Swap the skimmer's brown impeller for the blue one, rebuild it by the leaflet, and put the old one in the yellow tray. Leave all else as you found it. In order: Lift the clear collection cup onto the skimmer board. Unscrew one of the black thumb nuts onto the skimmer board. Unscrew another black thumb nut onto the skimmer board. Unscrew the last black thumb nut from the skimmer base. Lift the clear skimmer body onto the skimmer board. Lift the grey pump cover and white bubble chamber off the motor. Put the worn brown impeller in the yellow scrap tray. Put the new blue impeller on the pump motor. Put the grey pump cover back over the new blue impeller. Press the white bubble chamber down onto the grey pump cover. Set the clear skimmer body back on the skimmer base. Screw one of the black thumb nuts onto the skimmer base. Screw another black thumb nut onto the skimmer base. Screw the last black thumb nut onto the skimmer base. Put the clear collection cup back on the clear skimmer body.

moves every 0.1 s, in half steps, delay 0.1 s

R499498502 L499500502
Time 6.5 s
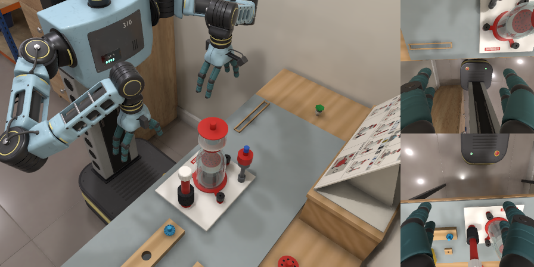C548 R459689414500600500569500572112t519434631i519566631m481566631r481434631e395666387 L517671458500600500431500428112t519566631i519434631m481434631r481566631e539649524

R499496502 L499496502
R499486502e500486500 L499484502e500486500
R499470502e500470500 L499468502e500470500
R499452502e500454500 L499452502e500454500
R497440503e503444500 L497440503e500444497
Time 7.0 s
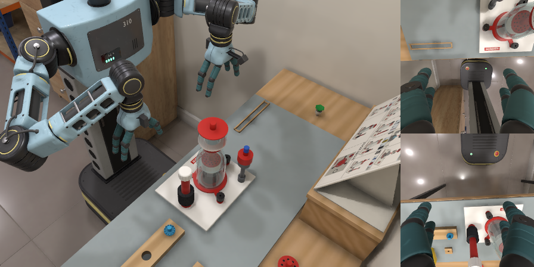C548 R459686413500600500569500572112t519434631i519566631m481566631r481434631e395662387 L517668458500600500431500428112t519566631i519434631m481434631r481566631e539645524

R499434502e506442499 L497434503e500442497
R499438502e506444499 L499438502e500444497
R499446502e503450500 L499446502e500450497
R499448502e502452501 L499450502e500452497
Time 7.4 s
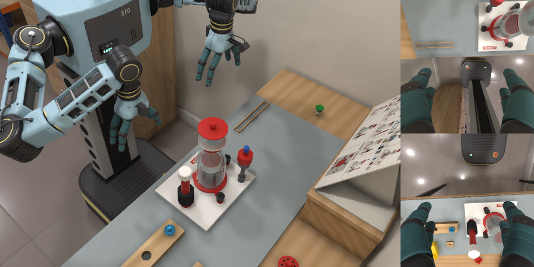C548 R459677414500600500569500572112t519434631i519566631m481566631r481434631e396654387 L517659458500600500431500428112t519566631i519434631m481434631r481566631e539637523

R499448502e502450501 L499448502e500450500
R499444502e502446501 L499444502e500446500
R499444502e500444500 L499444502e500444500
R499444502e500444500 L497444503e500444500
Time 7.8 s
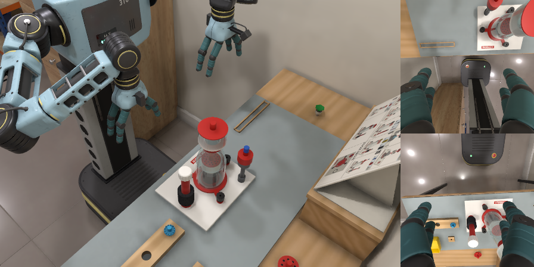C548 R459667413500600500569500572112t519434631i519566631m481566631r481434631e396644387 L517649458500600500431500428112t519566631i519434631m481434631r481566631e539626523

R499444502e500444500 L497444503e500446500
R499446502e500444500 L499446502e500446500
R499452502e499448502 L499454502e500450500
R497466503e497460500 L499466502e500460503
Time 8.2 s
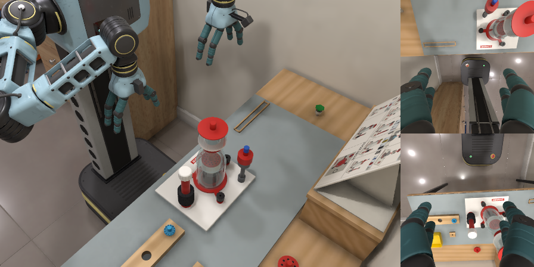C548 R459658413500600500569500572112t519434631i519566631m481566631r481434631e395634387 L517640458500600500431500428112t519566631i519434631m481434631r481566631e539617523

hold
hold
hold
hold
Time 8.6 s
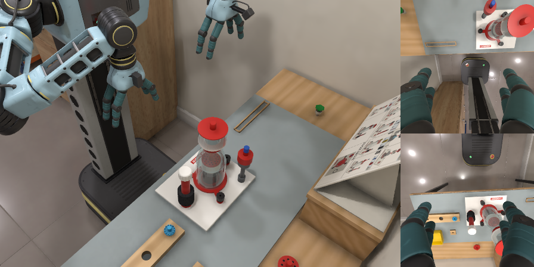C548 R459655414500600500569500572112t519434631i519566631m481566631r481434631e395631387 L517637458500600500431500428112t519566631i519434631m481434631r481566631e539614524

hold
R498502506500488500500t500502500i500498500m500498500r500502500e498490499 L484512507t500498500i500502500m500502500r500497500e501496506
R500506510500476500500t500512500i500488500m500488500r500512500e495480496 L467528512t500488500i500512500m500512500r500488500e503492512
R499510514500466500500e492474494 L448548517t500488500i500512500m500512500r500488500e503488518
R497510516500462500500t500511500i500489500m500489500r500511500e492474494 L433560520t500496501i500505501m500505501r500495501e503484518
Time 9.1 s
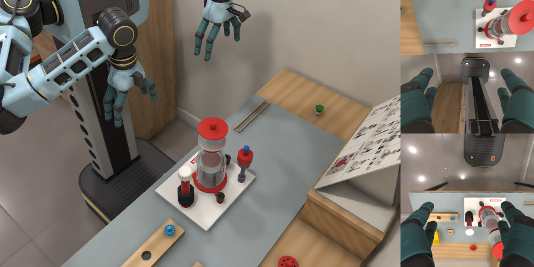C548 R459656415500600500561500579097t519444632i519557632m481557632r481443632e394629386 L513641459500600500431500428098t519556631i519443632m481443632r481557631e540613525

R496510515500462500500t500511499i500490499m500490499r500510499e492474494 L428566522t500487502i500522502m500522502r500478502e503488512
R497510513500462500500t500511500i500489500m500489500r500511500e492474494 L428566522499498502500t500495500i500507501m500507501r500493501e503500503
R497512513500462500500t500511500i500489500m500489500r500511500e494472495 L438556520t500482500i500526500m500526500r500474500
R499510514501464498500t500512500i500488500m500488500r500512500e497474497 L451544517t500504498i500493498m500493498r500508498
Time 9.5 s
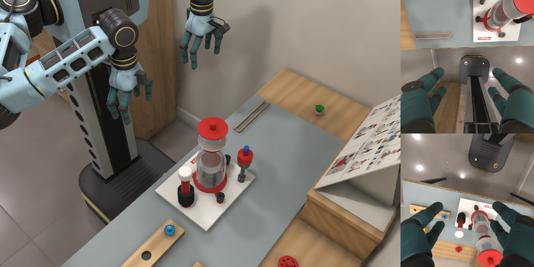C548 R459658417500600500544500590076t519455631i519547631m481547631r481453631e393626386 L503651462501600500431500427078t519548633i519455633m481455633r481545633e540612527

R498506512501474498500t500512500i500489500m500489500r500511500e493482497 L468526511r500510498
R498502506t500512500i500489500m500489500r500511500
Rt500512500i500488500m500488500r500512500
Rt500510500i500488500m500488500r500512500 Li500497499m500497499
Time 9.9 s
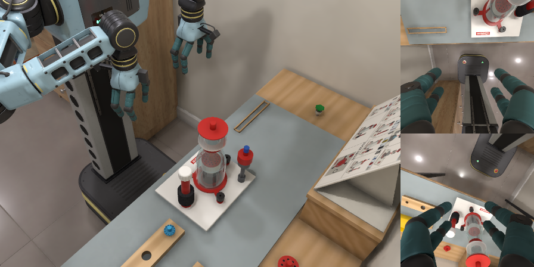C548 R459659418500600500531500595045t519471631i519533631m481533631r481467631e392622385 L498655464500600500432500427088t519552631i519449632m481449632r481552632e540614526

Rt500505500i500489500m500489500r500511500 Lt500501500
Rt500503500i500494500m500494500r500506500
Rt500504499i500496499m500496499r500504499
Rt500501500
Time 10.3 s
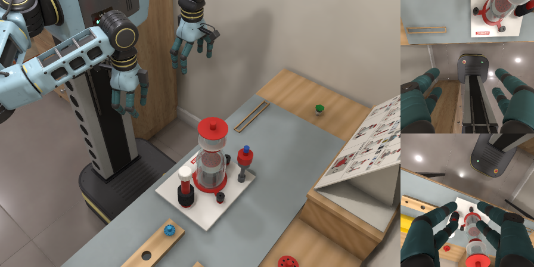C548 R459659418500600500531500595029t519478631i519523631m481523631r481477631e392622385 L498655464500600500432500427090t519553631i519447631m481447631r481553631e540614526

R497498503i500499500m500499500r500501500 L497498503
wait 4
B506496501
B515489501
B526481502
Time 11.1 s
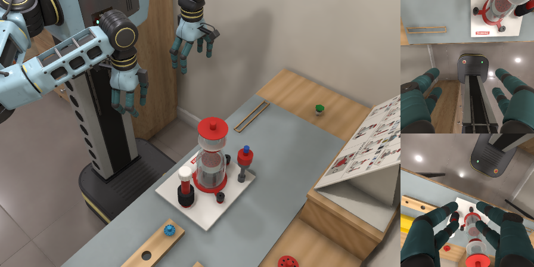C548 R459658417500600500531500595028t519478631i519522631m481522631r481478631e393622382 L498655463500600499432499427090t519553631i519447631m481447631r481553631e540614523

R500504490500500500500 L500502490 B536475503
B544469505
B549465505
B551464505
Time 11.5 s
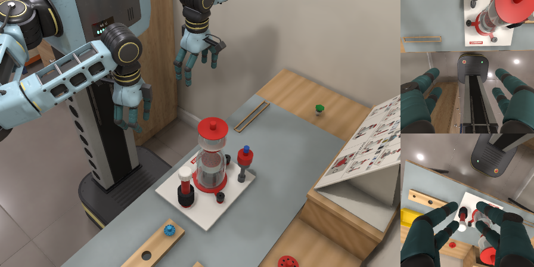C548 R464659397500600500530500595028t519478631i519522631m481522631r481478631e399622361 L503655444500600500433500426090t519553631i519447631m481447631r481553631e544614504

R496498505 B551464505
B549466505
B544469504
B536475503
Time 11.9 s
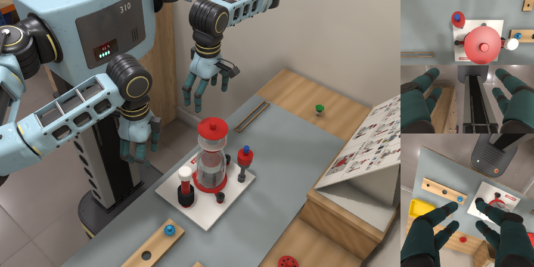C548 R470659375500600500529500596028t519478631i519522631m481522631r481478631e404622341 L508655422500600500434500425090t519553631i519447631m481447631r481553631e548614486

B526481502
B515489502
hold
hold
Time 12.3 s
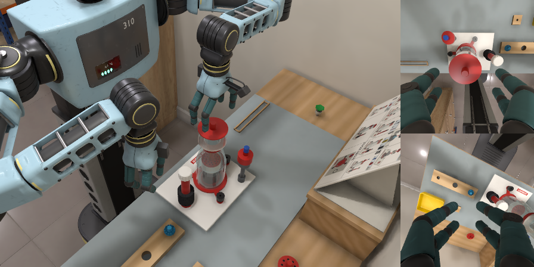C548 R474659361500600500528500596028t519478631i519522631m481522631r481478631e409622326 L511655408500600500434500425090t519553631i519447631m481447631r481553631e551614473

L499498507500500500500
hold
hold
hold
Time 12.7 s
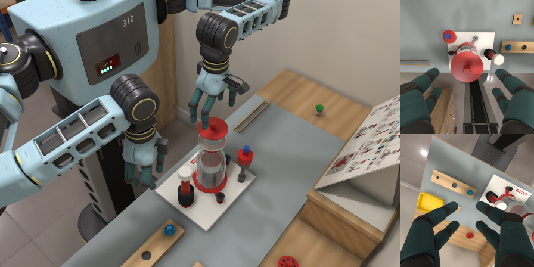C548 R474659363500600500528500596028t519478631i519522631m481522631r481478631e408622327 L511655410500600500434500425090t519553631i519447631m481447631r481553631e551614473

L499500502
hold
hold
hold
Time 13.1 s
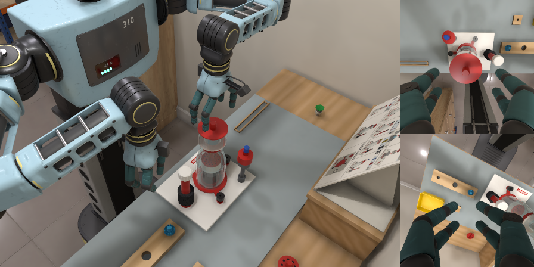C548 R474659362500600500528500596028t519478631i519522631m481522631r481478631e409622327 L511655409500600500434500425090t519553631i519447631m481447631r481553631e551614473

hold
E501500
E514501
E538502
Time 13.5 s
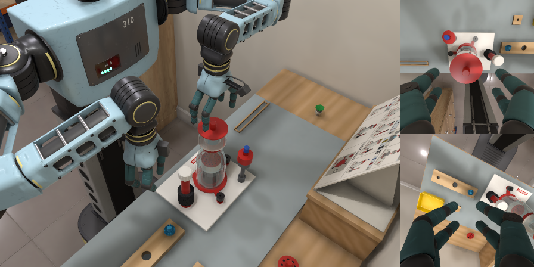C548 R474659362500600500528500596028t519478631i519522631m481522631r481478631e409622327 L511655409500600500434500425090t519553631i519447631m481447631r481553631e551614473

E562504
E570504
E555503
hold
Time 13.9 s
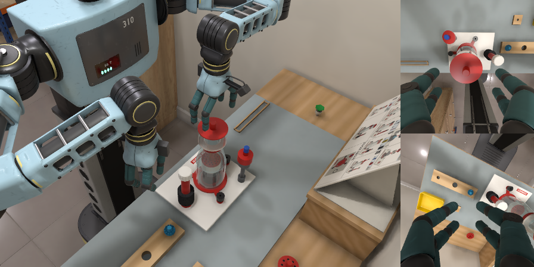C548 R474659362500600500528500596028t519478631i519522631m481522631r481478631e409622327 L511655409500600500434500425090t519553631i519447631m481447631r481553631e551614473

hold
hold
hold
hold
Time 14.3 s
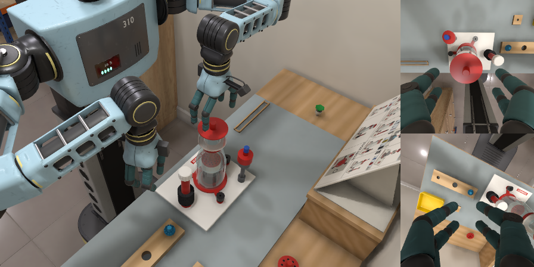C548 R474659362500600500528500596028t519478631i519522631m481522631r481478631e409622327 L511655409500600500434500425090t519553631i519447631m481447631r481553631e551614473

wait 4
R496518509499500498500 L499520503
R493538516 L499542506
R488566526500500496500 L500566507
R485584533499500494500 L501574506
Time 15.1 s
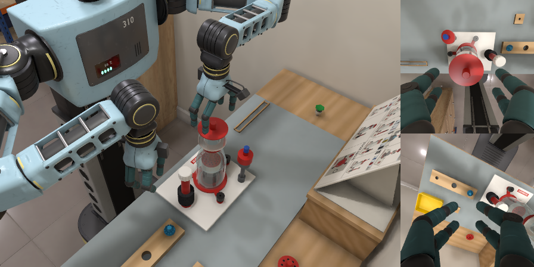C548 R473663363501600499528500596028t519478631i519522631m481522631r481478631e408623327 L511659409500600500434500425090t519553631i519447631m481447631r481553631e551615473

R482606539498500492500 L500578504
R480618548498500492500 L498574504
R482624555498500489500 L498566504
R483624564497500488500 L499556503t500494500i500506500m500506500r500495500
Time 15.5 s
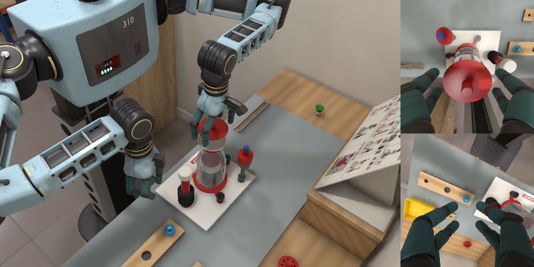C548 R471684371505600498528501596028t519478631i519522631m481522631r481478631e405633329 L511674410500600500434500425090t519553631i519447631m481447631r481553631e551622475

R487618574497500483500 L499538503t500488500i500512500m500512500r500489500
R490614583495500480500 Lt500488500i500512500m500512500r500489500
R496606594494498475500e523570533 Lt500488500i500512500m500512500r500489500
R504598598493500474500 Lt500499500i500505500m500505500r500496500
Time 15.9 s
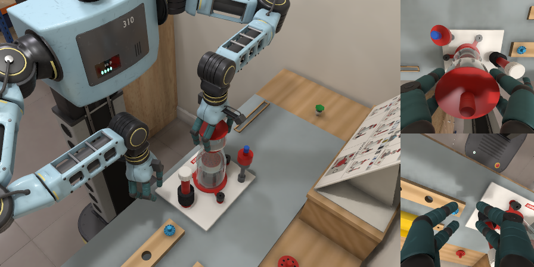C548 R469701381513599495528501596028t519478631i519522631m481522631r481478631e406641332 L512679410500600500434500425070t519543631i519457631m481457631r481544631e551624475

R527580598494500475500 L499500503t500494500i500509500m500509500r500492500
R551562591496500479500 Lt500481497i500529495m500529495r500472495
R562548575497500483500 Lt500468493i500546486m500546486r500454487
R560542555 Lt500465491i500550482m500550482r500450483
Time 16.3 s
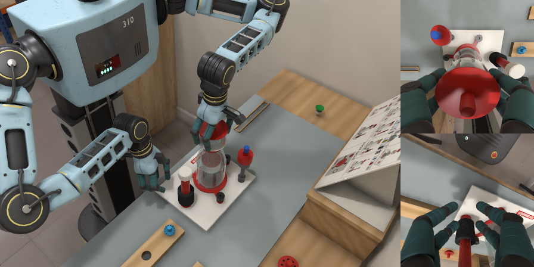C548 R476716398527596492528500596028t519478631i519522631m481522631r481478631e416656342 L512679410500600500434500425065t519540631i519460631m481460631r481541631e551624475

R541544533498500492500e539526533
R522546517e520516521
R509542506 Lt499467492r500452483
R502534503 Lt499468492i500548483m500548483
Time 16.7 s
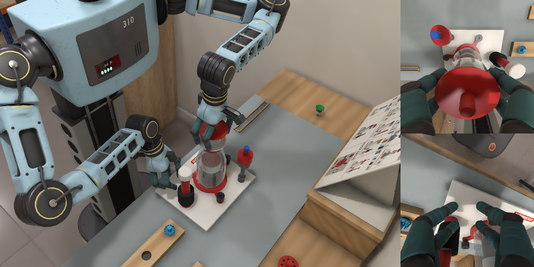C548 R481722402529595491528500596028t519478631i519522631m481522631r481478631e421660346 L511679410500600500434500425064t520540630i519460631m481460631r481541631e551624475

R498526501
R498522501 Lr500453484
hold
hold
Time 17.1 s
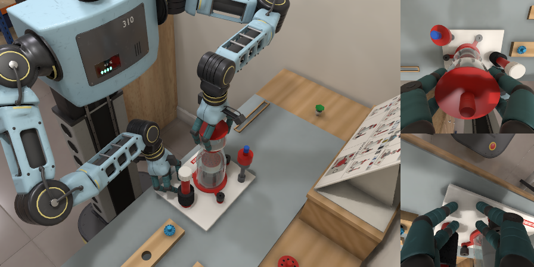C548 R482726403530595491528500596028t519478631i519522631m481522631r481478631e421661347 L511679410500600500434500425064t520540630i519460631m481460631r481541631e551624475

hold
R500510500500500500500t500501500 L499494503i500547484m500547484
L499490503
L499486503
L499480503
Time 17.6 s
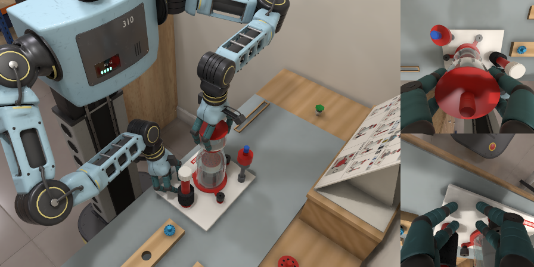C548 R482726403529595491528500596028t518478631i519522631m481522631r481478631e421661347 L511679410500600500434500425064t520540630i519460631m481460631r481541631e551624475

L498478501
L500480500
Ri500501501 L499476498t499469493i501547484m501547484r501454485
L498472501
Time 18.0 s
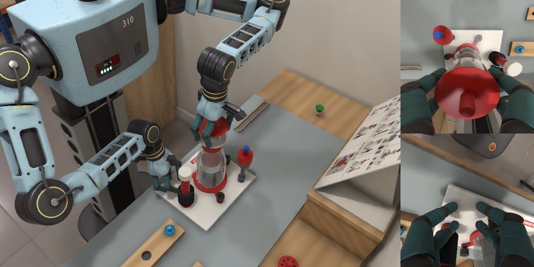C548 R482726403529595491528500596028t518477631i519522631m481522631r481478631e421661347 L512675410500600500434500425064t520540630i519460631m481460631r481540631e551623475

Rt500502501 L498476501
hold
hold
hold
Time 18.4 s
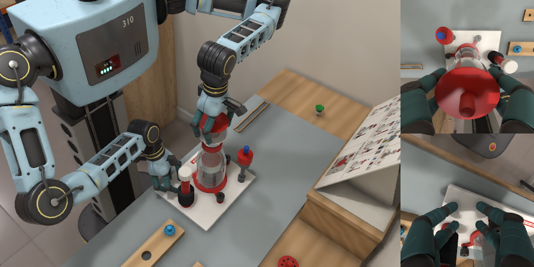C548 R482726403529595491528500596028t518478631i519522631m481522631r481478631e421661347 L511672410500600500434500425064t520540630i519460631m481460631r481541631e551622475

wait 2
Li501547484m501547484r501454485
L499498498i501547484m501547484r501454485
Li501547484m501547484r501454485
Rt501501500 Li501547484m501547484r501454485
L500500500i501547484m501547484r501454485
Li502547484m502547484r502454485
Li502547484m502547484r502454485
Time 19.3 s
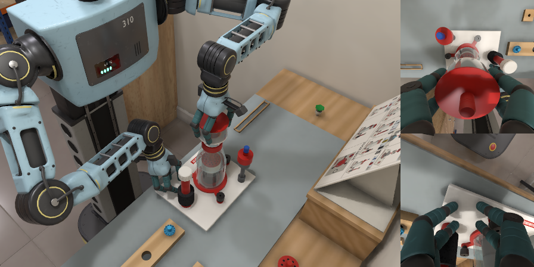C548 R482726403529595491528501596028t519478631i519522631m481522631r481478631e421661347 L512672410500600500434500425064t520540630i519460631m481460631r481541631e551622475

Li502547484m502547484r502454485
Rt500502500i500501501 L509498504t498475495i502539489m502539489r502462490
L526498508t498480497i502532493m502532493r502469494
L552496513t498483498i502527495m502527495r502474496
L576496517t499485499i502523497m502523497r502478497
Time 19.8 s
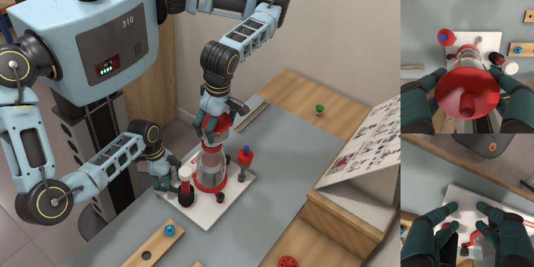C548 R482726403529595491528500596028t519478631i519522631m481522631r481478631e421661347 L515672410500600500434500425065t519540630i519460631m481459631r481541631e551621478

L597494520t499487500i502520498m502520498r502481498
L614494526t499488500i502518498m502519498r502482498
L627498528t499489499i502517498m502517498r502484498
L633504529t499490499i502516498m502516498r502485498
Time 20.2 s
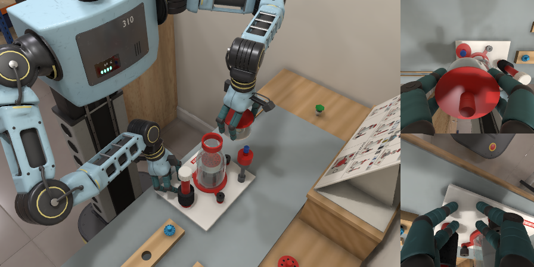C548 R482726403529595491528500596028t519478631i519522631m481522631r481478631e421661347 L531671413499600500434499425066t519541631i519459631m481459631r481541631e552620485

L628522529i502515499m502516499r502486499
L620546527t499490500i502515499m502515499r502486499
L603574523i502514499m502515499r502486500
L583598517t499491500i502514499m502514499r502487500e496520509
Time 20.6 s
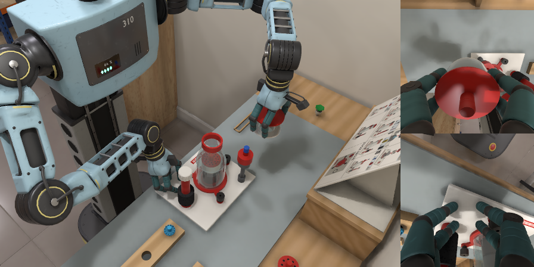C548 R482726403529595491528500596028t519478631i519522631m481522631r481478631e421661347 L554677418499600500434499425066t519541631i519459631m481459631r481542631e551622495

L565616514i502514499m502514499r502487500
L554626511i502514499m502514499r502487499
L546626510i502514499m502514499r502487499
L539624509i502514499m502514499r502487499
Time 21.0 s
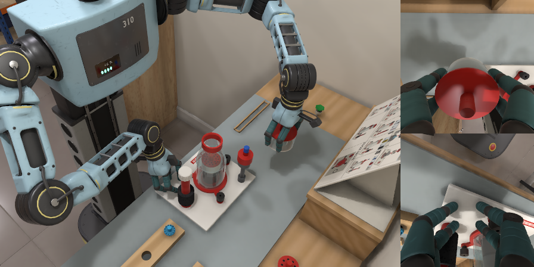C548 R482726403529595491528500596028t519478631i519522631m481522631r481478631e421661347 L564695420499600501434500425066t519541631i519459631m481459631r481542631e550625494

L529616508i502513499m502514499r502487499
L518606506i502513499m502514499r502487499
L508592502i502513499m502514499r502487499
L500576500i502513499m502514499r502487499
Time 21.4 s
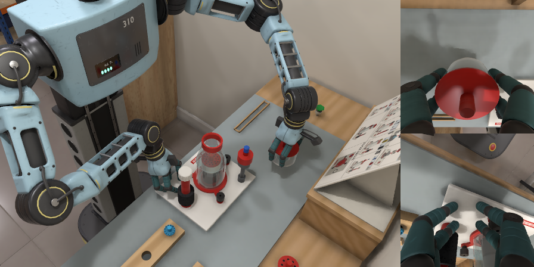C548 R482726403529595491528500596028t519478631i519522631m481522631r481478631e421661347 L569714422499600501434500425066t519541631i519459631m481459631r481542631e549632491

L497558499i502513499m502514499r502487499
L496542498i502513499m502514499r502487499
Ri500502502 L496526498i502513499m502514499r502487499
Ri500502502 L497514499i502513499m502514499r502487499
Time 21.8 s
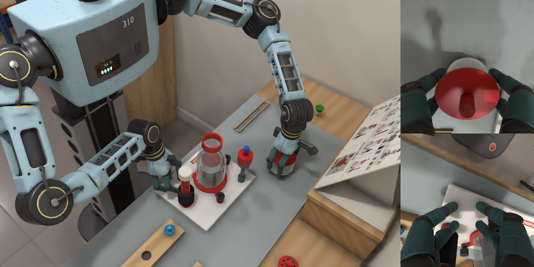C548 R482726403529595491528500596028t519478631i519522631m481522631r481478631e421661347 L569724422500600500434500425066t519541631i519459631m481459631r481542631e548637488

Rt500502499i500502501 L498506501t500495500i501507500m501507500r501494500
R499512498i500503501 Lt500501500i500501500m500501500r500501500
Lt500502500i500498500m500498500r500502500
Lt500504500i500496500m500496500r500504500
Ri500504502 Lt500509500i500490500m500491500r500509500
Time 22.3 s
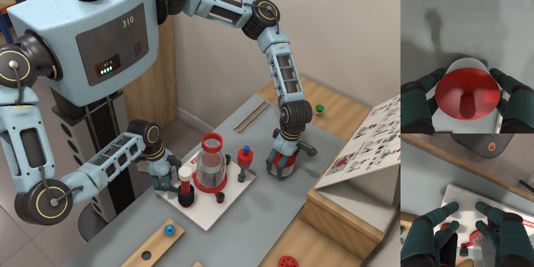C548 R482726403529595492528499596025t519479630i519521631m481522631r481478631e421661347 L569725422500600500434500425070t519544631i519458631m481457631r481544631e548637487

Rt500500501 Lt500509500i500490500m500491500r500509500
Lt500505500i500494500m500494500r500505500
Ri500505502
Rt501499501 Lr500499500
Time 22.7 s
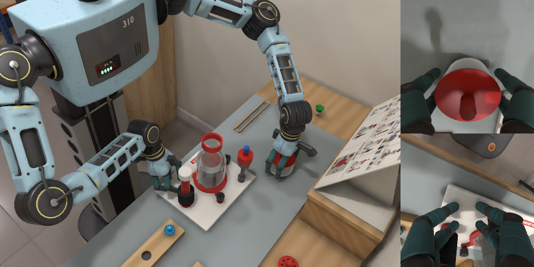C548 R482726403529595492528500596025t518480631i519521631m481522631r481478631e421661347 L569725422500600500434500425087t519552631i519449631m481449631r481552631e548638487

Lt500499500
Rt501498501
hold
Rt500497501i500505502
hold
Ri500506502 L499496498
Rt500496501 L499480498
L497458499
L498434501
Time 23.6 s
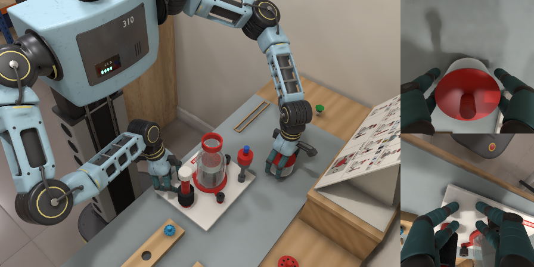C548 R482726403529595492528500596025t519479631i519521631m481522631r481478631e421661347 L569724421500600500434500425086t519551631i519449631m481449631r481551631e548636488

L495416496t500494500i500505500m500506500r500495500
Rt500495501i500507502 L483416473501506502500t500488500i500511500m500512500r500489500
L467426445504514502500t500488500i500511500r500489500
L451452415505522504500t500488500i500511500m500511500r500489500
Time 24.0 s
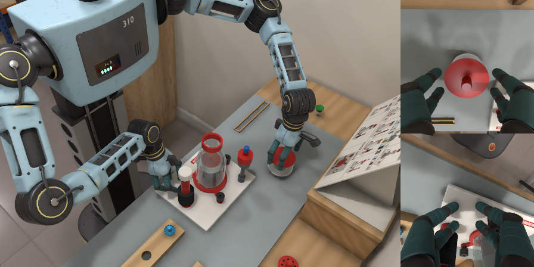C548 R482726403529595492528500596025t519479631i519521631m481522631r481478631e421661347 L568712421500600499434500425077t519545631i519453631m481453631r481547631e549633490

Ri500508502 L439474397508526505500t500488500i500511500m500512500r500489500
Rt500495502 L429492388506528506500t500488500i500512500m500512500r500489500
Ri500509502 L423500390506530506500t500490500i500512500m500512500r500488500
L416506406508534505500t500495500i500507500m500505500r500493500
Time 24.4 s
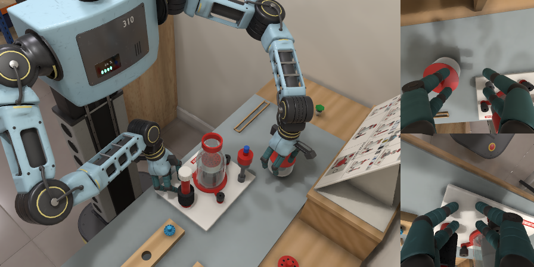C548 R482726403529595492528500596026t518479631i519521631m481522631r481478631e421661347 L558706403497600504423500437045t519529631i519468631m481469631r481533632e548633472

L414510421508536505500t500497500i500506500m500506500r500494500
Rt501494502 L410516440509540504500t500497499i500504499m500504499r500496499
Rt501493502 L406520454510542505500t500494499i500509498m500509498r500491498
L404524465512544504500t499500500i500502500m500501500r500498500
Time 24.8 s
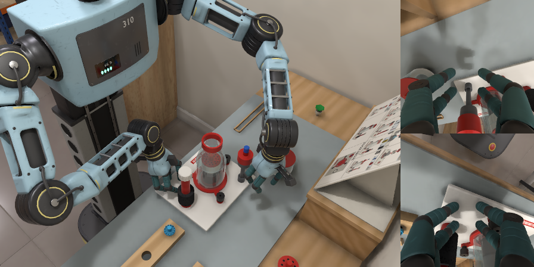C548 R482726403529595491528500596026t518479631i519521631m481522631r481478631e421661347 L545708391496600509412501452034t519524631i519474631m481475631r481526631e545635460

Ri500509503 L404524470512544504500t500502500
L405526471512544504500t500503501
Rt500492502 L411526477510540505500
Ri500509502 L429530487507528503500
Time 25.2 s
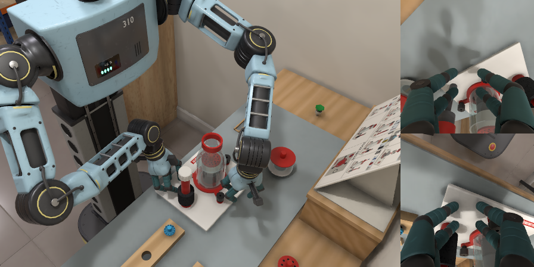C548 R482726403529595491528500596027t519479631i519522631m481522631r481478631e421661347 L530712386497598517403501476031t519524631i519477631m481476631r481523631e538638449

L452534501
L474526507
hold
Rt500493501
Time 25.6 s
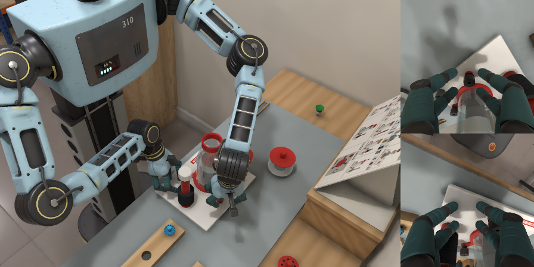C548 R482726403529595492528500596028t519478631i519522631m481522631r481478631e421661347 L520718385498598521401500488032t519524631i519477631m481476631r481524631e534641445

hold
hold
L499514503
L499526503
Rt501495501i500508501 L498538504
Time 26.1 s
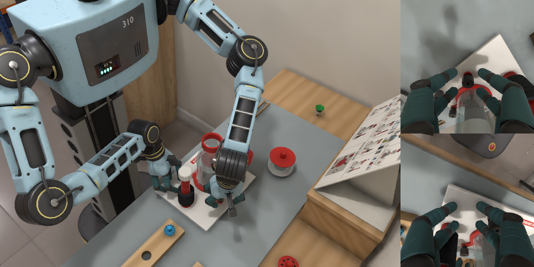C548 R482726403529595492528500596030t518476631i519522631m481522631r481478631e421661347 L519719385498598521401500488032t519524631i519476631m481476631r481524631e533642445

Rt501496501 L498538504t500494500i500505500m500505500r500494500
L497526502
Lt500494500i500505500m500505500r500494500
L501504502t500495500i500506500m500505500r500499500
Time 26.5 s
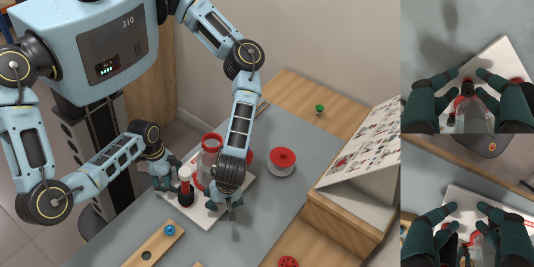C548 R482726403529595491528500596030t519477631i519523631m481522631r481478631e421661347 L519724385498598521401500488025t519520631i519479631m481479631r481521632e532643444

Rt500496502 L501502502t500496499i500505499m500505499r500494498
Lt500490495i500516493m500517493r500481492
Rt500497502i500506502 L501502502500496500500t500484492i500525487m500527487r500471486
L506500501500476500500i500521489
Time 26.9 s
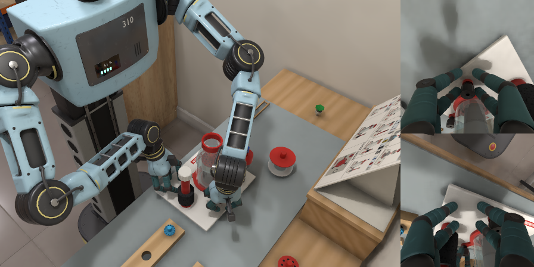C548 R482726403529595491528500596031t518477631i519524631m481522631r481478631e421661347 L519725385498598521401500488011t519514630i519487630m481482631r481519631e532644444

Rt501497501 L509500504500452500500t500493497i500511494m500524488r500473487
Ri500504502 L512500504500432500500t500499500i500501499m500516493r500482493
L513500506500424500500t500506502i500491503m500506498r500492497
Ri500503502 L514500508500422500500t500508503i500489504m500503499r500495499
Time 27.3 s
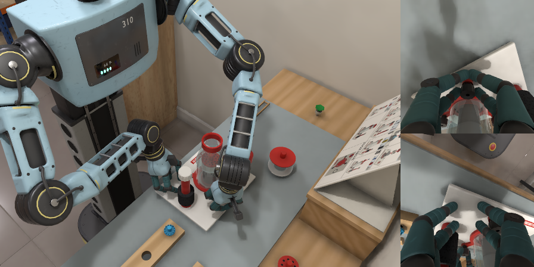C548 R482726403529595491528500596031t519477632i519524631m481522631r481478631e421661347 L520725385492598519408500462000t519508627i519495626m481483631r481519631e533645447

Ri500503501 L512500509500422500500m500503499
Rt501498500 L511500510500422500500t500498500i500504499m500513496r500484495
R499512498 L509500511500426500500t500491496i500512494m500519492r500478491
Rt501499500i500503501 L508500509500448500500t500495498i500508497m500513495r500484494
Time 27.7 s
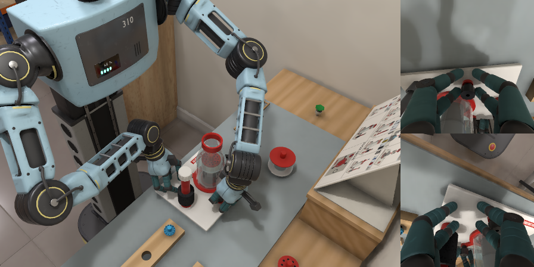C548 R482726403529595492528500596031t519477631i519523631m481522631r481478631e421661347 L522725387484598514434500425007t519513629i519489628m481483631r481519631e535646452

Ri500502501 L503498505500472500500t500506501i500494502m500503499r500495498
Lt500513504i500484505m500496501r500502500
Rt500500501 Li500484505m500495501r500503500
Lm500495501r500503500
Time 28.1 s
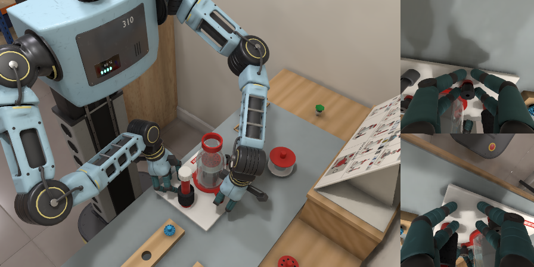C548 R482726403529595492527500596031t519477631i519524631m481522631r481478631e421661347 L523725387482598511448500414011t519515629i519489628m481482631r481520631e536646454

Ri500501501 Li500495501m500497500
Lt500501500m500499500r500501500
Ri500500501 L500500500500504500500
Rt501500500 L505500490500524500500
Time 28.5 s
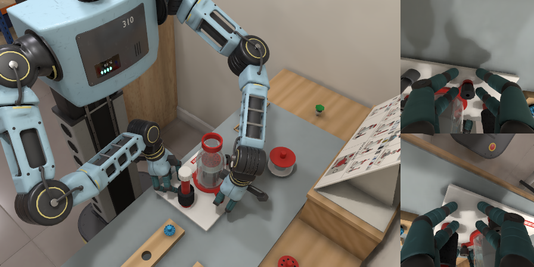C548 R482726403529595492528500596031t519477631i519524631m481522631r481478631e421661347 L523725387482598511448500414027t519521631i519478631m481478631r481522631e536646454

Rt500501500 L508498479500548500500
Ri500499501 L509498469500566500500
L505498466500568500500
L502498473499550498500
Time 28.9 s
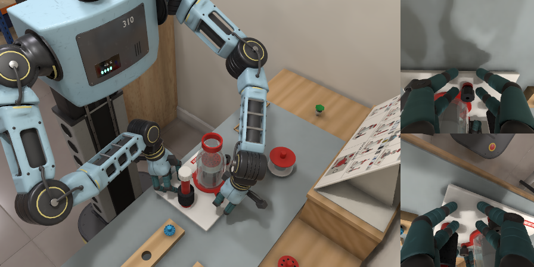C548 R482726403529595492528500596031t518477631i519523631m481522631r481478631e421661347 L524725384485598515427500431028t519522631i519478631m481478631r481522631e532645446

Rt501502500i500499500
Ri500498500 L500498496499510498500
hold
Ri500497500
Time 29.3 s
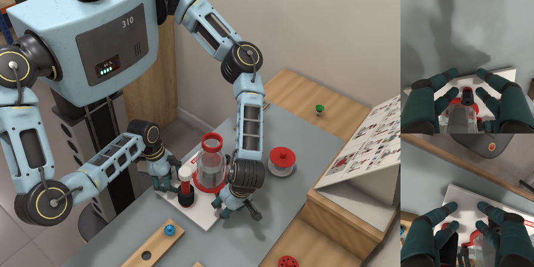C548 R482726403529595492528500596031t519477631i519524631m481522631r481478631e421661347 L524725381489598517417500444028t519522631i519478631m481478631r481522631e531644443

Rt500502500
Rt500503500 L488500500
Ri500496500 L469500495
L454500505
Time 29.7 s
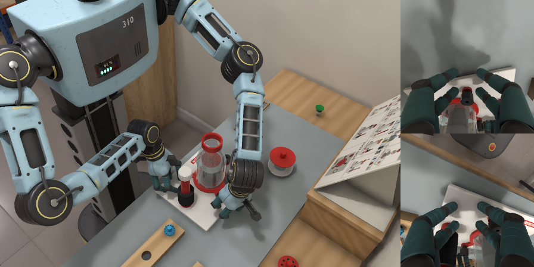C548 R482726403529595492528500596030t519477631i519524631m481522631r481478631e421661347 L524725381489598517417500444028t519522631i519478631m481478631r481522631e530644443

L450500529
Ri500495500 L465500550
L483502564m500507499
L510500555m500513498
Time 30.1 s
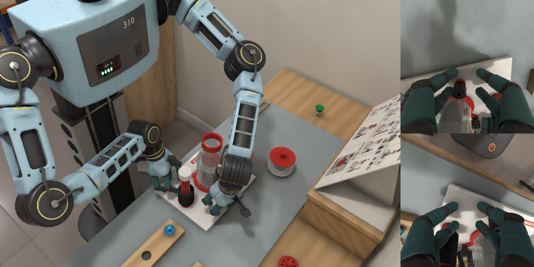C548 R482726403529595492528500596029t519478631i519523631m481522631r481478631e421661347 L517725385490598517416501445028t519522631i519478631m481469632r481522631e532645446

L539500537
Ri500496500 L551500506m500502500
L551500476m500499500
L535500453
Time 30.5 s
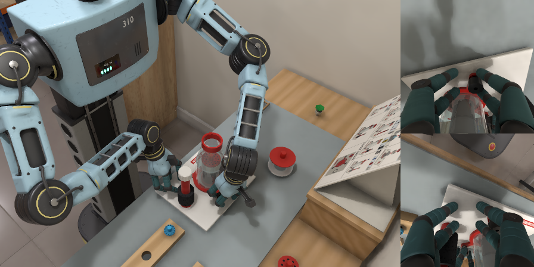C548 R482726403529595492528500596028t518478631i519522631m481522631r481478631e421661347 L522725391488598517417500445028t519522631i519478631m481479631r481527632e537645453

L516500441r500491498
L489502451r500485498
Ri500496499 L460500466r500489498
Rt501501500 L447498495r500497500
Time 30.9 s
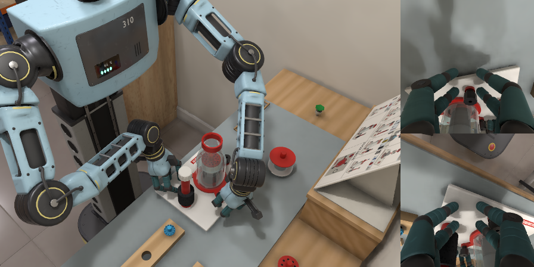C548 R482726403529595492528500596027t518479631i519522631m481522631r481478631e421661347 L524725382488598518417500444028t519522631i519478631m481478631r481522631e531644445

L447498525r500501500
L466500549
Ri500498500 L484500562m500507499
Rt500499501 L509500553m500512498
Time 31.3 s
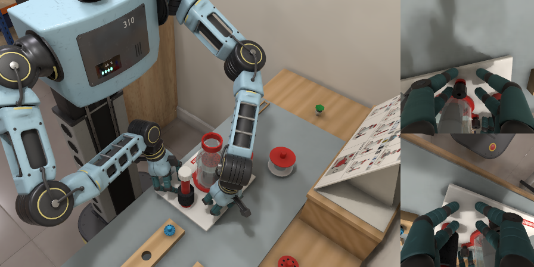C548 R482726403529595491528500596024t519480631i519520630m481522631r481478631e421661347 L518725385489598517417501445028t519522631i519478631m481469632r481521631e532645446

L538500535m500509499
Ri500500501 L552500508m500502500
Rt500499501i500501501 L551500476
Ri500502501 L535498453
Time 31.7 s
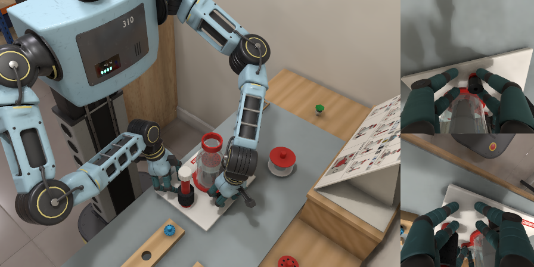C548 R482726403529595491528501596024t519479631i519519630m481522631r481478631e421661347 L522725391488598517417500445028t519522631i519478631m481479631r481526632e537644452

Rt500498501 L516500441r500491499
Ri500503501 L489502451m500499500r500486498
Ri500503501 L460500466r500490498
Rt501497501i500504501 L447498495r500497499
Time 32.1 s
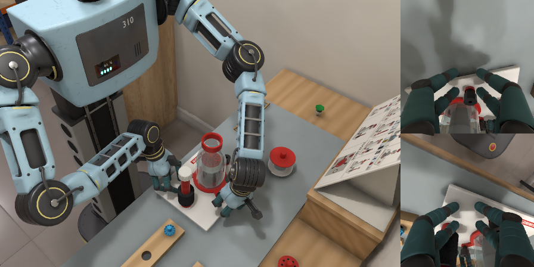C548 R482726403529595491528500596024t518480631i519519631m481522631r481478631e421661347 L524725382488598518417500444028t519522631i519478631m481478631r481522631e532644445

L447498525r500501500
Rt501496501i500505501 L465500550
L484500562m500507499
Ri500505502 L511500552m500512498
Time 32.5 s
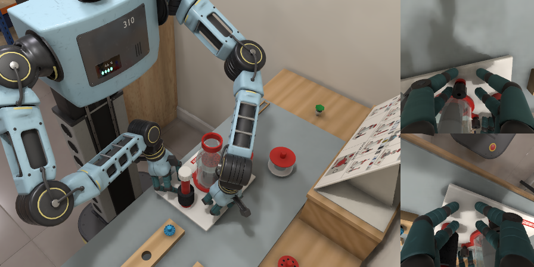C548 R482726403529595491528500596024t519479631i519520630m481522631r481478631e421661347 L517725387489598517417501445028t519522631i519478631m481472632r481522631e534645449

Rt500496501i500506502 L538500535
L552500508m500502500
Ri500507502 L551500476
Rt500496502 L535498453
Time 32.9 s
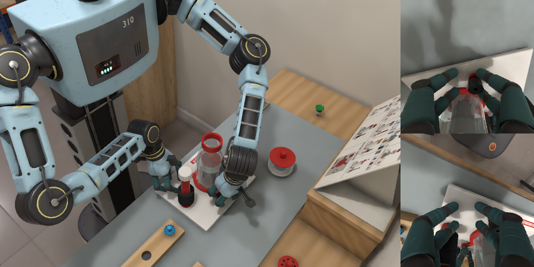C548 R482726403529595491528500596025t519479631i519520630m481522631r481478631e421661347 L523725390488598517417500445028t519522631i519478631m481479631r481530632e536644451

Ri500508502 L516500441r500491499
Rt501495502i500508502 L487500449r500485498
Ri500508502 L460500466
Ri500508502 L447498495r500497499
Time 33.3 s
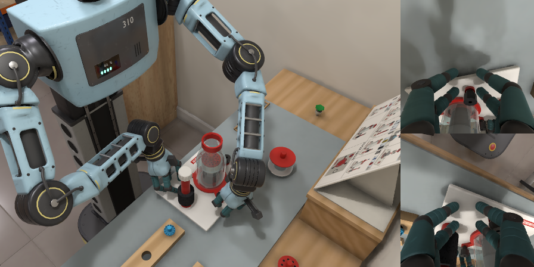C548 R482726403529595491528500596025t519480631i519521631m481522631r481478631e421661347 L524725382488598518417500444028t519522631i519478631m481478631r481522631e532644445

L447498528r500501500
Rt500494502i500508502 L465500550
L483500560
Rt500493502 L512500551m500512498
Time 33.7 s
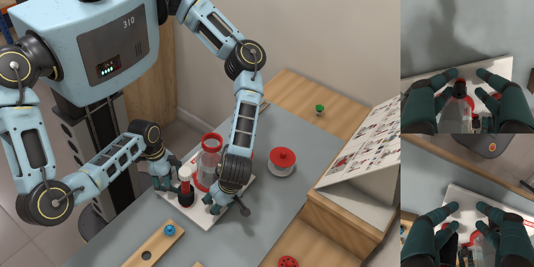C548 R482726403529595491528500596027t519479631i519522631m481522631r481478631e421661347 L517725386489598517417501445028t519522631i519478631m481470633r481521631e533644446

L540500534
L552502508m500502499
Rt501494501 L551500476
L535500453
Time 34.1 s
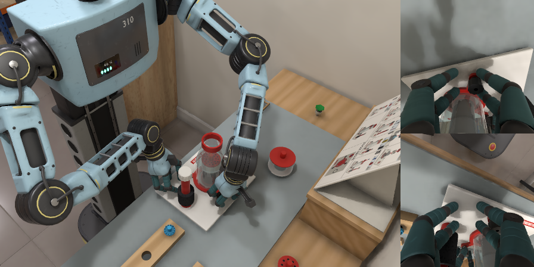C548 R482726403529595491528500596028t519478631i519522631m481522631r481478631e421661347 L522725391488598517417500445028t519522631i519478631m481479631r481526632e537644452

L517500440r500492499
L499500452r500485498
Rt500494501 L489498471r500489498
Ri500505502 Lr500497499
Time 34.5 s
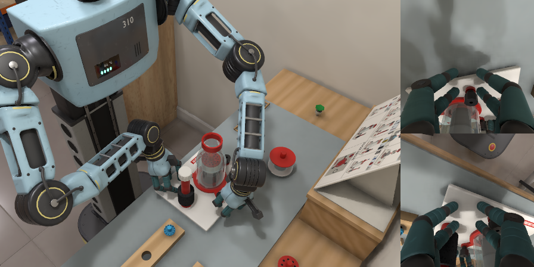C548 R482726403529595492528500596029t519478631i519523631m481522631r481478631e421661347 L525725382488598518417500444028t519522631i519478631m481479631r481521631e531644444

Lr500501500
hold
hold
Rt500496501i500505501 L478500495
L459500495
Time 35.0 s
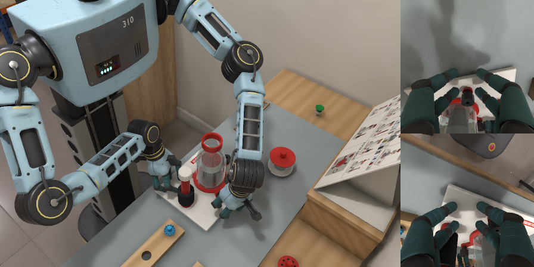C548 R482726403529595492528500596030t519477631i519523631m481522631r481478631e421661347 L524725381489598517417500444028t519522631i519478631m481479631r481522631e531644443

L448500515
L456500539
Rt500496502 L474502558m500503500
Rt500496502i500503502 L494502560m500511499
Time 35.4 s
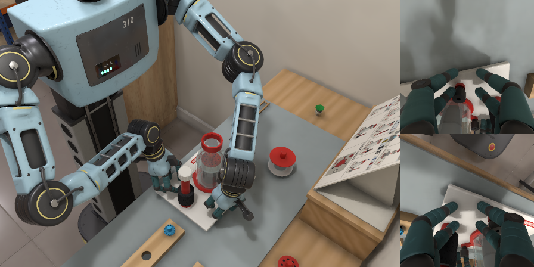C548 R482726403529595492528500596030t519477631i519523631m481522631r481478631e421661347 L518725384490598517416501445028t519522631i519478631m481468632r481522631e533644447

Rt500497502 L525500545m500513499
L547500523m500505499
L553500491m500501500
Ri500503501 L545500463m500499500
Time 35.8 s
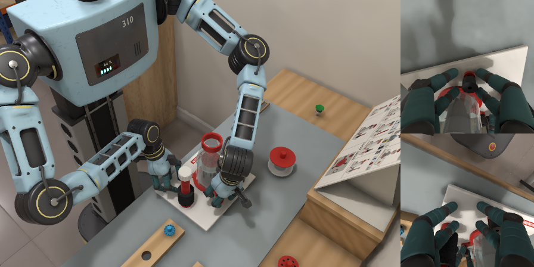C548 R482726403529595491528500596030t519477632i519523632m481522631r481478631e421661347 L522725391489598517417500445028t519522631i519478631m481480631r481523631e537644452

L525500445m500498500
L502500442r500488498
Rt500498501 L474500457m500499500r500487498
Rt500498500i500502500 L453498477r500495499
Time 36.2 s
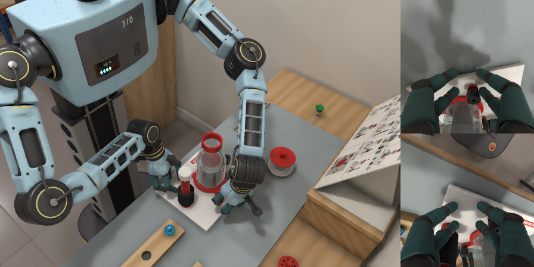C548 R482726403529595492528500596030t518477632i519524632m481522631r481478631e421661347 L525725383488598518417500444028t519522631i519478631m481478631r481526632e532644445

Ri500501500 L448498511r500499500
L453500538r500501500
L474500558
Ri500500501 L494500560m500511499r500501500
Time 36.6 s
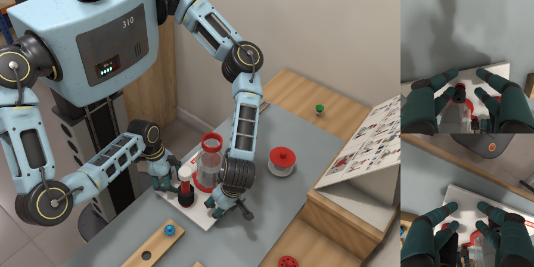C548 R482726403529595492528500596030t519477631i519524631m481522631r481478631e421661347 L518725384489598517417501445028t519522631i519478631m481468632r481521631e533644447

Ri500500501 L525500545m500513498
Ri500500501 L547500523m500505499
Ri500500501 L553500491m500501500
Rt500499501 L545500463m500499500
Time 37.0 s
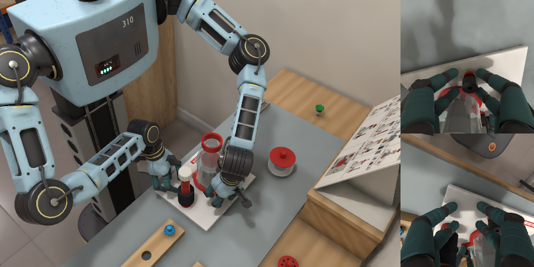C548 R482726403529595492528500596030t518477631i519523631m481522631r481478631e421661347 L520725391489598517417500445028t519522631i519478631m481479631r481522631e537644452

L525500445
Rt501500501i500499501 L502502442m500499500r500488498
L472500458r500487498
L451498478r500495499
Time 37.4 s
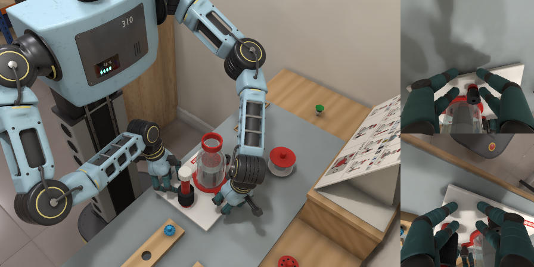C548 R482726403529595492528500596030t518477631i519523631m481522631r481478631e421661347 L525725383488598518417500444028t519522631i519478631m481479631r481525632e532644445

L446498512r500499500
Ri500498500 L453500538r500501500
L474502558
L494502560m500511499
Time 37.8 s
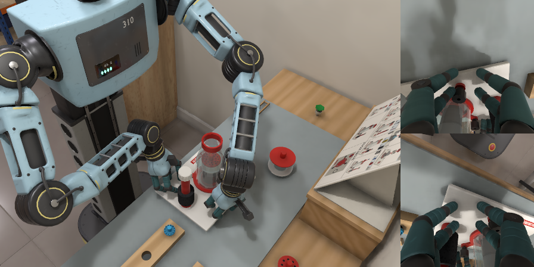C548 R482726403529595492528500596029t519478631i519523632m481522631r481478631e421661347 L519724382490598517417501445028t519522631i519478631m481468632r481521631e532644445

Rt499500500i500498500 L527500544m500513498r500501500
Ri500498500 L547500523m500505499
Rt500501500 L553500491m500501500
Ri500498500 L545500463m500499500
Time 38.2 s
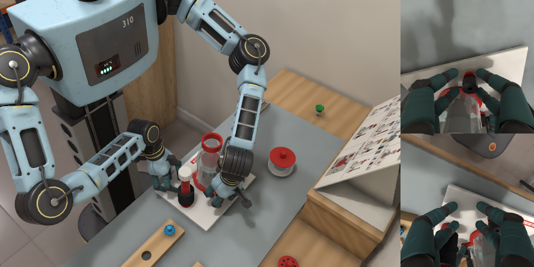C548 R482726403529595491528500596029t518477631i519522631m481522631r481478631e421661347 L521725390489598517417500445028t519522631i519478631m481479631r481522631e537644452

L525498445
L502500445m500499500r500487499
L472500458r500487498
Ri500497500 L451500478r500495499
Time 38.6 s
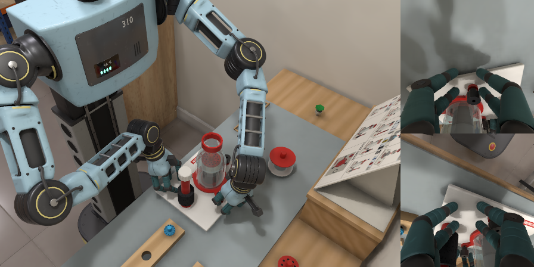C548 R482726403529595492528500596029t518478631i519523631m481522631r481478631e421661347 L525725383488598518417500444028t519522631i519478631m481479631r481525632e532644445

L445500510r500499500
L453500538r500502500
L474500558
L495500561m500511499
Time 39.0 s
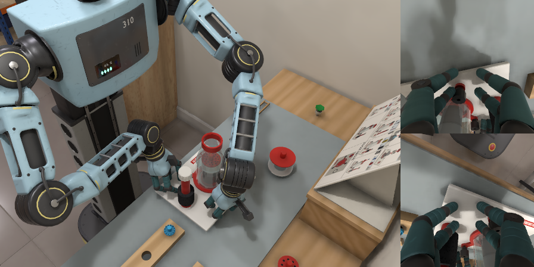C548 R482726403529595492528500596029t519478631i519523631m481522631r481478631e421661347 L519725382490598517417501445028t519522631i519478631m481468632r481521631e532644444

L527500544m500513498
L547500523m500505499
L552500489m500501500
Rt500502501 L545500463m500499500
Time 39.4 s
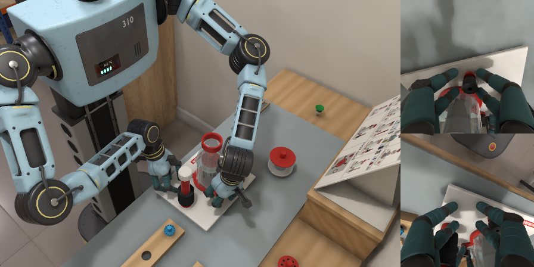C548 R482726403529595491528500596028t519477631i519522631m481522631r481478631e421661347 L521725390489598517417500445028t519522631i519478631m481479631r481522631e537644452

L525500445r500495499
L504502446m500499500r500487499
Rt501501500i500497500 L491500463r500487498
Lr500495499
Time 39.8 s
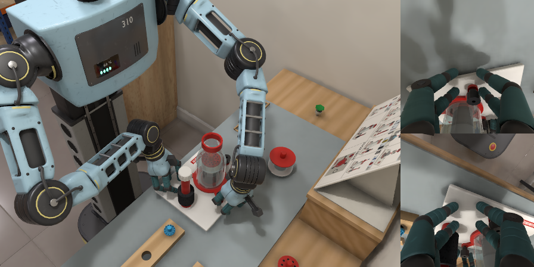C548 R481726403529595491528500596027t518479631i519522631m481522631r481478631e421661347 L525725383488598518417500444028t519522631i519478631m481479631r481525631e532643445

Rt501500500 Lr500499500
Lr500502500
Ri500499501
hold
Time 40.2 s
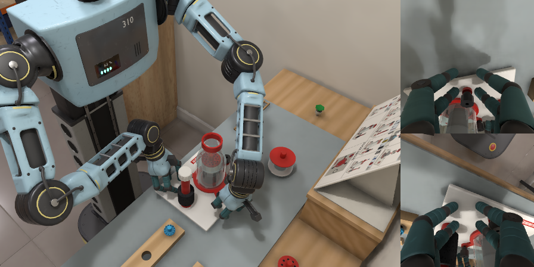C548 R482726403529595491528500596027t519478631i519521631m481522631r481478631e421661347 L524725381489598517417500444028t519522631i519478631m481478631r481521631e531643443

L489500497
L469500495
L455500507
Ri500500501 L451500530
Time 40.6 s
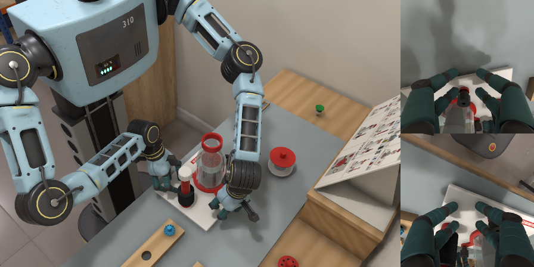C548 R482726403529595492528500596026t519478631i519521631m481522631r481478631e421661347 L521725381489598517417500445028t519522631i519478631m481478631r481522631e530644443

Ri500501500 L468500550
L482500563m500506499
L511500552m500512498
L538498535m500509499
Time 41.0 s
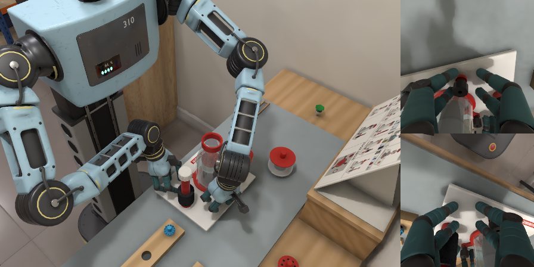C548 R482726403529595491528500596026t519478631i519521631m481522631r481478631e421661347 L518725389489598517417500445028t519522631i519478631m481476631r481522631e536644450

Ri500502501 L552500508m500503500
L551500476m500500501
L535500453m500499500
L517500443m500499500r500490499
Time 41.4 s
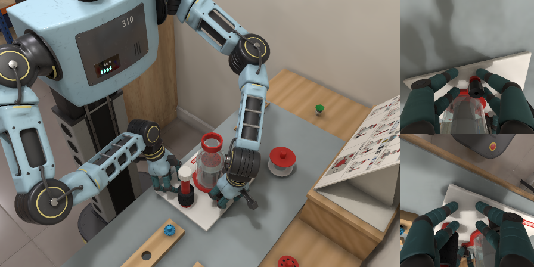C548 R482726403530595491528501596026t519478631i519521631m481522631r481478631e421661347 L525724387488598517417500445028t519522631i519478631m481479631r481533632e535643448

Ri500503501 L487502452r500486498
L459500467r500491499
Rt500499501 L446498493r500498500
L447498525r500501500
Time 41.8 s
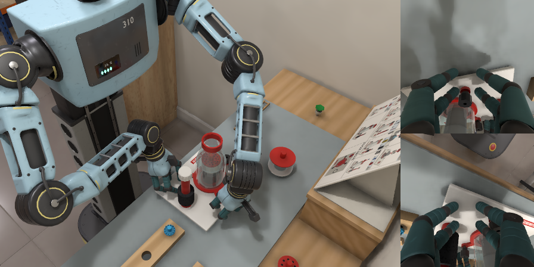C548 R482726402529595491528500596026t519479631i519521631m481522631r481478631e421661347 L522725381488598518417500444028t519522631i519478631m481478631r481520631e530643443

L466498549
L482500563
L510500555m500513498
Ri500504502 L539500537m500510498
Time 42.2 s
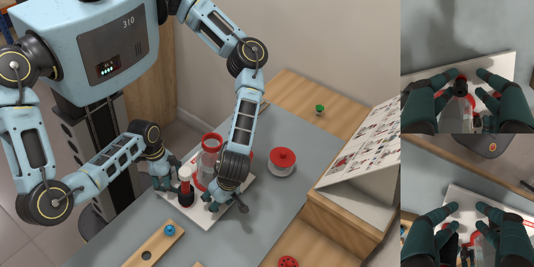C548 R482726403529595491528501596026t518478631i519521631m481522631r481478631e421661347 L518725389489598517417500445028t519522631i519478631m481476631r481522631e536644450

L552502508m500503499
L551500476
L535500453m500498501
L517500443r500491499
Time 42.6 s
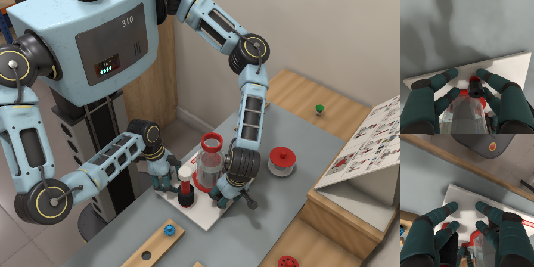C548 R482726403530595491528500596026t518478631i519521631m481522631r481478631e421661347 L525724387488598517417500445028t519522631i519478631m481479631r481532632e535643448

Rt500499500i500505501 L487502452r500487498
L459498467
Ri500505501 L446498493r500498500
L447498525r500501500
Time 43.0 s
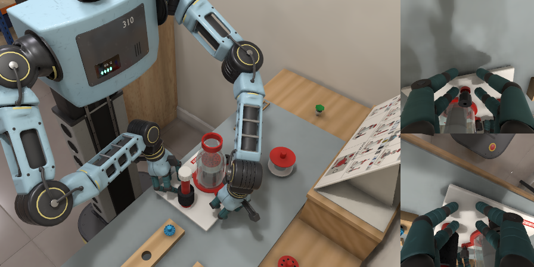C548 R482726403529595492528500596027t518478631i519521631m481522631r481478631e421661347 L522725381489598518417500444028t519522631i519478631m481478631r481520631e531643443

L466500549
Rt500498501i500506502 L485500561m500508498
L505498539495512499500m500513498
L520494502484538493500m500509498
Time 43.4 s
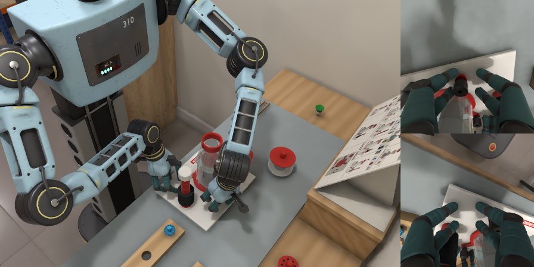C548 R482726403529595491528500596027t518478631i519521631m481522631r481478631e421661347 L517725388489598517417500445028t519522631i519478631m481475632r481522631e534644448

Rt501498501 L520492479481550493500t500495500i500505500m500506499r500496500
Ri500507502 L511492477487538494500m500505500
Lt500495500i500505500r500496500
Lt500499499i500502499m500502499
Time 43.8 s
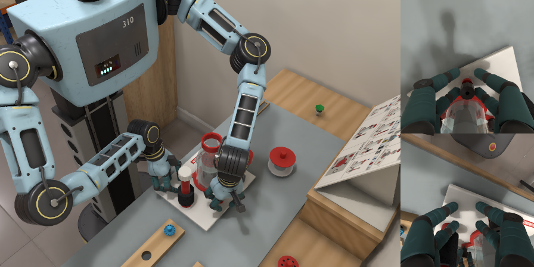C548 R482726403529595491528500596027t519478631i519521631m481522631r481478631e421661347 L520723385496599510406500466019t519517631i519482631m481481631r481520631e537642450

Lt500497499i500506498m500507498r500493498
Ri500508503 Lt500497498m500507497r500492497
L503500501500486500500t500496499i500506498m500509498r500491497
L507498503500462500500t500497499r500491497
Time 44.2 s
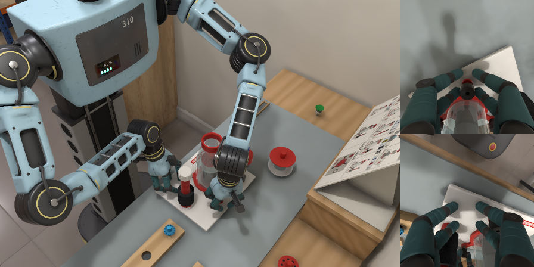C548 R482726403529595491528500596027t519478631i519521631m481522631r481478631e421661347 L520723385496599510406500465010t519514630i519488629m481482631r481519631e537642450

L510498505500440500500
Ri500509502 L511498507500426500500
Rt500498501 L511498507500422500500m500508497
Ri500510502 L511498510499422498500
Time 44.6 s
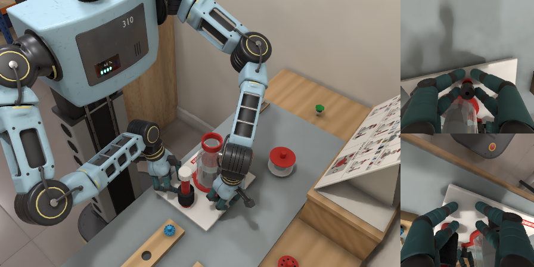C548 R482726403529595492527500596027t519478631i519521631m481522631r481478631e421661347 L522723386493599508426500433007t519512629i519489628m481482631r481519631e538643453

L508494509500434500500
L504488507500458500500
Ri500510502 L502480503
L501472502
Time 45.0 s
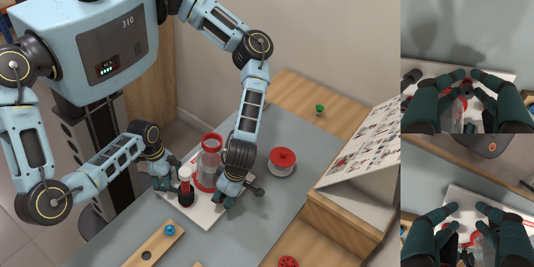C548 R482726403529595492528500596027t518478631i519521631m481522631r481478631e421661347 L523722387491599505447500415007t519512629i519489628m481482631r481519631e539643455

L500474500
hold
hold
Ri500511503 L499498503
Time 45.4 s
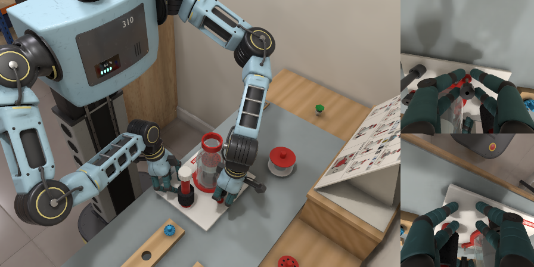C548 R482726403529595491528500596027t518479631i519521631m481522631r481478631e421661347 L523718387491599505448500414007t519512629i519490628m481482631r481519631e540641456

Ri500511503
Rt501497502i500511503
Ri500511502
L503500501499502498500
L517498497495510496500i500499500m500507498r500493498
Rt500496501 L534498494492522491500t500501501
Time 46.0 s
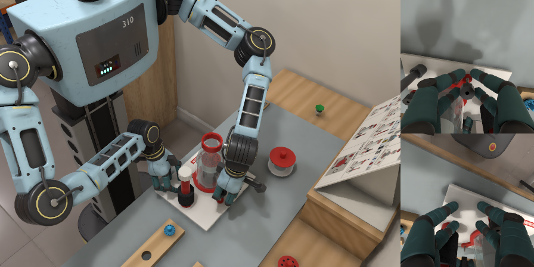C548 R482726403529595491528500596029t519478632i519524632m481522631r481478631e421661347 L523718387491599505448500415007t519512629i519490628m481482631r481519631e540641456

L553498491486534485500i500499501
L566498490484544482500m500506498r500494498
Ri500507502 L573498488482548478500t500503501i500495502m500502500r500497500
Rt500496500i500506501 L573502488483548480500m500503500
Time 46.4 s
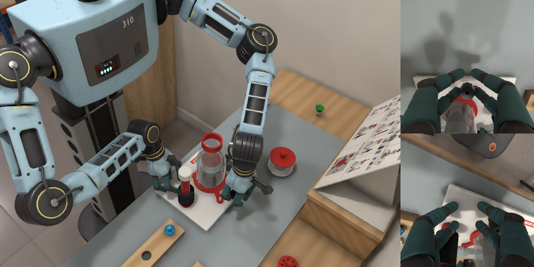C548 R482726403529595491528500596030t519478632i519524632m481522631r481478631e421661347 L532718385500600499432499427009t519513630i519488629m481482631r481519631e542640458

L558516491485538483500r500496500
Ri500506501 L542532495490526487500i500498501r500495500
L522544498494514494500m500505499r500494499
Ri500506502 L509544499m500506499
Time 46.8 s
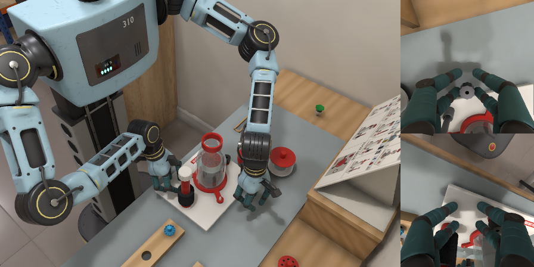C548 R482726403529595492528500596030t519477631i519523631m481522631r481478631e421661347 L542721384508599490418501443016t519516631i519484631m481481632r481519632e543639460

Ri500505502 L502538499r500494498
Rt500498501 L500528500499500498500m500507498r500493498
L498516501
Lt500506500i500494500m500501498r500499498
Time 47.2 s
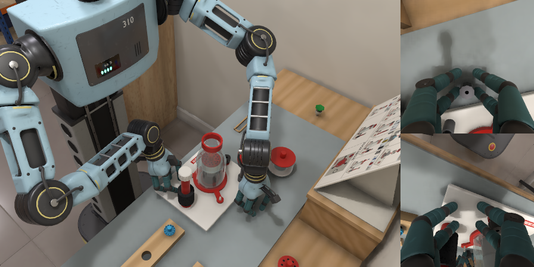C548 R482726403529595492528500596030t519477631i519523631m481522631r481478631e421661347 L543728383508599489417501444016t519516631i519484631m481481632r481518632e541642459

Ri500504502 L498502501t500508500i500492500m500498498r500502498
Lm500497498r500503498
Lr500503499
Lm500497500r500503500
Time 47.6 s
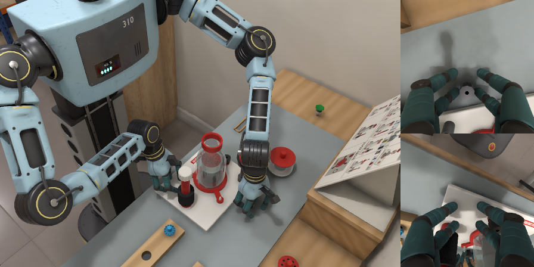C548 R482726403529595492528500596030t519477631i519523631m481522631r481478631e421661347 L542728383509599489417501444030t519523631i519477631m481479630r481521630e541642459

Rt500499501i500504501 Lr500503501
Ri500503501 Lm500498501
hold
L500498500
Ri500502501 L500490500
L500478500
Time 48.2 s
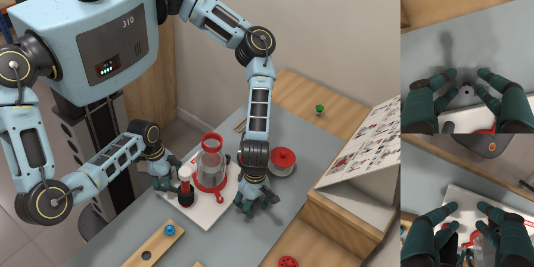C548 R482726403529595492528500596030t519478631i519524631m481522631r481478631e421661347 L542728383509599489417501444032t519524631i519476631m481476631r481524631e541642459

L498462501
Ri500501501 L498454501
L500464500
Rt500499501
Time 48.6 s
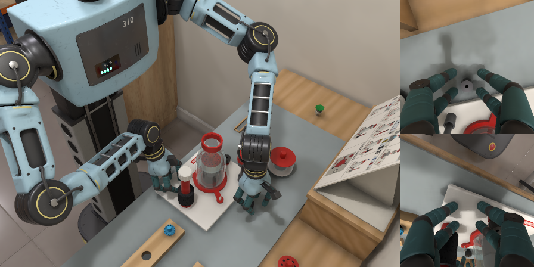C548 R482726403529595492528500596030t519477631i519523631m481522631r481478631e421661347 L542721383509599489417501444032t519524631i519476631m481476631r481524631e543639461

Ri500500501 L500494500
hold
hold
L499478503
Rt501500501 L504456507501498502500
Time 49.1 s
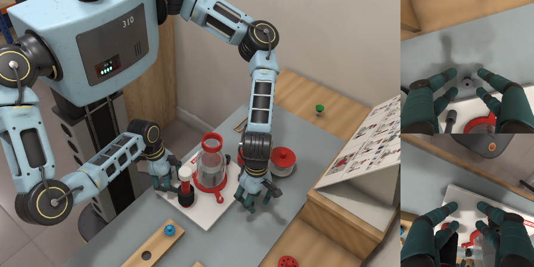C548 R482726403529595492528500596030t519477631i519523631m481522631r481478631e421661347 L543721383509599489417501444032t519524631i519476631m481476631r481524631e543639461

Ri500499501 L521438520503480505500
L538436535507460507500
Rt501500500i500499500 L554440549509442511500
Ri500498500 L560446559511432514500
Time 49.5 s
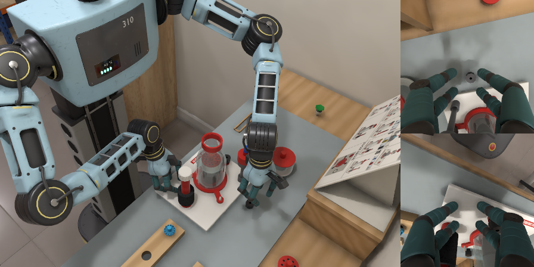C548 R482726403529595491528500596029t519478632i519523632m481522631r481478631e421661347 L545712386507599491423500437032t519524631i519476631m481476631r481524631e546635464

L559454569511428514500
Rt500501500i500498500 L551464576510426513500
L540476581505426509500
L531484582503424505500
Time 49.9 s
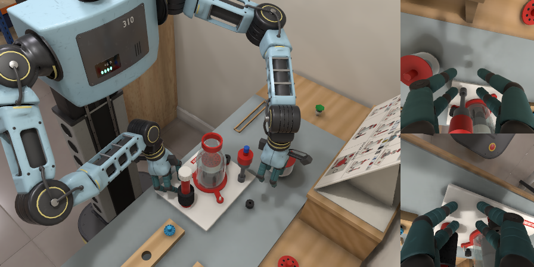C548 R482726403529595492528500596030t519477631i519523631m481522631r481478631e421661347 L555704397502600498453499412032t519524631i519476631m481476631r481524631e549632472

Ri500497500 L524492586501424502500
L517498586503424501500
Rt500501500 L507500585503424501500
L498502581501424502500
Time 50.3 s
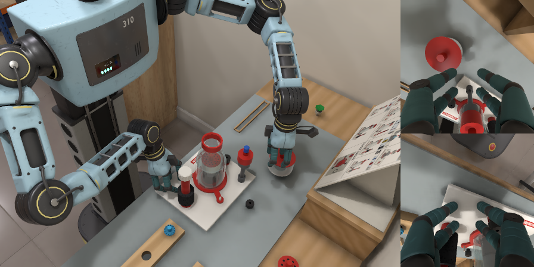C548 R482726403529595492528500596030t519477631i519523631m481522631r481478631e421661347 L560702413500600499501499400032t519524631i519476631m481476631r481524631e550630489

L482506574499424503500
L469508568497426507500
Rt500502500i500497500 L453510561495426508500
L440510555495426510500
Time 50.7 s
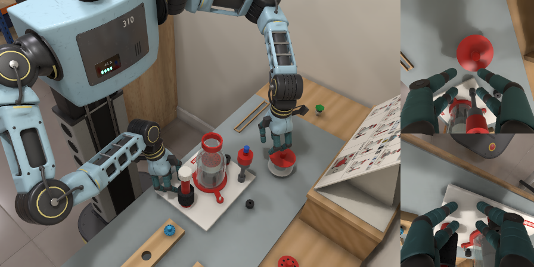C548 R482726403529595492528500596030t519477631i519523631m481522631r481478631e421661347 L557703425499600498544498410032t519524631i519476631m481476631r481524631e548629501

Ri500496500 L433514551495426510500
L426518543495426510500i500501500m500501500r500499500
L418530534490432511500t500496499i500506498m500506498r500494498
Rt500503500i500496500 L411540524488440512500t500500501i500501500m500501500r500499500
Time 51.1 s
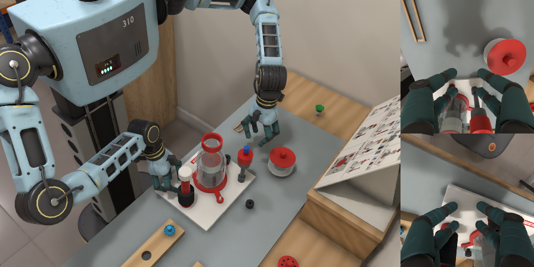C548 R482726403529595492528500596029t519477631i519523631m481522631r481478631e421661347 L546706434496600493578498437031t519524631i519476631m481477631r481523631e544629512

Ri500496500 L414550513486452511500t500497500i500505499m500505499r500495499
Ri500496500 L424554502486464511500t500501501i500499501m500499501r500501501
Ri500496499 L445556498488478507500t500499500
Rt500502499 L466556498491488505500e499516491
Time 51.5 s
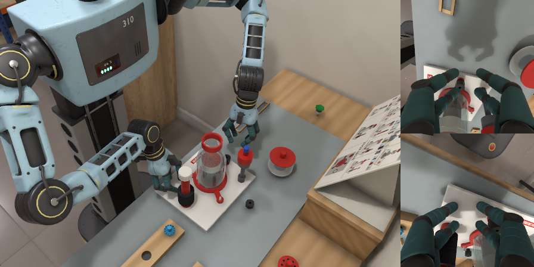C548 R482726403529595492528500596028t518478631i519523631m481522631r481478631e421661347 L532714436493598483592500461027t519522631i519479631m481480631r481520631e542631515

L483552499
L493548500
Ri500497500 L496534500
Lt500501500
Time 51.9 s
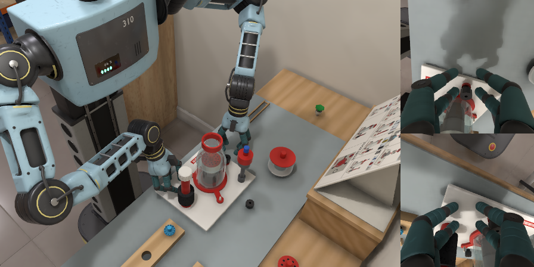C548 R482726403529595492528500596026t518479630i519521630m481522631r481478631e421661347 L529722435492598480593500464027t519522631i519478631m481478631r481521631e542633513

Rt501501501
Ri500498501
hold
hold
Ri500499501 L513498483
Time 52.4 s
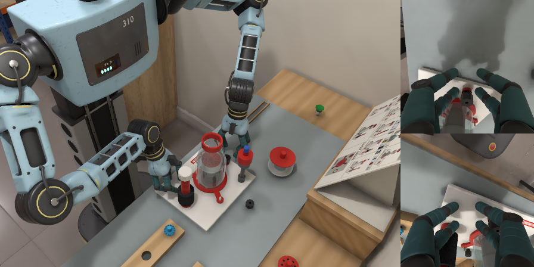C548 R482726403529595491528500596025t519479631i519520631m481522631r481478631e421661347 L529725436492598480593500464028t519522631i519478631m481478631r481521631e542634513

Rt501500501 L525498464
Ri500500501 L515498444
L492498437
L466496441
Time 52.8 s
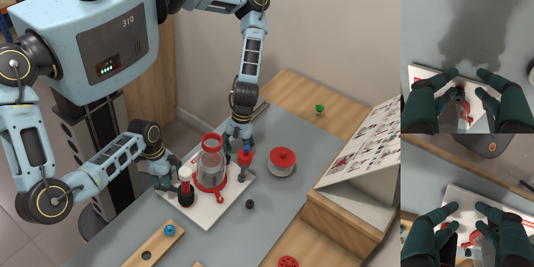C548 R482726403529595491528501596025t519478631i519520631m481522631r481478631e421661347 L532725431492598481593501463028t519522631i519478631m481474632r481521631e543636509

Ri500502501 L450500465m500503499
L444500501
Rt500498501i500502501 L450500529
Ri500502500 L470500551r500492498
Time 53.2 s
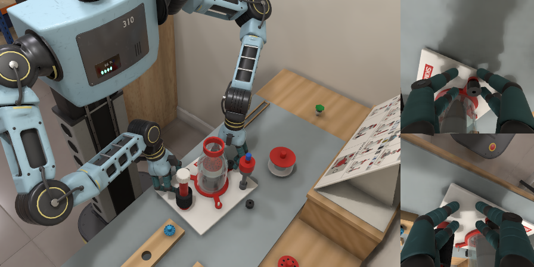C548 R482726403529595491528500596025t519480631i519521631m481522631r481478631e421661347 L525724425493598480593500464028t519522631i519478631m481478631r481533633e544639504

Rt500497500 L495502564r500485498
L521502557
Rt500496501 L539500537r500476497
Ri500503501 L549500500r500486497
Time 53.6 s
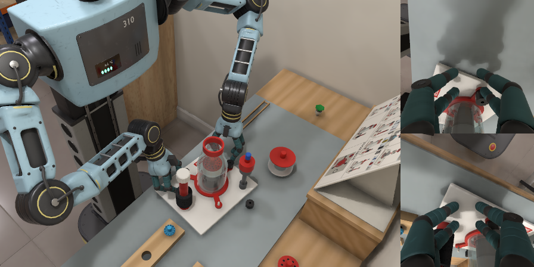C548 R482726403529595491528500596025t519479630i519520630m481522631r481478631e421661347 L526724434492598480593500464028t519522631i519478631m481478631r481524631e542636512

L547500474r500496500
L523500449r500501501
Rt500497502i500504502 L494498440r500503501e514518447
Rt500496502i500505502 L466498453
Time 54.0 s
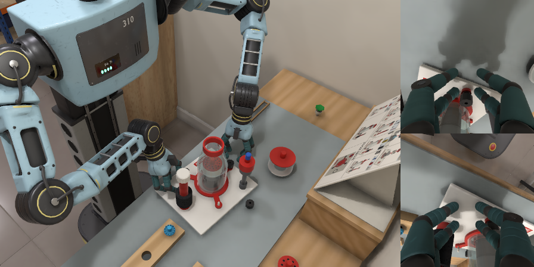C548 R482726403529595491528500596025t519479631i519520630m481522631r481478631e421661347 L532725429492598480593500464028t519522631i519478631m481478631r481520631e543636509

L450498472
L445500503
L450500526
Rt499495502i500506502 L470500551r500492499
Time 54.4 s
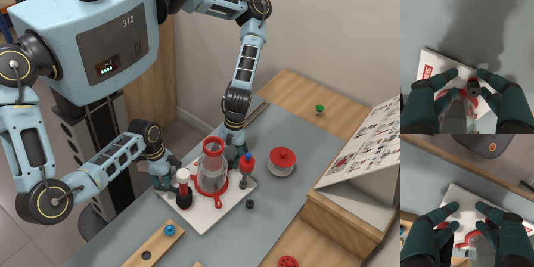C548 R482726403529595491528500596025t519479631i519521631m481522631r481478631e421661347 L525724426493598480593499464028t519522631i519478631m481478631r481536633e544639504

L495502564
Rt500494502 L522502559r500481498
Rt500493501 L539500537r500478498
L551500499r500483497
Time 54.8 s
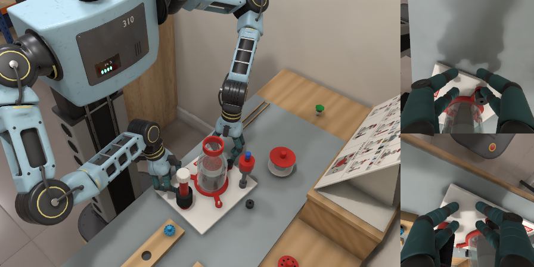C548 R482726403529595491528500596026t518479631i519521631m481522631r481478631e421661347 L525725434492598480593500464028t519522631i519478631m481478631r481528632e542636511

Ri500507502 L546500472r500495499
L521500450r500501500
L494498440
Rt501495501i500508502 L468498452
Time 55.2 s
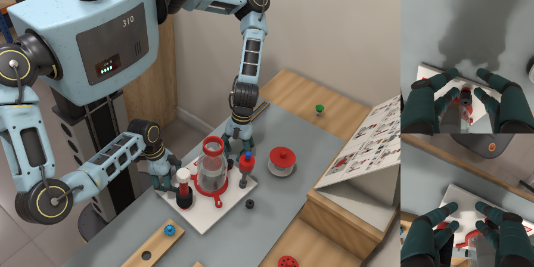C548 R482726403529595492528500596027t518478631i519521631m481522631r481478631e421661347 L531725428492598480593500464028t519522631i519478631m481478631r481521631e543637507

L450498472
Ri500508502 L444498501
Ri500508502 L450500526e497496514
L472500550r500494499
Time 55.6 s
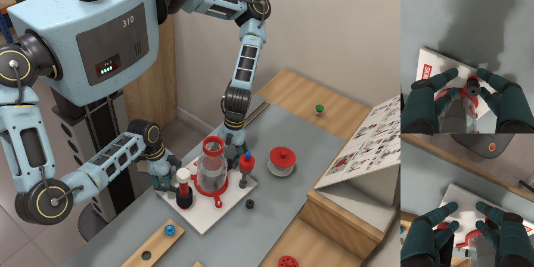C548 R482726403529595492528500596028t519478631i519521631m481522631r481478631e421661347 L525724425493598480593500464028t519522631i519478631m481478631r481530632e544639504

Ri500508502 L496502563r500486498
L524502558r500480498
L540502539r500476498
Rt500496502 L550500502r500481496
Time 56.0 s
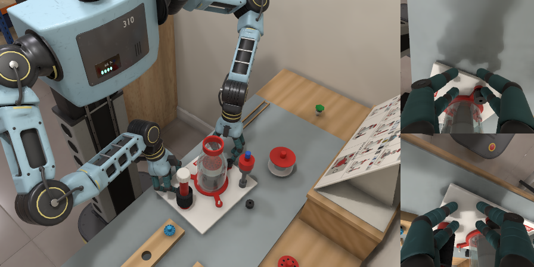C548 R482726403529595492528500596029t519477631i519522631m481522631r481478631e421661347 L525724434493598480593500464028t519522631i519478631m481478631r481527632e542636510

L547500474r500496499
L523500449r500502500
L494500440r500505501
L465498451
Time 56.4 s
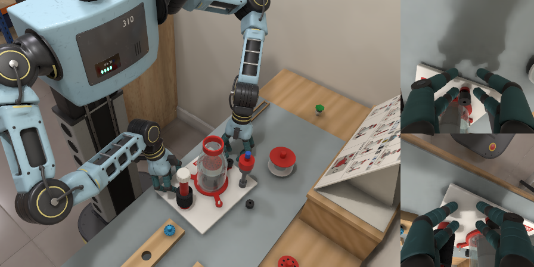C548 R482726403529595491528500596029t519478631i519522631m481522631r481478631e421661347 L532725429492598480593500464028t519522631i519478631m481478631r481519631e543636509

Rt500497501 L450498472
L446498500m500502500
L450500526
L474500549
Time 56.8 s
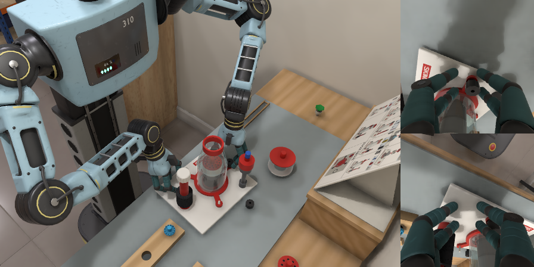C548 R482726403529595491528500596029t519478631i519523631m481522631r481478631e421661347 L524724426493598480593499464028t519522631i519478631m481478631r481532633e543639505

L496502563r500488498
L524502558r500483497
Ri500505502 L537502541r500479497
L535500516r500483497
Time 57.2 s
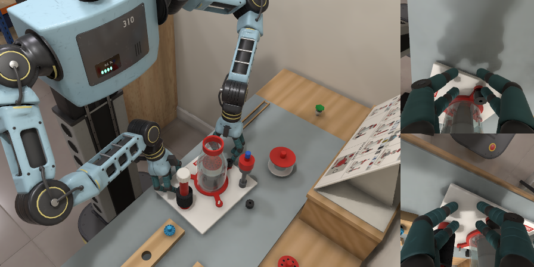C548 R482726403529595491528500596029t518477631i519522631m481522631r481478631e421661347 L526724434492598480593500464028t519522631i519478631m481478631r481525631e542636512

Lr500495500
Lr500500501
Lr500503501
Ri500506501
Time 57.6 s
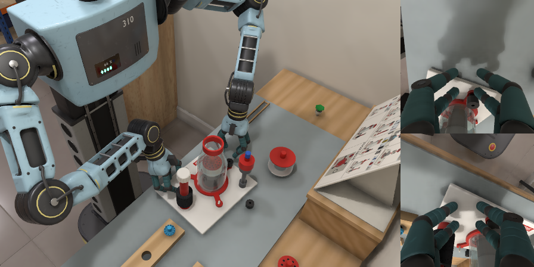C548 R482726403529595492528500596029t518477631i519522631m481522631r481478631e421661347 L529725435492598480593500464028t519522631i519478631m481478631r481520631e542635512

hold
Rt501498501 L500500493500510500500t500502500i500498500m500498500r500503500
L504500479500528500500e512500474
L507500465500546500500t500501500
L507500458502556499500
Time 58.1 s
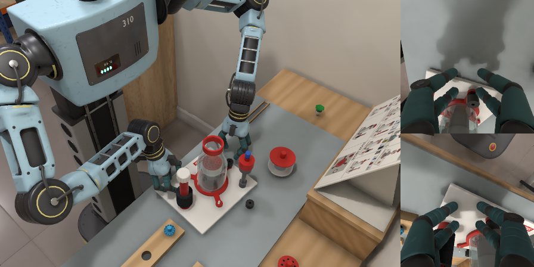C548 R482726403529595491528500596029t519478631i519523631m481522631r481478631e421661347 L530725433491598481590500456031t519524631i519477631m481477631r481523631e542635511

Ri500505502 L508500455502558499500
L507500458500558500500
Ri500504502 L505498466500548500500t500495500i500505500m500505500r500495500
Rt500498500i500504501 L504498479499530498500
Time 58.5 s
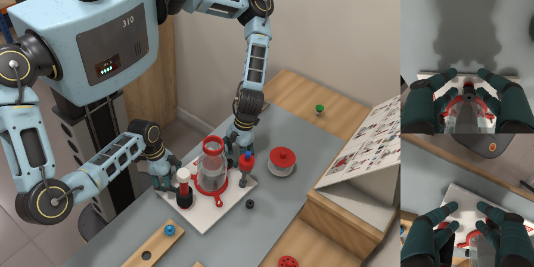C548 R482726403529595491528500596029t519478631i519523631m481522631r481478631e421661347 L531725425484598486568501426030t519523631i519477631m481477631r481523631e546637501

Lt500495500i500505500r500495500
Ri500504501 Lt500495500i500505500m500499500r500495500
Lt500499500i500502500m500502500r500499500
Lt500493497i500512496m500514496r500489496
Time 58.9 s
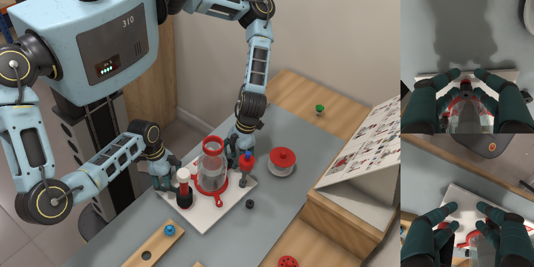C548 R482726403529595492528500596029t519477631i519523631m481522631r481478631e421661347 L531725424484598487563500422019t519517631i519482631m481478631r481518631e546637500

Rt500499501 L497500499t500485492i500524488m500527488r500476488
Ri500504502 Lt500479489i500531482m500536481r500468482
Lt500486493i500522487m500533482r500470483
Ri500503502 Lt500493497i500512493m500529486r500474487
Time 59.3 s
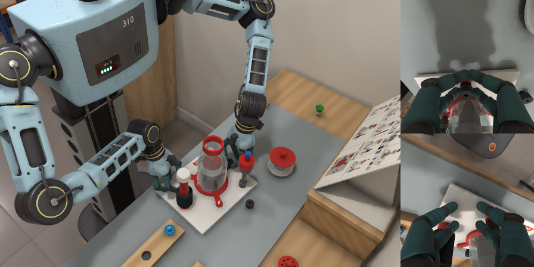C548 R482726403529595492528500596029t519477631i519522631m481522631r481478631e421661347 L531725424484598487563500422000t519508627i519497625m481481631r481516630e546637500

Rt500499501 Lt500499500i500502499m500520492r500483493
Lt500506503i500493503m500510497r500493498
Rt500500501 Lt500510504i500487505m500504499r500499500
Lt500508503i500489504
Ri500503501 Lt500498499i500502499m500514495r500488496
Lt500487493i500518490m500526488r500476488
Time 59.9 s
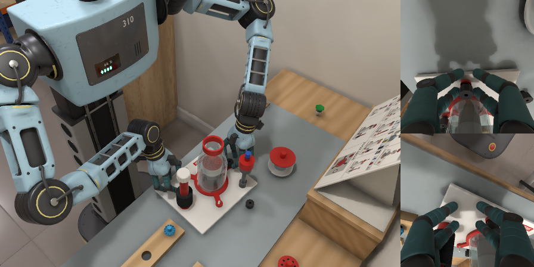C548 R482726403529595491528500596029t519478632i519523632m481522631r481478631e421661347 L531725424484598487563500423013t519516630i519487629m481480631r481517631e546637500

Lt500478489i500530481m500537479r500465479
Lt500484491i500524484m500537478
Rt501500500 Lt500491495i500514491m500533482r500470483
Lt500497499i500506497m500525489r500478490
Lt500503502i500497502m500515495r500487495
Ri500502501 Lt500510504i500487505m500505499r500497499
Li500486505m500504499r500499500
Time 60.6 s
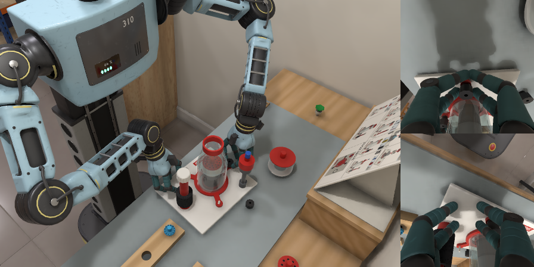C548 R482726403529595491528500596029t519478631i519523631m481522631r481478631e421661347 L531725424484598487563500422000t519509627i519496625m481481631r481516630e546637500

Lt500503501i500495502m500510497r500493498
Lt500490496i500514493m500524490r500479491
Rt500501500 Lt500479489i500530481m500537478r500465479
Lt500478487i500532477m500542472r500461473
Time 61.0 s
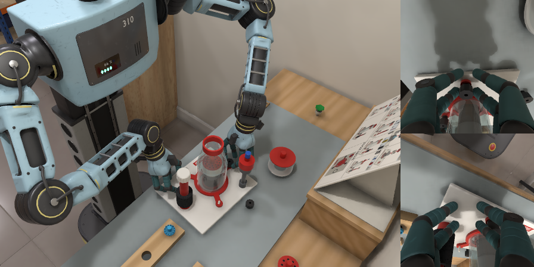C548 R482726403529595492528500596029t519478631i519523631m481522631r481478631e421661347 L531725424484598487563500423008t519513629i519489628m481480631r481516631e546637500

Lt500487493i500519487m500538477r500465478
Ri500501501 Lt500494497i500510494m500530484r500473485
Lt500499500i500501499m500522491r500481491
Lt500506502i500492503m500512495r500490496
Lt500511504i500485506m500504499r500499500
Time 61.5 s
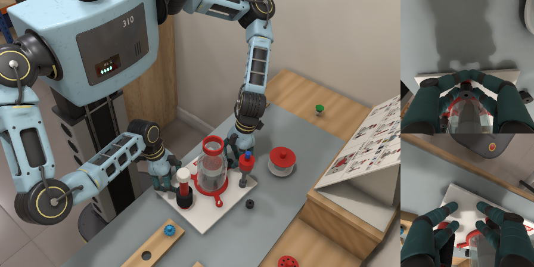C548 R482726403529595492528500596029t519478631i519523631m481522631r481478631e421661347 L531725424484598487563500422000t519509627i519496624m481481631r481516630e546637500

Lm500504499
Lt500497499i500505498m500519493r500484493
Ri500501500 Lt500481491i500525485m500534482r500469482
Lt500474485i500535475m500543472r500460472
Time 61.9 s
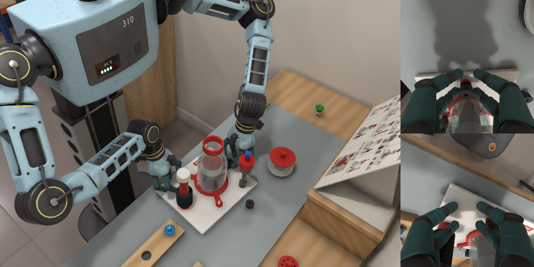C548 R482726403529595492528500596029t519478631i519523631m481522631r481478631e421661347 L531725424484598487563500423009t519514629i519489627m481481631r481516630e546637500

Ri500500501 Lt500481489i500526481m500542472
Rt500501500i500500501 Lt500490495i500515491m500536479r500467480
Lt500496498i500507497m500528486r500475487
Ri500500501 Lt500502501i500498501m500519492r500484493
Ri500499501 Lt500508504i500490505m500510497r500493498
Lt500511504i500484506m500504499r500499500
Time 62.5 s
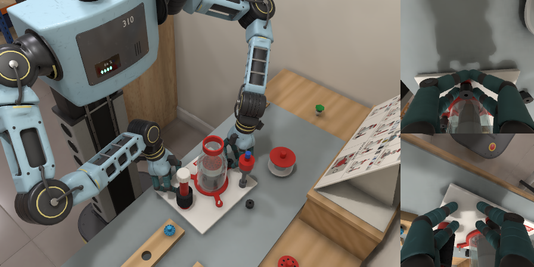C548 R482726403529595492528500596029t519478631i519523631m481522631r481478631e421661347 L531725424484598487563500422000t519511627i519495625m481481631r481516630e546637500

Lt500504502i500493503m500511497r500492497
Rt500502500 Lt500489494i500515492m500527487r500475488
Lt500476486i500533478m500541474r500462475
Lt500478487i500531478m500542472r500460473
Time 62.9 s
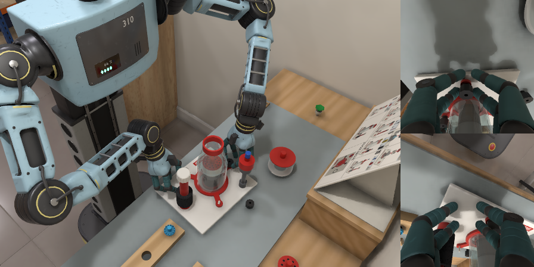C548 R482726403529595492528500596028t518478631i519522631m481522631r481478631e421661347 L531725424484598487563500423000t519509626i519495625m481481631r481516630e546637500

Lt500487493i500519487m500539475r500464476
Lt500493497i500511494m500532483r500471484
Lt500499500i500502498m500524489r500479490
Lt500505503i500494503m500515495r500488496
L498500501500486500500t500511505i500485506m500505499r500498500
L493500504500462500500t500511504i500485506m500504499r500499500
L491500508500438500500t500497498i500504498m500520492r500483492
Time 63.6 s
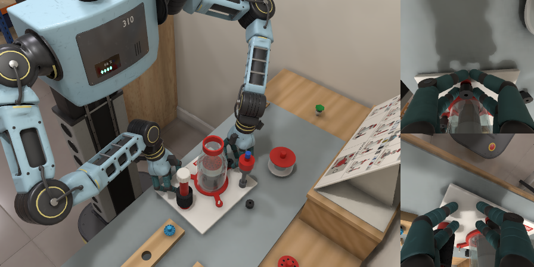C548 R482726403529595492528500596028t518478631i519522631m481522631r481478631e421661347 L531725424484598487564500423004t519513628i519492626m481480631r481516631e546637500

L488500507500426500500t500481490i500526485m500535481r500468481
L487500506500422500500t500474485i500535475m500543471r500460472
L484500505500422500500t500482490i500525482m500542472r500461473
L483500503500420500500t500490495i500515490m500536479r500467480
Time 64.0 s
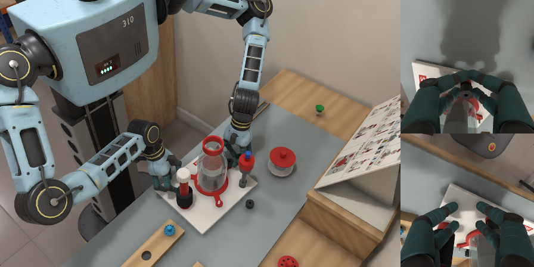C548 R482726403529595492528500596028t518478631i519522631m481522631r481478631e421661347 L530725425491598482588500453000t519508625i519498623m481481631r481515630e544638503

L484498500498420501500t500496499i500506497m500528486r500475487
L486498499498434501500t500498500i500504498m500525488r500477489e495508503
L490498499500458500500t500506502i500493503m500515494r500488495
Rt501502501 L494500499500482500500t500514504i500481506m500502499r500501500
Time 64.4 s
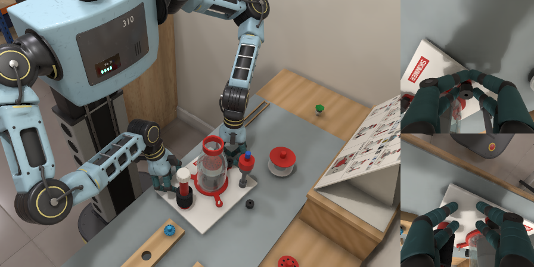C548 R482726403529595492528500596028t518478631i519522631m481522631r481478631e421661347 L528725426500598479600500499000t519509626i519497624m481481631r481516630e543640505

Lt500517505i500478507m500497501r500506501
L499500498t500512504i500483505m500497501r500506501
Ri500499500 Lt500504502i500492503m500497501r500505501
Rt501501500i500498500 L503498505500514500500m500498500r500502500
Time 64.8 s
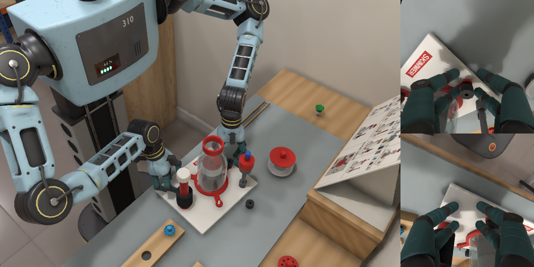C548 R482726403529595491528500596028t519479632i519523631m481522631r481478631e421661347 L527725426501598479600500504032t519525631i519477630m481479631r481521631e543640505

L509498515500540500500m500499500
Rt501500500 L519498523500564500500t500499500i500501500
L526498524500578500500t500499499m500501500
Ri500498500 L526498519500568500500
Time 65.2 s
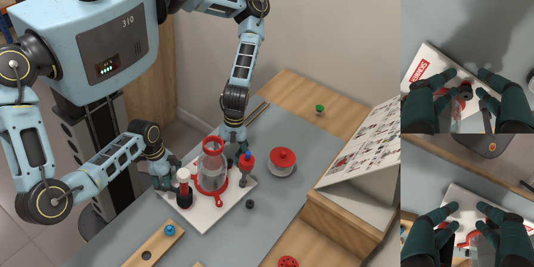C548 R482726403529595491528500596028t519479631i519523631m481522631r481478631e421661347 L529725428497598479599500486033t519524632i519476631m481477631r481522631e543638507

L518498510500544500500t500499500i500501500
Lt500499500i500501500
Li500502500
Lt500499500
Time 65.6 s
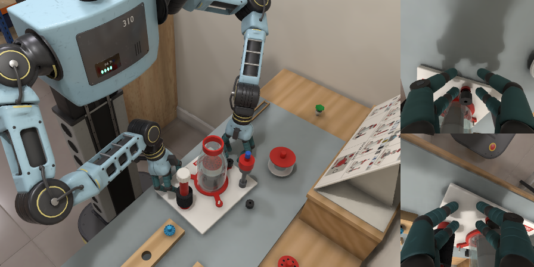C548 R482726403529595491528500596027t519479631i519522631m481522631r481478631e421661347 L532724430491598481590500457030t519523631i519477631m481478631r481522631e543636508

Rt500499500 L497500499i500501500
hold
Ri500498500
hold
L497500499
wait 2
L511500484
L520498467
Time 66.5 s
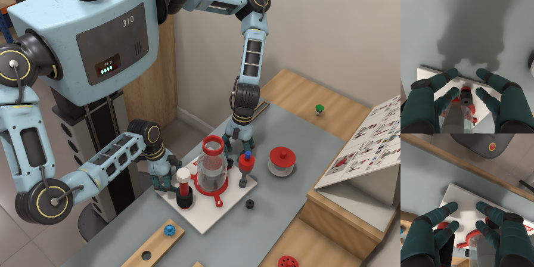C548 R482726403529595491528500596028t519478631i519522631m481522631r481478631e421661347 L532725430491598481590500457028t519522631i519478631m481478631r481522631e544636508

Ri500499501 L508498448
Rt500500501 L487498440
L462498446m500504499e507518454
L450500465m500512498
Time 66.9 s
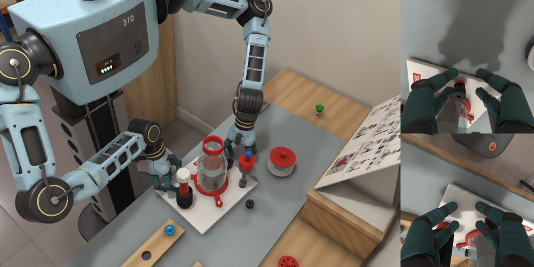C548 R482726403529595491528500596027t519477631i519520631m481522631r481478631e421661347 L532725424490598481590501456028t519522631i519478631m481467633r481522631e545638503

Ri500501501 L448500499m500513497
Rt500501501 L455498530m500505499
L480498552m500501500
Ri500499500 L509500560m500498501
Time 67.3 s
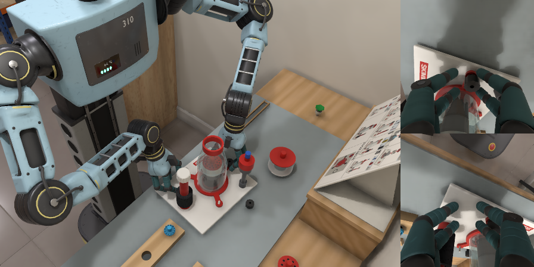C548 R482726403529595492528500596027t518479631i519522631m481522631r481478631e421661347 L525725423491598481590500456028t519522631i519478631m481480630r481523631e545639501

Rt500499500 L534502547r500497500
L548502532r500490499
L549500500r500488498
Rt501499500 L543498471r500494499
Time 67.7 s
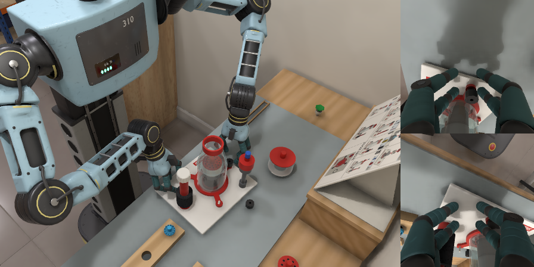C548 R482726403529595491528500596027t518478631i519522631m481522631r481478631e421661347 L531725430491598481590500457028t519522631i519478631m481478631r481523631e544636508

L518500449r500499500
L490500438
L463498447m500504499e508516455
L451500466m500512498r500501500
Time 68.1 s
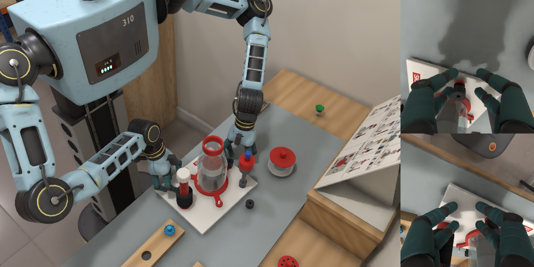C548 R482726403529595491528500596028t519477631i519521631m481522631r481478631e421661347 L532725423490598481590501456028t519522631i519478631m481467633r481521631e545638503

Ri500501501 L448500499m500513498
L454498528m500505499
Rt500499501 L479498550m500501500
L509500560m500499500
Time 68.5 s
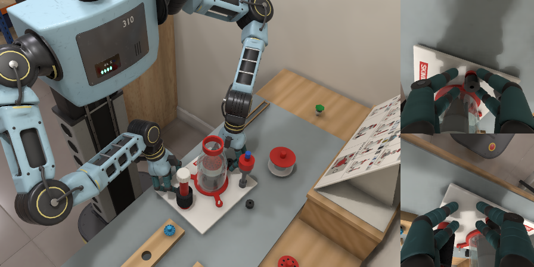C548 R482726403529595492528500596027t519478631i519522631m481522631r481478631e421661347 L525724424491598481590500456028t519522631i519478631m481479631r481524632e544639502

L535502549
L548502532r500491498
L549500500r500488498
L543498471r500495499
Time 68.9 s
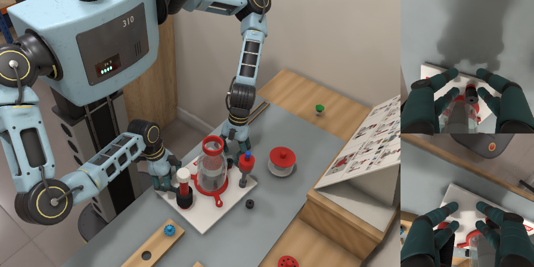C548 R482726403529595491528500596027t519478631i519522631m481522631r481478631e421661347 L530725430491598481590500456028t519522631i519478631m481479631r481524631e544636507

L518498449r500499500
L488500439
L463498447
L450500465m500512499
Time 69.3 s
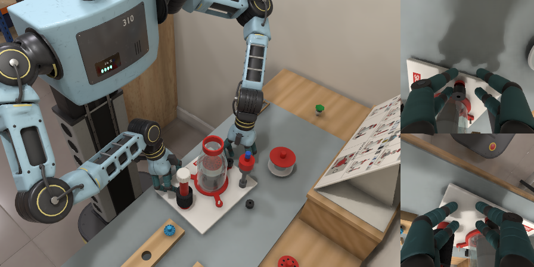C548 R482726403529595491528500596027t519477631i519521631m481522631r481478631e421661347 L532725422490598481590500456028t519522631i519478631m481469632r481521631e545639501

Ri500502501 L448500499m500513498r500501500
L454500528m500505499e497494518
L480498552m500501500
L509498560m500498500
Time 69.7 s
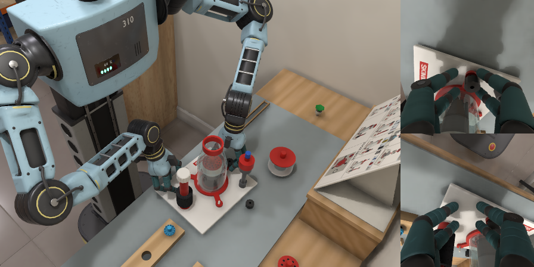C548 R482726403529595492528500596027t519479631i519522631m481522631r481478631e421661347 L525725423491598481590500456028t519522631i519478631m481480631r481522631e545640501

L535500549
Rt501498501 L548502532r500491498
L549502500r500488498
L543500471r500495499
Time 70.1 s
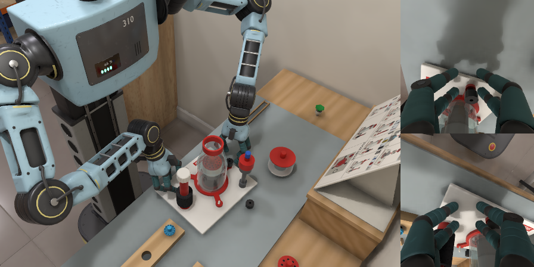C548 R482726403529595491528500596027t519478631i519522631m481522631r481478631e421661347 L530725430491598481590500456028t519522631i519478631m481478631r481524631e544636507

L517500447r500499500
L488498439
L463496447
Rt500499501 L451498466m500512499
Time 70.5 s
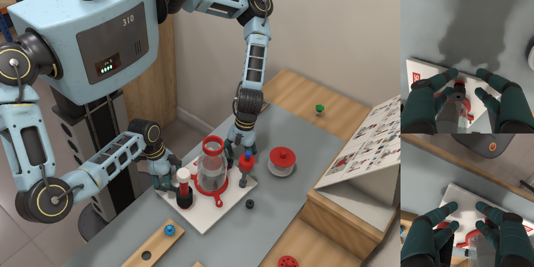C548 R482726403529595491528501596027t519477631i519521631m481522631r481478631e421661347 L532725423490598481590501456028t519522631i519478631m481467632r481521631e545637503

L448500499m500513499
L454500528m500505499
Ri500501501 L479500553m500501500
L509500560m500499500
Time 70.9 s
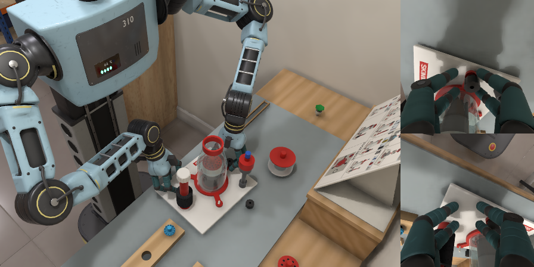C548 R482726403529595491528500596027t519479631i519522631m481522631r481478631e421661347 L525725423491598481590500456028t519522631i519478631m481480631r481522631e545639501

L535500549
L545502536m500499500r500490498
Rt500497501 L537500515r500488498
Rt500497501 Lr500495499
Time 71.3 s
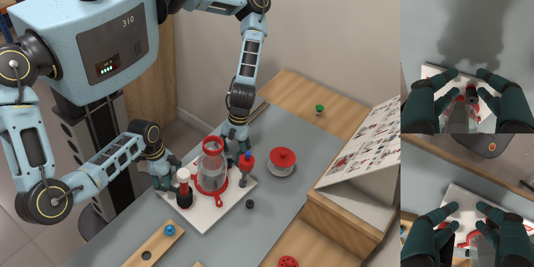C548 R482726403529595491528500596027t518478631i519521631m481522631r481478631e421661347 L531725431491598481590500457028t519522631i519478631m481478631r481522631e543636508

Lr500499500
Lr500501500
hold
hold
L511500484e508498483
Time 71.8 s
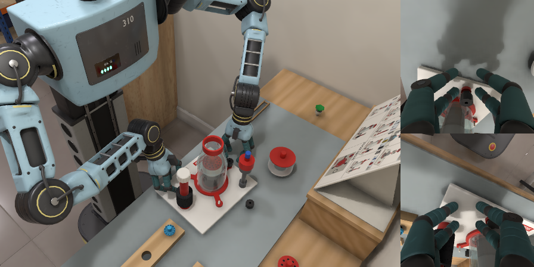C548 R482726403529595491528500596027t518478631i519522631m481522631r481478631e421661347 L532725430491598481590500457028t519522631i519478631m481478631r481521631e543636508

L522500468
L511498449
L488498442
Rt501498500i500503501 L463498448
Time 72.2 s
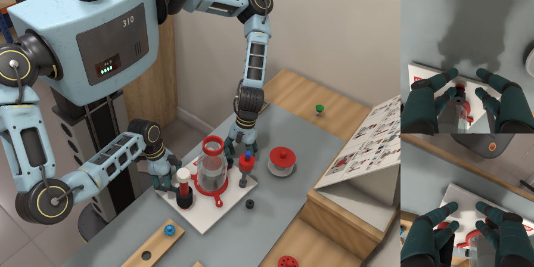C548 R482726403529595491528501596027t518477631i519521631m481522631r481478631e421661347 L533725425490598482590501456028t519522631i519478631m481468632r481522631e545637503

L450500465m500512499
L448500499m500513498
Ri500503501 L455498530m500506499
L480498552m500501500
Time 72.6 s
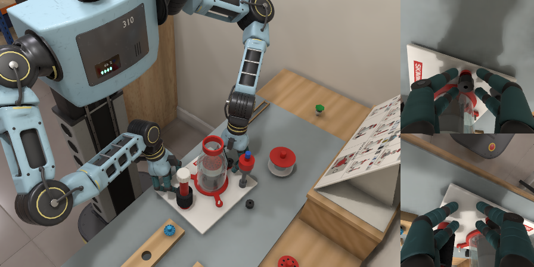C548 R482726403529595492528500596028t519478631i519522631m481522631r481478631e421661347 L526725422491598481590500456028t519522631i519478631m481480631r481522631e545639501

L508500559m500498500
L534502547r500498500
L548502532r500491499
L549500500r500489498
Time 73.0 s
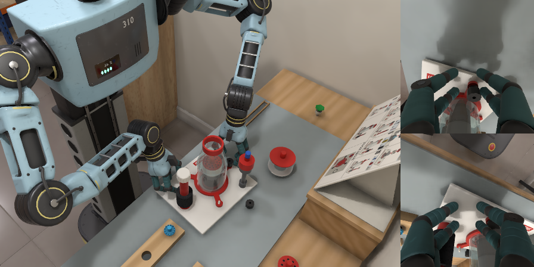C548 R482726403529595492528500596028t519478631i519522631m481522631r481478631e421661347 L528725429491598481590500457028t519522631i519478631m481478631r481528632e544637506

Rt500497501 L543500471r500495499
L518500449r500499500
L488498439e512516446
Rt500498502 L463496448m500504500
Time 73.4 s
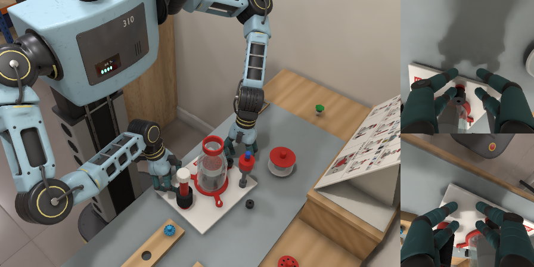C548 R482726403529595491528500596028t519477631i519521631m481522631r481478631e421661347 L534725426490598482590501456028t519522631i519478631m481470632r481521631e545637505

L450498465m500512499
Ri500504502 L448500499m500514498
Rt500498501 L455500530m500506499
Rt500497501i500503501 L480500552m500501500
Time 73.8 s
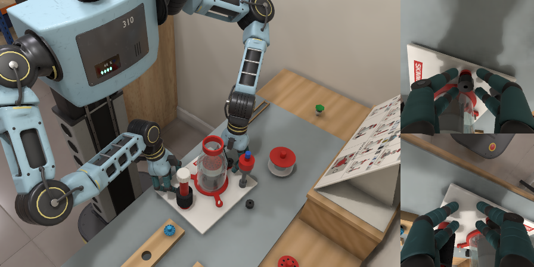C548 R482726403529595491528500596028t519479631i519523631m481522631r481478631e421661347 L526725421491598481590500456028t519522631i519478631m481479631r481522631e545639499

L508500559m500498500
Rt500497501i500503501 L535502549
L548502532r500490498
Rt500496501 L549500500r500488497
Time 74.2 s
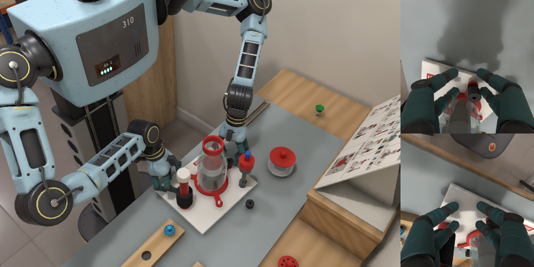C548 R482726403529595491528500596028t519479631i519522631m481522631r481478631e421661347 L529725430491598481590500456028t519522631i519478631m481478631r481525632e544636507

L543498471r500495499
Ri500503501 L517500447r500499500
L490498438r500501500
L463498448e507516454
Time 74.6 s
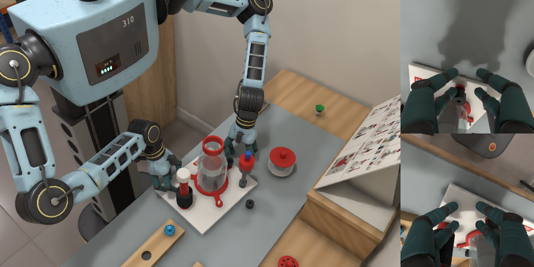C548 R482726403529595491528500596028t519477631i519521631m481522631r481478631e421661347 L534725426490598482590501456028t519522631i519478631m481471632r481521631e545636505

Ri500504501 L450500465m500512499r500501500
L448500499m500514498
Ri500504501 L455498530m500506499
L480498552m500501500
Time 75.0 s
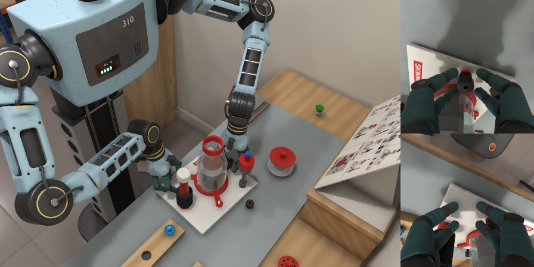C548 R482726403529595492528500596028t518479631i519523631m481522631r481478631e421661347 L526725421491598481590500456028t519522631i519478631m481479631r481521631e545639499

L509500560
L535502549m500498501
L548502532r500490499
Ri500502502 L548500498m500499500r500489498
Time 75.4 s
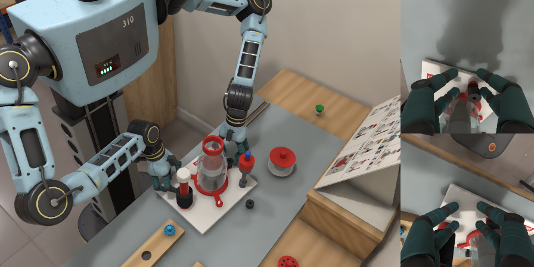C548 R482726403529595491528500596028t518478631i519522631m481522631r481478631e421661347 L529725430491598481590500456028t519522631i519478631m481479631r481525632e544635507

L542498469r500495499
L517500447r500499500
L491500440r500501500
L465498446
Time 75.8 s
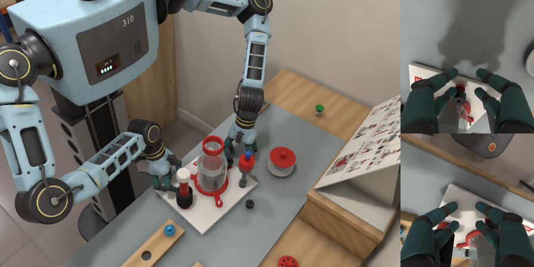C548 R482726403529595491528500596028t518477631i519521631m481522631r481478631e421661347 L534725426490598482590501456028t519522631i519478631m481471632r481521631e545636505

Ri500505501 L451500466m500512499e505512469
Rt501499501 L448500499m500514498
L454498528m500506499
L480498552m500501500
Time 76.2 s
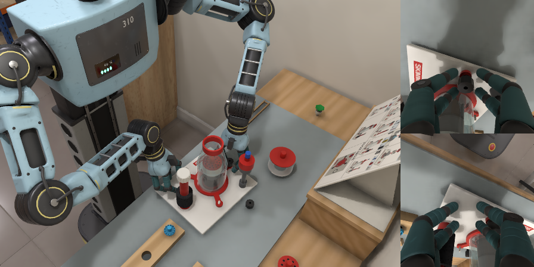C548 R482726403529595492528500596028t519479631i519523631m481522631r481478631e421661347 L526725422491598481590500456028t519522631i519478631m481480631r481522631e545638500

L509500560m500498500
L535502549
Rt500496501 L544502534r500491499
L535500516r500489498
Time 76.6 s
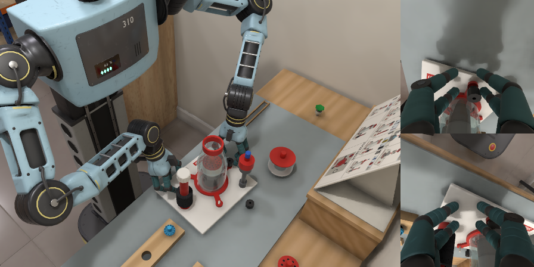C548 R482726403529595491528500596028t519479631i519523631m481522631r481478631e421661347 L529725430491598481590500456028t519522631i519478631m481478631r481526632e544635507

Lr500495499
L508500498r500499500
hold
hold
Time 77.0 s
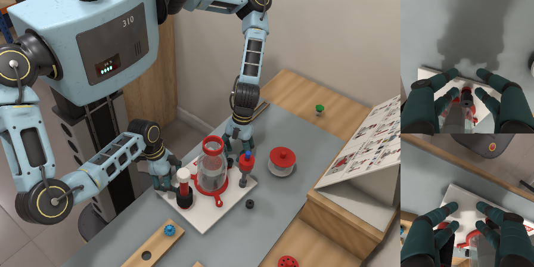C548 R482726403529595491528500596028t519478631i519522631m481522631r481478631e421661347 L532725431491598481590500457028t519522631i519478631m481478631r481521631e544635508

hold
L511498484
L520498467
L510498447
L487500440
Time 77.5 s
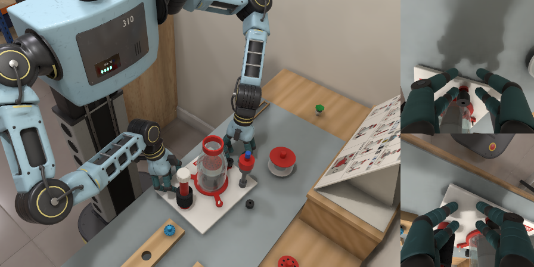C548 R482726403529595491528500596028t519478631i519522631m481522631r481478631e421661347 L534725428491598481590500457028t519522631i519478631m481476631r481522631e545636504

L463498448
Ri500504502 L451500466m500513499
L449500501m500514498
L455498530m500506499
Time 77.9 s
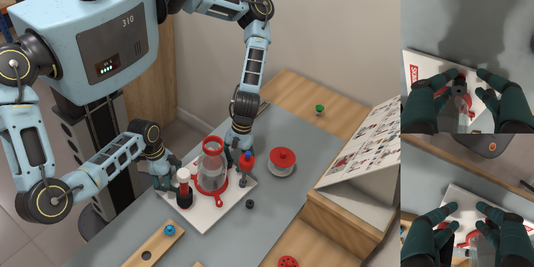C548 R482726403529595491528500596028t518478631i519522631m481522631r481478631e421661347 L530725421491598481590500456028t519522631i519478631m481474632r481522631e545639499

L480498552m500501500
L508500559m500498500
Rt501497501 L534502547e497472537
L548502532r500491498
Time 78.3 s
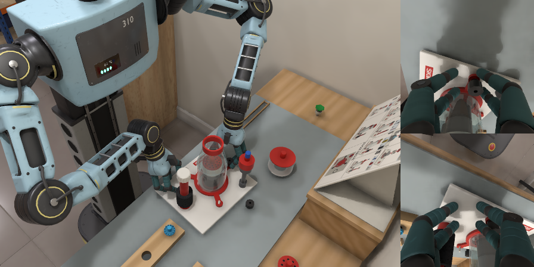C548 R482726403529595492528500596028t518478631i519522631m481522631r481478631e421661347 L526724426491598480590499456028t519522631i519478631m481480631r481530633e544637504

L550500497r500490498
L543500471r500495499
Ri500504501 L518500449r500499500
L488498439
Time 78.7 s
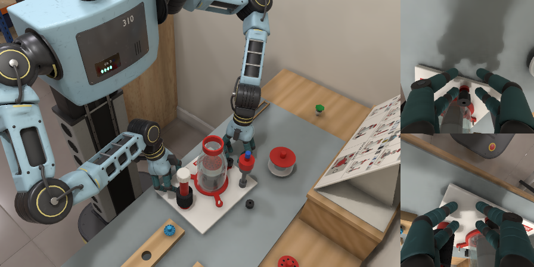C548 R482726403529595492528500596028t519477631i519521631m481522631r481478631e421661347 L533725429491598481590500457028t519522631i519478631m481478631r481521631e545635506

L463496448
L456498466501502497500m500512499r500501500
Ri500505501 L475496501509526492500m500513499
L500490526518548487500t500495500i500505500m500507499r500495500
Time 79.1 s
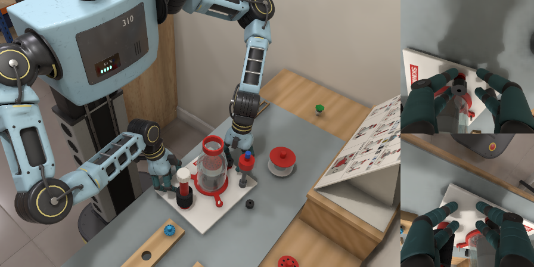C548 R482726403529595492528500596028t519478631i519523631m481522631r481478631e421661347 L529724421491598482589500455028t519522631i519478631m481476631r481522631e546638498

Rt500497501 L512490528517546490500m500506500r500495500
Lt500495500i500505500m500504500
Lt500499499i500503499m500504499r500498499
Ri500503501 Lt500497498i500506497m500508497r500494497
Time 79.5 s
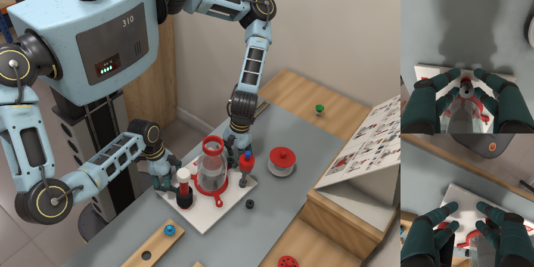C548 R482726403529595491528500596028t519478631i519523631m481522631r481478631e421661347 L530723424493599491578500437019t519517631i519482631m481480632r481519631e546637497

Lm500509497r500493498
Lr500493498
Rt500496501 Li500502500
hold
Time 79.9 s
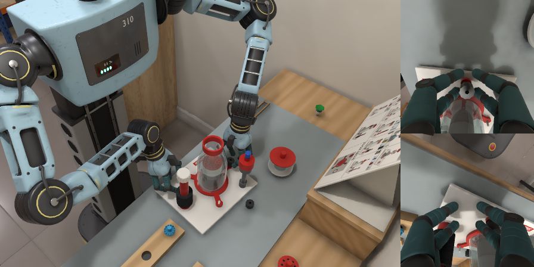C548 R482726403529595492528500596028t519478631i519522631m481522631r481478631e421661347 L530723425493599492577500436010t519515629i519488629m481481631r481518631e547637497

hold
Ri500502502
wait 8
Ri500504501
Rt501498501
hold
hold
hold
hold
Ri500503501
hold
hold
hold
Rt500497502
hold
hold
Rt500496501i500502501
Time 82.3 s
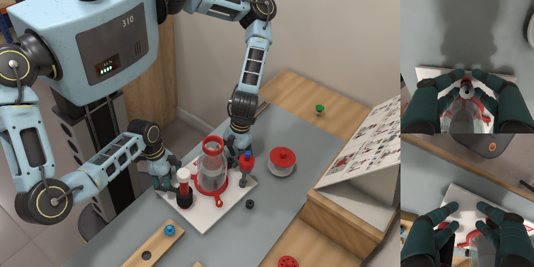C548 R482726403529595491528500596028t519478631i519522631m481522631r481478631e421661347 L530723425493599492577500436010t519515629i519488629m481481631r481518631e547637497

hold
hold
Ri500502501
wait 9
Ri500502501
hold
hold
hold
hold
L498500501500496500500
Rt500496501 L495498503499474498500
L491498505499448498500
Rt500496500i500501500 L488498507500428500500e496504512
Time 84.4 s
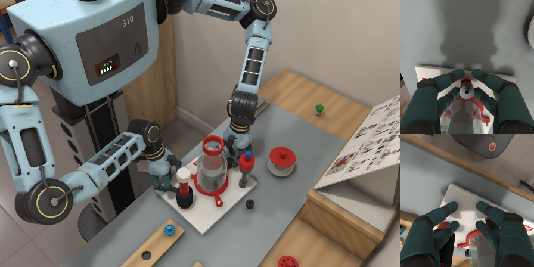C548 R482726403529595491528500596028t518478631i519522631m481522631r481478631e421661347 L530723425494599491582500442010t519515629i519488629m481481631r481518631e546637498

L487498506500418500500e496506509
L486498504500416500500e496508505
L485498502500420500500
Ri500501501m500498500r500502500 L488492500500444500500
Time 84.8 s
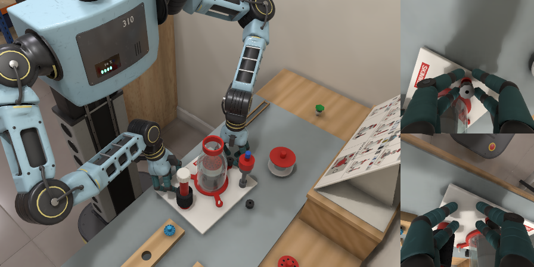C548 R482726403529595492528500596028t518477630i519522630m481522631r481478631e421661347 L528723426498599490598500479010t519515629i519488629m481481631r481518631e546638499

Rt500501500i500496499m500494498r500506498 L493484500500470500500
Rt500502500 L496476500
L497472499
Rt500502500 L497478499
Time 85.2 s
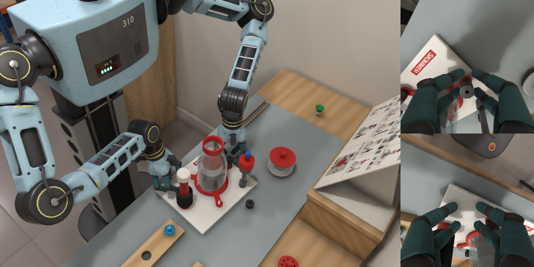C548 R482726403529595491528500596027t518478630i519521630m481518630r481482630e421661347 L527721426501599489600500504010t519515629i519488629m481481631r481518631e545638500

hold
hold
hold
hold
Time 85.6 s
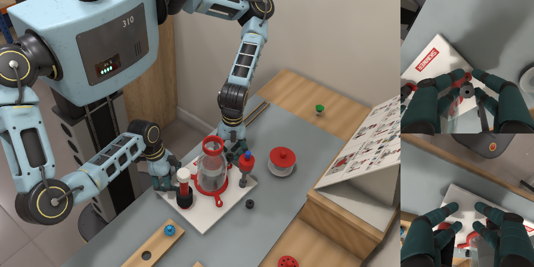C548 R482726403529595491528500596024t518479630i519519629m481517629r481483629e421661347 L527718426501599489600500504010t519515629i519488629m481481631r481518631e545637501

hold
L508498516505512497500i500499500m500507498r500494498
L515498533509526495500r500495498
L523498554514540492500t500501500m500506498
L527498563517550490500i500499500
L529500567519554489500i500499500
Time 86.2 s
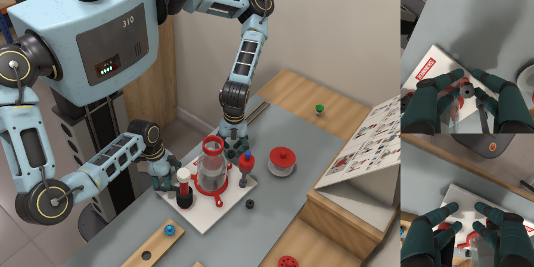C548 R482726403529595491528500596024t518479630i519519629m481517629r481483629e421661347 L530718432503600494599497488011t519515629i519487629m481481631r481518631e545635505

L527504563519552489500i500499500r500495498
L522518552515542491500t500500501r500496499
L516532537510530494500
L509544523i500499500m500505498
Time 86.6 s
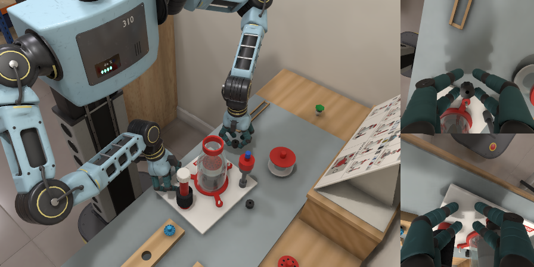C548 R482726403529595491528501596024t518479630i519519629m481517629r481483629e421661347 L535720442508600502592493460013t519516630i519487629m481482631r481519630e544633508

L504546510
L499540503
L497530499
hold
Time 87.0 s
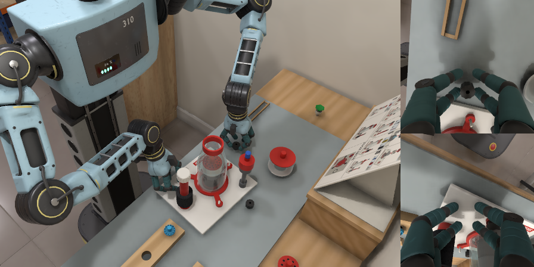C548 R482726403529595491528501596024t518479630i519519629m481517629r481483629e421661347 L536726444509600503590493456014t519516630i519486629m481482631r481519631e544635508

Lt500501500
Lt500502500i500498501m500502499r500498499
Lt500506500i500493501m500498500r500502500
Lt500507501i500491502m500495501r500505501
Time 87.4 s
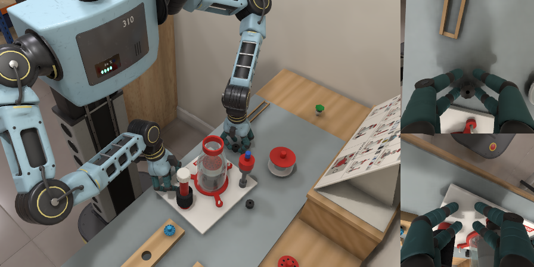C548 R482726403529595491528501596024t518479630i519519629m481517629r481483629e421661347 L535728444509600503590493456016t519517630i519485629m481481630r481519631e544636507

Lt500506501m500495501
L498500501i500495501
Lr500502500
Lm500499500
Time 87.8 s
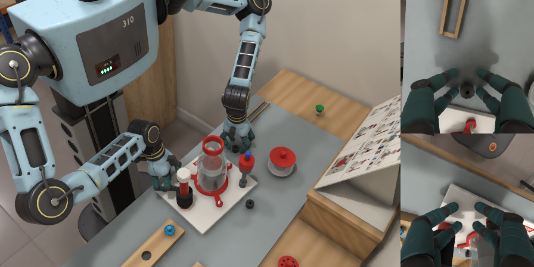C548 R482726403529595491528501596024t518479630i519519629m481517629r481483629e421661347 L535728444509600503590493456030t519523631i519477631m481477631r481523632e544636507

L499498498
L499488498
L499476498
L498462501e503480505
L498456501
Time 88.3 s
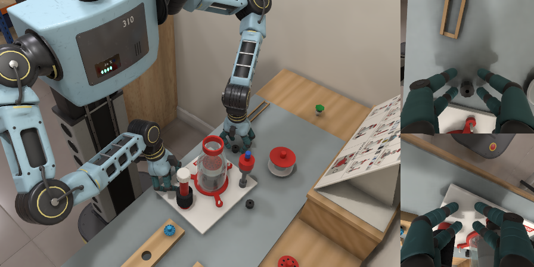C548 R482726403529595491528501596024t518479630i519519629m481517629r481483629e421661347 L535727444509600503590493456031t519524631i519476631m481476631r481524631e544635507

L498466501
hold
hold
hold
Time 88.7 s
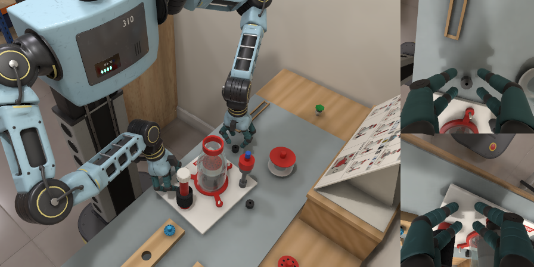C548 R482726403529595491528501596024t518479630i519519629m481517629r481483629e421661347 L535721444509600503590493456031t519524631i519476631m481476631r481524631e544632509

hold
hold
R500492500 L500478500t500506500i500494500m500494500r500505500
R500478500t500500501i500500501m500502501r500498501 L499454498t500517500i500483500m500483500r500516500
R500462500t500498501i500504501m500506501r500494501 L498426497
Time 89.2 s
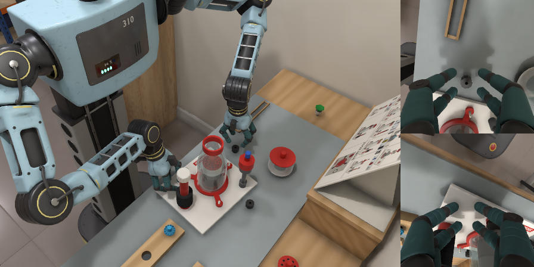C548 R482726403529595491528500596023t518479630i519519629m481517629r481483629e421661347 L536720444509600503590493456037t519527631i519474631m481474631r481527631e544632509

R497452502t500496501i500506502m500508502r500492502 L493410493500498500500
R497446507500498500500i500506501m500507501r500493501e513484490 L489406486498486501500
R497448514500496504500 L485410476499470503500
R497470533501492509500i500502500 L482418467498460504500
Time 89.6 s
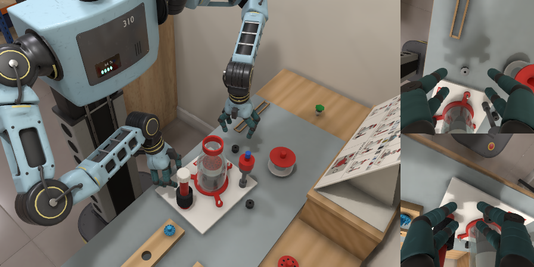C548 R482718403530595492527500596032t518476631i519524631m481524631r481476631e421659346 L535705442509600503591493460064t519540631i519460631m481460631r481540631e544628512

R496496551504488514500 L480422460497454507500
R497512556504486514500 L478424457496452505500
R496516551504488514500 L477424458497452507500
R497510533 L476424456496452505500
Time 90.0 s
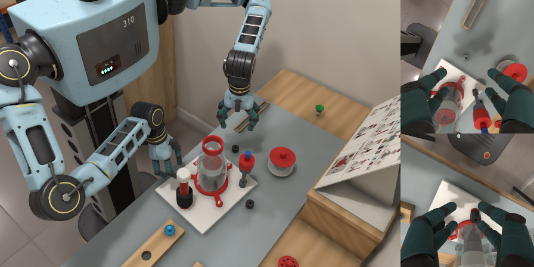C548 R481717412522597495520500598033t518476631i519525631m481525631r481475631e428661350 L531690435505600503599495489065t519541631i519460631m481459631r481540631e547625507

R496506517 L476424456494452506500e515484460
L473432453494452506500
L468440447496456505500
L454454432498468504500
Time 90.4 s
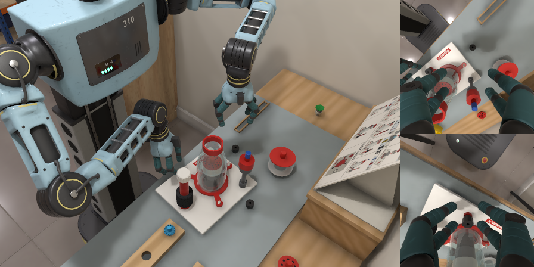C548 R481718414520598496519500598033t518476631i519525631m481525631r481475631e430662352 L528680428502600501599498513065t519541631i519460631m481459631r481540631e549624502

L442468416499482503500
L434484411499492503500
L436494415
L444500431
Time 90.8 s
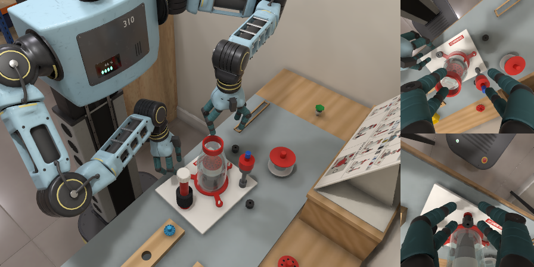C548 R481718414520598496519500598033t518476631i519525631m481525631r481475631e429662352 L519675415500600501597500525065t519541631i519460631m481459631r481540631e551624486

L457502449
L474502469
hold
hold
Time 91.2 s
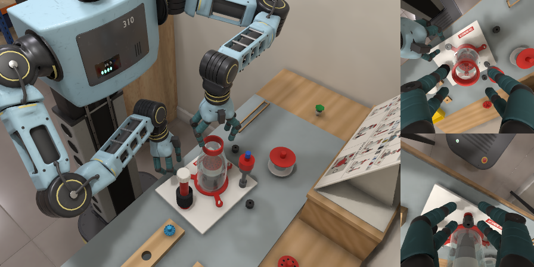C548 R481718414520598496519500598033t518476631i519525631m481525631r481475631e429662352 L512675406500600501597500525065t519541631i519460631m481459631r481540631e550626472

hold
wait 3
R499500498
hold
hold
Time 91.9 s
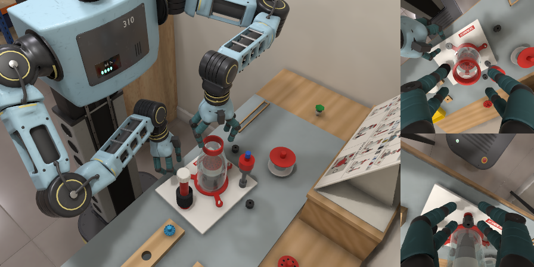C548 R481718414520598496519500598033t518476631i519525631m481525631r481475631e429662352 L512675406500600500597500525065t519541631i519460631m481459631r481540631e550626472

hold
R498512501 L498514504
R498524501t500506499i500491498m500491498r500509498 L497528507i500501500
R498534504t500502500i500497500m500497500r500503500 L497540507t500494499i500510499m500510499r500490499e500508507
R498534504t500509498i500487497m500487497r500513497 L498544504t500498500i500502500m500502500r500498500e499510506
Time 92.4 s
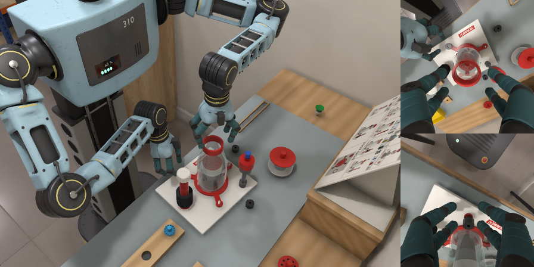C548 R481720414520598496519500598031t518476631i519524631m481524631r481476631e429662352 L512677407500600500597500525065t519541631i519460631m481459631r481540631e550627473

R498524501t500499501i500501501m500501501r500499501 L497542502t500491499i500514498m500514498r500486498
R498512501 L498538501t500501500i500497500m500498500r500503500
Rt500496501 L498524501
Li500493501m500493501
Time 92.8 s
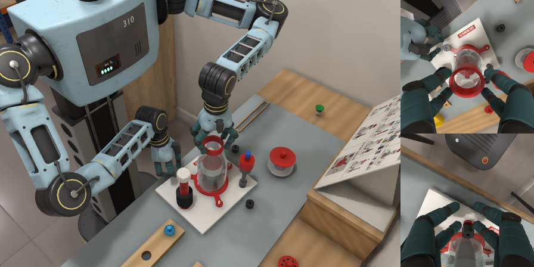C548 R481724414520598496519500598025t518479631i519520631m481520631r481480631e428663353 L512685407500600500597500525053t519535631i519466630m481467631r481533631e549629473

Rm500502500r500498500 L498504501i500497500m500496500
Ri500501500 Lt500495500i500505500m500505500r500495500
R497500499 Lt500490500i500510500m500510500r500495500
Lt500497500i500505500m500505500
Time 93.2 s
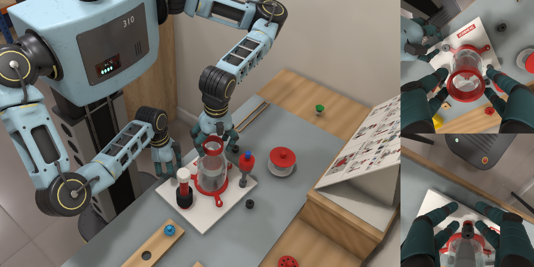C548 R481724414520598496519500598027t518478631i519522631m481522631r481478631e428663353 L512686407500600500597500525055t519535631i519464631m481464631r481536631e549630474

Lt500487498i500520496m500520496r500479496
Lt500478493i500535487m500535487r500463487
Lt500469488i500546477m500545477r500455478
Lt500474490i500542480m500541480r500460481
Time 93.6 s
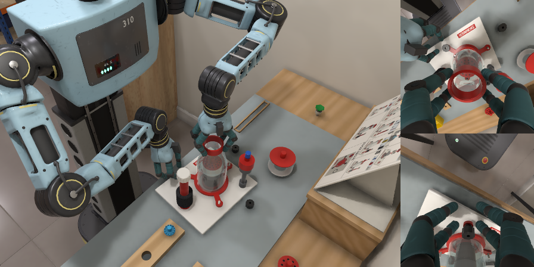C548 R481725414520598496519500598028t518478631i519522631m481522631r481478631e428663353 L512686407500600500597500525042t519529630i519470631m481471631r481528631e549630473

L498502501t499478492i500537484m500537484r500465484
L498504501t499481494i500534487m500533487r500468487
L498508501t499482495i500532488m500531488r500471489
L498510501t499483495i500530489m500529489r500472489
L498512501t499484496i500529490m500528490r500473490
Lr500474491
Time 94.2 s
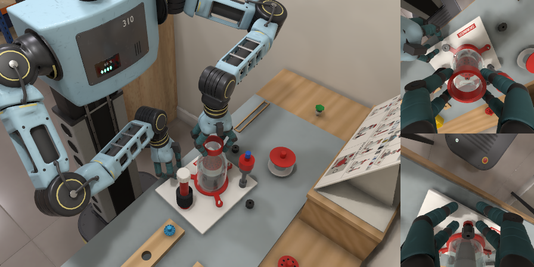C548 R481725414520598496519500598028t518478631i519522631m481522631r481478631e428663353 L512687407500600500597500524041t519528630i519471630m481471630r481528630e549630474

Li500528491m500527491
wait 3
R514500503500522500500t500498500i500502500m500502500r500498500
R526500505500546500500
R539500509500562500500e501542558
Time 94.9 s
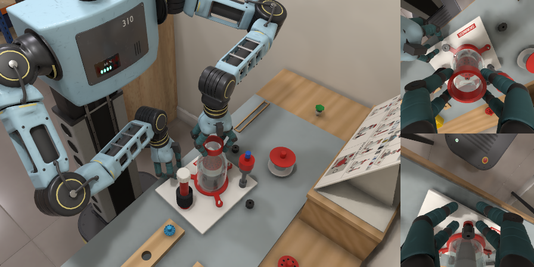C548 R481725414520598495521500598028t518477631i519522631m481522631r481478631e428663354 L512687407500600500597500524041t519528630i519471630m481471630r481528630e549630473

R537498508500562500500t500505500i500495500m500495500r500505500e482558577
R525500506500546500500m500495500r500505500e475550567
Rt500506500i500495500m500495500r500505500e482530539
Rt500505500i500495500m500495500r500505500
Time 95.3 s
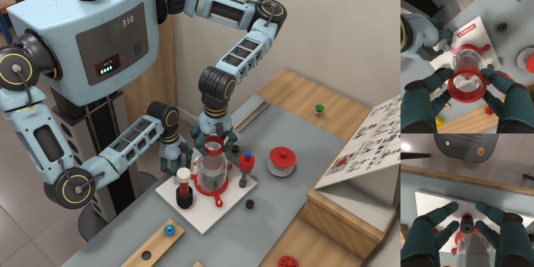C548 R487725415517598490552500585024t518480631i519520631m481521631r481479631e427671364 L512687407500600500597500524041t519528630i519471630m481471630r481528630e549630473

Rt500503499i500495499m500495499r500505499
Rt500511495i500483493m500483493r500518493
R499500498499496498500t500517491i500473485m500471485r500529485
R499500494499474498500t500516492i500476486m500470484r500530484
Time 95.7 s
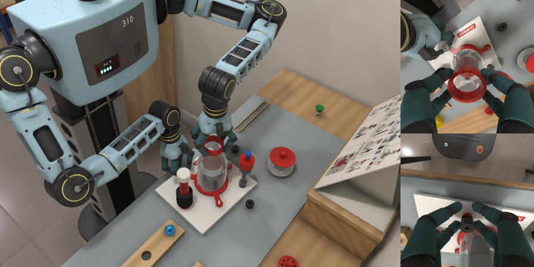C548 R488725415517598488556500583004t518489629i519509628m481518631r481482631e426672366 L512687407500600500597500524041t519528630i519471630m481471630r481528630e549630473

R496498490500450500500t500508496i500487492m500473486r500527486
R494498487500430500500t500501500i500497499m500481492r500519492
R496498486500422500500t500495503i500506503m500491497r500509497
R498498485500420500500t500491503i500512504m500497499r500503499
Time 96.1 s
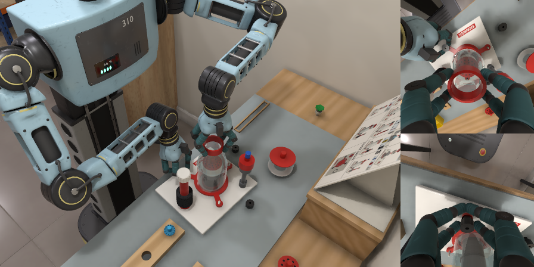C548 R487725414520598493531500595000t518492627i519504626m481517631r481482631e426669360 L512687407500600500597500524041t519528630i519471630m481471630r481528630e549630473

R500498484500420500500
R500498484500420500500t500501499i500499499m500488496r500512496
R501500486500424500500t500507497i500490496m500483493r500517493
R501500490500446500500t500504499i500494498m500488496r500512496
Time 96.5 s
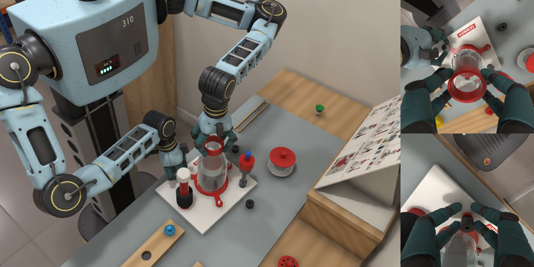C548 R487725412521598502490500600012t518485629i519513629m481518631r481482631e426665354 L512687407500600500597500524041t519528630i519471630m481471630r481528630e549630473

Rt500495502i500506502m500497499r500503499
Rt500488503i500515504m500503500r500497500
Ri500515504m500504500r500496500
Rt500494501m500504500r500496500
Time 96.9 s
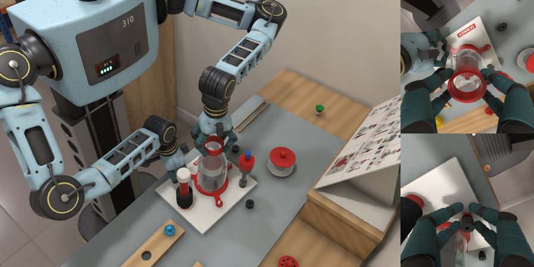C548 R487725411520598506467500595012t518484630i519512629m481519631r481481631e426662351 L512687407500600500597500524041t519528630i519471630m481471630r481528630e549630473

R497500499500504500500
R489498505500530500500m500501501r500499501e494508506
R476498510500558500500
R469498519500578500500m500499500
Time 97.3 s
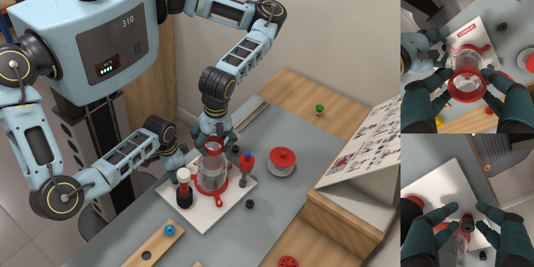C548 R487725411520598506471500596027t518478631i519522631m481523631r481477631e426662351 L512687407500600500597500524041t519528630i519471630m481471630r481528630e549630473

R468498524500582500500r500501500 Lt499485496i501527491m501527491r501474491
R479498520500560500500 Li501527491m501527491r501474491
Li501527491m501527491r501474491
Lt499484496i501528491m501527491r501474491
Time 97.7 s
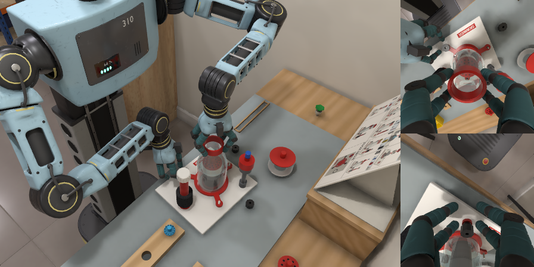C548 R482724414520598496517500599028t518478631i519522631m481522631r481478631e422669357 L512687407500600500597500524041t519528630i519471630m481471630r481528630e549630473

R498500501 Li501528490m501527490r501473490
Li501528490m501527490r501473490
Li501528491m501527491r501473491
R504500510 Lt499483496i501528491m501528491r501472491
R514502527 Li501529490m501528490r501472490
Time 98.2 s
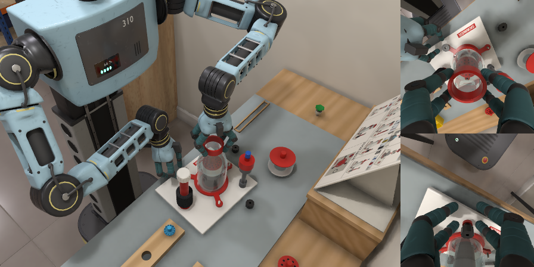C548 R482724415520598496519500598028t518478631i519522631m481522631r481478631e423669358 L512687407500600500597500525041t519529630i519471630m481472630r481528630e549630473

R532502530 Li501529490m501528490r501472490
R552500515 Li501529490m501528490r501472490
R558498491 Li501529490m501528490r501472490
R556498468 Li501529490m501528490r501472490
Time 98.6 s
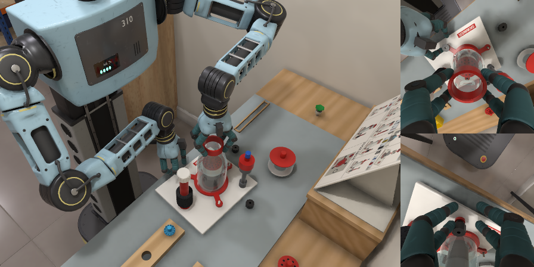C548 R486725417520598495519501598028t518478631i519522631m481522631r481468632e426670361 L512687407500600500597500525041t519529630i519471630m481472630r481528630e549630473

R529500456r500513498 Li501529490m502528491r501471490
R496500448e479484461 Lt499482495i502529489m502528490r502471489
R468500459r500503499e466488460 Li502529490m502528490r502471490
R445500480r500499500 Li502529490m502528490r502472490
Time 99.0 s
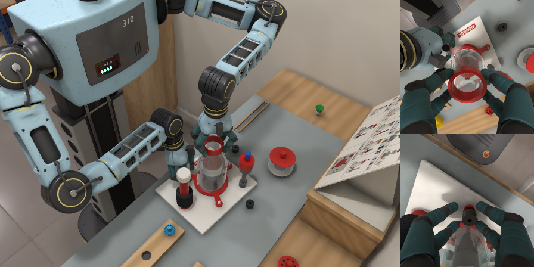C548 R491725410520598496519500598028t518478631i519522631m481522631r481479631e427668359 L512687407500600500597500525041t519529630i519471630m481472630r481528630e549630473

R440500509 L499510503i502529490m502528490r502472490
R446502531m500491498 Lt499483496i502529490m502528490r502472490
R472502546m500486498 Li502529490m502528490r502472490
R503500555 Li502529490m502528490r502472490
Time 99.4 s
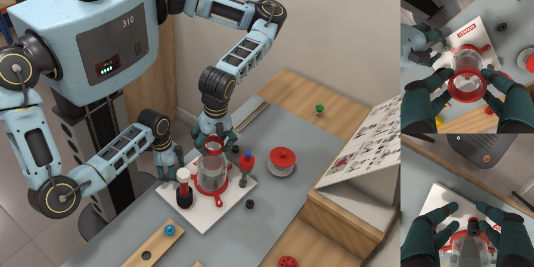C548 R482725413521598496519500598028t518478631i519522631m481523631r481478631e422669357 L512687407500600500597500525041t519529630i519471630m481472630r481528630e549630474

R531500542m500498500 Li502529490m502528490r502471490
R554500519m500501500 Li502529490m502528490r502471490
R558498491 Li502529490m502528490r502472490
R553498468r500508499 Li502529490m502528490r502471490
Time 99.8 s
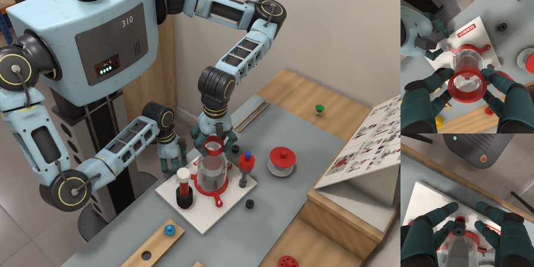C548 R487725417520598495519501598028t518478631i519522631m481521631r481468632e426670361 L512687407500600500597500525041t519529630i519471630m481472630r481528630e549630473

R528500457r500513498 Lt499482495i502529489m502528490r502471489
R496500448 Li502529489m502528490r502471489
R468500459r500502499 Li502529490m502528491r502471490
R445500480r500499500e458492470 Li502529490m502528490r502472490
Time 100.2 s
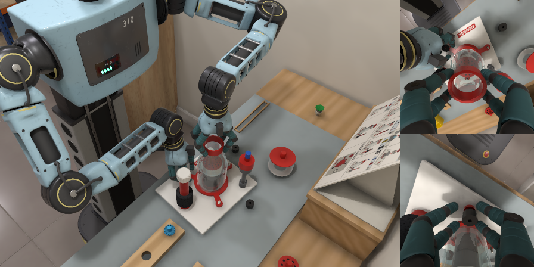C548 R491725410520598496519500598028t518478631i519522631m481522631r481479631e427668359 L512687407500600500597500525041t519529630i519471630m481472630r481528630e549630473

R440500509e467500485 Li502529490m502528490r502472490
R446502531 Li502529490m502528490r502472490
R472502546m500486498 Lt499483496i502529490m502528490r502472490
R503500555 Li502529490m502528490r502472490
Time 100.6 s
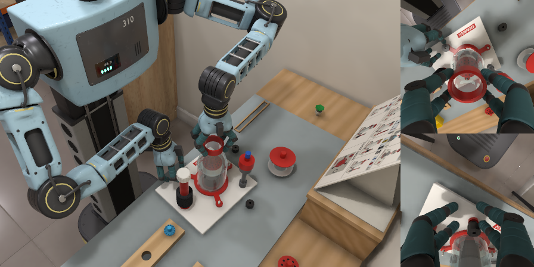C548 R482725412521598496519500598028t518478631i519522631m481526632r481478631e421668356 L512687407500600500597500525041t519529630i519471630m481472630r481528630e549630473

R529500543m500498499 Li502529490m502528490r502471490
R552500520m500501500 Li502529489m502528490r502471489
R558500491 Li502529489m502528490r502471489
R553498468r500508499 Li502529490m502528491r502471490
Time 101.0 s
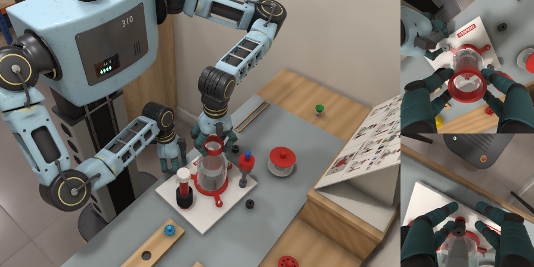C548 R486725417520598495519501598028t518478631i519522631m481521631r481468632e426670361 L512687407500600500597500525041t519529630i519471630m481472630r481528630e549630473

R529500456r500513499 Lt499482495i502529490m502528490r502471489
R496498448 Li502530490m502529490r502470489
R468500459r500502500 Li502530490m502529490r502471489
R446500481 Li502530490m502529490r502471490
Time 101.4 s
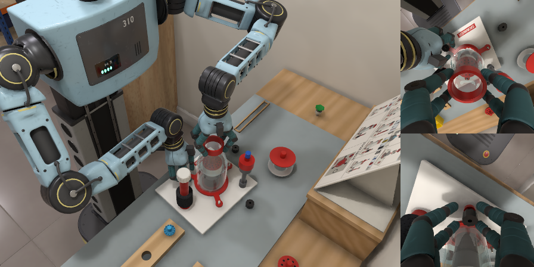C548 R490724409520598496519500598028t518478631i519522631m481523631r481480631e425668358 L512687407500600500597500525041t519529630i519471630m481472630r481528630e549630473

R440502509 Li502529489m502529490r502471489
R446502531m500491498r500499500e483508503 Li502530489m502529490r502471489
R472502543m500487498e507510519 Li502530490m502529490r502471490
R503500555 Li502529490m502529490r502471490
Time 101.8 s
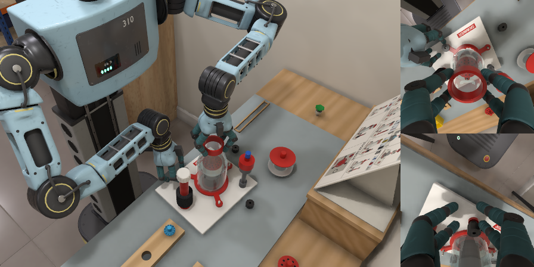C548 R482725412521598496518500598028t518478631i519522631m481525631r481479631e421669356 L512687407500600500597500524041t519529630i519471630m481472630r481528630e549630473

R529500543m500498500 Li502530489m502529490r502471489
R552500520 Li502530489m502529490r502471489
R558498491 Li502530489m502529489r502471489
R554498469 Li502530489m502529490r502470489
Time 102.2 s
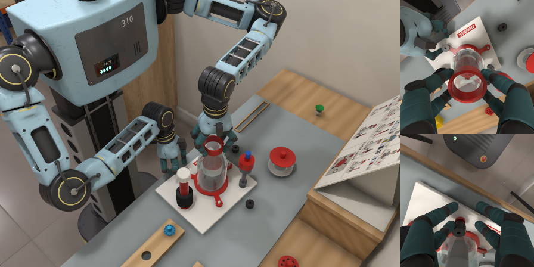C548 R486725417520598495519501598028t518478631i519522631m481521631r481468632e426670362 L512687407500600500597500524041t519529630i519471630m481472630r481528630e549630473

R529500456m500501500r500513498 Li502530489m502529490r502470489
R496500448 Lt499481495i502530489m502530490r502470489
R468500459r500503499 Li502530489m502530489r502470489
R444500481r500499500 Lt499482495i502530489m502529489r502470489
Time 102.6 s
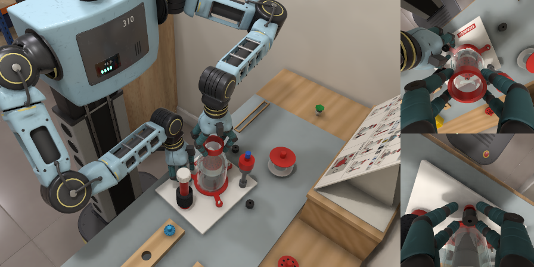C548 R490725409520598496519500598028t518478631i519522631m481523631r481480630e425668358 L512687407500600500597500525041t519529630i519471630m481472630r481528630e549630473

R440500509 Li502530489m502529489r502470489
R446502531m500491498 Li502530489m502529489r502471489
R467502534m500486498 Li502530489m502529489r502471489
R484500528 Li502530489m502529490r502470489
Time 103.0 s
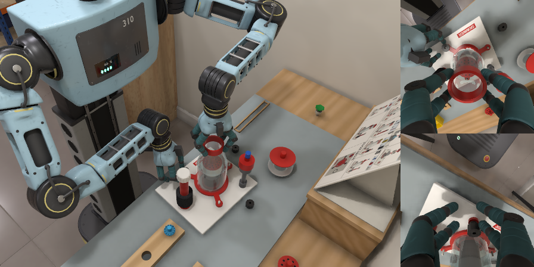C548 R482725413520598496518500598028t518478631i519522631m481523631r481478631e421669358 L512687407500600500597500524041t519529630i519471630m481472630r481528630e549630474

Rm500498500 Li502530489m502529489r502470488
Lt499481495i502531489m502530489r502469488
Li502531489m502530489r502470488
Li502531489m502530489r502470489
R502500503m500501500 Lt499482495i502530489m502529490r502470489
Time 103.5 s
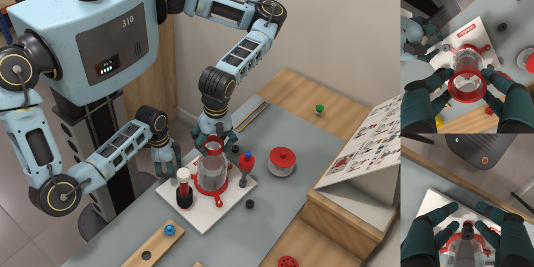C548 R481725414520598496519500598028t518478631i519522631m481521631r481478631e421670358 L512687407500600500597500524041t519529630i519471630m481472630r481528630e549630473

R513500518e521502511 Li502530489m502529490r502470489
R526500531e535504523 Li502530489m502529490r502470489
R545500524 Li502530489m502529490r502470489
R559498504 Li502530489m502529490r502470489
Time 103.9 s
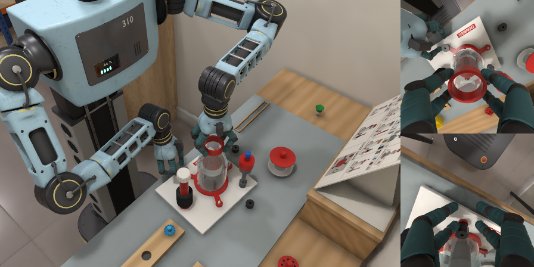C548 R484725417520598496519500598028t518478631i519522631m481522631r481477631e424670360 L512687407500600500597500525041t519529630i519471630m481472630r481528630e549630473

R559498478 Li502530489m502529489r502470488
R544500461r500512499 Lt499481495i502531489m502530489r502469488
R512500450r500513498 Li502531489m502530489r502469488
R480500449r500505499 Li502531488m502530489r502470488
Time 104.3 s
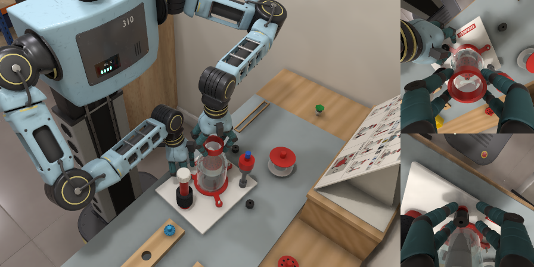C548 R492725414520598496519500598028t518478631i519522631m481522631r481476631e428669362 L512687407500600500597500524041t519528630i519471630m481472630r481528630e549630473

R455500469r500501500 Li502531489m502530489r502470489
R440500494 Li502530489m502529490r502470489
R442502524r500499500 Li502530489m502529490r502470489
R456502539m500488498r500499500 Lt499482495i502530489m502529489r502470489
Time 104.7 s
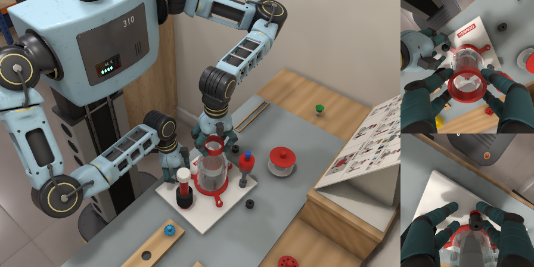C548 R486724410521598496518500598028t518478631i519522631m481533632r481479631e423668357 L512687407500600500597500525041t519528630i519471630m481472630r481528630e549630473

R488500549m500487498 Li502530489m502529489r502470489
R515500552m500495499 Li502530489m502529490r502470489
R543500532m500499500 Lt499481495i502531489m502530490r502470489
R558500507m500502500 Li502531489m502530489r502470488
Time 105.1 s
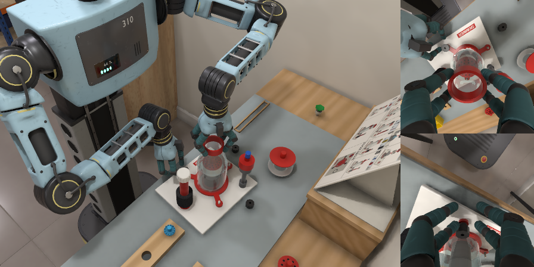C548 R484725417520598496519500598028t518478631i519522631m481520631r481477631e423671360 L512687407500600500597500524041t519529630i519471630m481472630r481528630e549630473

R557498479 Li502531489m502530489r502470488
R544500461r500512499e514484480 Li502530489m502529489r502470488
R512500450r500513498e490482464 Li502530489m502529489r502470488
R480500449r500505499 Li502531489m502530489r502470489
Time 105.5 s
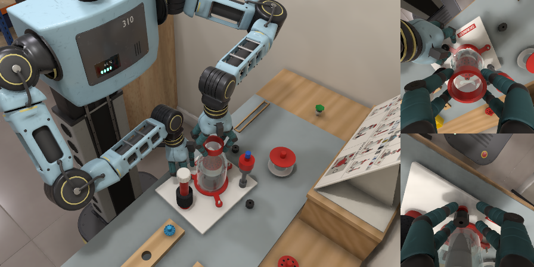C548 R492725413520598496519500598028t518478631i519522631m481522631r481478631e428669360 L512687407500600500597500525041t519528630i519471630m481472630r481528630e549630473

R455498469r500501500 Lt499482495i502531489m502530489r502470489
R440500494r500499500 Li502530489m502529489r502470489
R442502524 Li502530489m502529489r502470489
R456502539m500487498r500499500 Li502530489m502530489r502470489
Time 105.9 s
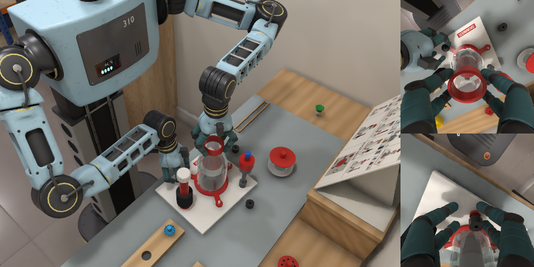C548 R484724410520598496518500598028t518478631i519522631m481531632r481479631e421669356 L512687407500600500597500525041t519528630i519471630m481472630r481528630e549630473

R488500549m500487498 Li502531489m502530489r502470489
R517500551m500495499 Li502531489m502530489r502470489
R545500531m500500501 Li502531488m502530489r502470488
R558500507 Li502531488m502530489r502470488
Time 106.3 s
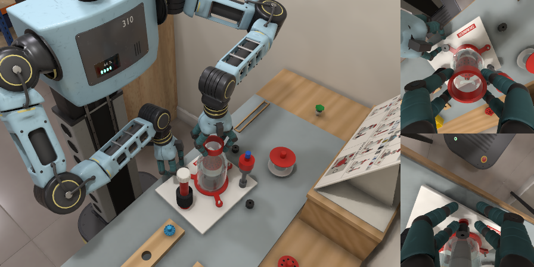C548 R484725418520598495519501598028t518478631i519522631m481520630r481474631e424671362 L512687407500600500597500525041t519529630i519471630m481472630r481528630e549630473

R557498479 Li502531489m502530489r502470489
R543500462m500501500r500512499 Li502531489m502530489r502469489
R510498452r500513498 Lt499481495i502531488m502530489r502469488
R481500450r500505499 Li502531488m502530489r502469488
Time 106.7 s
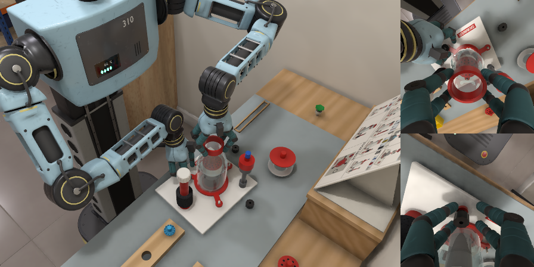C548 R492725413520598496519500598028t518478631i519522631m481522631r481478631e427669361 L512687407500600500597500524041t519529630i519471630m481472630r481528630e549630473

R455500469r500501500 Li502531488m502530489r502469488
R442500493r500498500 Li502531488m502530489r502469488
R443502521m500495499e475504494 Li502531488m502530489r502469488
R456502539m500488498 Li502531488m502530489r502470488
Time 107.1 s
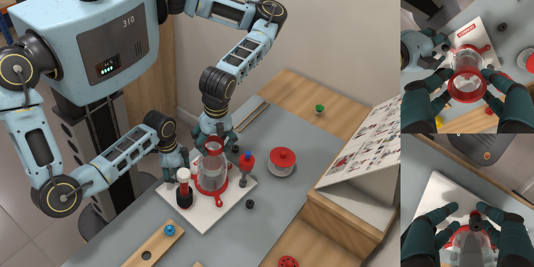C548 R486724410521598496519500598028t518478631i519522631m481533633r481479631e422669357 L512687407500600500597500525041t519528630i519471630m481472630r481528630e549630473

R488500549m500487497 Li502531489m503530489r502470489
R515500552m500495499 Li502531488m503530489r502469488
R543500532m500499500 Li502531488m503530489r502469488
R558500507m500502500 Li502531488m503530489r502469488
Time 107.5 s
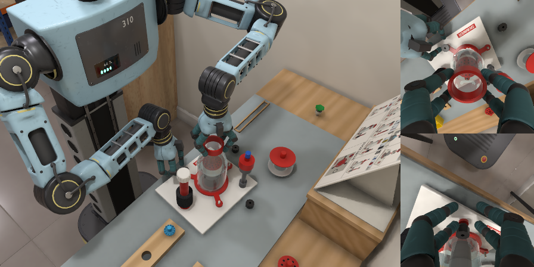C548 R484725418520598495519501598028t518478631i519522631m481520630r481474631e424671362 L512687407500600500597500525041t519529630i519471630m481472630r481528630e549630473

R557498479m500502500r500504500 Li502531488m503530489r502469488
R543500462r500512499 Li503531488m503530489r502469488
R510498452r500513498 Li503531488m503530489r503469488
R481500450r500505499 Li503531488m503530489r503469488
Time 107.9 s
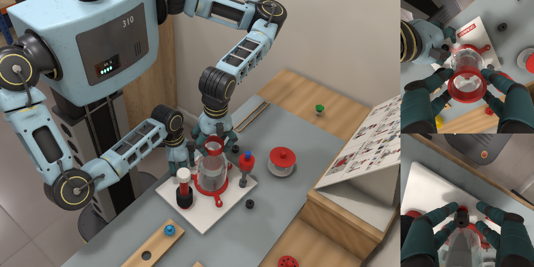C548 R492725414520598496519500598028t518478631i519522631m481522631r481476631e428670362 L512687407500600500597500524041t519528630i519471630m481472630r481528630e549630473

R455500469r500501500 Li503531488m503530489r503469488
R442500493r500498500 Li503531488m503530489r503469488
R443502521m500495499 Li503531488m503530489r503469488
R455502537m500487499r500499500 Li503531489m503530489r503470489
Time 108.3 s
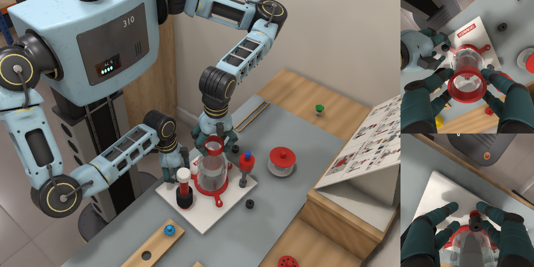C548 R486724410521598496518500598028t518478631i519522631m481533632r481479631e422669357 L512687407500600500597500525041t519528630i519471630m481472630r481528630e549630473

R476500533m500487498 Li503531489m503530489r503470489
Rm500495499 Li503531488m503530489r503469488
R498500508m500499500 Li503531488m503530489r503469488
Rm500502500 Li503531488m503530489r503469488
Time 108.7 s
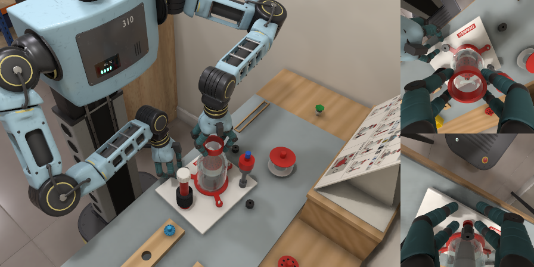C548 R482724414520598496519500598028t518478631i519522631m481520630r481478631e420671359 L512687407500600500597500525041t519529630i519471630m481472630r481528630e549630473

Li503531488m503530489r503469488
Li503531488m503530489r503469488
R505500509 Li503531488m503530489r503469488
R516500526e525502518 Li503531488m503530489r503469488
R534500529e538502524 Li503531488m503530489r503469488
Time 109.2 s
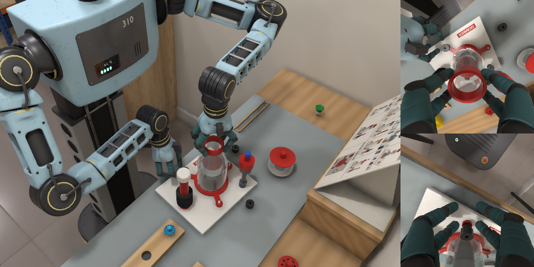C548 R482725415520598496519500598028t518478631i519522631m481522630r481478631e420671359 L512687407500600500597500525041t519529630i519471630m481472630r481528630e549630473

R552500515 Li503531488m503530489r503469488
R558498491 Li503531488m503530489r503469488
R554498469 Li503531489m503530489r503469488
R528500457m500500501r500513499 Li503531489m503530489r503469488
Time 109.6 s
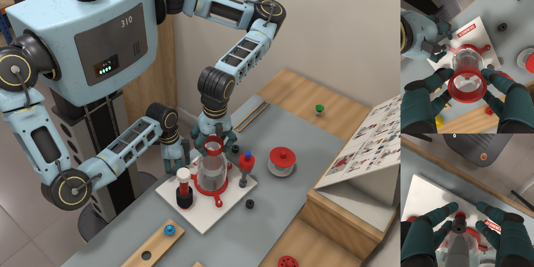C548 R489725416520598495519501598028t518478631i519522631m481522630r481469632e426671363 L512687407500600500597500525041t519529630i519472630m481472630r481528630e549630473

R496500448r500509499 Li503531488m503530489r503469488
R467500457r500503499 Li503531488m503530489r503469488
R445500480r500499500 Li503531488m503530489r503470488
R440500509 Li503531488m503530489r503469488
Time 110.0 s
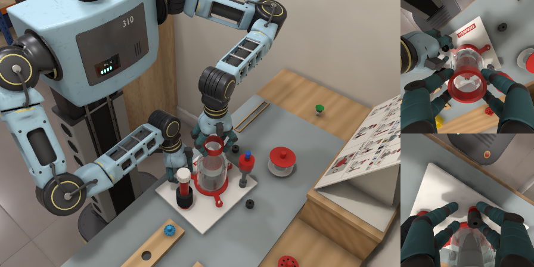C548 R489724409521598496519500598028t518478631i519522631m481530633r481479631e423669358 L512687407500600500597500525041t519528630i519471630m481472630r481528630e549630474

R445502533m500491498 Li503531488m503530489r503470488
R472502546m500486497 Li503531489m503530489r503470489
R502500553 Li503531489m503530489r503470489
R531500542m500498499 Li503531488m503530489r503469488
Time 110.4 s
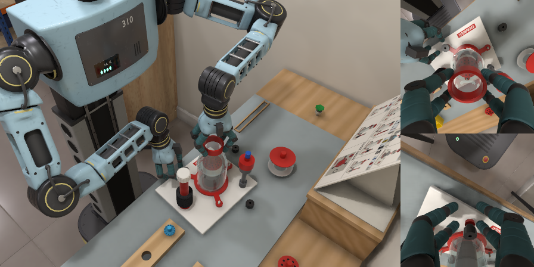C548 R482725414520598496519500598028t518478631i519522631m481522631r481478631e420670359 L512687407500600500597500525041t519529630i519471630m481472630r481528630e549630474

R554500519m500501500 Li503531488m503530489r503469488
R558498491m500502501 Li503531488m503530489r503470488
R553498468r500508499e523484488 Li503531488m503530489r503469488
R528500457r500513498 Li503531488m503530489r503469488
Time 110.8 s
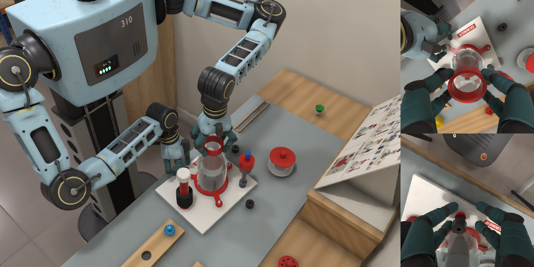C548 R491725416520598496519500598028t518478631i519522631m481522631r481472632e427671363 L512687407500600500597500524041t519529630i519471630m481472630r481528630e549630473

R496500448 Li503531488m503530489r503469488
R468500459r500502500 Li503531488m503530489r503470488
R445500480 Li503531489m503530489r503470489
R440500509 Li503531489m503530489r503470489
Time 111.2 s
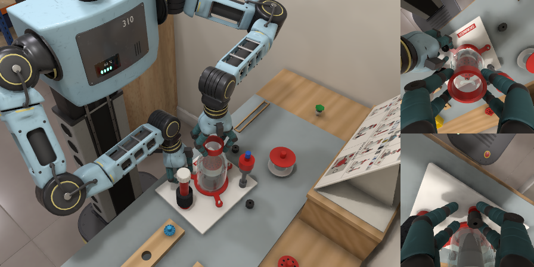C548 R490724409521598496519500598028t518478631i519522631m481527632r481479631e424669359 L512687407500600500597500525041t519529630i519471630m481472630r481528630e549630473

R446502531m500491498r500499500 Li503531488m503530489r503470488
R473500544m500487497 Li503531488m503530489r503470488
R503500555m500491498 Li503531489m503530490r503470489
R532500544m500498500 Li503531488m503530489r503469488
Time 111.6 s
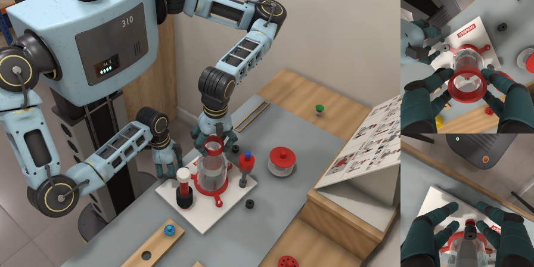C548 R482725415520598496519500598028t518478631i519522631m481521630r481478631e421671360 L512687407500600500597500525041t519529630i519471630m481472630r481528630e549630474

R552500520 Li503531488m503530489r503469488
R558498491 Li503531488m503530489r503469488
R549498470m500501500r500509499 Li503531488m503530489r503469488
R522496470503514505500r500513498 Li503531488m503530489r503469488
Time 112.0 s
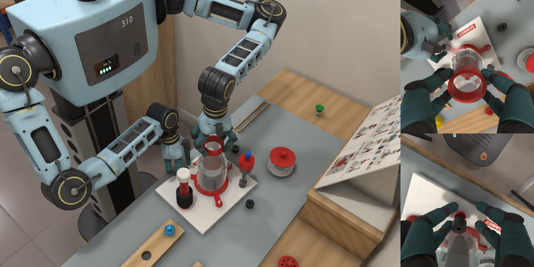C548 R491725416520598496519500598028t518478631i519522631m481521631r481472632e427671363 L512687407500600500597500524041t519529630i519471630m481472630r481528630e549630473

R484492486507540515500e497504507 Li503531488m503530489r503469488
R469490503507550519500t500504500i500496500m500495500r500506499 Li503531488m503530489r503470488
R475492508505538516500r500504500 Li503531488m503530489r503470488
Rt500504500i500496500r500500501 Li503531488m503530489r503469488
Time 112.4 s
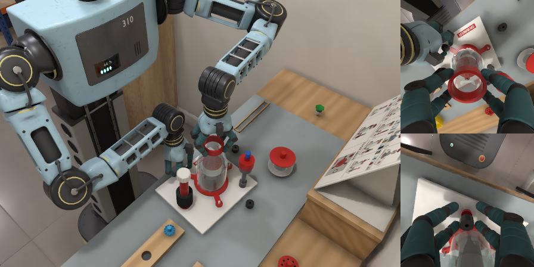C548 R488723414511599496540500592023t518481631i519520631m481519631r481481631e426672365 L512687407500600500597500525041t519529630i519471630m481472630r481528630e549630473

Rt501500500i500499500m500499500r500501500 Li503531489m503530489r503469489
Rt500502499i500495498m500494498r500506498 Li503531489m503530489r503470489
Rt500503499i500494498m500492497r500508497 Li503531488m503530489r503470488
Rt500505499i500493498m500491497r500509497 Li503531488m503530489r503470488
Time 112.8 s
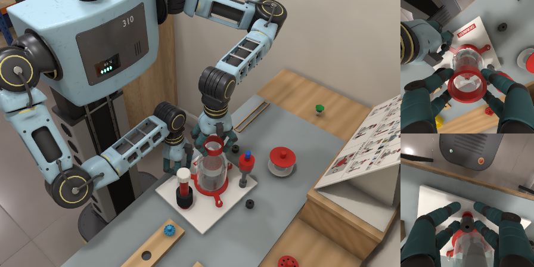C548 R488723414509599496542500591018t519483630i519517630m481519631r481481631e426672365 L512687407500600500597500525041t519529630i519471630m481472630r481528630e549630473

Rt500503499m500491497 Li503531489m503530489r503470489
Rr500508498 Li503531489m503530489r503470489
Li503531489m503530489r503470489
R496500498500484500500 Li503531488m503530489r503470488
R496500493500458500500 Li503531488m503530489r503470488
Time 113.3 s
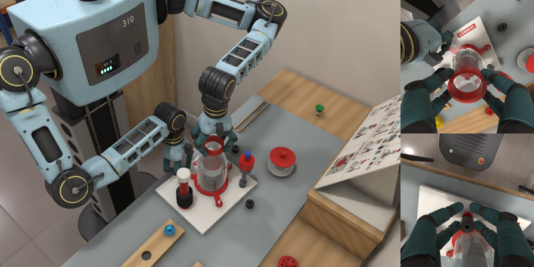C548 R488723414509599496542500591009t519487629i519511629m481518631r481481631e426672365 L512687407500600500597500525041t519529630i519471630m481472630r481528630e549630473

R494500490500432500500 Li503531489m503530489r503470489
R496500486500418500500 Li503531489m503530489r503470489
R496500486500412500500 Li503531489m503530489r503470489
R500498484500412500500 Li503531488m503530489r503470488
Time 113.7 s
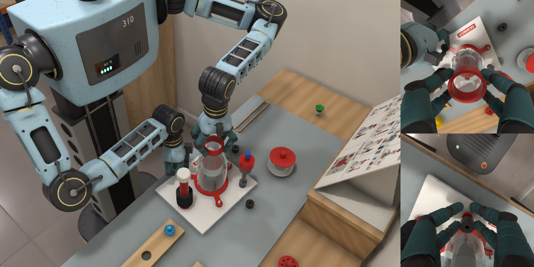C548 R487723413510599499506500600008t519487629i519511629m481518631r481481631e427668359 L512687407500600500597500525041t519529630i519471630m481472630r481528630e549630473

R499494487500428500500 Li503531488m503530489r503470488
R499488491500456500500 Li503531489m503530489r503470489
R498480497 Li503531489m503530489r503470489
R499472498 Li503531489m503530489r503470489
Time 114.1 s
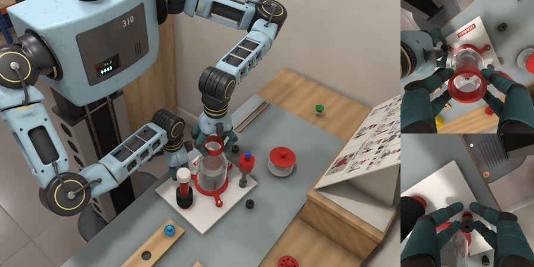C548 R487723411510599503469500595008t519487629i519511629m481518631r481481631e428665355 L512687407500600500597500525041t519529630i519471630m481472630r481528630e549630473

R500474500 Li503531489m503530490r503470489
R500484500500500500500 Li503531489m503530490r503470489
Li503531488m503530489r503470488
Li503531489m503530489r503470489
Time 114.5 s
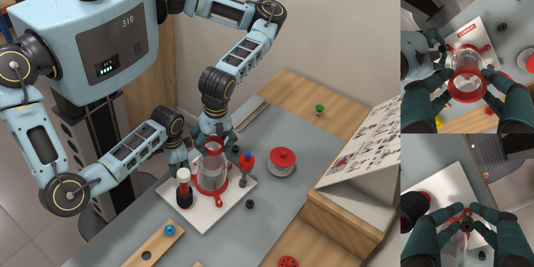C548 R487718411510599503467500595008t519487629i519511629m481518631r481481631e429664354 L512687407500600500597500525041t519529630i519471630m481472630r481528630e549630473

Li503531489m503530489r503470489
Li503531489m503530489r503470489
R497498499500502500500 Li503531489m503530489r503470489
R485498491499518503500 Li503531489m503530489r503470489
R469498479499538506500 Li503531489m503530489r503470489
R456498471496554509500 Li503531489m503530489r503470489
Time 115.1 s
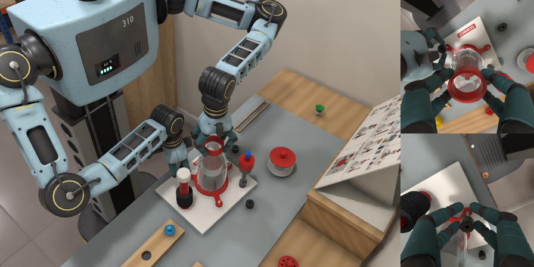C548 R487718410510599503469500595008t519487629i519511629m481518631r481481631e428664354 L512687407500600500597500525041t519529630i519471630m481472630r481528630e549630473

R452498468497560511500 Li503531489m503530489r503470489
R453504470497560511500 Li503531489m503530489r503470489
R459512471496556509500 Li503531489m503530490r503470489
R470526481497540507500 Li503531489m503530489r503470489
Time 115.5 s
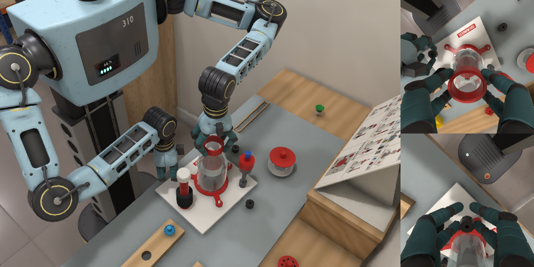C548 R479718405505600500502500600008t519487629i519511629m481518631r481481631e421666353 L512687407500600500597500525041t519529630i519471630m481472630r481528630e549630473

R482540490e484506500 Li503531489m503530489r503470489
R492542495 Li503531489m503530490r503470489
R497534499 Li503531489m503530490r503470489
R500520500 Li503531489m503530489r503470489
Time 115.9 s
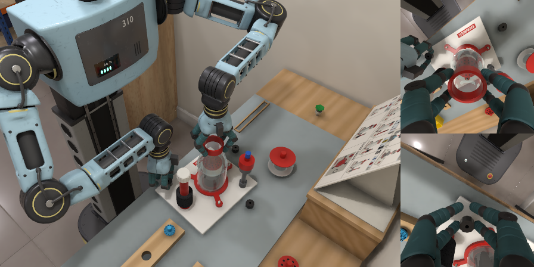C548 R475723403502600498519502598008t519487629i519511629m481518631r481481631e418667353 L512687407500600500597500525041t519529630i519471630m481472630r481528630e549630473

Li503531489m503530489r503470489
Rt500497501i500503501m500495499r500505499 Li503531489m503530489r503470489
Rt500493502i500509502m500501500r500499500 Li503531489m503530489r503470489
Rt500490502i500512502m500505500r500496500 Li503531489m503530489r503470489
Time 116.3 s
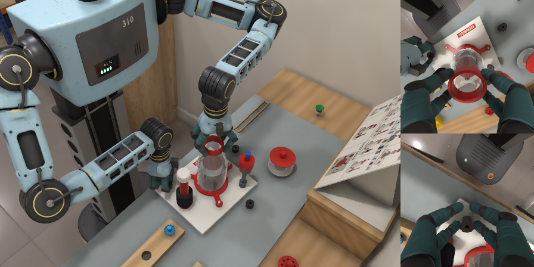C548 R475726403502600498519502598009t519486629i519511629m481518631r481481631e417667354 L512687407500600500597500525041t519529630i519471630m481472630r481528630e549630473

Ri500510502m500506500r500495500 Li503531489m503530489r503470489
Rm500505500 Li503531489m503530489r503470489
Rr500498500 Li503531489m503530489r503470489
Rm500501500 Li503531489m503530489r503470489
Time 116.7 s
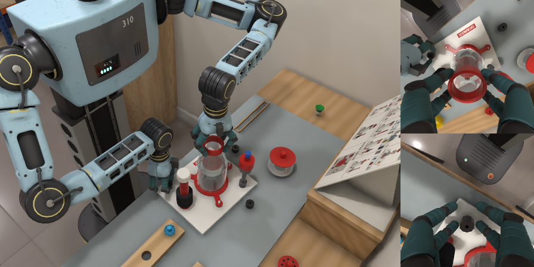C548 R475726403502600498519502598030t519477631i519522631m481523631r481476631e417667354 L512687407500600500597500525041t519529630i519471630m481472630r481528630e549630473

Ri500501500 Li503531489m503530489r503470489
Li503531489m503530489r503470489
R498498501 Li503531489m503530489r503470489
R498490501 L498500501i503531489m503530489r503470489
R498478501 L498492501i503531489m503530489r503470489
R500462500 L498482501i503531488m503530489r503470488
R498454501 L498474501i503531488m503530489r503470488
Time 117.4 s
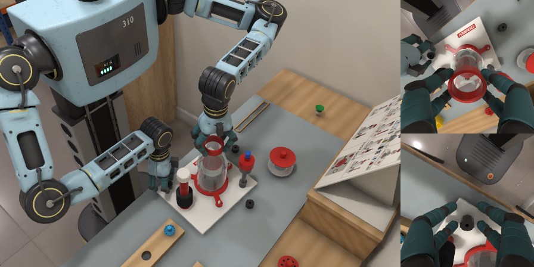C548 R475725403502600498519502598031t519476631i519524631m481524631r481476631e417667353 L512686407500600500597500525041t519529630i519471630m481472630r481528630e549630473

R498464501 L497468502i503531488m503530489r503470488
L497466502i503531489m503530490r503470489
R498494501 L498464501i503531489m503530490r503470489
L498462501i503531489m503530490r503470489
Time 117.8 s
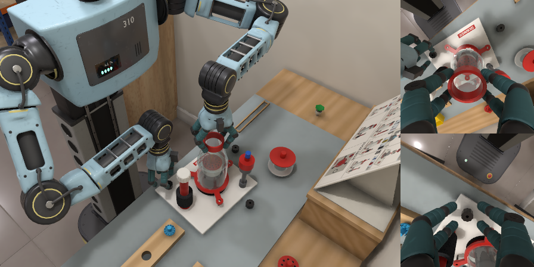C548 R475719403502600498519502598031t519476631i519524631m481524631r481476631e418666352 L512682407500600500597500525041t519529630i519471630m481472630r481528630e550628473

L498472501t499482495i503531489m503530489r503470489
Li503530489m503530489r503470489
Li503530489m503529489r503470489
Li503530489m503529489r503471489
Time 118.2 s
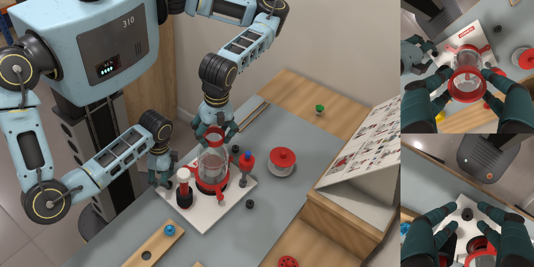C548 R475718403502600498519502598031t519476631i519524631m481524631r481476631e418666352 L512677407500600500597500525041t519529630i519471630m481472631r481528630e550626473

Li503530489m503529489r503471489
Li503530489m504529489r503471489
L498488501t499484497i504527491m504526491r504473491
L498468501t499486497i504526492m504525492r504475492
L498442501i504524493m504523493r504477493
L497420502t499487497i504523493m504522493r504477493
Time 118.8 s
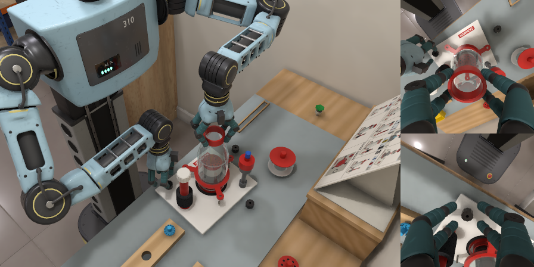C548 R475719403502600498519502598031t519476631i519524631m481524631r481476631e418666352 L512676407500600500597500525042t519529630i519471630m481472631r481528630e550626473

L497398502i504522494m504521494r504478494
L498380501t499488498i504522494m504521494r504479494e503432486
L511376507i504521494m504520494r504479494e503418501
L534382521i504521494m504520494r504479494e504408533
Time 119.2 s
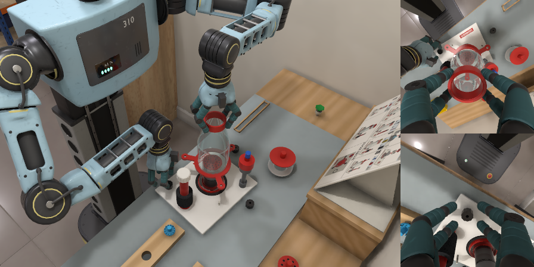C548 R475719403501600498519502598031t519476631i519524631m481524631r481476631e418666352 L512658407500600500597500525042t519529630i519471630m481472631r481529630e551615471

R502490503500502500500t500488500i500512500m500511500r500489500 L565408537i504521494m504519494r504479494e505432565
R511474510500506500500t500486500i500514500m500514500r500486500 L593446553i504521494m504519494r504479494
R525448518501510502500m500512500 L610474561i504520494m504519494r504480494
R533428524501514502500 L619492568i504520494m504519494r504480494
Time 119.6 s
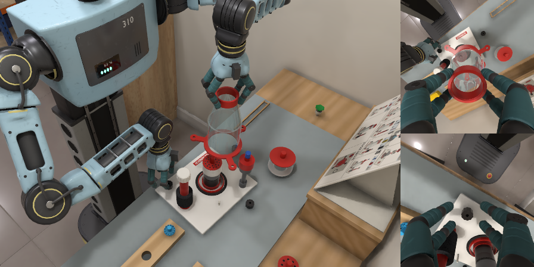C548 R476716403502600498521502598052t519465631i519534631m481534631r481467631e420666353 L524644413500600500597500525042t519529630i519471630m481471630r481529630e552607484

R546412528503518501500 L622500568i504520494m504519495r504480494
R558400530503522501500t500499500e586480525 L622504568i504520494m504519495r504480494
R578408525503520501500e600464521 L621512567i504520494m504519495r504480494
R599430512501514502500e601454523 L618524566i504520494m504519495r504480494
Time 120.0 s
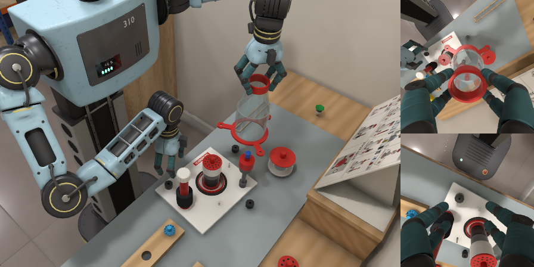C548 R483704407501600499529501596059t519462631i519537631m481538631r481462631e429666356 L542644423499600500597501524042t519529630i519471630m481471630r481529630e551609496

R612460499 L615538565i504520494m504519495r504480494
R610482491 L611550563i504520494m504519495r504480494
R595494486 L605562560i504520494m504519495r504480494
R574500487 L600572556i504520494m504519495r504480494
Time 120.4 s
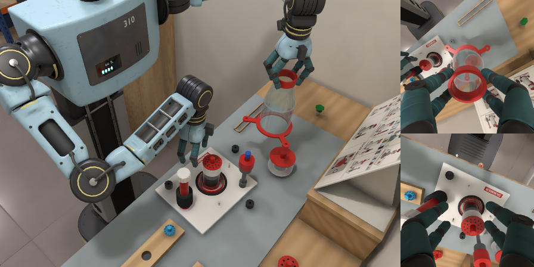C548 R501695408499600499535501594059t519462631i519538631m481538631r481462631e445658361 L562649433499600500597501524042t519529630i519471630m481471630r481529630e548612506

R550502490 L594580555i504520494m504519495r504480494
L592584554i504520494m504519495r504480494
R510500496501500497500 L580588547i504520494m504519495r504480494
L563590539i504520494m504519495r504480494
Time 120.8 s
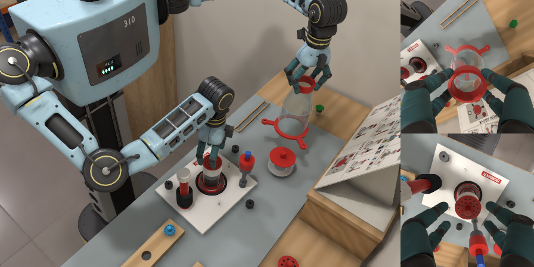C548 R512695407499600500535501594059t519462631i519538631m481538631r481462631e450655364 L579662442499600500597501524042t519529630i519471630m481471630r481529630e546615511

L542592526i504520494m504519495r504480494
L523592514i504520494m504519495r504480494
L509586506i504520494m504519495r504480494
R496500500 L500574504i504520494m504519495r504480494
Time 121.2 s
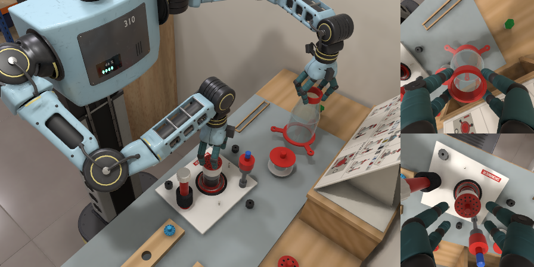C548 R512695407500600500535500594059t519462631i519538631m481538631r481462631e450655364 L588677447499600500597501525042t519529630i519471630m481471630r481529630e546619511

L497556502i504520494m504519495r504480494
L497542502t499488497i504520494m504519495r504480494
L496526500i504520494m504519495r504480494e503500493
Li504520494m504519495r504480494
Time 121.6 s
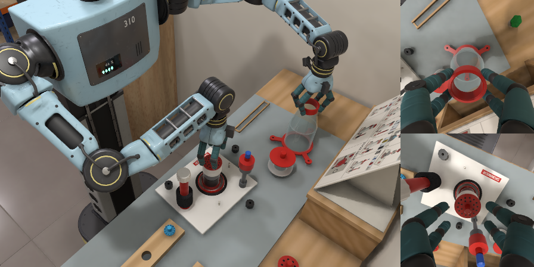C548 R512695407500600500535500594059t519462631i519538631m481538631r481462631e450655364 L588689448500600500597500525042t519529630i519471630m481471630r481529630e546621510

Li504520494m504519495r504480494
Li504520494m504519494r504480494
Li504520495m504519495r504480495
Li504520495m504519495r504480495
R497502499 L498502501t499491498i503516496m503515496r503485496
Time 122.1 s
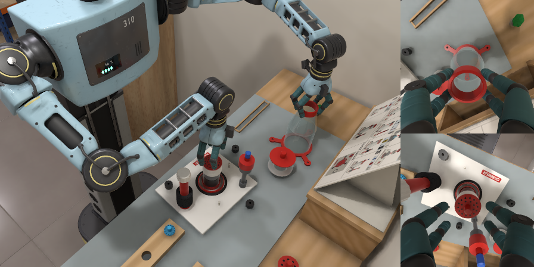C548 R512695407500600500535500594059t519462631i519538631m481538631r481462631e450655364 L588690447500600500597500525042t519529630i519471630m481471631r481529630e546621510

R497518499 Lt500497499i501505499m501505499r501495499
R498540501 Lt500501500i500499500m500499500r500501500
R498560501 Lt500503500i500497500m500497500r500503500
R498572501t500506500i500494500m500494500r500506500 Lt500505500i500496500m500495500r500505500
R498570501t500512500i500488500m500488500r500512500 Lt500511500i500490500m500490500r500511500
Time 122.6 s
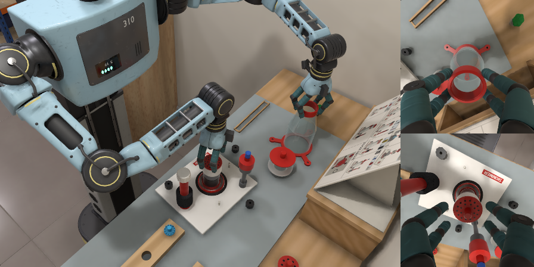C548 R512700407500600500535500594059t519462631i519538631m481538631r481462631e449656364 L588690447500600500597500525046t519531630i519469630m481469631r481530630e546621510

R497560499t500512500i500488500m500488500r500512500 Lt500509501i500490501m500489501r500511501
R496550500t500502500i500498500m500498500r500502500 Li500494501m500493501r500507501
R497542499t500508498i500487497m500488497r500513497 Lm500498500
R497530499t500520493i500469488m500470489r500531488
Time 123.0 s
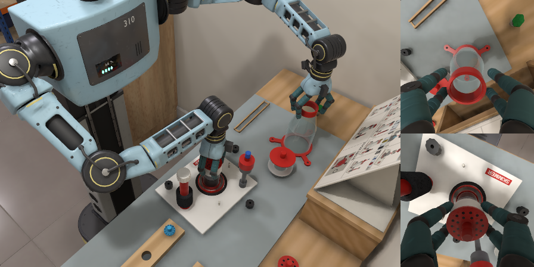C548 R512711407500600500535500594043t519471632i519530632m481529631r481470632e448659366 L588691448500600500597500525065t519541631i519459631m481459631r481541631e546621510

Rt500530487i500455476m500456477r500545476 L497496499t500499500r500499500
Rt500523490i500463481m500465482r500537481 L497478499
R497502499i500465482r500536482 L497456499
Ri500464482m500466483 L495436496
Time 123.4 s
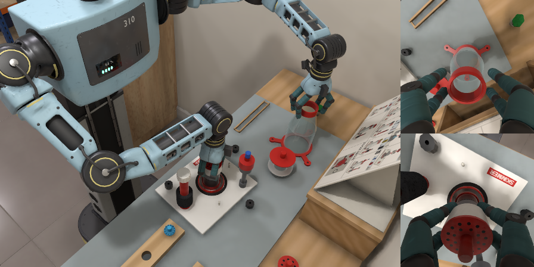C548 R512715407500600500535500594029t519478629i519523630m481522629r481476629e447660366 L588690448500600500597500525065t519541631i519459631m481459631r481541631e546621510

Rt499520492i500465482 L492428491497504499500
Rm500467483 L483444473487518501500
R497500499i500466483r500535483 L473464453476536503500
R497490499 L464484438468548505500
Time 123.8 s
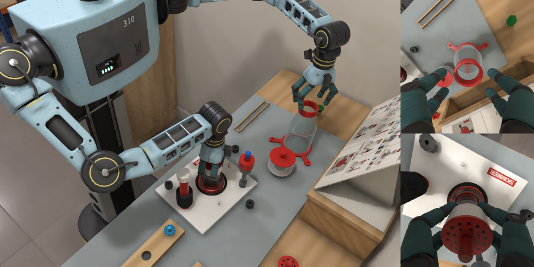C548 R512715407500600500535500594029t520478629i519523630m481522629r481476630e447660366 L587679445500600496598501519065t519540631i519459631m481459631r481541631e546618512

R497480499 L460492431464552506500
R497470499t499517494i500469486m500471487r500532486 L458494427462554507500
R497462499t499518493i500468484m500469485r500533484 L457494426461554505500
R496458500t499519493i500466483m500468484r500535483 L457496426461554505500
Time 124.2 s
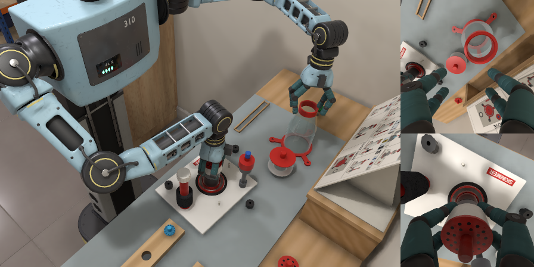C548 R512713407500600500535500594029t519477629i519523630m481522629r481476630e447659366 L582678435494598480600505493065t519540631i519459631m481459631r481541631e546619512

R497454502 L456498428461552505500
R493442504 L454504437462552507500
R489430509 L447512448459548509500
R480418517 L434526465457540517500
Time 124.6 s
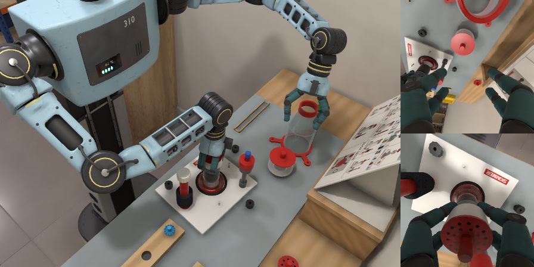C548 R512706407500600500535500594029t519477629i519523630m481522629r481476630e448658365 L574677422481591463592503461065t519540631i519459631m481459631r481541631e546621509

R472416524 L419542482452532525500
R471426525 L407556498450526533500
R474442523 L400562510449522536500
R483464515 L396564517450520538500
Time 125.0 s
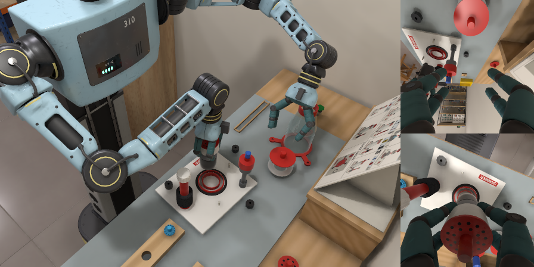C548 R508692411500600500535500594029t519477629i519523630m481522629r481476630e450655364 L560684417458573445580501441065t519540631i519459631m481459631r481541631e544627513

L390562523450516538500
Ri501467484m501468485r501534484 L384556529450510540500
L378550535451504542500
R496496500 L384542536454500540500e475538517
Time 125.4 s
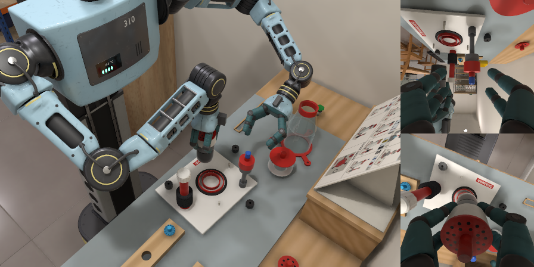C548 R507689412500600500535500594029t519477629i519523630m481522629r481476630e451655364 L541694421440544433574500433065t519540631i519459631m481459631r481541631e540634517

L394534534458498535500
L413526527468498529500
L433520520476500522500
L458512512485500514500
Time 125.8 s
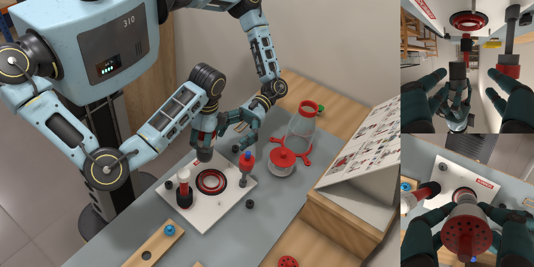C548 R507689412500600500535500594029t519477629i519523630m481522629r481476630e451655364 L526698426435518426575500433065t519540631i519459631m481459631r481540631e537638518

hold
hold
L496500500
Rt499518493i501467484m501469485r501533484
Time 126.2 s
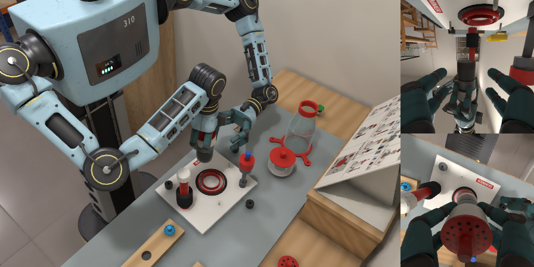C548 R507689412500600500535500594029t519477629i519523630m481522629r481476630e451655364 L521700427434509425575500434065t519540631i519459631m481459631r481540631e536641518

Ri501467484m501469485r501533484
Ri501467484m501469485r501534484
Rt499519493i501467483m501468484r501534483
Ri501467483m501468484r501534483 L494498499
Ri501467483m501468484r501534483
Ri501467483m501468484r501534483
Ri501467483m501468484r501534483
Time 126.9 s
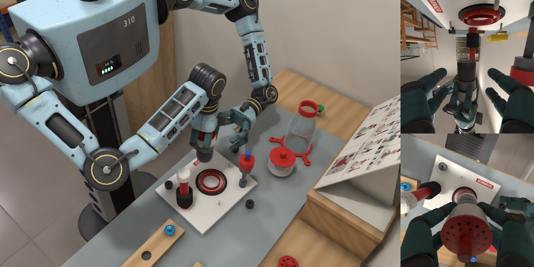C548 R507689412500600500535500594029t519477629i519523630m481522629r481476630e451655364 L521700427434509426575500433065t519540631i519459631m481459631r481540631e536641518

Ri501467483m501468484r501534483
Ri501467483m501468484r501534483
Ri502467483m502468484r502534483
Ri502467483m502468484r502534483 L491498494
Ri502467484m502468485r502534484 L482498483
Ri502467484m502468485r502534484 L470498469
Ri502467483m502468484r502534483 L462498460
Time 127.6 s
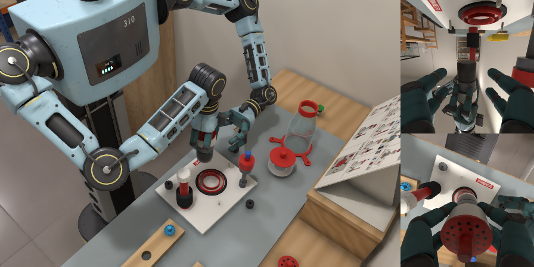C548 R507689412500600500535500594029t519477629i519523630m481522629r481476630e451655364 L518700425434509426575500433065t519540631i519459631m481459631r481540631e536642518

Rt499518494i502467484m502468485r502534484 L456498454
Ri502467484m502468485r502534484 L455496453
Ri502467484m502468485r502534484 L457498456
Ri502467484m502469484r502534483 L462498460
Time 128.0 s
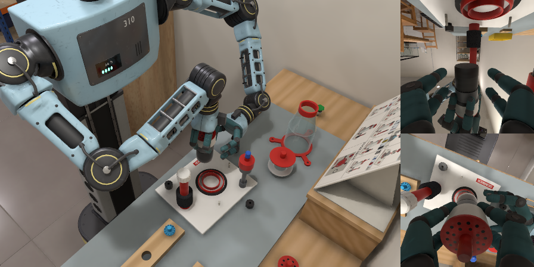C548 R507689412500600500535500594030t519477629i519523630m481522629r481476630e451655364 L512700418434508426575500433065t519540631i519459631m481459631r481540631e536645516

Ri502468484m502469485r502533484 L471498471
Ri502468484m502469485r502533484
Ri502468484m502469485r502533484
Ri502468485m502469485r502533484
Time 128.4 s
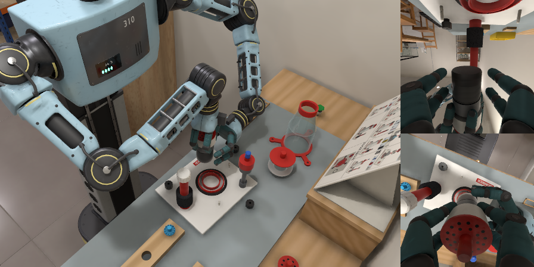C548 R507689412500600500535500594030t519477629i519523630m481522629r481476630e451655364 L508699413434509426575500433065t519540631i519459631m481459631r481540631e535647513

Ri502468485m502469485r502533484 Lt500488500i500512500m500512500r500488500
Ri502468485m502469485r502533484
Ri502468485m502469485r502533484 Lt500490500i500511500m500511500r500489500
Ri502468485m502469485r502533484 Lt500492499i500512498m500513498r500488498
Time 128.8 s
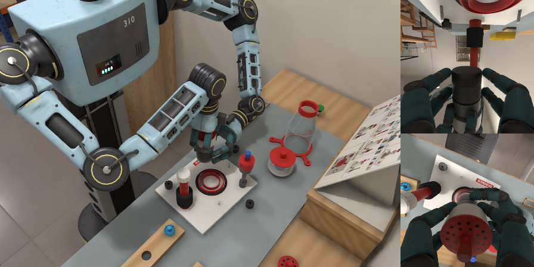C548 R507689412500600500535500594030t519477629i519523630m481522629r481476630e451655364 L508699413434509426575500433046t519530631i519468632m481468631r481531631e535647513

Ri502468485m502469485r502533484 Lt500482495i500529491m500529491r500472491
Ri502468485m502469485r502533484 Lt500471489i500543480m500543480r500458480
R497494499i502468485m502469485r502533484 Lt500474490i500540482m500540482r500462483
R497490499i502468485m502469485r502533484 Lt500477492i500536485m500536485r500466486
R497486499i502468485m502469485r502533484e506488494 Lt500480493i500533487m500533487r500469488
R496484500i502468485m502469485r502533484e508482490 Lt500481494i500531488m500532488r500470489
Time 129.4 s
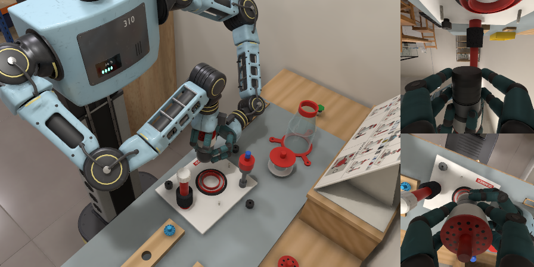C548 R507688412500600500535500594030t519477629i519523630m481522629r481476630e451655364 L508699413434509426575500433042t519528630i519470631m481470631r481529631e535647513

R496482500i502468485m502470485r502533484e511478487 Lt500482494i500530489m500531489r500471490
R497484499t499518494i502468485m502470485r502533484e509480488
R497482499i502468485m502470485r502533484e510480489
R497476499i502468485m502470485r502533484e510476489 Lt499481494i500531488m500532488r500470489
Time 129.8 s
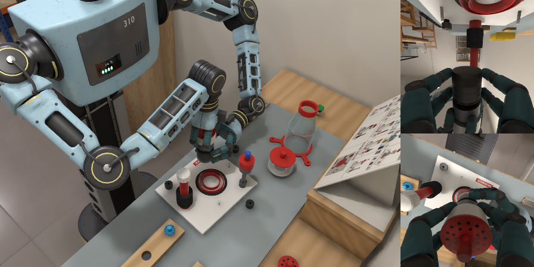C548 R507686412500600500535500594030t519477629i519523630m481522629r481476630e452652363 L508700413434509426575500433043t519529630i519470631m481470631r481529631e535647513

R497472499i502468485m503470485r502533484e512474488
R496468500i503468485m503470485r503533484e512472488
R496472500i503468485m503470485r503533484e511476491
Ri503468485m503470485r503533484
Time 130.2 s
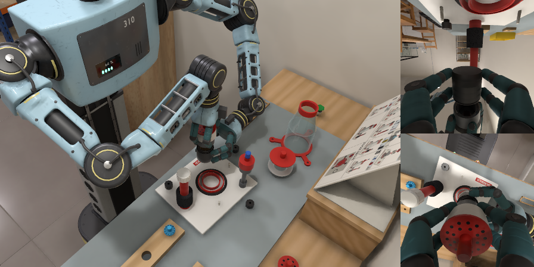C548 R507681412500600500535500594030t519477629i519523630m481522629r481476630e454647360 L508700413434509426575500433043t518529630i519470631m481470631r481529631e535647513

Ri503468485m503470485r503533484
Ri503468485m503470485r503533484
Ri503468485m503470485r503533484
Ri503468485m503470485r503533484
R494498499t498515495i503471487m503473488r503529487
R484498489t498511497i503477491m503478491r503524491e491492482
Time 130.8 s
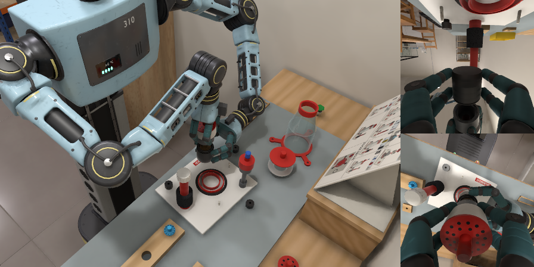C548 R507680412500600500535500594030t519477629i519523630m481522629r481476630e455646360 L508700413434509426575500433043t518529630i519470631m481470631r481529631e535647513

R468496478t499509498i503480493m503482493r503521493e480482460
R445496461t499507498i503483494m503485494r503518494e466470437
R428496448t499506499i503486496m503487496r503516495e448474426
R411496435t499505499i503487496m503488496r503515495e429484422
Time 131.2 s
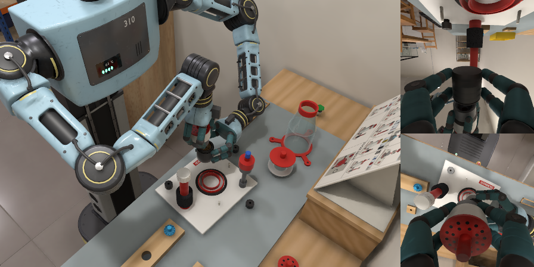C548 R501680408501600500535500594031t519476630i519523630m481523629r481475630e452644355 L508700413434509426575500433043t518529630i519470631m481470631r481529631e535647513

R398496426i503488497m503489497r503514496
R391496421i503489497m503490497r503513496
R389500418t499505499i503490497m503491497r503513496
R391516421i503490497m503491497r503512496
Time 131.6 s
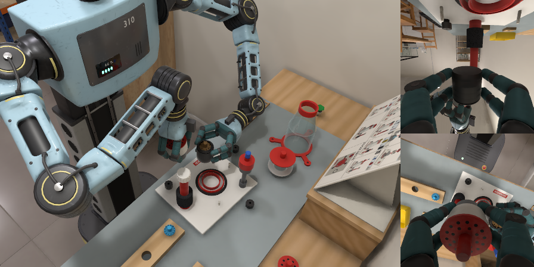C548 R483679394501600500535499594032t518475630i519524630m481523630r481475630e433642339 L508700413434509426575500433043t518529630i519470631m481470631r481529631e535647513

R396540426t500504499i503490497m503491497r503512496
R415570437i503490497m503491498r503512497
R433596452i503490497m503491498r503512497
R457616468i503490497m503491498r503512497
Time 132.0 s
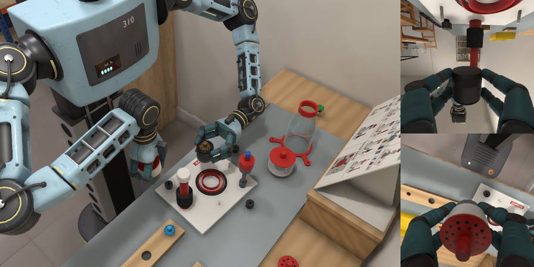C548 R468689383500600500535499594032t519475630i519524630m481523630r481475630e411642333 L508700413434509426575500433043t518529630i519470631m481470631r481529631e535647513

R473626479t499504499i503490497m503491498r503512497
R483626487i503490497m503491497r503512497
R488620491i503490497m503491497r503512497
R491610496i503491497m503491497r503512497
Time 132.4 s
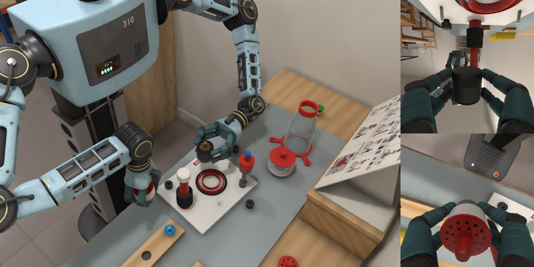C548 R465708380499600500535500594032t518475630i519524630m481523630r481475630e404646334 L508700413434509426575500433043t518529630i519470631m481470631r481529631e535647513

R493596497i503491497m503492498r503512497
R496578500i503491497m503492498r503512497
R498562501i503491498m503492498r503512497 Lt500480495i499532489r499470489
R498546501i503491498m503491498r503511497 Li499532489r499470489
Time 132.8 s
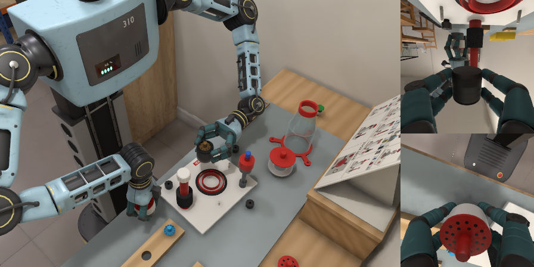C548 R464724379499600500535500594033t518475630i519524630m481524630r481475630e403651337 L508700413434509426575500433043t518529630i519470631m481470631r481529631e535647513

R498534501i503490498m503491498r503511497 Li499532489r499470489
R498518501i503490497m503491497r503511497 Li499531489m499533487r499470489
R498512501t500503499i503493498m503493498r503509498
Rt500501500i501498500m501498500r501503500
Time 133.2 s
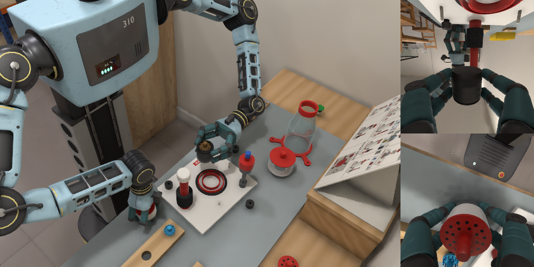C548 R464729379500600500535500594032t518475630i519524630m481523630r481475630e403654339 L508700413434509426575500433043t518529630i519470631m481470631r481529631e535647513

Rt500499500i500501500m500501500r500499500
Rt500497500i500503500m500503500r500497500
Rt500495500i500505500m500505500r500495500
Rt500487501i500514501m500514501r500487501
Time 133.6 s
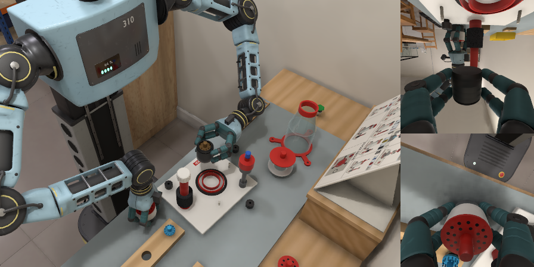C548 R464730379500600500535500594039t519472630i519527630m481526630r481471630e403654339 L508700413434509426575500433043t518529630i519470631m481470631r481529631e535647513

Rm500514501
Rt500492501i500509501m500510501r500492501
hold
Rm500501500
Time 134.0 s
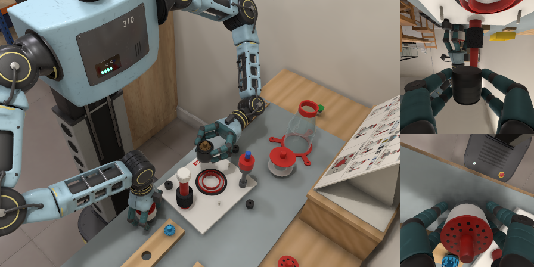C548 R464730379500600500535500594062t519461631i519539631m481539631r481461631e403654339 L508700413434509426575500433043t518529630i519470631m481470631r481529631e535647513

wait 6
R498480501
R498460501
R498442501
R497434499 Lt500481494i499531489m499532487r499470489
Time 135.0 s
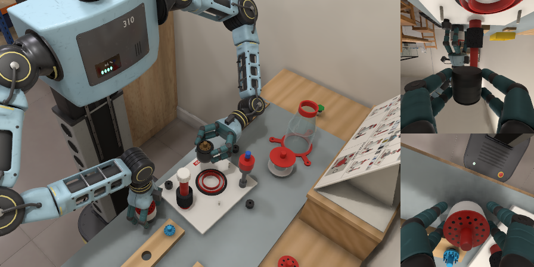C548 R464726379500600500535500594062t519461631i519539631m481539631r481461631e402653339 L508700413434509426575500433043t518529630i519470631m481470631r481529631e535647513

R497430499 Li499531489m499532487r499470489
R498428501 Li499531489m499532487r499470489
R498418501 Li499531489m499532487r499470488
R500404500t500506500i500494500m500494500r500506500 Lt500480494i499531489m499533487r499469488
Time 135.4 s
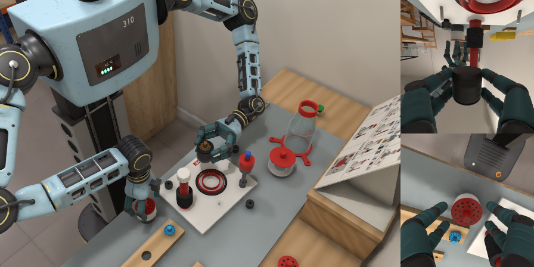C548 R464715379500600500535500594062t519461631i519539631m481539631r481461631e402650336 L508700413434509426575500433043t519529630i519470631m481470631r481529631e535647513

R501390506t500512500i500488500m500488500r500512500e519466481 Li499531489m499533487r499469488
R507378515t500512500i500488500m500488500r500512500e536466483 Li499531489m499533487r499469488
R516374526t500512500i500488500m500488500r500512500 Li499531489m499533487r499469488
R528380539t500503499i500495499m500495499r500505499 Li499531489m499533487r499469488
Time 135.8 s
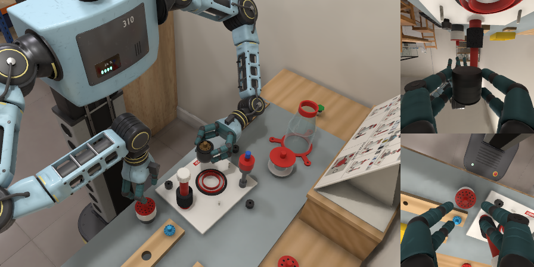C548 R465693381500600500535500593037t519474631i519527631m481527631r481472631e406644333 L508700413434509426575500433043t519529630i519470631m481470631r481529631e535647513

R551406556t500507498i500489497m500490497r500511497 Li499531489m499533487r499469488
R574438572t500502499i500497499m500498499r500503499 Li499531489m499533487r499469488
R591468583t500506499i500492498m500493499r500508498e641504547 Li499531489m499533487r499469488
R599488589t500500501i500500501m500500501r500500501e639486551 Li499531489m499533487r499469488
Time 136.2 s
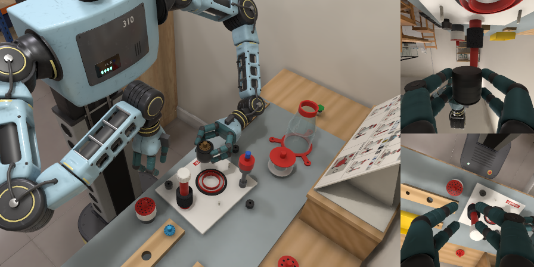C548 R476681392499600500535500594025t519479630i519520630m481521629r481479630e427644337 L508700413434509426575500433043t519529630i519470631m481470631r481529631e535647513

R599498589t500503500i500494499m500494499r500507499e627478558 L498498501i499531489m499533487r499469488
R596500584t500498501i500503501m500502501r500497501 Li499531489m499533487r499469488
R586500576i500503501r500497501 Li499531489m499533487r499469488
R576500566 Li499531489m499533487r499469488
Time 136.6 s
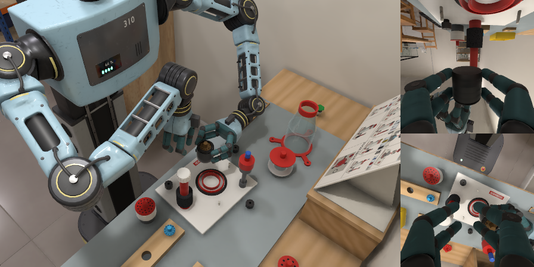C548 R491681404499600499535501594023t519480631i519518630m481519630r481482630e443641345 L508700413434509426575500433043t519529630i519470631m481470631r481529631e535647513

R558502553i500503501m500502501 Li499531489m499533487r499469488
R543500539 Li499531489m499533487r499469488
R524500523 Li499531489m499533487r499469489
R511500510 Li499531489m499533487r499469489
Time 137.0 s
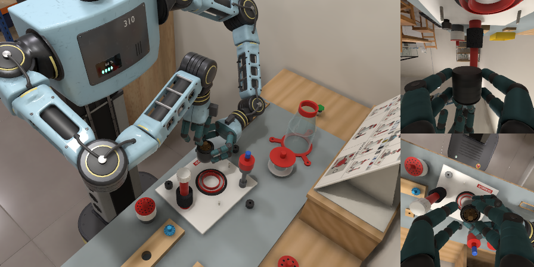C548 R502681413499600500535501594027t519478631i519522631m481522631r481479631e455640355 L508700413434509426575500433043t519529630i519470631m481470631r481529631e535647513

Li499531489m499533487r499469488
Li499531489m499533487r499469488
Li499531489m499533487r499469489
Li499531489m499533487r499469489
R496506500t500501500i500498500m500498500r500502500 Li498531489m499533487r499469489
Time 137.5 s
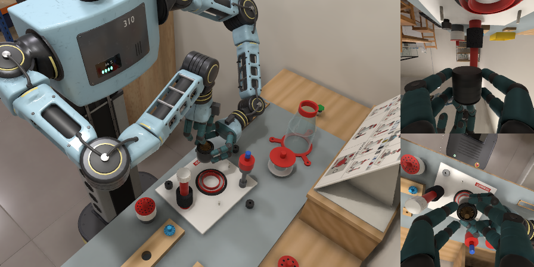C548 R503681414500600500535500594028t519478631i519522631m481522631r481479631e455640356 L508700413434509426575500433043t519529630i519470631m481470631r481529631e535647513

R496516500t500504499i500494499m500494499r500506499 Li498531489m499533487r498469489
R494526499t500501500i500498500m500498500r500501500 Li498531489m499533487r498469489
R496530498t500504500i500495499m500495499r500505499 Li498531489m499533487r498469489
R497526499t500500501i500499500m500499500r500501500 Li498531489m499533487r498469489
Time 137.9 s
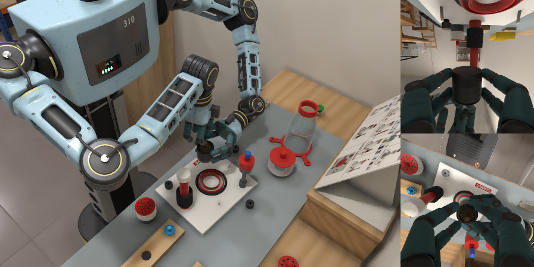C548 R502685414500600500535500594022t519481631i519518631m481518631r481482630e454641356 L508700413434509426575500433043t519529630i519470631m481470631r481529631e535647513

R497522499t500503499i500495499m500495499r500505499 Li498531489m498533487r498469489
R496516500t500501500i500498500m500498500r500501500 Li498531489m498533487r498469489
R496510500i500501501m500501501r500499501 Li498531490m498533487r498469489
Rt500499501 Li498531490m498533487r498469489
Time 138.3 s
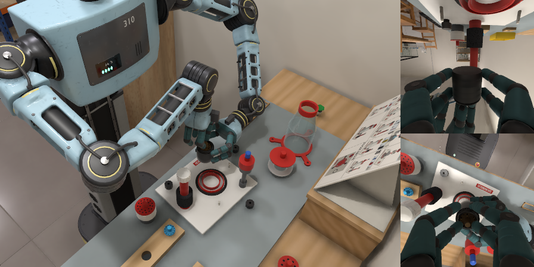C548 R502688413500600500535500594017t519483630i519515630m481515630r481484630e453642356 L508700413434509426575500433043t519529630i519470631m481470631r481529631e535647513

Rr500498501 Li498531490m498533487r498469489
Rt500505500i500496500m500496500r500504500 Li498531489m498533487r498469489
Ri500495500m500495500 Li498531489m498533487r498469489
Rt500505500i500495500m500495500r500505500 Lt500481495i498531489m498533487r498469489
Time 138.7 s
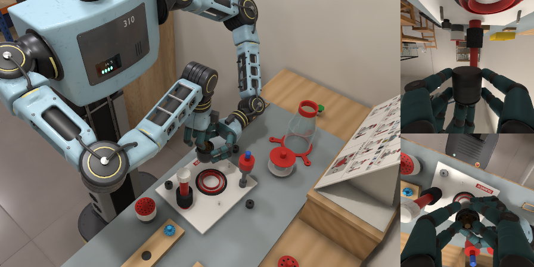C548 R502688414500600500535500594013t519486631i519515631m481514631r481485631e453643356 L508700413434509426575500433043t519529630i519470631m481470631r481529631e535647513

Rt500502499i500497499m500497499r500502499 Li498531490m498533487r498469489
Rt500503499i500495498m500494498r500505498 Li498531490m498533487r498469489
Rr500505498 Li498531490m498533487r498469489
R497496499t500503499i500496498r500506498 Li498531490m498533487r498469489
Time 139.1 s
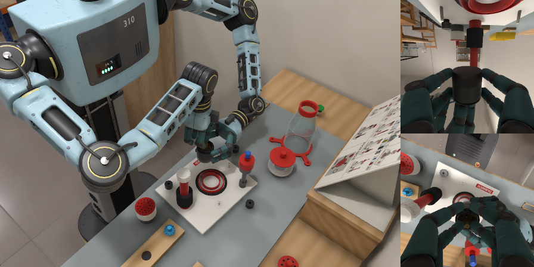C548 R502688414500600500535500594005t519489630i519510630m481513631r481487631e453643356 L508700413434509426575500433043t519529630i519470631m481470631r481529631e535647513

R497490499i500497499 Li498531490m498533487r498469489
R497482499 Li498531490m498533487r498469489
R497478499i500499500 Li498531490m498533487r498469489
R496472500 Li498531490m498533487r498469489
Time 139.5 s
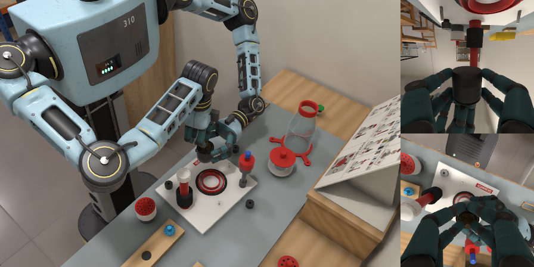C548 R502687413500600500535500594000t519491629i519507629m481513631r481487631e453642355 L508700413434509426575500433043t519529630i519470631m481470631r481529631e535647513

R496464500 Li498531490m498533487r498469489
R497456499 Li498531490m498533487r498469489
R498452501 Li498531490m498533487r498469489
R497462499 Li498531490m498533487r498469489
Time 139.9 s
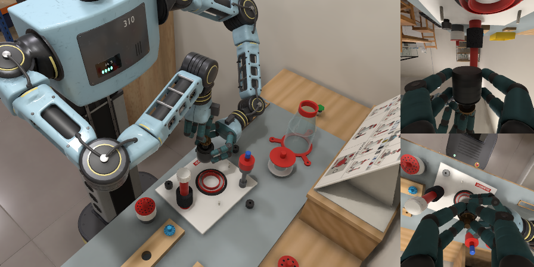C548 R502681413500600500535500594000t519491629i519507629m481513631r481487631e454640355 L508700413434509426575500433043t519529630i519470631m481470631r481529631e535647513

R498476501 Li498531490m498533487r498469489
R497490499 Li498531490m498533487r498469489
Li498531490m498533487r498469489
Li498531490m498533487r498469489
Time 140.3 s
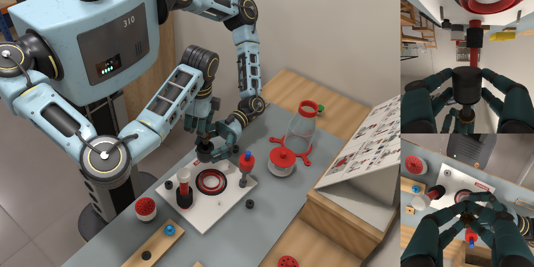C548 R502677413500600500535500594000t519491629i519507629m481513631r481487631e456638355 L508700413434509426575500433043t519529630i519470631m481470631r481529631e535647513

Li498531490m498533487r498469489
R495498496 Li498531490m498533487r498469489
R491496482 Li498531490m498533487r498469489
R488492461 Li498531490m498533487r498469489
R481486434e466476448 Li498531490m498533487r498469489
R477482413e450470434 Li498531490m498533487r498469489
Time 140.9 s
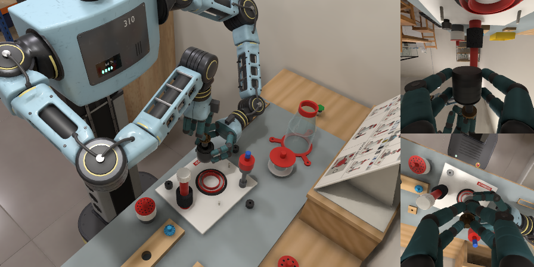C548 R501676410500600500535500594000t519491629i519507629m481513631r481487631e454638353 L508700413434509426575500433043t519529630i519470631m481470631r481529631e535647513

R472482393e433470426 Li498531490m498533487r498469489
R468484379 Li498531490m498533487r498469489
R466490371 Li498531490m498533487r498469489
R463496368 Li498531490m498533487r498469489
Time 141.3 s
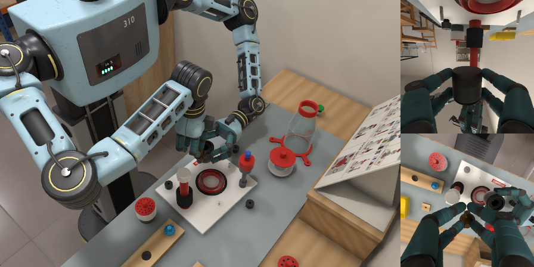C548 R497674392500600500535499594000t519491629i519507629m481513631r481487631e444634342 L508700413434509426575500433043t519529630i519470631m481470631r481529631e535647513

R465500367 Li498531490m498533487r498469489
R465504367 Li498531490m498533487r498469489
R466510368 Li498531490m498533487r498469489
R466520368 Li498531490m498533487r498469489
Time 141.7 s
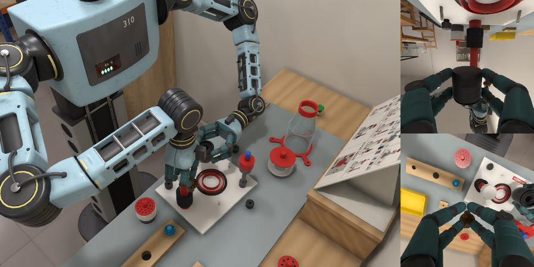C548 R491674367500600501535499594000t519491629i519507629m481513631r481487631e424631331 L508700413434509426575500433043t519529630i519470631m481470631r481529631e535647513

R466532371 Li498531490m498533487r498469489
R467542373 Li498531490m498533487r498469489
R468554379 Li498531490m498533487r498469489
R468564383 Li498531490m498533487r498469489
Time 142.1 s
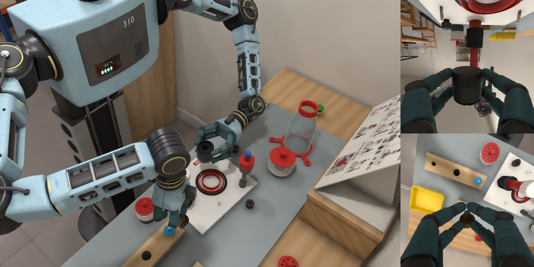C548 R486681345500600501535499594000t519491629i519507629m481513631r481487631e411631329 L508700413434509426575500433043t519529630i519470631m481470631r481529631e535647513

R470572389 Li498531490m498533487r498469489
R472578393 Li498531490m498533487r498469489
R472580397 Li498531490m498533487r498469489
R474578401 Li498531490m498533487r498469489
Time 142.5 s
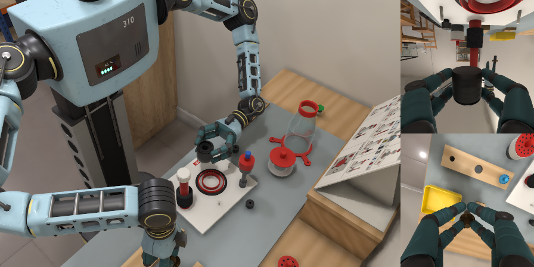C548 R481693326500600501535499594000t519491629i519507629m481513631r481487631e405633329 L508700413434509426575500433043t519529630i519470631m481470631r481529631e535647513

R475570410 Li498531490m498533487r498469489
R479562424 Li498531490m498533487r498469489
R482548440 Li498531490m498533487r498469489
R488536458 Li498531490m498533487r498469489
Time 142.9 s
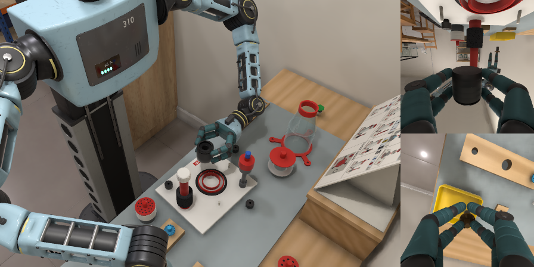C548 R478703313500600501535499594000t519491629i519507629m481513631r481487631e404635329 L508700413434509426575500433043t519529630i519470631m481470631r481529631e535647513

R493520476 Li498531490m498533487r498469489
Li498531490m498533487r498469489
R499502498 Li498531490m498533487r498469489
Li498531490m498533487r498469489
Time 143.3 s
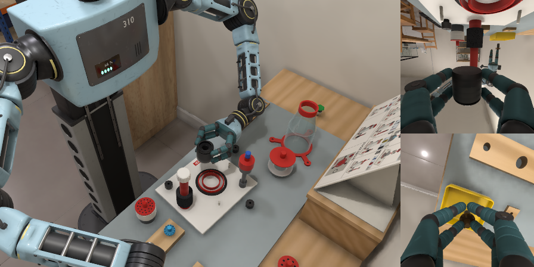C548 R477707309500600500535500594000t519491629i519507629m481513631r481487631e405636330 L508700413434509426575500433043t519529630i519470631m481470631r481529631e535647513

Li498531490m498533487r498469489
Li498531490m498533487r498469489
Li498531490m498533487r498469489
Li498531490m498533487r498469489
R499496503 Li498531490m498533487r498469489
Li498531490m498533487r498469489
Li498531490m498533487r498469489
Li498531490m498533487r498469489
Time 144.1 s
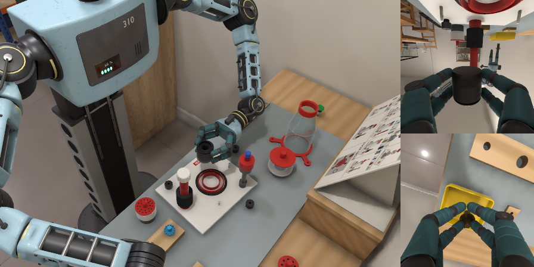C548 R477707309500600500535500594000t519491629i519507629m481513631r481487631e405636330 L508700413434509426575500433043t519529630i519470631m481470631r481529631e535647513

Li498531490m498533487r498469489
Li498531490m498533486r498469489
Li498531490m498533486r498469489
R498508501 Li498531490m498533486r498469489
R498524501 Li498531490m498533487r498469489
R498540501 Li498531490m498533487r498469489
R498552501 Li498531490m498533487r498469489
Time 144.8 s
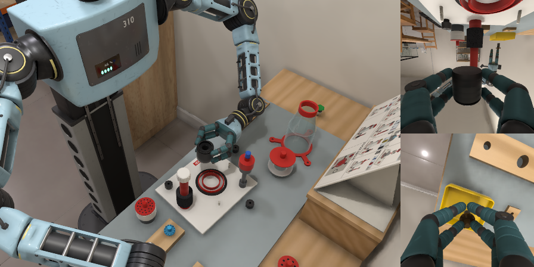C548 R477708309500600500535500594000t519491629i519507629m481513631r481487631e405637330 L508700413434509426575500433043t519529630i519470631m481470631r481529631e535647513

R498554501 Li498531490m498533487r498469489
R497548502 Li498531490m498532487r498469489
R498536501 Li498531490m498532487r498469489
R497526502 Li498531490m498532487r498469489
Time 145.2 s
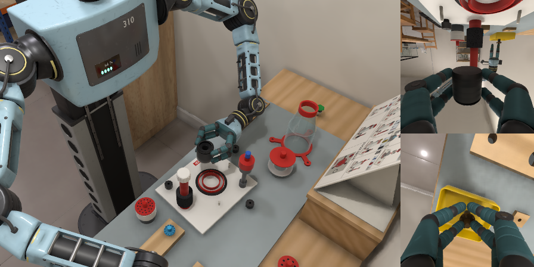C548 R477718309500600500535500594000t519491629i519507629m481513631r481487631e408640332 L508700413434509426575500433043t519529630i519470631m481470631r481529631e535647513

R498516501 Li498531490m498533487r498469489
Li498531490m498533487r498469489
Rt500499500i500501500m500496498r500504498 Li498531490m498533487r498469489
R498502501t500494501i500507501m500501499r500499499 Li498531490m498532487r498469489
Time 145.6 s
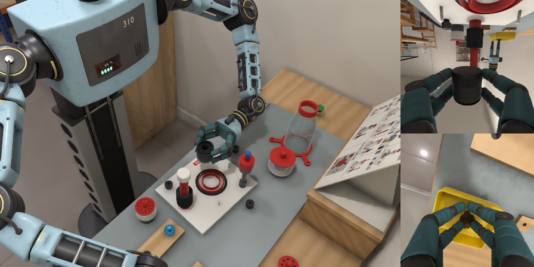C548 R477721309500600500535500594000t519491629i519507629m481513631r481487631e408641332 L508700413434509426575500433043t519529630i519470631m481470631r481529631e535647513

Rt500489501i500513502m500507500r500493500 Li498530490m498532487r498469489
Rt500489502i500513502m500509501r500491501 Li498530490m498532487r498469489
Rm500510501r500490501 Li498531490m498533487r498469489
Rm500509501r500494501 Li498531490m498533487r498469489
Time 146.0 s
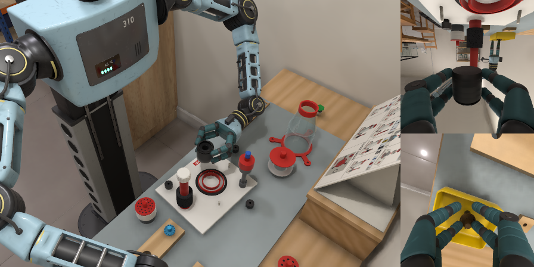C548 R477721309500600500535500594019t519482631i519517630m481517630r481483630e408641332 L508700413434509426575500433043t519529630i519470631m481470631r481529631e535647513

Rr500498500 Li498531490m498533487r498469489
Rm500502500 Li498531490m498533487r498469489
Ri500501500m500499500 Li498531490m498533487r498469489
Rm500498500 Li498530490m498532487r498469489
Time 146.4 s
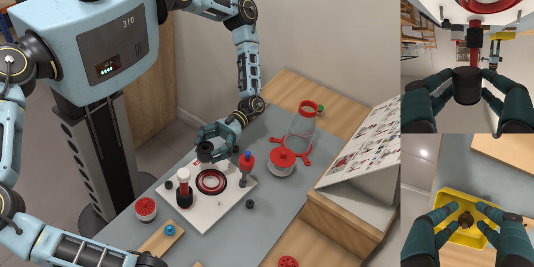C548 R477721309500600500535500594027t519479632i519521631m481525631r481478631e408641332 L508700413434509426575500433043t519529630i519470631m481470631r481529631e535647513

R498492501m500498500 Li498530490m498532487r498469489
R498480501 Li498530490m498532487r498469489
R498468501 Li498531490m498533486r498469489
R498462504 Li498531490m498533486r498469489
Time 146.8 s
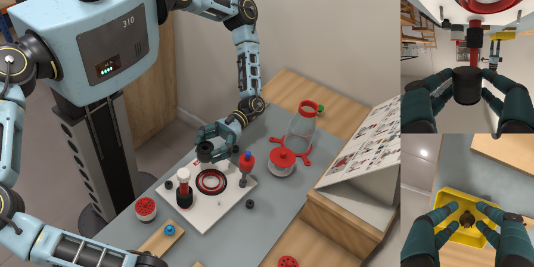C548 R477720309500600500535500594027t519479632i519522631m481523631r481478631e408641332 L508700413434509426575500433043t519529630i519470631m481470631r481529631e535647513

R498464515 Li498531490m498533486r498469489
R497472533 Li498531490m498533487r498469489
R499482557 Li498531490m498533487r498469489
R499488578 Li498530490m498532487r498469489
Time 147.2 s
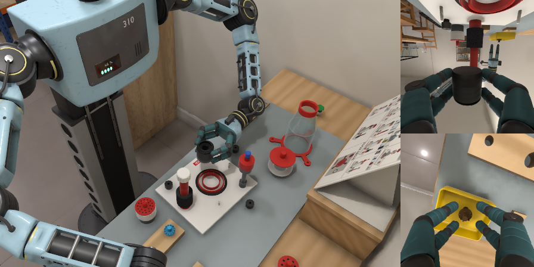C548 R477714312500600500535500594027t519478632i519522631m481522631r481478631e405639331 L508700413434509426575500433043t519529630i519470631m481470631r481529631e535647513

R498492600 Li498530490m498532486r498469488
R497494614 Li498530490m498532486r498469489
R496494624 Li498531490m498533486r498469489
R498494630 Li498531489m498533486r498469488
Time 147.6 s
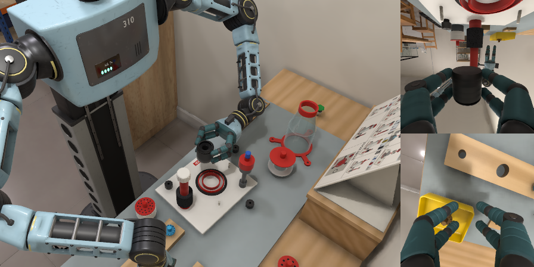C548 R477713328500600499535501594027t519478632i519522631m481522631r481478631e402640331 L508700413434509426575500433043t519529630i519470631m481470630r481529631e535647513

R498494630 Li498531489m498533486r498468488
R498494630 Li498531489m498533486r498468488
R499494625 Lt500480495i498531489m498533486r498468488
R500494615 Li498531489m498533486r498468488
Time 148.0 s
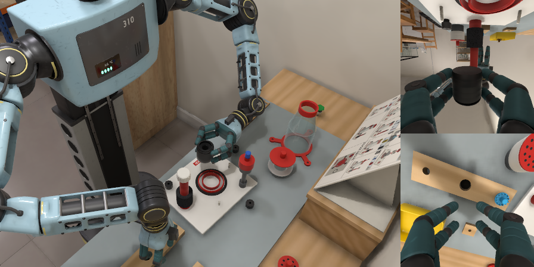C548 R477712350500600499535501594027t519478632i519522631m481522631r481478631e405643333 L508700413434509426575500433043t519529630i519470631m481470630r481529631e535647513

R498504593 Li498531489m498533486r498468488
R496518563 Li498531489m498533486r498468488
R497524537 Li498531489m498533486r498469488
Lt500481495i498531490m498533487r498469489
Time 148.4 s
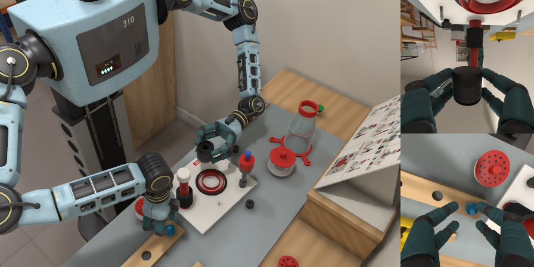C548 R477712364500600499535501593027t519478632i519522631m481522631r481478631e408646334 L508700413434509426575500433043t519529631i519470631m481470630r481529631e535647513

R497508507 Li498530490m498532487r498469489
Li498530490m498532487r498469489
Li498530490m498532487r498469489
Li498530490m498532487r498469489
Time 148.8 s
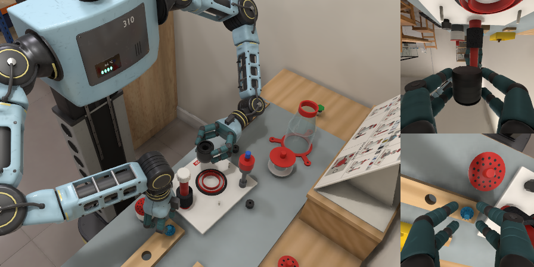C548 R477715366500600500535500594027t519478632i519522631m481522631r481478631e408648335 L508700413434509426575500433043t519529631i519470631m481470630r481529631e535647513

Li498530490m498532487r498469489
Li498530490m498532487r498469489
R497500499 Li498530490m498532487r498469489
Li498530490m498532487r498469489
R497500499 Li498530490m498532487r498469489
R497500499 Li498530490m498532487r498469489
Li498530490m498532487r498469489
Li498530490m498532487r498469489
Li498530490m498532487r498469489
R498502501t500503499i500496500m500496500r500504500 Li498530490m498532487r498469489
R498516501t500505499i500495499m500494499r500505499 Li498530490m498532487r498469489
R498530501t500503500i500497500m500496500r500504500 Li498530490m498532487r498469489
R498538501t500503499i500496499m500496499r500503499 Li498530490m498532487r498469489
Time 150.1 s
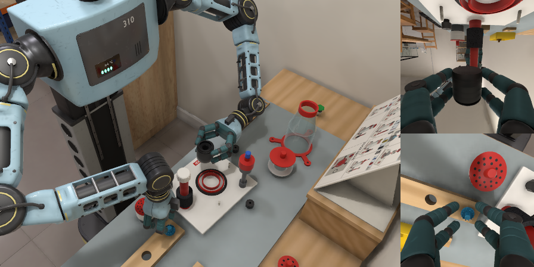C548 R477716366500600500535500594023t519481631i519520631m481520631r481480631e408648335 L508700413434509426575500433043t519529631i519470631m481470630r481529631e535647513

R500534500t499500500i500501500m500500501r500499500 Li498530490m498532487r498469489
R498522501t500499500i500500501m500501500r500500501 Li498530490m498532487r498469489
Ri500501501 Li498530490m498532487r498469489
Li498530490m498532487r498469489
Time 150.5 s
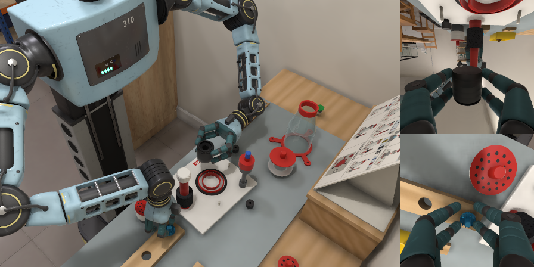C548 R477721366500600500535500594019t518483631i519518631m481518631r481482630e409650337 L508700413434509426575500433043t519529631i519470631m481470630r481529631e535647513

Rt500504500i500495500m500495500r500505500 Li498530490m498532487r498469489
Rm500495500r500506500 Li498530490m498532487r498469489
Rt500505500i500494500 Li498530490m498532487r498469489
Ri500498500r500503500 Li498530490m498532487r498469489
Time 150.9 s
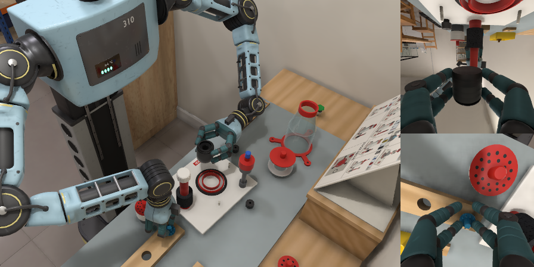C548 R477722366500600500535500594013t519485631i519515631m481515631r481485631e408650337 L508700413434509426575500433043t519529631i519470631m481470630r481529631e535647513

Rt500503499i500494498m500494498r500506498 Li498530490m498532487r498469489
Rt500503499i500494498m500493498r500507498 Li498530490m498532487r498469489
Rt500503499i500494498r500506498 Li498530490m498532487r498469489
Li498530490m498532487r498469489
Li498530490m498532487r498469489
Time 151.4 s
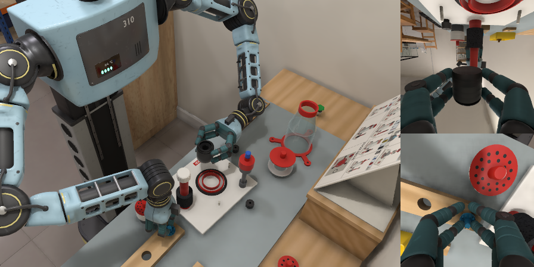C548 R477722366500600500535500594001t519490630i519507629m481513631r481487631e408650337 L508700413434509426575500433043t519529631i519470631m481470630r481529631e535647513

R497494499 Li498530490m498532487r498469489
R497488499 Li498530490m498532487r498469489
R500484500 Li498530490m498532487r498469489
R498480501 Li498530490m498532487r498469489
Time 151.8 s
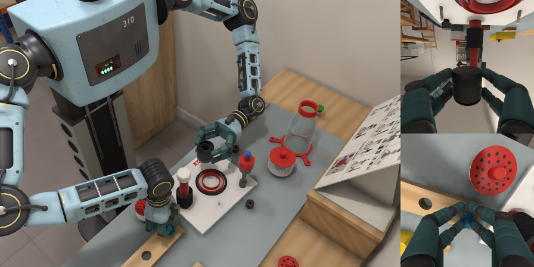C548 R477721366500600500535500594001t519490630i519507629m481513631r481487631e408650336 L508700413434509426575500433043t519529631i519470631m481470630r481529631e535647513

R498472501 Li498530490m498532487r498469489
R498466501 Li498530490m498532487r498469489
R498460501e503482489 Li498530490m498532487r498469489
R498462501 Li498530490m498532487r498469489
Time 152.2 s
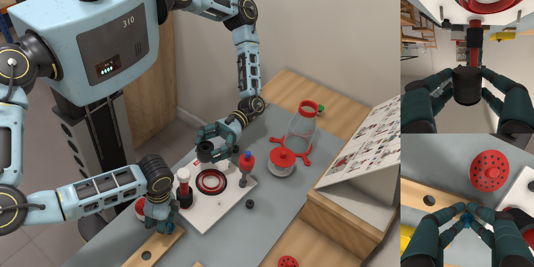C548 R477716366500600500535500594000t519490630i519507629m481513631r481487631e408649336 L508700413434509426575500433043t519529631i519470631m481470630r481529631e535647513

R498472501 Li498530490m498532487r498469489
Li498530490m498532487r498469489
Li498530490m498532487r498469489
Li498530490m498532487r498469489
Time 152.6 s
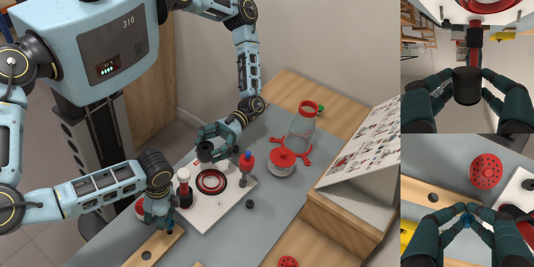C548 R477712366500600500535500594000t519490630i519507629m481513631r481487631e408646334 L508700413434509426575500433043t519529631i519470631m481470630r481529631e535647513

Li498530490m498532487r498469489
Li498530490m498532487r498469489
R497488499 Li498530490m498532487r498469489
R497470499 Li498530490m498532487r498469489
R497444499 Li498530490m498532487r498469489
R498420501 Li498530490m498532487r498469489
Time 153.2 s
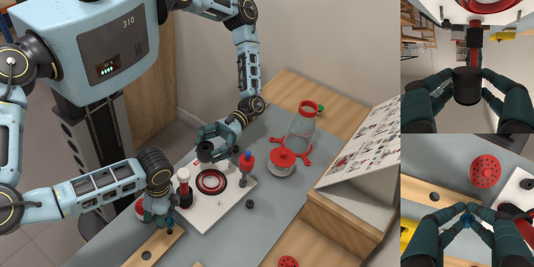C548 R477709366500600500535500594000t519490630i519507629m481513631r481487631e408646334 L508700413434509426575500433043t519529631i519470631m481470630r481529631e535647513

R499398503 Li498530490m498532487r498469489
R500382504 Li498530490m499532487r498469489
R505372516 Li498530490m499532487r498469489
R514372534 Li498530490m499532487r498469488
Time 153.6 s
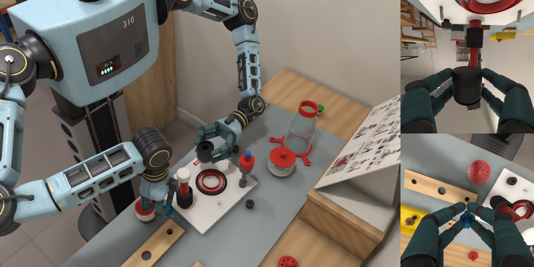C548 R478689366500600500535500594000t519490630i519507629m481513631r481487631e410639331 L508700413434509426575500433043t519529631i519470631m481470630r481529631e535647513

R528388560e581468502 Li498530490m499532487r498469488
R542412584e607460510 Li498530490m499532487r498469489
R553440606e623452521 Li498530490m499532487r498469489
R558466617e626456533 Li498530490m499532487r498469488
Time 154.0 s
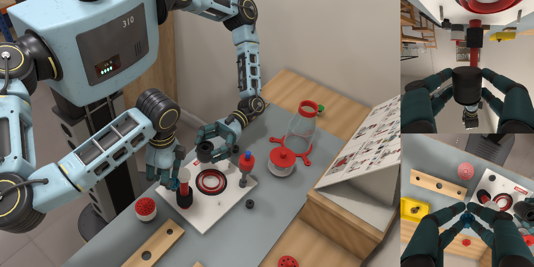C548 R483674376500600500535500594000t519490630i519507629m481513631r481487631e420635331 L508700413434509426575500433043t519529631i519470631m481470630r481529631e535647513

R561484622 Li498530490m499532487r499469488
R560494625 Li498530490m499532487r499469488
R558498622 Li498530490m499532487r499469488
R555498612 Li498530490m499532487r499469488
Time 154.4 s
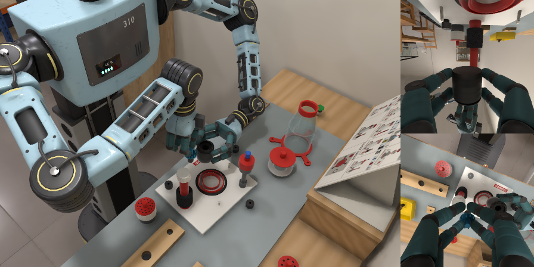C548 R495672399499600499535501594000t519490630i519507629m481513631r481487631e446630342 L508700413434509426575500433043t519529631i519470631m481470630r481529631e535647513

R544502595 Li498530490m499532487r499469488
R533510573 Li498530490m499532487r499469488
R520514549 Li499530490m499532487r499469488
Li499530490m499532487r499469488
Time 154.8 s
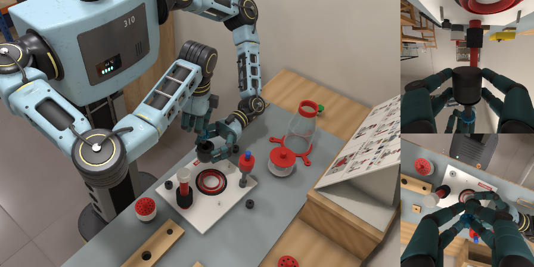C548 R501672411499600499535501594000t519490630i519507629m481513631r481487631e455630351 L508700413434509426575500433043t519529631i519470631m481470630r481529631e535647513

Li499530490m499532487r499469488
Li499530490m499532487r499469488
Li499530490m499532487r499469488
Li499530490m499532487r499469488
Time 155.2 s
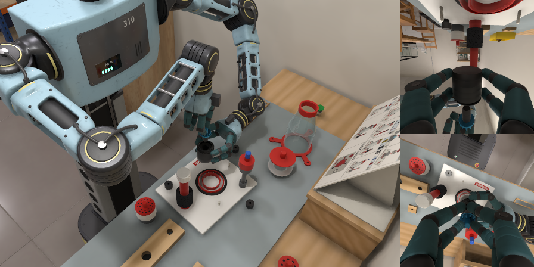C548 R502673413500600500535500594000t519490630i519507629m481513631r481487631e457630353 L508700413434509426575500433043t519529631i519470631m481470630r481529631e535647513

R498500501 Li499530490m499532487r499469488
R498510501 Li499530490m499532487r499469488
R498520501 Li499530490m499532487r499469488
R497528499 Li499530490m499532487r499469488
R499528498 Li499530490m499532487r499469488
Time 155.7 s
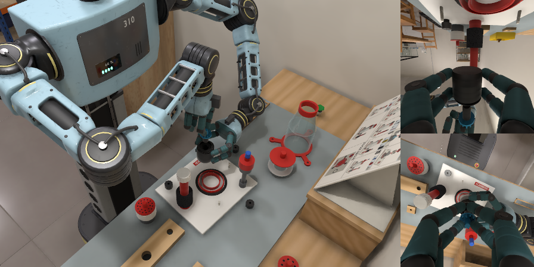C548 R502676414500600500535500594000t519490630i519507629m481513631r481487631e457632353 L508700413434509426575500433043t519529631i519470631m481470630r481529631e535647513

R499524498 Li499530490m499532487r499469488
R498520501 Li499530490m499532487r499469488
R497518502 Li499530490m499532487r499469488
R497516502 Li499530490m499532487r499469488
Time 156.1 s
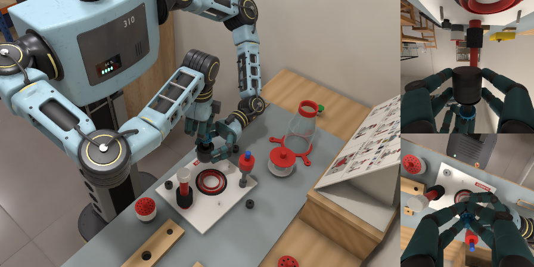C548 R503680413500600500535500594000t519490630i519507629m481513631r481487631e456633353 L508700413434509426575500433043t519529631i519470631m481470630r481529631e535647513

R497514499 Li499530490m499532487r499469488
R497514499 Li499530490m499532487r499469488
Li499530490m499532487r499469488
Li499530490m499532487r499469488
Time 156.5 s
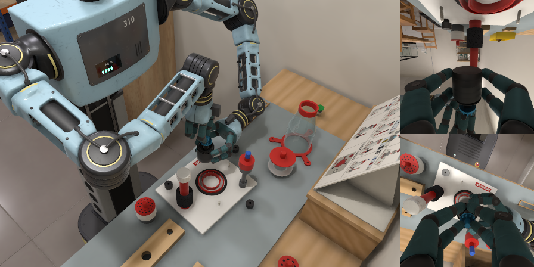C548 R503683413500600500535500594000t519490630i519507629m481513631r481487631e456634354 L508700413434509426575500433043t519529631i519470631m481470630r481529631e535647513

Li499530490m499532487r499469488
Li499530490m499532487r499469488
Li499530490m499532487r499469488
Li499530490m499532487r499469488
R497504499 Li499530490m499532487r499469488
R497514499 Li499530490m499532487r499469488
R497522499 Li499530490m499532487r499469488
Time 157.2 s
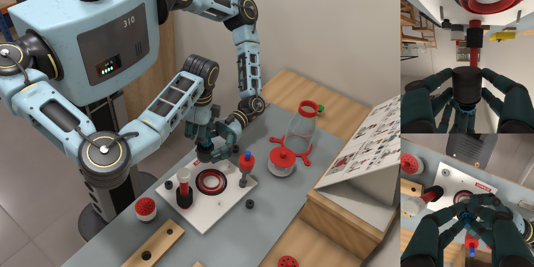C548 R503683413500600500535500594000t519490630i519507629m481513631r481487631e456634354 L508700413434509426575500433043t519529631i519470631m481470630r481529631e535647513

R497524499 Li499530490m499532487r499469488
R497522499 Li499530490m499532487r499469488
R497516499 Li499530490m499532487r499469488
R496512500 Li499530490m499532487r499469488
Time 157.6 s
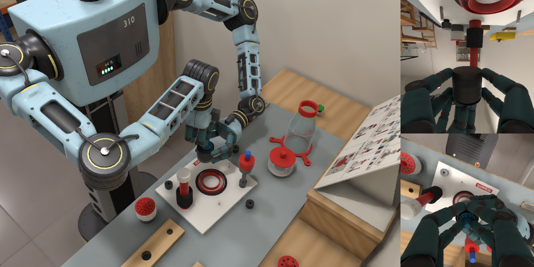C548 R503687413500600500535500594000t519490630i519507629m481513631r481487631e455636354 L508700413434509426575500433043t519529631i519470631m481470630r481529631e535647513

Li499530490m499532487r499469488
Rt500499500i500501500m500496498r500505498 Li499530490m499532487r499469488
Rt500495501i500507501m500501499r500499499 Li499530490m499532487r499469488
Rt500490501i500513502m500507500r500493500 Li499530490m499532487r499469488
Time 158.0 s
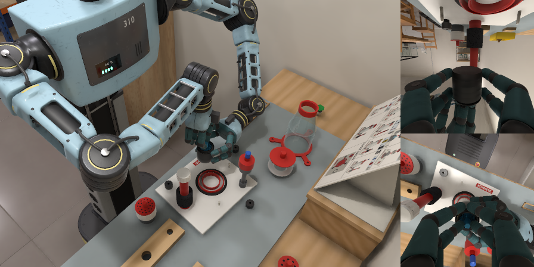C548 R503689413500600500535500594001t519490630i519507629m481513631r481487631e455636354 L508700413434509426575500433043t519529631i519470631m481470630r481529631e535647513

Rt500489501i500514502m500509500r500491500
Rr500490501
Rr500494500
Rr500498500
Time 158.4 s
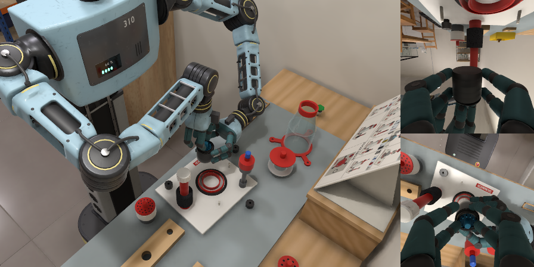C548 R503689413500600500535500594024t519479631i519520631m481520631r481480631e455637354 L508700413434509426575500433043t519529631i519470631m481470630r481529631e535647513

hold
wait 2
R497490499
R497478499
R497464499
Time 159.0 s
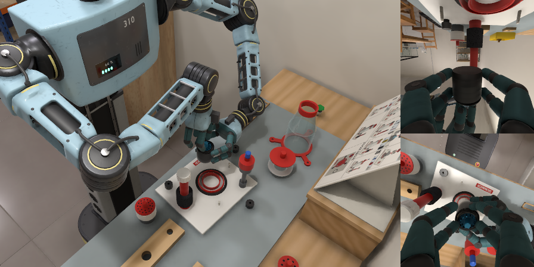C548 R503688413500600500535500594028t519478631i519522631m481522631r481478631e455636354 L508700413434509426575500433043t519529631i519470631m481470630r481529631e535647513

R497458499
R498464501
R498478501
hold
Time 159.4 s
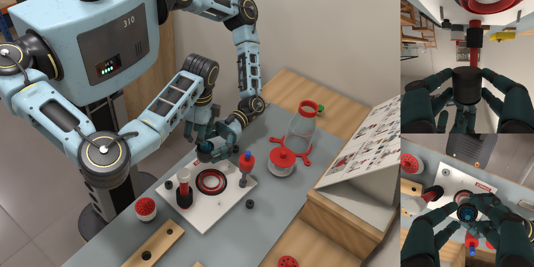C548 R503682413500600500535500594028t519478631i519522631m481522631r481478631e456634353 L508700413434509426575500433043t519529631i519470631m481470630r481529631e535647513

hold
R496498500
hold
R494496499t500494500i500506500m500506500r500494500
R488484491t500484500i500516500m500516500r500484500
R477474481
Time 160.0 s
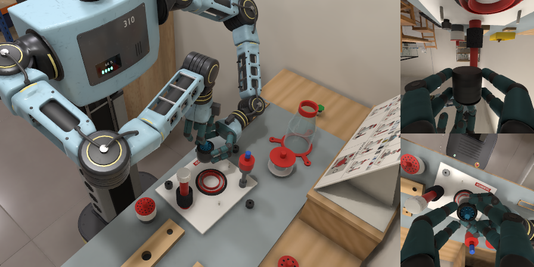C548 R503681413500600500535500594033t519475631i519524631m481525631r481475631e456633353 L508700413434509426575500433043t519529631i519470631m481470630r481529631e535647513

R453476461
R427488442
R406496424
R394502415
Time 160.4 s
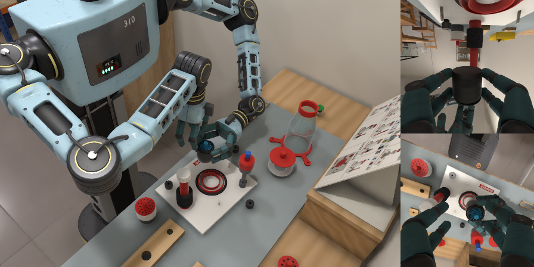C548 R497678408500600500535500594058t519462631i519537631m481537631r481463631e451633347 L508700413434509426575500433043t519529631i519470631m481470630r481529631e535647513

R389506411
R389514411
R394534415
R405558422
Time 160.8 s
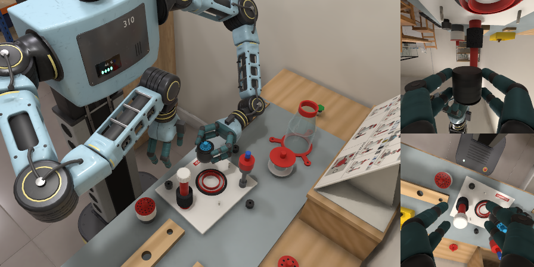C548 R477679392501600500535499594059t519462631i519537631m481538631r481462631e425633332 L508700413434509426575500433043t519529631i519470631m481470630r481529631e535647513

R426590437
R447610452
R470614469
R481606481
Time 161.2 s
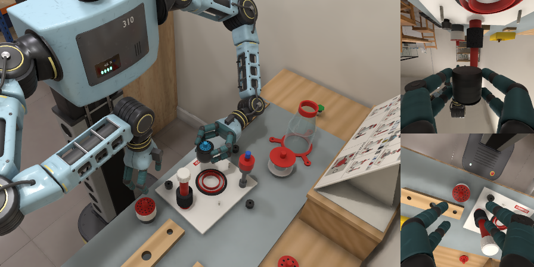C548 R466694381500600500535500594059t519462631i519537631m481538631r481462631e408637330 L508700413434509426575500433043t519529631i519470631m481470630r481529631e535647513

R490586487
R493566493e491516505
R495538496
hold
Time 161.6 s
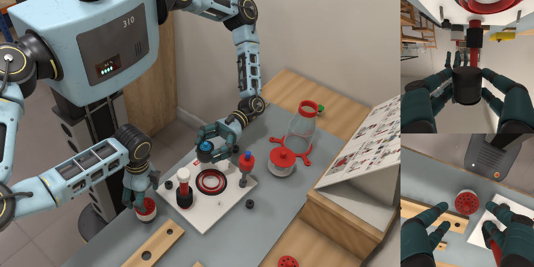C548 R464709379499600500535500594059t519462631i519537631m481538631r481462631e406641332 L508700413434509426575500433043t519529631i519470631m481470630r481529631e535647513

R498504501
hold
hold
R498522501
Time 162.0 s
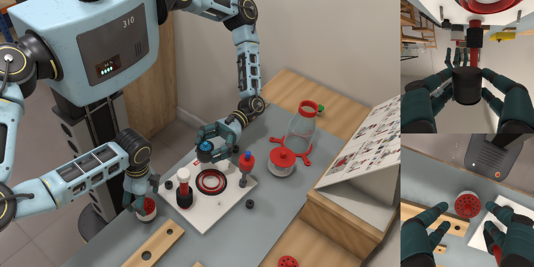C548 R464710379500600500535500594059t519462631i519537631m481538631r481462631e406641332 L508700413434509426575500433043t519529631i519470631m481470630r481529631e535647513

R498544501
R498568501
R498576501t500505500i500496500m500495500r500505500
R498572501t500508499i500487498m500487499r500513499
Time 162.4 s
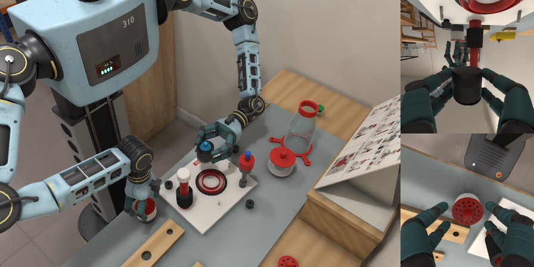C548 R464718379499600500535500594059t519462631i519537631m481538631r481462631e406643333 L508700413434509426575500433043t519529631i519470631m481470630r481529631e535647513

R497560502t500504500i500496500m500496500r500504500
R497546502t500511498i500483497m500484497r500516497
R497536502t500499501i500503501m500503501r500497501
R497524502
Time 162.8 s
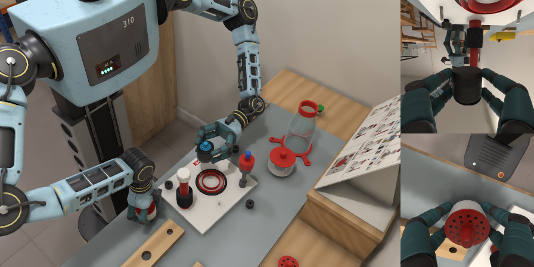C548 R464728379500600500535500594041t519471630i519528630m481528630r481471630e407647335 L508700413434509426575500433043t519529631i519470631m481470630r481529631e535647513

Rt500495501i500507501m500506501
Rt500498500i500503500r500497500
Rt500505500i500495500m500495500r500506500
Rt500506500i500495500m500495500r500505500
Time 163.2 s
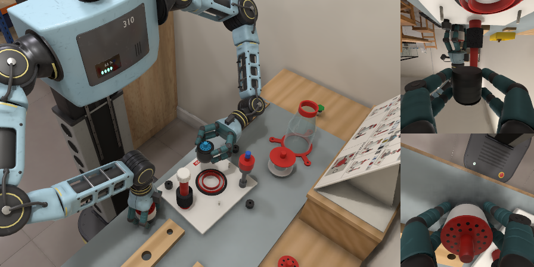C548 R464730379500600500535500594050t519467631i519533631m481533631r481467632e407649336 L508700413434509426575500433043t519529631i519470631m481470630r481529631e535647513

Ri500495500m500495500r500506500
Rt500506500i500494500m500495500r500506500
Ri500494500m500495500
Rt500503499i500495499m500495499r500506499
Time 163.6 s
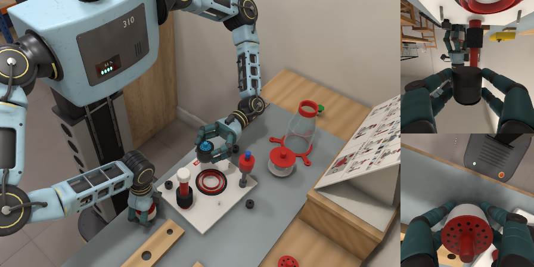C548 R464730379500600500535500594035t519475631i519526632m481527631r481473632e407649336 L508700413434509426575500433043t519529631i519470631m481470630r481529631e535647513

Rt500509497i500485496m500485496r500516495
Rt500513495i500479492m500478492r500523491
R499498498m500479493r500522492
R499490498
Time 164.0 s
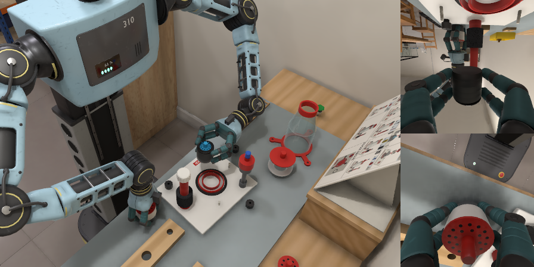C548 R464730379500600500535500594030t519478630i519524631m481525631r481475631e407649336 L508700413434509426575500433043t519529631i519470631m481470630r481529631e535647513

R499482498i500480493m500479493r500522492e503488493
R498472501t500512496i500478492m500478492r500523491
R498464501m500477491r500524491
R497452502t500513496i500477491m500476491r500525490
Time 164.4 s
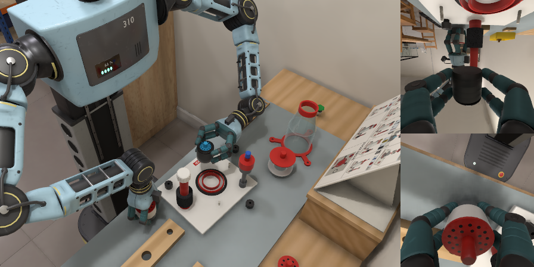C548 R464727379500600500535500594030t519478630i519524631m481524631r481475631e407647335 L508700413434509426575500433043t519529631i519470631m481470630r481529631e535647513

R498442501
R498442501
R498450501
R498466501
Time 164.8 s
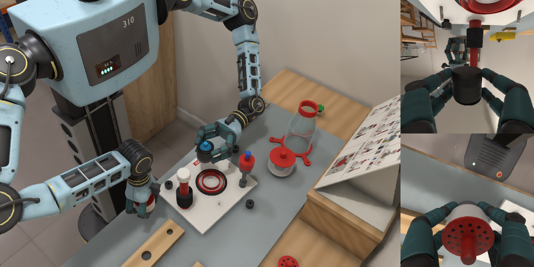C548 R464717379500600500535500594029t519478630i519524630m481524630r481476631e406644333 L508700413434509426575500433043t519529631i519470631m481470630r481529631e535647513

hold
hold
hold
hold
R498480501
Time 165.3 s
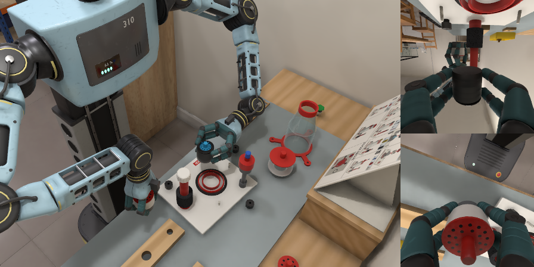C548 R464715379500600500535500594029t519478630i519524630m481524630r481476631e406643333 L508700413434509426575500433043t519529631i519470631m481470630r481529631e535647513

R498460501
R498436501t499512497r500524491
R499418503e503466486
R506400506e515462486
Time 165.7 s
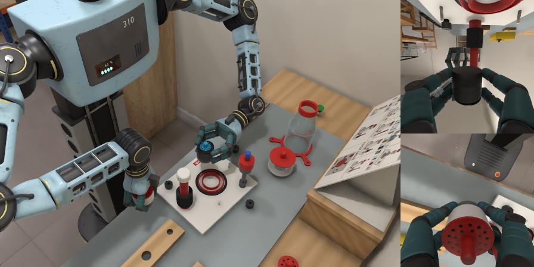C548 R464708379500600500535500593030t519478630i519524630m481524630r481475631e406641332 L508700413434509426575500433043t519529631i519470631m481470630r481529631e535647513

R515388512i501478492m501478492e532460487
R533390527t499511496i501479492r501523491
R551400541t499510497i501480493m501479493r501522492
R572422557
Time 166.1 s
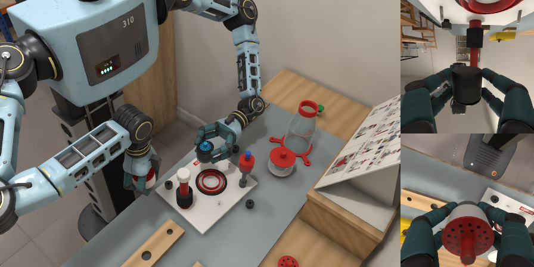C548 R467690382500600500536500593030t519478630i519524630m481524630r481475631e410635330 L508700413434509426575500433043t519529631i519470631m481470630r481529631e535647513

R587446569
R595470578
R599486580
R600494582
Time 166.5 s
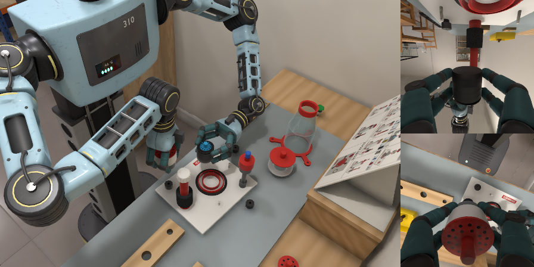C548 R482682393499600500535501594030t519478630i519524630m481524631r481475631e430634334 L508700413434509426575500433043t519529631i519470631m481470630r481529631e535647513

R599498580
R592498573
R582500565
R562506551
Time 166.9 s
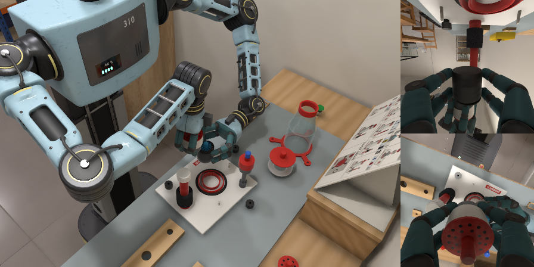C548 R501681407498600500535501594030t519478630i519524630m481524631r481475631e452635349 L508700413434509426575500433043t519529631i519470631m481470630r481529631e535647513

R544512537
R523512519
hold
hold
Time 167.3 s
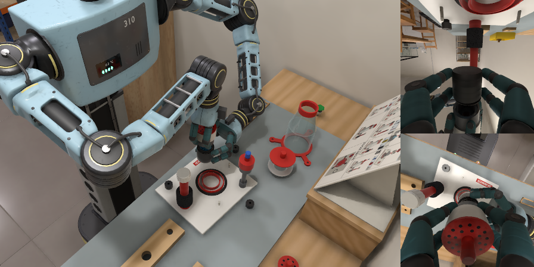C548 R507683412499600500535501594030t519478630i519524630m481524631r481475631e456635355 L508700413434509426575500433043t519529631i519470631m481470630r481529631e535647513

R497500499
hold
hold
R496508500
R496518500
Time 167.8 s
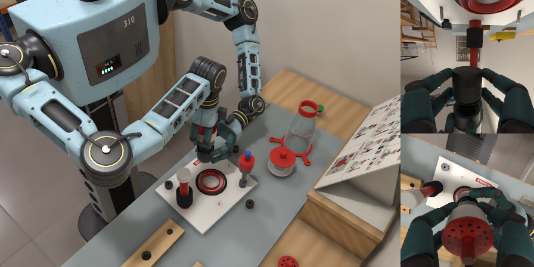C548 R507683412500600500535500594030t519478630i519524630m481524631r481475631e456635355 L508700413434509426575500433043t519529631i519470631m481470630r481529631e535647513

R496524500
R496522500
R497518499
R497514499
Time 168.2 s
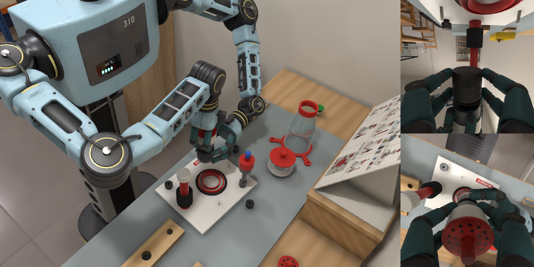C548 R507687412500600500535500594030t519478630i519524630m481524631r481475631e456636355 L508700413434509426575500433043t519529631i519470631m481470630r481529631e535647513

R497512499
R497512502
R497512502
R496510500
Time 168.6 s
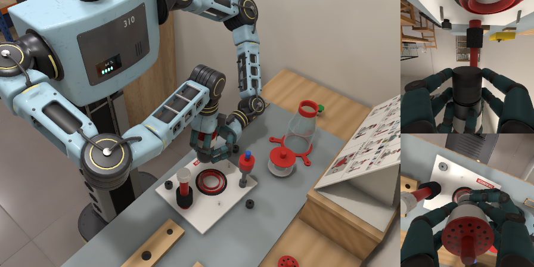C548 R507690412500600500535500594030t519478630i519524630m481524631r481475631e456638355 L508700413434509426575500433043t519529631i519470631m481470630r481529631e535647513

R496508500
Ri501479493m501478492r501522492
hold
hold
R496500500
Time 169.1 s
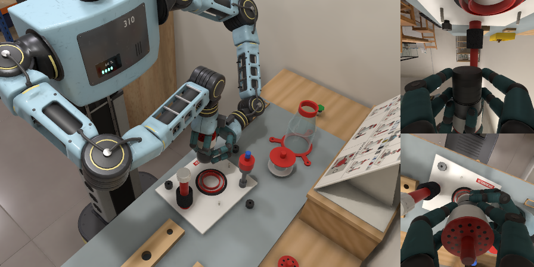C548 R507690412500600500535500594030t519478630i519524630m481524630r481475631e455638355 L508700413434509426575500433043t519529631i519470631m481470630r481529631e535647513

R496496500
R497492499
R497490499
R496490500
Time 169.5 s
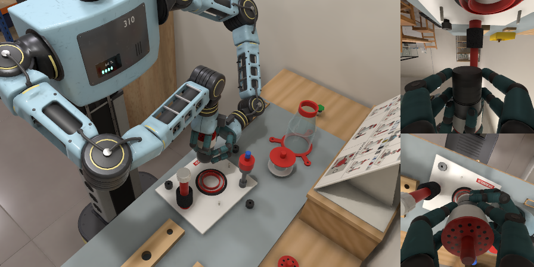C548 R507690412500600500535500594030t519478630i519523630m481524630r481475631e456637355 L508700413434509426575500433043t519529631i519470631m481470630r481529631e535647513

Rt500511497m501478492r501523492
hold
hold
R497500499t499510497i501480493m501479492r501522492 Lt500483495i500526492m500529489r500473490
R497504499i501481494m501480493r501521493 Lt500488497i500519496m500521494r500480494
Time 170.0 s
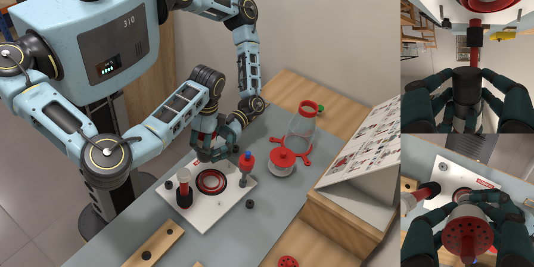C548 R507689412500600500535500594030t519478630i519524631m481524630r481475631e456637355 L508699413434509426575500433043t519529631i519470631m481470630r481529631e535647513

Rt499509497m501481493r501520493 Lt500496499i500507499m500507498r500493498
Rt500509498i501482494m501481493r501520493 Lt500501500i500499500m500499500r500501500
R496500500i501482494 Lt500503500i500497500m500497500r500503500
Lt500505500i500495500m500496500r500504500
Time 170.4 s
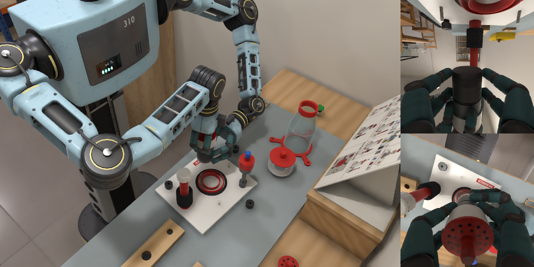C548 R507690412500600500535500594030t519477630i519524631m481524630r481475631e456637355 L508700413434509426575500433046t519531631i519468631m481468630r481531631e535647513

Lt500511500i500490500m500490500r500511500
Ri501483494m501482494r501520493 Lt500509500m500489500r500509500
Li500494500
Li500498500m500498500
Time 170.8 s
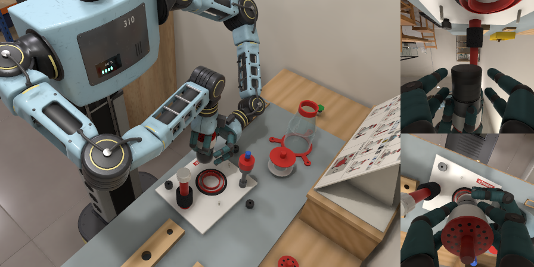C548 R507690412500600500535500594030t519477631i519524631m481524630r481475631e455638355 L508699413434509426575500433065t519540631i519460631m481459631r481540631e535647513

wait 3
L512498516
L527498533
L548500555
L562498567502500499500
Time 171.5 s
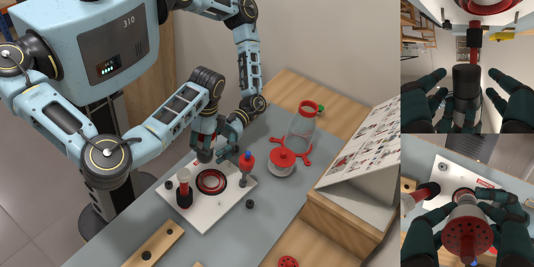C548 R507690412500600500535500594030t519477631i519524631m481524630r481475631e455638355 L510700415434509426575500434066t519541631i519459631m481458631r481541631e535646514

Ri501483494m501482494r501519493 L585488554510500489500
R499498498 L602478529522500479500
R505510492i501483494m501482494r501520493 L614468498535502469500
R512524485 L619462476543500462500
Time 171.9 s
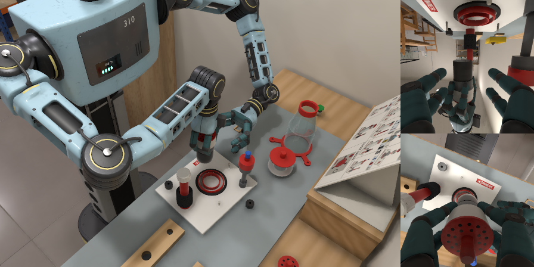C548 R507690412500600500535500594030t519477631i519524631m481524630r481475631e455638355 L523698424434516426575500434066t519541631i519459631m481458631r481541631e536640518

R519544477 L620456466548498459500
R522558475 L620450466549494458500
R518566480 L612442472550488460500
R512566485 L606436477549482461500
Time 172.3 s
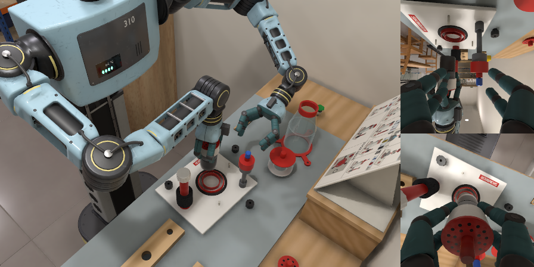C548 R510699408499600500535500594030t519477631i519524631m481524630r481475631e455641356 L547692420443552436575501434066t519541631i519459631m481458631r481541631e542631514

R506560491 L597430483549478461500e524456471
R500548496 L594430489548476464500e524458467
R497530499 L584440503548472468500
L574452518547468473500
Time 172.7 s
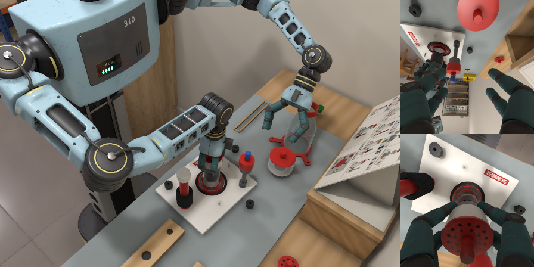C548 R512709407499600500535500594030t519477631i519524631m481524630r481475631e454644358 L564681417464578449583501444066t519541631i519459631m481458631r481541631e546624510

L560468536542460481500
L547480551539454488500
L539488563538450493500
Ri501483494m501482494r501520493 L536494570539448495500
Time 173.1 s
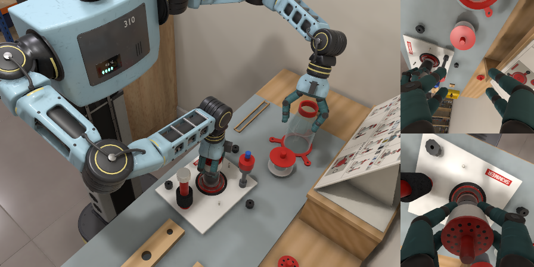C548 R512710407500600500535500594030t519477631i519524631m481524630r481475631e454644358 L576676424483592464594503466066t519541631i519459631m481458631r481541631e546620510

Ri501483494m501482494r501520493 L533498573539448495500
Ri501483494m501482494r501520493 L533500573539448495500
Ri501483494m501482494r501520493 L533500573539448495500
R497496499i501483494m501482494r501520493 L532500572537450496500
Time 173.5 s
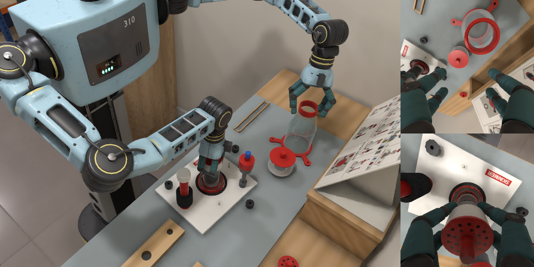C548 R512710407500600500535500594030t519477631i519524631m481524630r481475631e454644358 L582676435494597479600505493066t519541631i519459631m481458631r481541631e545618512

Ri501483494m501482494r501520493 L528508560533458496500
Ri501483494m501482494r501520493 L519518547526468496500
Ri501483494m501482494r501520493 L508518528517480497500
Ri501483494m501482494r501520493 L501510513
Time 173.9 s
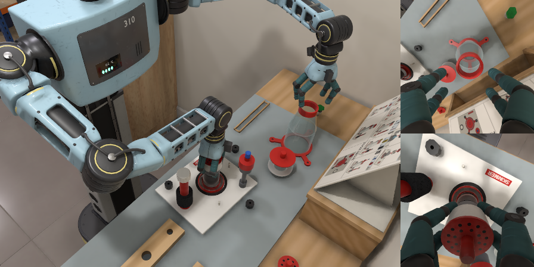C548 R512710407500600500535500594030t519477631i519524631m481524630r481475631e454644358 L588678446500600498598501521066t519541631i519459631m481458631r481541631e546618511

Ri501483494m501482494r501520493
Ri501483494m501482494r501520493
Ri501483494m501482494r501520493
Ri501483494m501482494r501520493
R497500499i501483494m501482494r501520493
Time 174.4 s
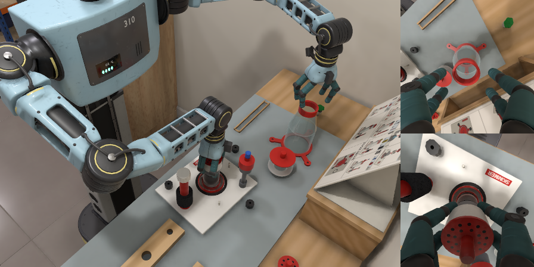C548 R512710407500600500535500594030t519477631i519524631m481524630r481475631e454644358 L589679447501600500597500524066t519541631i519459631m481458631r481541631e546618511

R499508498i502483494m501482494r501520493
R499516498i502483494m502482494r502520493
R497518499i502483494m502482494r502520493
R497516499i502483494m502482494r502520493
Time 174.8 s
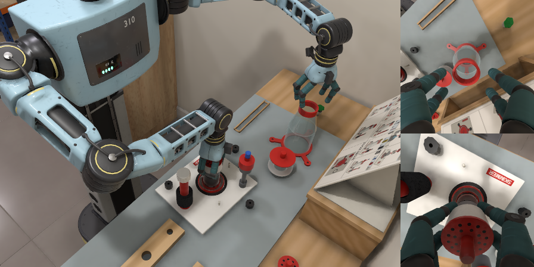C548 R512712407500600500535500594030t519477631i519524631m481524630r481475631e454645358 L589679447500600500597500524066t519541631i519459631m481458631r481541631e546618511

R498516501i502483494m502482494r502520493
R497512499i502483494m502482494r502520493
Ri502483494m502482494r502520493
R497500499i502483494m502482494r502520493
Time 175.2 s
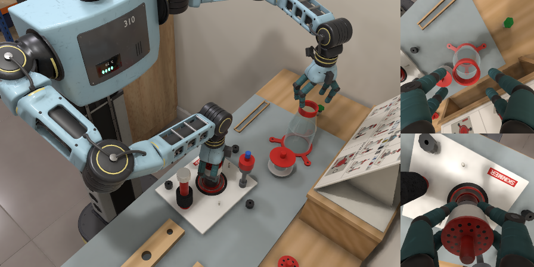C548 R512715407500600500535500594030t519477631i519524631m481524630r481475631e454646359 L589679447500600500597500524066t519541631i519459631m481458631r481541631e546618511

Ri502483494m502482494r502520493
Ri502483494m502482494r502520493
Ri502483494m502482494r502520493
R497502499t499507498i501487496m501487496r501515496 L497500502
Rt500502500i500496499m500495499r500505499 L496514500
Rt500499500i500501500m500501500r500499500 L497530499500498500500t499499500i500501500m500501500r500499500
Rt500497500i500503500m500503500r500497500 L497542499t499493500i500510500m500510500r500490500
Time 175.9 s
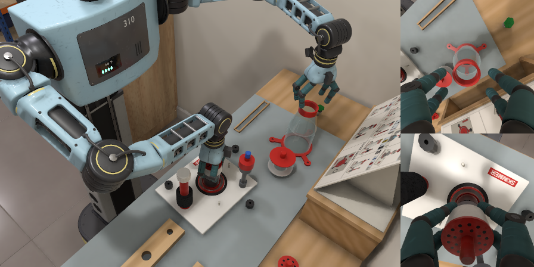C548 R512715407500600500535500594032t519477631i519524631m481525630r481474631e454646359 L588680447500600500597500524066t519541631i519459631m481458631r481541631e546618511

Rt500495500i500505500m500505500r500495500 L499544498t500497500i500503500m500504500r500497500
Rt500484500i500515500m500515500r500486500 L497542499t500491500i500513499m500514499r500487499
Ri500515500m500515500r500488500 L497538499t500501500i500498500m500498500r500502500
Rt500491500i500510500m500509500r500492500 L496524500
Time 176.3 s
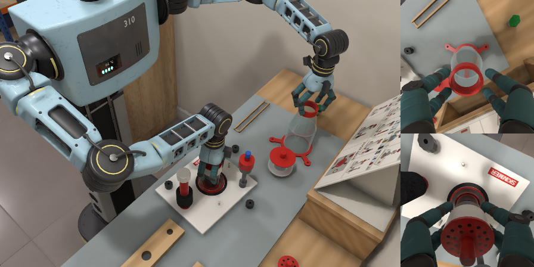C548 R512716407500600500535500594051t519466631i519533631m481534631r481466631e454646359 L589687447500600500597500525052t519535631i519467631m481467630r481533630e546620510

Ri500503500 L496512500i500494500
Li500497500
Lt500495500i500505500m500505500r500495500
Li500510500m500506500r500495500
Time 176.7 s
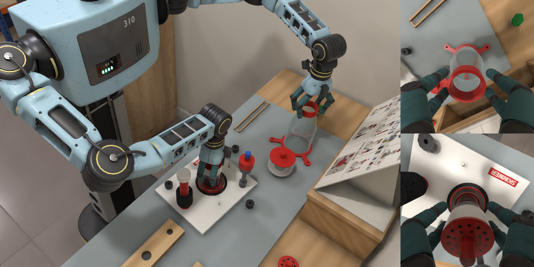C548 R512716407500600500535500594062t519461631i519539631m481540631r481461631e454646359 L588690447500600500597500525058t518537631i519463631m481463631r481537631e546621510

Lt500495500i500505500r500495500
Lt500495500i500505500m500505500r500495500
Lt500495500i500499500m500505500r500495500
Lt500498500i500501500m500501500r500499500
Lt500489498i500520495m500518496r500483496
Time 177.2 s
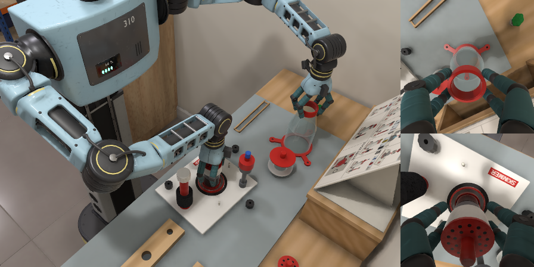C548 R512716407500600500535500594062t519461631i519539631m481540631r481461631e454646359 L588690447500600500597500525047t518531631i519467631m481468631r481530631e546621510

Lt500477493i500538486m500536487r500466487
Lt500469488i500547476m500546477r500456478
Lt500472490i500542480m500541481r500460481
Lt499476491i500537483m500536484r500464484
Lt499479493i500534486m500532487r500468487
Lt499481494i500531488m500529489r500471489
Lt499482495i500529489m500528490r500472490
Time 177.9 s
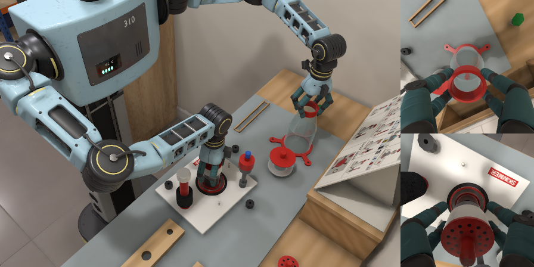C548 R512716407500600500535500594062t519461631i519539631m481540631r481461631e454646359 L588690447500600500597500525041t519528630i519471631m481472631r481528630e546621510

Lt499483495i500528490m500527490r500473490
L497490499m500526491r500474491
L497480499t499484496i500528491
L497470499i500527491
L496464500
L496458500
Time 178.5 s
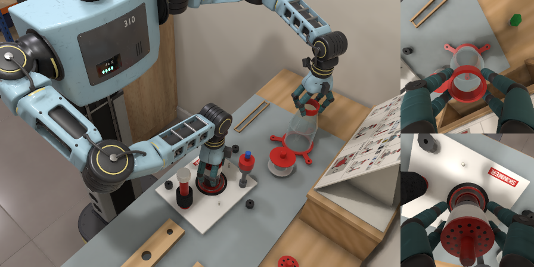C548 R512716407500600500535500594062t519461631i519539631m481540631r481461631e454646359 L588687447500600500597500525042t519529630i519471631m481472631r481528630e546621510

L498458501
L498468501
hold
hold
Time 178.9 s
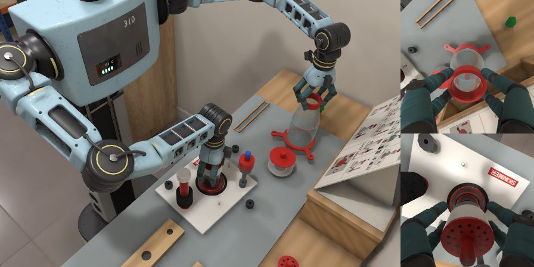C548 R512716407500600500535500594062t519461631i519539631m481540631r481461631e454646359 L588682447500600500597500525042t519529630i519471631m481472631r481528630e546619511

hold
Li501527491m501525492r501475492
hold
R496488500 L492486498
R496468500 L485468495
R497448499 L477444489
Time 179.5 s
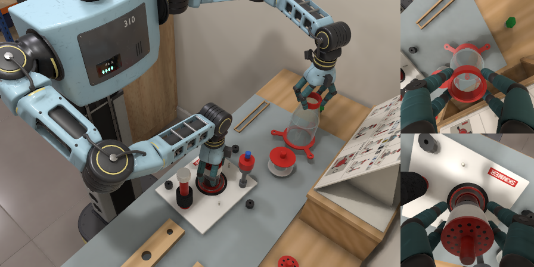C548 R512714407500600500535500594062t519461631i519539631m481540631r481461631e454646359 L588680447500600500597500525042t519529630i519471631m481472631r481528631e546619511

R497434499 L466424483e503478498
R498428501 L458404477
R497424499 L448390473
R484426505499498498500 L436388469
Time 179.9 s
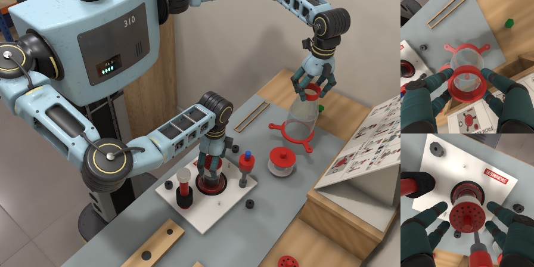C548 R512703407500600500535500594062t519461631i519539631m481540631r481461631e454641356 L582666444501600500597499525042t519529630i519471631m481472631r481528631e546615512

R462430511498494497500 L422394461
R429448522499488494500 L407408451
R398474532496482490500e472494466 L394422445
R377504533497478488500t500512500i500488500m500488500r500512500 L384438440501502502500
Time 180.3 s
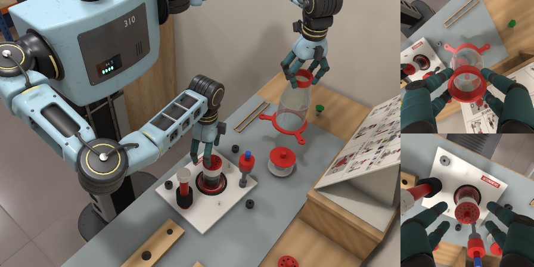C548 R503693410504600499530500595062t519461631i519539631m481540631r481461631e452639351 L568650436501600500597499525042t519529630i519471631m481472631r481528631e547612508

R366530523497478488500 L378454439
R375552499498482492500t500512500i500488500m500488500r500512500 L376468435i501526492m501525492r501475492
R391572468t500504499i500494499r500506499 L375480434i501526492m501525492r501475492e517484431
R415586449t500514496i500479494m500479494r500521494 L374488432i501526492m501525492r501475492e515484425
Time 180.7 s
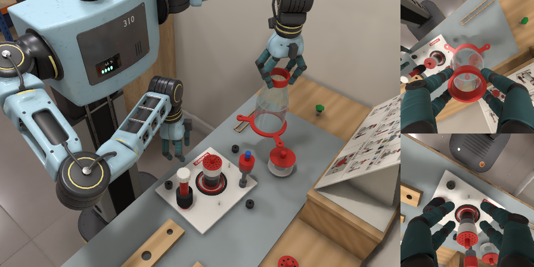C548 R483700411511599498520500598037t519474631i519527631m481527631r481473631e442642344 L548644426501600500597499524042t519529630i519471631m481472631r481528631e550609499

R434590446t500504499i500494499m500494499r500507499 L372492433i501527491m501525491r501475491e512480416
R456584459t500513497i500481494m500481494r500520494 L372496433i501527491m501525491r501475491
R474572476t500494503i500508503m500507503r500492503 L371498436i501527491m501525491r501475491
R487552489t500494502 L378514439i501527491m501525491r501475491
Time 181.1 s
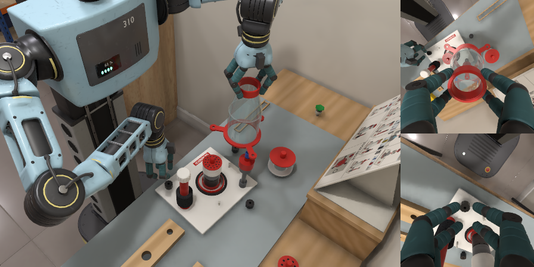C548 R475713403510599498519500598013t519484628i519513627m481514628r481488628e433645340 L530643416501600501597499524042t519529630i519471631m481472631r481528631e551607489

R493530497 L391538445i501527491m501526491r501475491
Rr500494501 L416570458i501527491m501526491r501475491
L449600475i502527491m502526491r502475491
L476616491i502527491m502525491r502475491
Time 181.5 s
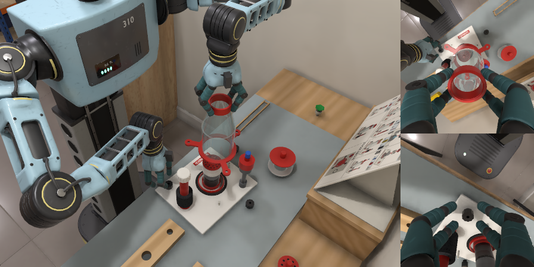C548 R474719402510599498519500598032t519476631i519524631m481524631r481476631e430647340 L513653407501600501597499524042t519529630i519471631m481472631r481528631e551609472

Rm500501500 L491614501i502527491m502525491r502475491
L495600503i502527491m502525491r502475491
L497582502i502527491m502526491r502475491
L497568502i502527491m502526491r502475491
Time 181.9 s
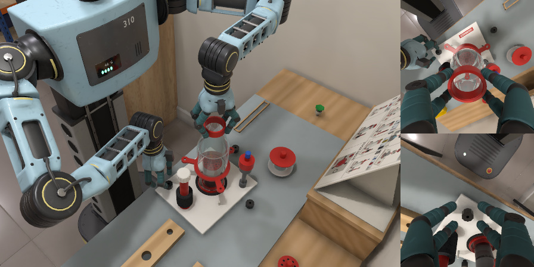C548 R474719403510599498519500598033t519476631i519525631m481524631r481476631e430647340 L512671407500600501597500524042t519529630i519471631m481472631r481528631e551617472

L497556502i502527491m502526491r502475491
L497542502i502527491m502526491r502475491
L497524502i502527491m502526491r502475491
Li502527491m502526491r502475491
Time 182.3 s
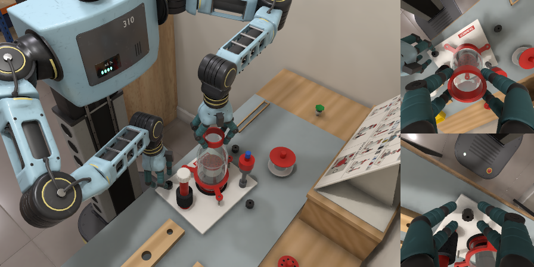C548 R474719402510599498519500598033t519476631i519525631m481524631r481476631e430647340 L512679407500600500597500524042t519529630i519471631m481472631r481528631e551621472

Li502527491m502525491r502475491
Li502527491m502525491r502475492
Li502527491m502526491r502475491
L498498501i502527491m502526491r502475491
L500504500500502500500i502527491m502526491r502475491
L500510500i502527491m502526491r502475491
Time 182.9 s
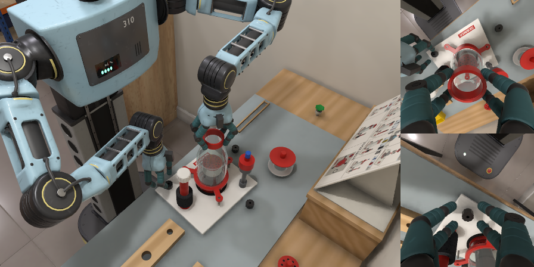C548 R474719402510599498519500598033t519476631i519525631m481524631r481476631e430647340 L512679407500600500597500524042t519529630i519471631m481472631r481528631e551621472

L500512500i502527491m502526491r502475491
L498512501i502527491m502526491r502475491
L498510501i502527491m502526491r502475491
L498510501t499484496i502527491m502526491r502475491
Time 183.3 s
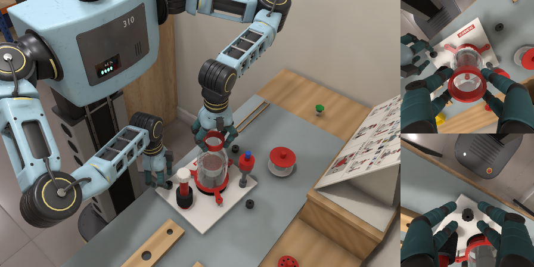C548 R474719402510599498519500598033t519476631i519525631m481524631r481476631e430647340 L512682406500600500597500523042t519529630i519471631m481472631r481528631e551622472

Li502527491m502526491r502475491
Li502527491m502526491r502475491
Li502527491m502526491r502475491
Li502527491m502526491r502475491
Li502527491m502526491r502475491
Li502527491m502526491r502475491
Li502527491m502526491r502475491
Li503527491m502526491r502475491
Li503527491m503526491r503475491
Li503527491m503526491r503475491
Li503527491m503526491r503475491
Li503527491m503526491r503475491
Li503527491m503526491r503475491
Li503527491m503526491r503475491
Li503527491m503526491r503475491
L499502503i503527491m503526491r503475491
L499512503i503527491m503526491r503475491
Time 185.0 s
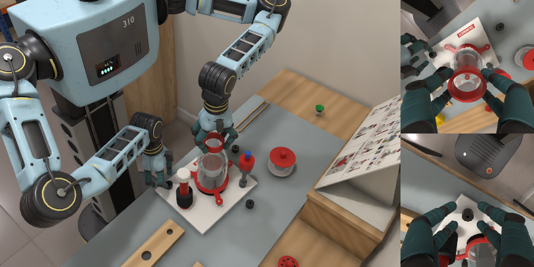C548 R474719402510599498519500598033t519476631i519525631m481524631r481476631e430647340 L512683406500600500597500523042t519529630i519471631m481472631r481528631e551623472

L498518501i503527491m503526491r503475491
L498520501i503527491m503526491r503475491
L497518502i503527491m503526491r503475491
L497516502i503527491m503526491r503475491
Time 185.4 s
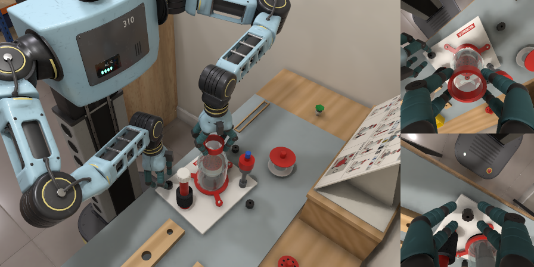C548 R474719402510599498519500598033t519476631i519525631m481524631r481476631e430647340 L512686406500600500597500523042t519529630i519471631m481472631r481528631e550624472

L498512501i503527491m503526491r503475491
L498510501i503527491m503526491r503475492
Li503527491m503526491r503474492
Li503527491m503526491r503474491
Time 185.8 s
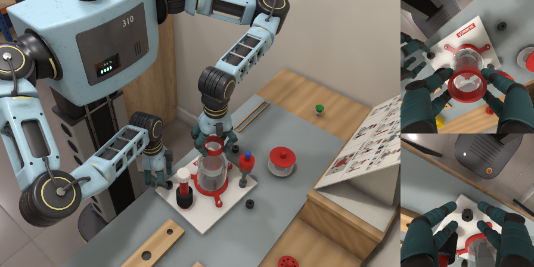C548 R474719403510599498519500598033t519476631i519525631m481524631r481476631e430647340 L512687407500600500597500523042t519529630i519471631m481472631r481528630e550624472

Li503527491m503526491r503474491
Li503527491m503526491r503474491
R500502500 Li503527491m503526491r503474491
R500512500 Li503527491m503526491r503474491
R503524501 Li503527491m503526491r503474491
R503528501e503506505 Li503527491m503526491r503474491
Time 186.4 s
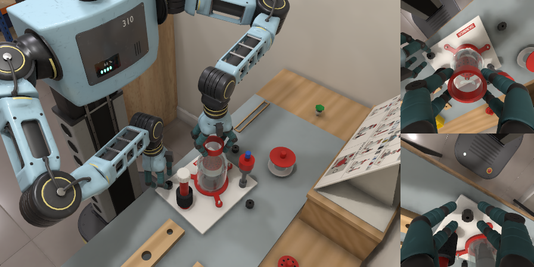C548 R474720403510599498519500598033t519476631i519525631m481524631r481476631e430647340 L512687407500600500597500523042t519529630i519471631m481472630r481528630e550624472

R502528499e503506505 Li503527491m503526491r503474492
R500526500e502506503 Li503527491m503526491r503474492e501498497
R498524501 Li503527491m503526491r503474491
R498516501 Li503527491m503526491r503474491
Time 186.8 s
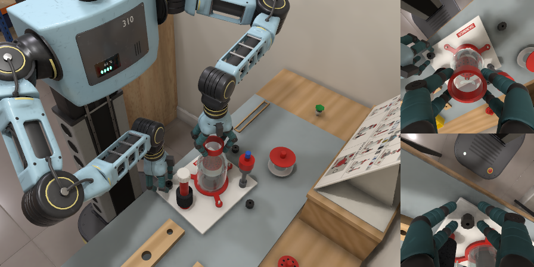C548 R474725403510599498519500598033t519476631i519525631m481524631r481476631e431649342 L512687407500600500597500523042t519529630i519471631m481472630r481528630e550624472

R500508500 Li503527491m503526491r503474492
Li503527491m503526491r503474492
Rt500505500i500495500m500495500r500505500 Li504527491m503526491r503474492
Li504527491m504526491r504474491
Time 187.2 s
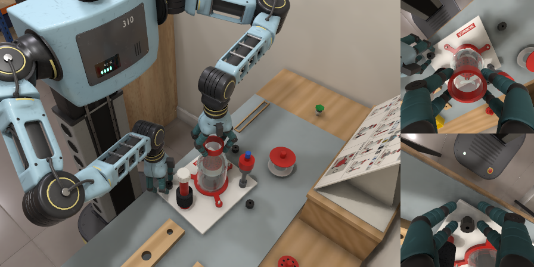C548 R475726403510599498519500598033t519476631i519524631m481524631r481476631e431649342 L512687407500600500597500523042t519529630i519471631m481472630r481528630e550624472

Ri500495500m500495500r500505500 Li504527491m504526491r504474491
Rt500504500i500495500m500495500r500505500 Li504527491m504526491r504474492
Rt500502500i500496499m500496499r500504499 Li504527491m504526491r504474492
Rt500504498i500492497m500491497r500509497 Li504527491m504526490r504474491
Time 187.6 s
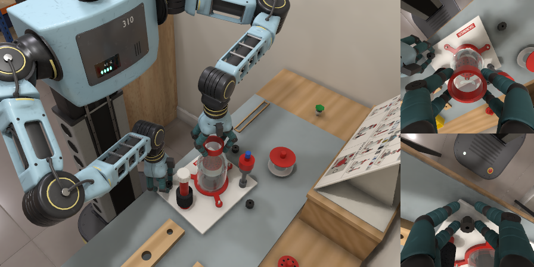C548 R475726403510599498519500598021t519482631i519518631m481520632r481480631e431649342 L512687407500600500597500523042t519529630i519471631m481472630r481528630e550624472

Rt500507497i500487495m500485494r500514494 Li504527491m504526490r504474491
Rt500508497i500487495m500484494r500516494 Li504527491m504526491r504474491
Ri500491496 Lt498483496i504528491m504527491r504473491
Rt500502499i500496498 Li504528490m504527490r504473490
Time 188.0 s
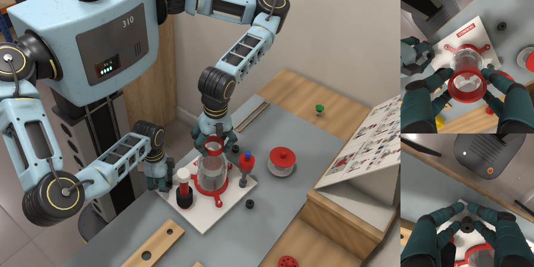C548 R475726402510599498519500598001t519489628i519506627m481519631r481482631e431649342 L512687407500600500597500523042t519529630i519471631m481472630r481528630e550624472

R498498501i500499500 Li504528490m504527490r504473490
R498490501 Li504528490m504527490r504473490
R498480501 Li504528490m504528490r504473490
R500468500 Li504529490m504528490r504473490
R504460502 Lt499482495i504529490m504528490r504472490
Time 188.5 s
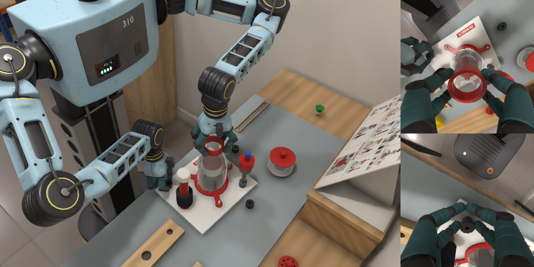C548 R474725403510599498519500598000t519490627i519505626m481519631r481482631e431649342 L512687407500600500597500523042t518529630i519471631m481472630r481528630e550624472

R519462516 Li504529490m504528490r504472490
R539468533 Li504529490m504528490r504472490
R554482546e558504537 Li504529490m504528490r504472490
R557492552e560506545 Li504529490m504528490r504472490
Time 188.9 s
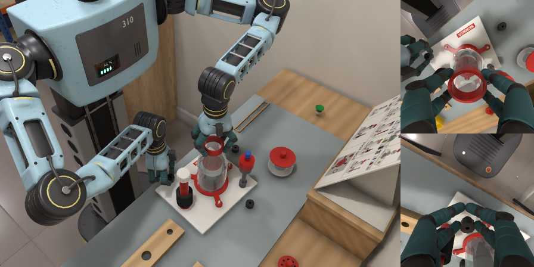C548 R478718406510599498519500598000t519490627i519505626m481519631r481482631e436648344 L512687407500600500597500523042t518529630i519471631m481472630r481528630e550624472

R549502545 Li504529490m504528490r504472490
R534506533 Li504529490m504528490r504472490
R519506519 Li504529490m504528490r504472490
Li504529490m504528490r504472490
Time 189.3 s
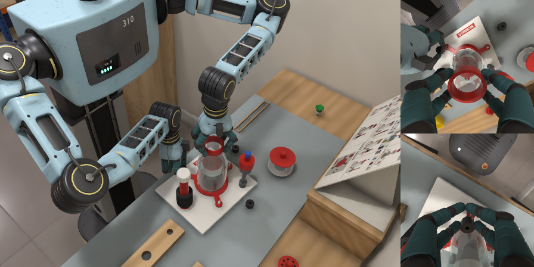C548 R486719412509600498519501598000t519490627i519505626m481519631r481482631e442649349 L512687407500600500597500523042t518529630i519471631m481472630r481528630e550623472

Li504529490m504528490r504472490
R500500500 Li504529490m504528490r504472490
Li504529490m504528490r504472490
Li504529490m504528490r504472490
Li504529490m504528490r504472490
Li504529490m504528490r504472490
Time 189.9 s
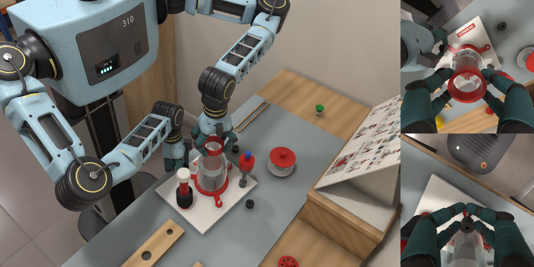C548 R487719413510599498519500598000t519490627i519505626m481519631r481482631e443649350 L512687407500600500597500523042t518529630i519471631m481472630r481528630e550623472

R499506498 Li504529490m504528490r504472490
R499510498 Li504529490m504528490r504472490
R499514498 Li504529490m504528490r504472490
R498512501 Li504529490m504528490r504472490
R498512501 Li504529490m504528490r504472490
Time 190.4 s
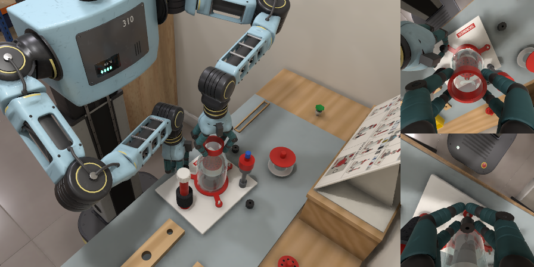C548 R487721413510599498519500598000t519490627i519505626m481519631r481482631e443650351 L512687407500600500597500523042t518529630i519471631m481472630r481528630e550623472

R498510501 Li504529490m504528490r504472490
Li504529490m504528490r504472490
R499504498 Li504529490m504528490r504472490
Li504529490m504528490r504472490
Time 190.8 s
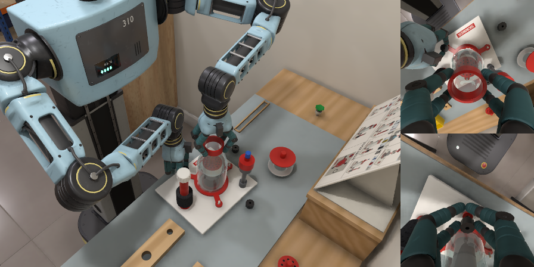C548 R487722413510599498519500598000t519490627i519505626m481519631r481482631e443651351 L512687407500600500597500523042t518529630i519471631m481472630r481528630e550623472

Li504529490m504528490r504472490
Li504529490m504528490r504472490
Li504529490m504528490r504472490
R498502501t500499500i500502500m500487495r500513495 Li504529490m504528490r504472490
R498506501t500498501i500503501m500489496r500511496 Li504529490m504528490r504472490
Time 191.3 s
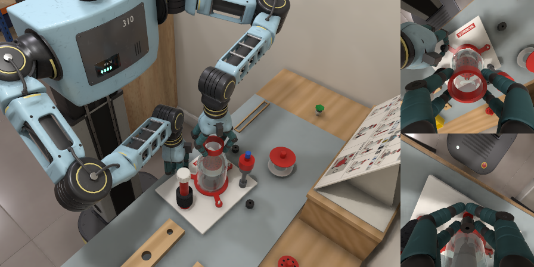C548 R487722413510599498519500598000t519490627i519505626m481519631r481482631e443651351 L512687407500600500597500523042t518529630i519471631m481472630r481528630e550623472

R498508501t500497501i500504501m500490496r500510496 Li504529490m504528490r504472491
Rt500494502i500508503m500495498r500504498 Li504529490m504528490r504472491
Rt500491503i500513504m500501500r500498500 Li504529490m504528490r504472490
Rt500492503i500513504m500503501r500497501 Li504529490m504528490r504473490
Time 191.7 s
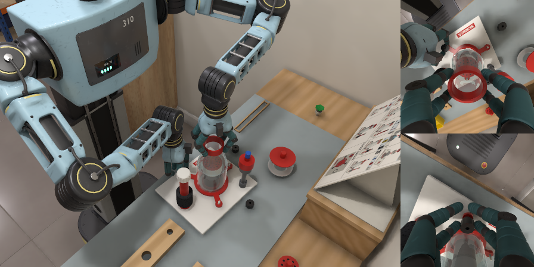C548 R487723413510599498519500598013t519483630i519512629m481520631r481481630e443651351 L512687407500600500597500523042t518529630i519471631m481472630r481528630e550623472

Rr500497500 Li504529490m504528490r504473490
Ri500505501m500502500r500497501 Li504529490m504528490r504472491
R487502501499500494500r500499500 Li504529490m504528490r504472491
R466506506497500483500 Li504529490m504528490r504472490
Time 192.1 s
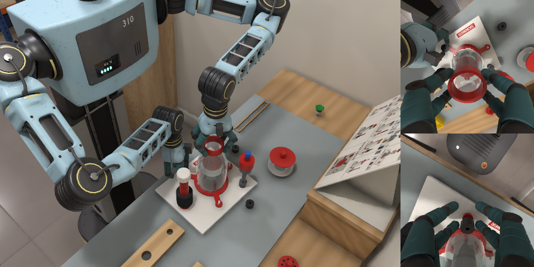C548 R487724413511599498519500598026t519479632i519521631m481522631r481478631e442651351 L512687407500600500597500523042t518529630i519471631m481472630r481528630e550623472

R459508509496498479500e467520488 Li504529490m504528490r504472490
Li504529490m504528490r504473491
R485502502499500491500 Li504529490m504528490r504473491
Li504529490m504528490r504472490
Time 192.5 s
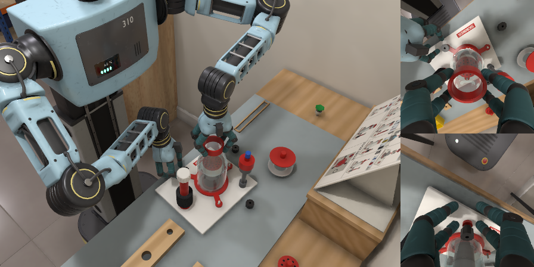C548 R482724414520598496518500598027t519479632i519522631m481522631r481478631e438654350 L512687407500600500597500523042t518529630i519471631m481472630r481528630e550624472

Li504529490m504528490r504472490
Li504529490m504528490r504472490
R501500497 Li504529490m504528490r504472490
R503500482 Li504529490m504528490r504472490
R511500465 Li504529490m504528490r504472490
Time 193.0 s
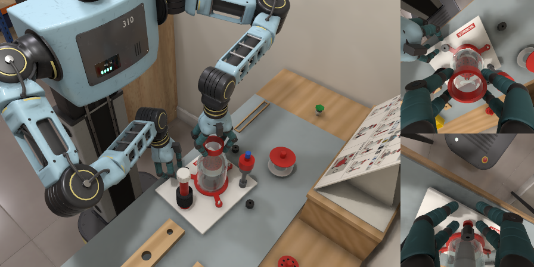C548 R482725414521598496519500598027t519479632i519522631m481522631r481478631e438654349 L512687407500600500597500523042t518529630i519471631m481472630r481528630e550624472

R531500462 Li504529490m504528490r504472491
R552500473 Li504529490m504528490r504472491
R562498497m500497500 Li504529490m504528490r504472490
R556500519m500489499 Li504529490m504528490r504472490
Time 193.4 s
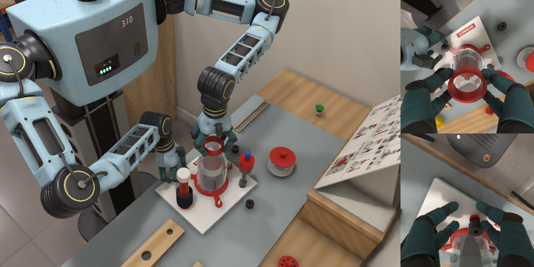C548 R486724410521598496518500598027t519479632i519522631m481533632r481478631e437652348 L512687407501600500597499523042t518529630i519471631m481472630r481528630e550624472

R531500542m500487498 Li504529490m504528490r504472490
R500500554m500494499e529510536 Li504529490m504528490r504472491
R469498545m500499500 Li504529490m504528490r504472491
R446500526m500501500 Li504529490m504528490r504472491
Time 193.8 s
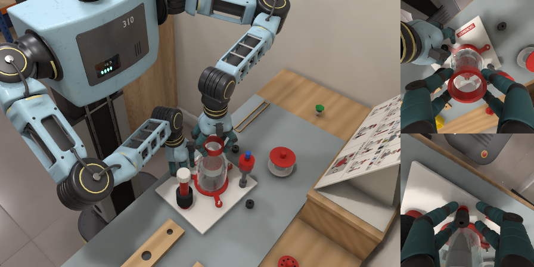C548 R491725416520598496519500598027t519479632i519522631m481520631r481477631e442654353 L512687407500600500597500523042t518529630i519471631m481472630r481528630e550624472

R438500503 Li504529490m504528490r504472491
R444500481m500501500r500512498e456508471 Li504529490m504528490r504473491
R470500459m500501500r500513498e450506468 Li504529490m504528490r504472490
R495500447r500505499e455500469 Li504529490m504528490r504472490
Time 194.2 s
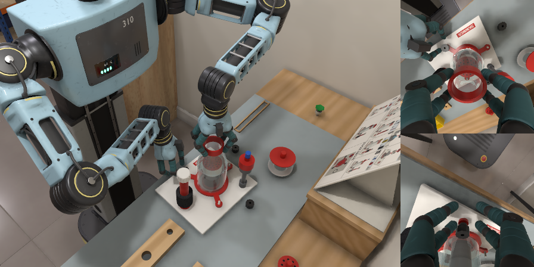C548 R482724414521598496519500598027t519479632i519522631m481521631r481478631e437655350 L512687407500600500597500523042t518529630i519471631m481472630r481528630e550624472

R528500454r500501500e483494484 Li504529490m504528490r504472490
R552500473r500498500e512492500 Li504529490m504528490r504472490
R562500497 Li504529490m504528490r504472490
R556502519m500489499 Li504529490m504528490r504472490
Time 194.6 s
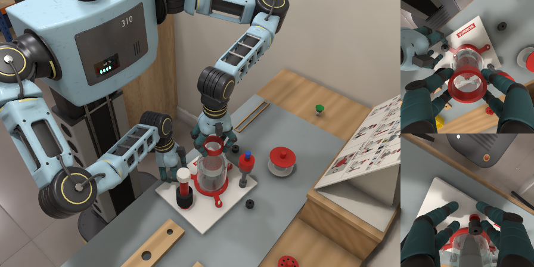C548 R487724410521598497518500598027t519479632i519522631m481532632r481479631e435654348 L512687407501600500597499523042t518529630i519471631m481472630r481528630e550624472

R530500541m500487498 Li504529490m504528490r504472490
R500498554m500495499 Li504529490m504528490r504472491
R469498545m500499500 Li504529490m504528490r504472491
R446500526m500501500 Li504529490m504528490r504472491
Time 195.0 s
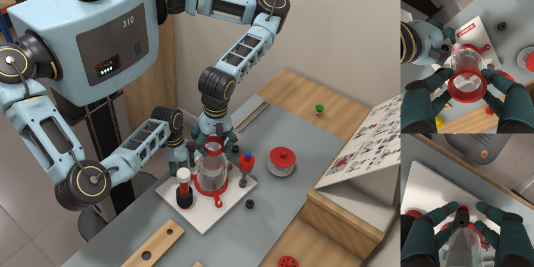C548 R491724416520598496519500598027t519479632i519522631m481520631r481477631e441656354 L512687407500600500597500523042t518529630i519471631m481472630r481528630e550624472

R438500503r500504500 Li504529490m504528490r504472491
R444500481m500501500r500512499e467494469 Li504529490m504528490r504472491
R469500461r500513498e470482462 Li504529490m504528490r504472491
R496500448r500505499 Li504529490m504528490r504472490
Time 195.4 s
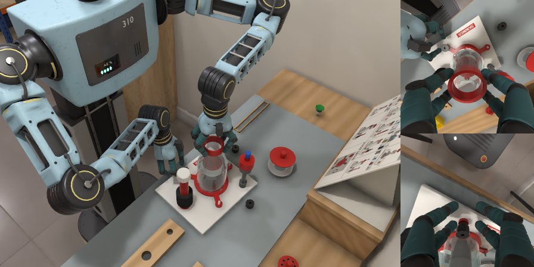C548 R483724415521598496519500598027t519479632i519522631m481521631r481476632e437657352 L512687407500600500597500523042t518529630i519471631m481472630r481528630e550624472

R528500454r500501500 Li504529490m504528490r504472490
R552500473r500498500 Li504529490m504528490r504472490
R562500497 Li504529490m504528490r504472490
R558502518m500490499 Li504529490m504528490r504472490
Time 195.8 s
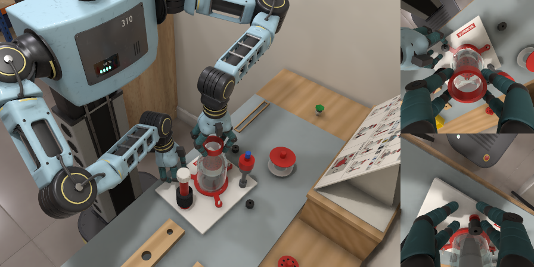C548 R488724410521598496518500598027t519479632i519522631m481531632r481478631e437654349 L512687407501600500597500523042t518529630i519471631m481472630r481528630e550624472

R530500541m500488498 Li504529490m504528490r504472490
R502498553m500495499 Li504529490m504528490r504472491
R470498547m500499500 Li504529490m504528490r504472491
R447500528e491508501 Li504529490m504528490r504472491
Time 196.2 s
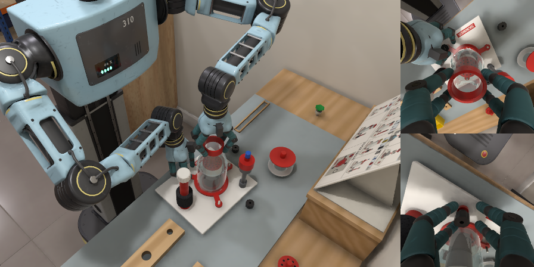C548 R491724416520598496519500598027t519479632i519522631m481521631r481477631e441656354 L512687407500600500597500523042t518529630i519471631m481472630r481528630e550623472

R438500503 Li504529490m504528490r504472491
R444500481r500512499 Li504529490m504528490r504472491
R469500458r500514498 Li504529490m504528490r504472491
R495500447r500506499 Li504529490m504528490r504472490
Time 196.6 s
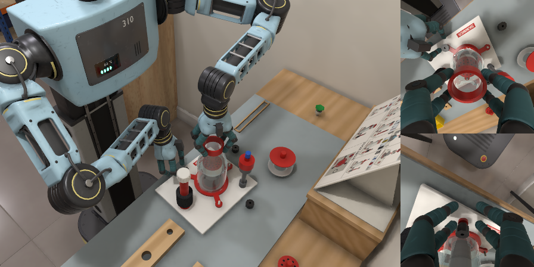C548 R483724416521598496519500598027t519479632i519522631m481522631r481476631e438656352 L512687407500600500597500523042t518529630i519471631m481472630r481528630e550623472

R528500454r500501500 Li504529490m504528490r504472490
R552500473r500498500 Li504529490m504528490r504472490
R562500497 Li504529490m504528490r504472490
R558502518m500490498e542500530 Li504529490m504528490r504472490
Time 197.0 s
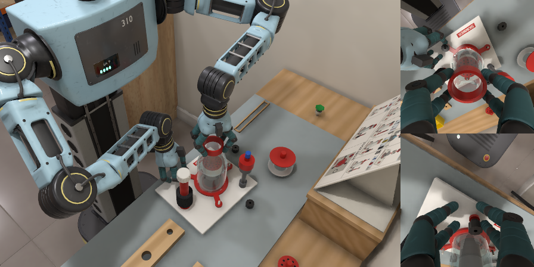C548 R488724410521598496518500598027t519479632i519522631m481531633r481479631e436654349 L512687407501600500597500523042t518529630i519471631m481472630r481528630e550624472

R530500541m500487498 Li504529490m504528490r504472490
R502498553m500495499 Li504529490m504528490r504472491
R470498547m500499500 Li504529490m504528490r504472491
R447500528m500501500 Li504529490m504528490r504472491
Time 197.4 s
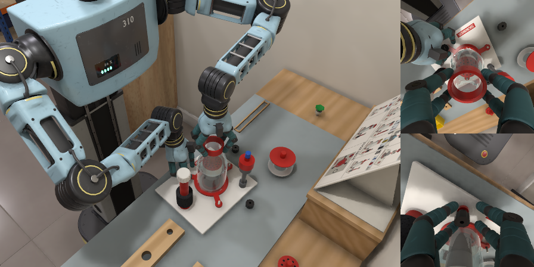C548 R491724416521598495519500598027t519479632i519522631m481521631r481474632e441655354 L512687407500600500597500523042t518529630i519471631m481472630r481528630e550623472

R437500504 Li504529490m504528490r504472491
R441500484m500501500r500512498 Li504529490m504528490r504472491
R466500479r500513498 Li504529490m504528490r504472491
Rr500505499 Li504529490m504528490r504472490
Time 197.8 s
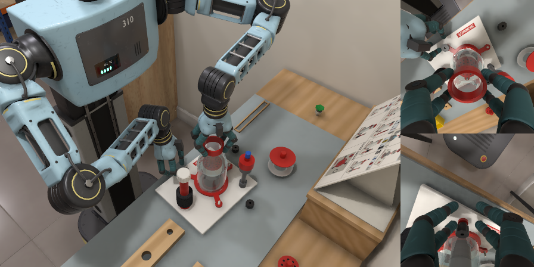C548 R482724416521598496519500598027t519479632i519522631m481522631r481476631e438656352 L512687407500600500597500523042t518529630i519471631m481472630r481528630e550623472

Rr500501500 Li504529490m504528490r504472490
Rr500499501 Li504529490m504528490r504472490
Li504529490m504528490r504472490
Rr500499500 Li504529490m504528490r504472490
Li504529490m504528490r504472490
Li504529490m504528490r504472490
R500500500 Li504529490m504528490r504472490
Li504529490m504528490r504472490
Li504529490m504528490r504472490
Li504529490m504528490r504472490
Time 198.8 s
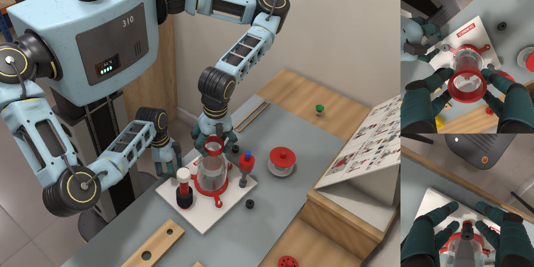C548 R482725414521598496519500598027t519479632i519522631m481522631r481478631e436656350 L512687407500600500597500523042t518529630i519471631m481472630r481528630e550623472

Li504529490m504528490r504472490
Li504529490m504528490r504472490
Li504529490m504528490r504472490
R503500489 Li504529490m504528490r504472490
R505500469e493484481 Li504529490m504528490r504472490
R520500460 Li504529490m504528490r504472490
R542500465 Li504529490m504528490r504472490
R558500488 Li504529490m504528490r504472490
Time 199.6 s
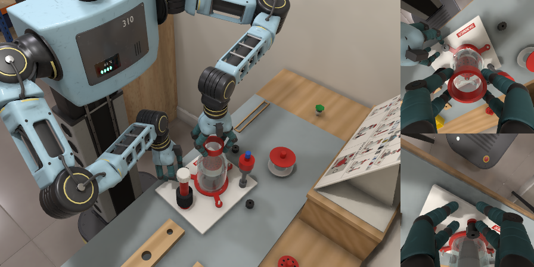C548 R483725411521598496519500598027t519479632i519522631m481522631r481478631e435654348 L512687407500600500597500523042t518529630i519471631m481472630r481528630e550624472

R564500508 Li504529490m504528490r504472490
R544502529m500487499 Li504529490m504528490r504472490
R514500550m500491499 Li504529489m504528489r504472490
R485498552m500497500 Li504529490m504528490r504472491
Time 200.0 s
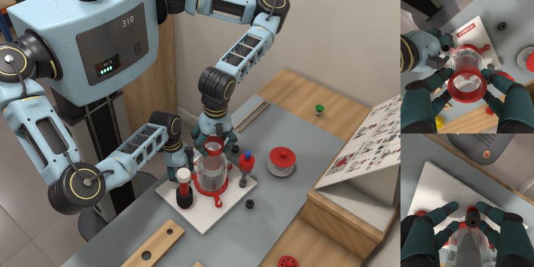C548 R492725412520598496519500598027t519479632i519522631m481523631r481478631e441655353 L512687407500600500597500523042t518529630i519471631m481472630r481528630e550624472

R456498539e502510511 Li504529490m504528490r504472491
R441500515m500501500 Li504529489m504529489r504472490
R438500491r500508499 Li504529489m504529489r504472490
R458500470r500513499 Li504529489m504528489r504472490
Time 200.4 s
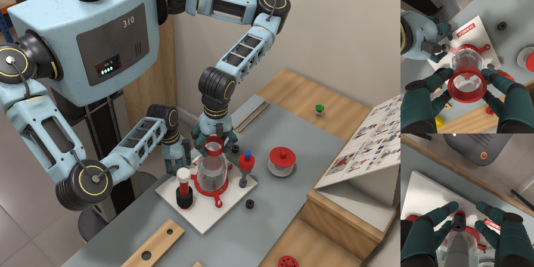C548 R486725417521598496519500598027t519479632i519522631m481521631r481469632e439656352 L512687406500600500597500523042t518529630i519471631m481472630r481528630e550624472

R483500449r500509499 Li504529489m504529489r504472490
R512500450r500502500 Lt499481495i504530489m504529489r504472490
R541500463 Li504530489m504529489r504471490
R557500486 Li504530489m504529489r504471490
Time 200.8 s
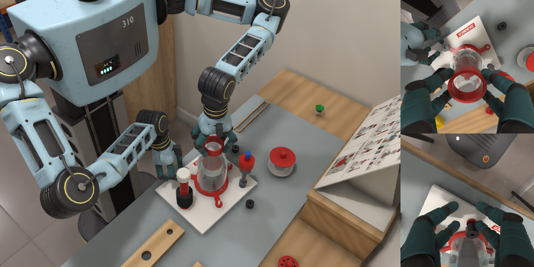C548 R483725410520598497519500598027t519479632i519522631m481525632r481479631e435654348 L512687407500600500597500523042t518529630i519471630m481472630r481528630e550624472

R564500508r500499500 Li504530490m504529490r504471490
R544502529m500487498e540504534 Li504530490m504529490r504471490
R515500552m500490498 Li504530489m504529489r504472490
R485498552m500497500 Li504530489m504529489r504472490
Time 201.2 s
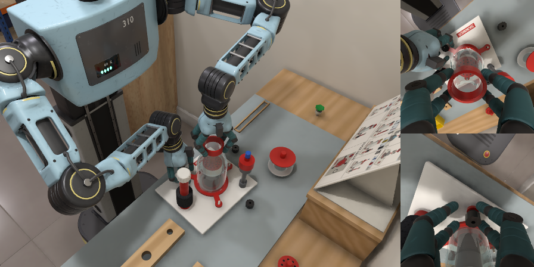C548 R491725411520598496519500598027t519479632i519522631m481524632r481479631e440654351 L512687407500600500597500523042t518529630i519471631m481472630r481528630e550624472

R456498539m500501500 Lt499482495i504530489m504529489r504472490
R440500513 Li504529490m504529490r504472490
R438500491r500508498 Li504529490m504529490r504472490
R456500471r500513498 Li504530489m504529489r504472490
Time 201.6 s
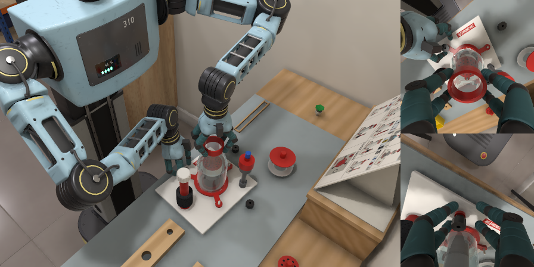C548 R487725417521598496519500598027t519479632i519522631m481522631r481468633e441656354 L512687406500600500597500523042t518529630i519471631m481472630r481528630e550624472

R483500449r500508498 Lt499481495i504530489m504529489r504472490
R514502449r500502500e487476471 Li504530489m504529489r504472490
R543500462 Li504530489m504529489r504472490
R558500488m500499500r500499500 Li504530489m504529489r504472490
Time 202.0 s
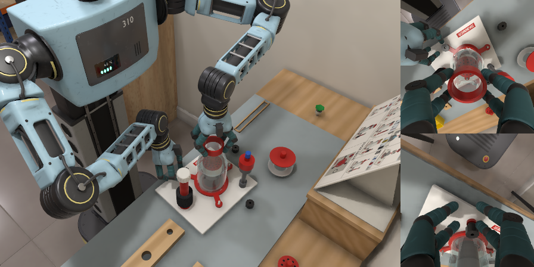C548 R483725410520598497519500598027t519479632i519522631m481525631r481479631e436653348 L512687407500600500597500523042t518529630i519471631m481472630r481528630e550624472

R562500509m500492499r500499500 Li504530490m504529490r504472490
R542502530m500487498 Li504529490m504529490r504472490
R516498549m500490499 Li504530489m504529489r504472490
R485498552m500498500 Li504530489m504529489r504472490
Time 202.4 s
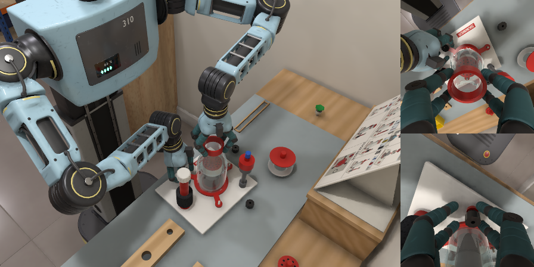C548 R492725412520598496519500598027t519479632i519522631m481522631r481478631e441654353 L512687407500600500597500523042t518529630i519471631m481472630r481528630e550624472

R456498539 Lt499482495i504529490m504529490r504472491
R441500515e482506490 Li504529490m504529490r504472490
R438500491r500508499e472498473 Li504529490m504529490r504472490
R457500468m500501500r500513498e469488465 Li504530489m504529489r504472490
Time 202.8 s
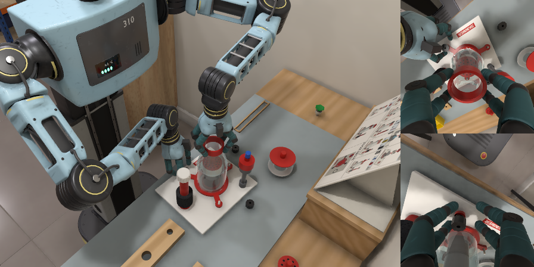C548 R487724417521598496519500598027t519479632i519522631m481521631r481467633e441655354 L512687406500600500597500523042t519529630i519471631m481472630r481528630e550623472

R483500449 Li504530489m504529489r504472490
R514502449r500502500 Lt499481495i504530490m504529490r504472490
R541500463 Li504530490m504529490r504472490
R558500488r500499500 Li504530489m504529489r504472490
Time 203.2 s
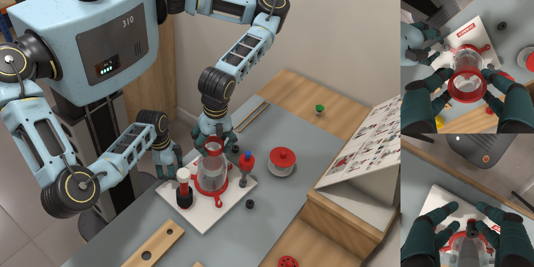C548 R483725410520598497518500598027t519479632i519522631m481525632r481479631e436653348 L512687407500600500597500523042t519529630i519471631m481472630r481528630e550624472

R564500508m500493499 Li504529490m504529490r504472490
R544502529m500487498 Li504529490m504529490r504472490
R516500549m500490498 Li504529490m504529490r504472490
R485498552m500497500e519512528 Lt499482495i504530490m504529490r504472491
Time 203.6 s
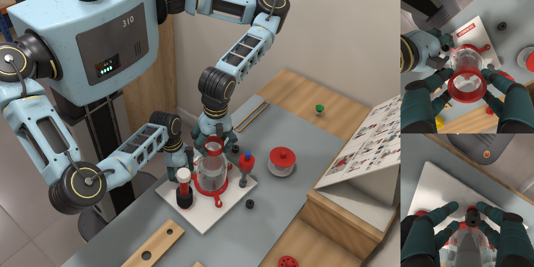C548 R492725411520598496519500598027t519479632i519522631m481524631r481478631e440653351 L512687407500600500597500523042t519529630i519471631m481472630r481528630e550624472

R456498539m500501500e502510511 Li504529490m504529490r504472491
R441498515e484504489 Li504529490m504529490r504472490
R436500492 Li504529490m504529490r504472490
R452500480r500513498 Li504530490m504529490r504472491
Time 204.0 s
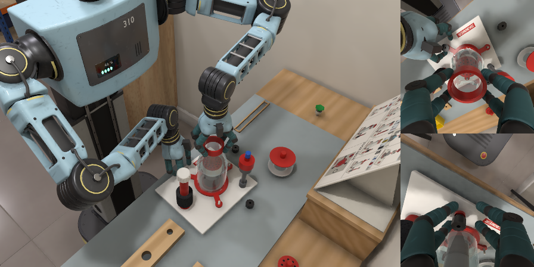C548 R486725417521598496519500598027t519479632i519522631m481522631r481469632e440655352 L512687406500600500597500523042t519529630i519471631m481472630r481528630e550624472

Li504530490m504529490r504472490
Rr500502500 Li504530490m504529490r504472490
Li504529490m504529490r504472490
Li504530490m504529490r504472490
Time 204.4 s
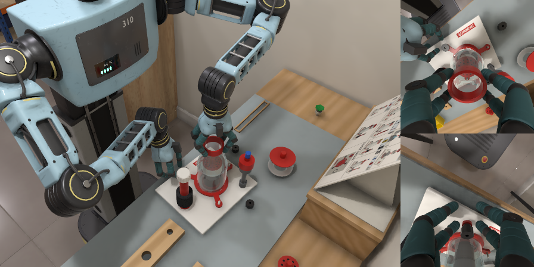C548 R482725414521598496519500598027t519479632i519522631m481522631r481479631e437654350 L512687407500600500597500523042t519529630i519471631m481472630r481528630e550624472

Li504530490m504529490r504472490
R500500496 Li504530490m504529490r504472490
R504500479 Li504529490m504529490r504472490
R510500463 Li504529490m504529490r504472490
R531500462 Li504530490m504529490r504472490
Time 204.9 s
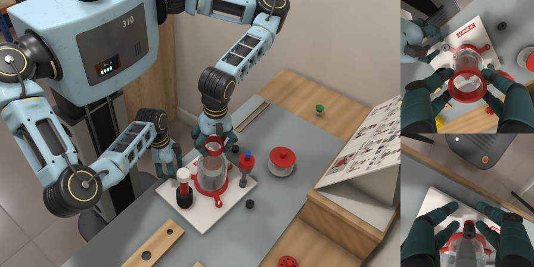C548 R482725413521598496519500598027t519479632i519522631m481522631r481479631e437654349 L512687407500600500597500523042t519529630i519471631m481472630r481528630e550624472

R553500475 Li504530490m504529490r504472490
R562498497m500497500 Lt499481495i504530490m504529490r504472490
R558500518m500489499e540500532 Li504529490m504529490r504471490
R530500541m500487498e538506535 Li504530490m504529490r504471490
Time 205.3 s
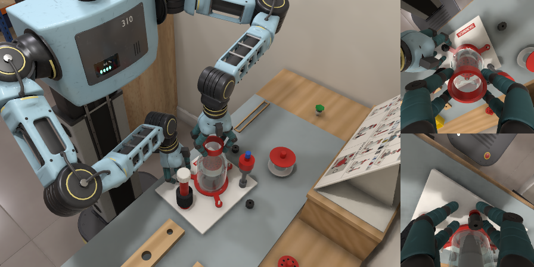C548 R491725410520598496518500598027t519479632i519522631m481526632r481479631e440653350 L512687407500600500597500523042t519529630i519471631m481472630r481528630e550624472

R502498553m500494499 Li504530489m504529489r504472490
R467498546m500499500 Li504530490m504529490r504472490
R447500528 Li504529490m504529490r504472490
R438500503r500503499 Li504529490m504529490r504472490
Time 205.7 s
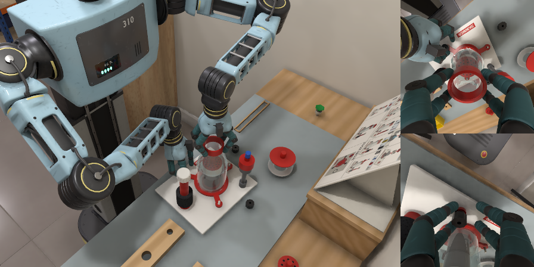C548 R490724416521598495519501598027t519479632i519522631m481521631r481471633e443654354 L512687407500600500597500523042t519529630i519471631m481472630r481528630e550624472

R444500481m500501500r500511498 Lt499482495i504529490m504529490r504472491
R469500458r500512498 Li504529490m504528490r504472491
R496500448r500505499 Li504529490m504529490r504472490
R528502454r500501500e497478480 Li504529490m504529490r504472490
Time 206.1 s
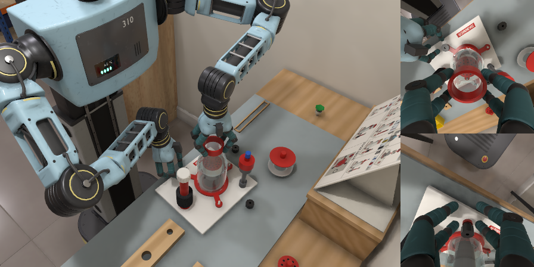C548 R482724412521598496519500598027t519479632i519522631m481522631r481479631e436653348 L512687407500600500597500523042t519529630i519471631m481472630r481528630e550624472

R552500473r500499500 Lt499481495i504529490m504529490r504472490
R562500497 Li504530490m504529490r504471490
R558502518m500489499 Li504530490m504529490r504471490
R530500541m500487498r500499500 Li504529490m504529490r504471490
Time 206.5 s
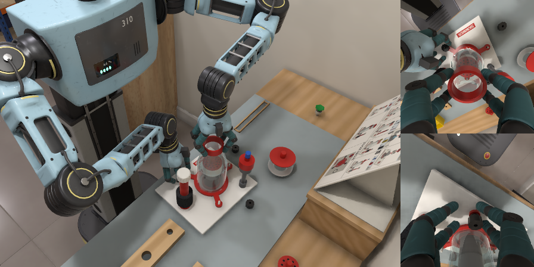C548 R491725410520598496519500598027t519479632i519522631m481526632r481479631e440652350 L512687407500600500597500523042t519529630i519471631m481472630r481528630e550624472

R500498554m500494499 Li504530490m504529490r504472490
R470498547m500499500 Lt499482495i504529490m504528490r504472490
R447500528m500501500 Li504529490m504528490r504472490
R438500503r500504499 Li504529490m504528490r504472491
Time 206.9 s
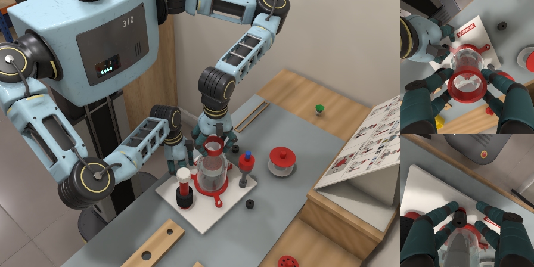C548 R489724417521598495519500598027t519479632i519522631m481521631r481468632e442654354 L512687407500600500597500523042t519529630i519471631m481472630r481528630e550624472

R441500484r500511498 Li504529490m504529490r504472491
R466500479r500513498 Li504530489m504529489r504472490
R485500483r500505499 Li504529490m504529490r504472490
Rr500501500 Li504529490m504529490r504472490
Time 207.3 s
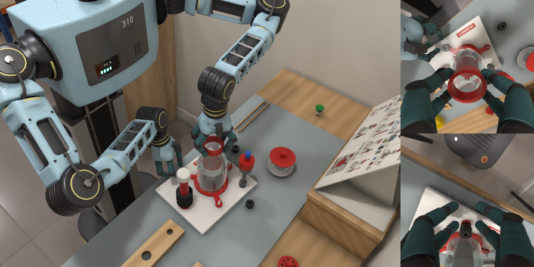C548 R482724415521598496519500598027t519479632i519522631m481522631r481479631e438655350 L512687407500600500597500523042t519529630i519471631m481472630r481528630e550624472

Rr500498500 Li504530490m504529490r504472490
Li504530489m504529489r504472490
Li504530490m504529490r504472490
R511500495500484500500 Li504529490m504529490r504472490
R529502487500456500500 Li504530490m504529490r504472490
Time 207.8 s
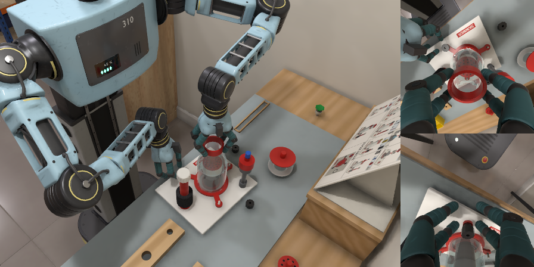C548 R482724414521598496519500598027t519479632i519522631m481522631r481478631e437654350 L512687407500600500597500523042t519529630i519471631m481472630r481528630e550624472

R538502481500438500500t500498499i500501500m500501500r500499500 Li504529490m504529490r504472490
R529500482500438500500 Li504529490m504529490r504472490
R515500486500446500500m500501500 Li504529490m504529490r504472490
R505500490500454500500 Li504530490m504529490r504472490
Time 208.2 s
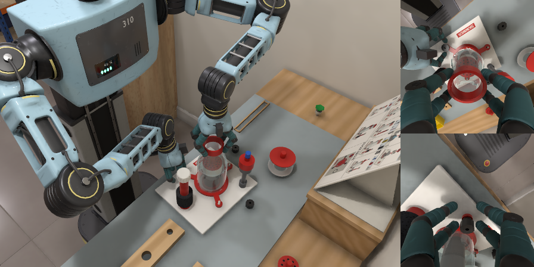C548 R487725411521598503483500599029t519477631i519523631m481522631r481477631e439649346 L512687407500600500597500523042t519529630i519471631m481472630r481528630e550624472

R500500493500464500500t500504500i500495500m500495500r500504500 Li504530490m504529490r504472490
R500500496500478500500 Li504529490m504529490r504472490
Ri500495500m500495500r500504500 Li504529490m504529490r504472490
Rt500504500i500495500m500501500r500504500 Li504529490m504529490r504472490
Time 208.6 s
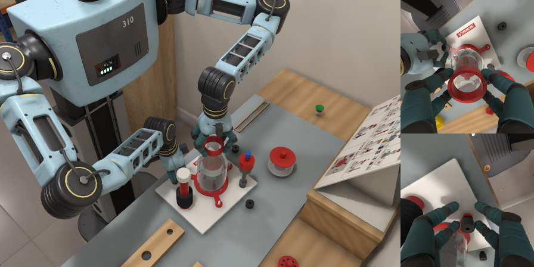C548 R487725411520598507468500595023t519480631i519519631m481520631r481480631e439647345 L512687407500600500597500523042t519529630i519471631m481472630r481528630e550624472

Rt500504501i500497500m500501500r500500501 Li504529490m504529490r504472490
Rt500500501i500499500m500498500r500501500 Li504529490m504529490r504472490
Rt500505498i500489496m500486496r500512496 Li504529490m504529490r504472490
Rt500513493i500477489m500474489r500524489 Li504530490m504529490r504472490
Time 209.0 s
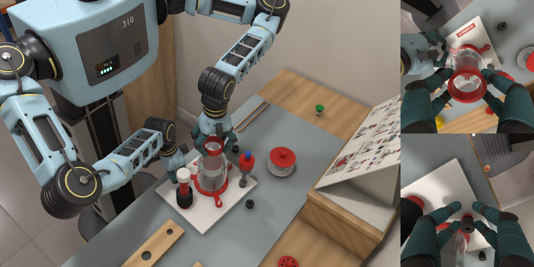C548 R487725411520598507467500595015t519483631i519514631m481519631r481481631e439646345 L512687407500600500597500523042t519529630i519471631m481472630r481528630e550624472

R499500503500514500500t500518491i500472484m500469484r500530485 Li504530490m504529490r504472490
R498500508500538500500t500511494i500482489m500471485r500527486 Li504529490m504529490r504472490
R497500511500560500500t500505498i500492496m500476489r500523490e498528520 Li504529490m504529490r504472490
R498498513500572500500t500498501i500502501m500485495r500513495e500534526 Li504529490m504529490r504472490
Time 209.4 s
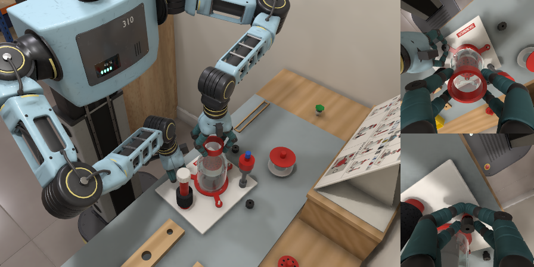C548 R487725411520598503484500599000t519491627i519502625m481518631r481483631e439649347 L512687407500600500597500523042t519529630i519471631m481472630r481528630e550624472

R499498514500576500500t500491503i500511504m500496499r500503499e500536531 Li504529490m504529490r504472490
R502500515499578498500i500511504e491550539 Li504530490m504529490r504472490
R505498516501578497500t500496501i500505502m500491497r500507498e458588558 Li504529490m504529490r504472490
R508498516501578497500t500508497i500489495m500479491r500519492e424618586 Li504529490m504529490r504472490
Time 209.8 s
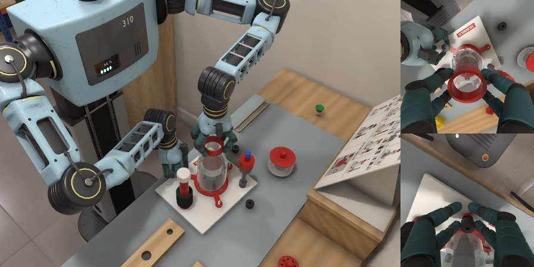C548 R487725413520598495522500597011t519483630i519510629m481519631r481481631e439654351 L512687407500600500597500523042t519529630i519471631m481472630r481528630e550623472

R502500511500564500500t499519491i500474484m500466481r500533482e418610592 Li504529490m504529490r504472490
R499502506498540501500t499523487i500468476m500460472r500542472e443570568 Li504529489m504529489r504472490
R496502500t500515491i500478483m500464477r500539476 Li504529489m504529489r504472490
Rt500503498i500495496m500478489r500523489 Li504530489m504529489r504472490
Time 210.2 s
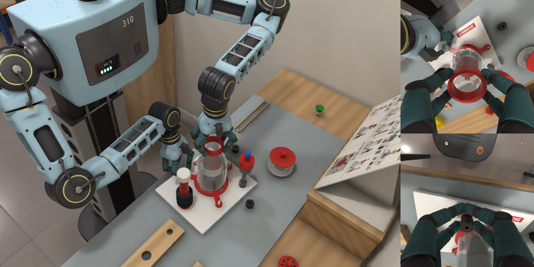C548 R488725415517598489553500585000t518491626i519501624m481516630r481482631e428671364 L512687407500600500597500523042t519529630i519471631m481472630r481528630e550624472

Rt500489504i500516505m500499499r500503499 Li504530490m504529489r504472490
Rt500484505i500525507m500506501r500495501 Li504530489m504529489r504472490
Ri500522506m500506500r500494500 Li504530489m504529489r504472490
R498500501m500505500r500494500 Li504530489m504529489r504472490
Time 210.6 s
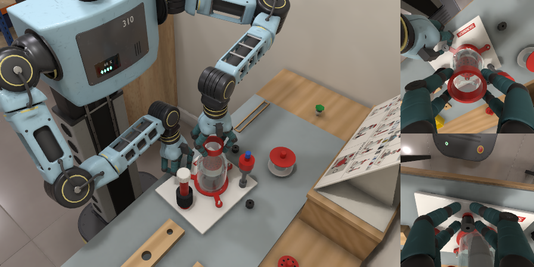C548 R488725415517598488554500584020t518480630i519516629m481521631r481480631e427672365 L512687407500600500597500523042t519529630i519471631m481472630r481528630e550624472

Rt500498500i500505501m500503500r500497500 Li504530489m504529489r504472490
Rm500501500 Li504530489m504529489r504472490
Rt500501500m500499500r500501500 Lt499481495i504530489m504529489r504472490
Li504530489m504529489r504472490
Ri500499500 Li504530489m504529489r504472490
Li504530489m504529489r504472490
Rt500501500 Li504530489m504529489r504472490
Ri500499500 Li504530489m504529489r504472490
R500498500 Lt499484496i505526492m505525491r505476492
R500490500 L498504501t499488498i505520495m505519495r505482496
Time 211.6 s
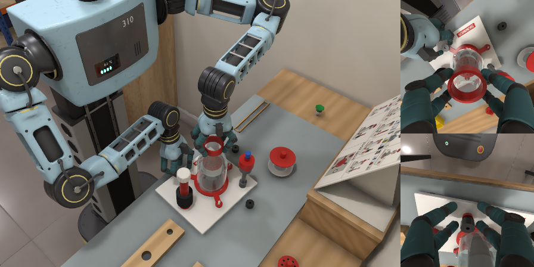C548 R488725415517598489554500584031t519477631i519524631m481523631r481477631e427672365 L512687407500600500597500523042t519529630i519471631m481472630r481528630e550624472

R498478501 L498500501t499493499i503513497m503513497r503488498
R498464501 Lt500497499i501505499m501505499r501496499
R496454498t500501500i500499500 L500500500t500501500i500499500m500499500r500501500
R492456486498494497500t500504499i500495499m500495499r500505499 Lt500503500i500498500m500497500r500503500
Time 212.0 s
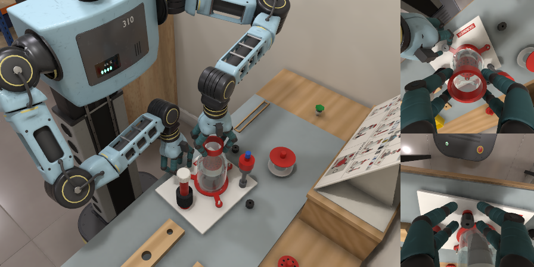C548 R488722415517598489554500584030t519477631i519523631m481523631r481477631e427672365 L512687407500600500597500523044t519530630i519470631m481471630r481529630e550624472

R484466470496488493500t500501500i500499500m500500501r500500501 Lt500505500i500496500m500496500r500505500
R473482448494476490500m500499500r500500501 L498500501t500510500i500491500m500490500r500511500
R466496434494470487500m500501500r500499500 Lt500508501i500491500m500489501
R469516437494472487500 Lm500492501
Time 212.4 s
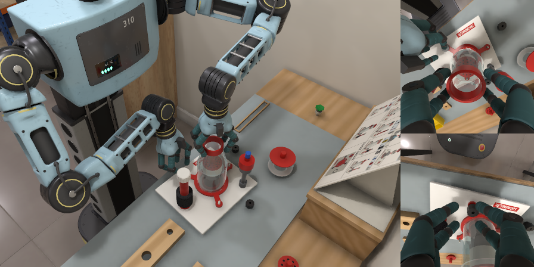C548 R486716411521597488549500587026t519479631i519521631m481522631r481478631e424670360 L513687407500600500597500523054t519535630i519465631m481466630r481534630e550624472

R475534452495478491500 L497496502i500498500m500498500
R486546473497488495500 L497478502m500501500r500501501
R494550490 L499458503i500501500
R496544498 L503444505500502500500
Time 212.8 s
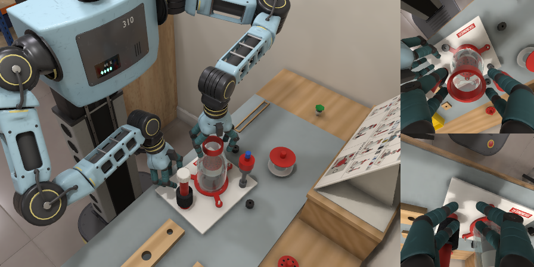C548 R482720402529595489536500593027t519478631i519522631m481522631r481478631e415666351 L512686407500600500597500523066t519540631i519459631m481459631r481540631e550623472

R498534501 L508442509498506501500
R498526501e504498500 L516456518496520500500
R498520501e508496498 L528474530496534500500
R498516501e507496496 L537490538496544500500
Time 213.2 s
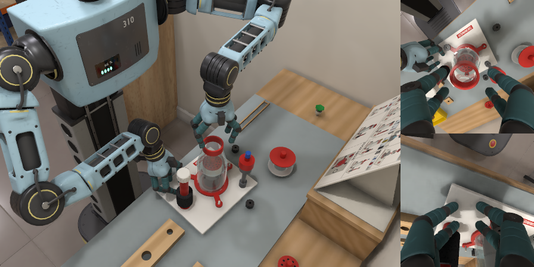C548 R482726401529595489535500594027t518478631i519522631m481522631r481478631e414667352 L513677408500600499598500519065t519540631i519459631m481460631r481540631e551619475

L543498544494546501500
L544502546494548501500
Rm500499500r500501500 L543502544493548500500
Rt500502500i500496500m500495499r500504499 L542504545493548500500
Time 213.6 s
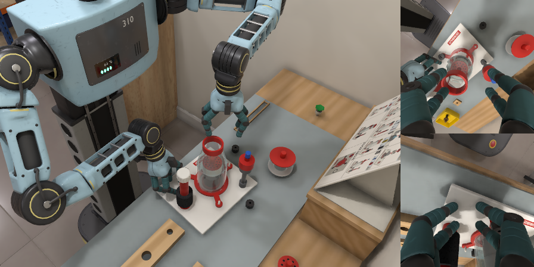C548 R482726401528595489535500594027t518478631i519521630m481522631r481478631e415666351 L521676415498600495599501490065t519540631i519459631m481460631r481540631e551618490

L539508544493546500500t500494500i500506500m500506500r500495500
Rr500504499 L539518549493542500500t500488500i500512500m500512500r500488500
Rt500503500 L539530556496536500500t500488500i500512500m500512500
L539556568497524499500t500489500i500512500m500511500r500488500
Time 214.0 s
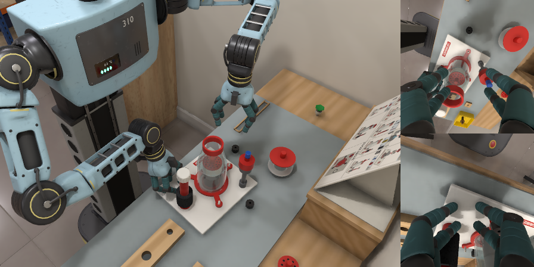C548 R482726402528595489535500594027t518477630i519520630m481518630r481482630e415666351 L527677422496600491594500467055t519535631i519464631m481464631r481536631e550619500

L535580577t500497499i500505499m500505499r500495499
L532598583t500497500i500504500m500504500r500495500
L530606583t500497499i500504499m500504499r500495499
L524612574t500496499i500504499m500505499r500495499
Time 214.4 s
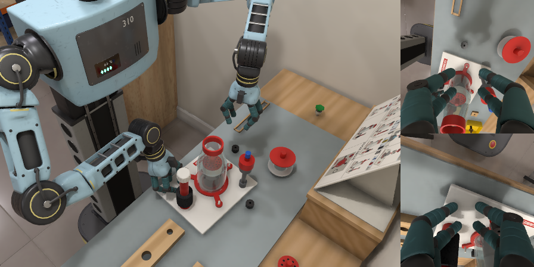C548 R482726402528595489535500594026t518477630i519520630m481517630r481483630e415666351 L534689434495599490590500457037t519526631i519474631m481474631r481526631e544620514

L516616561t500499500i500502500m500502500r500497500
L506614536i500499501m500499501r500501501
L498606515i500499501r500502501e510524478
L493586500r500502500
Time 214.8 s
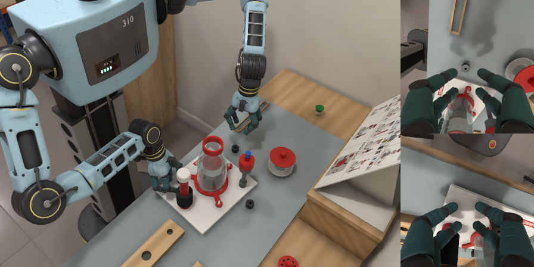C548 R482726402528595489535500594026t518477630i519520630m481517630r481483630e415666351 L537708445495599490590500457031t519524631i519476630m481477631r481523631e541623520

L491566494
L492540495
hold
hold
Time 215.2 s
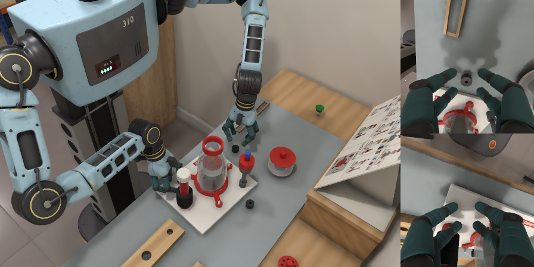C548 R482726402528595489535500594026t518478630i519520630m481517630r481483630e415666351 L536721445495599490590500457033t519524631i519476631m481475631r481524631e543627515

hold
Ri500498500
hold
Rm500501500r500499500
hold
L499500498
Ri500497500m500499500r500501500
hold
L499498498
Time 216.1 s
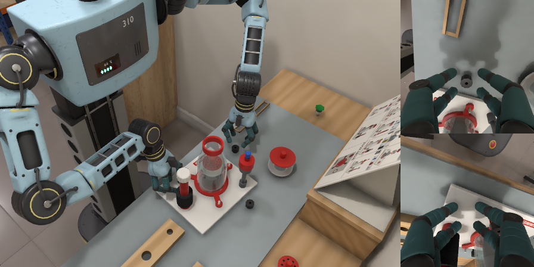C548 R482726402528595489535500594026t518478630i519520630m481517630r481483630e415666351 L536722444496599490590500457033t519524631i519476631m481475631r481525631e543627515

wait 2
L499512498
Ri500498500m500501500r500499500 L499524498
Rt501502500 L497530499
L499528498
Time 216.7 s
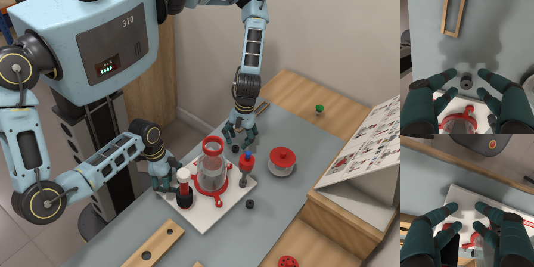C548 R482726402528595489535500594026t518478630i519520630m481517630r481483630e415666351 L536724444495599490590500457033t519524631i519476631m481475631r481525631e543628514

L497526499
Rt501503500i500497500m500499500r500501500 L499524498
hold
hold
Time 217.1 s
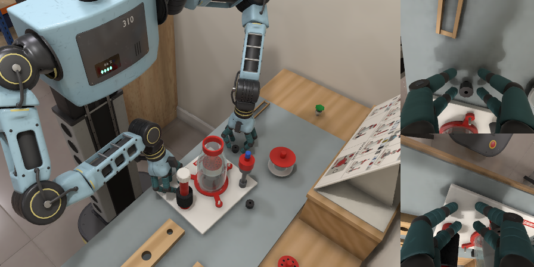C548 R482726402528595489535500594026t518478630i519520630m481517630r481483630e415666351 L536729444495599490590500457033t519524631i519476631m481475631r481525631e544630512

L498502501
Lt500495500i500505500m500505500r500495500
hold
Li500505500m500505500r500495500
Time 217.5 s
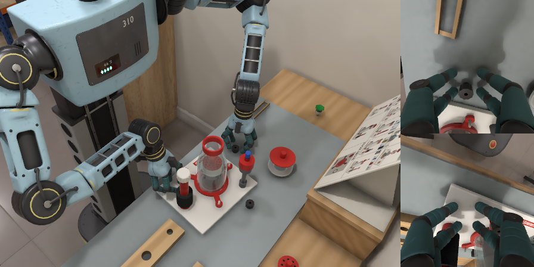C548 R482726402528595489535500594026t518478630i519520630m481517630r481483630e415666351 L536729444496599490590500457028t519522631i519478631m481477631r481523631e544631512

Rm500501500r500499500 Lt500495500i500505500m500505500r500495500
Lt500499500i500502500m500502500r500498500
Ri500498500 Lt500496499i500506498m500507498r500493498
Lt500494497i500511496m500513495r500488495
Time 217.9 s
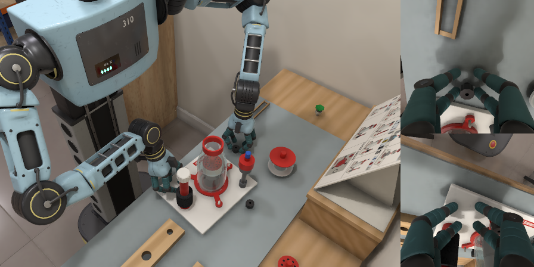C548 R482726402528595489535500594026t518478630i519520630m481517630r481483630e415666351 L536729444496599490590500457019t519517631i519483631m481481631r481519631e544631512

Ri500497500m500499500r500501500 Lt500491496i500514494m500517493r500484493
Lr500485494
Lt500497499i500505498
L497498499
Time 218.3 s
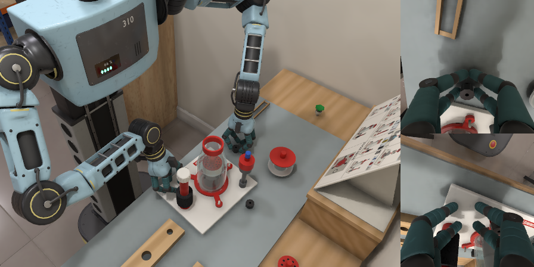C548 R482726402528595489535500594026t518478630i519520630m481517630r481483630e415666351 L536729444496599490590500457000t519509627i519495626m481482631r481518630e544631512

L499490498
L499482498
Ri500498500m500501500r500499500 L499470498
Rt500502500 L497462499
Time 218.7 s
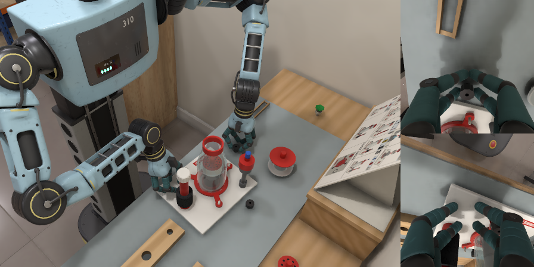C548 R482726402528595489535500594025t518478630i519520630m481517630r481483630e415666351 L536727444496599490590500457000t519510627i519495626m481482631r481518630e543630512

Ri500499500 L495450491
Ri500498500 L490446480
Rt500503500 L482458452
Ri500497500m500499500r500501500 L474476427
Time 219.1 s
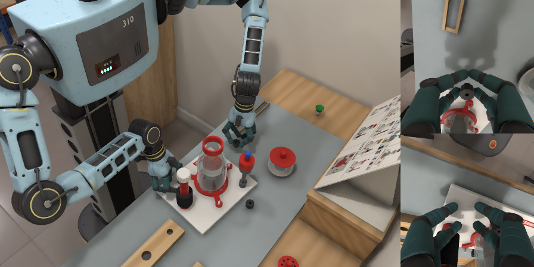C548 R482726402528595489535500594025t518478630i519519630m481517630r481483630e415666351 L536720442496599490590499457000t519510627i519495626m481482631r481518630e543628514

L471492419
L472498423e521520426
L476504442
L484506458
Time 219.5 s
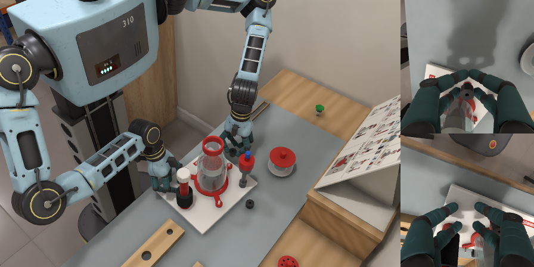C548 R482726402528595489535500594025t518478630i519519630m481517630r481483630e415666351 L531718430496599491590500457000t519510627i519495626m481482631r481518630e547631504

L491506477
Ri500498500m500501500r500499500
Rt501502500
Ri500499500
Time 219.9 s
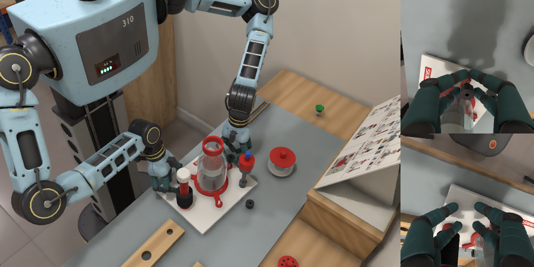C548 R482726402528595489535500594025t518478630i519519630m481517630r481483630e415666351 L530719426496599490590500457000t519510627i519495626m481482631r481518630e548632498

hold
R497514499i500498500
Rt501503500m500499500r500501500 L497502499
L496508500
L494512501
L497512502
L498512501
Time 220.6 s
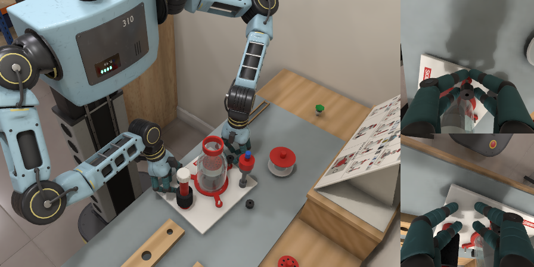C548 R482726401528595489535500594024t518478630i519519629m481517630r481483630e415666351 L529720426496599490590500457000t519510627i519495626m481482631r481518630e548633498

L498512501
hold
hold
L500502500
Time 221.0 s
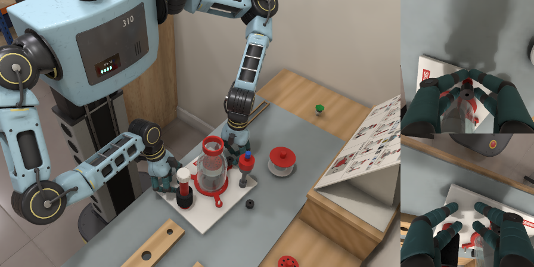C548 R482726401528595489535500594024t518478630i519519629m481516630r481484630e415666351 L529722426496599490590500457000t519510627i519495626m481482631r481518630e547634498

hold
hold
hold
L497504499t500501500i500499500m500514494r500487495
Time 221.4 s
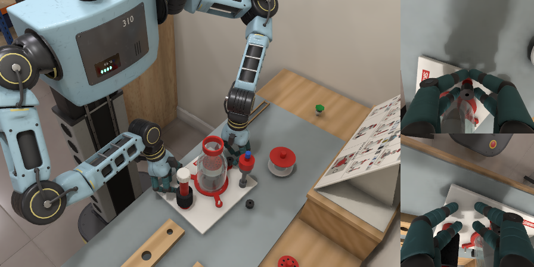C548 R482726401528595489535500594024t518478630i519519629m481516630r481484630e415666351 L529722426496599490590500457000t519510627i519495626m481482631r481518630e547634498

L497506499t500501501i500498501m500513496r500488496
L498506501t500504501i500495502m500509497r500492497
L500504500t500508503i500489504m500502500r500499500
Lt500511503i500485504m500497500r500503501
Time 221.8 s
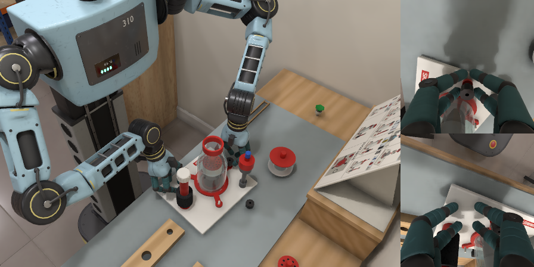C548 R482726401528595489535500594024t518478630i519519629m481516630r481484630e415666351 L529723426496599490590500457004t519512628i519492627m481482631r481518630e547634497

Lm500496500r500504500
Lm500496500r500504501
L500500504498500501500m500498500r500502500
Rt500502500m500501500r500499500 L509504518490502506500
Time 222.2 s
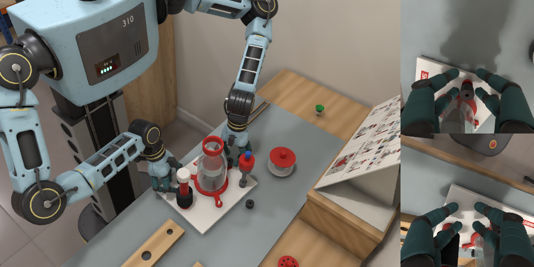C548 R482726401528595489535500594024t518478630i519519629m481516630r481484630e415666351 L529724426496599490590500457026t519522631i519479631m481478631r481522631e547634497

L518506533482502509500
L517506532482502509500
L510502520489500505500
hold
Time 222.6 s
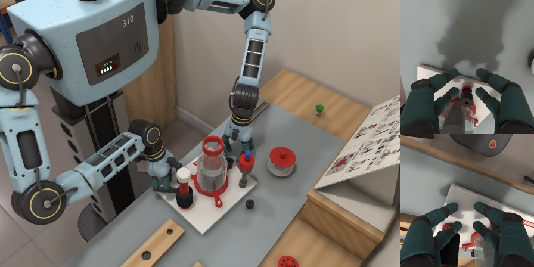C548 R482726402528595489535500594024t518478630i519518629m481517630r481483630e415666351 L532724430491598482590500456027t519522631i519478631m481478631r481522631e546633505

Rm500499500r500501500 L500500500
hold
hold
hold
L478500502
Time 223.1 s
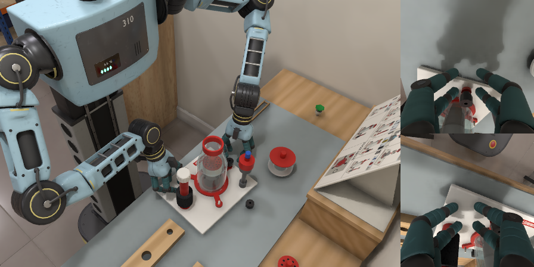C548 R482726402528595489535500594024t518478630i519518629m481516630r481484630e415666351 L532725430491598481590500456027t519522631i519478631m481478631r481522631e545632506

L458500497
L450500479
L458500455
L481498442
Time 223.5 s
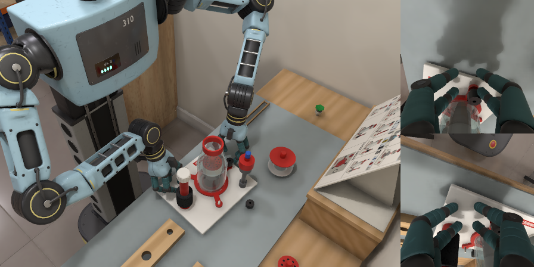C548 R482726402528595489535501594023t518478630i519518629m481516630r481484630e415666351 L527725428491598481590500457027t519522631i519478631m481478631r481531632e546634504

L504500441r500489499e512510446
L530498461r500488498
L548498482r500495499
L550500516r500499500
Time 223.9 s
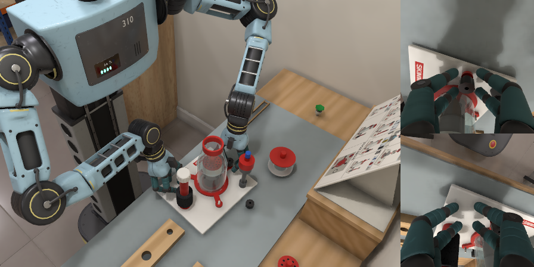C548 R482726401528595489535500594023t518479630i519518629m481516630r481484630e415666351 L529725421491598481590500456027t519522631i519478631m481478631r481520631e547635497

L539500544r500501500
Rt501501501i500499501m500501500r500499500 L516500561m500504499
L494502560m500513498r500501500
Ri500500501m500502501r500498501 L467502539m500515498
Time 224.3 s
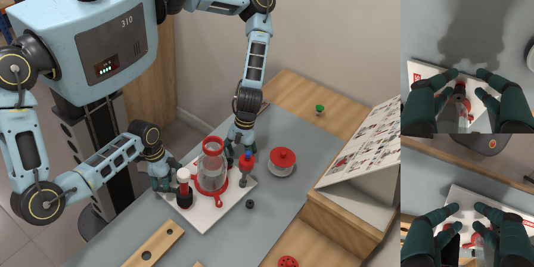C548 R482726401528595489535500594022t518479630i519518629m481517630r481483630e415666351 L533724428491598481590500456027t519522631i519478631m481474632r481521631e546633504

L449500517m500506499
Rt501501501i500502501m500502501r500498501 L447498483m500501500
Rm500502500 L458498455m500498500
Rt501500501r500498500 L481498439
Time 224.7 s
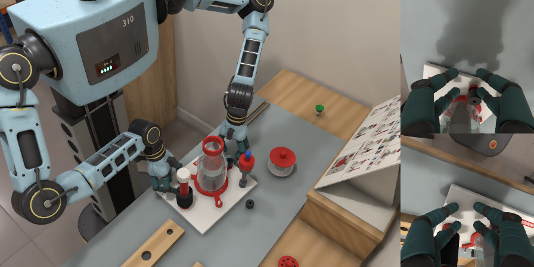C548 R482726402528595489535501594022t518479630i519517629m481519631r481481631e415666351 L527724428492598481590499457027t519522631i519478631m481479631r481531632e546634504

Ri500503501 L504500441r500490499e512510446
Rm500501500 L530500461r500489498
L549498484r500496499
L548500517r500499500
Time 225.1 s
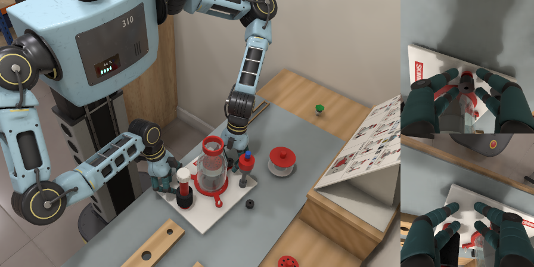C548 R482726401528595489535501594023t518480630i519518630m481520630r481480631e416666351 L528725421491598482590500456027t519522631i519478631m481478631r481521631e547635497

L539500544r500501500
L516500561
L495500561m500512498
L468502540m500515498
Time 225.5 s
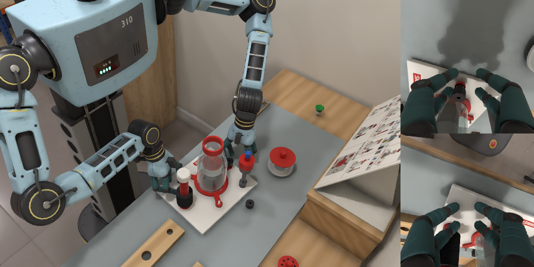C548 R482726401528595489535501594023t518480630i519518629m481520630r481480631e415666351 L533724428491598481590500456027t519522631i519478631m481473632r481522631e546633504

L449500517m500507499
Rt501501501i500501501m500499500r500501500 L446500481m500501500
Rt501502500i500500501m500498499r500503499 L458500455
L480498440
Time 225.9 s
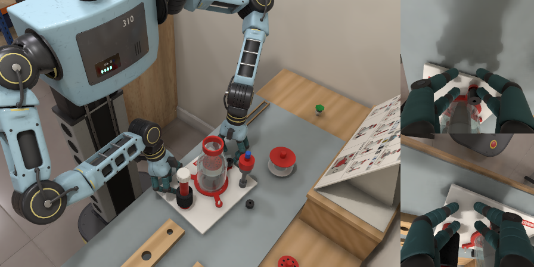C548 R482726402528595488535501594022t518479630i519517629m481519630r481481630e416666351 L527725428492598481590499457027t519522631i519478631m481479631r481531632e546634504

Rm500499500r500501500 L502500442r500490499e511510449
Rm500499500 L530498461m500499500r500489499
Rr500501500 L549498484r500496500
Rr500501500 L550500516r500499500
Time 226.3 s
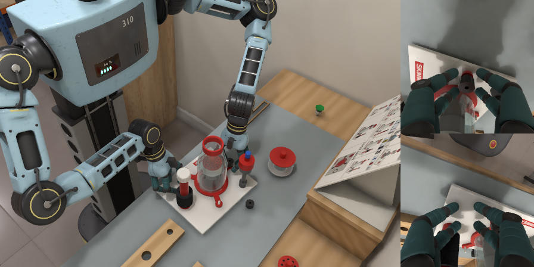C548 R482726401528595489535500594022t518479630i519518630m481518630r481482630e415666351 L528725421491598481590500456027t519522631i519478631m481479631r481521631e547636498

Rt500501501i500501501m500501500r500499500 L539500544r500501500
Rt500500501 L518500560
Ri500501501 L495500561m500512498
Rm500501501 L468500540m500514498
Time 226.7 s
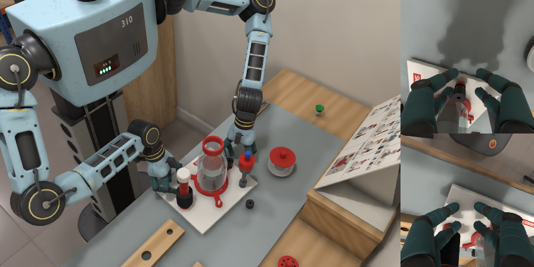C548 R482726401529595489535500594022t518480630i519518630m481519630r481481630e415666351 L533724427491598481590500456027t519522631i519478631m481470632r481521631e546633502

Ri500502501m500501501r500499501 L449500517m500506499
Ri500503501 L446500481m500501500
Rm500501500 L458500455
Rr500499500 L480500440e512516443
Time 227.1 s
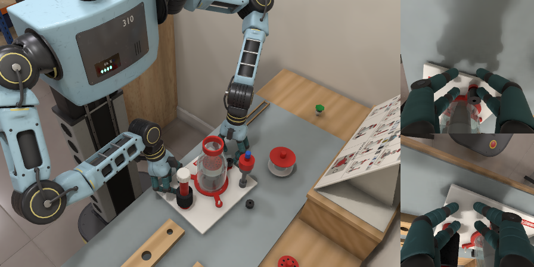C548 R482726402528595489535501594022t518479630i519517630m481520631r481480631e415666351 L527724429492598481590499457027t519522631i519478631m481479631r481528632e545633506

Rt501500501 L502500442m500499500r500490499
L530498461r500489498
L549498484r500496499
L551500518r500499500
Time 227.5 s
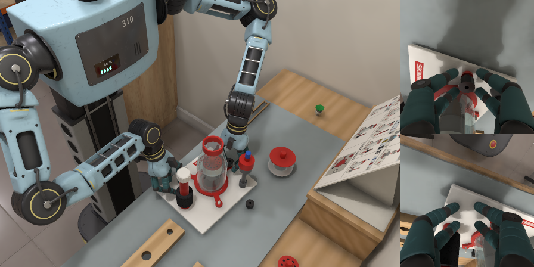C548 R482726401528595489535501594022t518480630i519518630m481520631r481479631e415666351 L528725421491598481590500456027t519522631i519478631m481478631r481521631e547636497

L539500544r500501500
L518500560
Ri500502501 L499500559m500512498
L489500540m500514498
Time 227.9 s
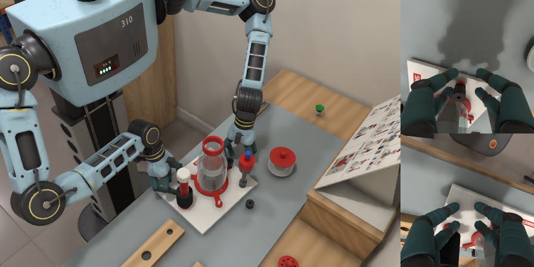C548 R482726401529595489535500594022t518480630i519518630m481520631r481479631e415666351 L533724427491598481590500456027t519522631i519478631m481470632r481522631e546633502

Lm500506499
L491500505m500501500
hold
hold
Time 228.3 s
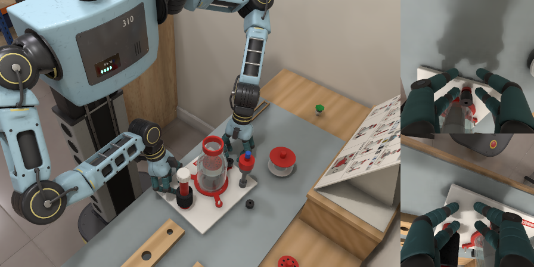C548 R482726401528595489535501594022t518480630i519518629m481520631r481479631e415666351 L532725430491598481590500456027t519522631i519478631m481479631r481522631e545632506

hold
Lm500499500
L496500500
L479500501
L461500498
L453500477
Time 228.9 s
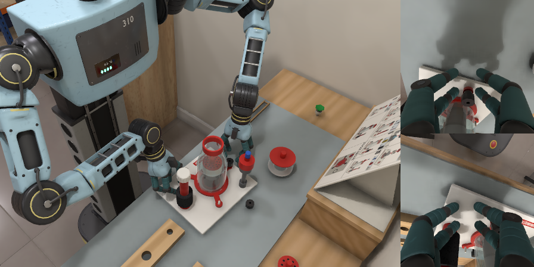C548 R482726401528595489535501594022t518479630i519518629m481520631r481479631e415666351 L530725431491598481590500456027t519522631i519478631m481478631r481522631e545633506

L460500454
L481498439e512516443
L504500441r500490499
Rt500501501i500502501m500499500r500501500 L532498460r500489499
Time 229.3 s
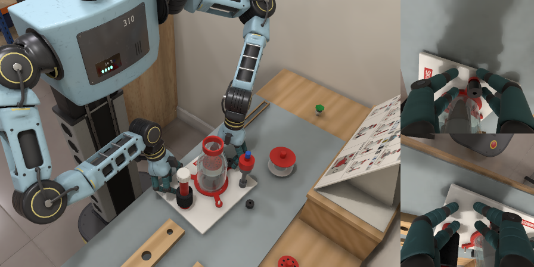C548 R482726402528595489535501594022t518479630i519518629m481520631r481479631e415666351 L525725424491598481590500457027t519522631i519478631m481478631r481527632e546635501

L549498484r500496499
L549498519r500499500
Rt501499501i500502501 L539500544r500501500
Rm500501500 L518500560
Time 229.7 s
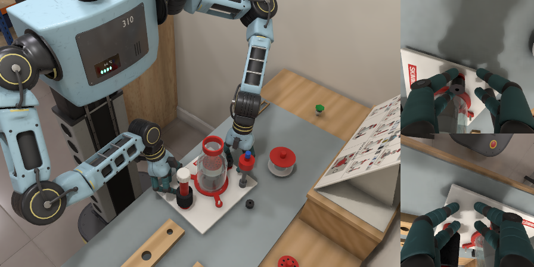C548 R482726401528595489535501594022t518480630i519519630m481520631r481480631e415666351 L532724421490598481590500456027t519522631i519478631m481470632r481521631e547635498

Rr500499500 L496502559m500513498
L468500540m500515498
L449500517m500507499
L446500484m500501500
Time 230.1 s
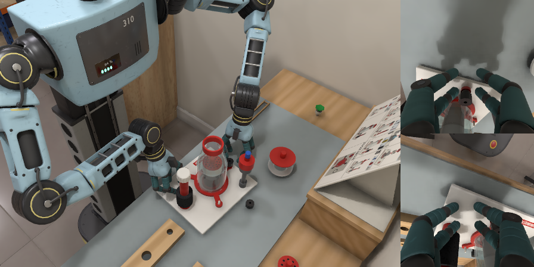C548 R482726401528595489535501594022t518479630i519518629m481521631r481480631e415666351 L531725430491598481590500456027t519522631i519478631m481479631r481522631e545633506

L458500455m500498500
L481500442e512516443
L502500442r500490499
L530498461r500489498
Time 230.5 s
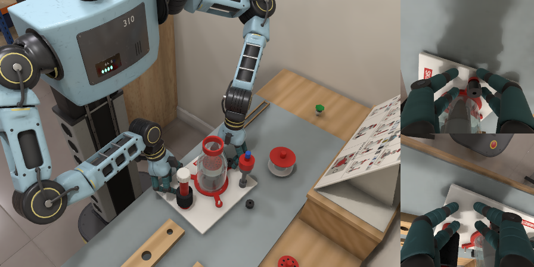C548 R482726402528595489535501594022t518479630i519518629m481521631r481479631e416666351 L526725424491598481590500457027t519522631i519478631m481478631r481527632e546635501

L548498482r500496499
L550498516
L539500544r500501500
L518500560
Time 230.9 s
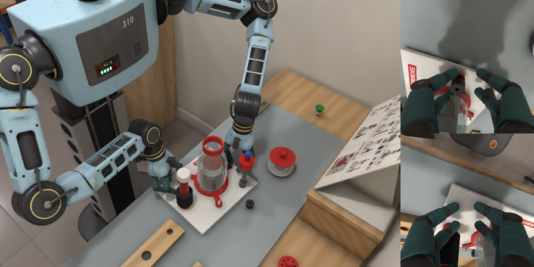C548 R482726401528595489535501594022t518480630i519519630m481521631r481479631e415666351 L532724421490598481590500456027t519522631i519478631m481471632r481521631e547635498

L495502561m500512498
L468500540m500515498
L449500517m500507499
L447500483m500501500
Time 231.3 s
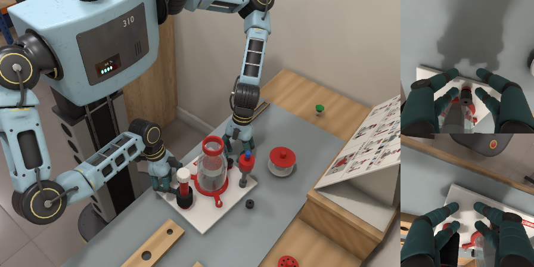C548 R482726401528595489535501594022t518479630i519518629m481521631r481479631e415666351 L531725430491598481590500456027t519522631i519478631m481479631r481521631e545633506

L458500455
L481500439
L502500442r500491499e512510446
Ri500502501m500499500r500501500 L530498461r500489499
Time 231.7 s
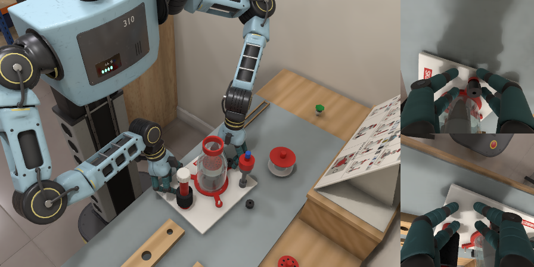C548 R482726401528595489535501594022t518479630i519518629m481521631r481479631e416666351 L526725424491598481590500457027t519522631i519478631m481479631r481527632e546636501

L549498484m500499500r500496500
L550500516r500499500
Ri500502501 L539500544r500501500
L518500560
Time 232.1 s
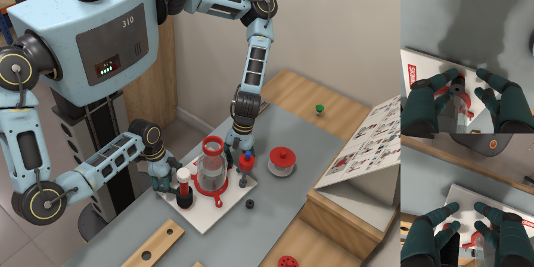C548 R482726401528595489535501594022t518480630i519519630m481520631r481480631e415666351 L532725421490598481590500456027t519522631i519478631m481470632r481521631e547635498

Rm500501500r500499500 L495500561m500513498r500501500
L468500540m500515498
L449500517m500507499
L446500481m500501500
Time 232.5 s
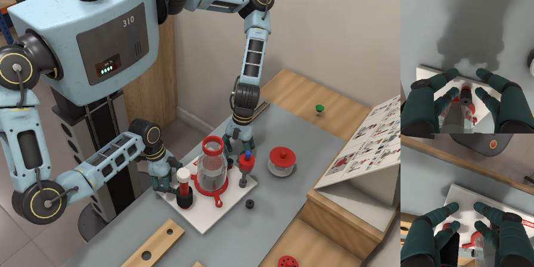C548 R482726401528595489535501594022t518479630i519518630m481521631r481479631e415666351 L530725431491598481590500456027t519522631i519478631m481480631r481522631e545633506

L458500455m500498500
L481500442
L503500444r500490498
Ri500502501m500499500r500501500 L530498461r500489498e510498466
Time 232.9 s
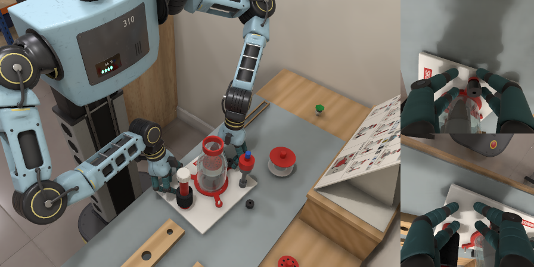C548 R482726401528595489535501594022t518479630i519518629m481521631r481479631e416666351 L526725424491598481590500457027t519522631i519478631m481478631r481527632e546636501

L548498482r500496499
L550500516
Ri500502501 L539500544r500501500
L518500560
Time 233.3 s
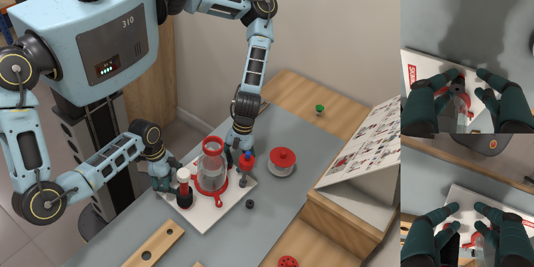C548 R482726401528595489535501594022t518480630i519519630m481520631r481480631e415666351 L532725421490598481590500456027t519522631i519478631m481470632r481521631e547635498

Rm500501500r500499500 L499500559m500513498
L489500540m500515498
Lm500507499
Lm500501500
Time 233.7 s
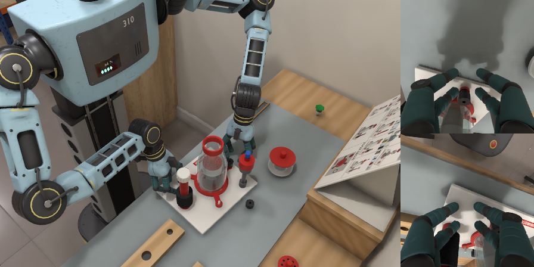C548 R482726401528595489535501594022t518479630i519518630m481520631r481479631e415666351 L533725430491598481590500456027t519522631i519478631m481479631r481522631e545633506

L496500500
Lm500498500
hold
hold
L478500502
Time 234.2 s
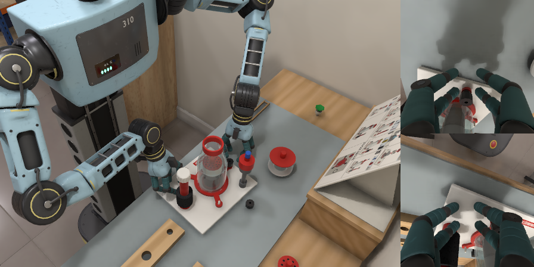C548 R482726401528595489535501594022t518480630i519518630m481521631r481479631e415666351 L532725431491598481590500456027t519522631i519478631m481478631r481522631e545633506

L460500499
L451500478
L460500454
L481498439r500498500
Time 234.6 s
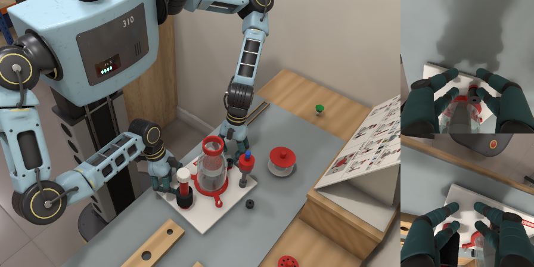C548 R482726402528595488535501594022t518479630i519517629m481521631r481479631e416666351 L527725428491598481590499457027t519522631i519478631m481478631r481530632e546634504

L503500440r500490499
Rt500501501i500502501m500498500r500502500 L530498461r500489499
L549498484r500496500
Rm500499500r500501500 L549498519e502480515
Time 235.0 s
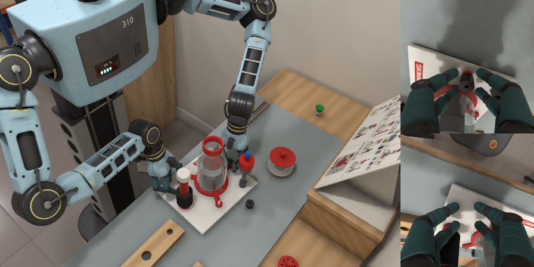C548 R482726401528595489535501594022t518480630i519519630m481520631r481480631e416666351 L528725421491598481590500456027t519522631i519478631m481478631r481521631e547636498

L539500544r500501500
Rt501499501i500502501m500501500r500499500 L518500560
L496502559m500512499
L468502540m500515498
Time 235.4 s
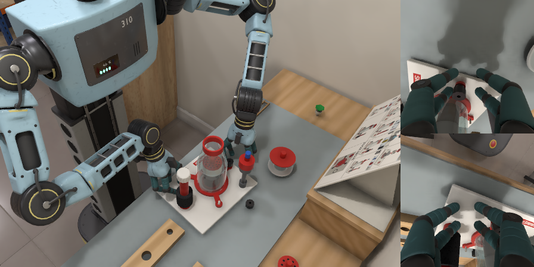C548 R482726401528595489535501594022t518480630i519518630m481520631r481480631e415666351 L533725428491598481590500456027t519522631i519478631m481473632r481522631e546633504

L449500517m500507499
L447498483m500501500
L458498455
L480498440
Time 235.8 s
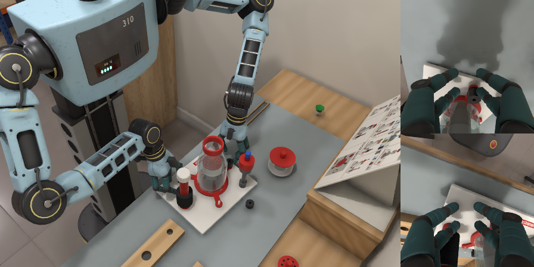C548 R482726402528595489535501594022t518479630i519518630m481520631r481480631e416666351 L527725429492598481590499457027t519522631i519478631m481480631r481528632e545633506

L502500442r500490499
L530500461m500499500r500489498
L549498484r500496499
L550500516r500499500
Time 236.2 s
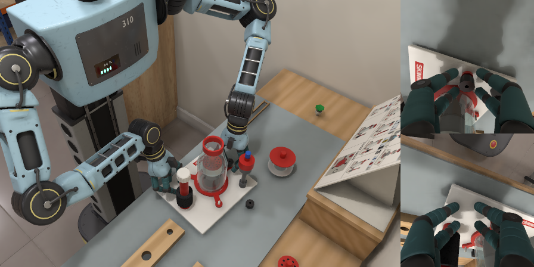C548 R482726401528595489535501594022t518480630i519519630m481520631r481480631e416666351 L528725421491598481590500456027t519522631i519478631m481479631r481521631e547636498

L539500544r500501500
L518500560
L495502561m500512498r500501500
L470502542m500515497
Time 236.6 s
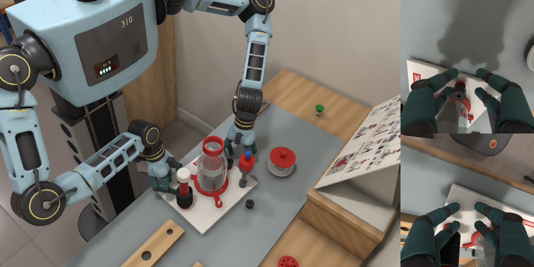C548 R482726401529595489535500594022t518480630i519519630m481520631r481480631e415666351 L533724427491598481590500456027t519522631i519478631m481470632r481521631e546634503

L449500517m500507498e498498508
L446498481m500501500
L458498455
L481500442
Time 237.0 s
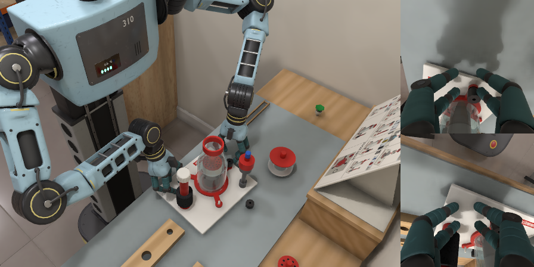C548 R482726402528595489535501594022t518479630i519518630m481520631r481480631e416666351 L527725430492598481590499457027t519522631i519478631m481479631r481528632e545633506

L498500440r500490499
L508498460r500489498
L509498480r500496499
hold
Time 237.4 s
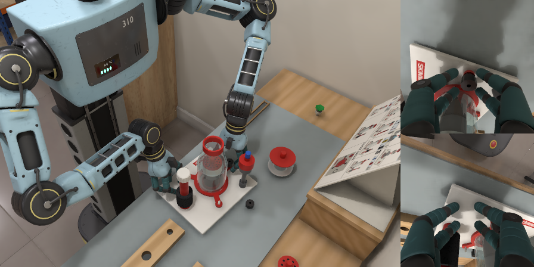C548 R482726401528595489535501594022t518480630i519519630m481520631r481480631e416666351 L527725421491598481590500456027t519522631i519478631m481478631r481521631e547636498

Lr500501500
hold
hold
L504500521500472500500
L507500538500446500500t500501500i500499500m500498500r500502500
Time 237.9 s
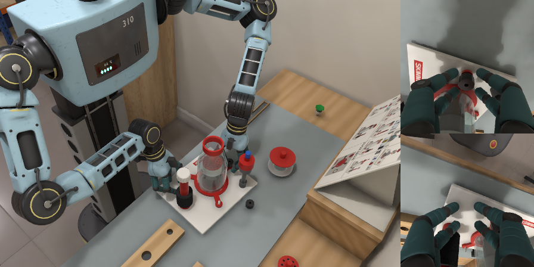C548 R482726401528595489535501594022t518480630i519518630m481520631r481480631e415666351 L527725421491598481591500459027t519522631i519478631m481478631r481521631e547636498

L502502538500424500500
L493502523500422500500t500495500i500504500m500505500r500496500
L493500507500444500500m500505500r500496500
L496500500500470500500t500495500m500505500
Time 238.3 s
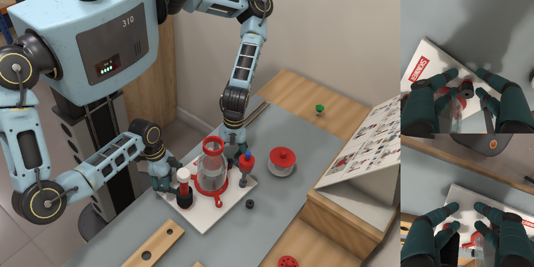C548 R482726401528595489535501594022t518479630i519518630m481520631r481480631e415666351 L528725426499598479600500496025t519520631i519479631m481479631r481521631e545637503

Lt500496500i500504500m500499500r500496500
Lm500500499r500496500
Lt500498499m500505498r500497499
Lt500492497i500511496m500517495r500488496
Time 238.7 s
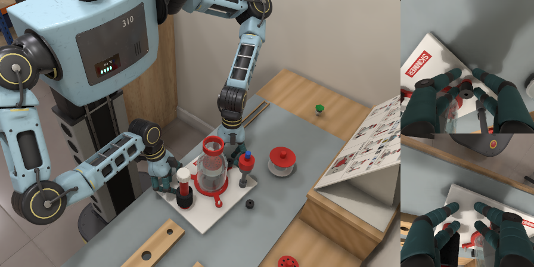C548 R482726401528595489535501594022t518480630i519518630m481520631r481480631e415666351 L527725426501598479600500504015t519515631i519484631m481479631r481518631e544638504

Lt500486494i500520491m500526490r500479491
Lt500485493i500523488m500529487r500475488
Lt500492496i500513493m500526489r500477490
L500500500500504500500t500509504i500490505m500504500r500498501
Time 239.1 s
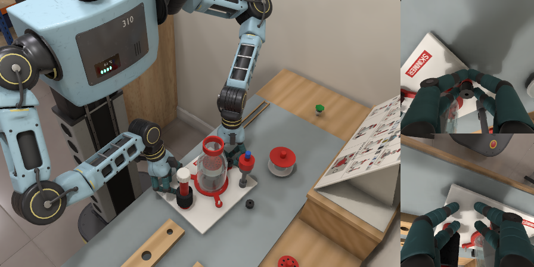C548 R482726401528595489535501594022t518480630i519518630m481520631r481480631e415666351 L527725426501598479600500504000t519506627i519495626m481481631r481517630e544638504

L503498501500524500500i500489505m500505500e507486496
L507500500500550500500t500508503m500506500r500497501
L513500499500568500500m500507499r500495500
L514500496500576500500t500501500i500498501m500508499r500494499
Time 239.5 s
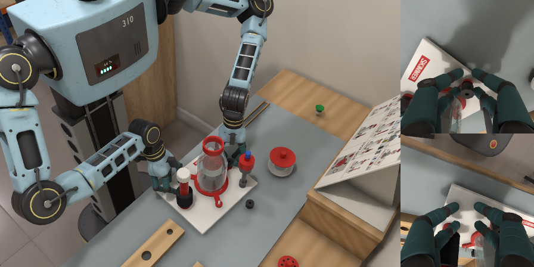C548 R482726401528595489535501594022t518480630i519518630m481520631r481480631e415666351 L528725426497598479599500487013t519515631i519486631m481481632r481518632e545636503

L514500496500576500500m500509498r500494498
L513500494500578500500r500494498
L512500493499578498500m500511497r500493498
L511500491499574498500m500512496r500493497
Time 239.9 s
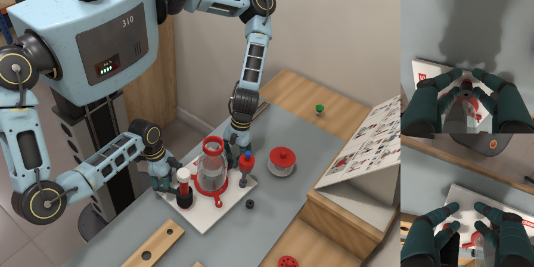C548 R482726401528595489535501594022t518480630i519518630m481520631r481480631e415666351 L530725425488598483584500445015t519515631i519484631m481480633r481518632e546634501

L507500493500552500500
L505500497500528500500t500506500i500495499m500507495r500498497
Lt500508500i500492500m500504496r500502498
L504498502i500493500m500504496r500503498
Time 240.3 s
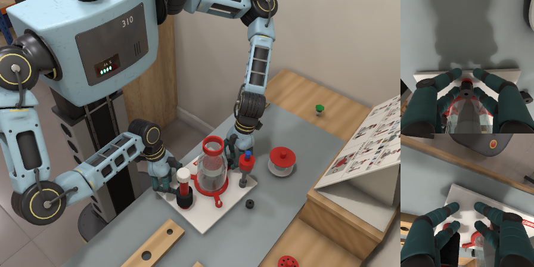C548 R482726401528595489535501594022t518480630i519519630m481520631r481480631e415666351 L531725424483598486565500424019t519518631i519483631m481480632r481517631e547634498

Lm500503497r500503499
Lr500504500
Lm500503498r500503501
hold
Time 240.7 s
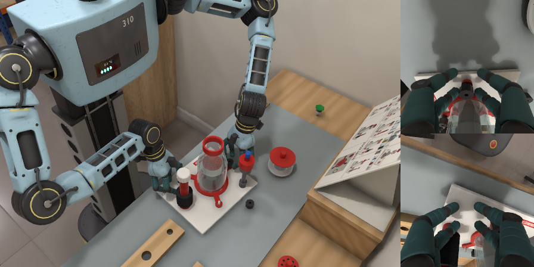C548 R482726401528595489535501594022t518480630i519518630m481520631r481480631e415666351 L531725424484598486564500423030t519523631i519477631m481479630r481521630e547634498

Lm500502499
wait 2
L500490500m500502500
L500478500
L499462498m500501500
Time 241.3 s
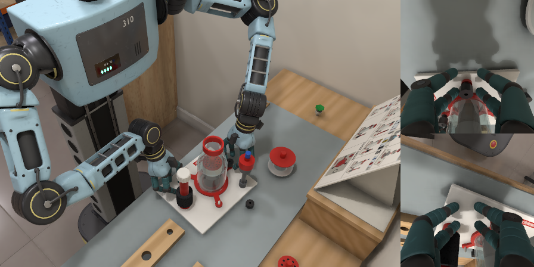C548 R482726401528595489535501594022t518480630i519518630m481520631r481480631e415666351 L531724424484598486564500424030t519523631i519477631m481478630r481523631e547634498

L499452498502500499500m500501500
L505446504502496499500m500500501
L515444509503492498500m500498501e503468517
L539446518507478493500e500470523
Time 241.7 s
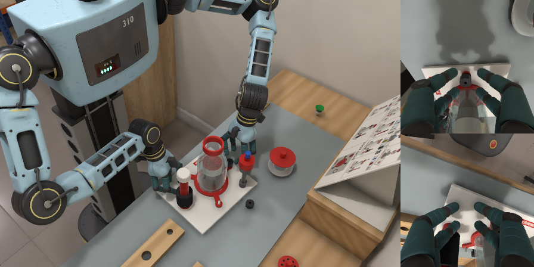C548 R482726401528595489535501594022t518480630i519518630m481520631r481480631e415666351 L532716424485598486565500424030t519523631i519477631m481479630r481523631e548631500

L562448525513470490500e500468523
L580454519513480487500
L586460503512502485500
L582470480509530488500
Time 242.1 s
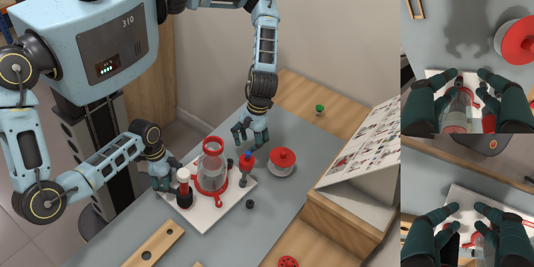C548 R482726401528595489535501594022t518480630i519518630m481520631r481480631e415666351 L542708428492599491574500433030t519523631i519477631m481477631r481523631e548626504

L576476463507552489500
L566482450507566489500
L557486444507572489500
L544488438505574490500
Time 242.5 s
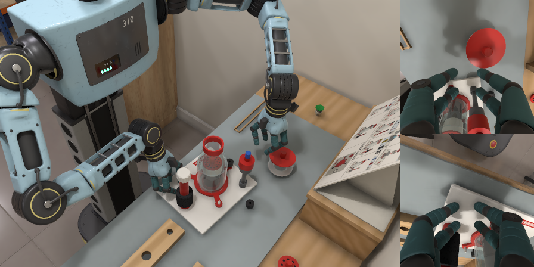C548 R482726401528595489535501594022t518480630i519518630m481520631r481480631e415666351 L555704422496600497552499414030t519523631i519477631m481477631r481523631e550625497

L532490434505574492500
L517492428501574494500
L504494422500574496500
L490496419499576498500
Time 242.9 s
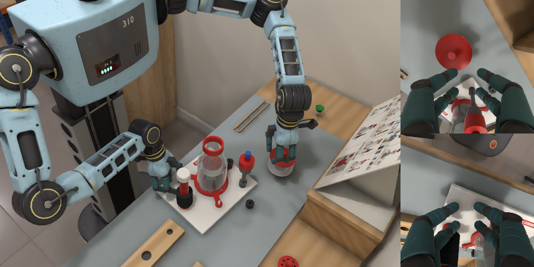C548 R482726401528595489535501594022t518480630i519518630m481520631r481480631e415666351 L561703411499600500511500401030t519523631i519477631m481477631r481523631e551625485

L479500416499576498500e492500418
L473504418499574498500
L469510423499572498500t500501500i500498500m500498500r500502500
L467518435500566500500
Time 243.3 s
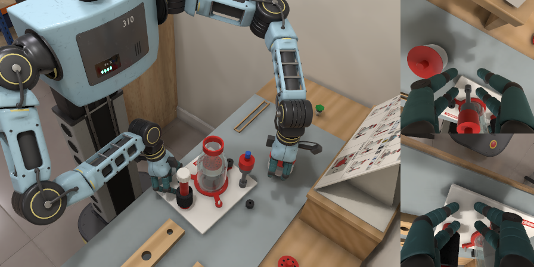C548 R482726401528595489535501594022t518480630i519518630m481520631r481480631e415666351 L558703397500600501468500405030t519523631i519477631m481477631r481523631e550626471

L465524446502560503500i500499500
L465530458503554505500
L462532465504550507500
L461538470506548506500
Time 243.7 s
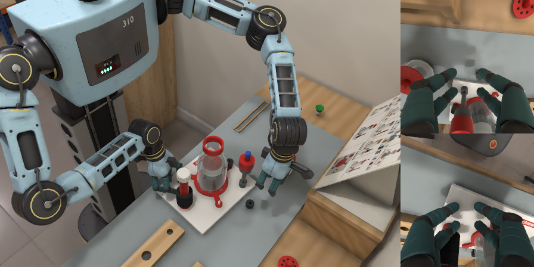C548 R482726401528595489535501594022t518480630i519518630m481520631r481480631e415666351 L553707388498600503437501422033t519524631i519476631m481476631r481525631e546628460

L458542474506546506500
L460544477506546506500
L464546480504544507500
L473550486502532503500
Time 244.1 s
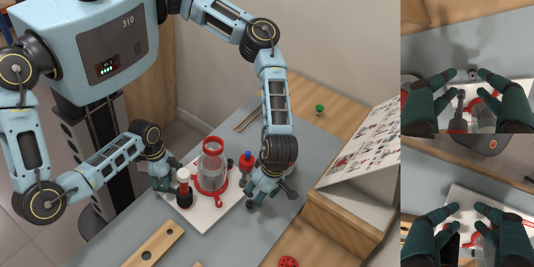C548 R482726401528595489535501594022t518480630i519519630m481520631r481480631e415666351 L546714384495600508418501442033t519524631i519476631m481475631r481525631e542632452

L483550492
L492536498
hold
hold
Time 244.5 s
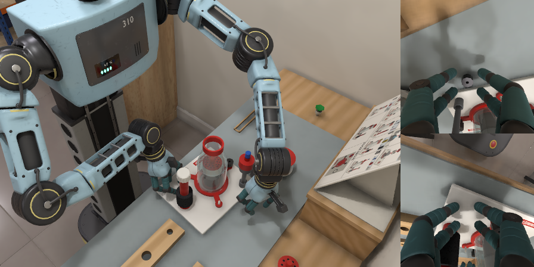C548 R482726401528595489535501594022t518480630i519519630m481520631r481480631e415666351 L543722382495599509412500452033t519524631i519476631m481475631r481525631e537637447

L500500500
L500500500
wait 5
L499500503
hold
hold
hold
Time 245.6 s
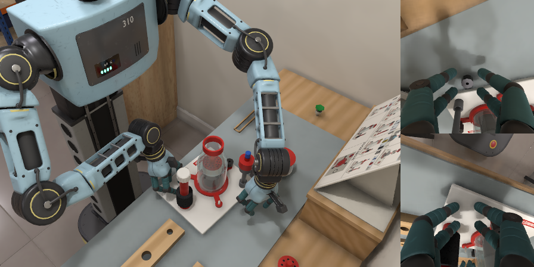C548 R482726401528595489535501594022t518480630i519519630m481520631r481480631e415666351 L543722382495600509413500451033t519524631i519476631m481475631r481525631e537637447

L500512500
L501524502
L499530503
L497528502
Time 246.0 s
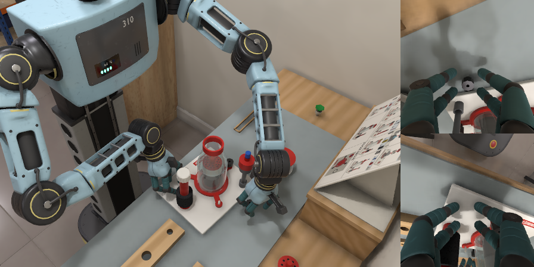C548 R482726401528595489535501594022t518480630i519519630m481520631r481480631e415666351 L543724382495599509413500451033t519524631i519476631m481475631r481525631e536638447

L498526501500500500500
L500524500
L498518501
hold
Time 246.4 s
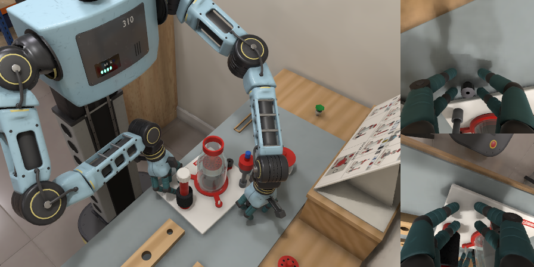C548 R482726401528595489535501594022t518480630i519519630m481520631r481480631e415666351 L543729382495599509413500451033t519524631i519476631m481475631r481525631e534640445

hold
Lt500495500i500506500m500505500r500496500
hold
Lt500495500i500506500r500496500
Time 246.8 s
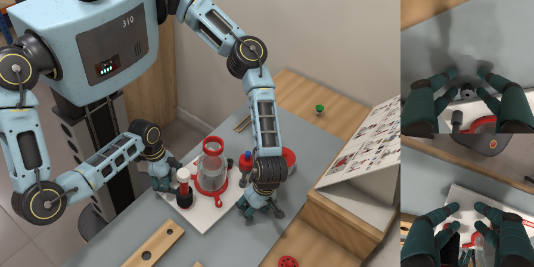C548 R482726401528595489535501594022t518480630i519519630m481520631r481480631e415666351 L543730382495599509413500451028t519522631i519478631m481477631r481523631e534641445

Lt500495500i500505500m500505500r500496500
Lm500504500r500496500
Lt500499500i500501500m500501500r500500501
L500498500t500498499i500505498m500505499r500495499
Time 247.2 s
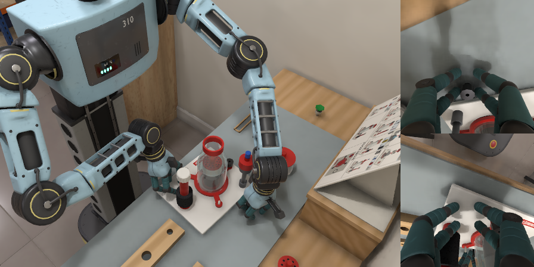C548 R482726401528595489535501594022t518480630i519519630m481520631r481480631e415666351 L543729382495599509413500451017t519516631i519483631m481481631r481521631e534641445

L500490500t500495497i500511495m500510496r500489496
L500480500t500491497i500515494m500516494r500484494
L499468503t500493497i500512495
L497460502m500515494r500485494
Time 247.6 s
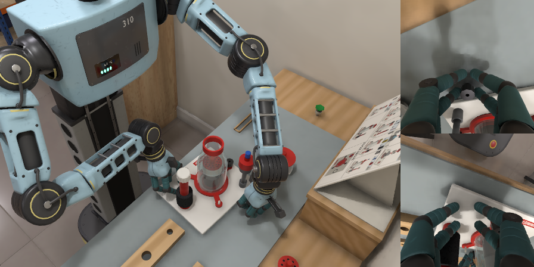C548 R482726401528595489535501594022t518480630i519519630m481520631r481480631e415666351 L543727382495599509413500451000t519509628i519496627m481482631r481519631e535639446

L484450500t500507503i500488505m500502501r500497501
L467446499i500488505
L434458500r500496500
L410478499m500504499r500495499
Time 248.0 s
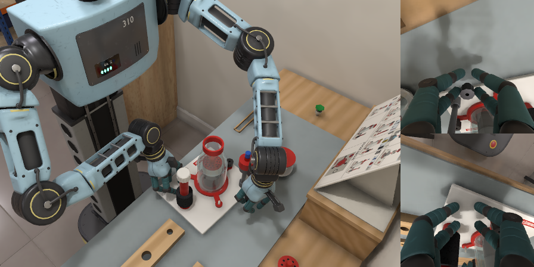C548 R482726401528595489535501594022t518480630i519519630m481520631r481480631e415666351 L538719382495600508413500451013t519516631i519486631m481481632r481519632e539635448

L401494500m500505499r500494499
L408500500m500506498r500494499
L430506501r500493498
L451508500m500507498r500493498
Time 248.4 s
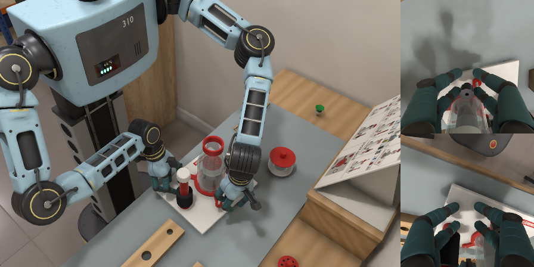C548 R482726401528595489535501594022t518480630i519519630m481520631r481480631e415666351 L525718382495600509413500451016t519516631i519484631m481481632r481519632e538635448

L472508501r500492498
Lm500508498
Lm500508497r500492497
Lm500509497r500491497
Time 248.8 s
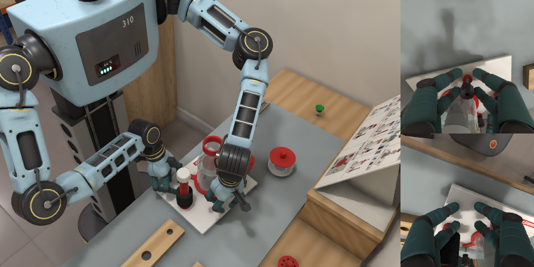C548 R482726401528595489535501594022t518480630i519519630m481520631r481480631e415666351 L520719382495599509413500451016t519516631i519484631m481481632r481518632e537636447

hold
Lm500510497r500491497
L499502503m500510496r500490496
L499506503m500511496
L499510503r500489496
L499512503m500511496
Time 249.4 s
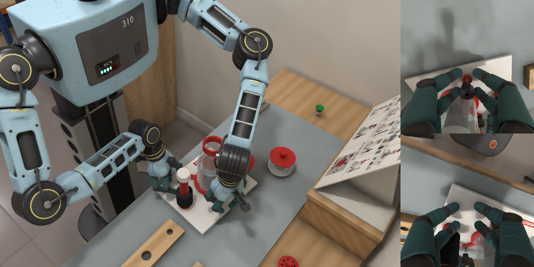C548 R482726401528595489535501594022t518480630i519519630m481520631r481480631e415666351 L520720382495599509413500451016t519516631i519484631m481482632r481518632e537636447

L498512501m500512496
L498510501r500488496
L500508500
Lm500513495r500487495
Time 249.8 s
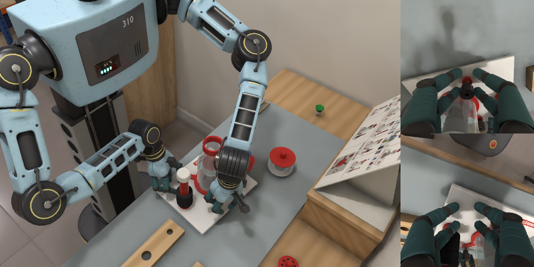C548 R482726401528595489535501594022t518480630i519519630m481520631r481480631e415666351 L520722382495599509413500451016t519516631i519484631m481482632r481518632e536637446

hold
Lm500514495
Lr500486495
hold
Lm500515495
L498504501r500485495
L498508501t500506500i500494500m500510496r500491496
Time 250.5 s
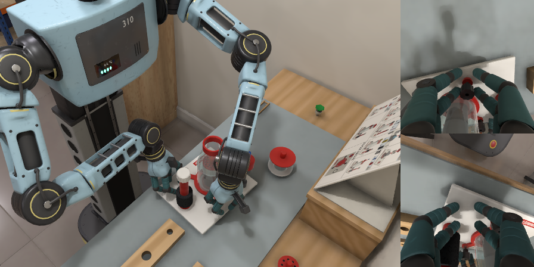C548 R482726401528595489535501594022t518480630i519519630m481520631r481480631e415666351 L520722382495599509413500451016t519516631i519484631m481482631r481518631e536638446

Lm500509496r500492496
Lm500508496
Lm500508496r500493496
L502500499503500501500m500507496r500494497
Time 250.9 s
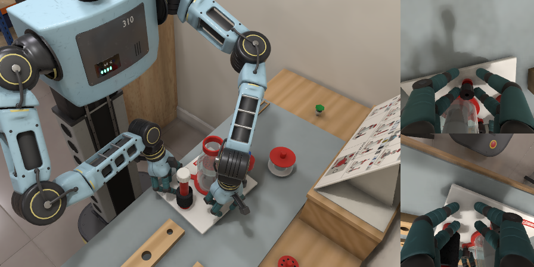C548 R482726401528595489535501594022t518480630i519519630m481520631r481480631e415666351 L520723382495599509413500451027t519522631i519479631m481481631r481518630e536638446

L512504481510500505500i500499500r500495497
L521508466518500510500m500506497
L519506465515500509500m500505498r500495498
L509504480510500505500m500501500
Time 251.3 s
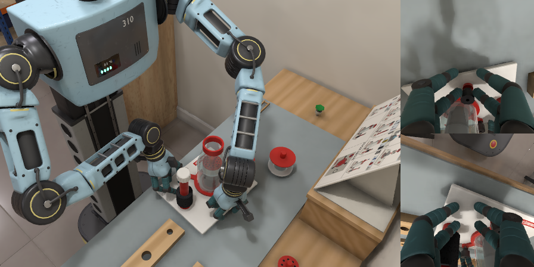C548 R482726401528595489535501594022t518480630i519518630m481520631r481480631e415666351 L522724379491598515413500451028t519522631i519478631m481485628r481516628e532639442

Lm500494503r500505502
Lm500492503r500507503
hold
hold
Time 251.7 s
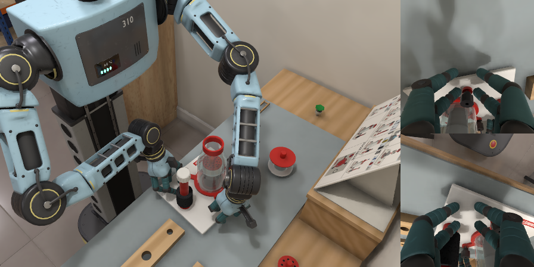C548 R482726401528595489535501594022t518480630i519519630m481520631r481480631e415666351 L522725377490598518413500451028t519522631i519478631m481481630r481519630e527640437

L515500517
L524500535
L512498554r500501500
L487498559
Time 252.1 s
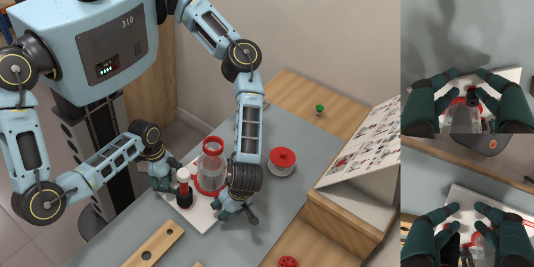C548 R482726401528595489535500594022t518480630i519519630m481520631r481480631e415666351 L525725380490598518413500451028t519522631i519478631m481479631r481522631e530640440

L460500550
L450502533r500488499
L450500498r500487498
L458500470r500494499
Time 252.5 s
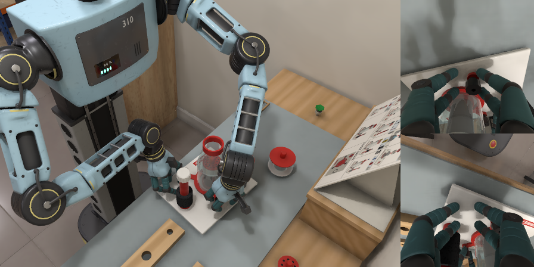C548 R482726401528595489535501594022t518480630i519519630m481520631r481480631e415666351 L519725387490598518413500451028t519522631i519478631m481479631r481524632e535639446

L483500449r500499500
L511500442r500501500
L537498454
L548500475m500511499r500501500
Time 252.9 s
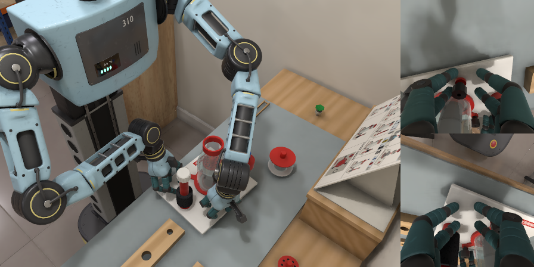C548 R482726402528595489535501594022t518479630i519518630m481520631r481480631e416666351 L517724380490598519413500451028t519522631i519478631m481469632r481521631e530640440

L549500507m500511498
L541500533m500504499
L516500553m500501500
L487500559m500499500
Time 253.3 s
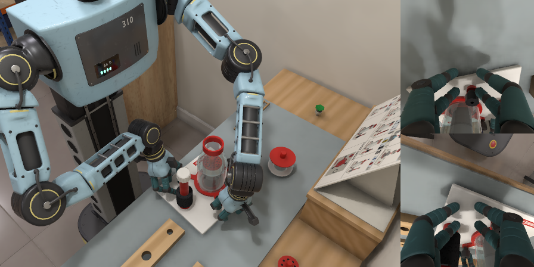C548 R482726401528595489535500594022t518480630i519519630m481520631r481480631e415666351 L525725380490598518413500451028t519522631i519478631m481479631r481522631e529640440

L460502550
L450502533m500499500r500488498
L450500498r500487498
L458500470r500494499
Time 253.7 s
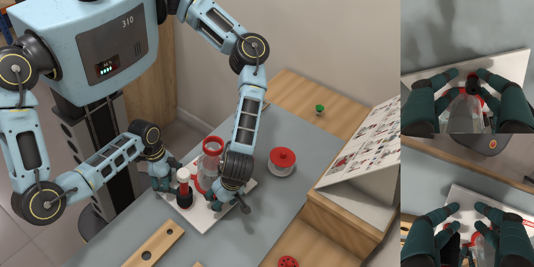C548 R482726401528595489535501594022t518480630i519519630m481520631r481480631e415666351 L519725387490598518413500451028t519522631i519478631m481479631r481524631e535639446

L485500448r500499500
L512500443r500501500
L537498454
L548500475m500511499
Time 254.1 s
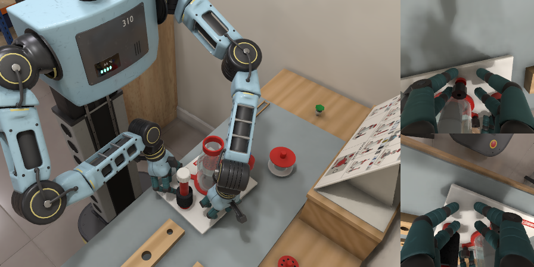C548 R482726401528595489535501594022t518479630i519518630m481520631r481480631e416666351 L518725379490598519413500451028t519522631i519478631m481470632r481521631e528641438

L548500506m500511498r500501500
L541498533m500504499
L516498553m500501500
L487500559m500499500
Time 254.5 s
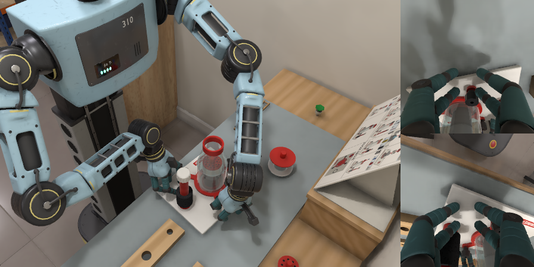C548 R482726401528595489535500594022t518480630i519519630m481520631r481480631e415666351 L525725380490598518413500451028t519522631i519478631m481480631r481522631e529640439

L460502550
L450502533m500499500r500488499
L451500500r500487498
L458500470r500494499
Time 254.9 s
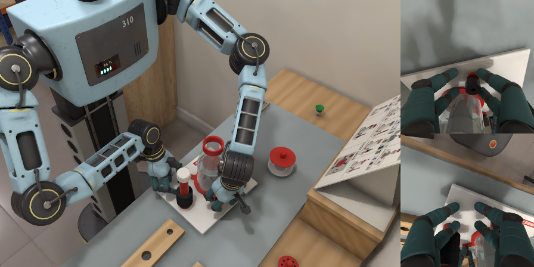C548 R482726401528595489535500594022t518480630i519519630m481520631r481480631e415666351 L519725387490598518413500451028t519522631i519478631m481479631r481524631e535640446

L485500448r500499500
L511500442r500502500
L537498454
L548500475m500511499
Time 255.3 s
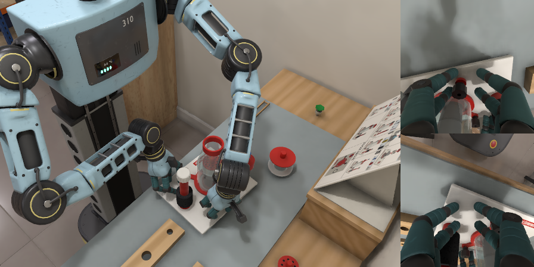C548 R482726401528595489535501594022t518479630i519518630m481520631r481480631e416666351 L518725379490598519413500451028t519522631i519478631m481470632r481522631e528641438

L549500507m500511498
L541498533m500504499
L516498553m500501500
L487500559m500499500
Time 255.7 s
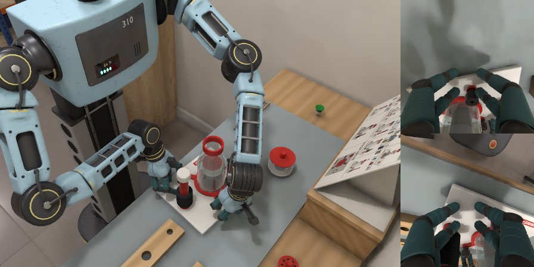C548 R482726401528595489535500594022t518480630i519519630m481520631r481480631e415666351 L525724380490598518413500451028t519522631i519478631m481480631r481523631e529640440

L460502550r500496500
L449502531m500499500r500488499
L450500498r500487498
L458500470r500494499
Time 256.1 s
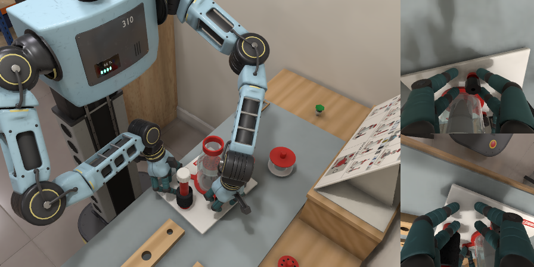C548 R482726401528595489535500594022t518480630i519519630m481520631r481480631e415666351 L519725387490598518413500451028t519522631i519478631m481479631r481524631e535640446

L485500448r500499500
L512500443
L537498454
L546500472m500511499r500501500
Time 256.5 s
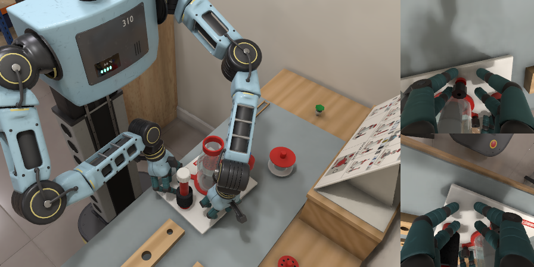C548 R482726402528595489535501594022t518479630i519518630m481520631r481480631e416666351 L517724380490598519413500451028t519522631i519478631m481469632r481521631e530641440

L536500490m500511498
Lm500504499
Lm500501500
Lm500499500
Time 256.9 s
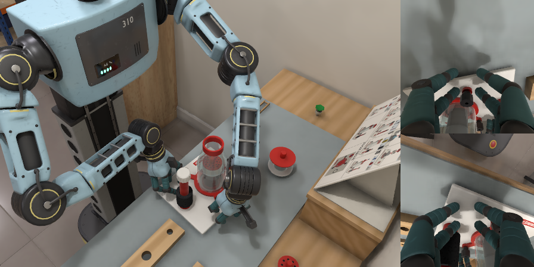C548 R482726401528595489535500594022t518480630i519519630m481520631r481480631e415666351 L523725377490598519413500451028t519522631i519478631m481479631r481522631e527641437

L501500502
Lm500499500
L506500510
L518498526
L517498543
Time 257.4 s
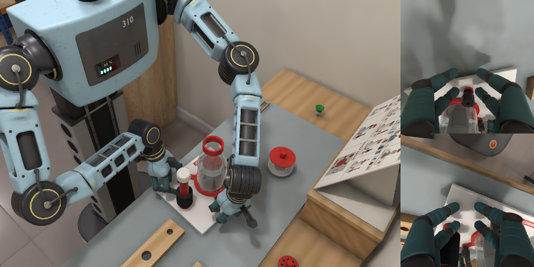C548 R482726401528595489535500594022t518480630i519519630m481520631r481480631e415666351 L523725378490598518413500451028t519522631i519478631m481478631r481522631e527640438

L498500558
L472500554
L452502544
L449500517r500487498
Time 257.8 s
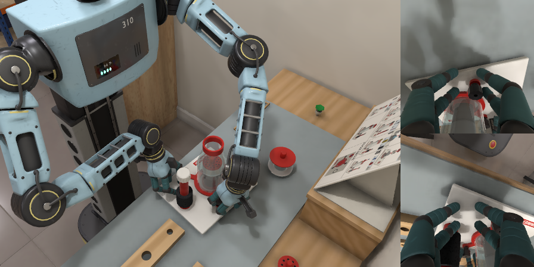C548 R482726401528595489535500594022t518481630i519520630m481520631r481480631e415666351 L522724385490598518413500451028t519522631i519478631m481478631r481532632e534640445

L453500484r500489498
L469500458r500497500
L498500443
L524500448r500502501
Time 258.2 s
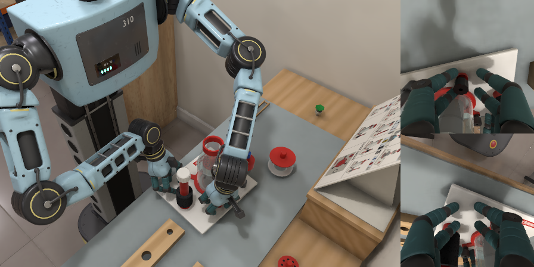C548 R482726401528595489535501594022t518480630i519518630m481520631r481480631e415666351 L516725383490598519413501451028t519522631i519478631m481474632r481520631e532640443

L545500463m500508499
L549500491m500512498r500501500
L548498520
L529498543m500502500
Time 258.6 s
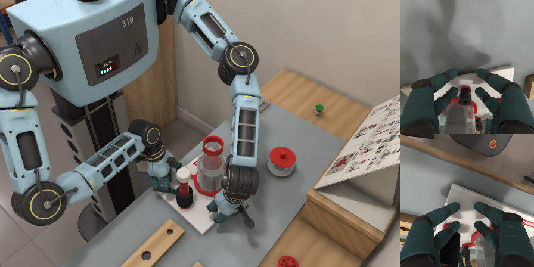C548 R482726401528595489535500594022t518481630i519519630m481520631r481480631e415666351 L522725378490598519413500451028t519522631i519478631m481478631r481522631e527641438

L503500559m500499500
L475500555
L453502543r500492499
L448502515r500486498
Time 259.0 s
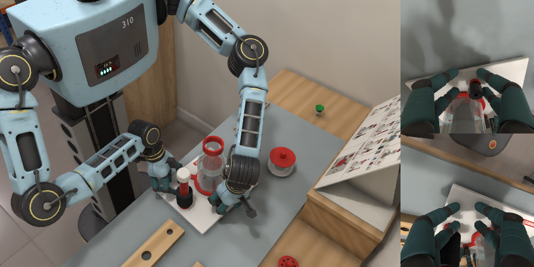C548 R482726401528595489535500594022t518481630i519520630m481520631r481480631e415666351 L522724385490598518413500451028t519522631i519478631m481478631r481532632e534640445

L450500484r500489498
L470500459r500497499
L498500443r500501500
L525500449
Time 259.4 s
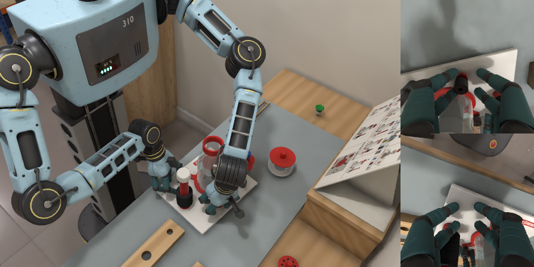C548 R482726401528595489535501594022t518480630i519518630m481520631r481480631e415666351 L516725383490598519413501451028t519522631i519478631m481474631r481520631e532640443

L544500464m500508499
L549500491m500512499
L549498519
L531498542m500502500
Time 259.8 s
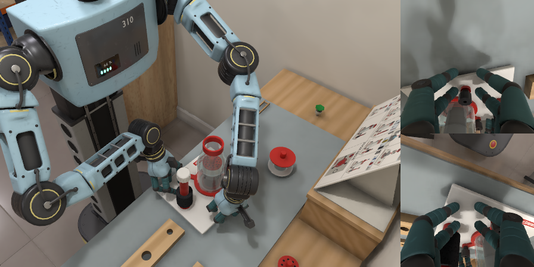C548 R482726401528595489535500594022t518481630i519519630m481520631r481480631e415666351 L522725378490598519413500451028t519522631i519478631m481478631r481522631e527641438

L503500559m500499500
L472500554
L452502544r500492499
L449500517r500486498
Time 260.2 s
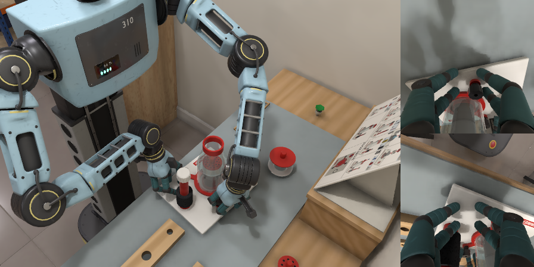C548 R482726401528595489535500594022t518481630i519519630m481520631r481480631e415666351 L521724386490598518413500451028t519522631i519478631m481478631r481529632e535640446

L453500484r500489498
L469500458r500497500
L496500444r500501500
L524500448
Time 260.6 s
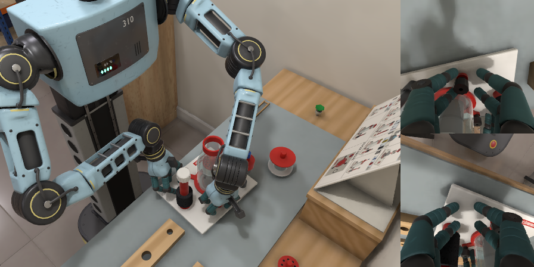C548 R482726401528595489535501594022t518480630i519518630m481520631r481480631e416666351 L516725382490598519413501451028t519522631i519478631m481471632r481520631e531641441

L544500464m500508498
L549500491m500512498
L548498520
L531498542m500502500
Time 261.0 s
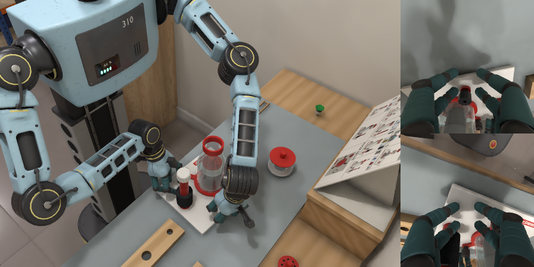C548 R482726401528595489535500594022t518481630i519519630m481520631r481480631e415666351 L522725378490598519413500451028t519522631i519478631m481478631r481522631e527641438

L503500559m500499500
L475500555
L452502544r500492499
L448502515r500486499
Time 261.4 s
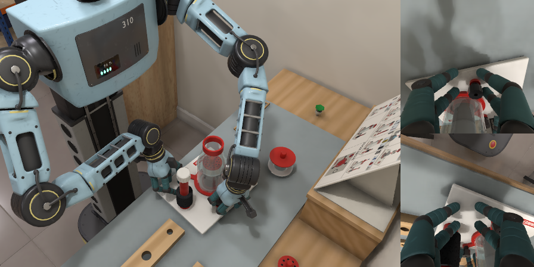C548 R482726401528595489535500594022t518481630i519520630m481520631r481480631e415666351 L522724385490598518413500451028t519522631i519478631m481479631r481532632e534640445

L452500483r500489498
L470500459r500497500
L496500444r500501500
L525500449
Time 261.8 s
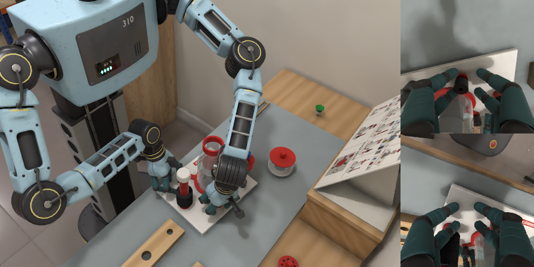C548 R482726401528595489535501594022t518480630i519518630m481520631r481480631e416666351 L516725382490598519413501451028t519522631i519478631m481471632r481520631e531641441

L545498463m500508499
L542500481m500512498
L530498496
Lm500502500
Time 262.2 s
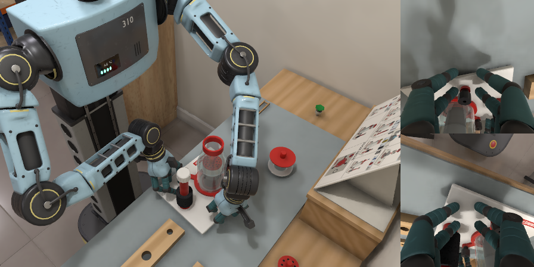C548 R482726401528595489535500594022t518480630i519519630m481520631r481480631e415666351 L522725377490598519413500451028t519522631i519478631m481478631r481522631e527641438

Lm500499500
hold
hold
L510500517
L518502533
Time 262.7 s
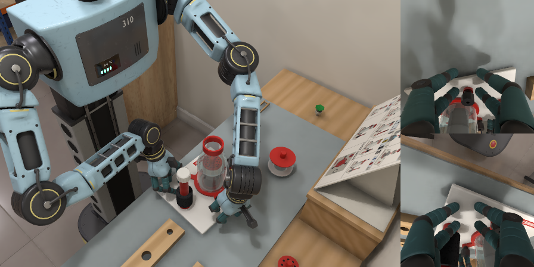C548 R482726401528595489535500594022t518480630i519519630m481520631r481480631e415666351 L523724377490598518413500451028t519522631i519478631m481478631r481522631e527641438

L506502552
L484500559
L460502550
L450502533r500489499
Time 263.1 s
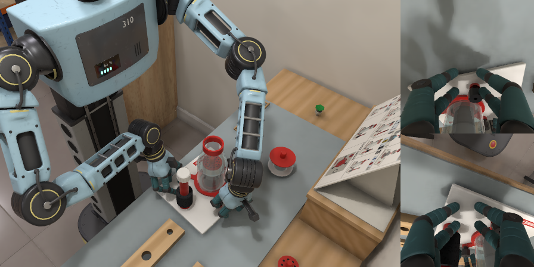C548 R482726401528595489535500594022t518481630i519519630m481520631r481480631e415666351 L524724383490598518413500451028t519522631i519478631m481478631r481531632e533640444

L451500500r500488498
L458500470r500494499
L483500449r500499500
L511500442r500501500
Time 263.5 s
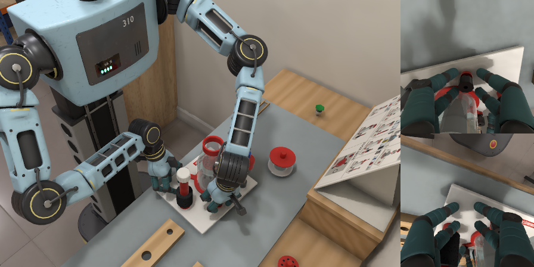C548 R482726401528595489535501594022t518480630i519518630m481520631r481480631e415666351 L516725385490598518413500451028t519522631i519478631m481478631r481521631e533641444

L537498454
L547500474m500511499
L548500506m500512498r500501500
L541498533m500505499
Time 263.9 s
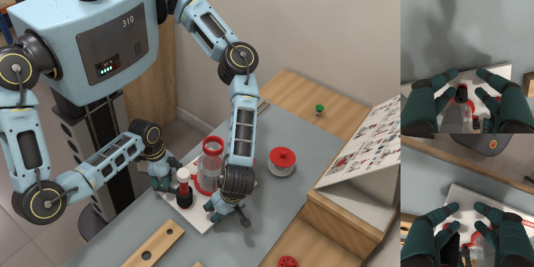C548 R482726401528595489535501594022t518480630i519519630m481520631r481480631e415666351 L520725378490598519413500451028t519522631i519478631m481475631r481521631e527641438

L516498553m500501500
L490498560m500498501
L462502549
L449502531m500499500r500489499
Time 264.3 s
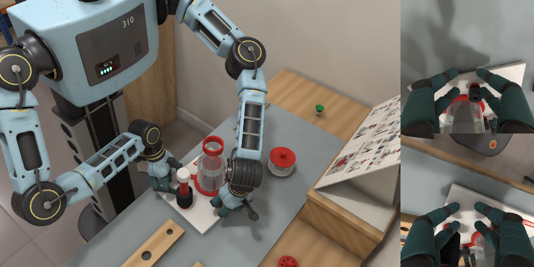C548 R482726401528595489535500594022t518481630i519520630m481520631r481480631e415666351 L523724384490598518413500451028t519522631i519478631m481479631r481533632e535640446

L450500498r500487498
L456500471r500494499
L483500449r500499500
L512500443
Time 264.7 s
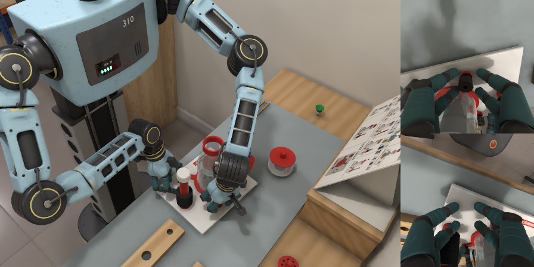C548 R482726401528595489535501594022t518480630i519518630m481520631r481480631e415666351 L515725384490598518413500451028t519522631i519478631m481477631r481520631e531641442

L537498454
L549498472m500511498r500501500
L550500505m500512498
L543500532m500505499
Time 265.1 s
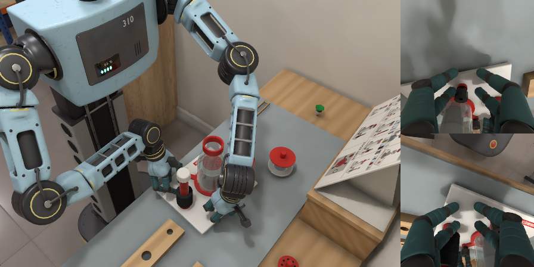C548 R482726401528595489535500594022t518480630i519519630m481520631r481480631e415666351 L521725377490598519413500451028t519522631i519478631m481476631r481521631e527641438

L516500553m500501500
L487498559
L460500550m500498500
L449502536r500489498
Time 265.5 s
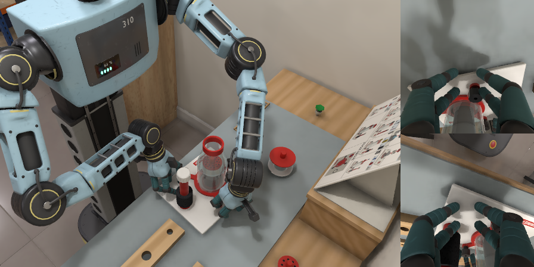C548 R482726401528595489535500594022t518481630i519520630m481520631r481480631e415666351 L523725384490598518413500451028t519522631i519478631m481479631r481532632e535640446

L463500516r500488498
L479500504r500494499
Lr500499500
Lr500501500
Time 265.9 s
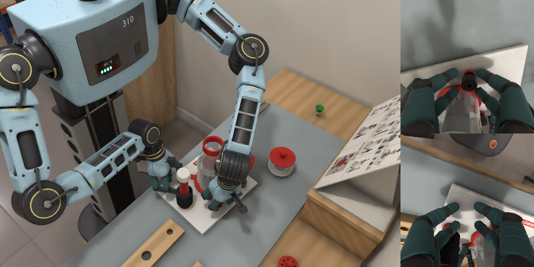C548 R482726401528595489535501594022t518480630i519518630m481520631r481480631e415666351 L518725387490598518413500451028t519522631i519478631m481478631r481521631e535640446

hold
hold
L512500485500476500500
L525500473500452500500t500501500i500499500m500499500r500502500
L528500476500432500500
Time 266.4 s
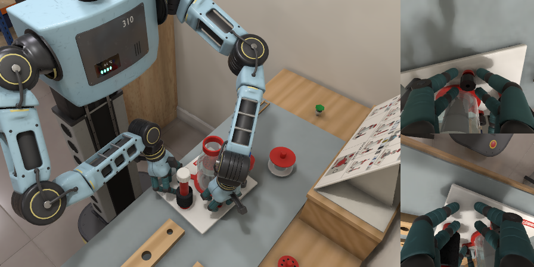C548 R482726401528595489535501594022t518480630i519519630m481520631r481480631e415666351 L518725387490598518414500449028t519522631i519478631m481478631r481521631e535640446

L520502490500432500500t500495500i500506500m500504500r500496500
L510502501499450498500i500506500r500496500
Lt500495500i500506500r500496500
Lt500496500i500504500m500504500r500501500
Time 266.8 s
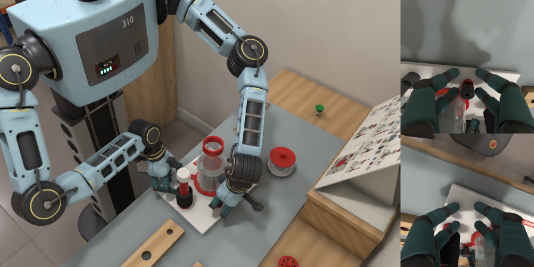C548 R482726401528595489535500594022t518480630i519519630m481520631r481480631e415666351 L521725383484598513438500422022t519519631i519481631m481480631r481520631e534641447

L499500503498498501500t500497499i500505498m500504499r500495499
Lt500490496i500516493m500516494r500483494
Lt500483492i500526486m500527487r500471487
Lt500484492i500525486m500529485r500470485
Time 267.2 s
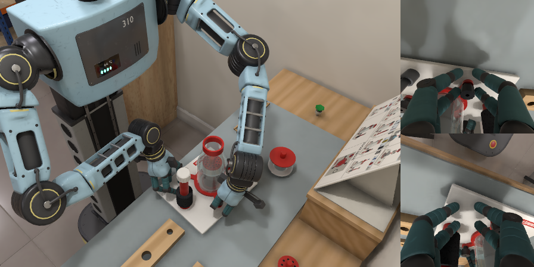C548 R482726401528595489535500594022t518480630i519519630m481520631r481480631e415666351 L521725384483598512441500419009t519513630i519488630m481482631r481519631e535642448

L500498500500504500500t500491495i500514492m500526487r500473486
L496498498502524499500t500498499i500504498m500518493r500481492
L494498494502548499500t500505502i500495502m500508498r500491497
L490498492500568500500t500508503i500489504m500502500r500497499
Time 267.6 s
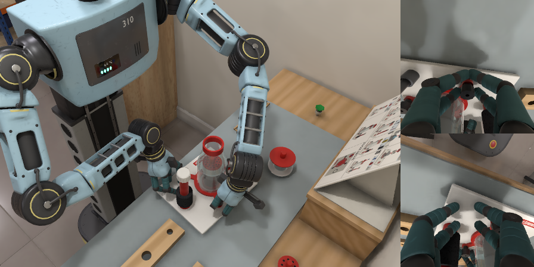C548 R482726401528595489535500594022t518480630i519519630m481520631r481480631e415666351 L521725384484598513438500421000t519508627i519497626m481483630r481518631e535642447

L489498493500576500500
L487500494500578500500t500499499i500501499m500511496r500489496
L487500494500578500500t500490495i500514493m500521491r500479491
L486500497500578500500t500483491i500525485m500531483r500469483
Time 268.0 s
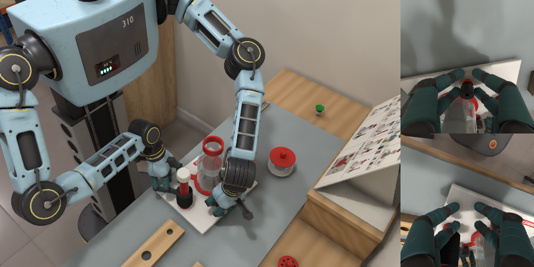C548 R482726401528595489535500594022t518480630i519519630m481520631r481480631e415666351 L520725382490598518412500452010t519515630i519488629m481482631r481519631e531641442

L486498497500574500500t500485492i500522486m500533482r500467482
L490498499500552500500t500491496i500514492m500529485r500471485
L494498501500528500500t500495498i500508496m500524489r500476489
Lt500501500i500501499m500518493r500482493
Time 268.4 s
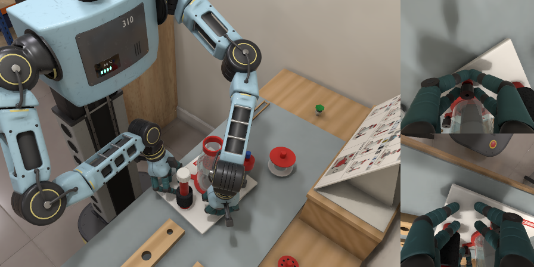C548 R482726401528595489535500594022t518480630i519519630m481520631r481480631e415666351 L518725382499598521400500492000t519508626i519497625m481483630r481517630e529640439

Lt500510503i500488504m500505498r500495499
Lt500516504i500479506m500496500r500504501
Lt500514504i500480506m500495501r500505501
L500500500i500487503m500495500r500506500
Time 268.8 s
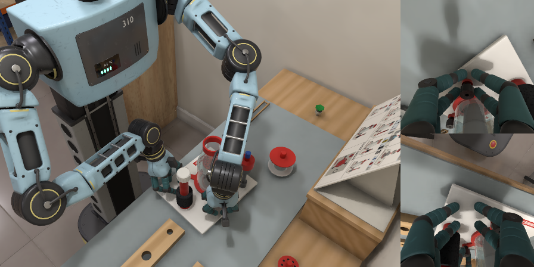C548 R482726401528595489535500594022t518480630i519519630m481520631r481480631e415666351 L517725382500598521400500496012t519517629i519489628m481481631r481519631e529640439

L500500500m500497500r500504500
Lm500499500r500501500
Lt500499500
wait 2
L499488503t500499500i500501500
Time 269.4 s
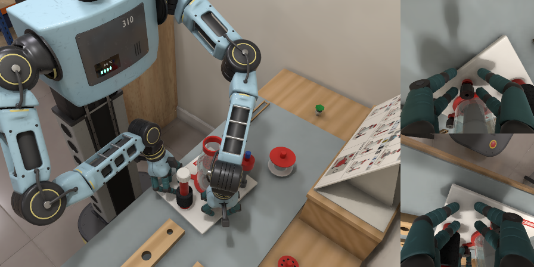C548 R482726401528595489535500594022t518480630i519519630m481520631r481480631e415666351 L517725382499598521400500496032t519524631i519476631m481477631r481523631e529640439

L499476503
L501462502
L501454502t500506500i500495500m500494500r500506500
L507448500498496501500t500518500i500483500m500482500r500518500
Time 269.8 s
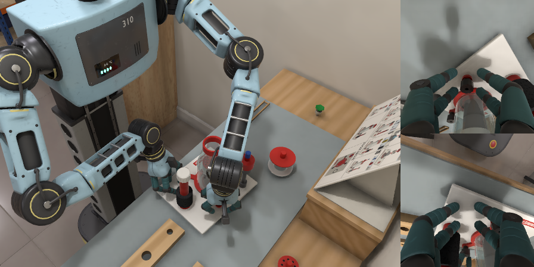C548 R482726401528595489535500594022t518480630i519519630m481520631r481480631e415666351 L518720382500598521400500496032t519524631i519476631m481476631r481524631e531637440

L514448501497490499500t500529500i500471500m500471500r500529500
L532454502494478499500
L548462501491466496500
L559466501490458495500
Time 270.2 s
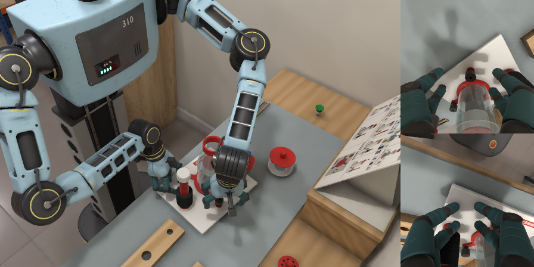C548 R482726401528595489535500594022t518480630i519519630m481520631r481480631e415666351 L521713382499598518401501489084t519551632i519451632m481451632r481549632e534634442

L565468502490456495500
L565470502490456495500
L563470504488456496500
L562472506487454494500
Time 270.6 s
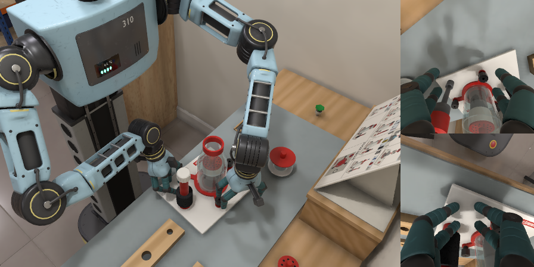C548 R482726401528595489535500594022t518480630i519519630m481520631r481480631e415666351 L533707382498599511408502461089t519553631i519447631m481447631r481553631e541630449

L562474509487454494500
L558478514487454494500e524482539
L556482522488458496500
L565484540491468496500
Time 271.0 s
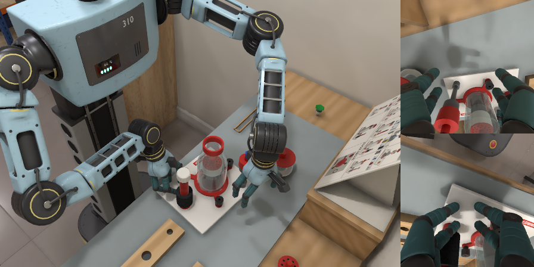C548 R482726401528595489535500594022t518480630i519519630m481520631r481480631e415666351 L543703383499600502422501438090t519553631i519447631m481447631r481553631e545628456

L575488562494478499500
L578496586
L574506605500496500500
L570512614
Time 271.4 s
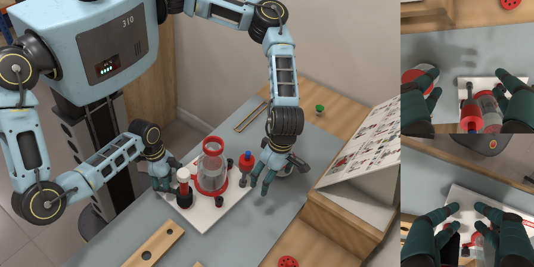C548 R482726401528595489535500594022t518480630i519519630m481520631r481480631e415666351 L554701393500600499428499431090t519553631i519447631m481447631r481553631e548626465

L564514616
L557516608
L550520596
L537524576
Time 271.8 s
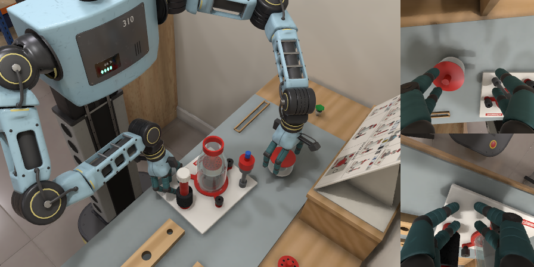C548 R482726401528595489535501594022t518480630i519518630m481520631r481480631e415666351 L565704412500600499428499431090t519553631i519447631m481447631r481553631e551625482

L526526557
L512520535
hold
hold
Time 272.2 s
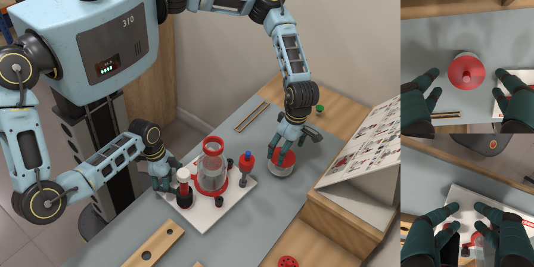C548 R482726401528595489535501594022t518480630i519518630m481520631r481480631e415666351 L569708421500600500428499431090t519553631i519447631m481447631r481553631e551626490

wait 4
L499498498
hold
hold
L497514499
L496530498
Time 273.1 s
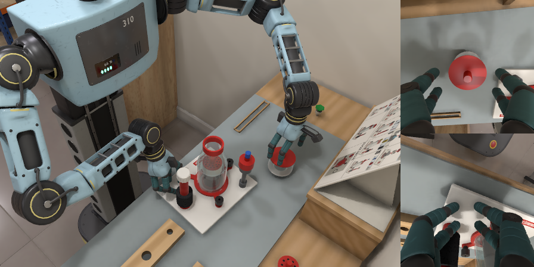C548 R482726401528595489535501594022t518480630i519518630m481520631r481480631e415666351 L569708422500600500428500431090t519553631i519447631m481447631r481553631e550626491

L496546498
L496552498
L498554501
L498556501
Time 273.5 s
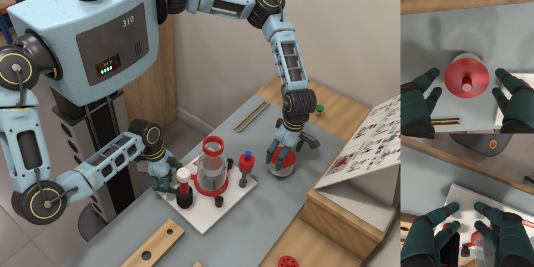C548 R482726401528595489535501594022t518480630i519518630m481520631r481480631e415666351 L569717421499600500428500431090t519553631i519447631m481447631r481553631e550630488

L498550501
L498542501
L497528499
hold
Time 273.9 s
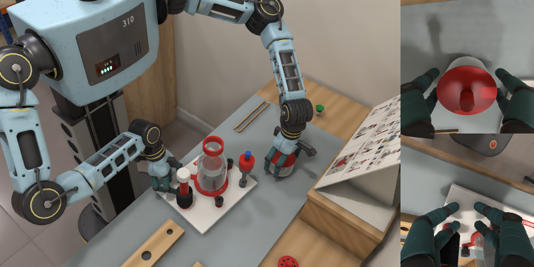C548 R482726401528595489535501594022t518480630i519518630m481520631r481480631e415666351 L569724421500600500428500431090t519553631i519447631m481447631r481553631e549633486

hold
Lt500495500i500506500m500506500r500494500
Lt500489500i500512500m500512500r500488500
Lt500489500r500488500
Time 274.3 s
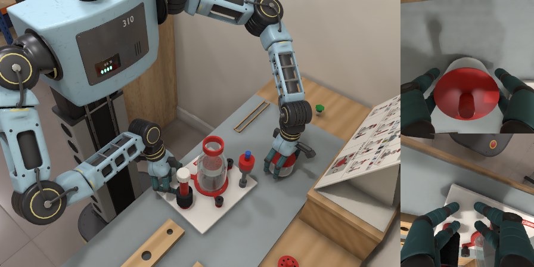C548 R482726401528595489535501594022t518480630i519518630m481520631r481480631e415666351 L569725421500600500428500431080t519548631i519452631m481452631r481548631e549633486

Lt500489500i500512500m500511500r500488500
Lt500497500i500505500m500505500r500495500
Lt500486498i500524497m500524497r500477497
Lt500474495i500542489m500542489r500459489
Lt500467492i500550483m500550483r500451483
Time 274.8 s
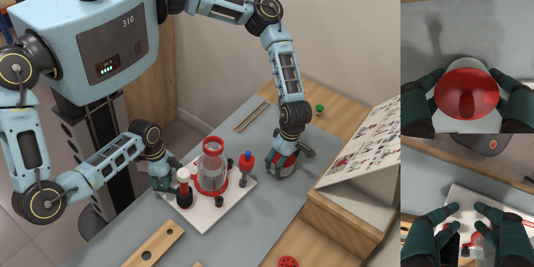C548 R482726401528595489535501594022t518480630i519518630m481520631r481480631e415666351 L569725421500600500428500431067t519541631i519458631m481458631r481541631e549633486

L500496500
L500490500e503490498
L500480500t499470493r500453483
L497470499i500548483m500548483
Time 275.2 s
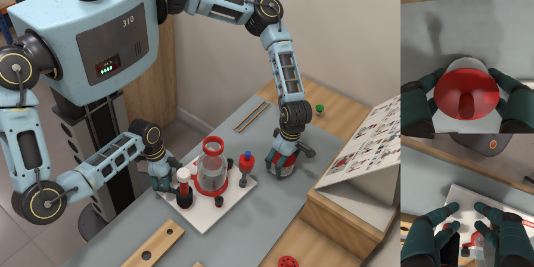C548 R482726401528595489535501594022t518480630i519518630m481520631r481480631e415666351 L569725421500600500428500431064t520539631i519459631m481460631r481539631e549633486

L497462499
L498456501
L498454501m500547484r500454484
L500466500
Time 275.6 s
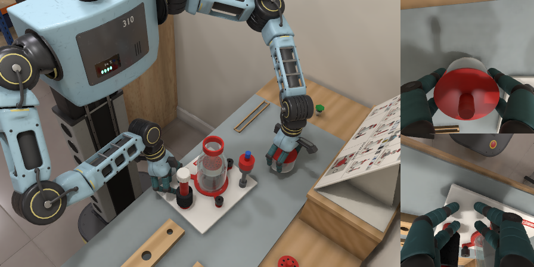C548 R482726401528595489535501594022t518480630i519518630m481520631r481480631e415666351 L569719421500600500428500431064t519540631i519459631m481460631r481539631e550630487

hold
hold
hold
L497498499
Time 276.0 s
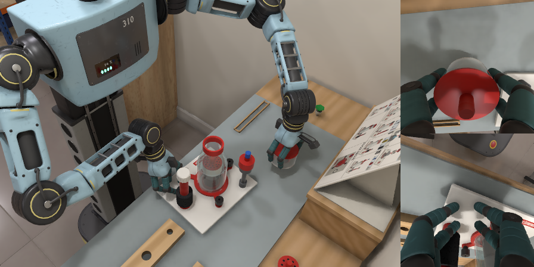C548 R482726401528595489535501594022t518480630i519518630m481520631r481480631e415666351 L569715422500600500428500431064t519540631i519459631m481460631r481539631e550628489

hold
L496488500
L493470504
L489446509
L487422513
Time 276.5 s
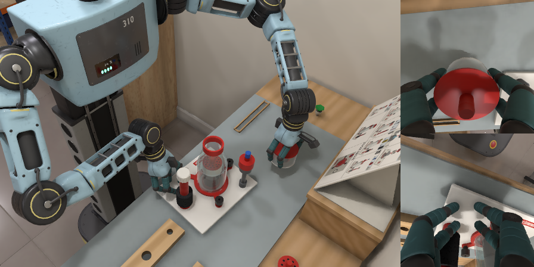C548 R482726401528595489535501594022t518480630i519518630m481520631r481480631e415666351 L568712422500600500428500431064t519540631i519459631m481460631r481539631e550626491

L481404514
L474386516
L460380515
L441382515
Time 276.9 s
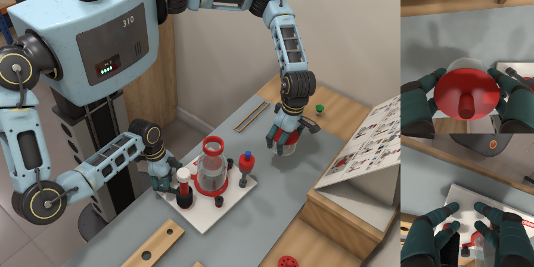C548 R482726401528595489535501594022t518480630i519518630m481520631r481480631e415666351 L566699424500600499428500431064t519540631i519459631m481460631r481539631e550622496

L419396510i501547484
L399414503
L384430498e502474499
L375440492
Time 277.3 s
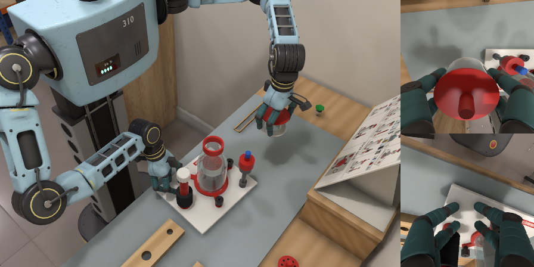C548 R482726401528595489535501594022t518480630i519518630m481520631r481480631e415666351 L554681426501600499428500431064t519539631i519459631m481460631r481539631e549617502

L374450481
L374460467
L380472449
L391486433
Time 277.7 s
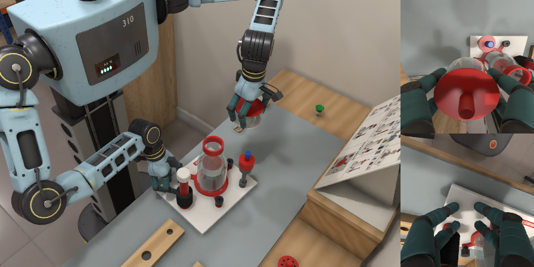C548 R482726401528595489535501594022t518480630i519518630m481520631r481480631e415666351 L534672423501600499428500431064t519539631i519459631m481460631r481539631e550613498

L404496427
L420500431e498498393
L439508446e495498419
L459518464
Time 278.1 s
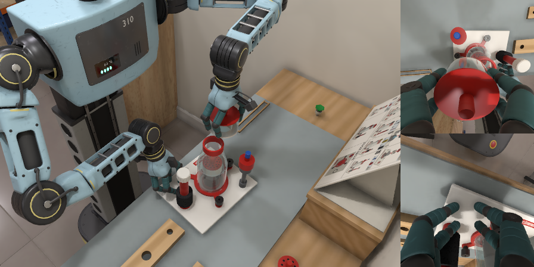C548 R482726401528595489535501594022t518480630i519518630m481520631r481480631e415666351 L517670412500600500428501431064t519539631i519459631m481460631r481539631e552613480

L476522480
hold
hold
hold
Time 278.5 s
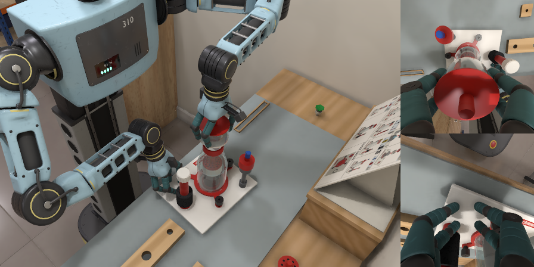C548 R482726401528595489535501594022t518480630i519519630m481520631r481480631e415666351 L512673407500600500428500431064t519539631i519459631m481459631r481539631e551614472

hold
L499506498t499471494i501547484m501547484r501455484
L500512496
L500514496
L499512498
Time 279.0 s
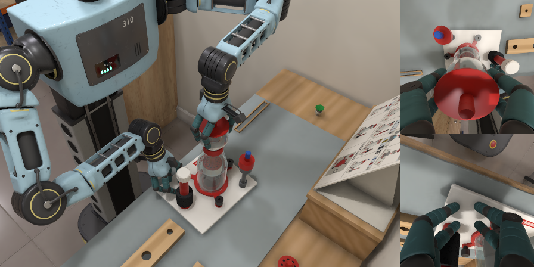C548 R482726401528595489535501594022t518480630i519519630m481520631r481480631e415666351 L512674407500600500428500431064t519540631i519459631m481460631r481539631e551614472

L498512501
L498510501
hold
hold
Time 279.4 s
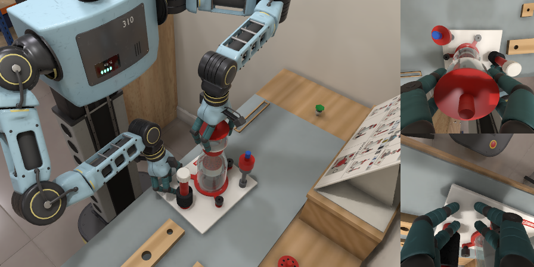C548 R482726401528595489535501594022t518480630i519519630m481520631r481480631e415666351 L512676407500600500428500431064t519540631i519459631m481460631r481539631e551615472

hold
L498508501i501547484m501547484r501454484
L498514501
L498516501
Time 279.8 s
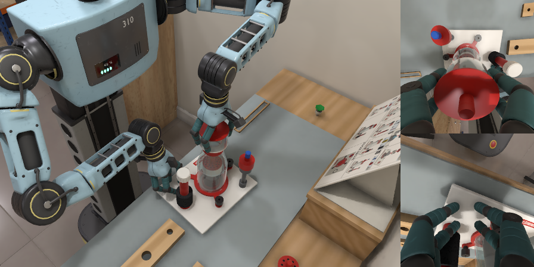C548 R482726401528595489535501594022t518480630i519519630m481520631r481480631e415666351 L512678407500600500428500431064t519540631i519459631m481459631r481539631e551616472

L500514500
L500514500
L498516501i501547484m501547484r501454484
Li501547484m501547484r501455484
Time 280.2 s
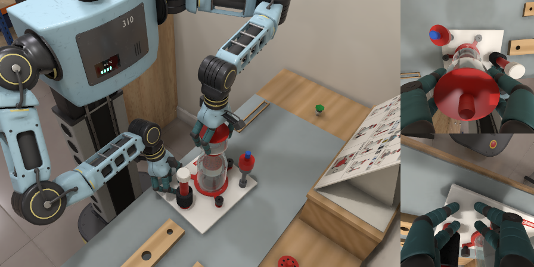C548 R482726401528595489535501594022t518480630i519519630m481520631r481480631e415666351 L512679407500600500428500431064t519539631i519459631m481459631r481539631e551616472

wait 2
L498510501
L498506501
L498500501
L498498501
L498496501
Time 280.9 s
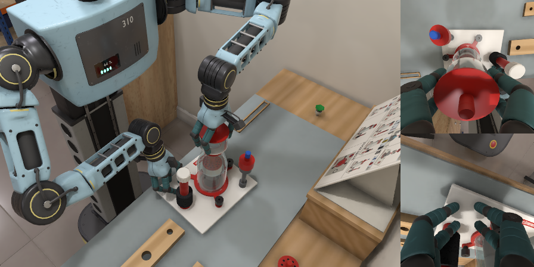C548 R482726401528595489535501594022t518480630i519519630m481520631r481480631e415666351 L512679407500600500428500431064t519539631i519459631m481459631r481539631e551616472

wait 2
L498498501t499473494i500543487m500543487r500458487
L498500501t500482498i500531494m500531494r500470494
Lt500494499i500511499m500511499r500490499
Lt500501500i500499500m500499500r500501500
Lt500503500i500497500m500497500r500503500
Lt500504500i500495500m500495500r500504500
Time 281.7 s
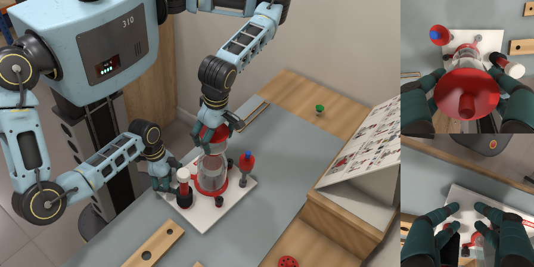C548 R482726401528595489535501594022t518480630i519519630m481520631r481480631e415666351 L512679407500600500428500431069t519542631i519457631m481457631r481541631e551616472

Lt499513500i500487500m500487500r500514500
Li500487500r500512500
Lt499507500i500493500m500493500r500508500
Li500499500m500499500
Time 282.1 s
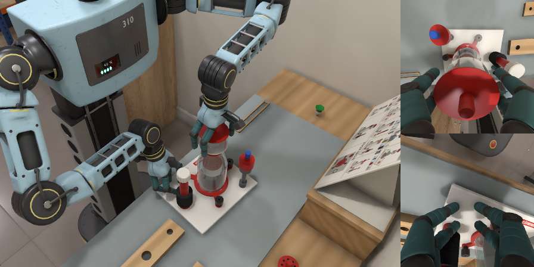C548 R482726401528595489535501594022t518480630i519519630m481520631r481480631e415666351 L512679407500600500428500431091t519553631i519446631m481447631r481552631e551616472

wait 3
R498498501t500498501i500503501m500501500r500499500 L500480500
R497482499t500497501i500504501m500503500r500498500 L500460500
R492468495t500495501i500506501m500504500r500496500 L498440501
R482456490501500502500m500504500r500496500 L496430500
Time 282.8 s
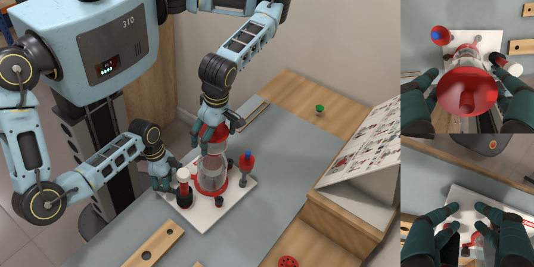C548 R482725401528595489535500594027t518478631i519521630m481522631r481479631e415666350 L512675407500600500428500431091t518553631i519446631m481447631r481553631e551614472

R466458479501500506500 L497424502
R449464466504500510500t500494500i500506500m500506500r500494500 L503420505
R435468448506500513500t500491500i500509500m500509500r500491500 L529422517
R427468434506500517500e434444449 L559426534
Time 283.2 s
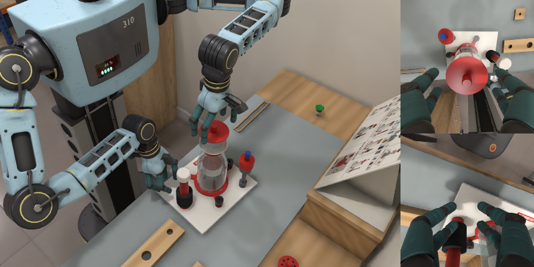C548 R477719398526596490535500594034t518474631i519525631m481525631r481475631e411663347 L512664407500600499428500431091t518553631i519446631m481447631r481553631e551610473

R430466421507496524500 L584436549
R440466413508492528500 L598446560
R451468413508490528500 L599456559
R460472419508490525500 L589462553
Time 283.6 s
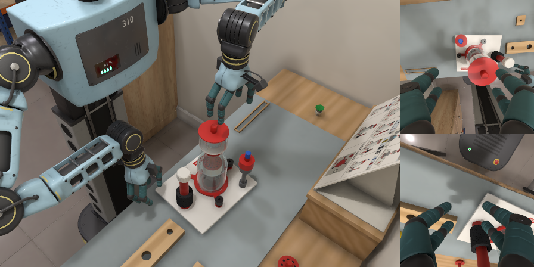C548 R465713386515599495533500594049t518467631i519532631m481533631r481467631e400653339 L524653413499600499428499431091t518553631i519446631m481447631r481553631e552607485

R469478434506492522500 L571470543
R476484449505494516500 L553478533
R484490470502496511500 L531486521
hold
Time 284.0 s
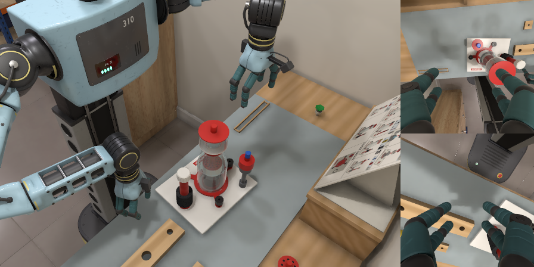C548 R459709374502600500528500596050t518467631i519533631m481533631r481467631e393645335 L537647421499600499428499431091t518553631i519446631m481447631r481553631e551607495

R497498495
hold
L498500501
hold
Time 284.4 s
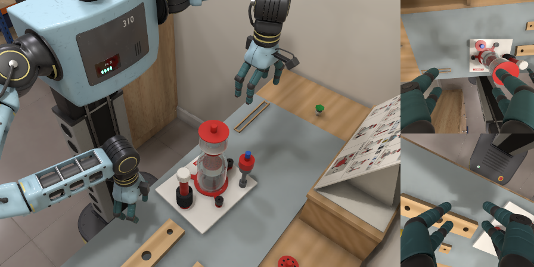C548 R458709372500600500528500596050t518467631i519533631m481533631r481467631e393644334 L539646422500600500428500431091t518553631i519446631m481447631r481553631e550606496

hold
hold
R497500502 L498500504
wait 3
L498500501
hold
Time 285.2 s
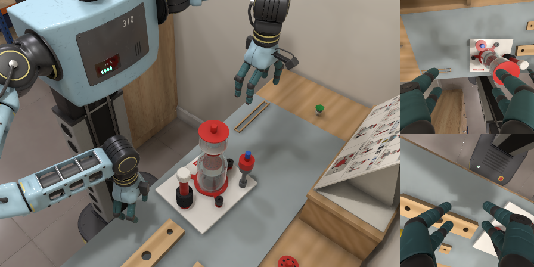C548 R458709372500600500528500596050t518467631i519533631m481533631r481467631e393644334 L539646422500600500428500431091t518553631i519446631m481447631r481553631e550607497

hold
hold
hold
hold
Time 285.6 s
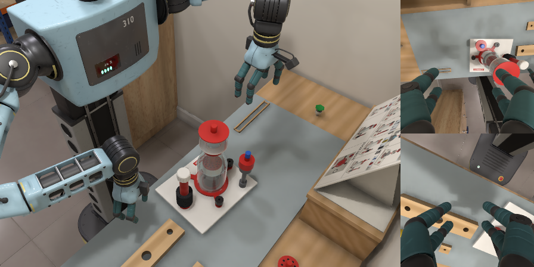C548 R458709372500600500528500596050t518467631i519533631m481533631r481467631e393644334 L539646422500600500428500431091t518553631i519446631m481447631r481553631e550607497

hold
hold
hold
hold
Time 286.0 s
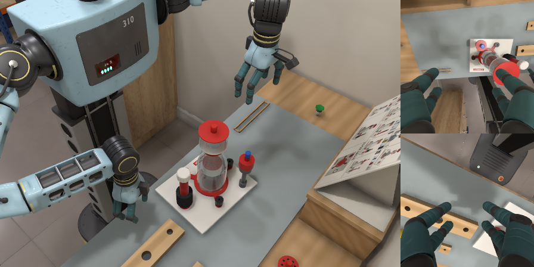C548 R458709372500600500528500596050t518467631i519533631m481533631r481467631e393644334 L539646422500600500428500431091t518553631i519446631m481447631r481553631e550607497

done
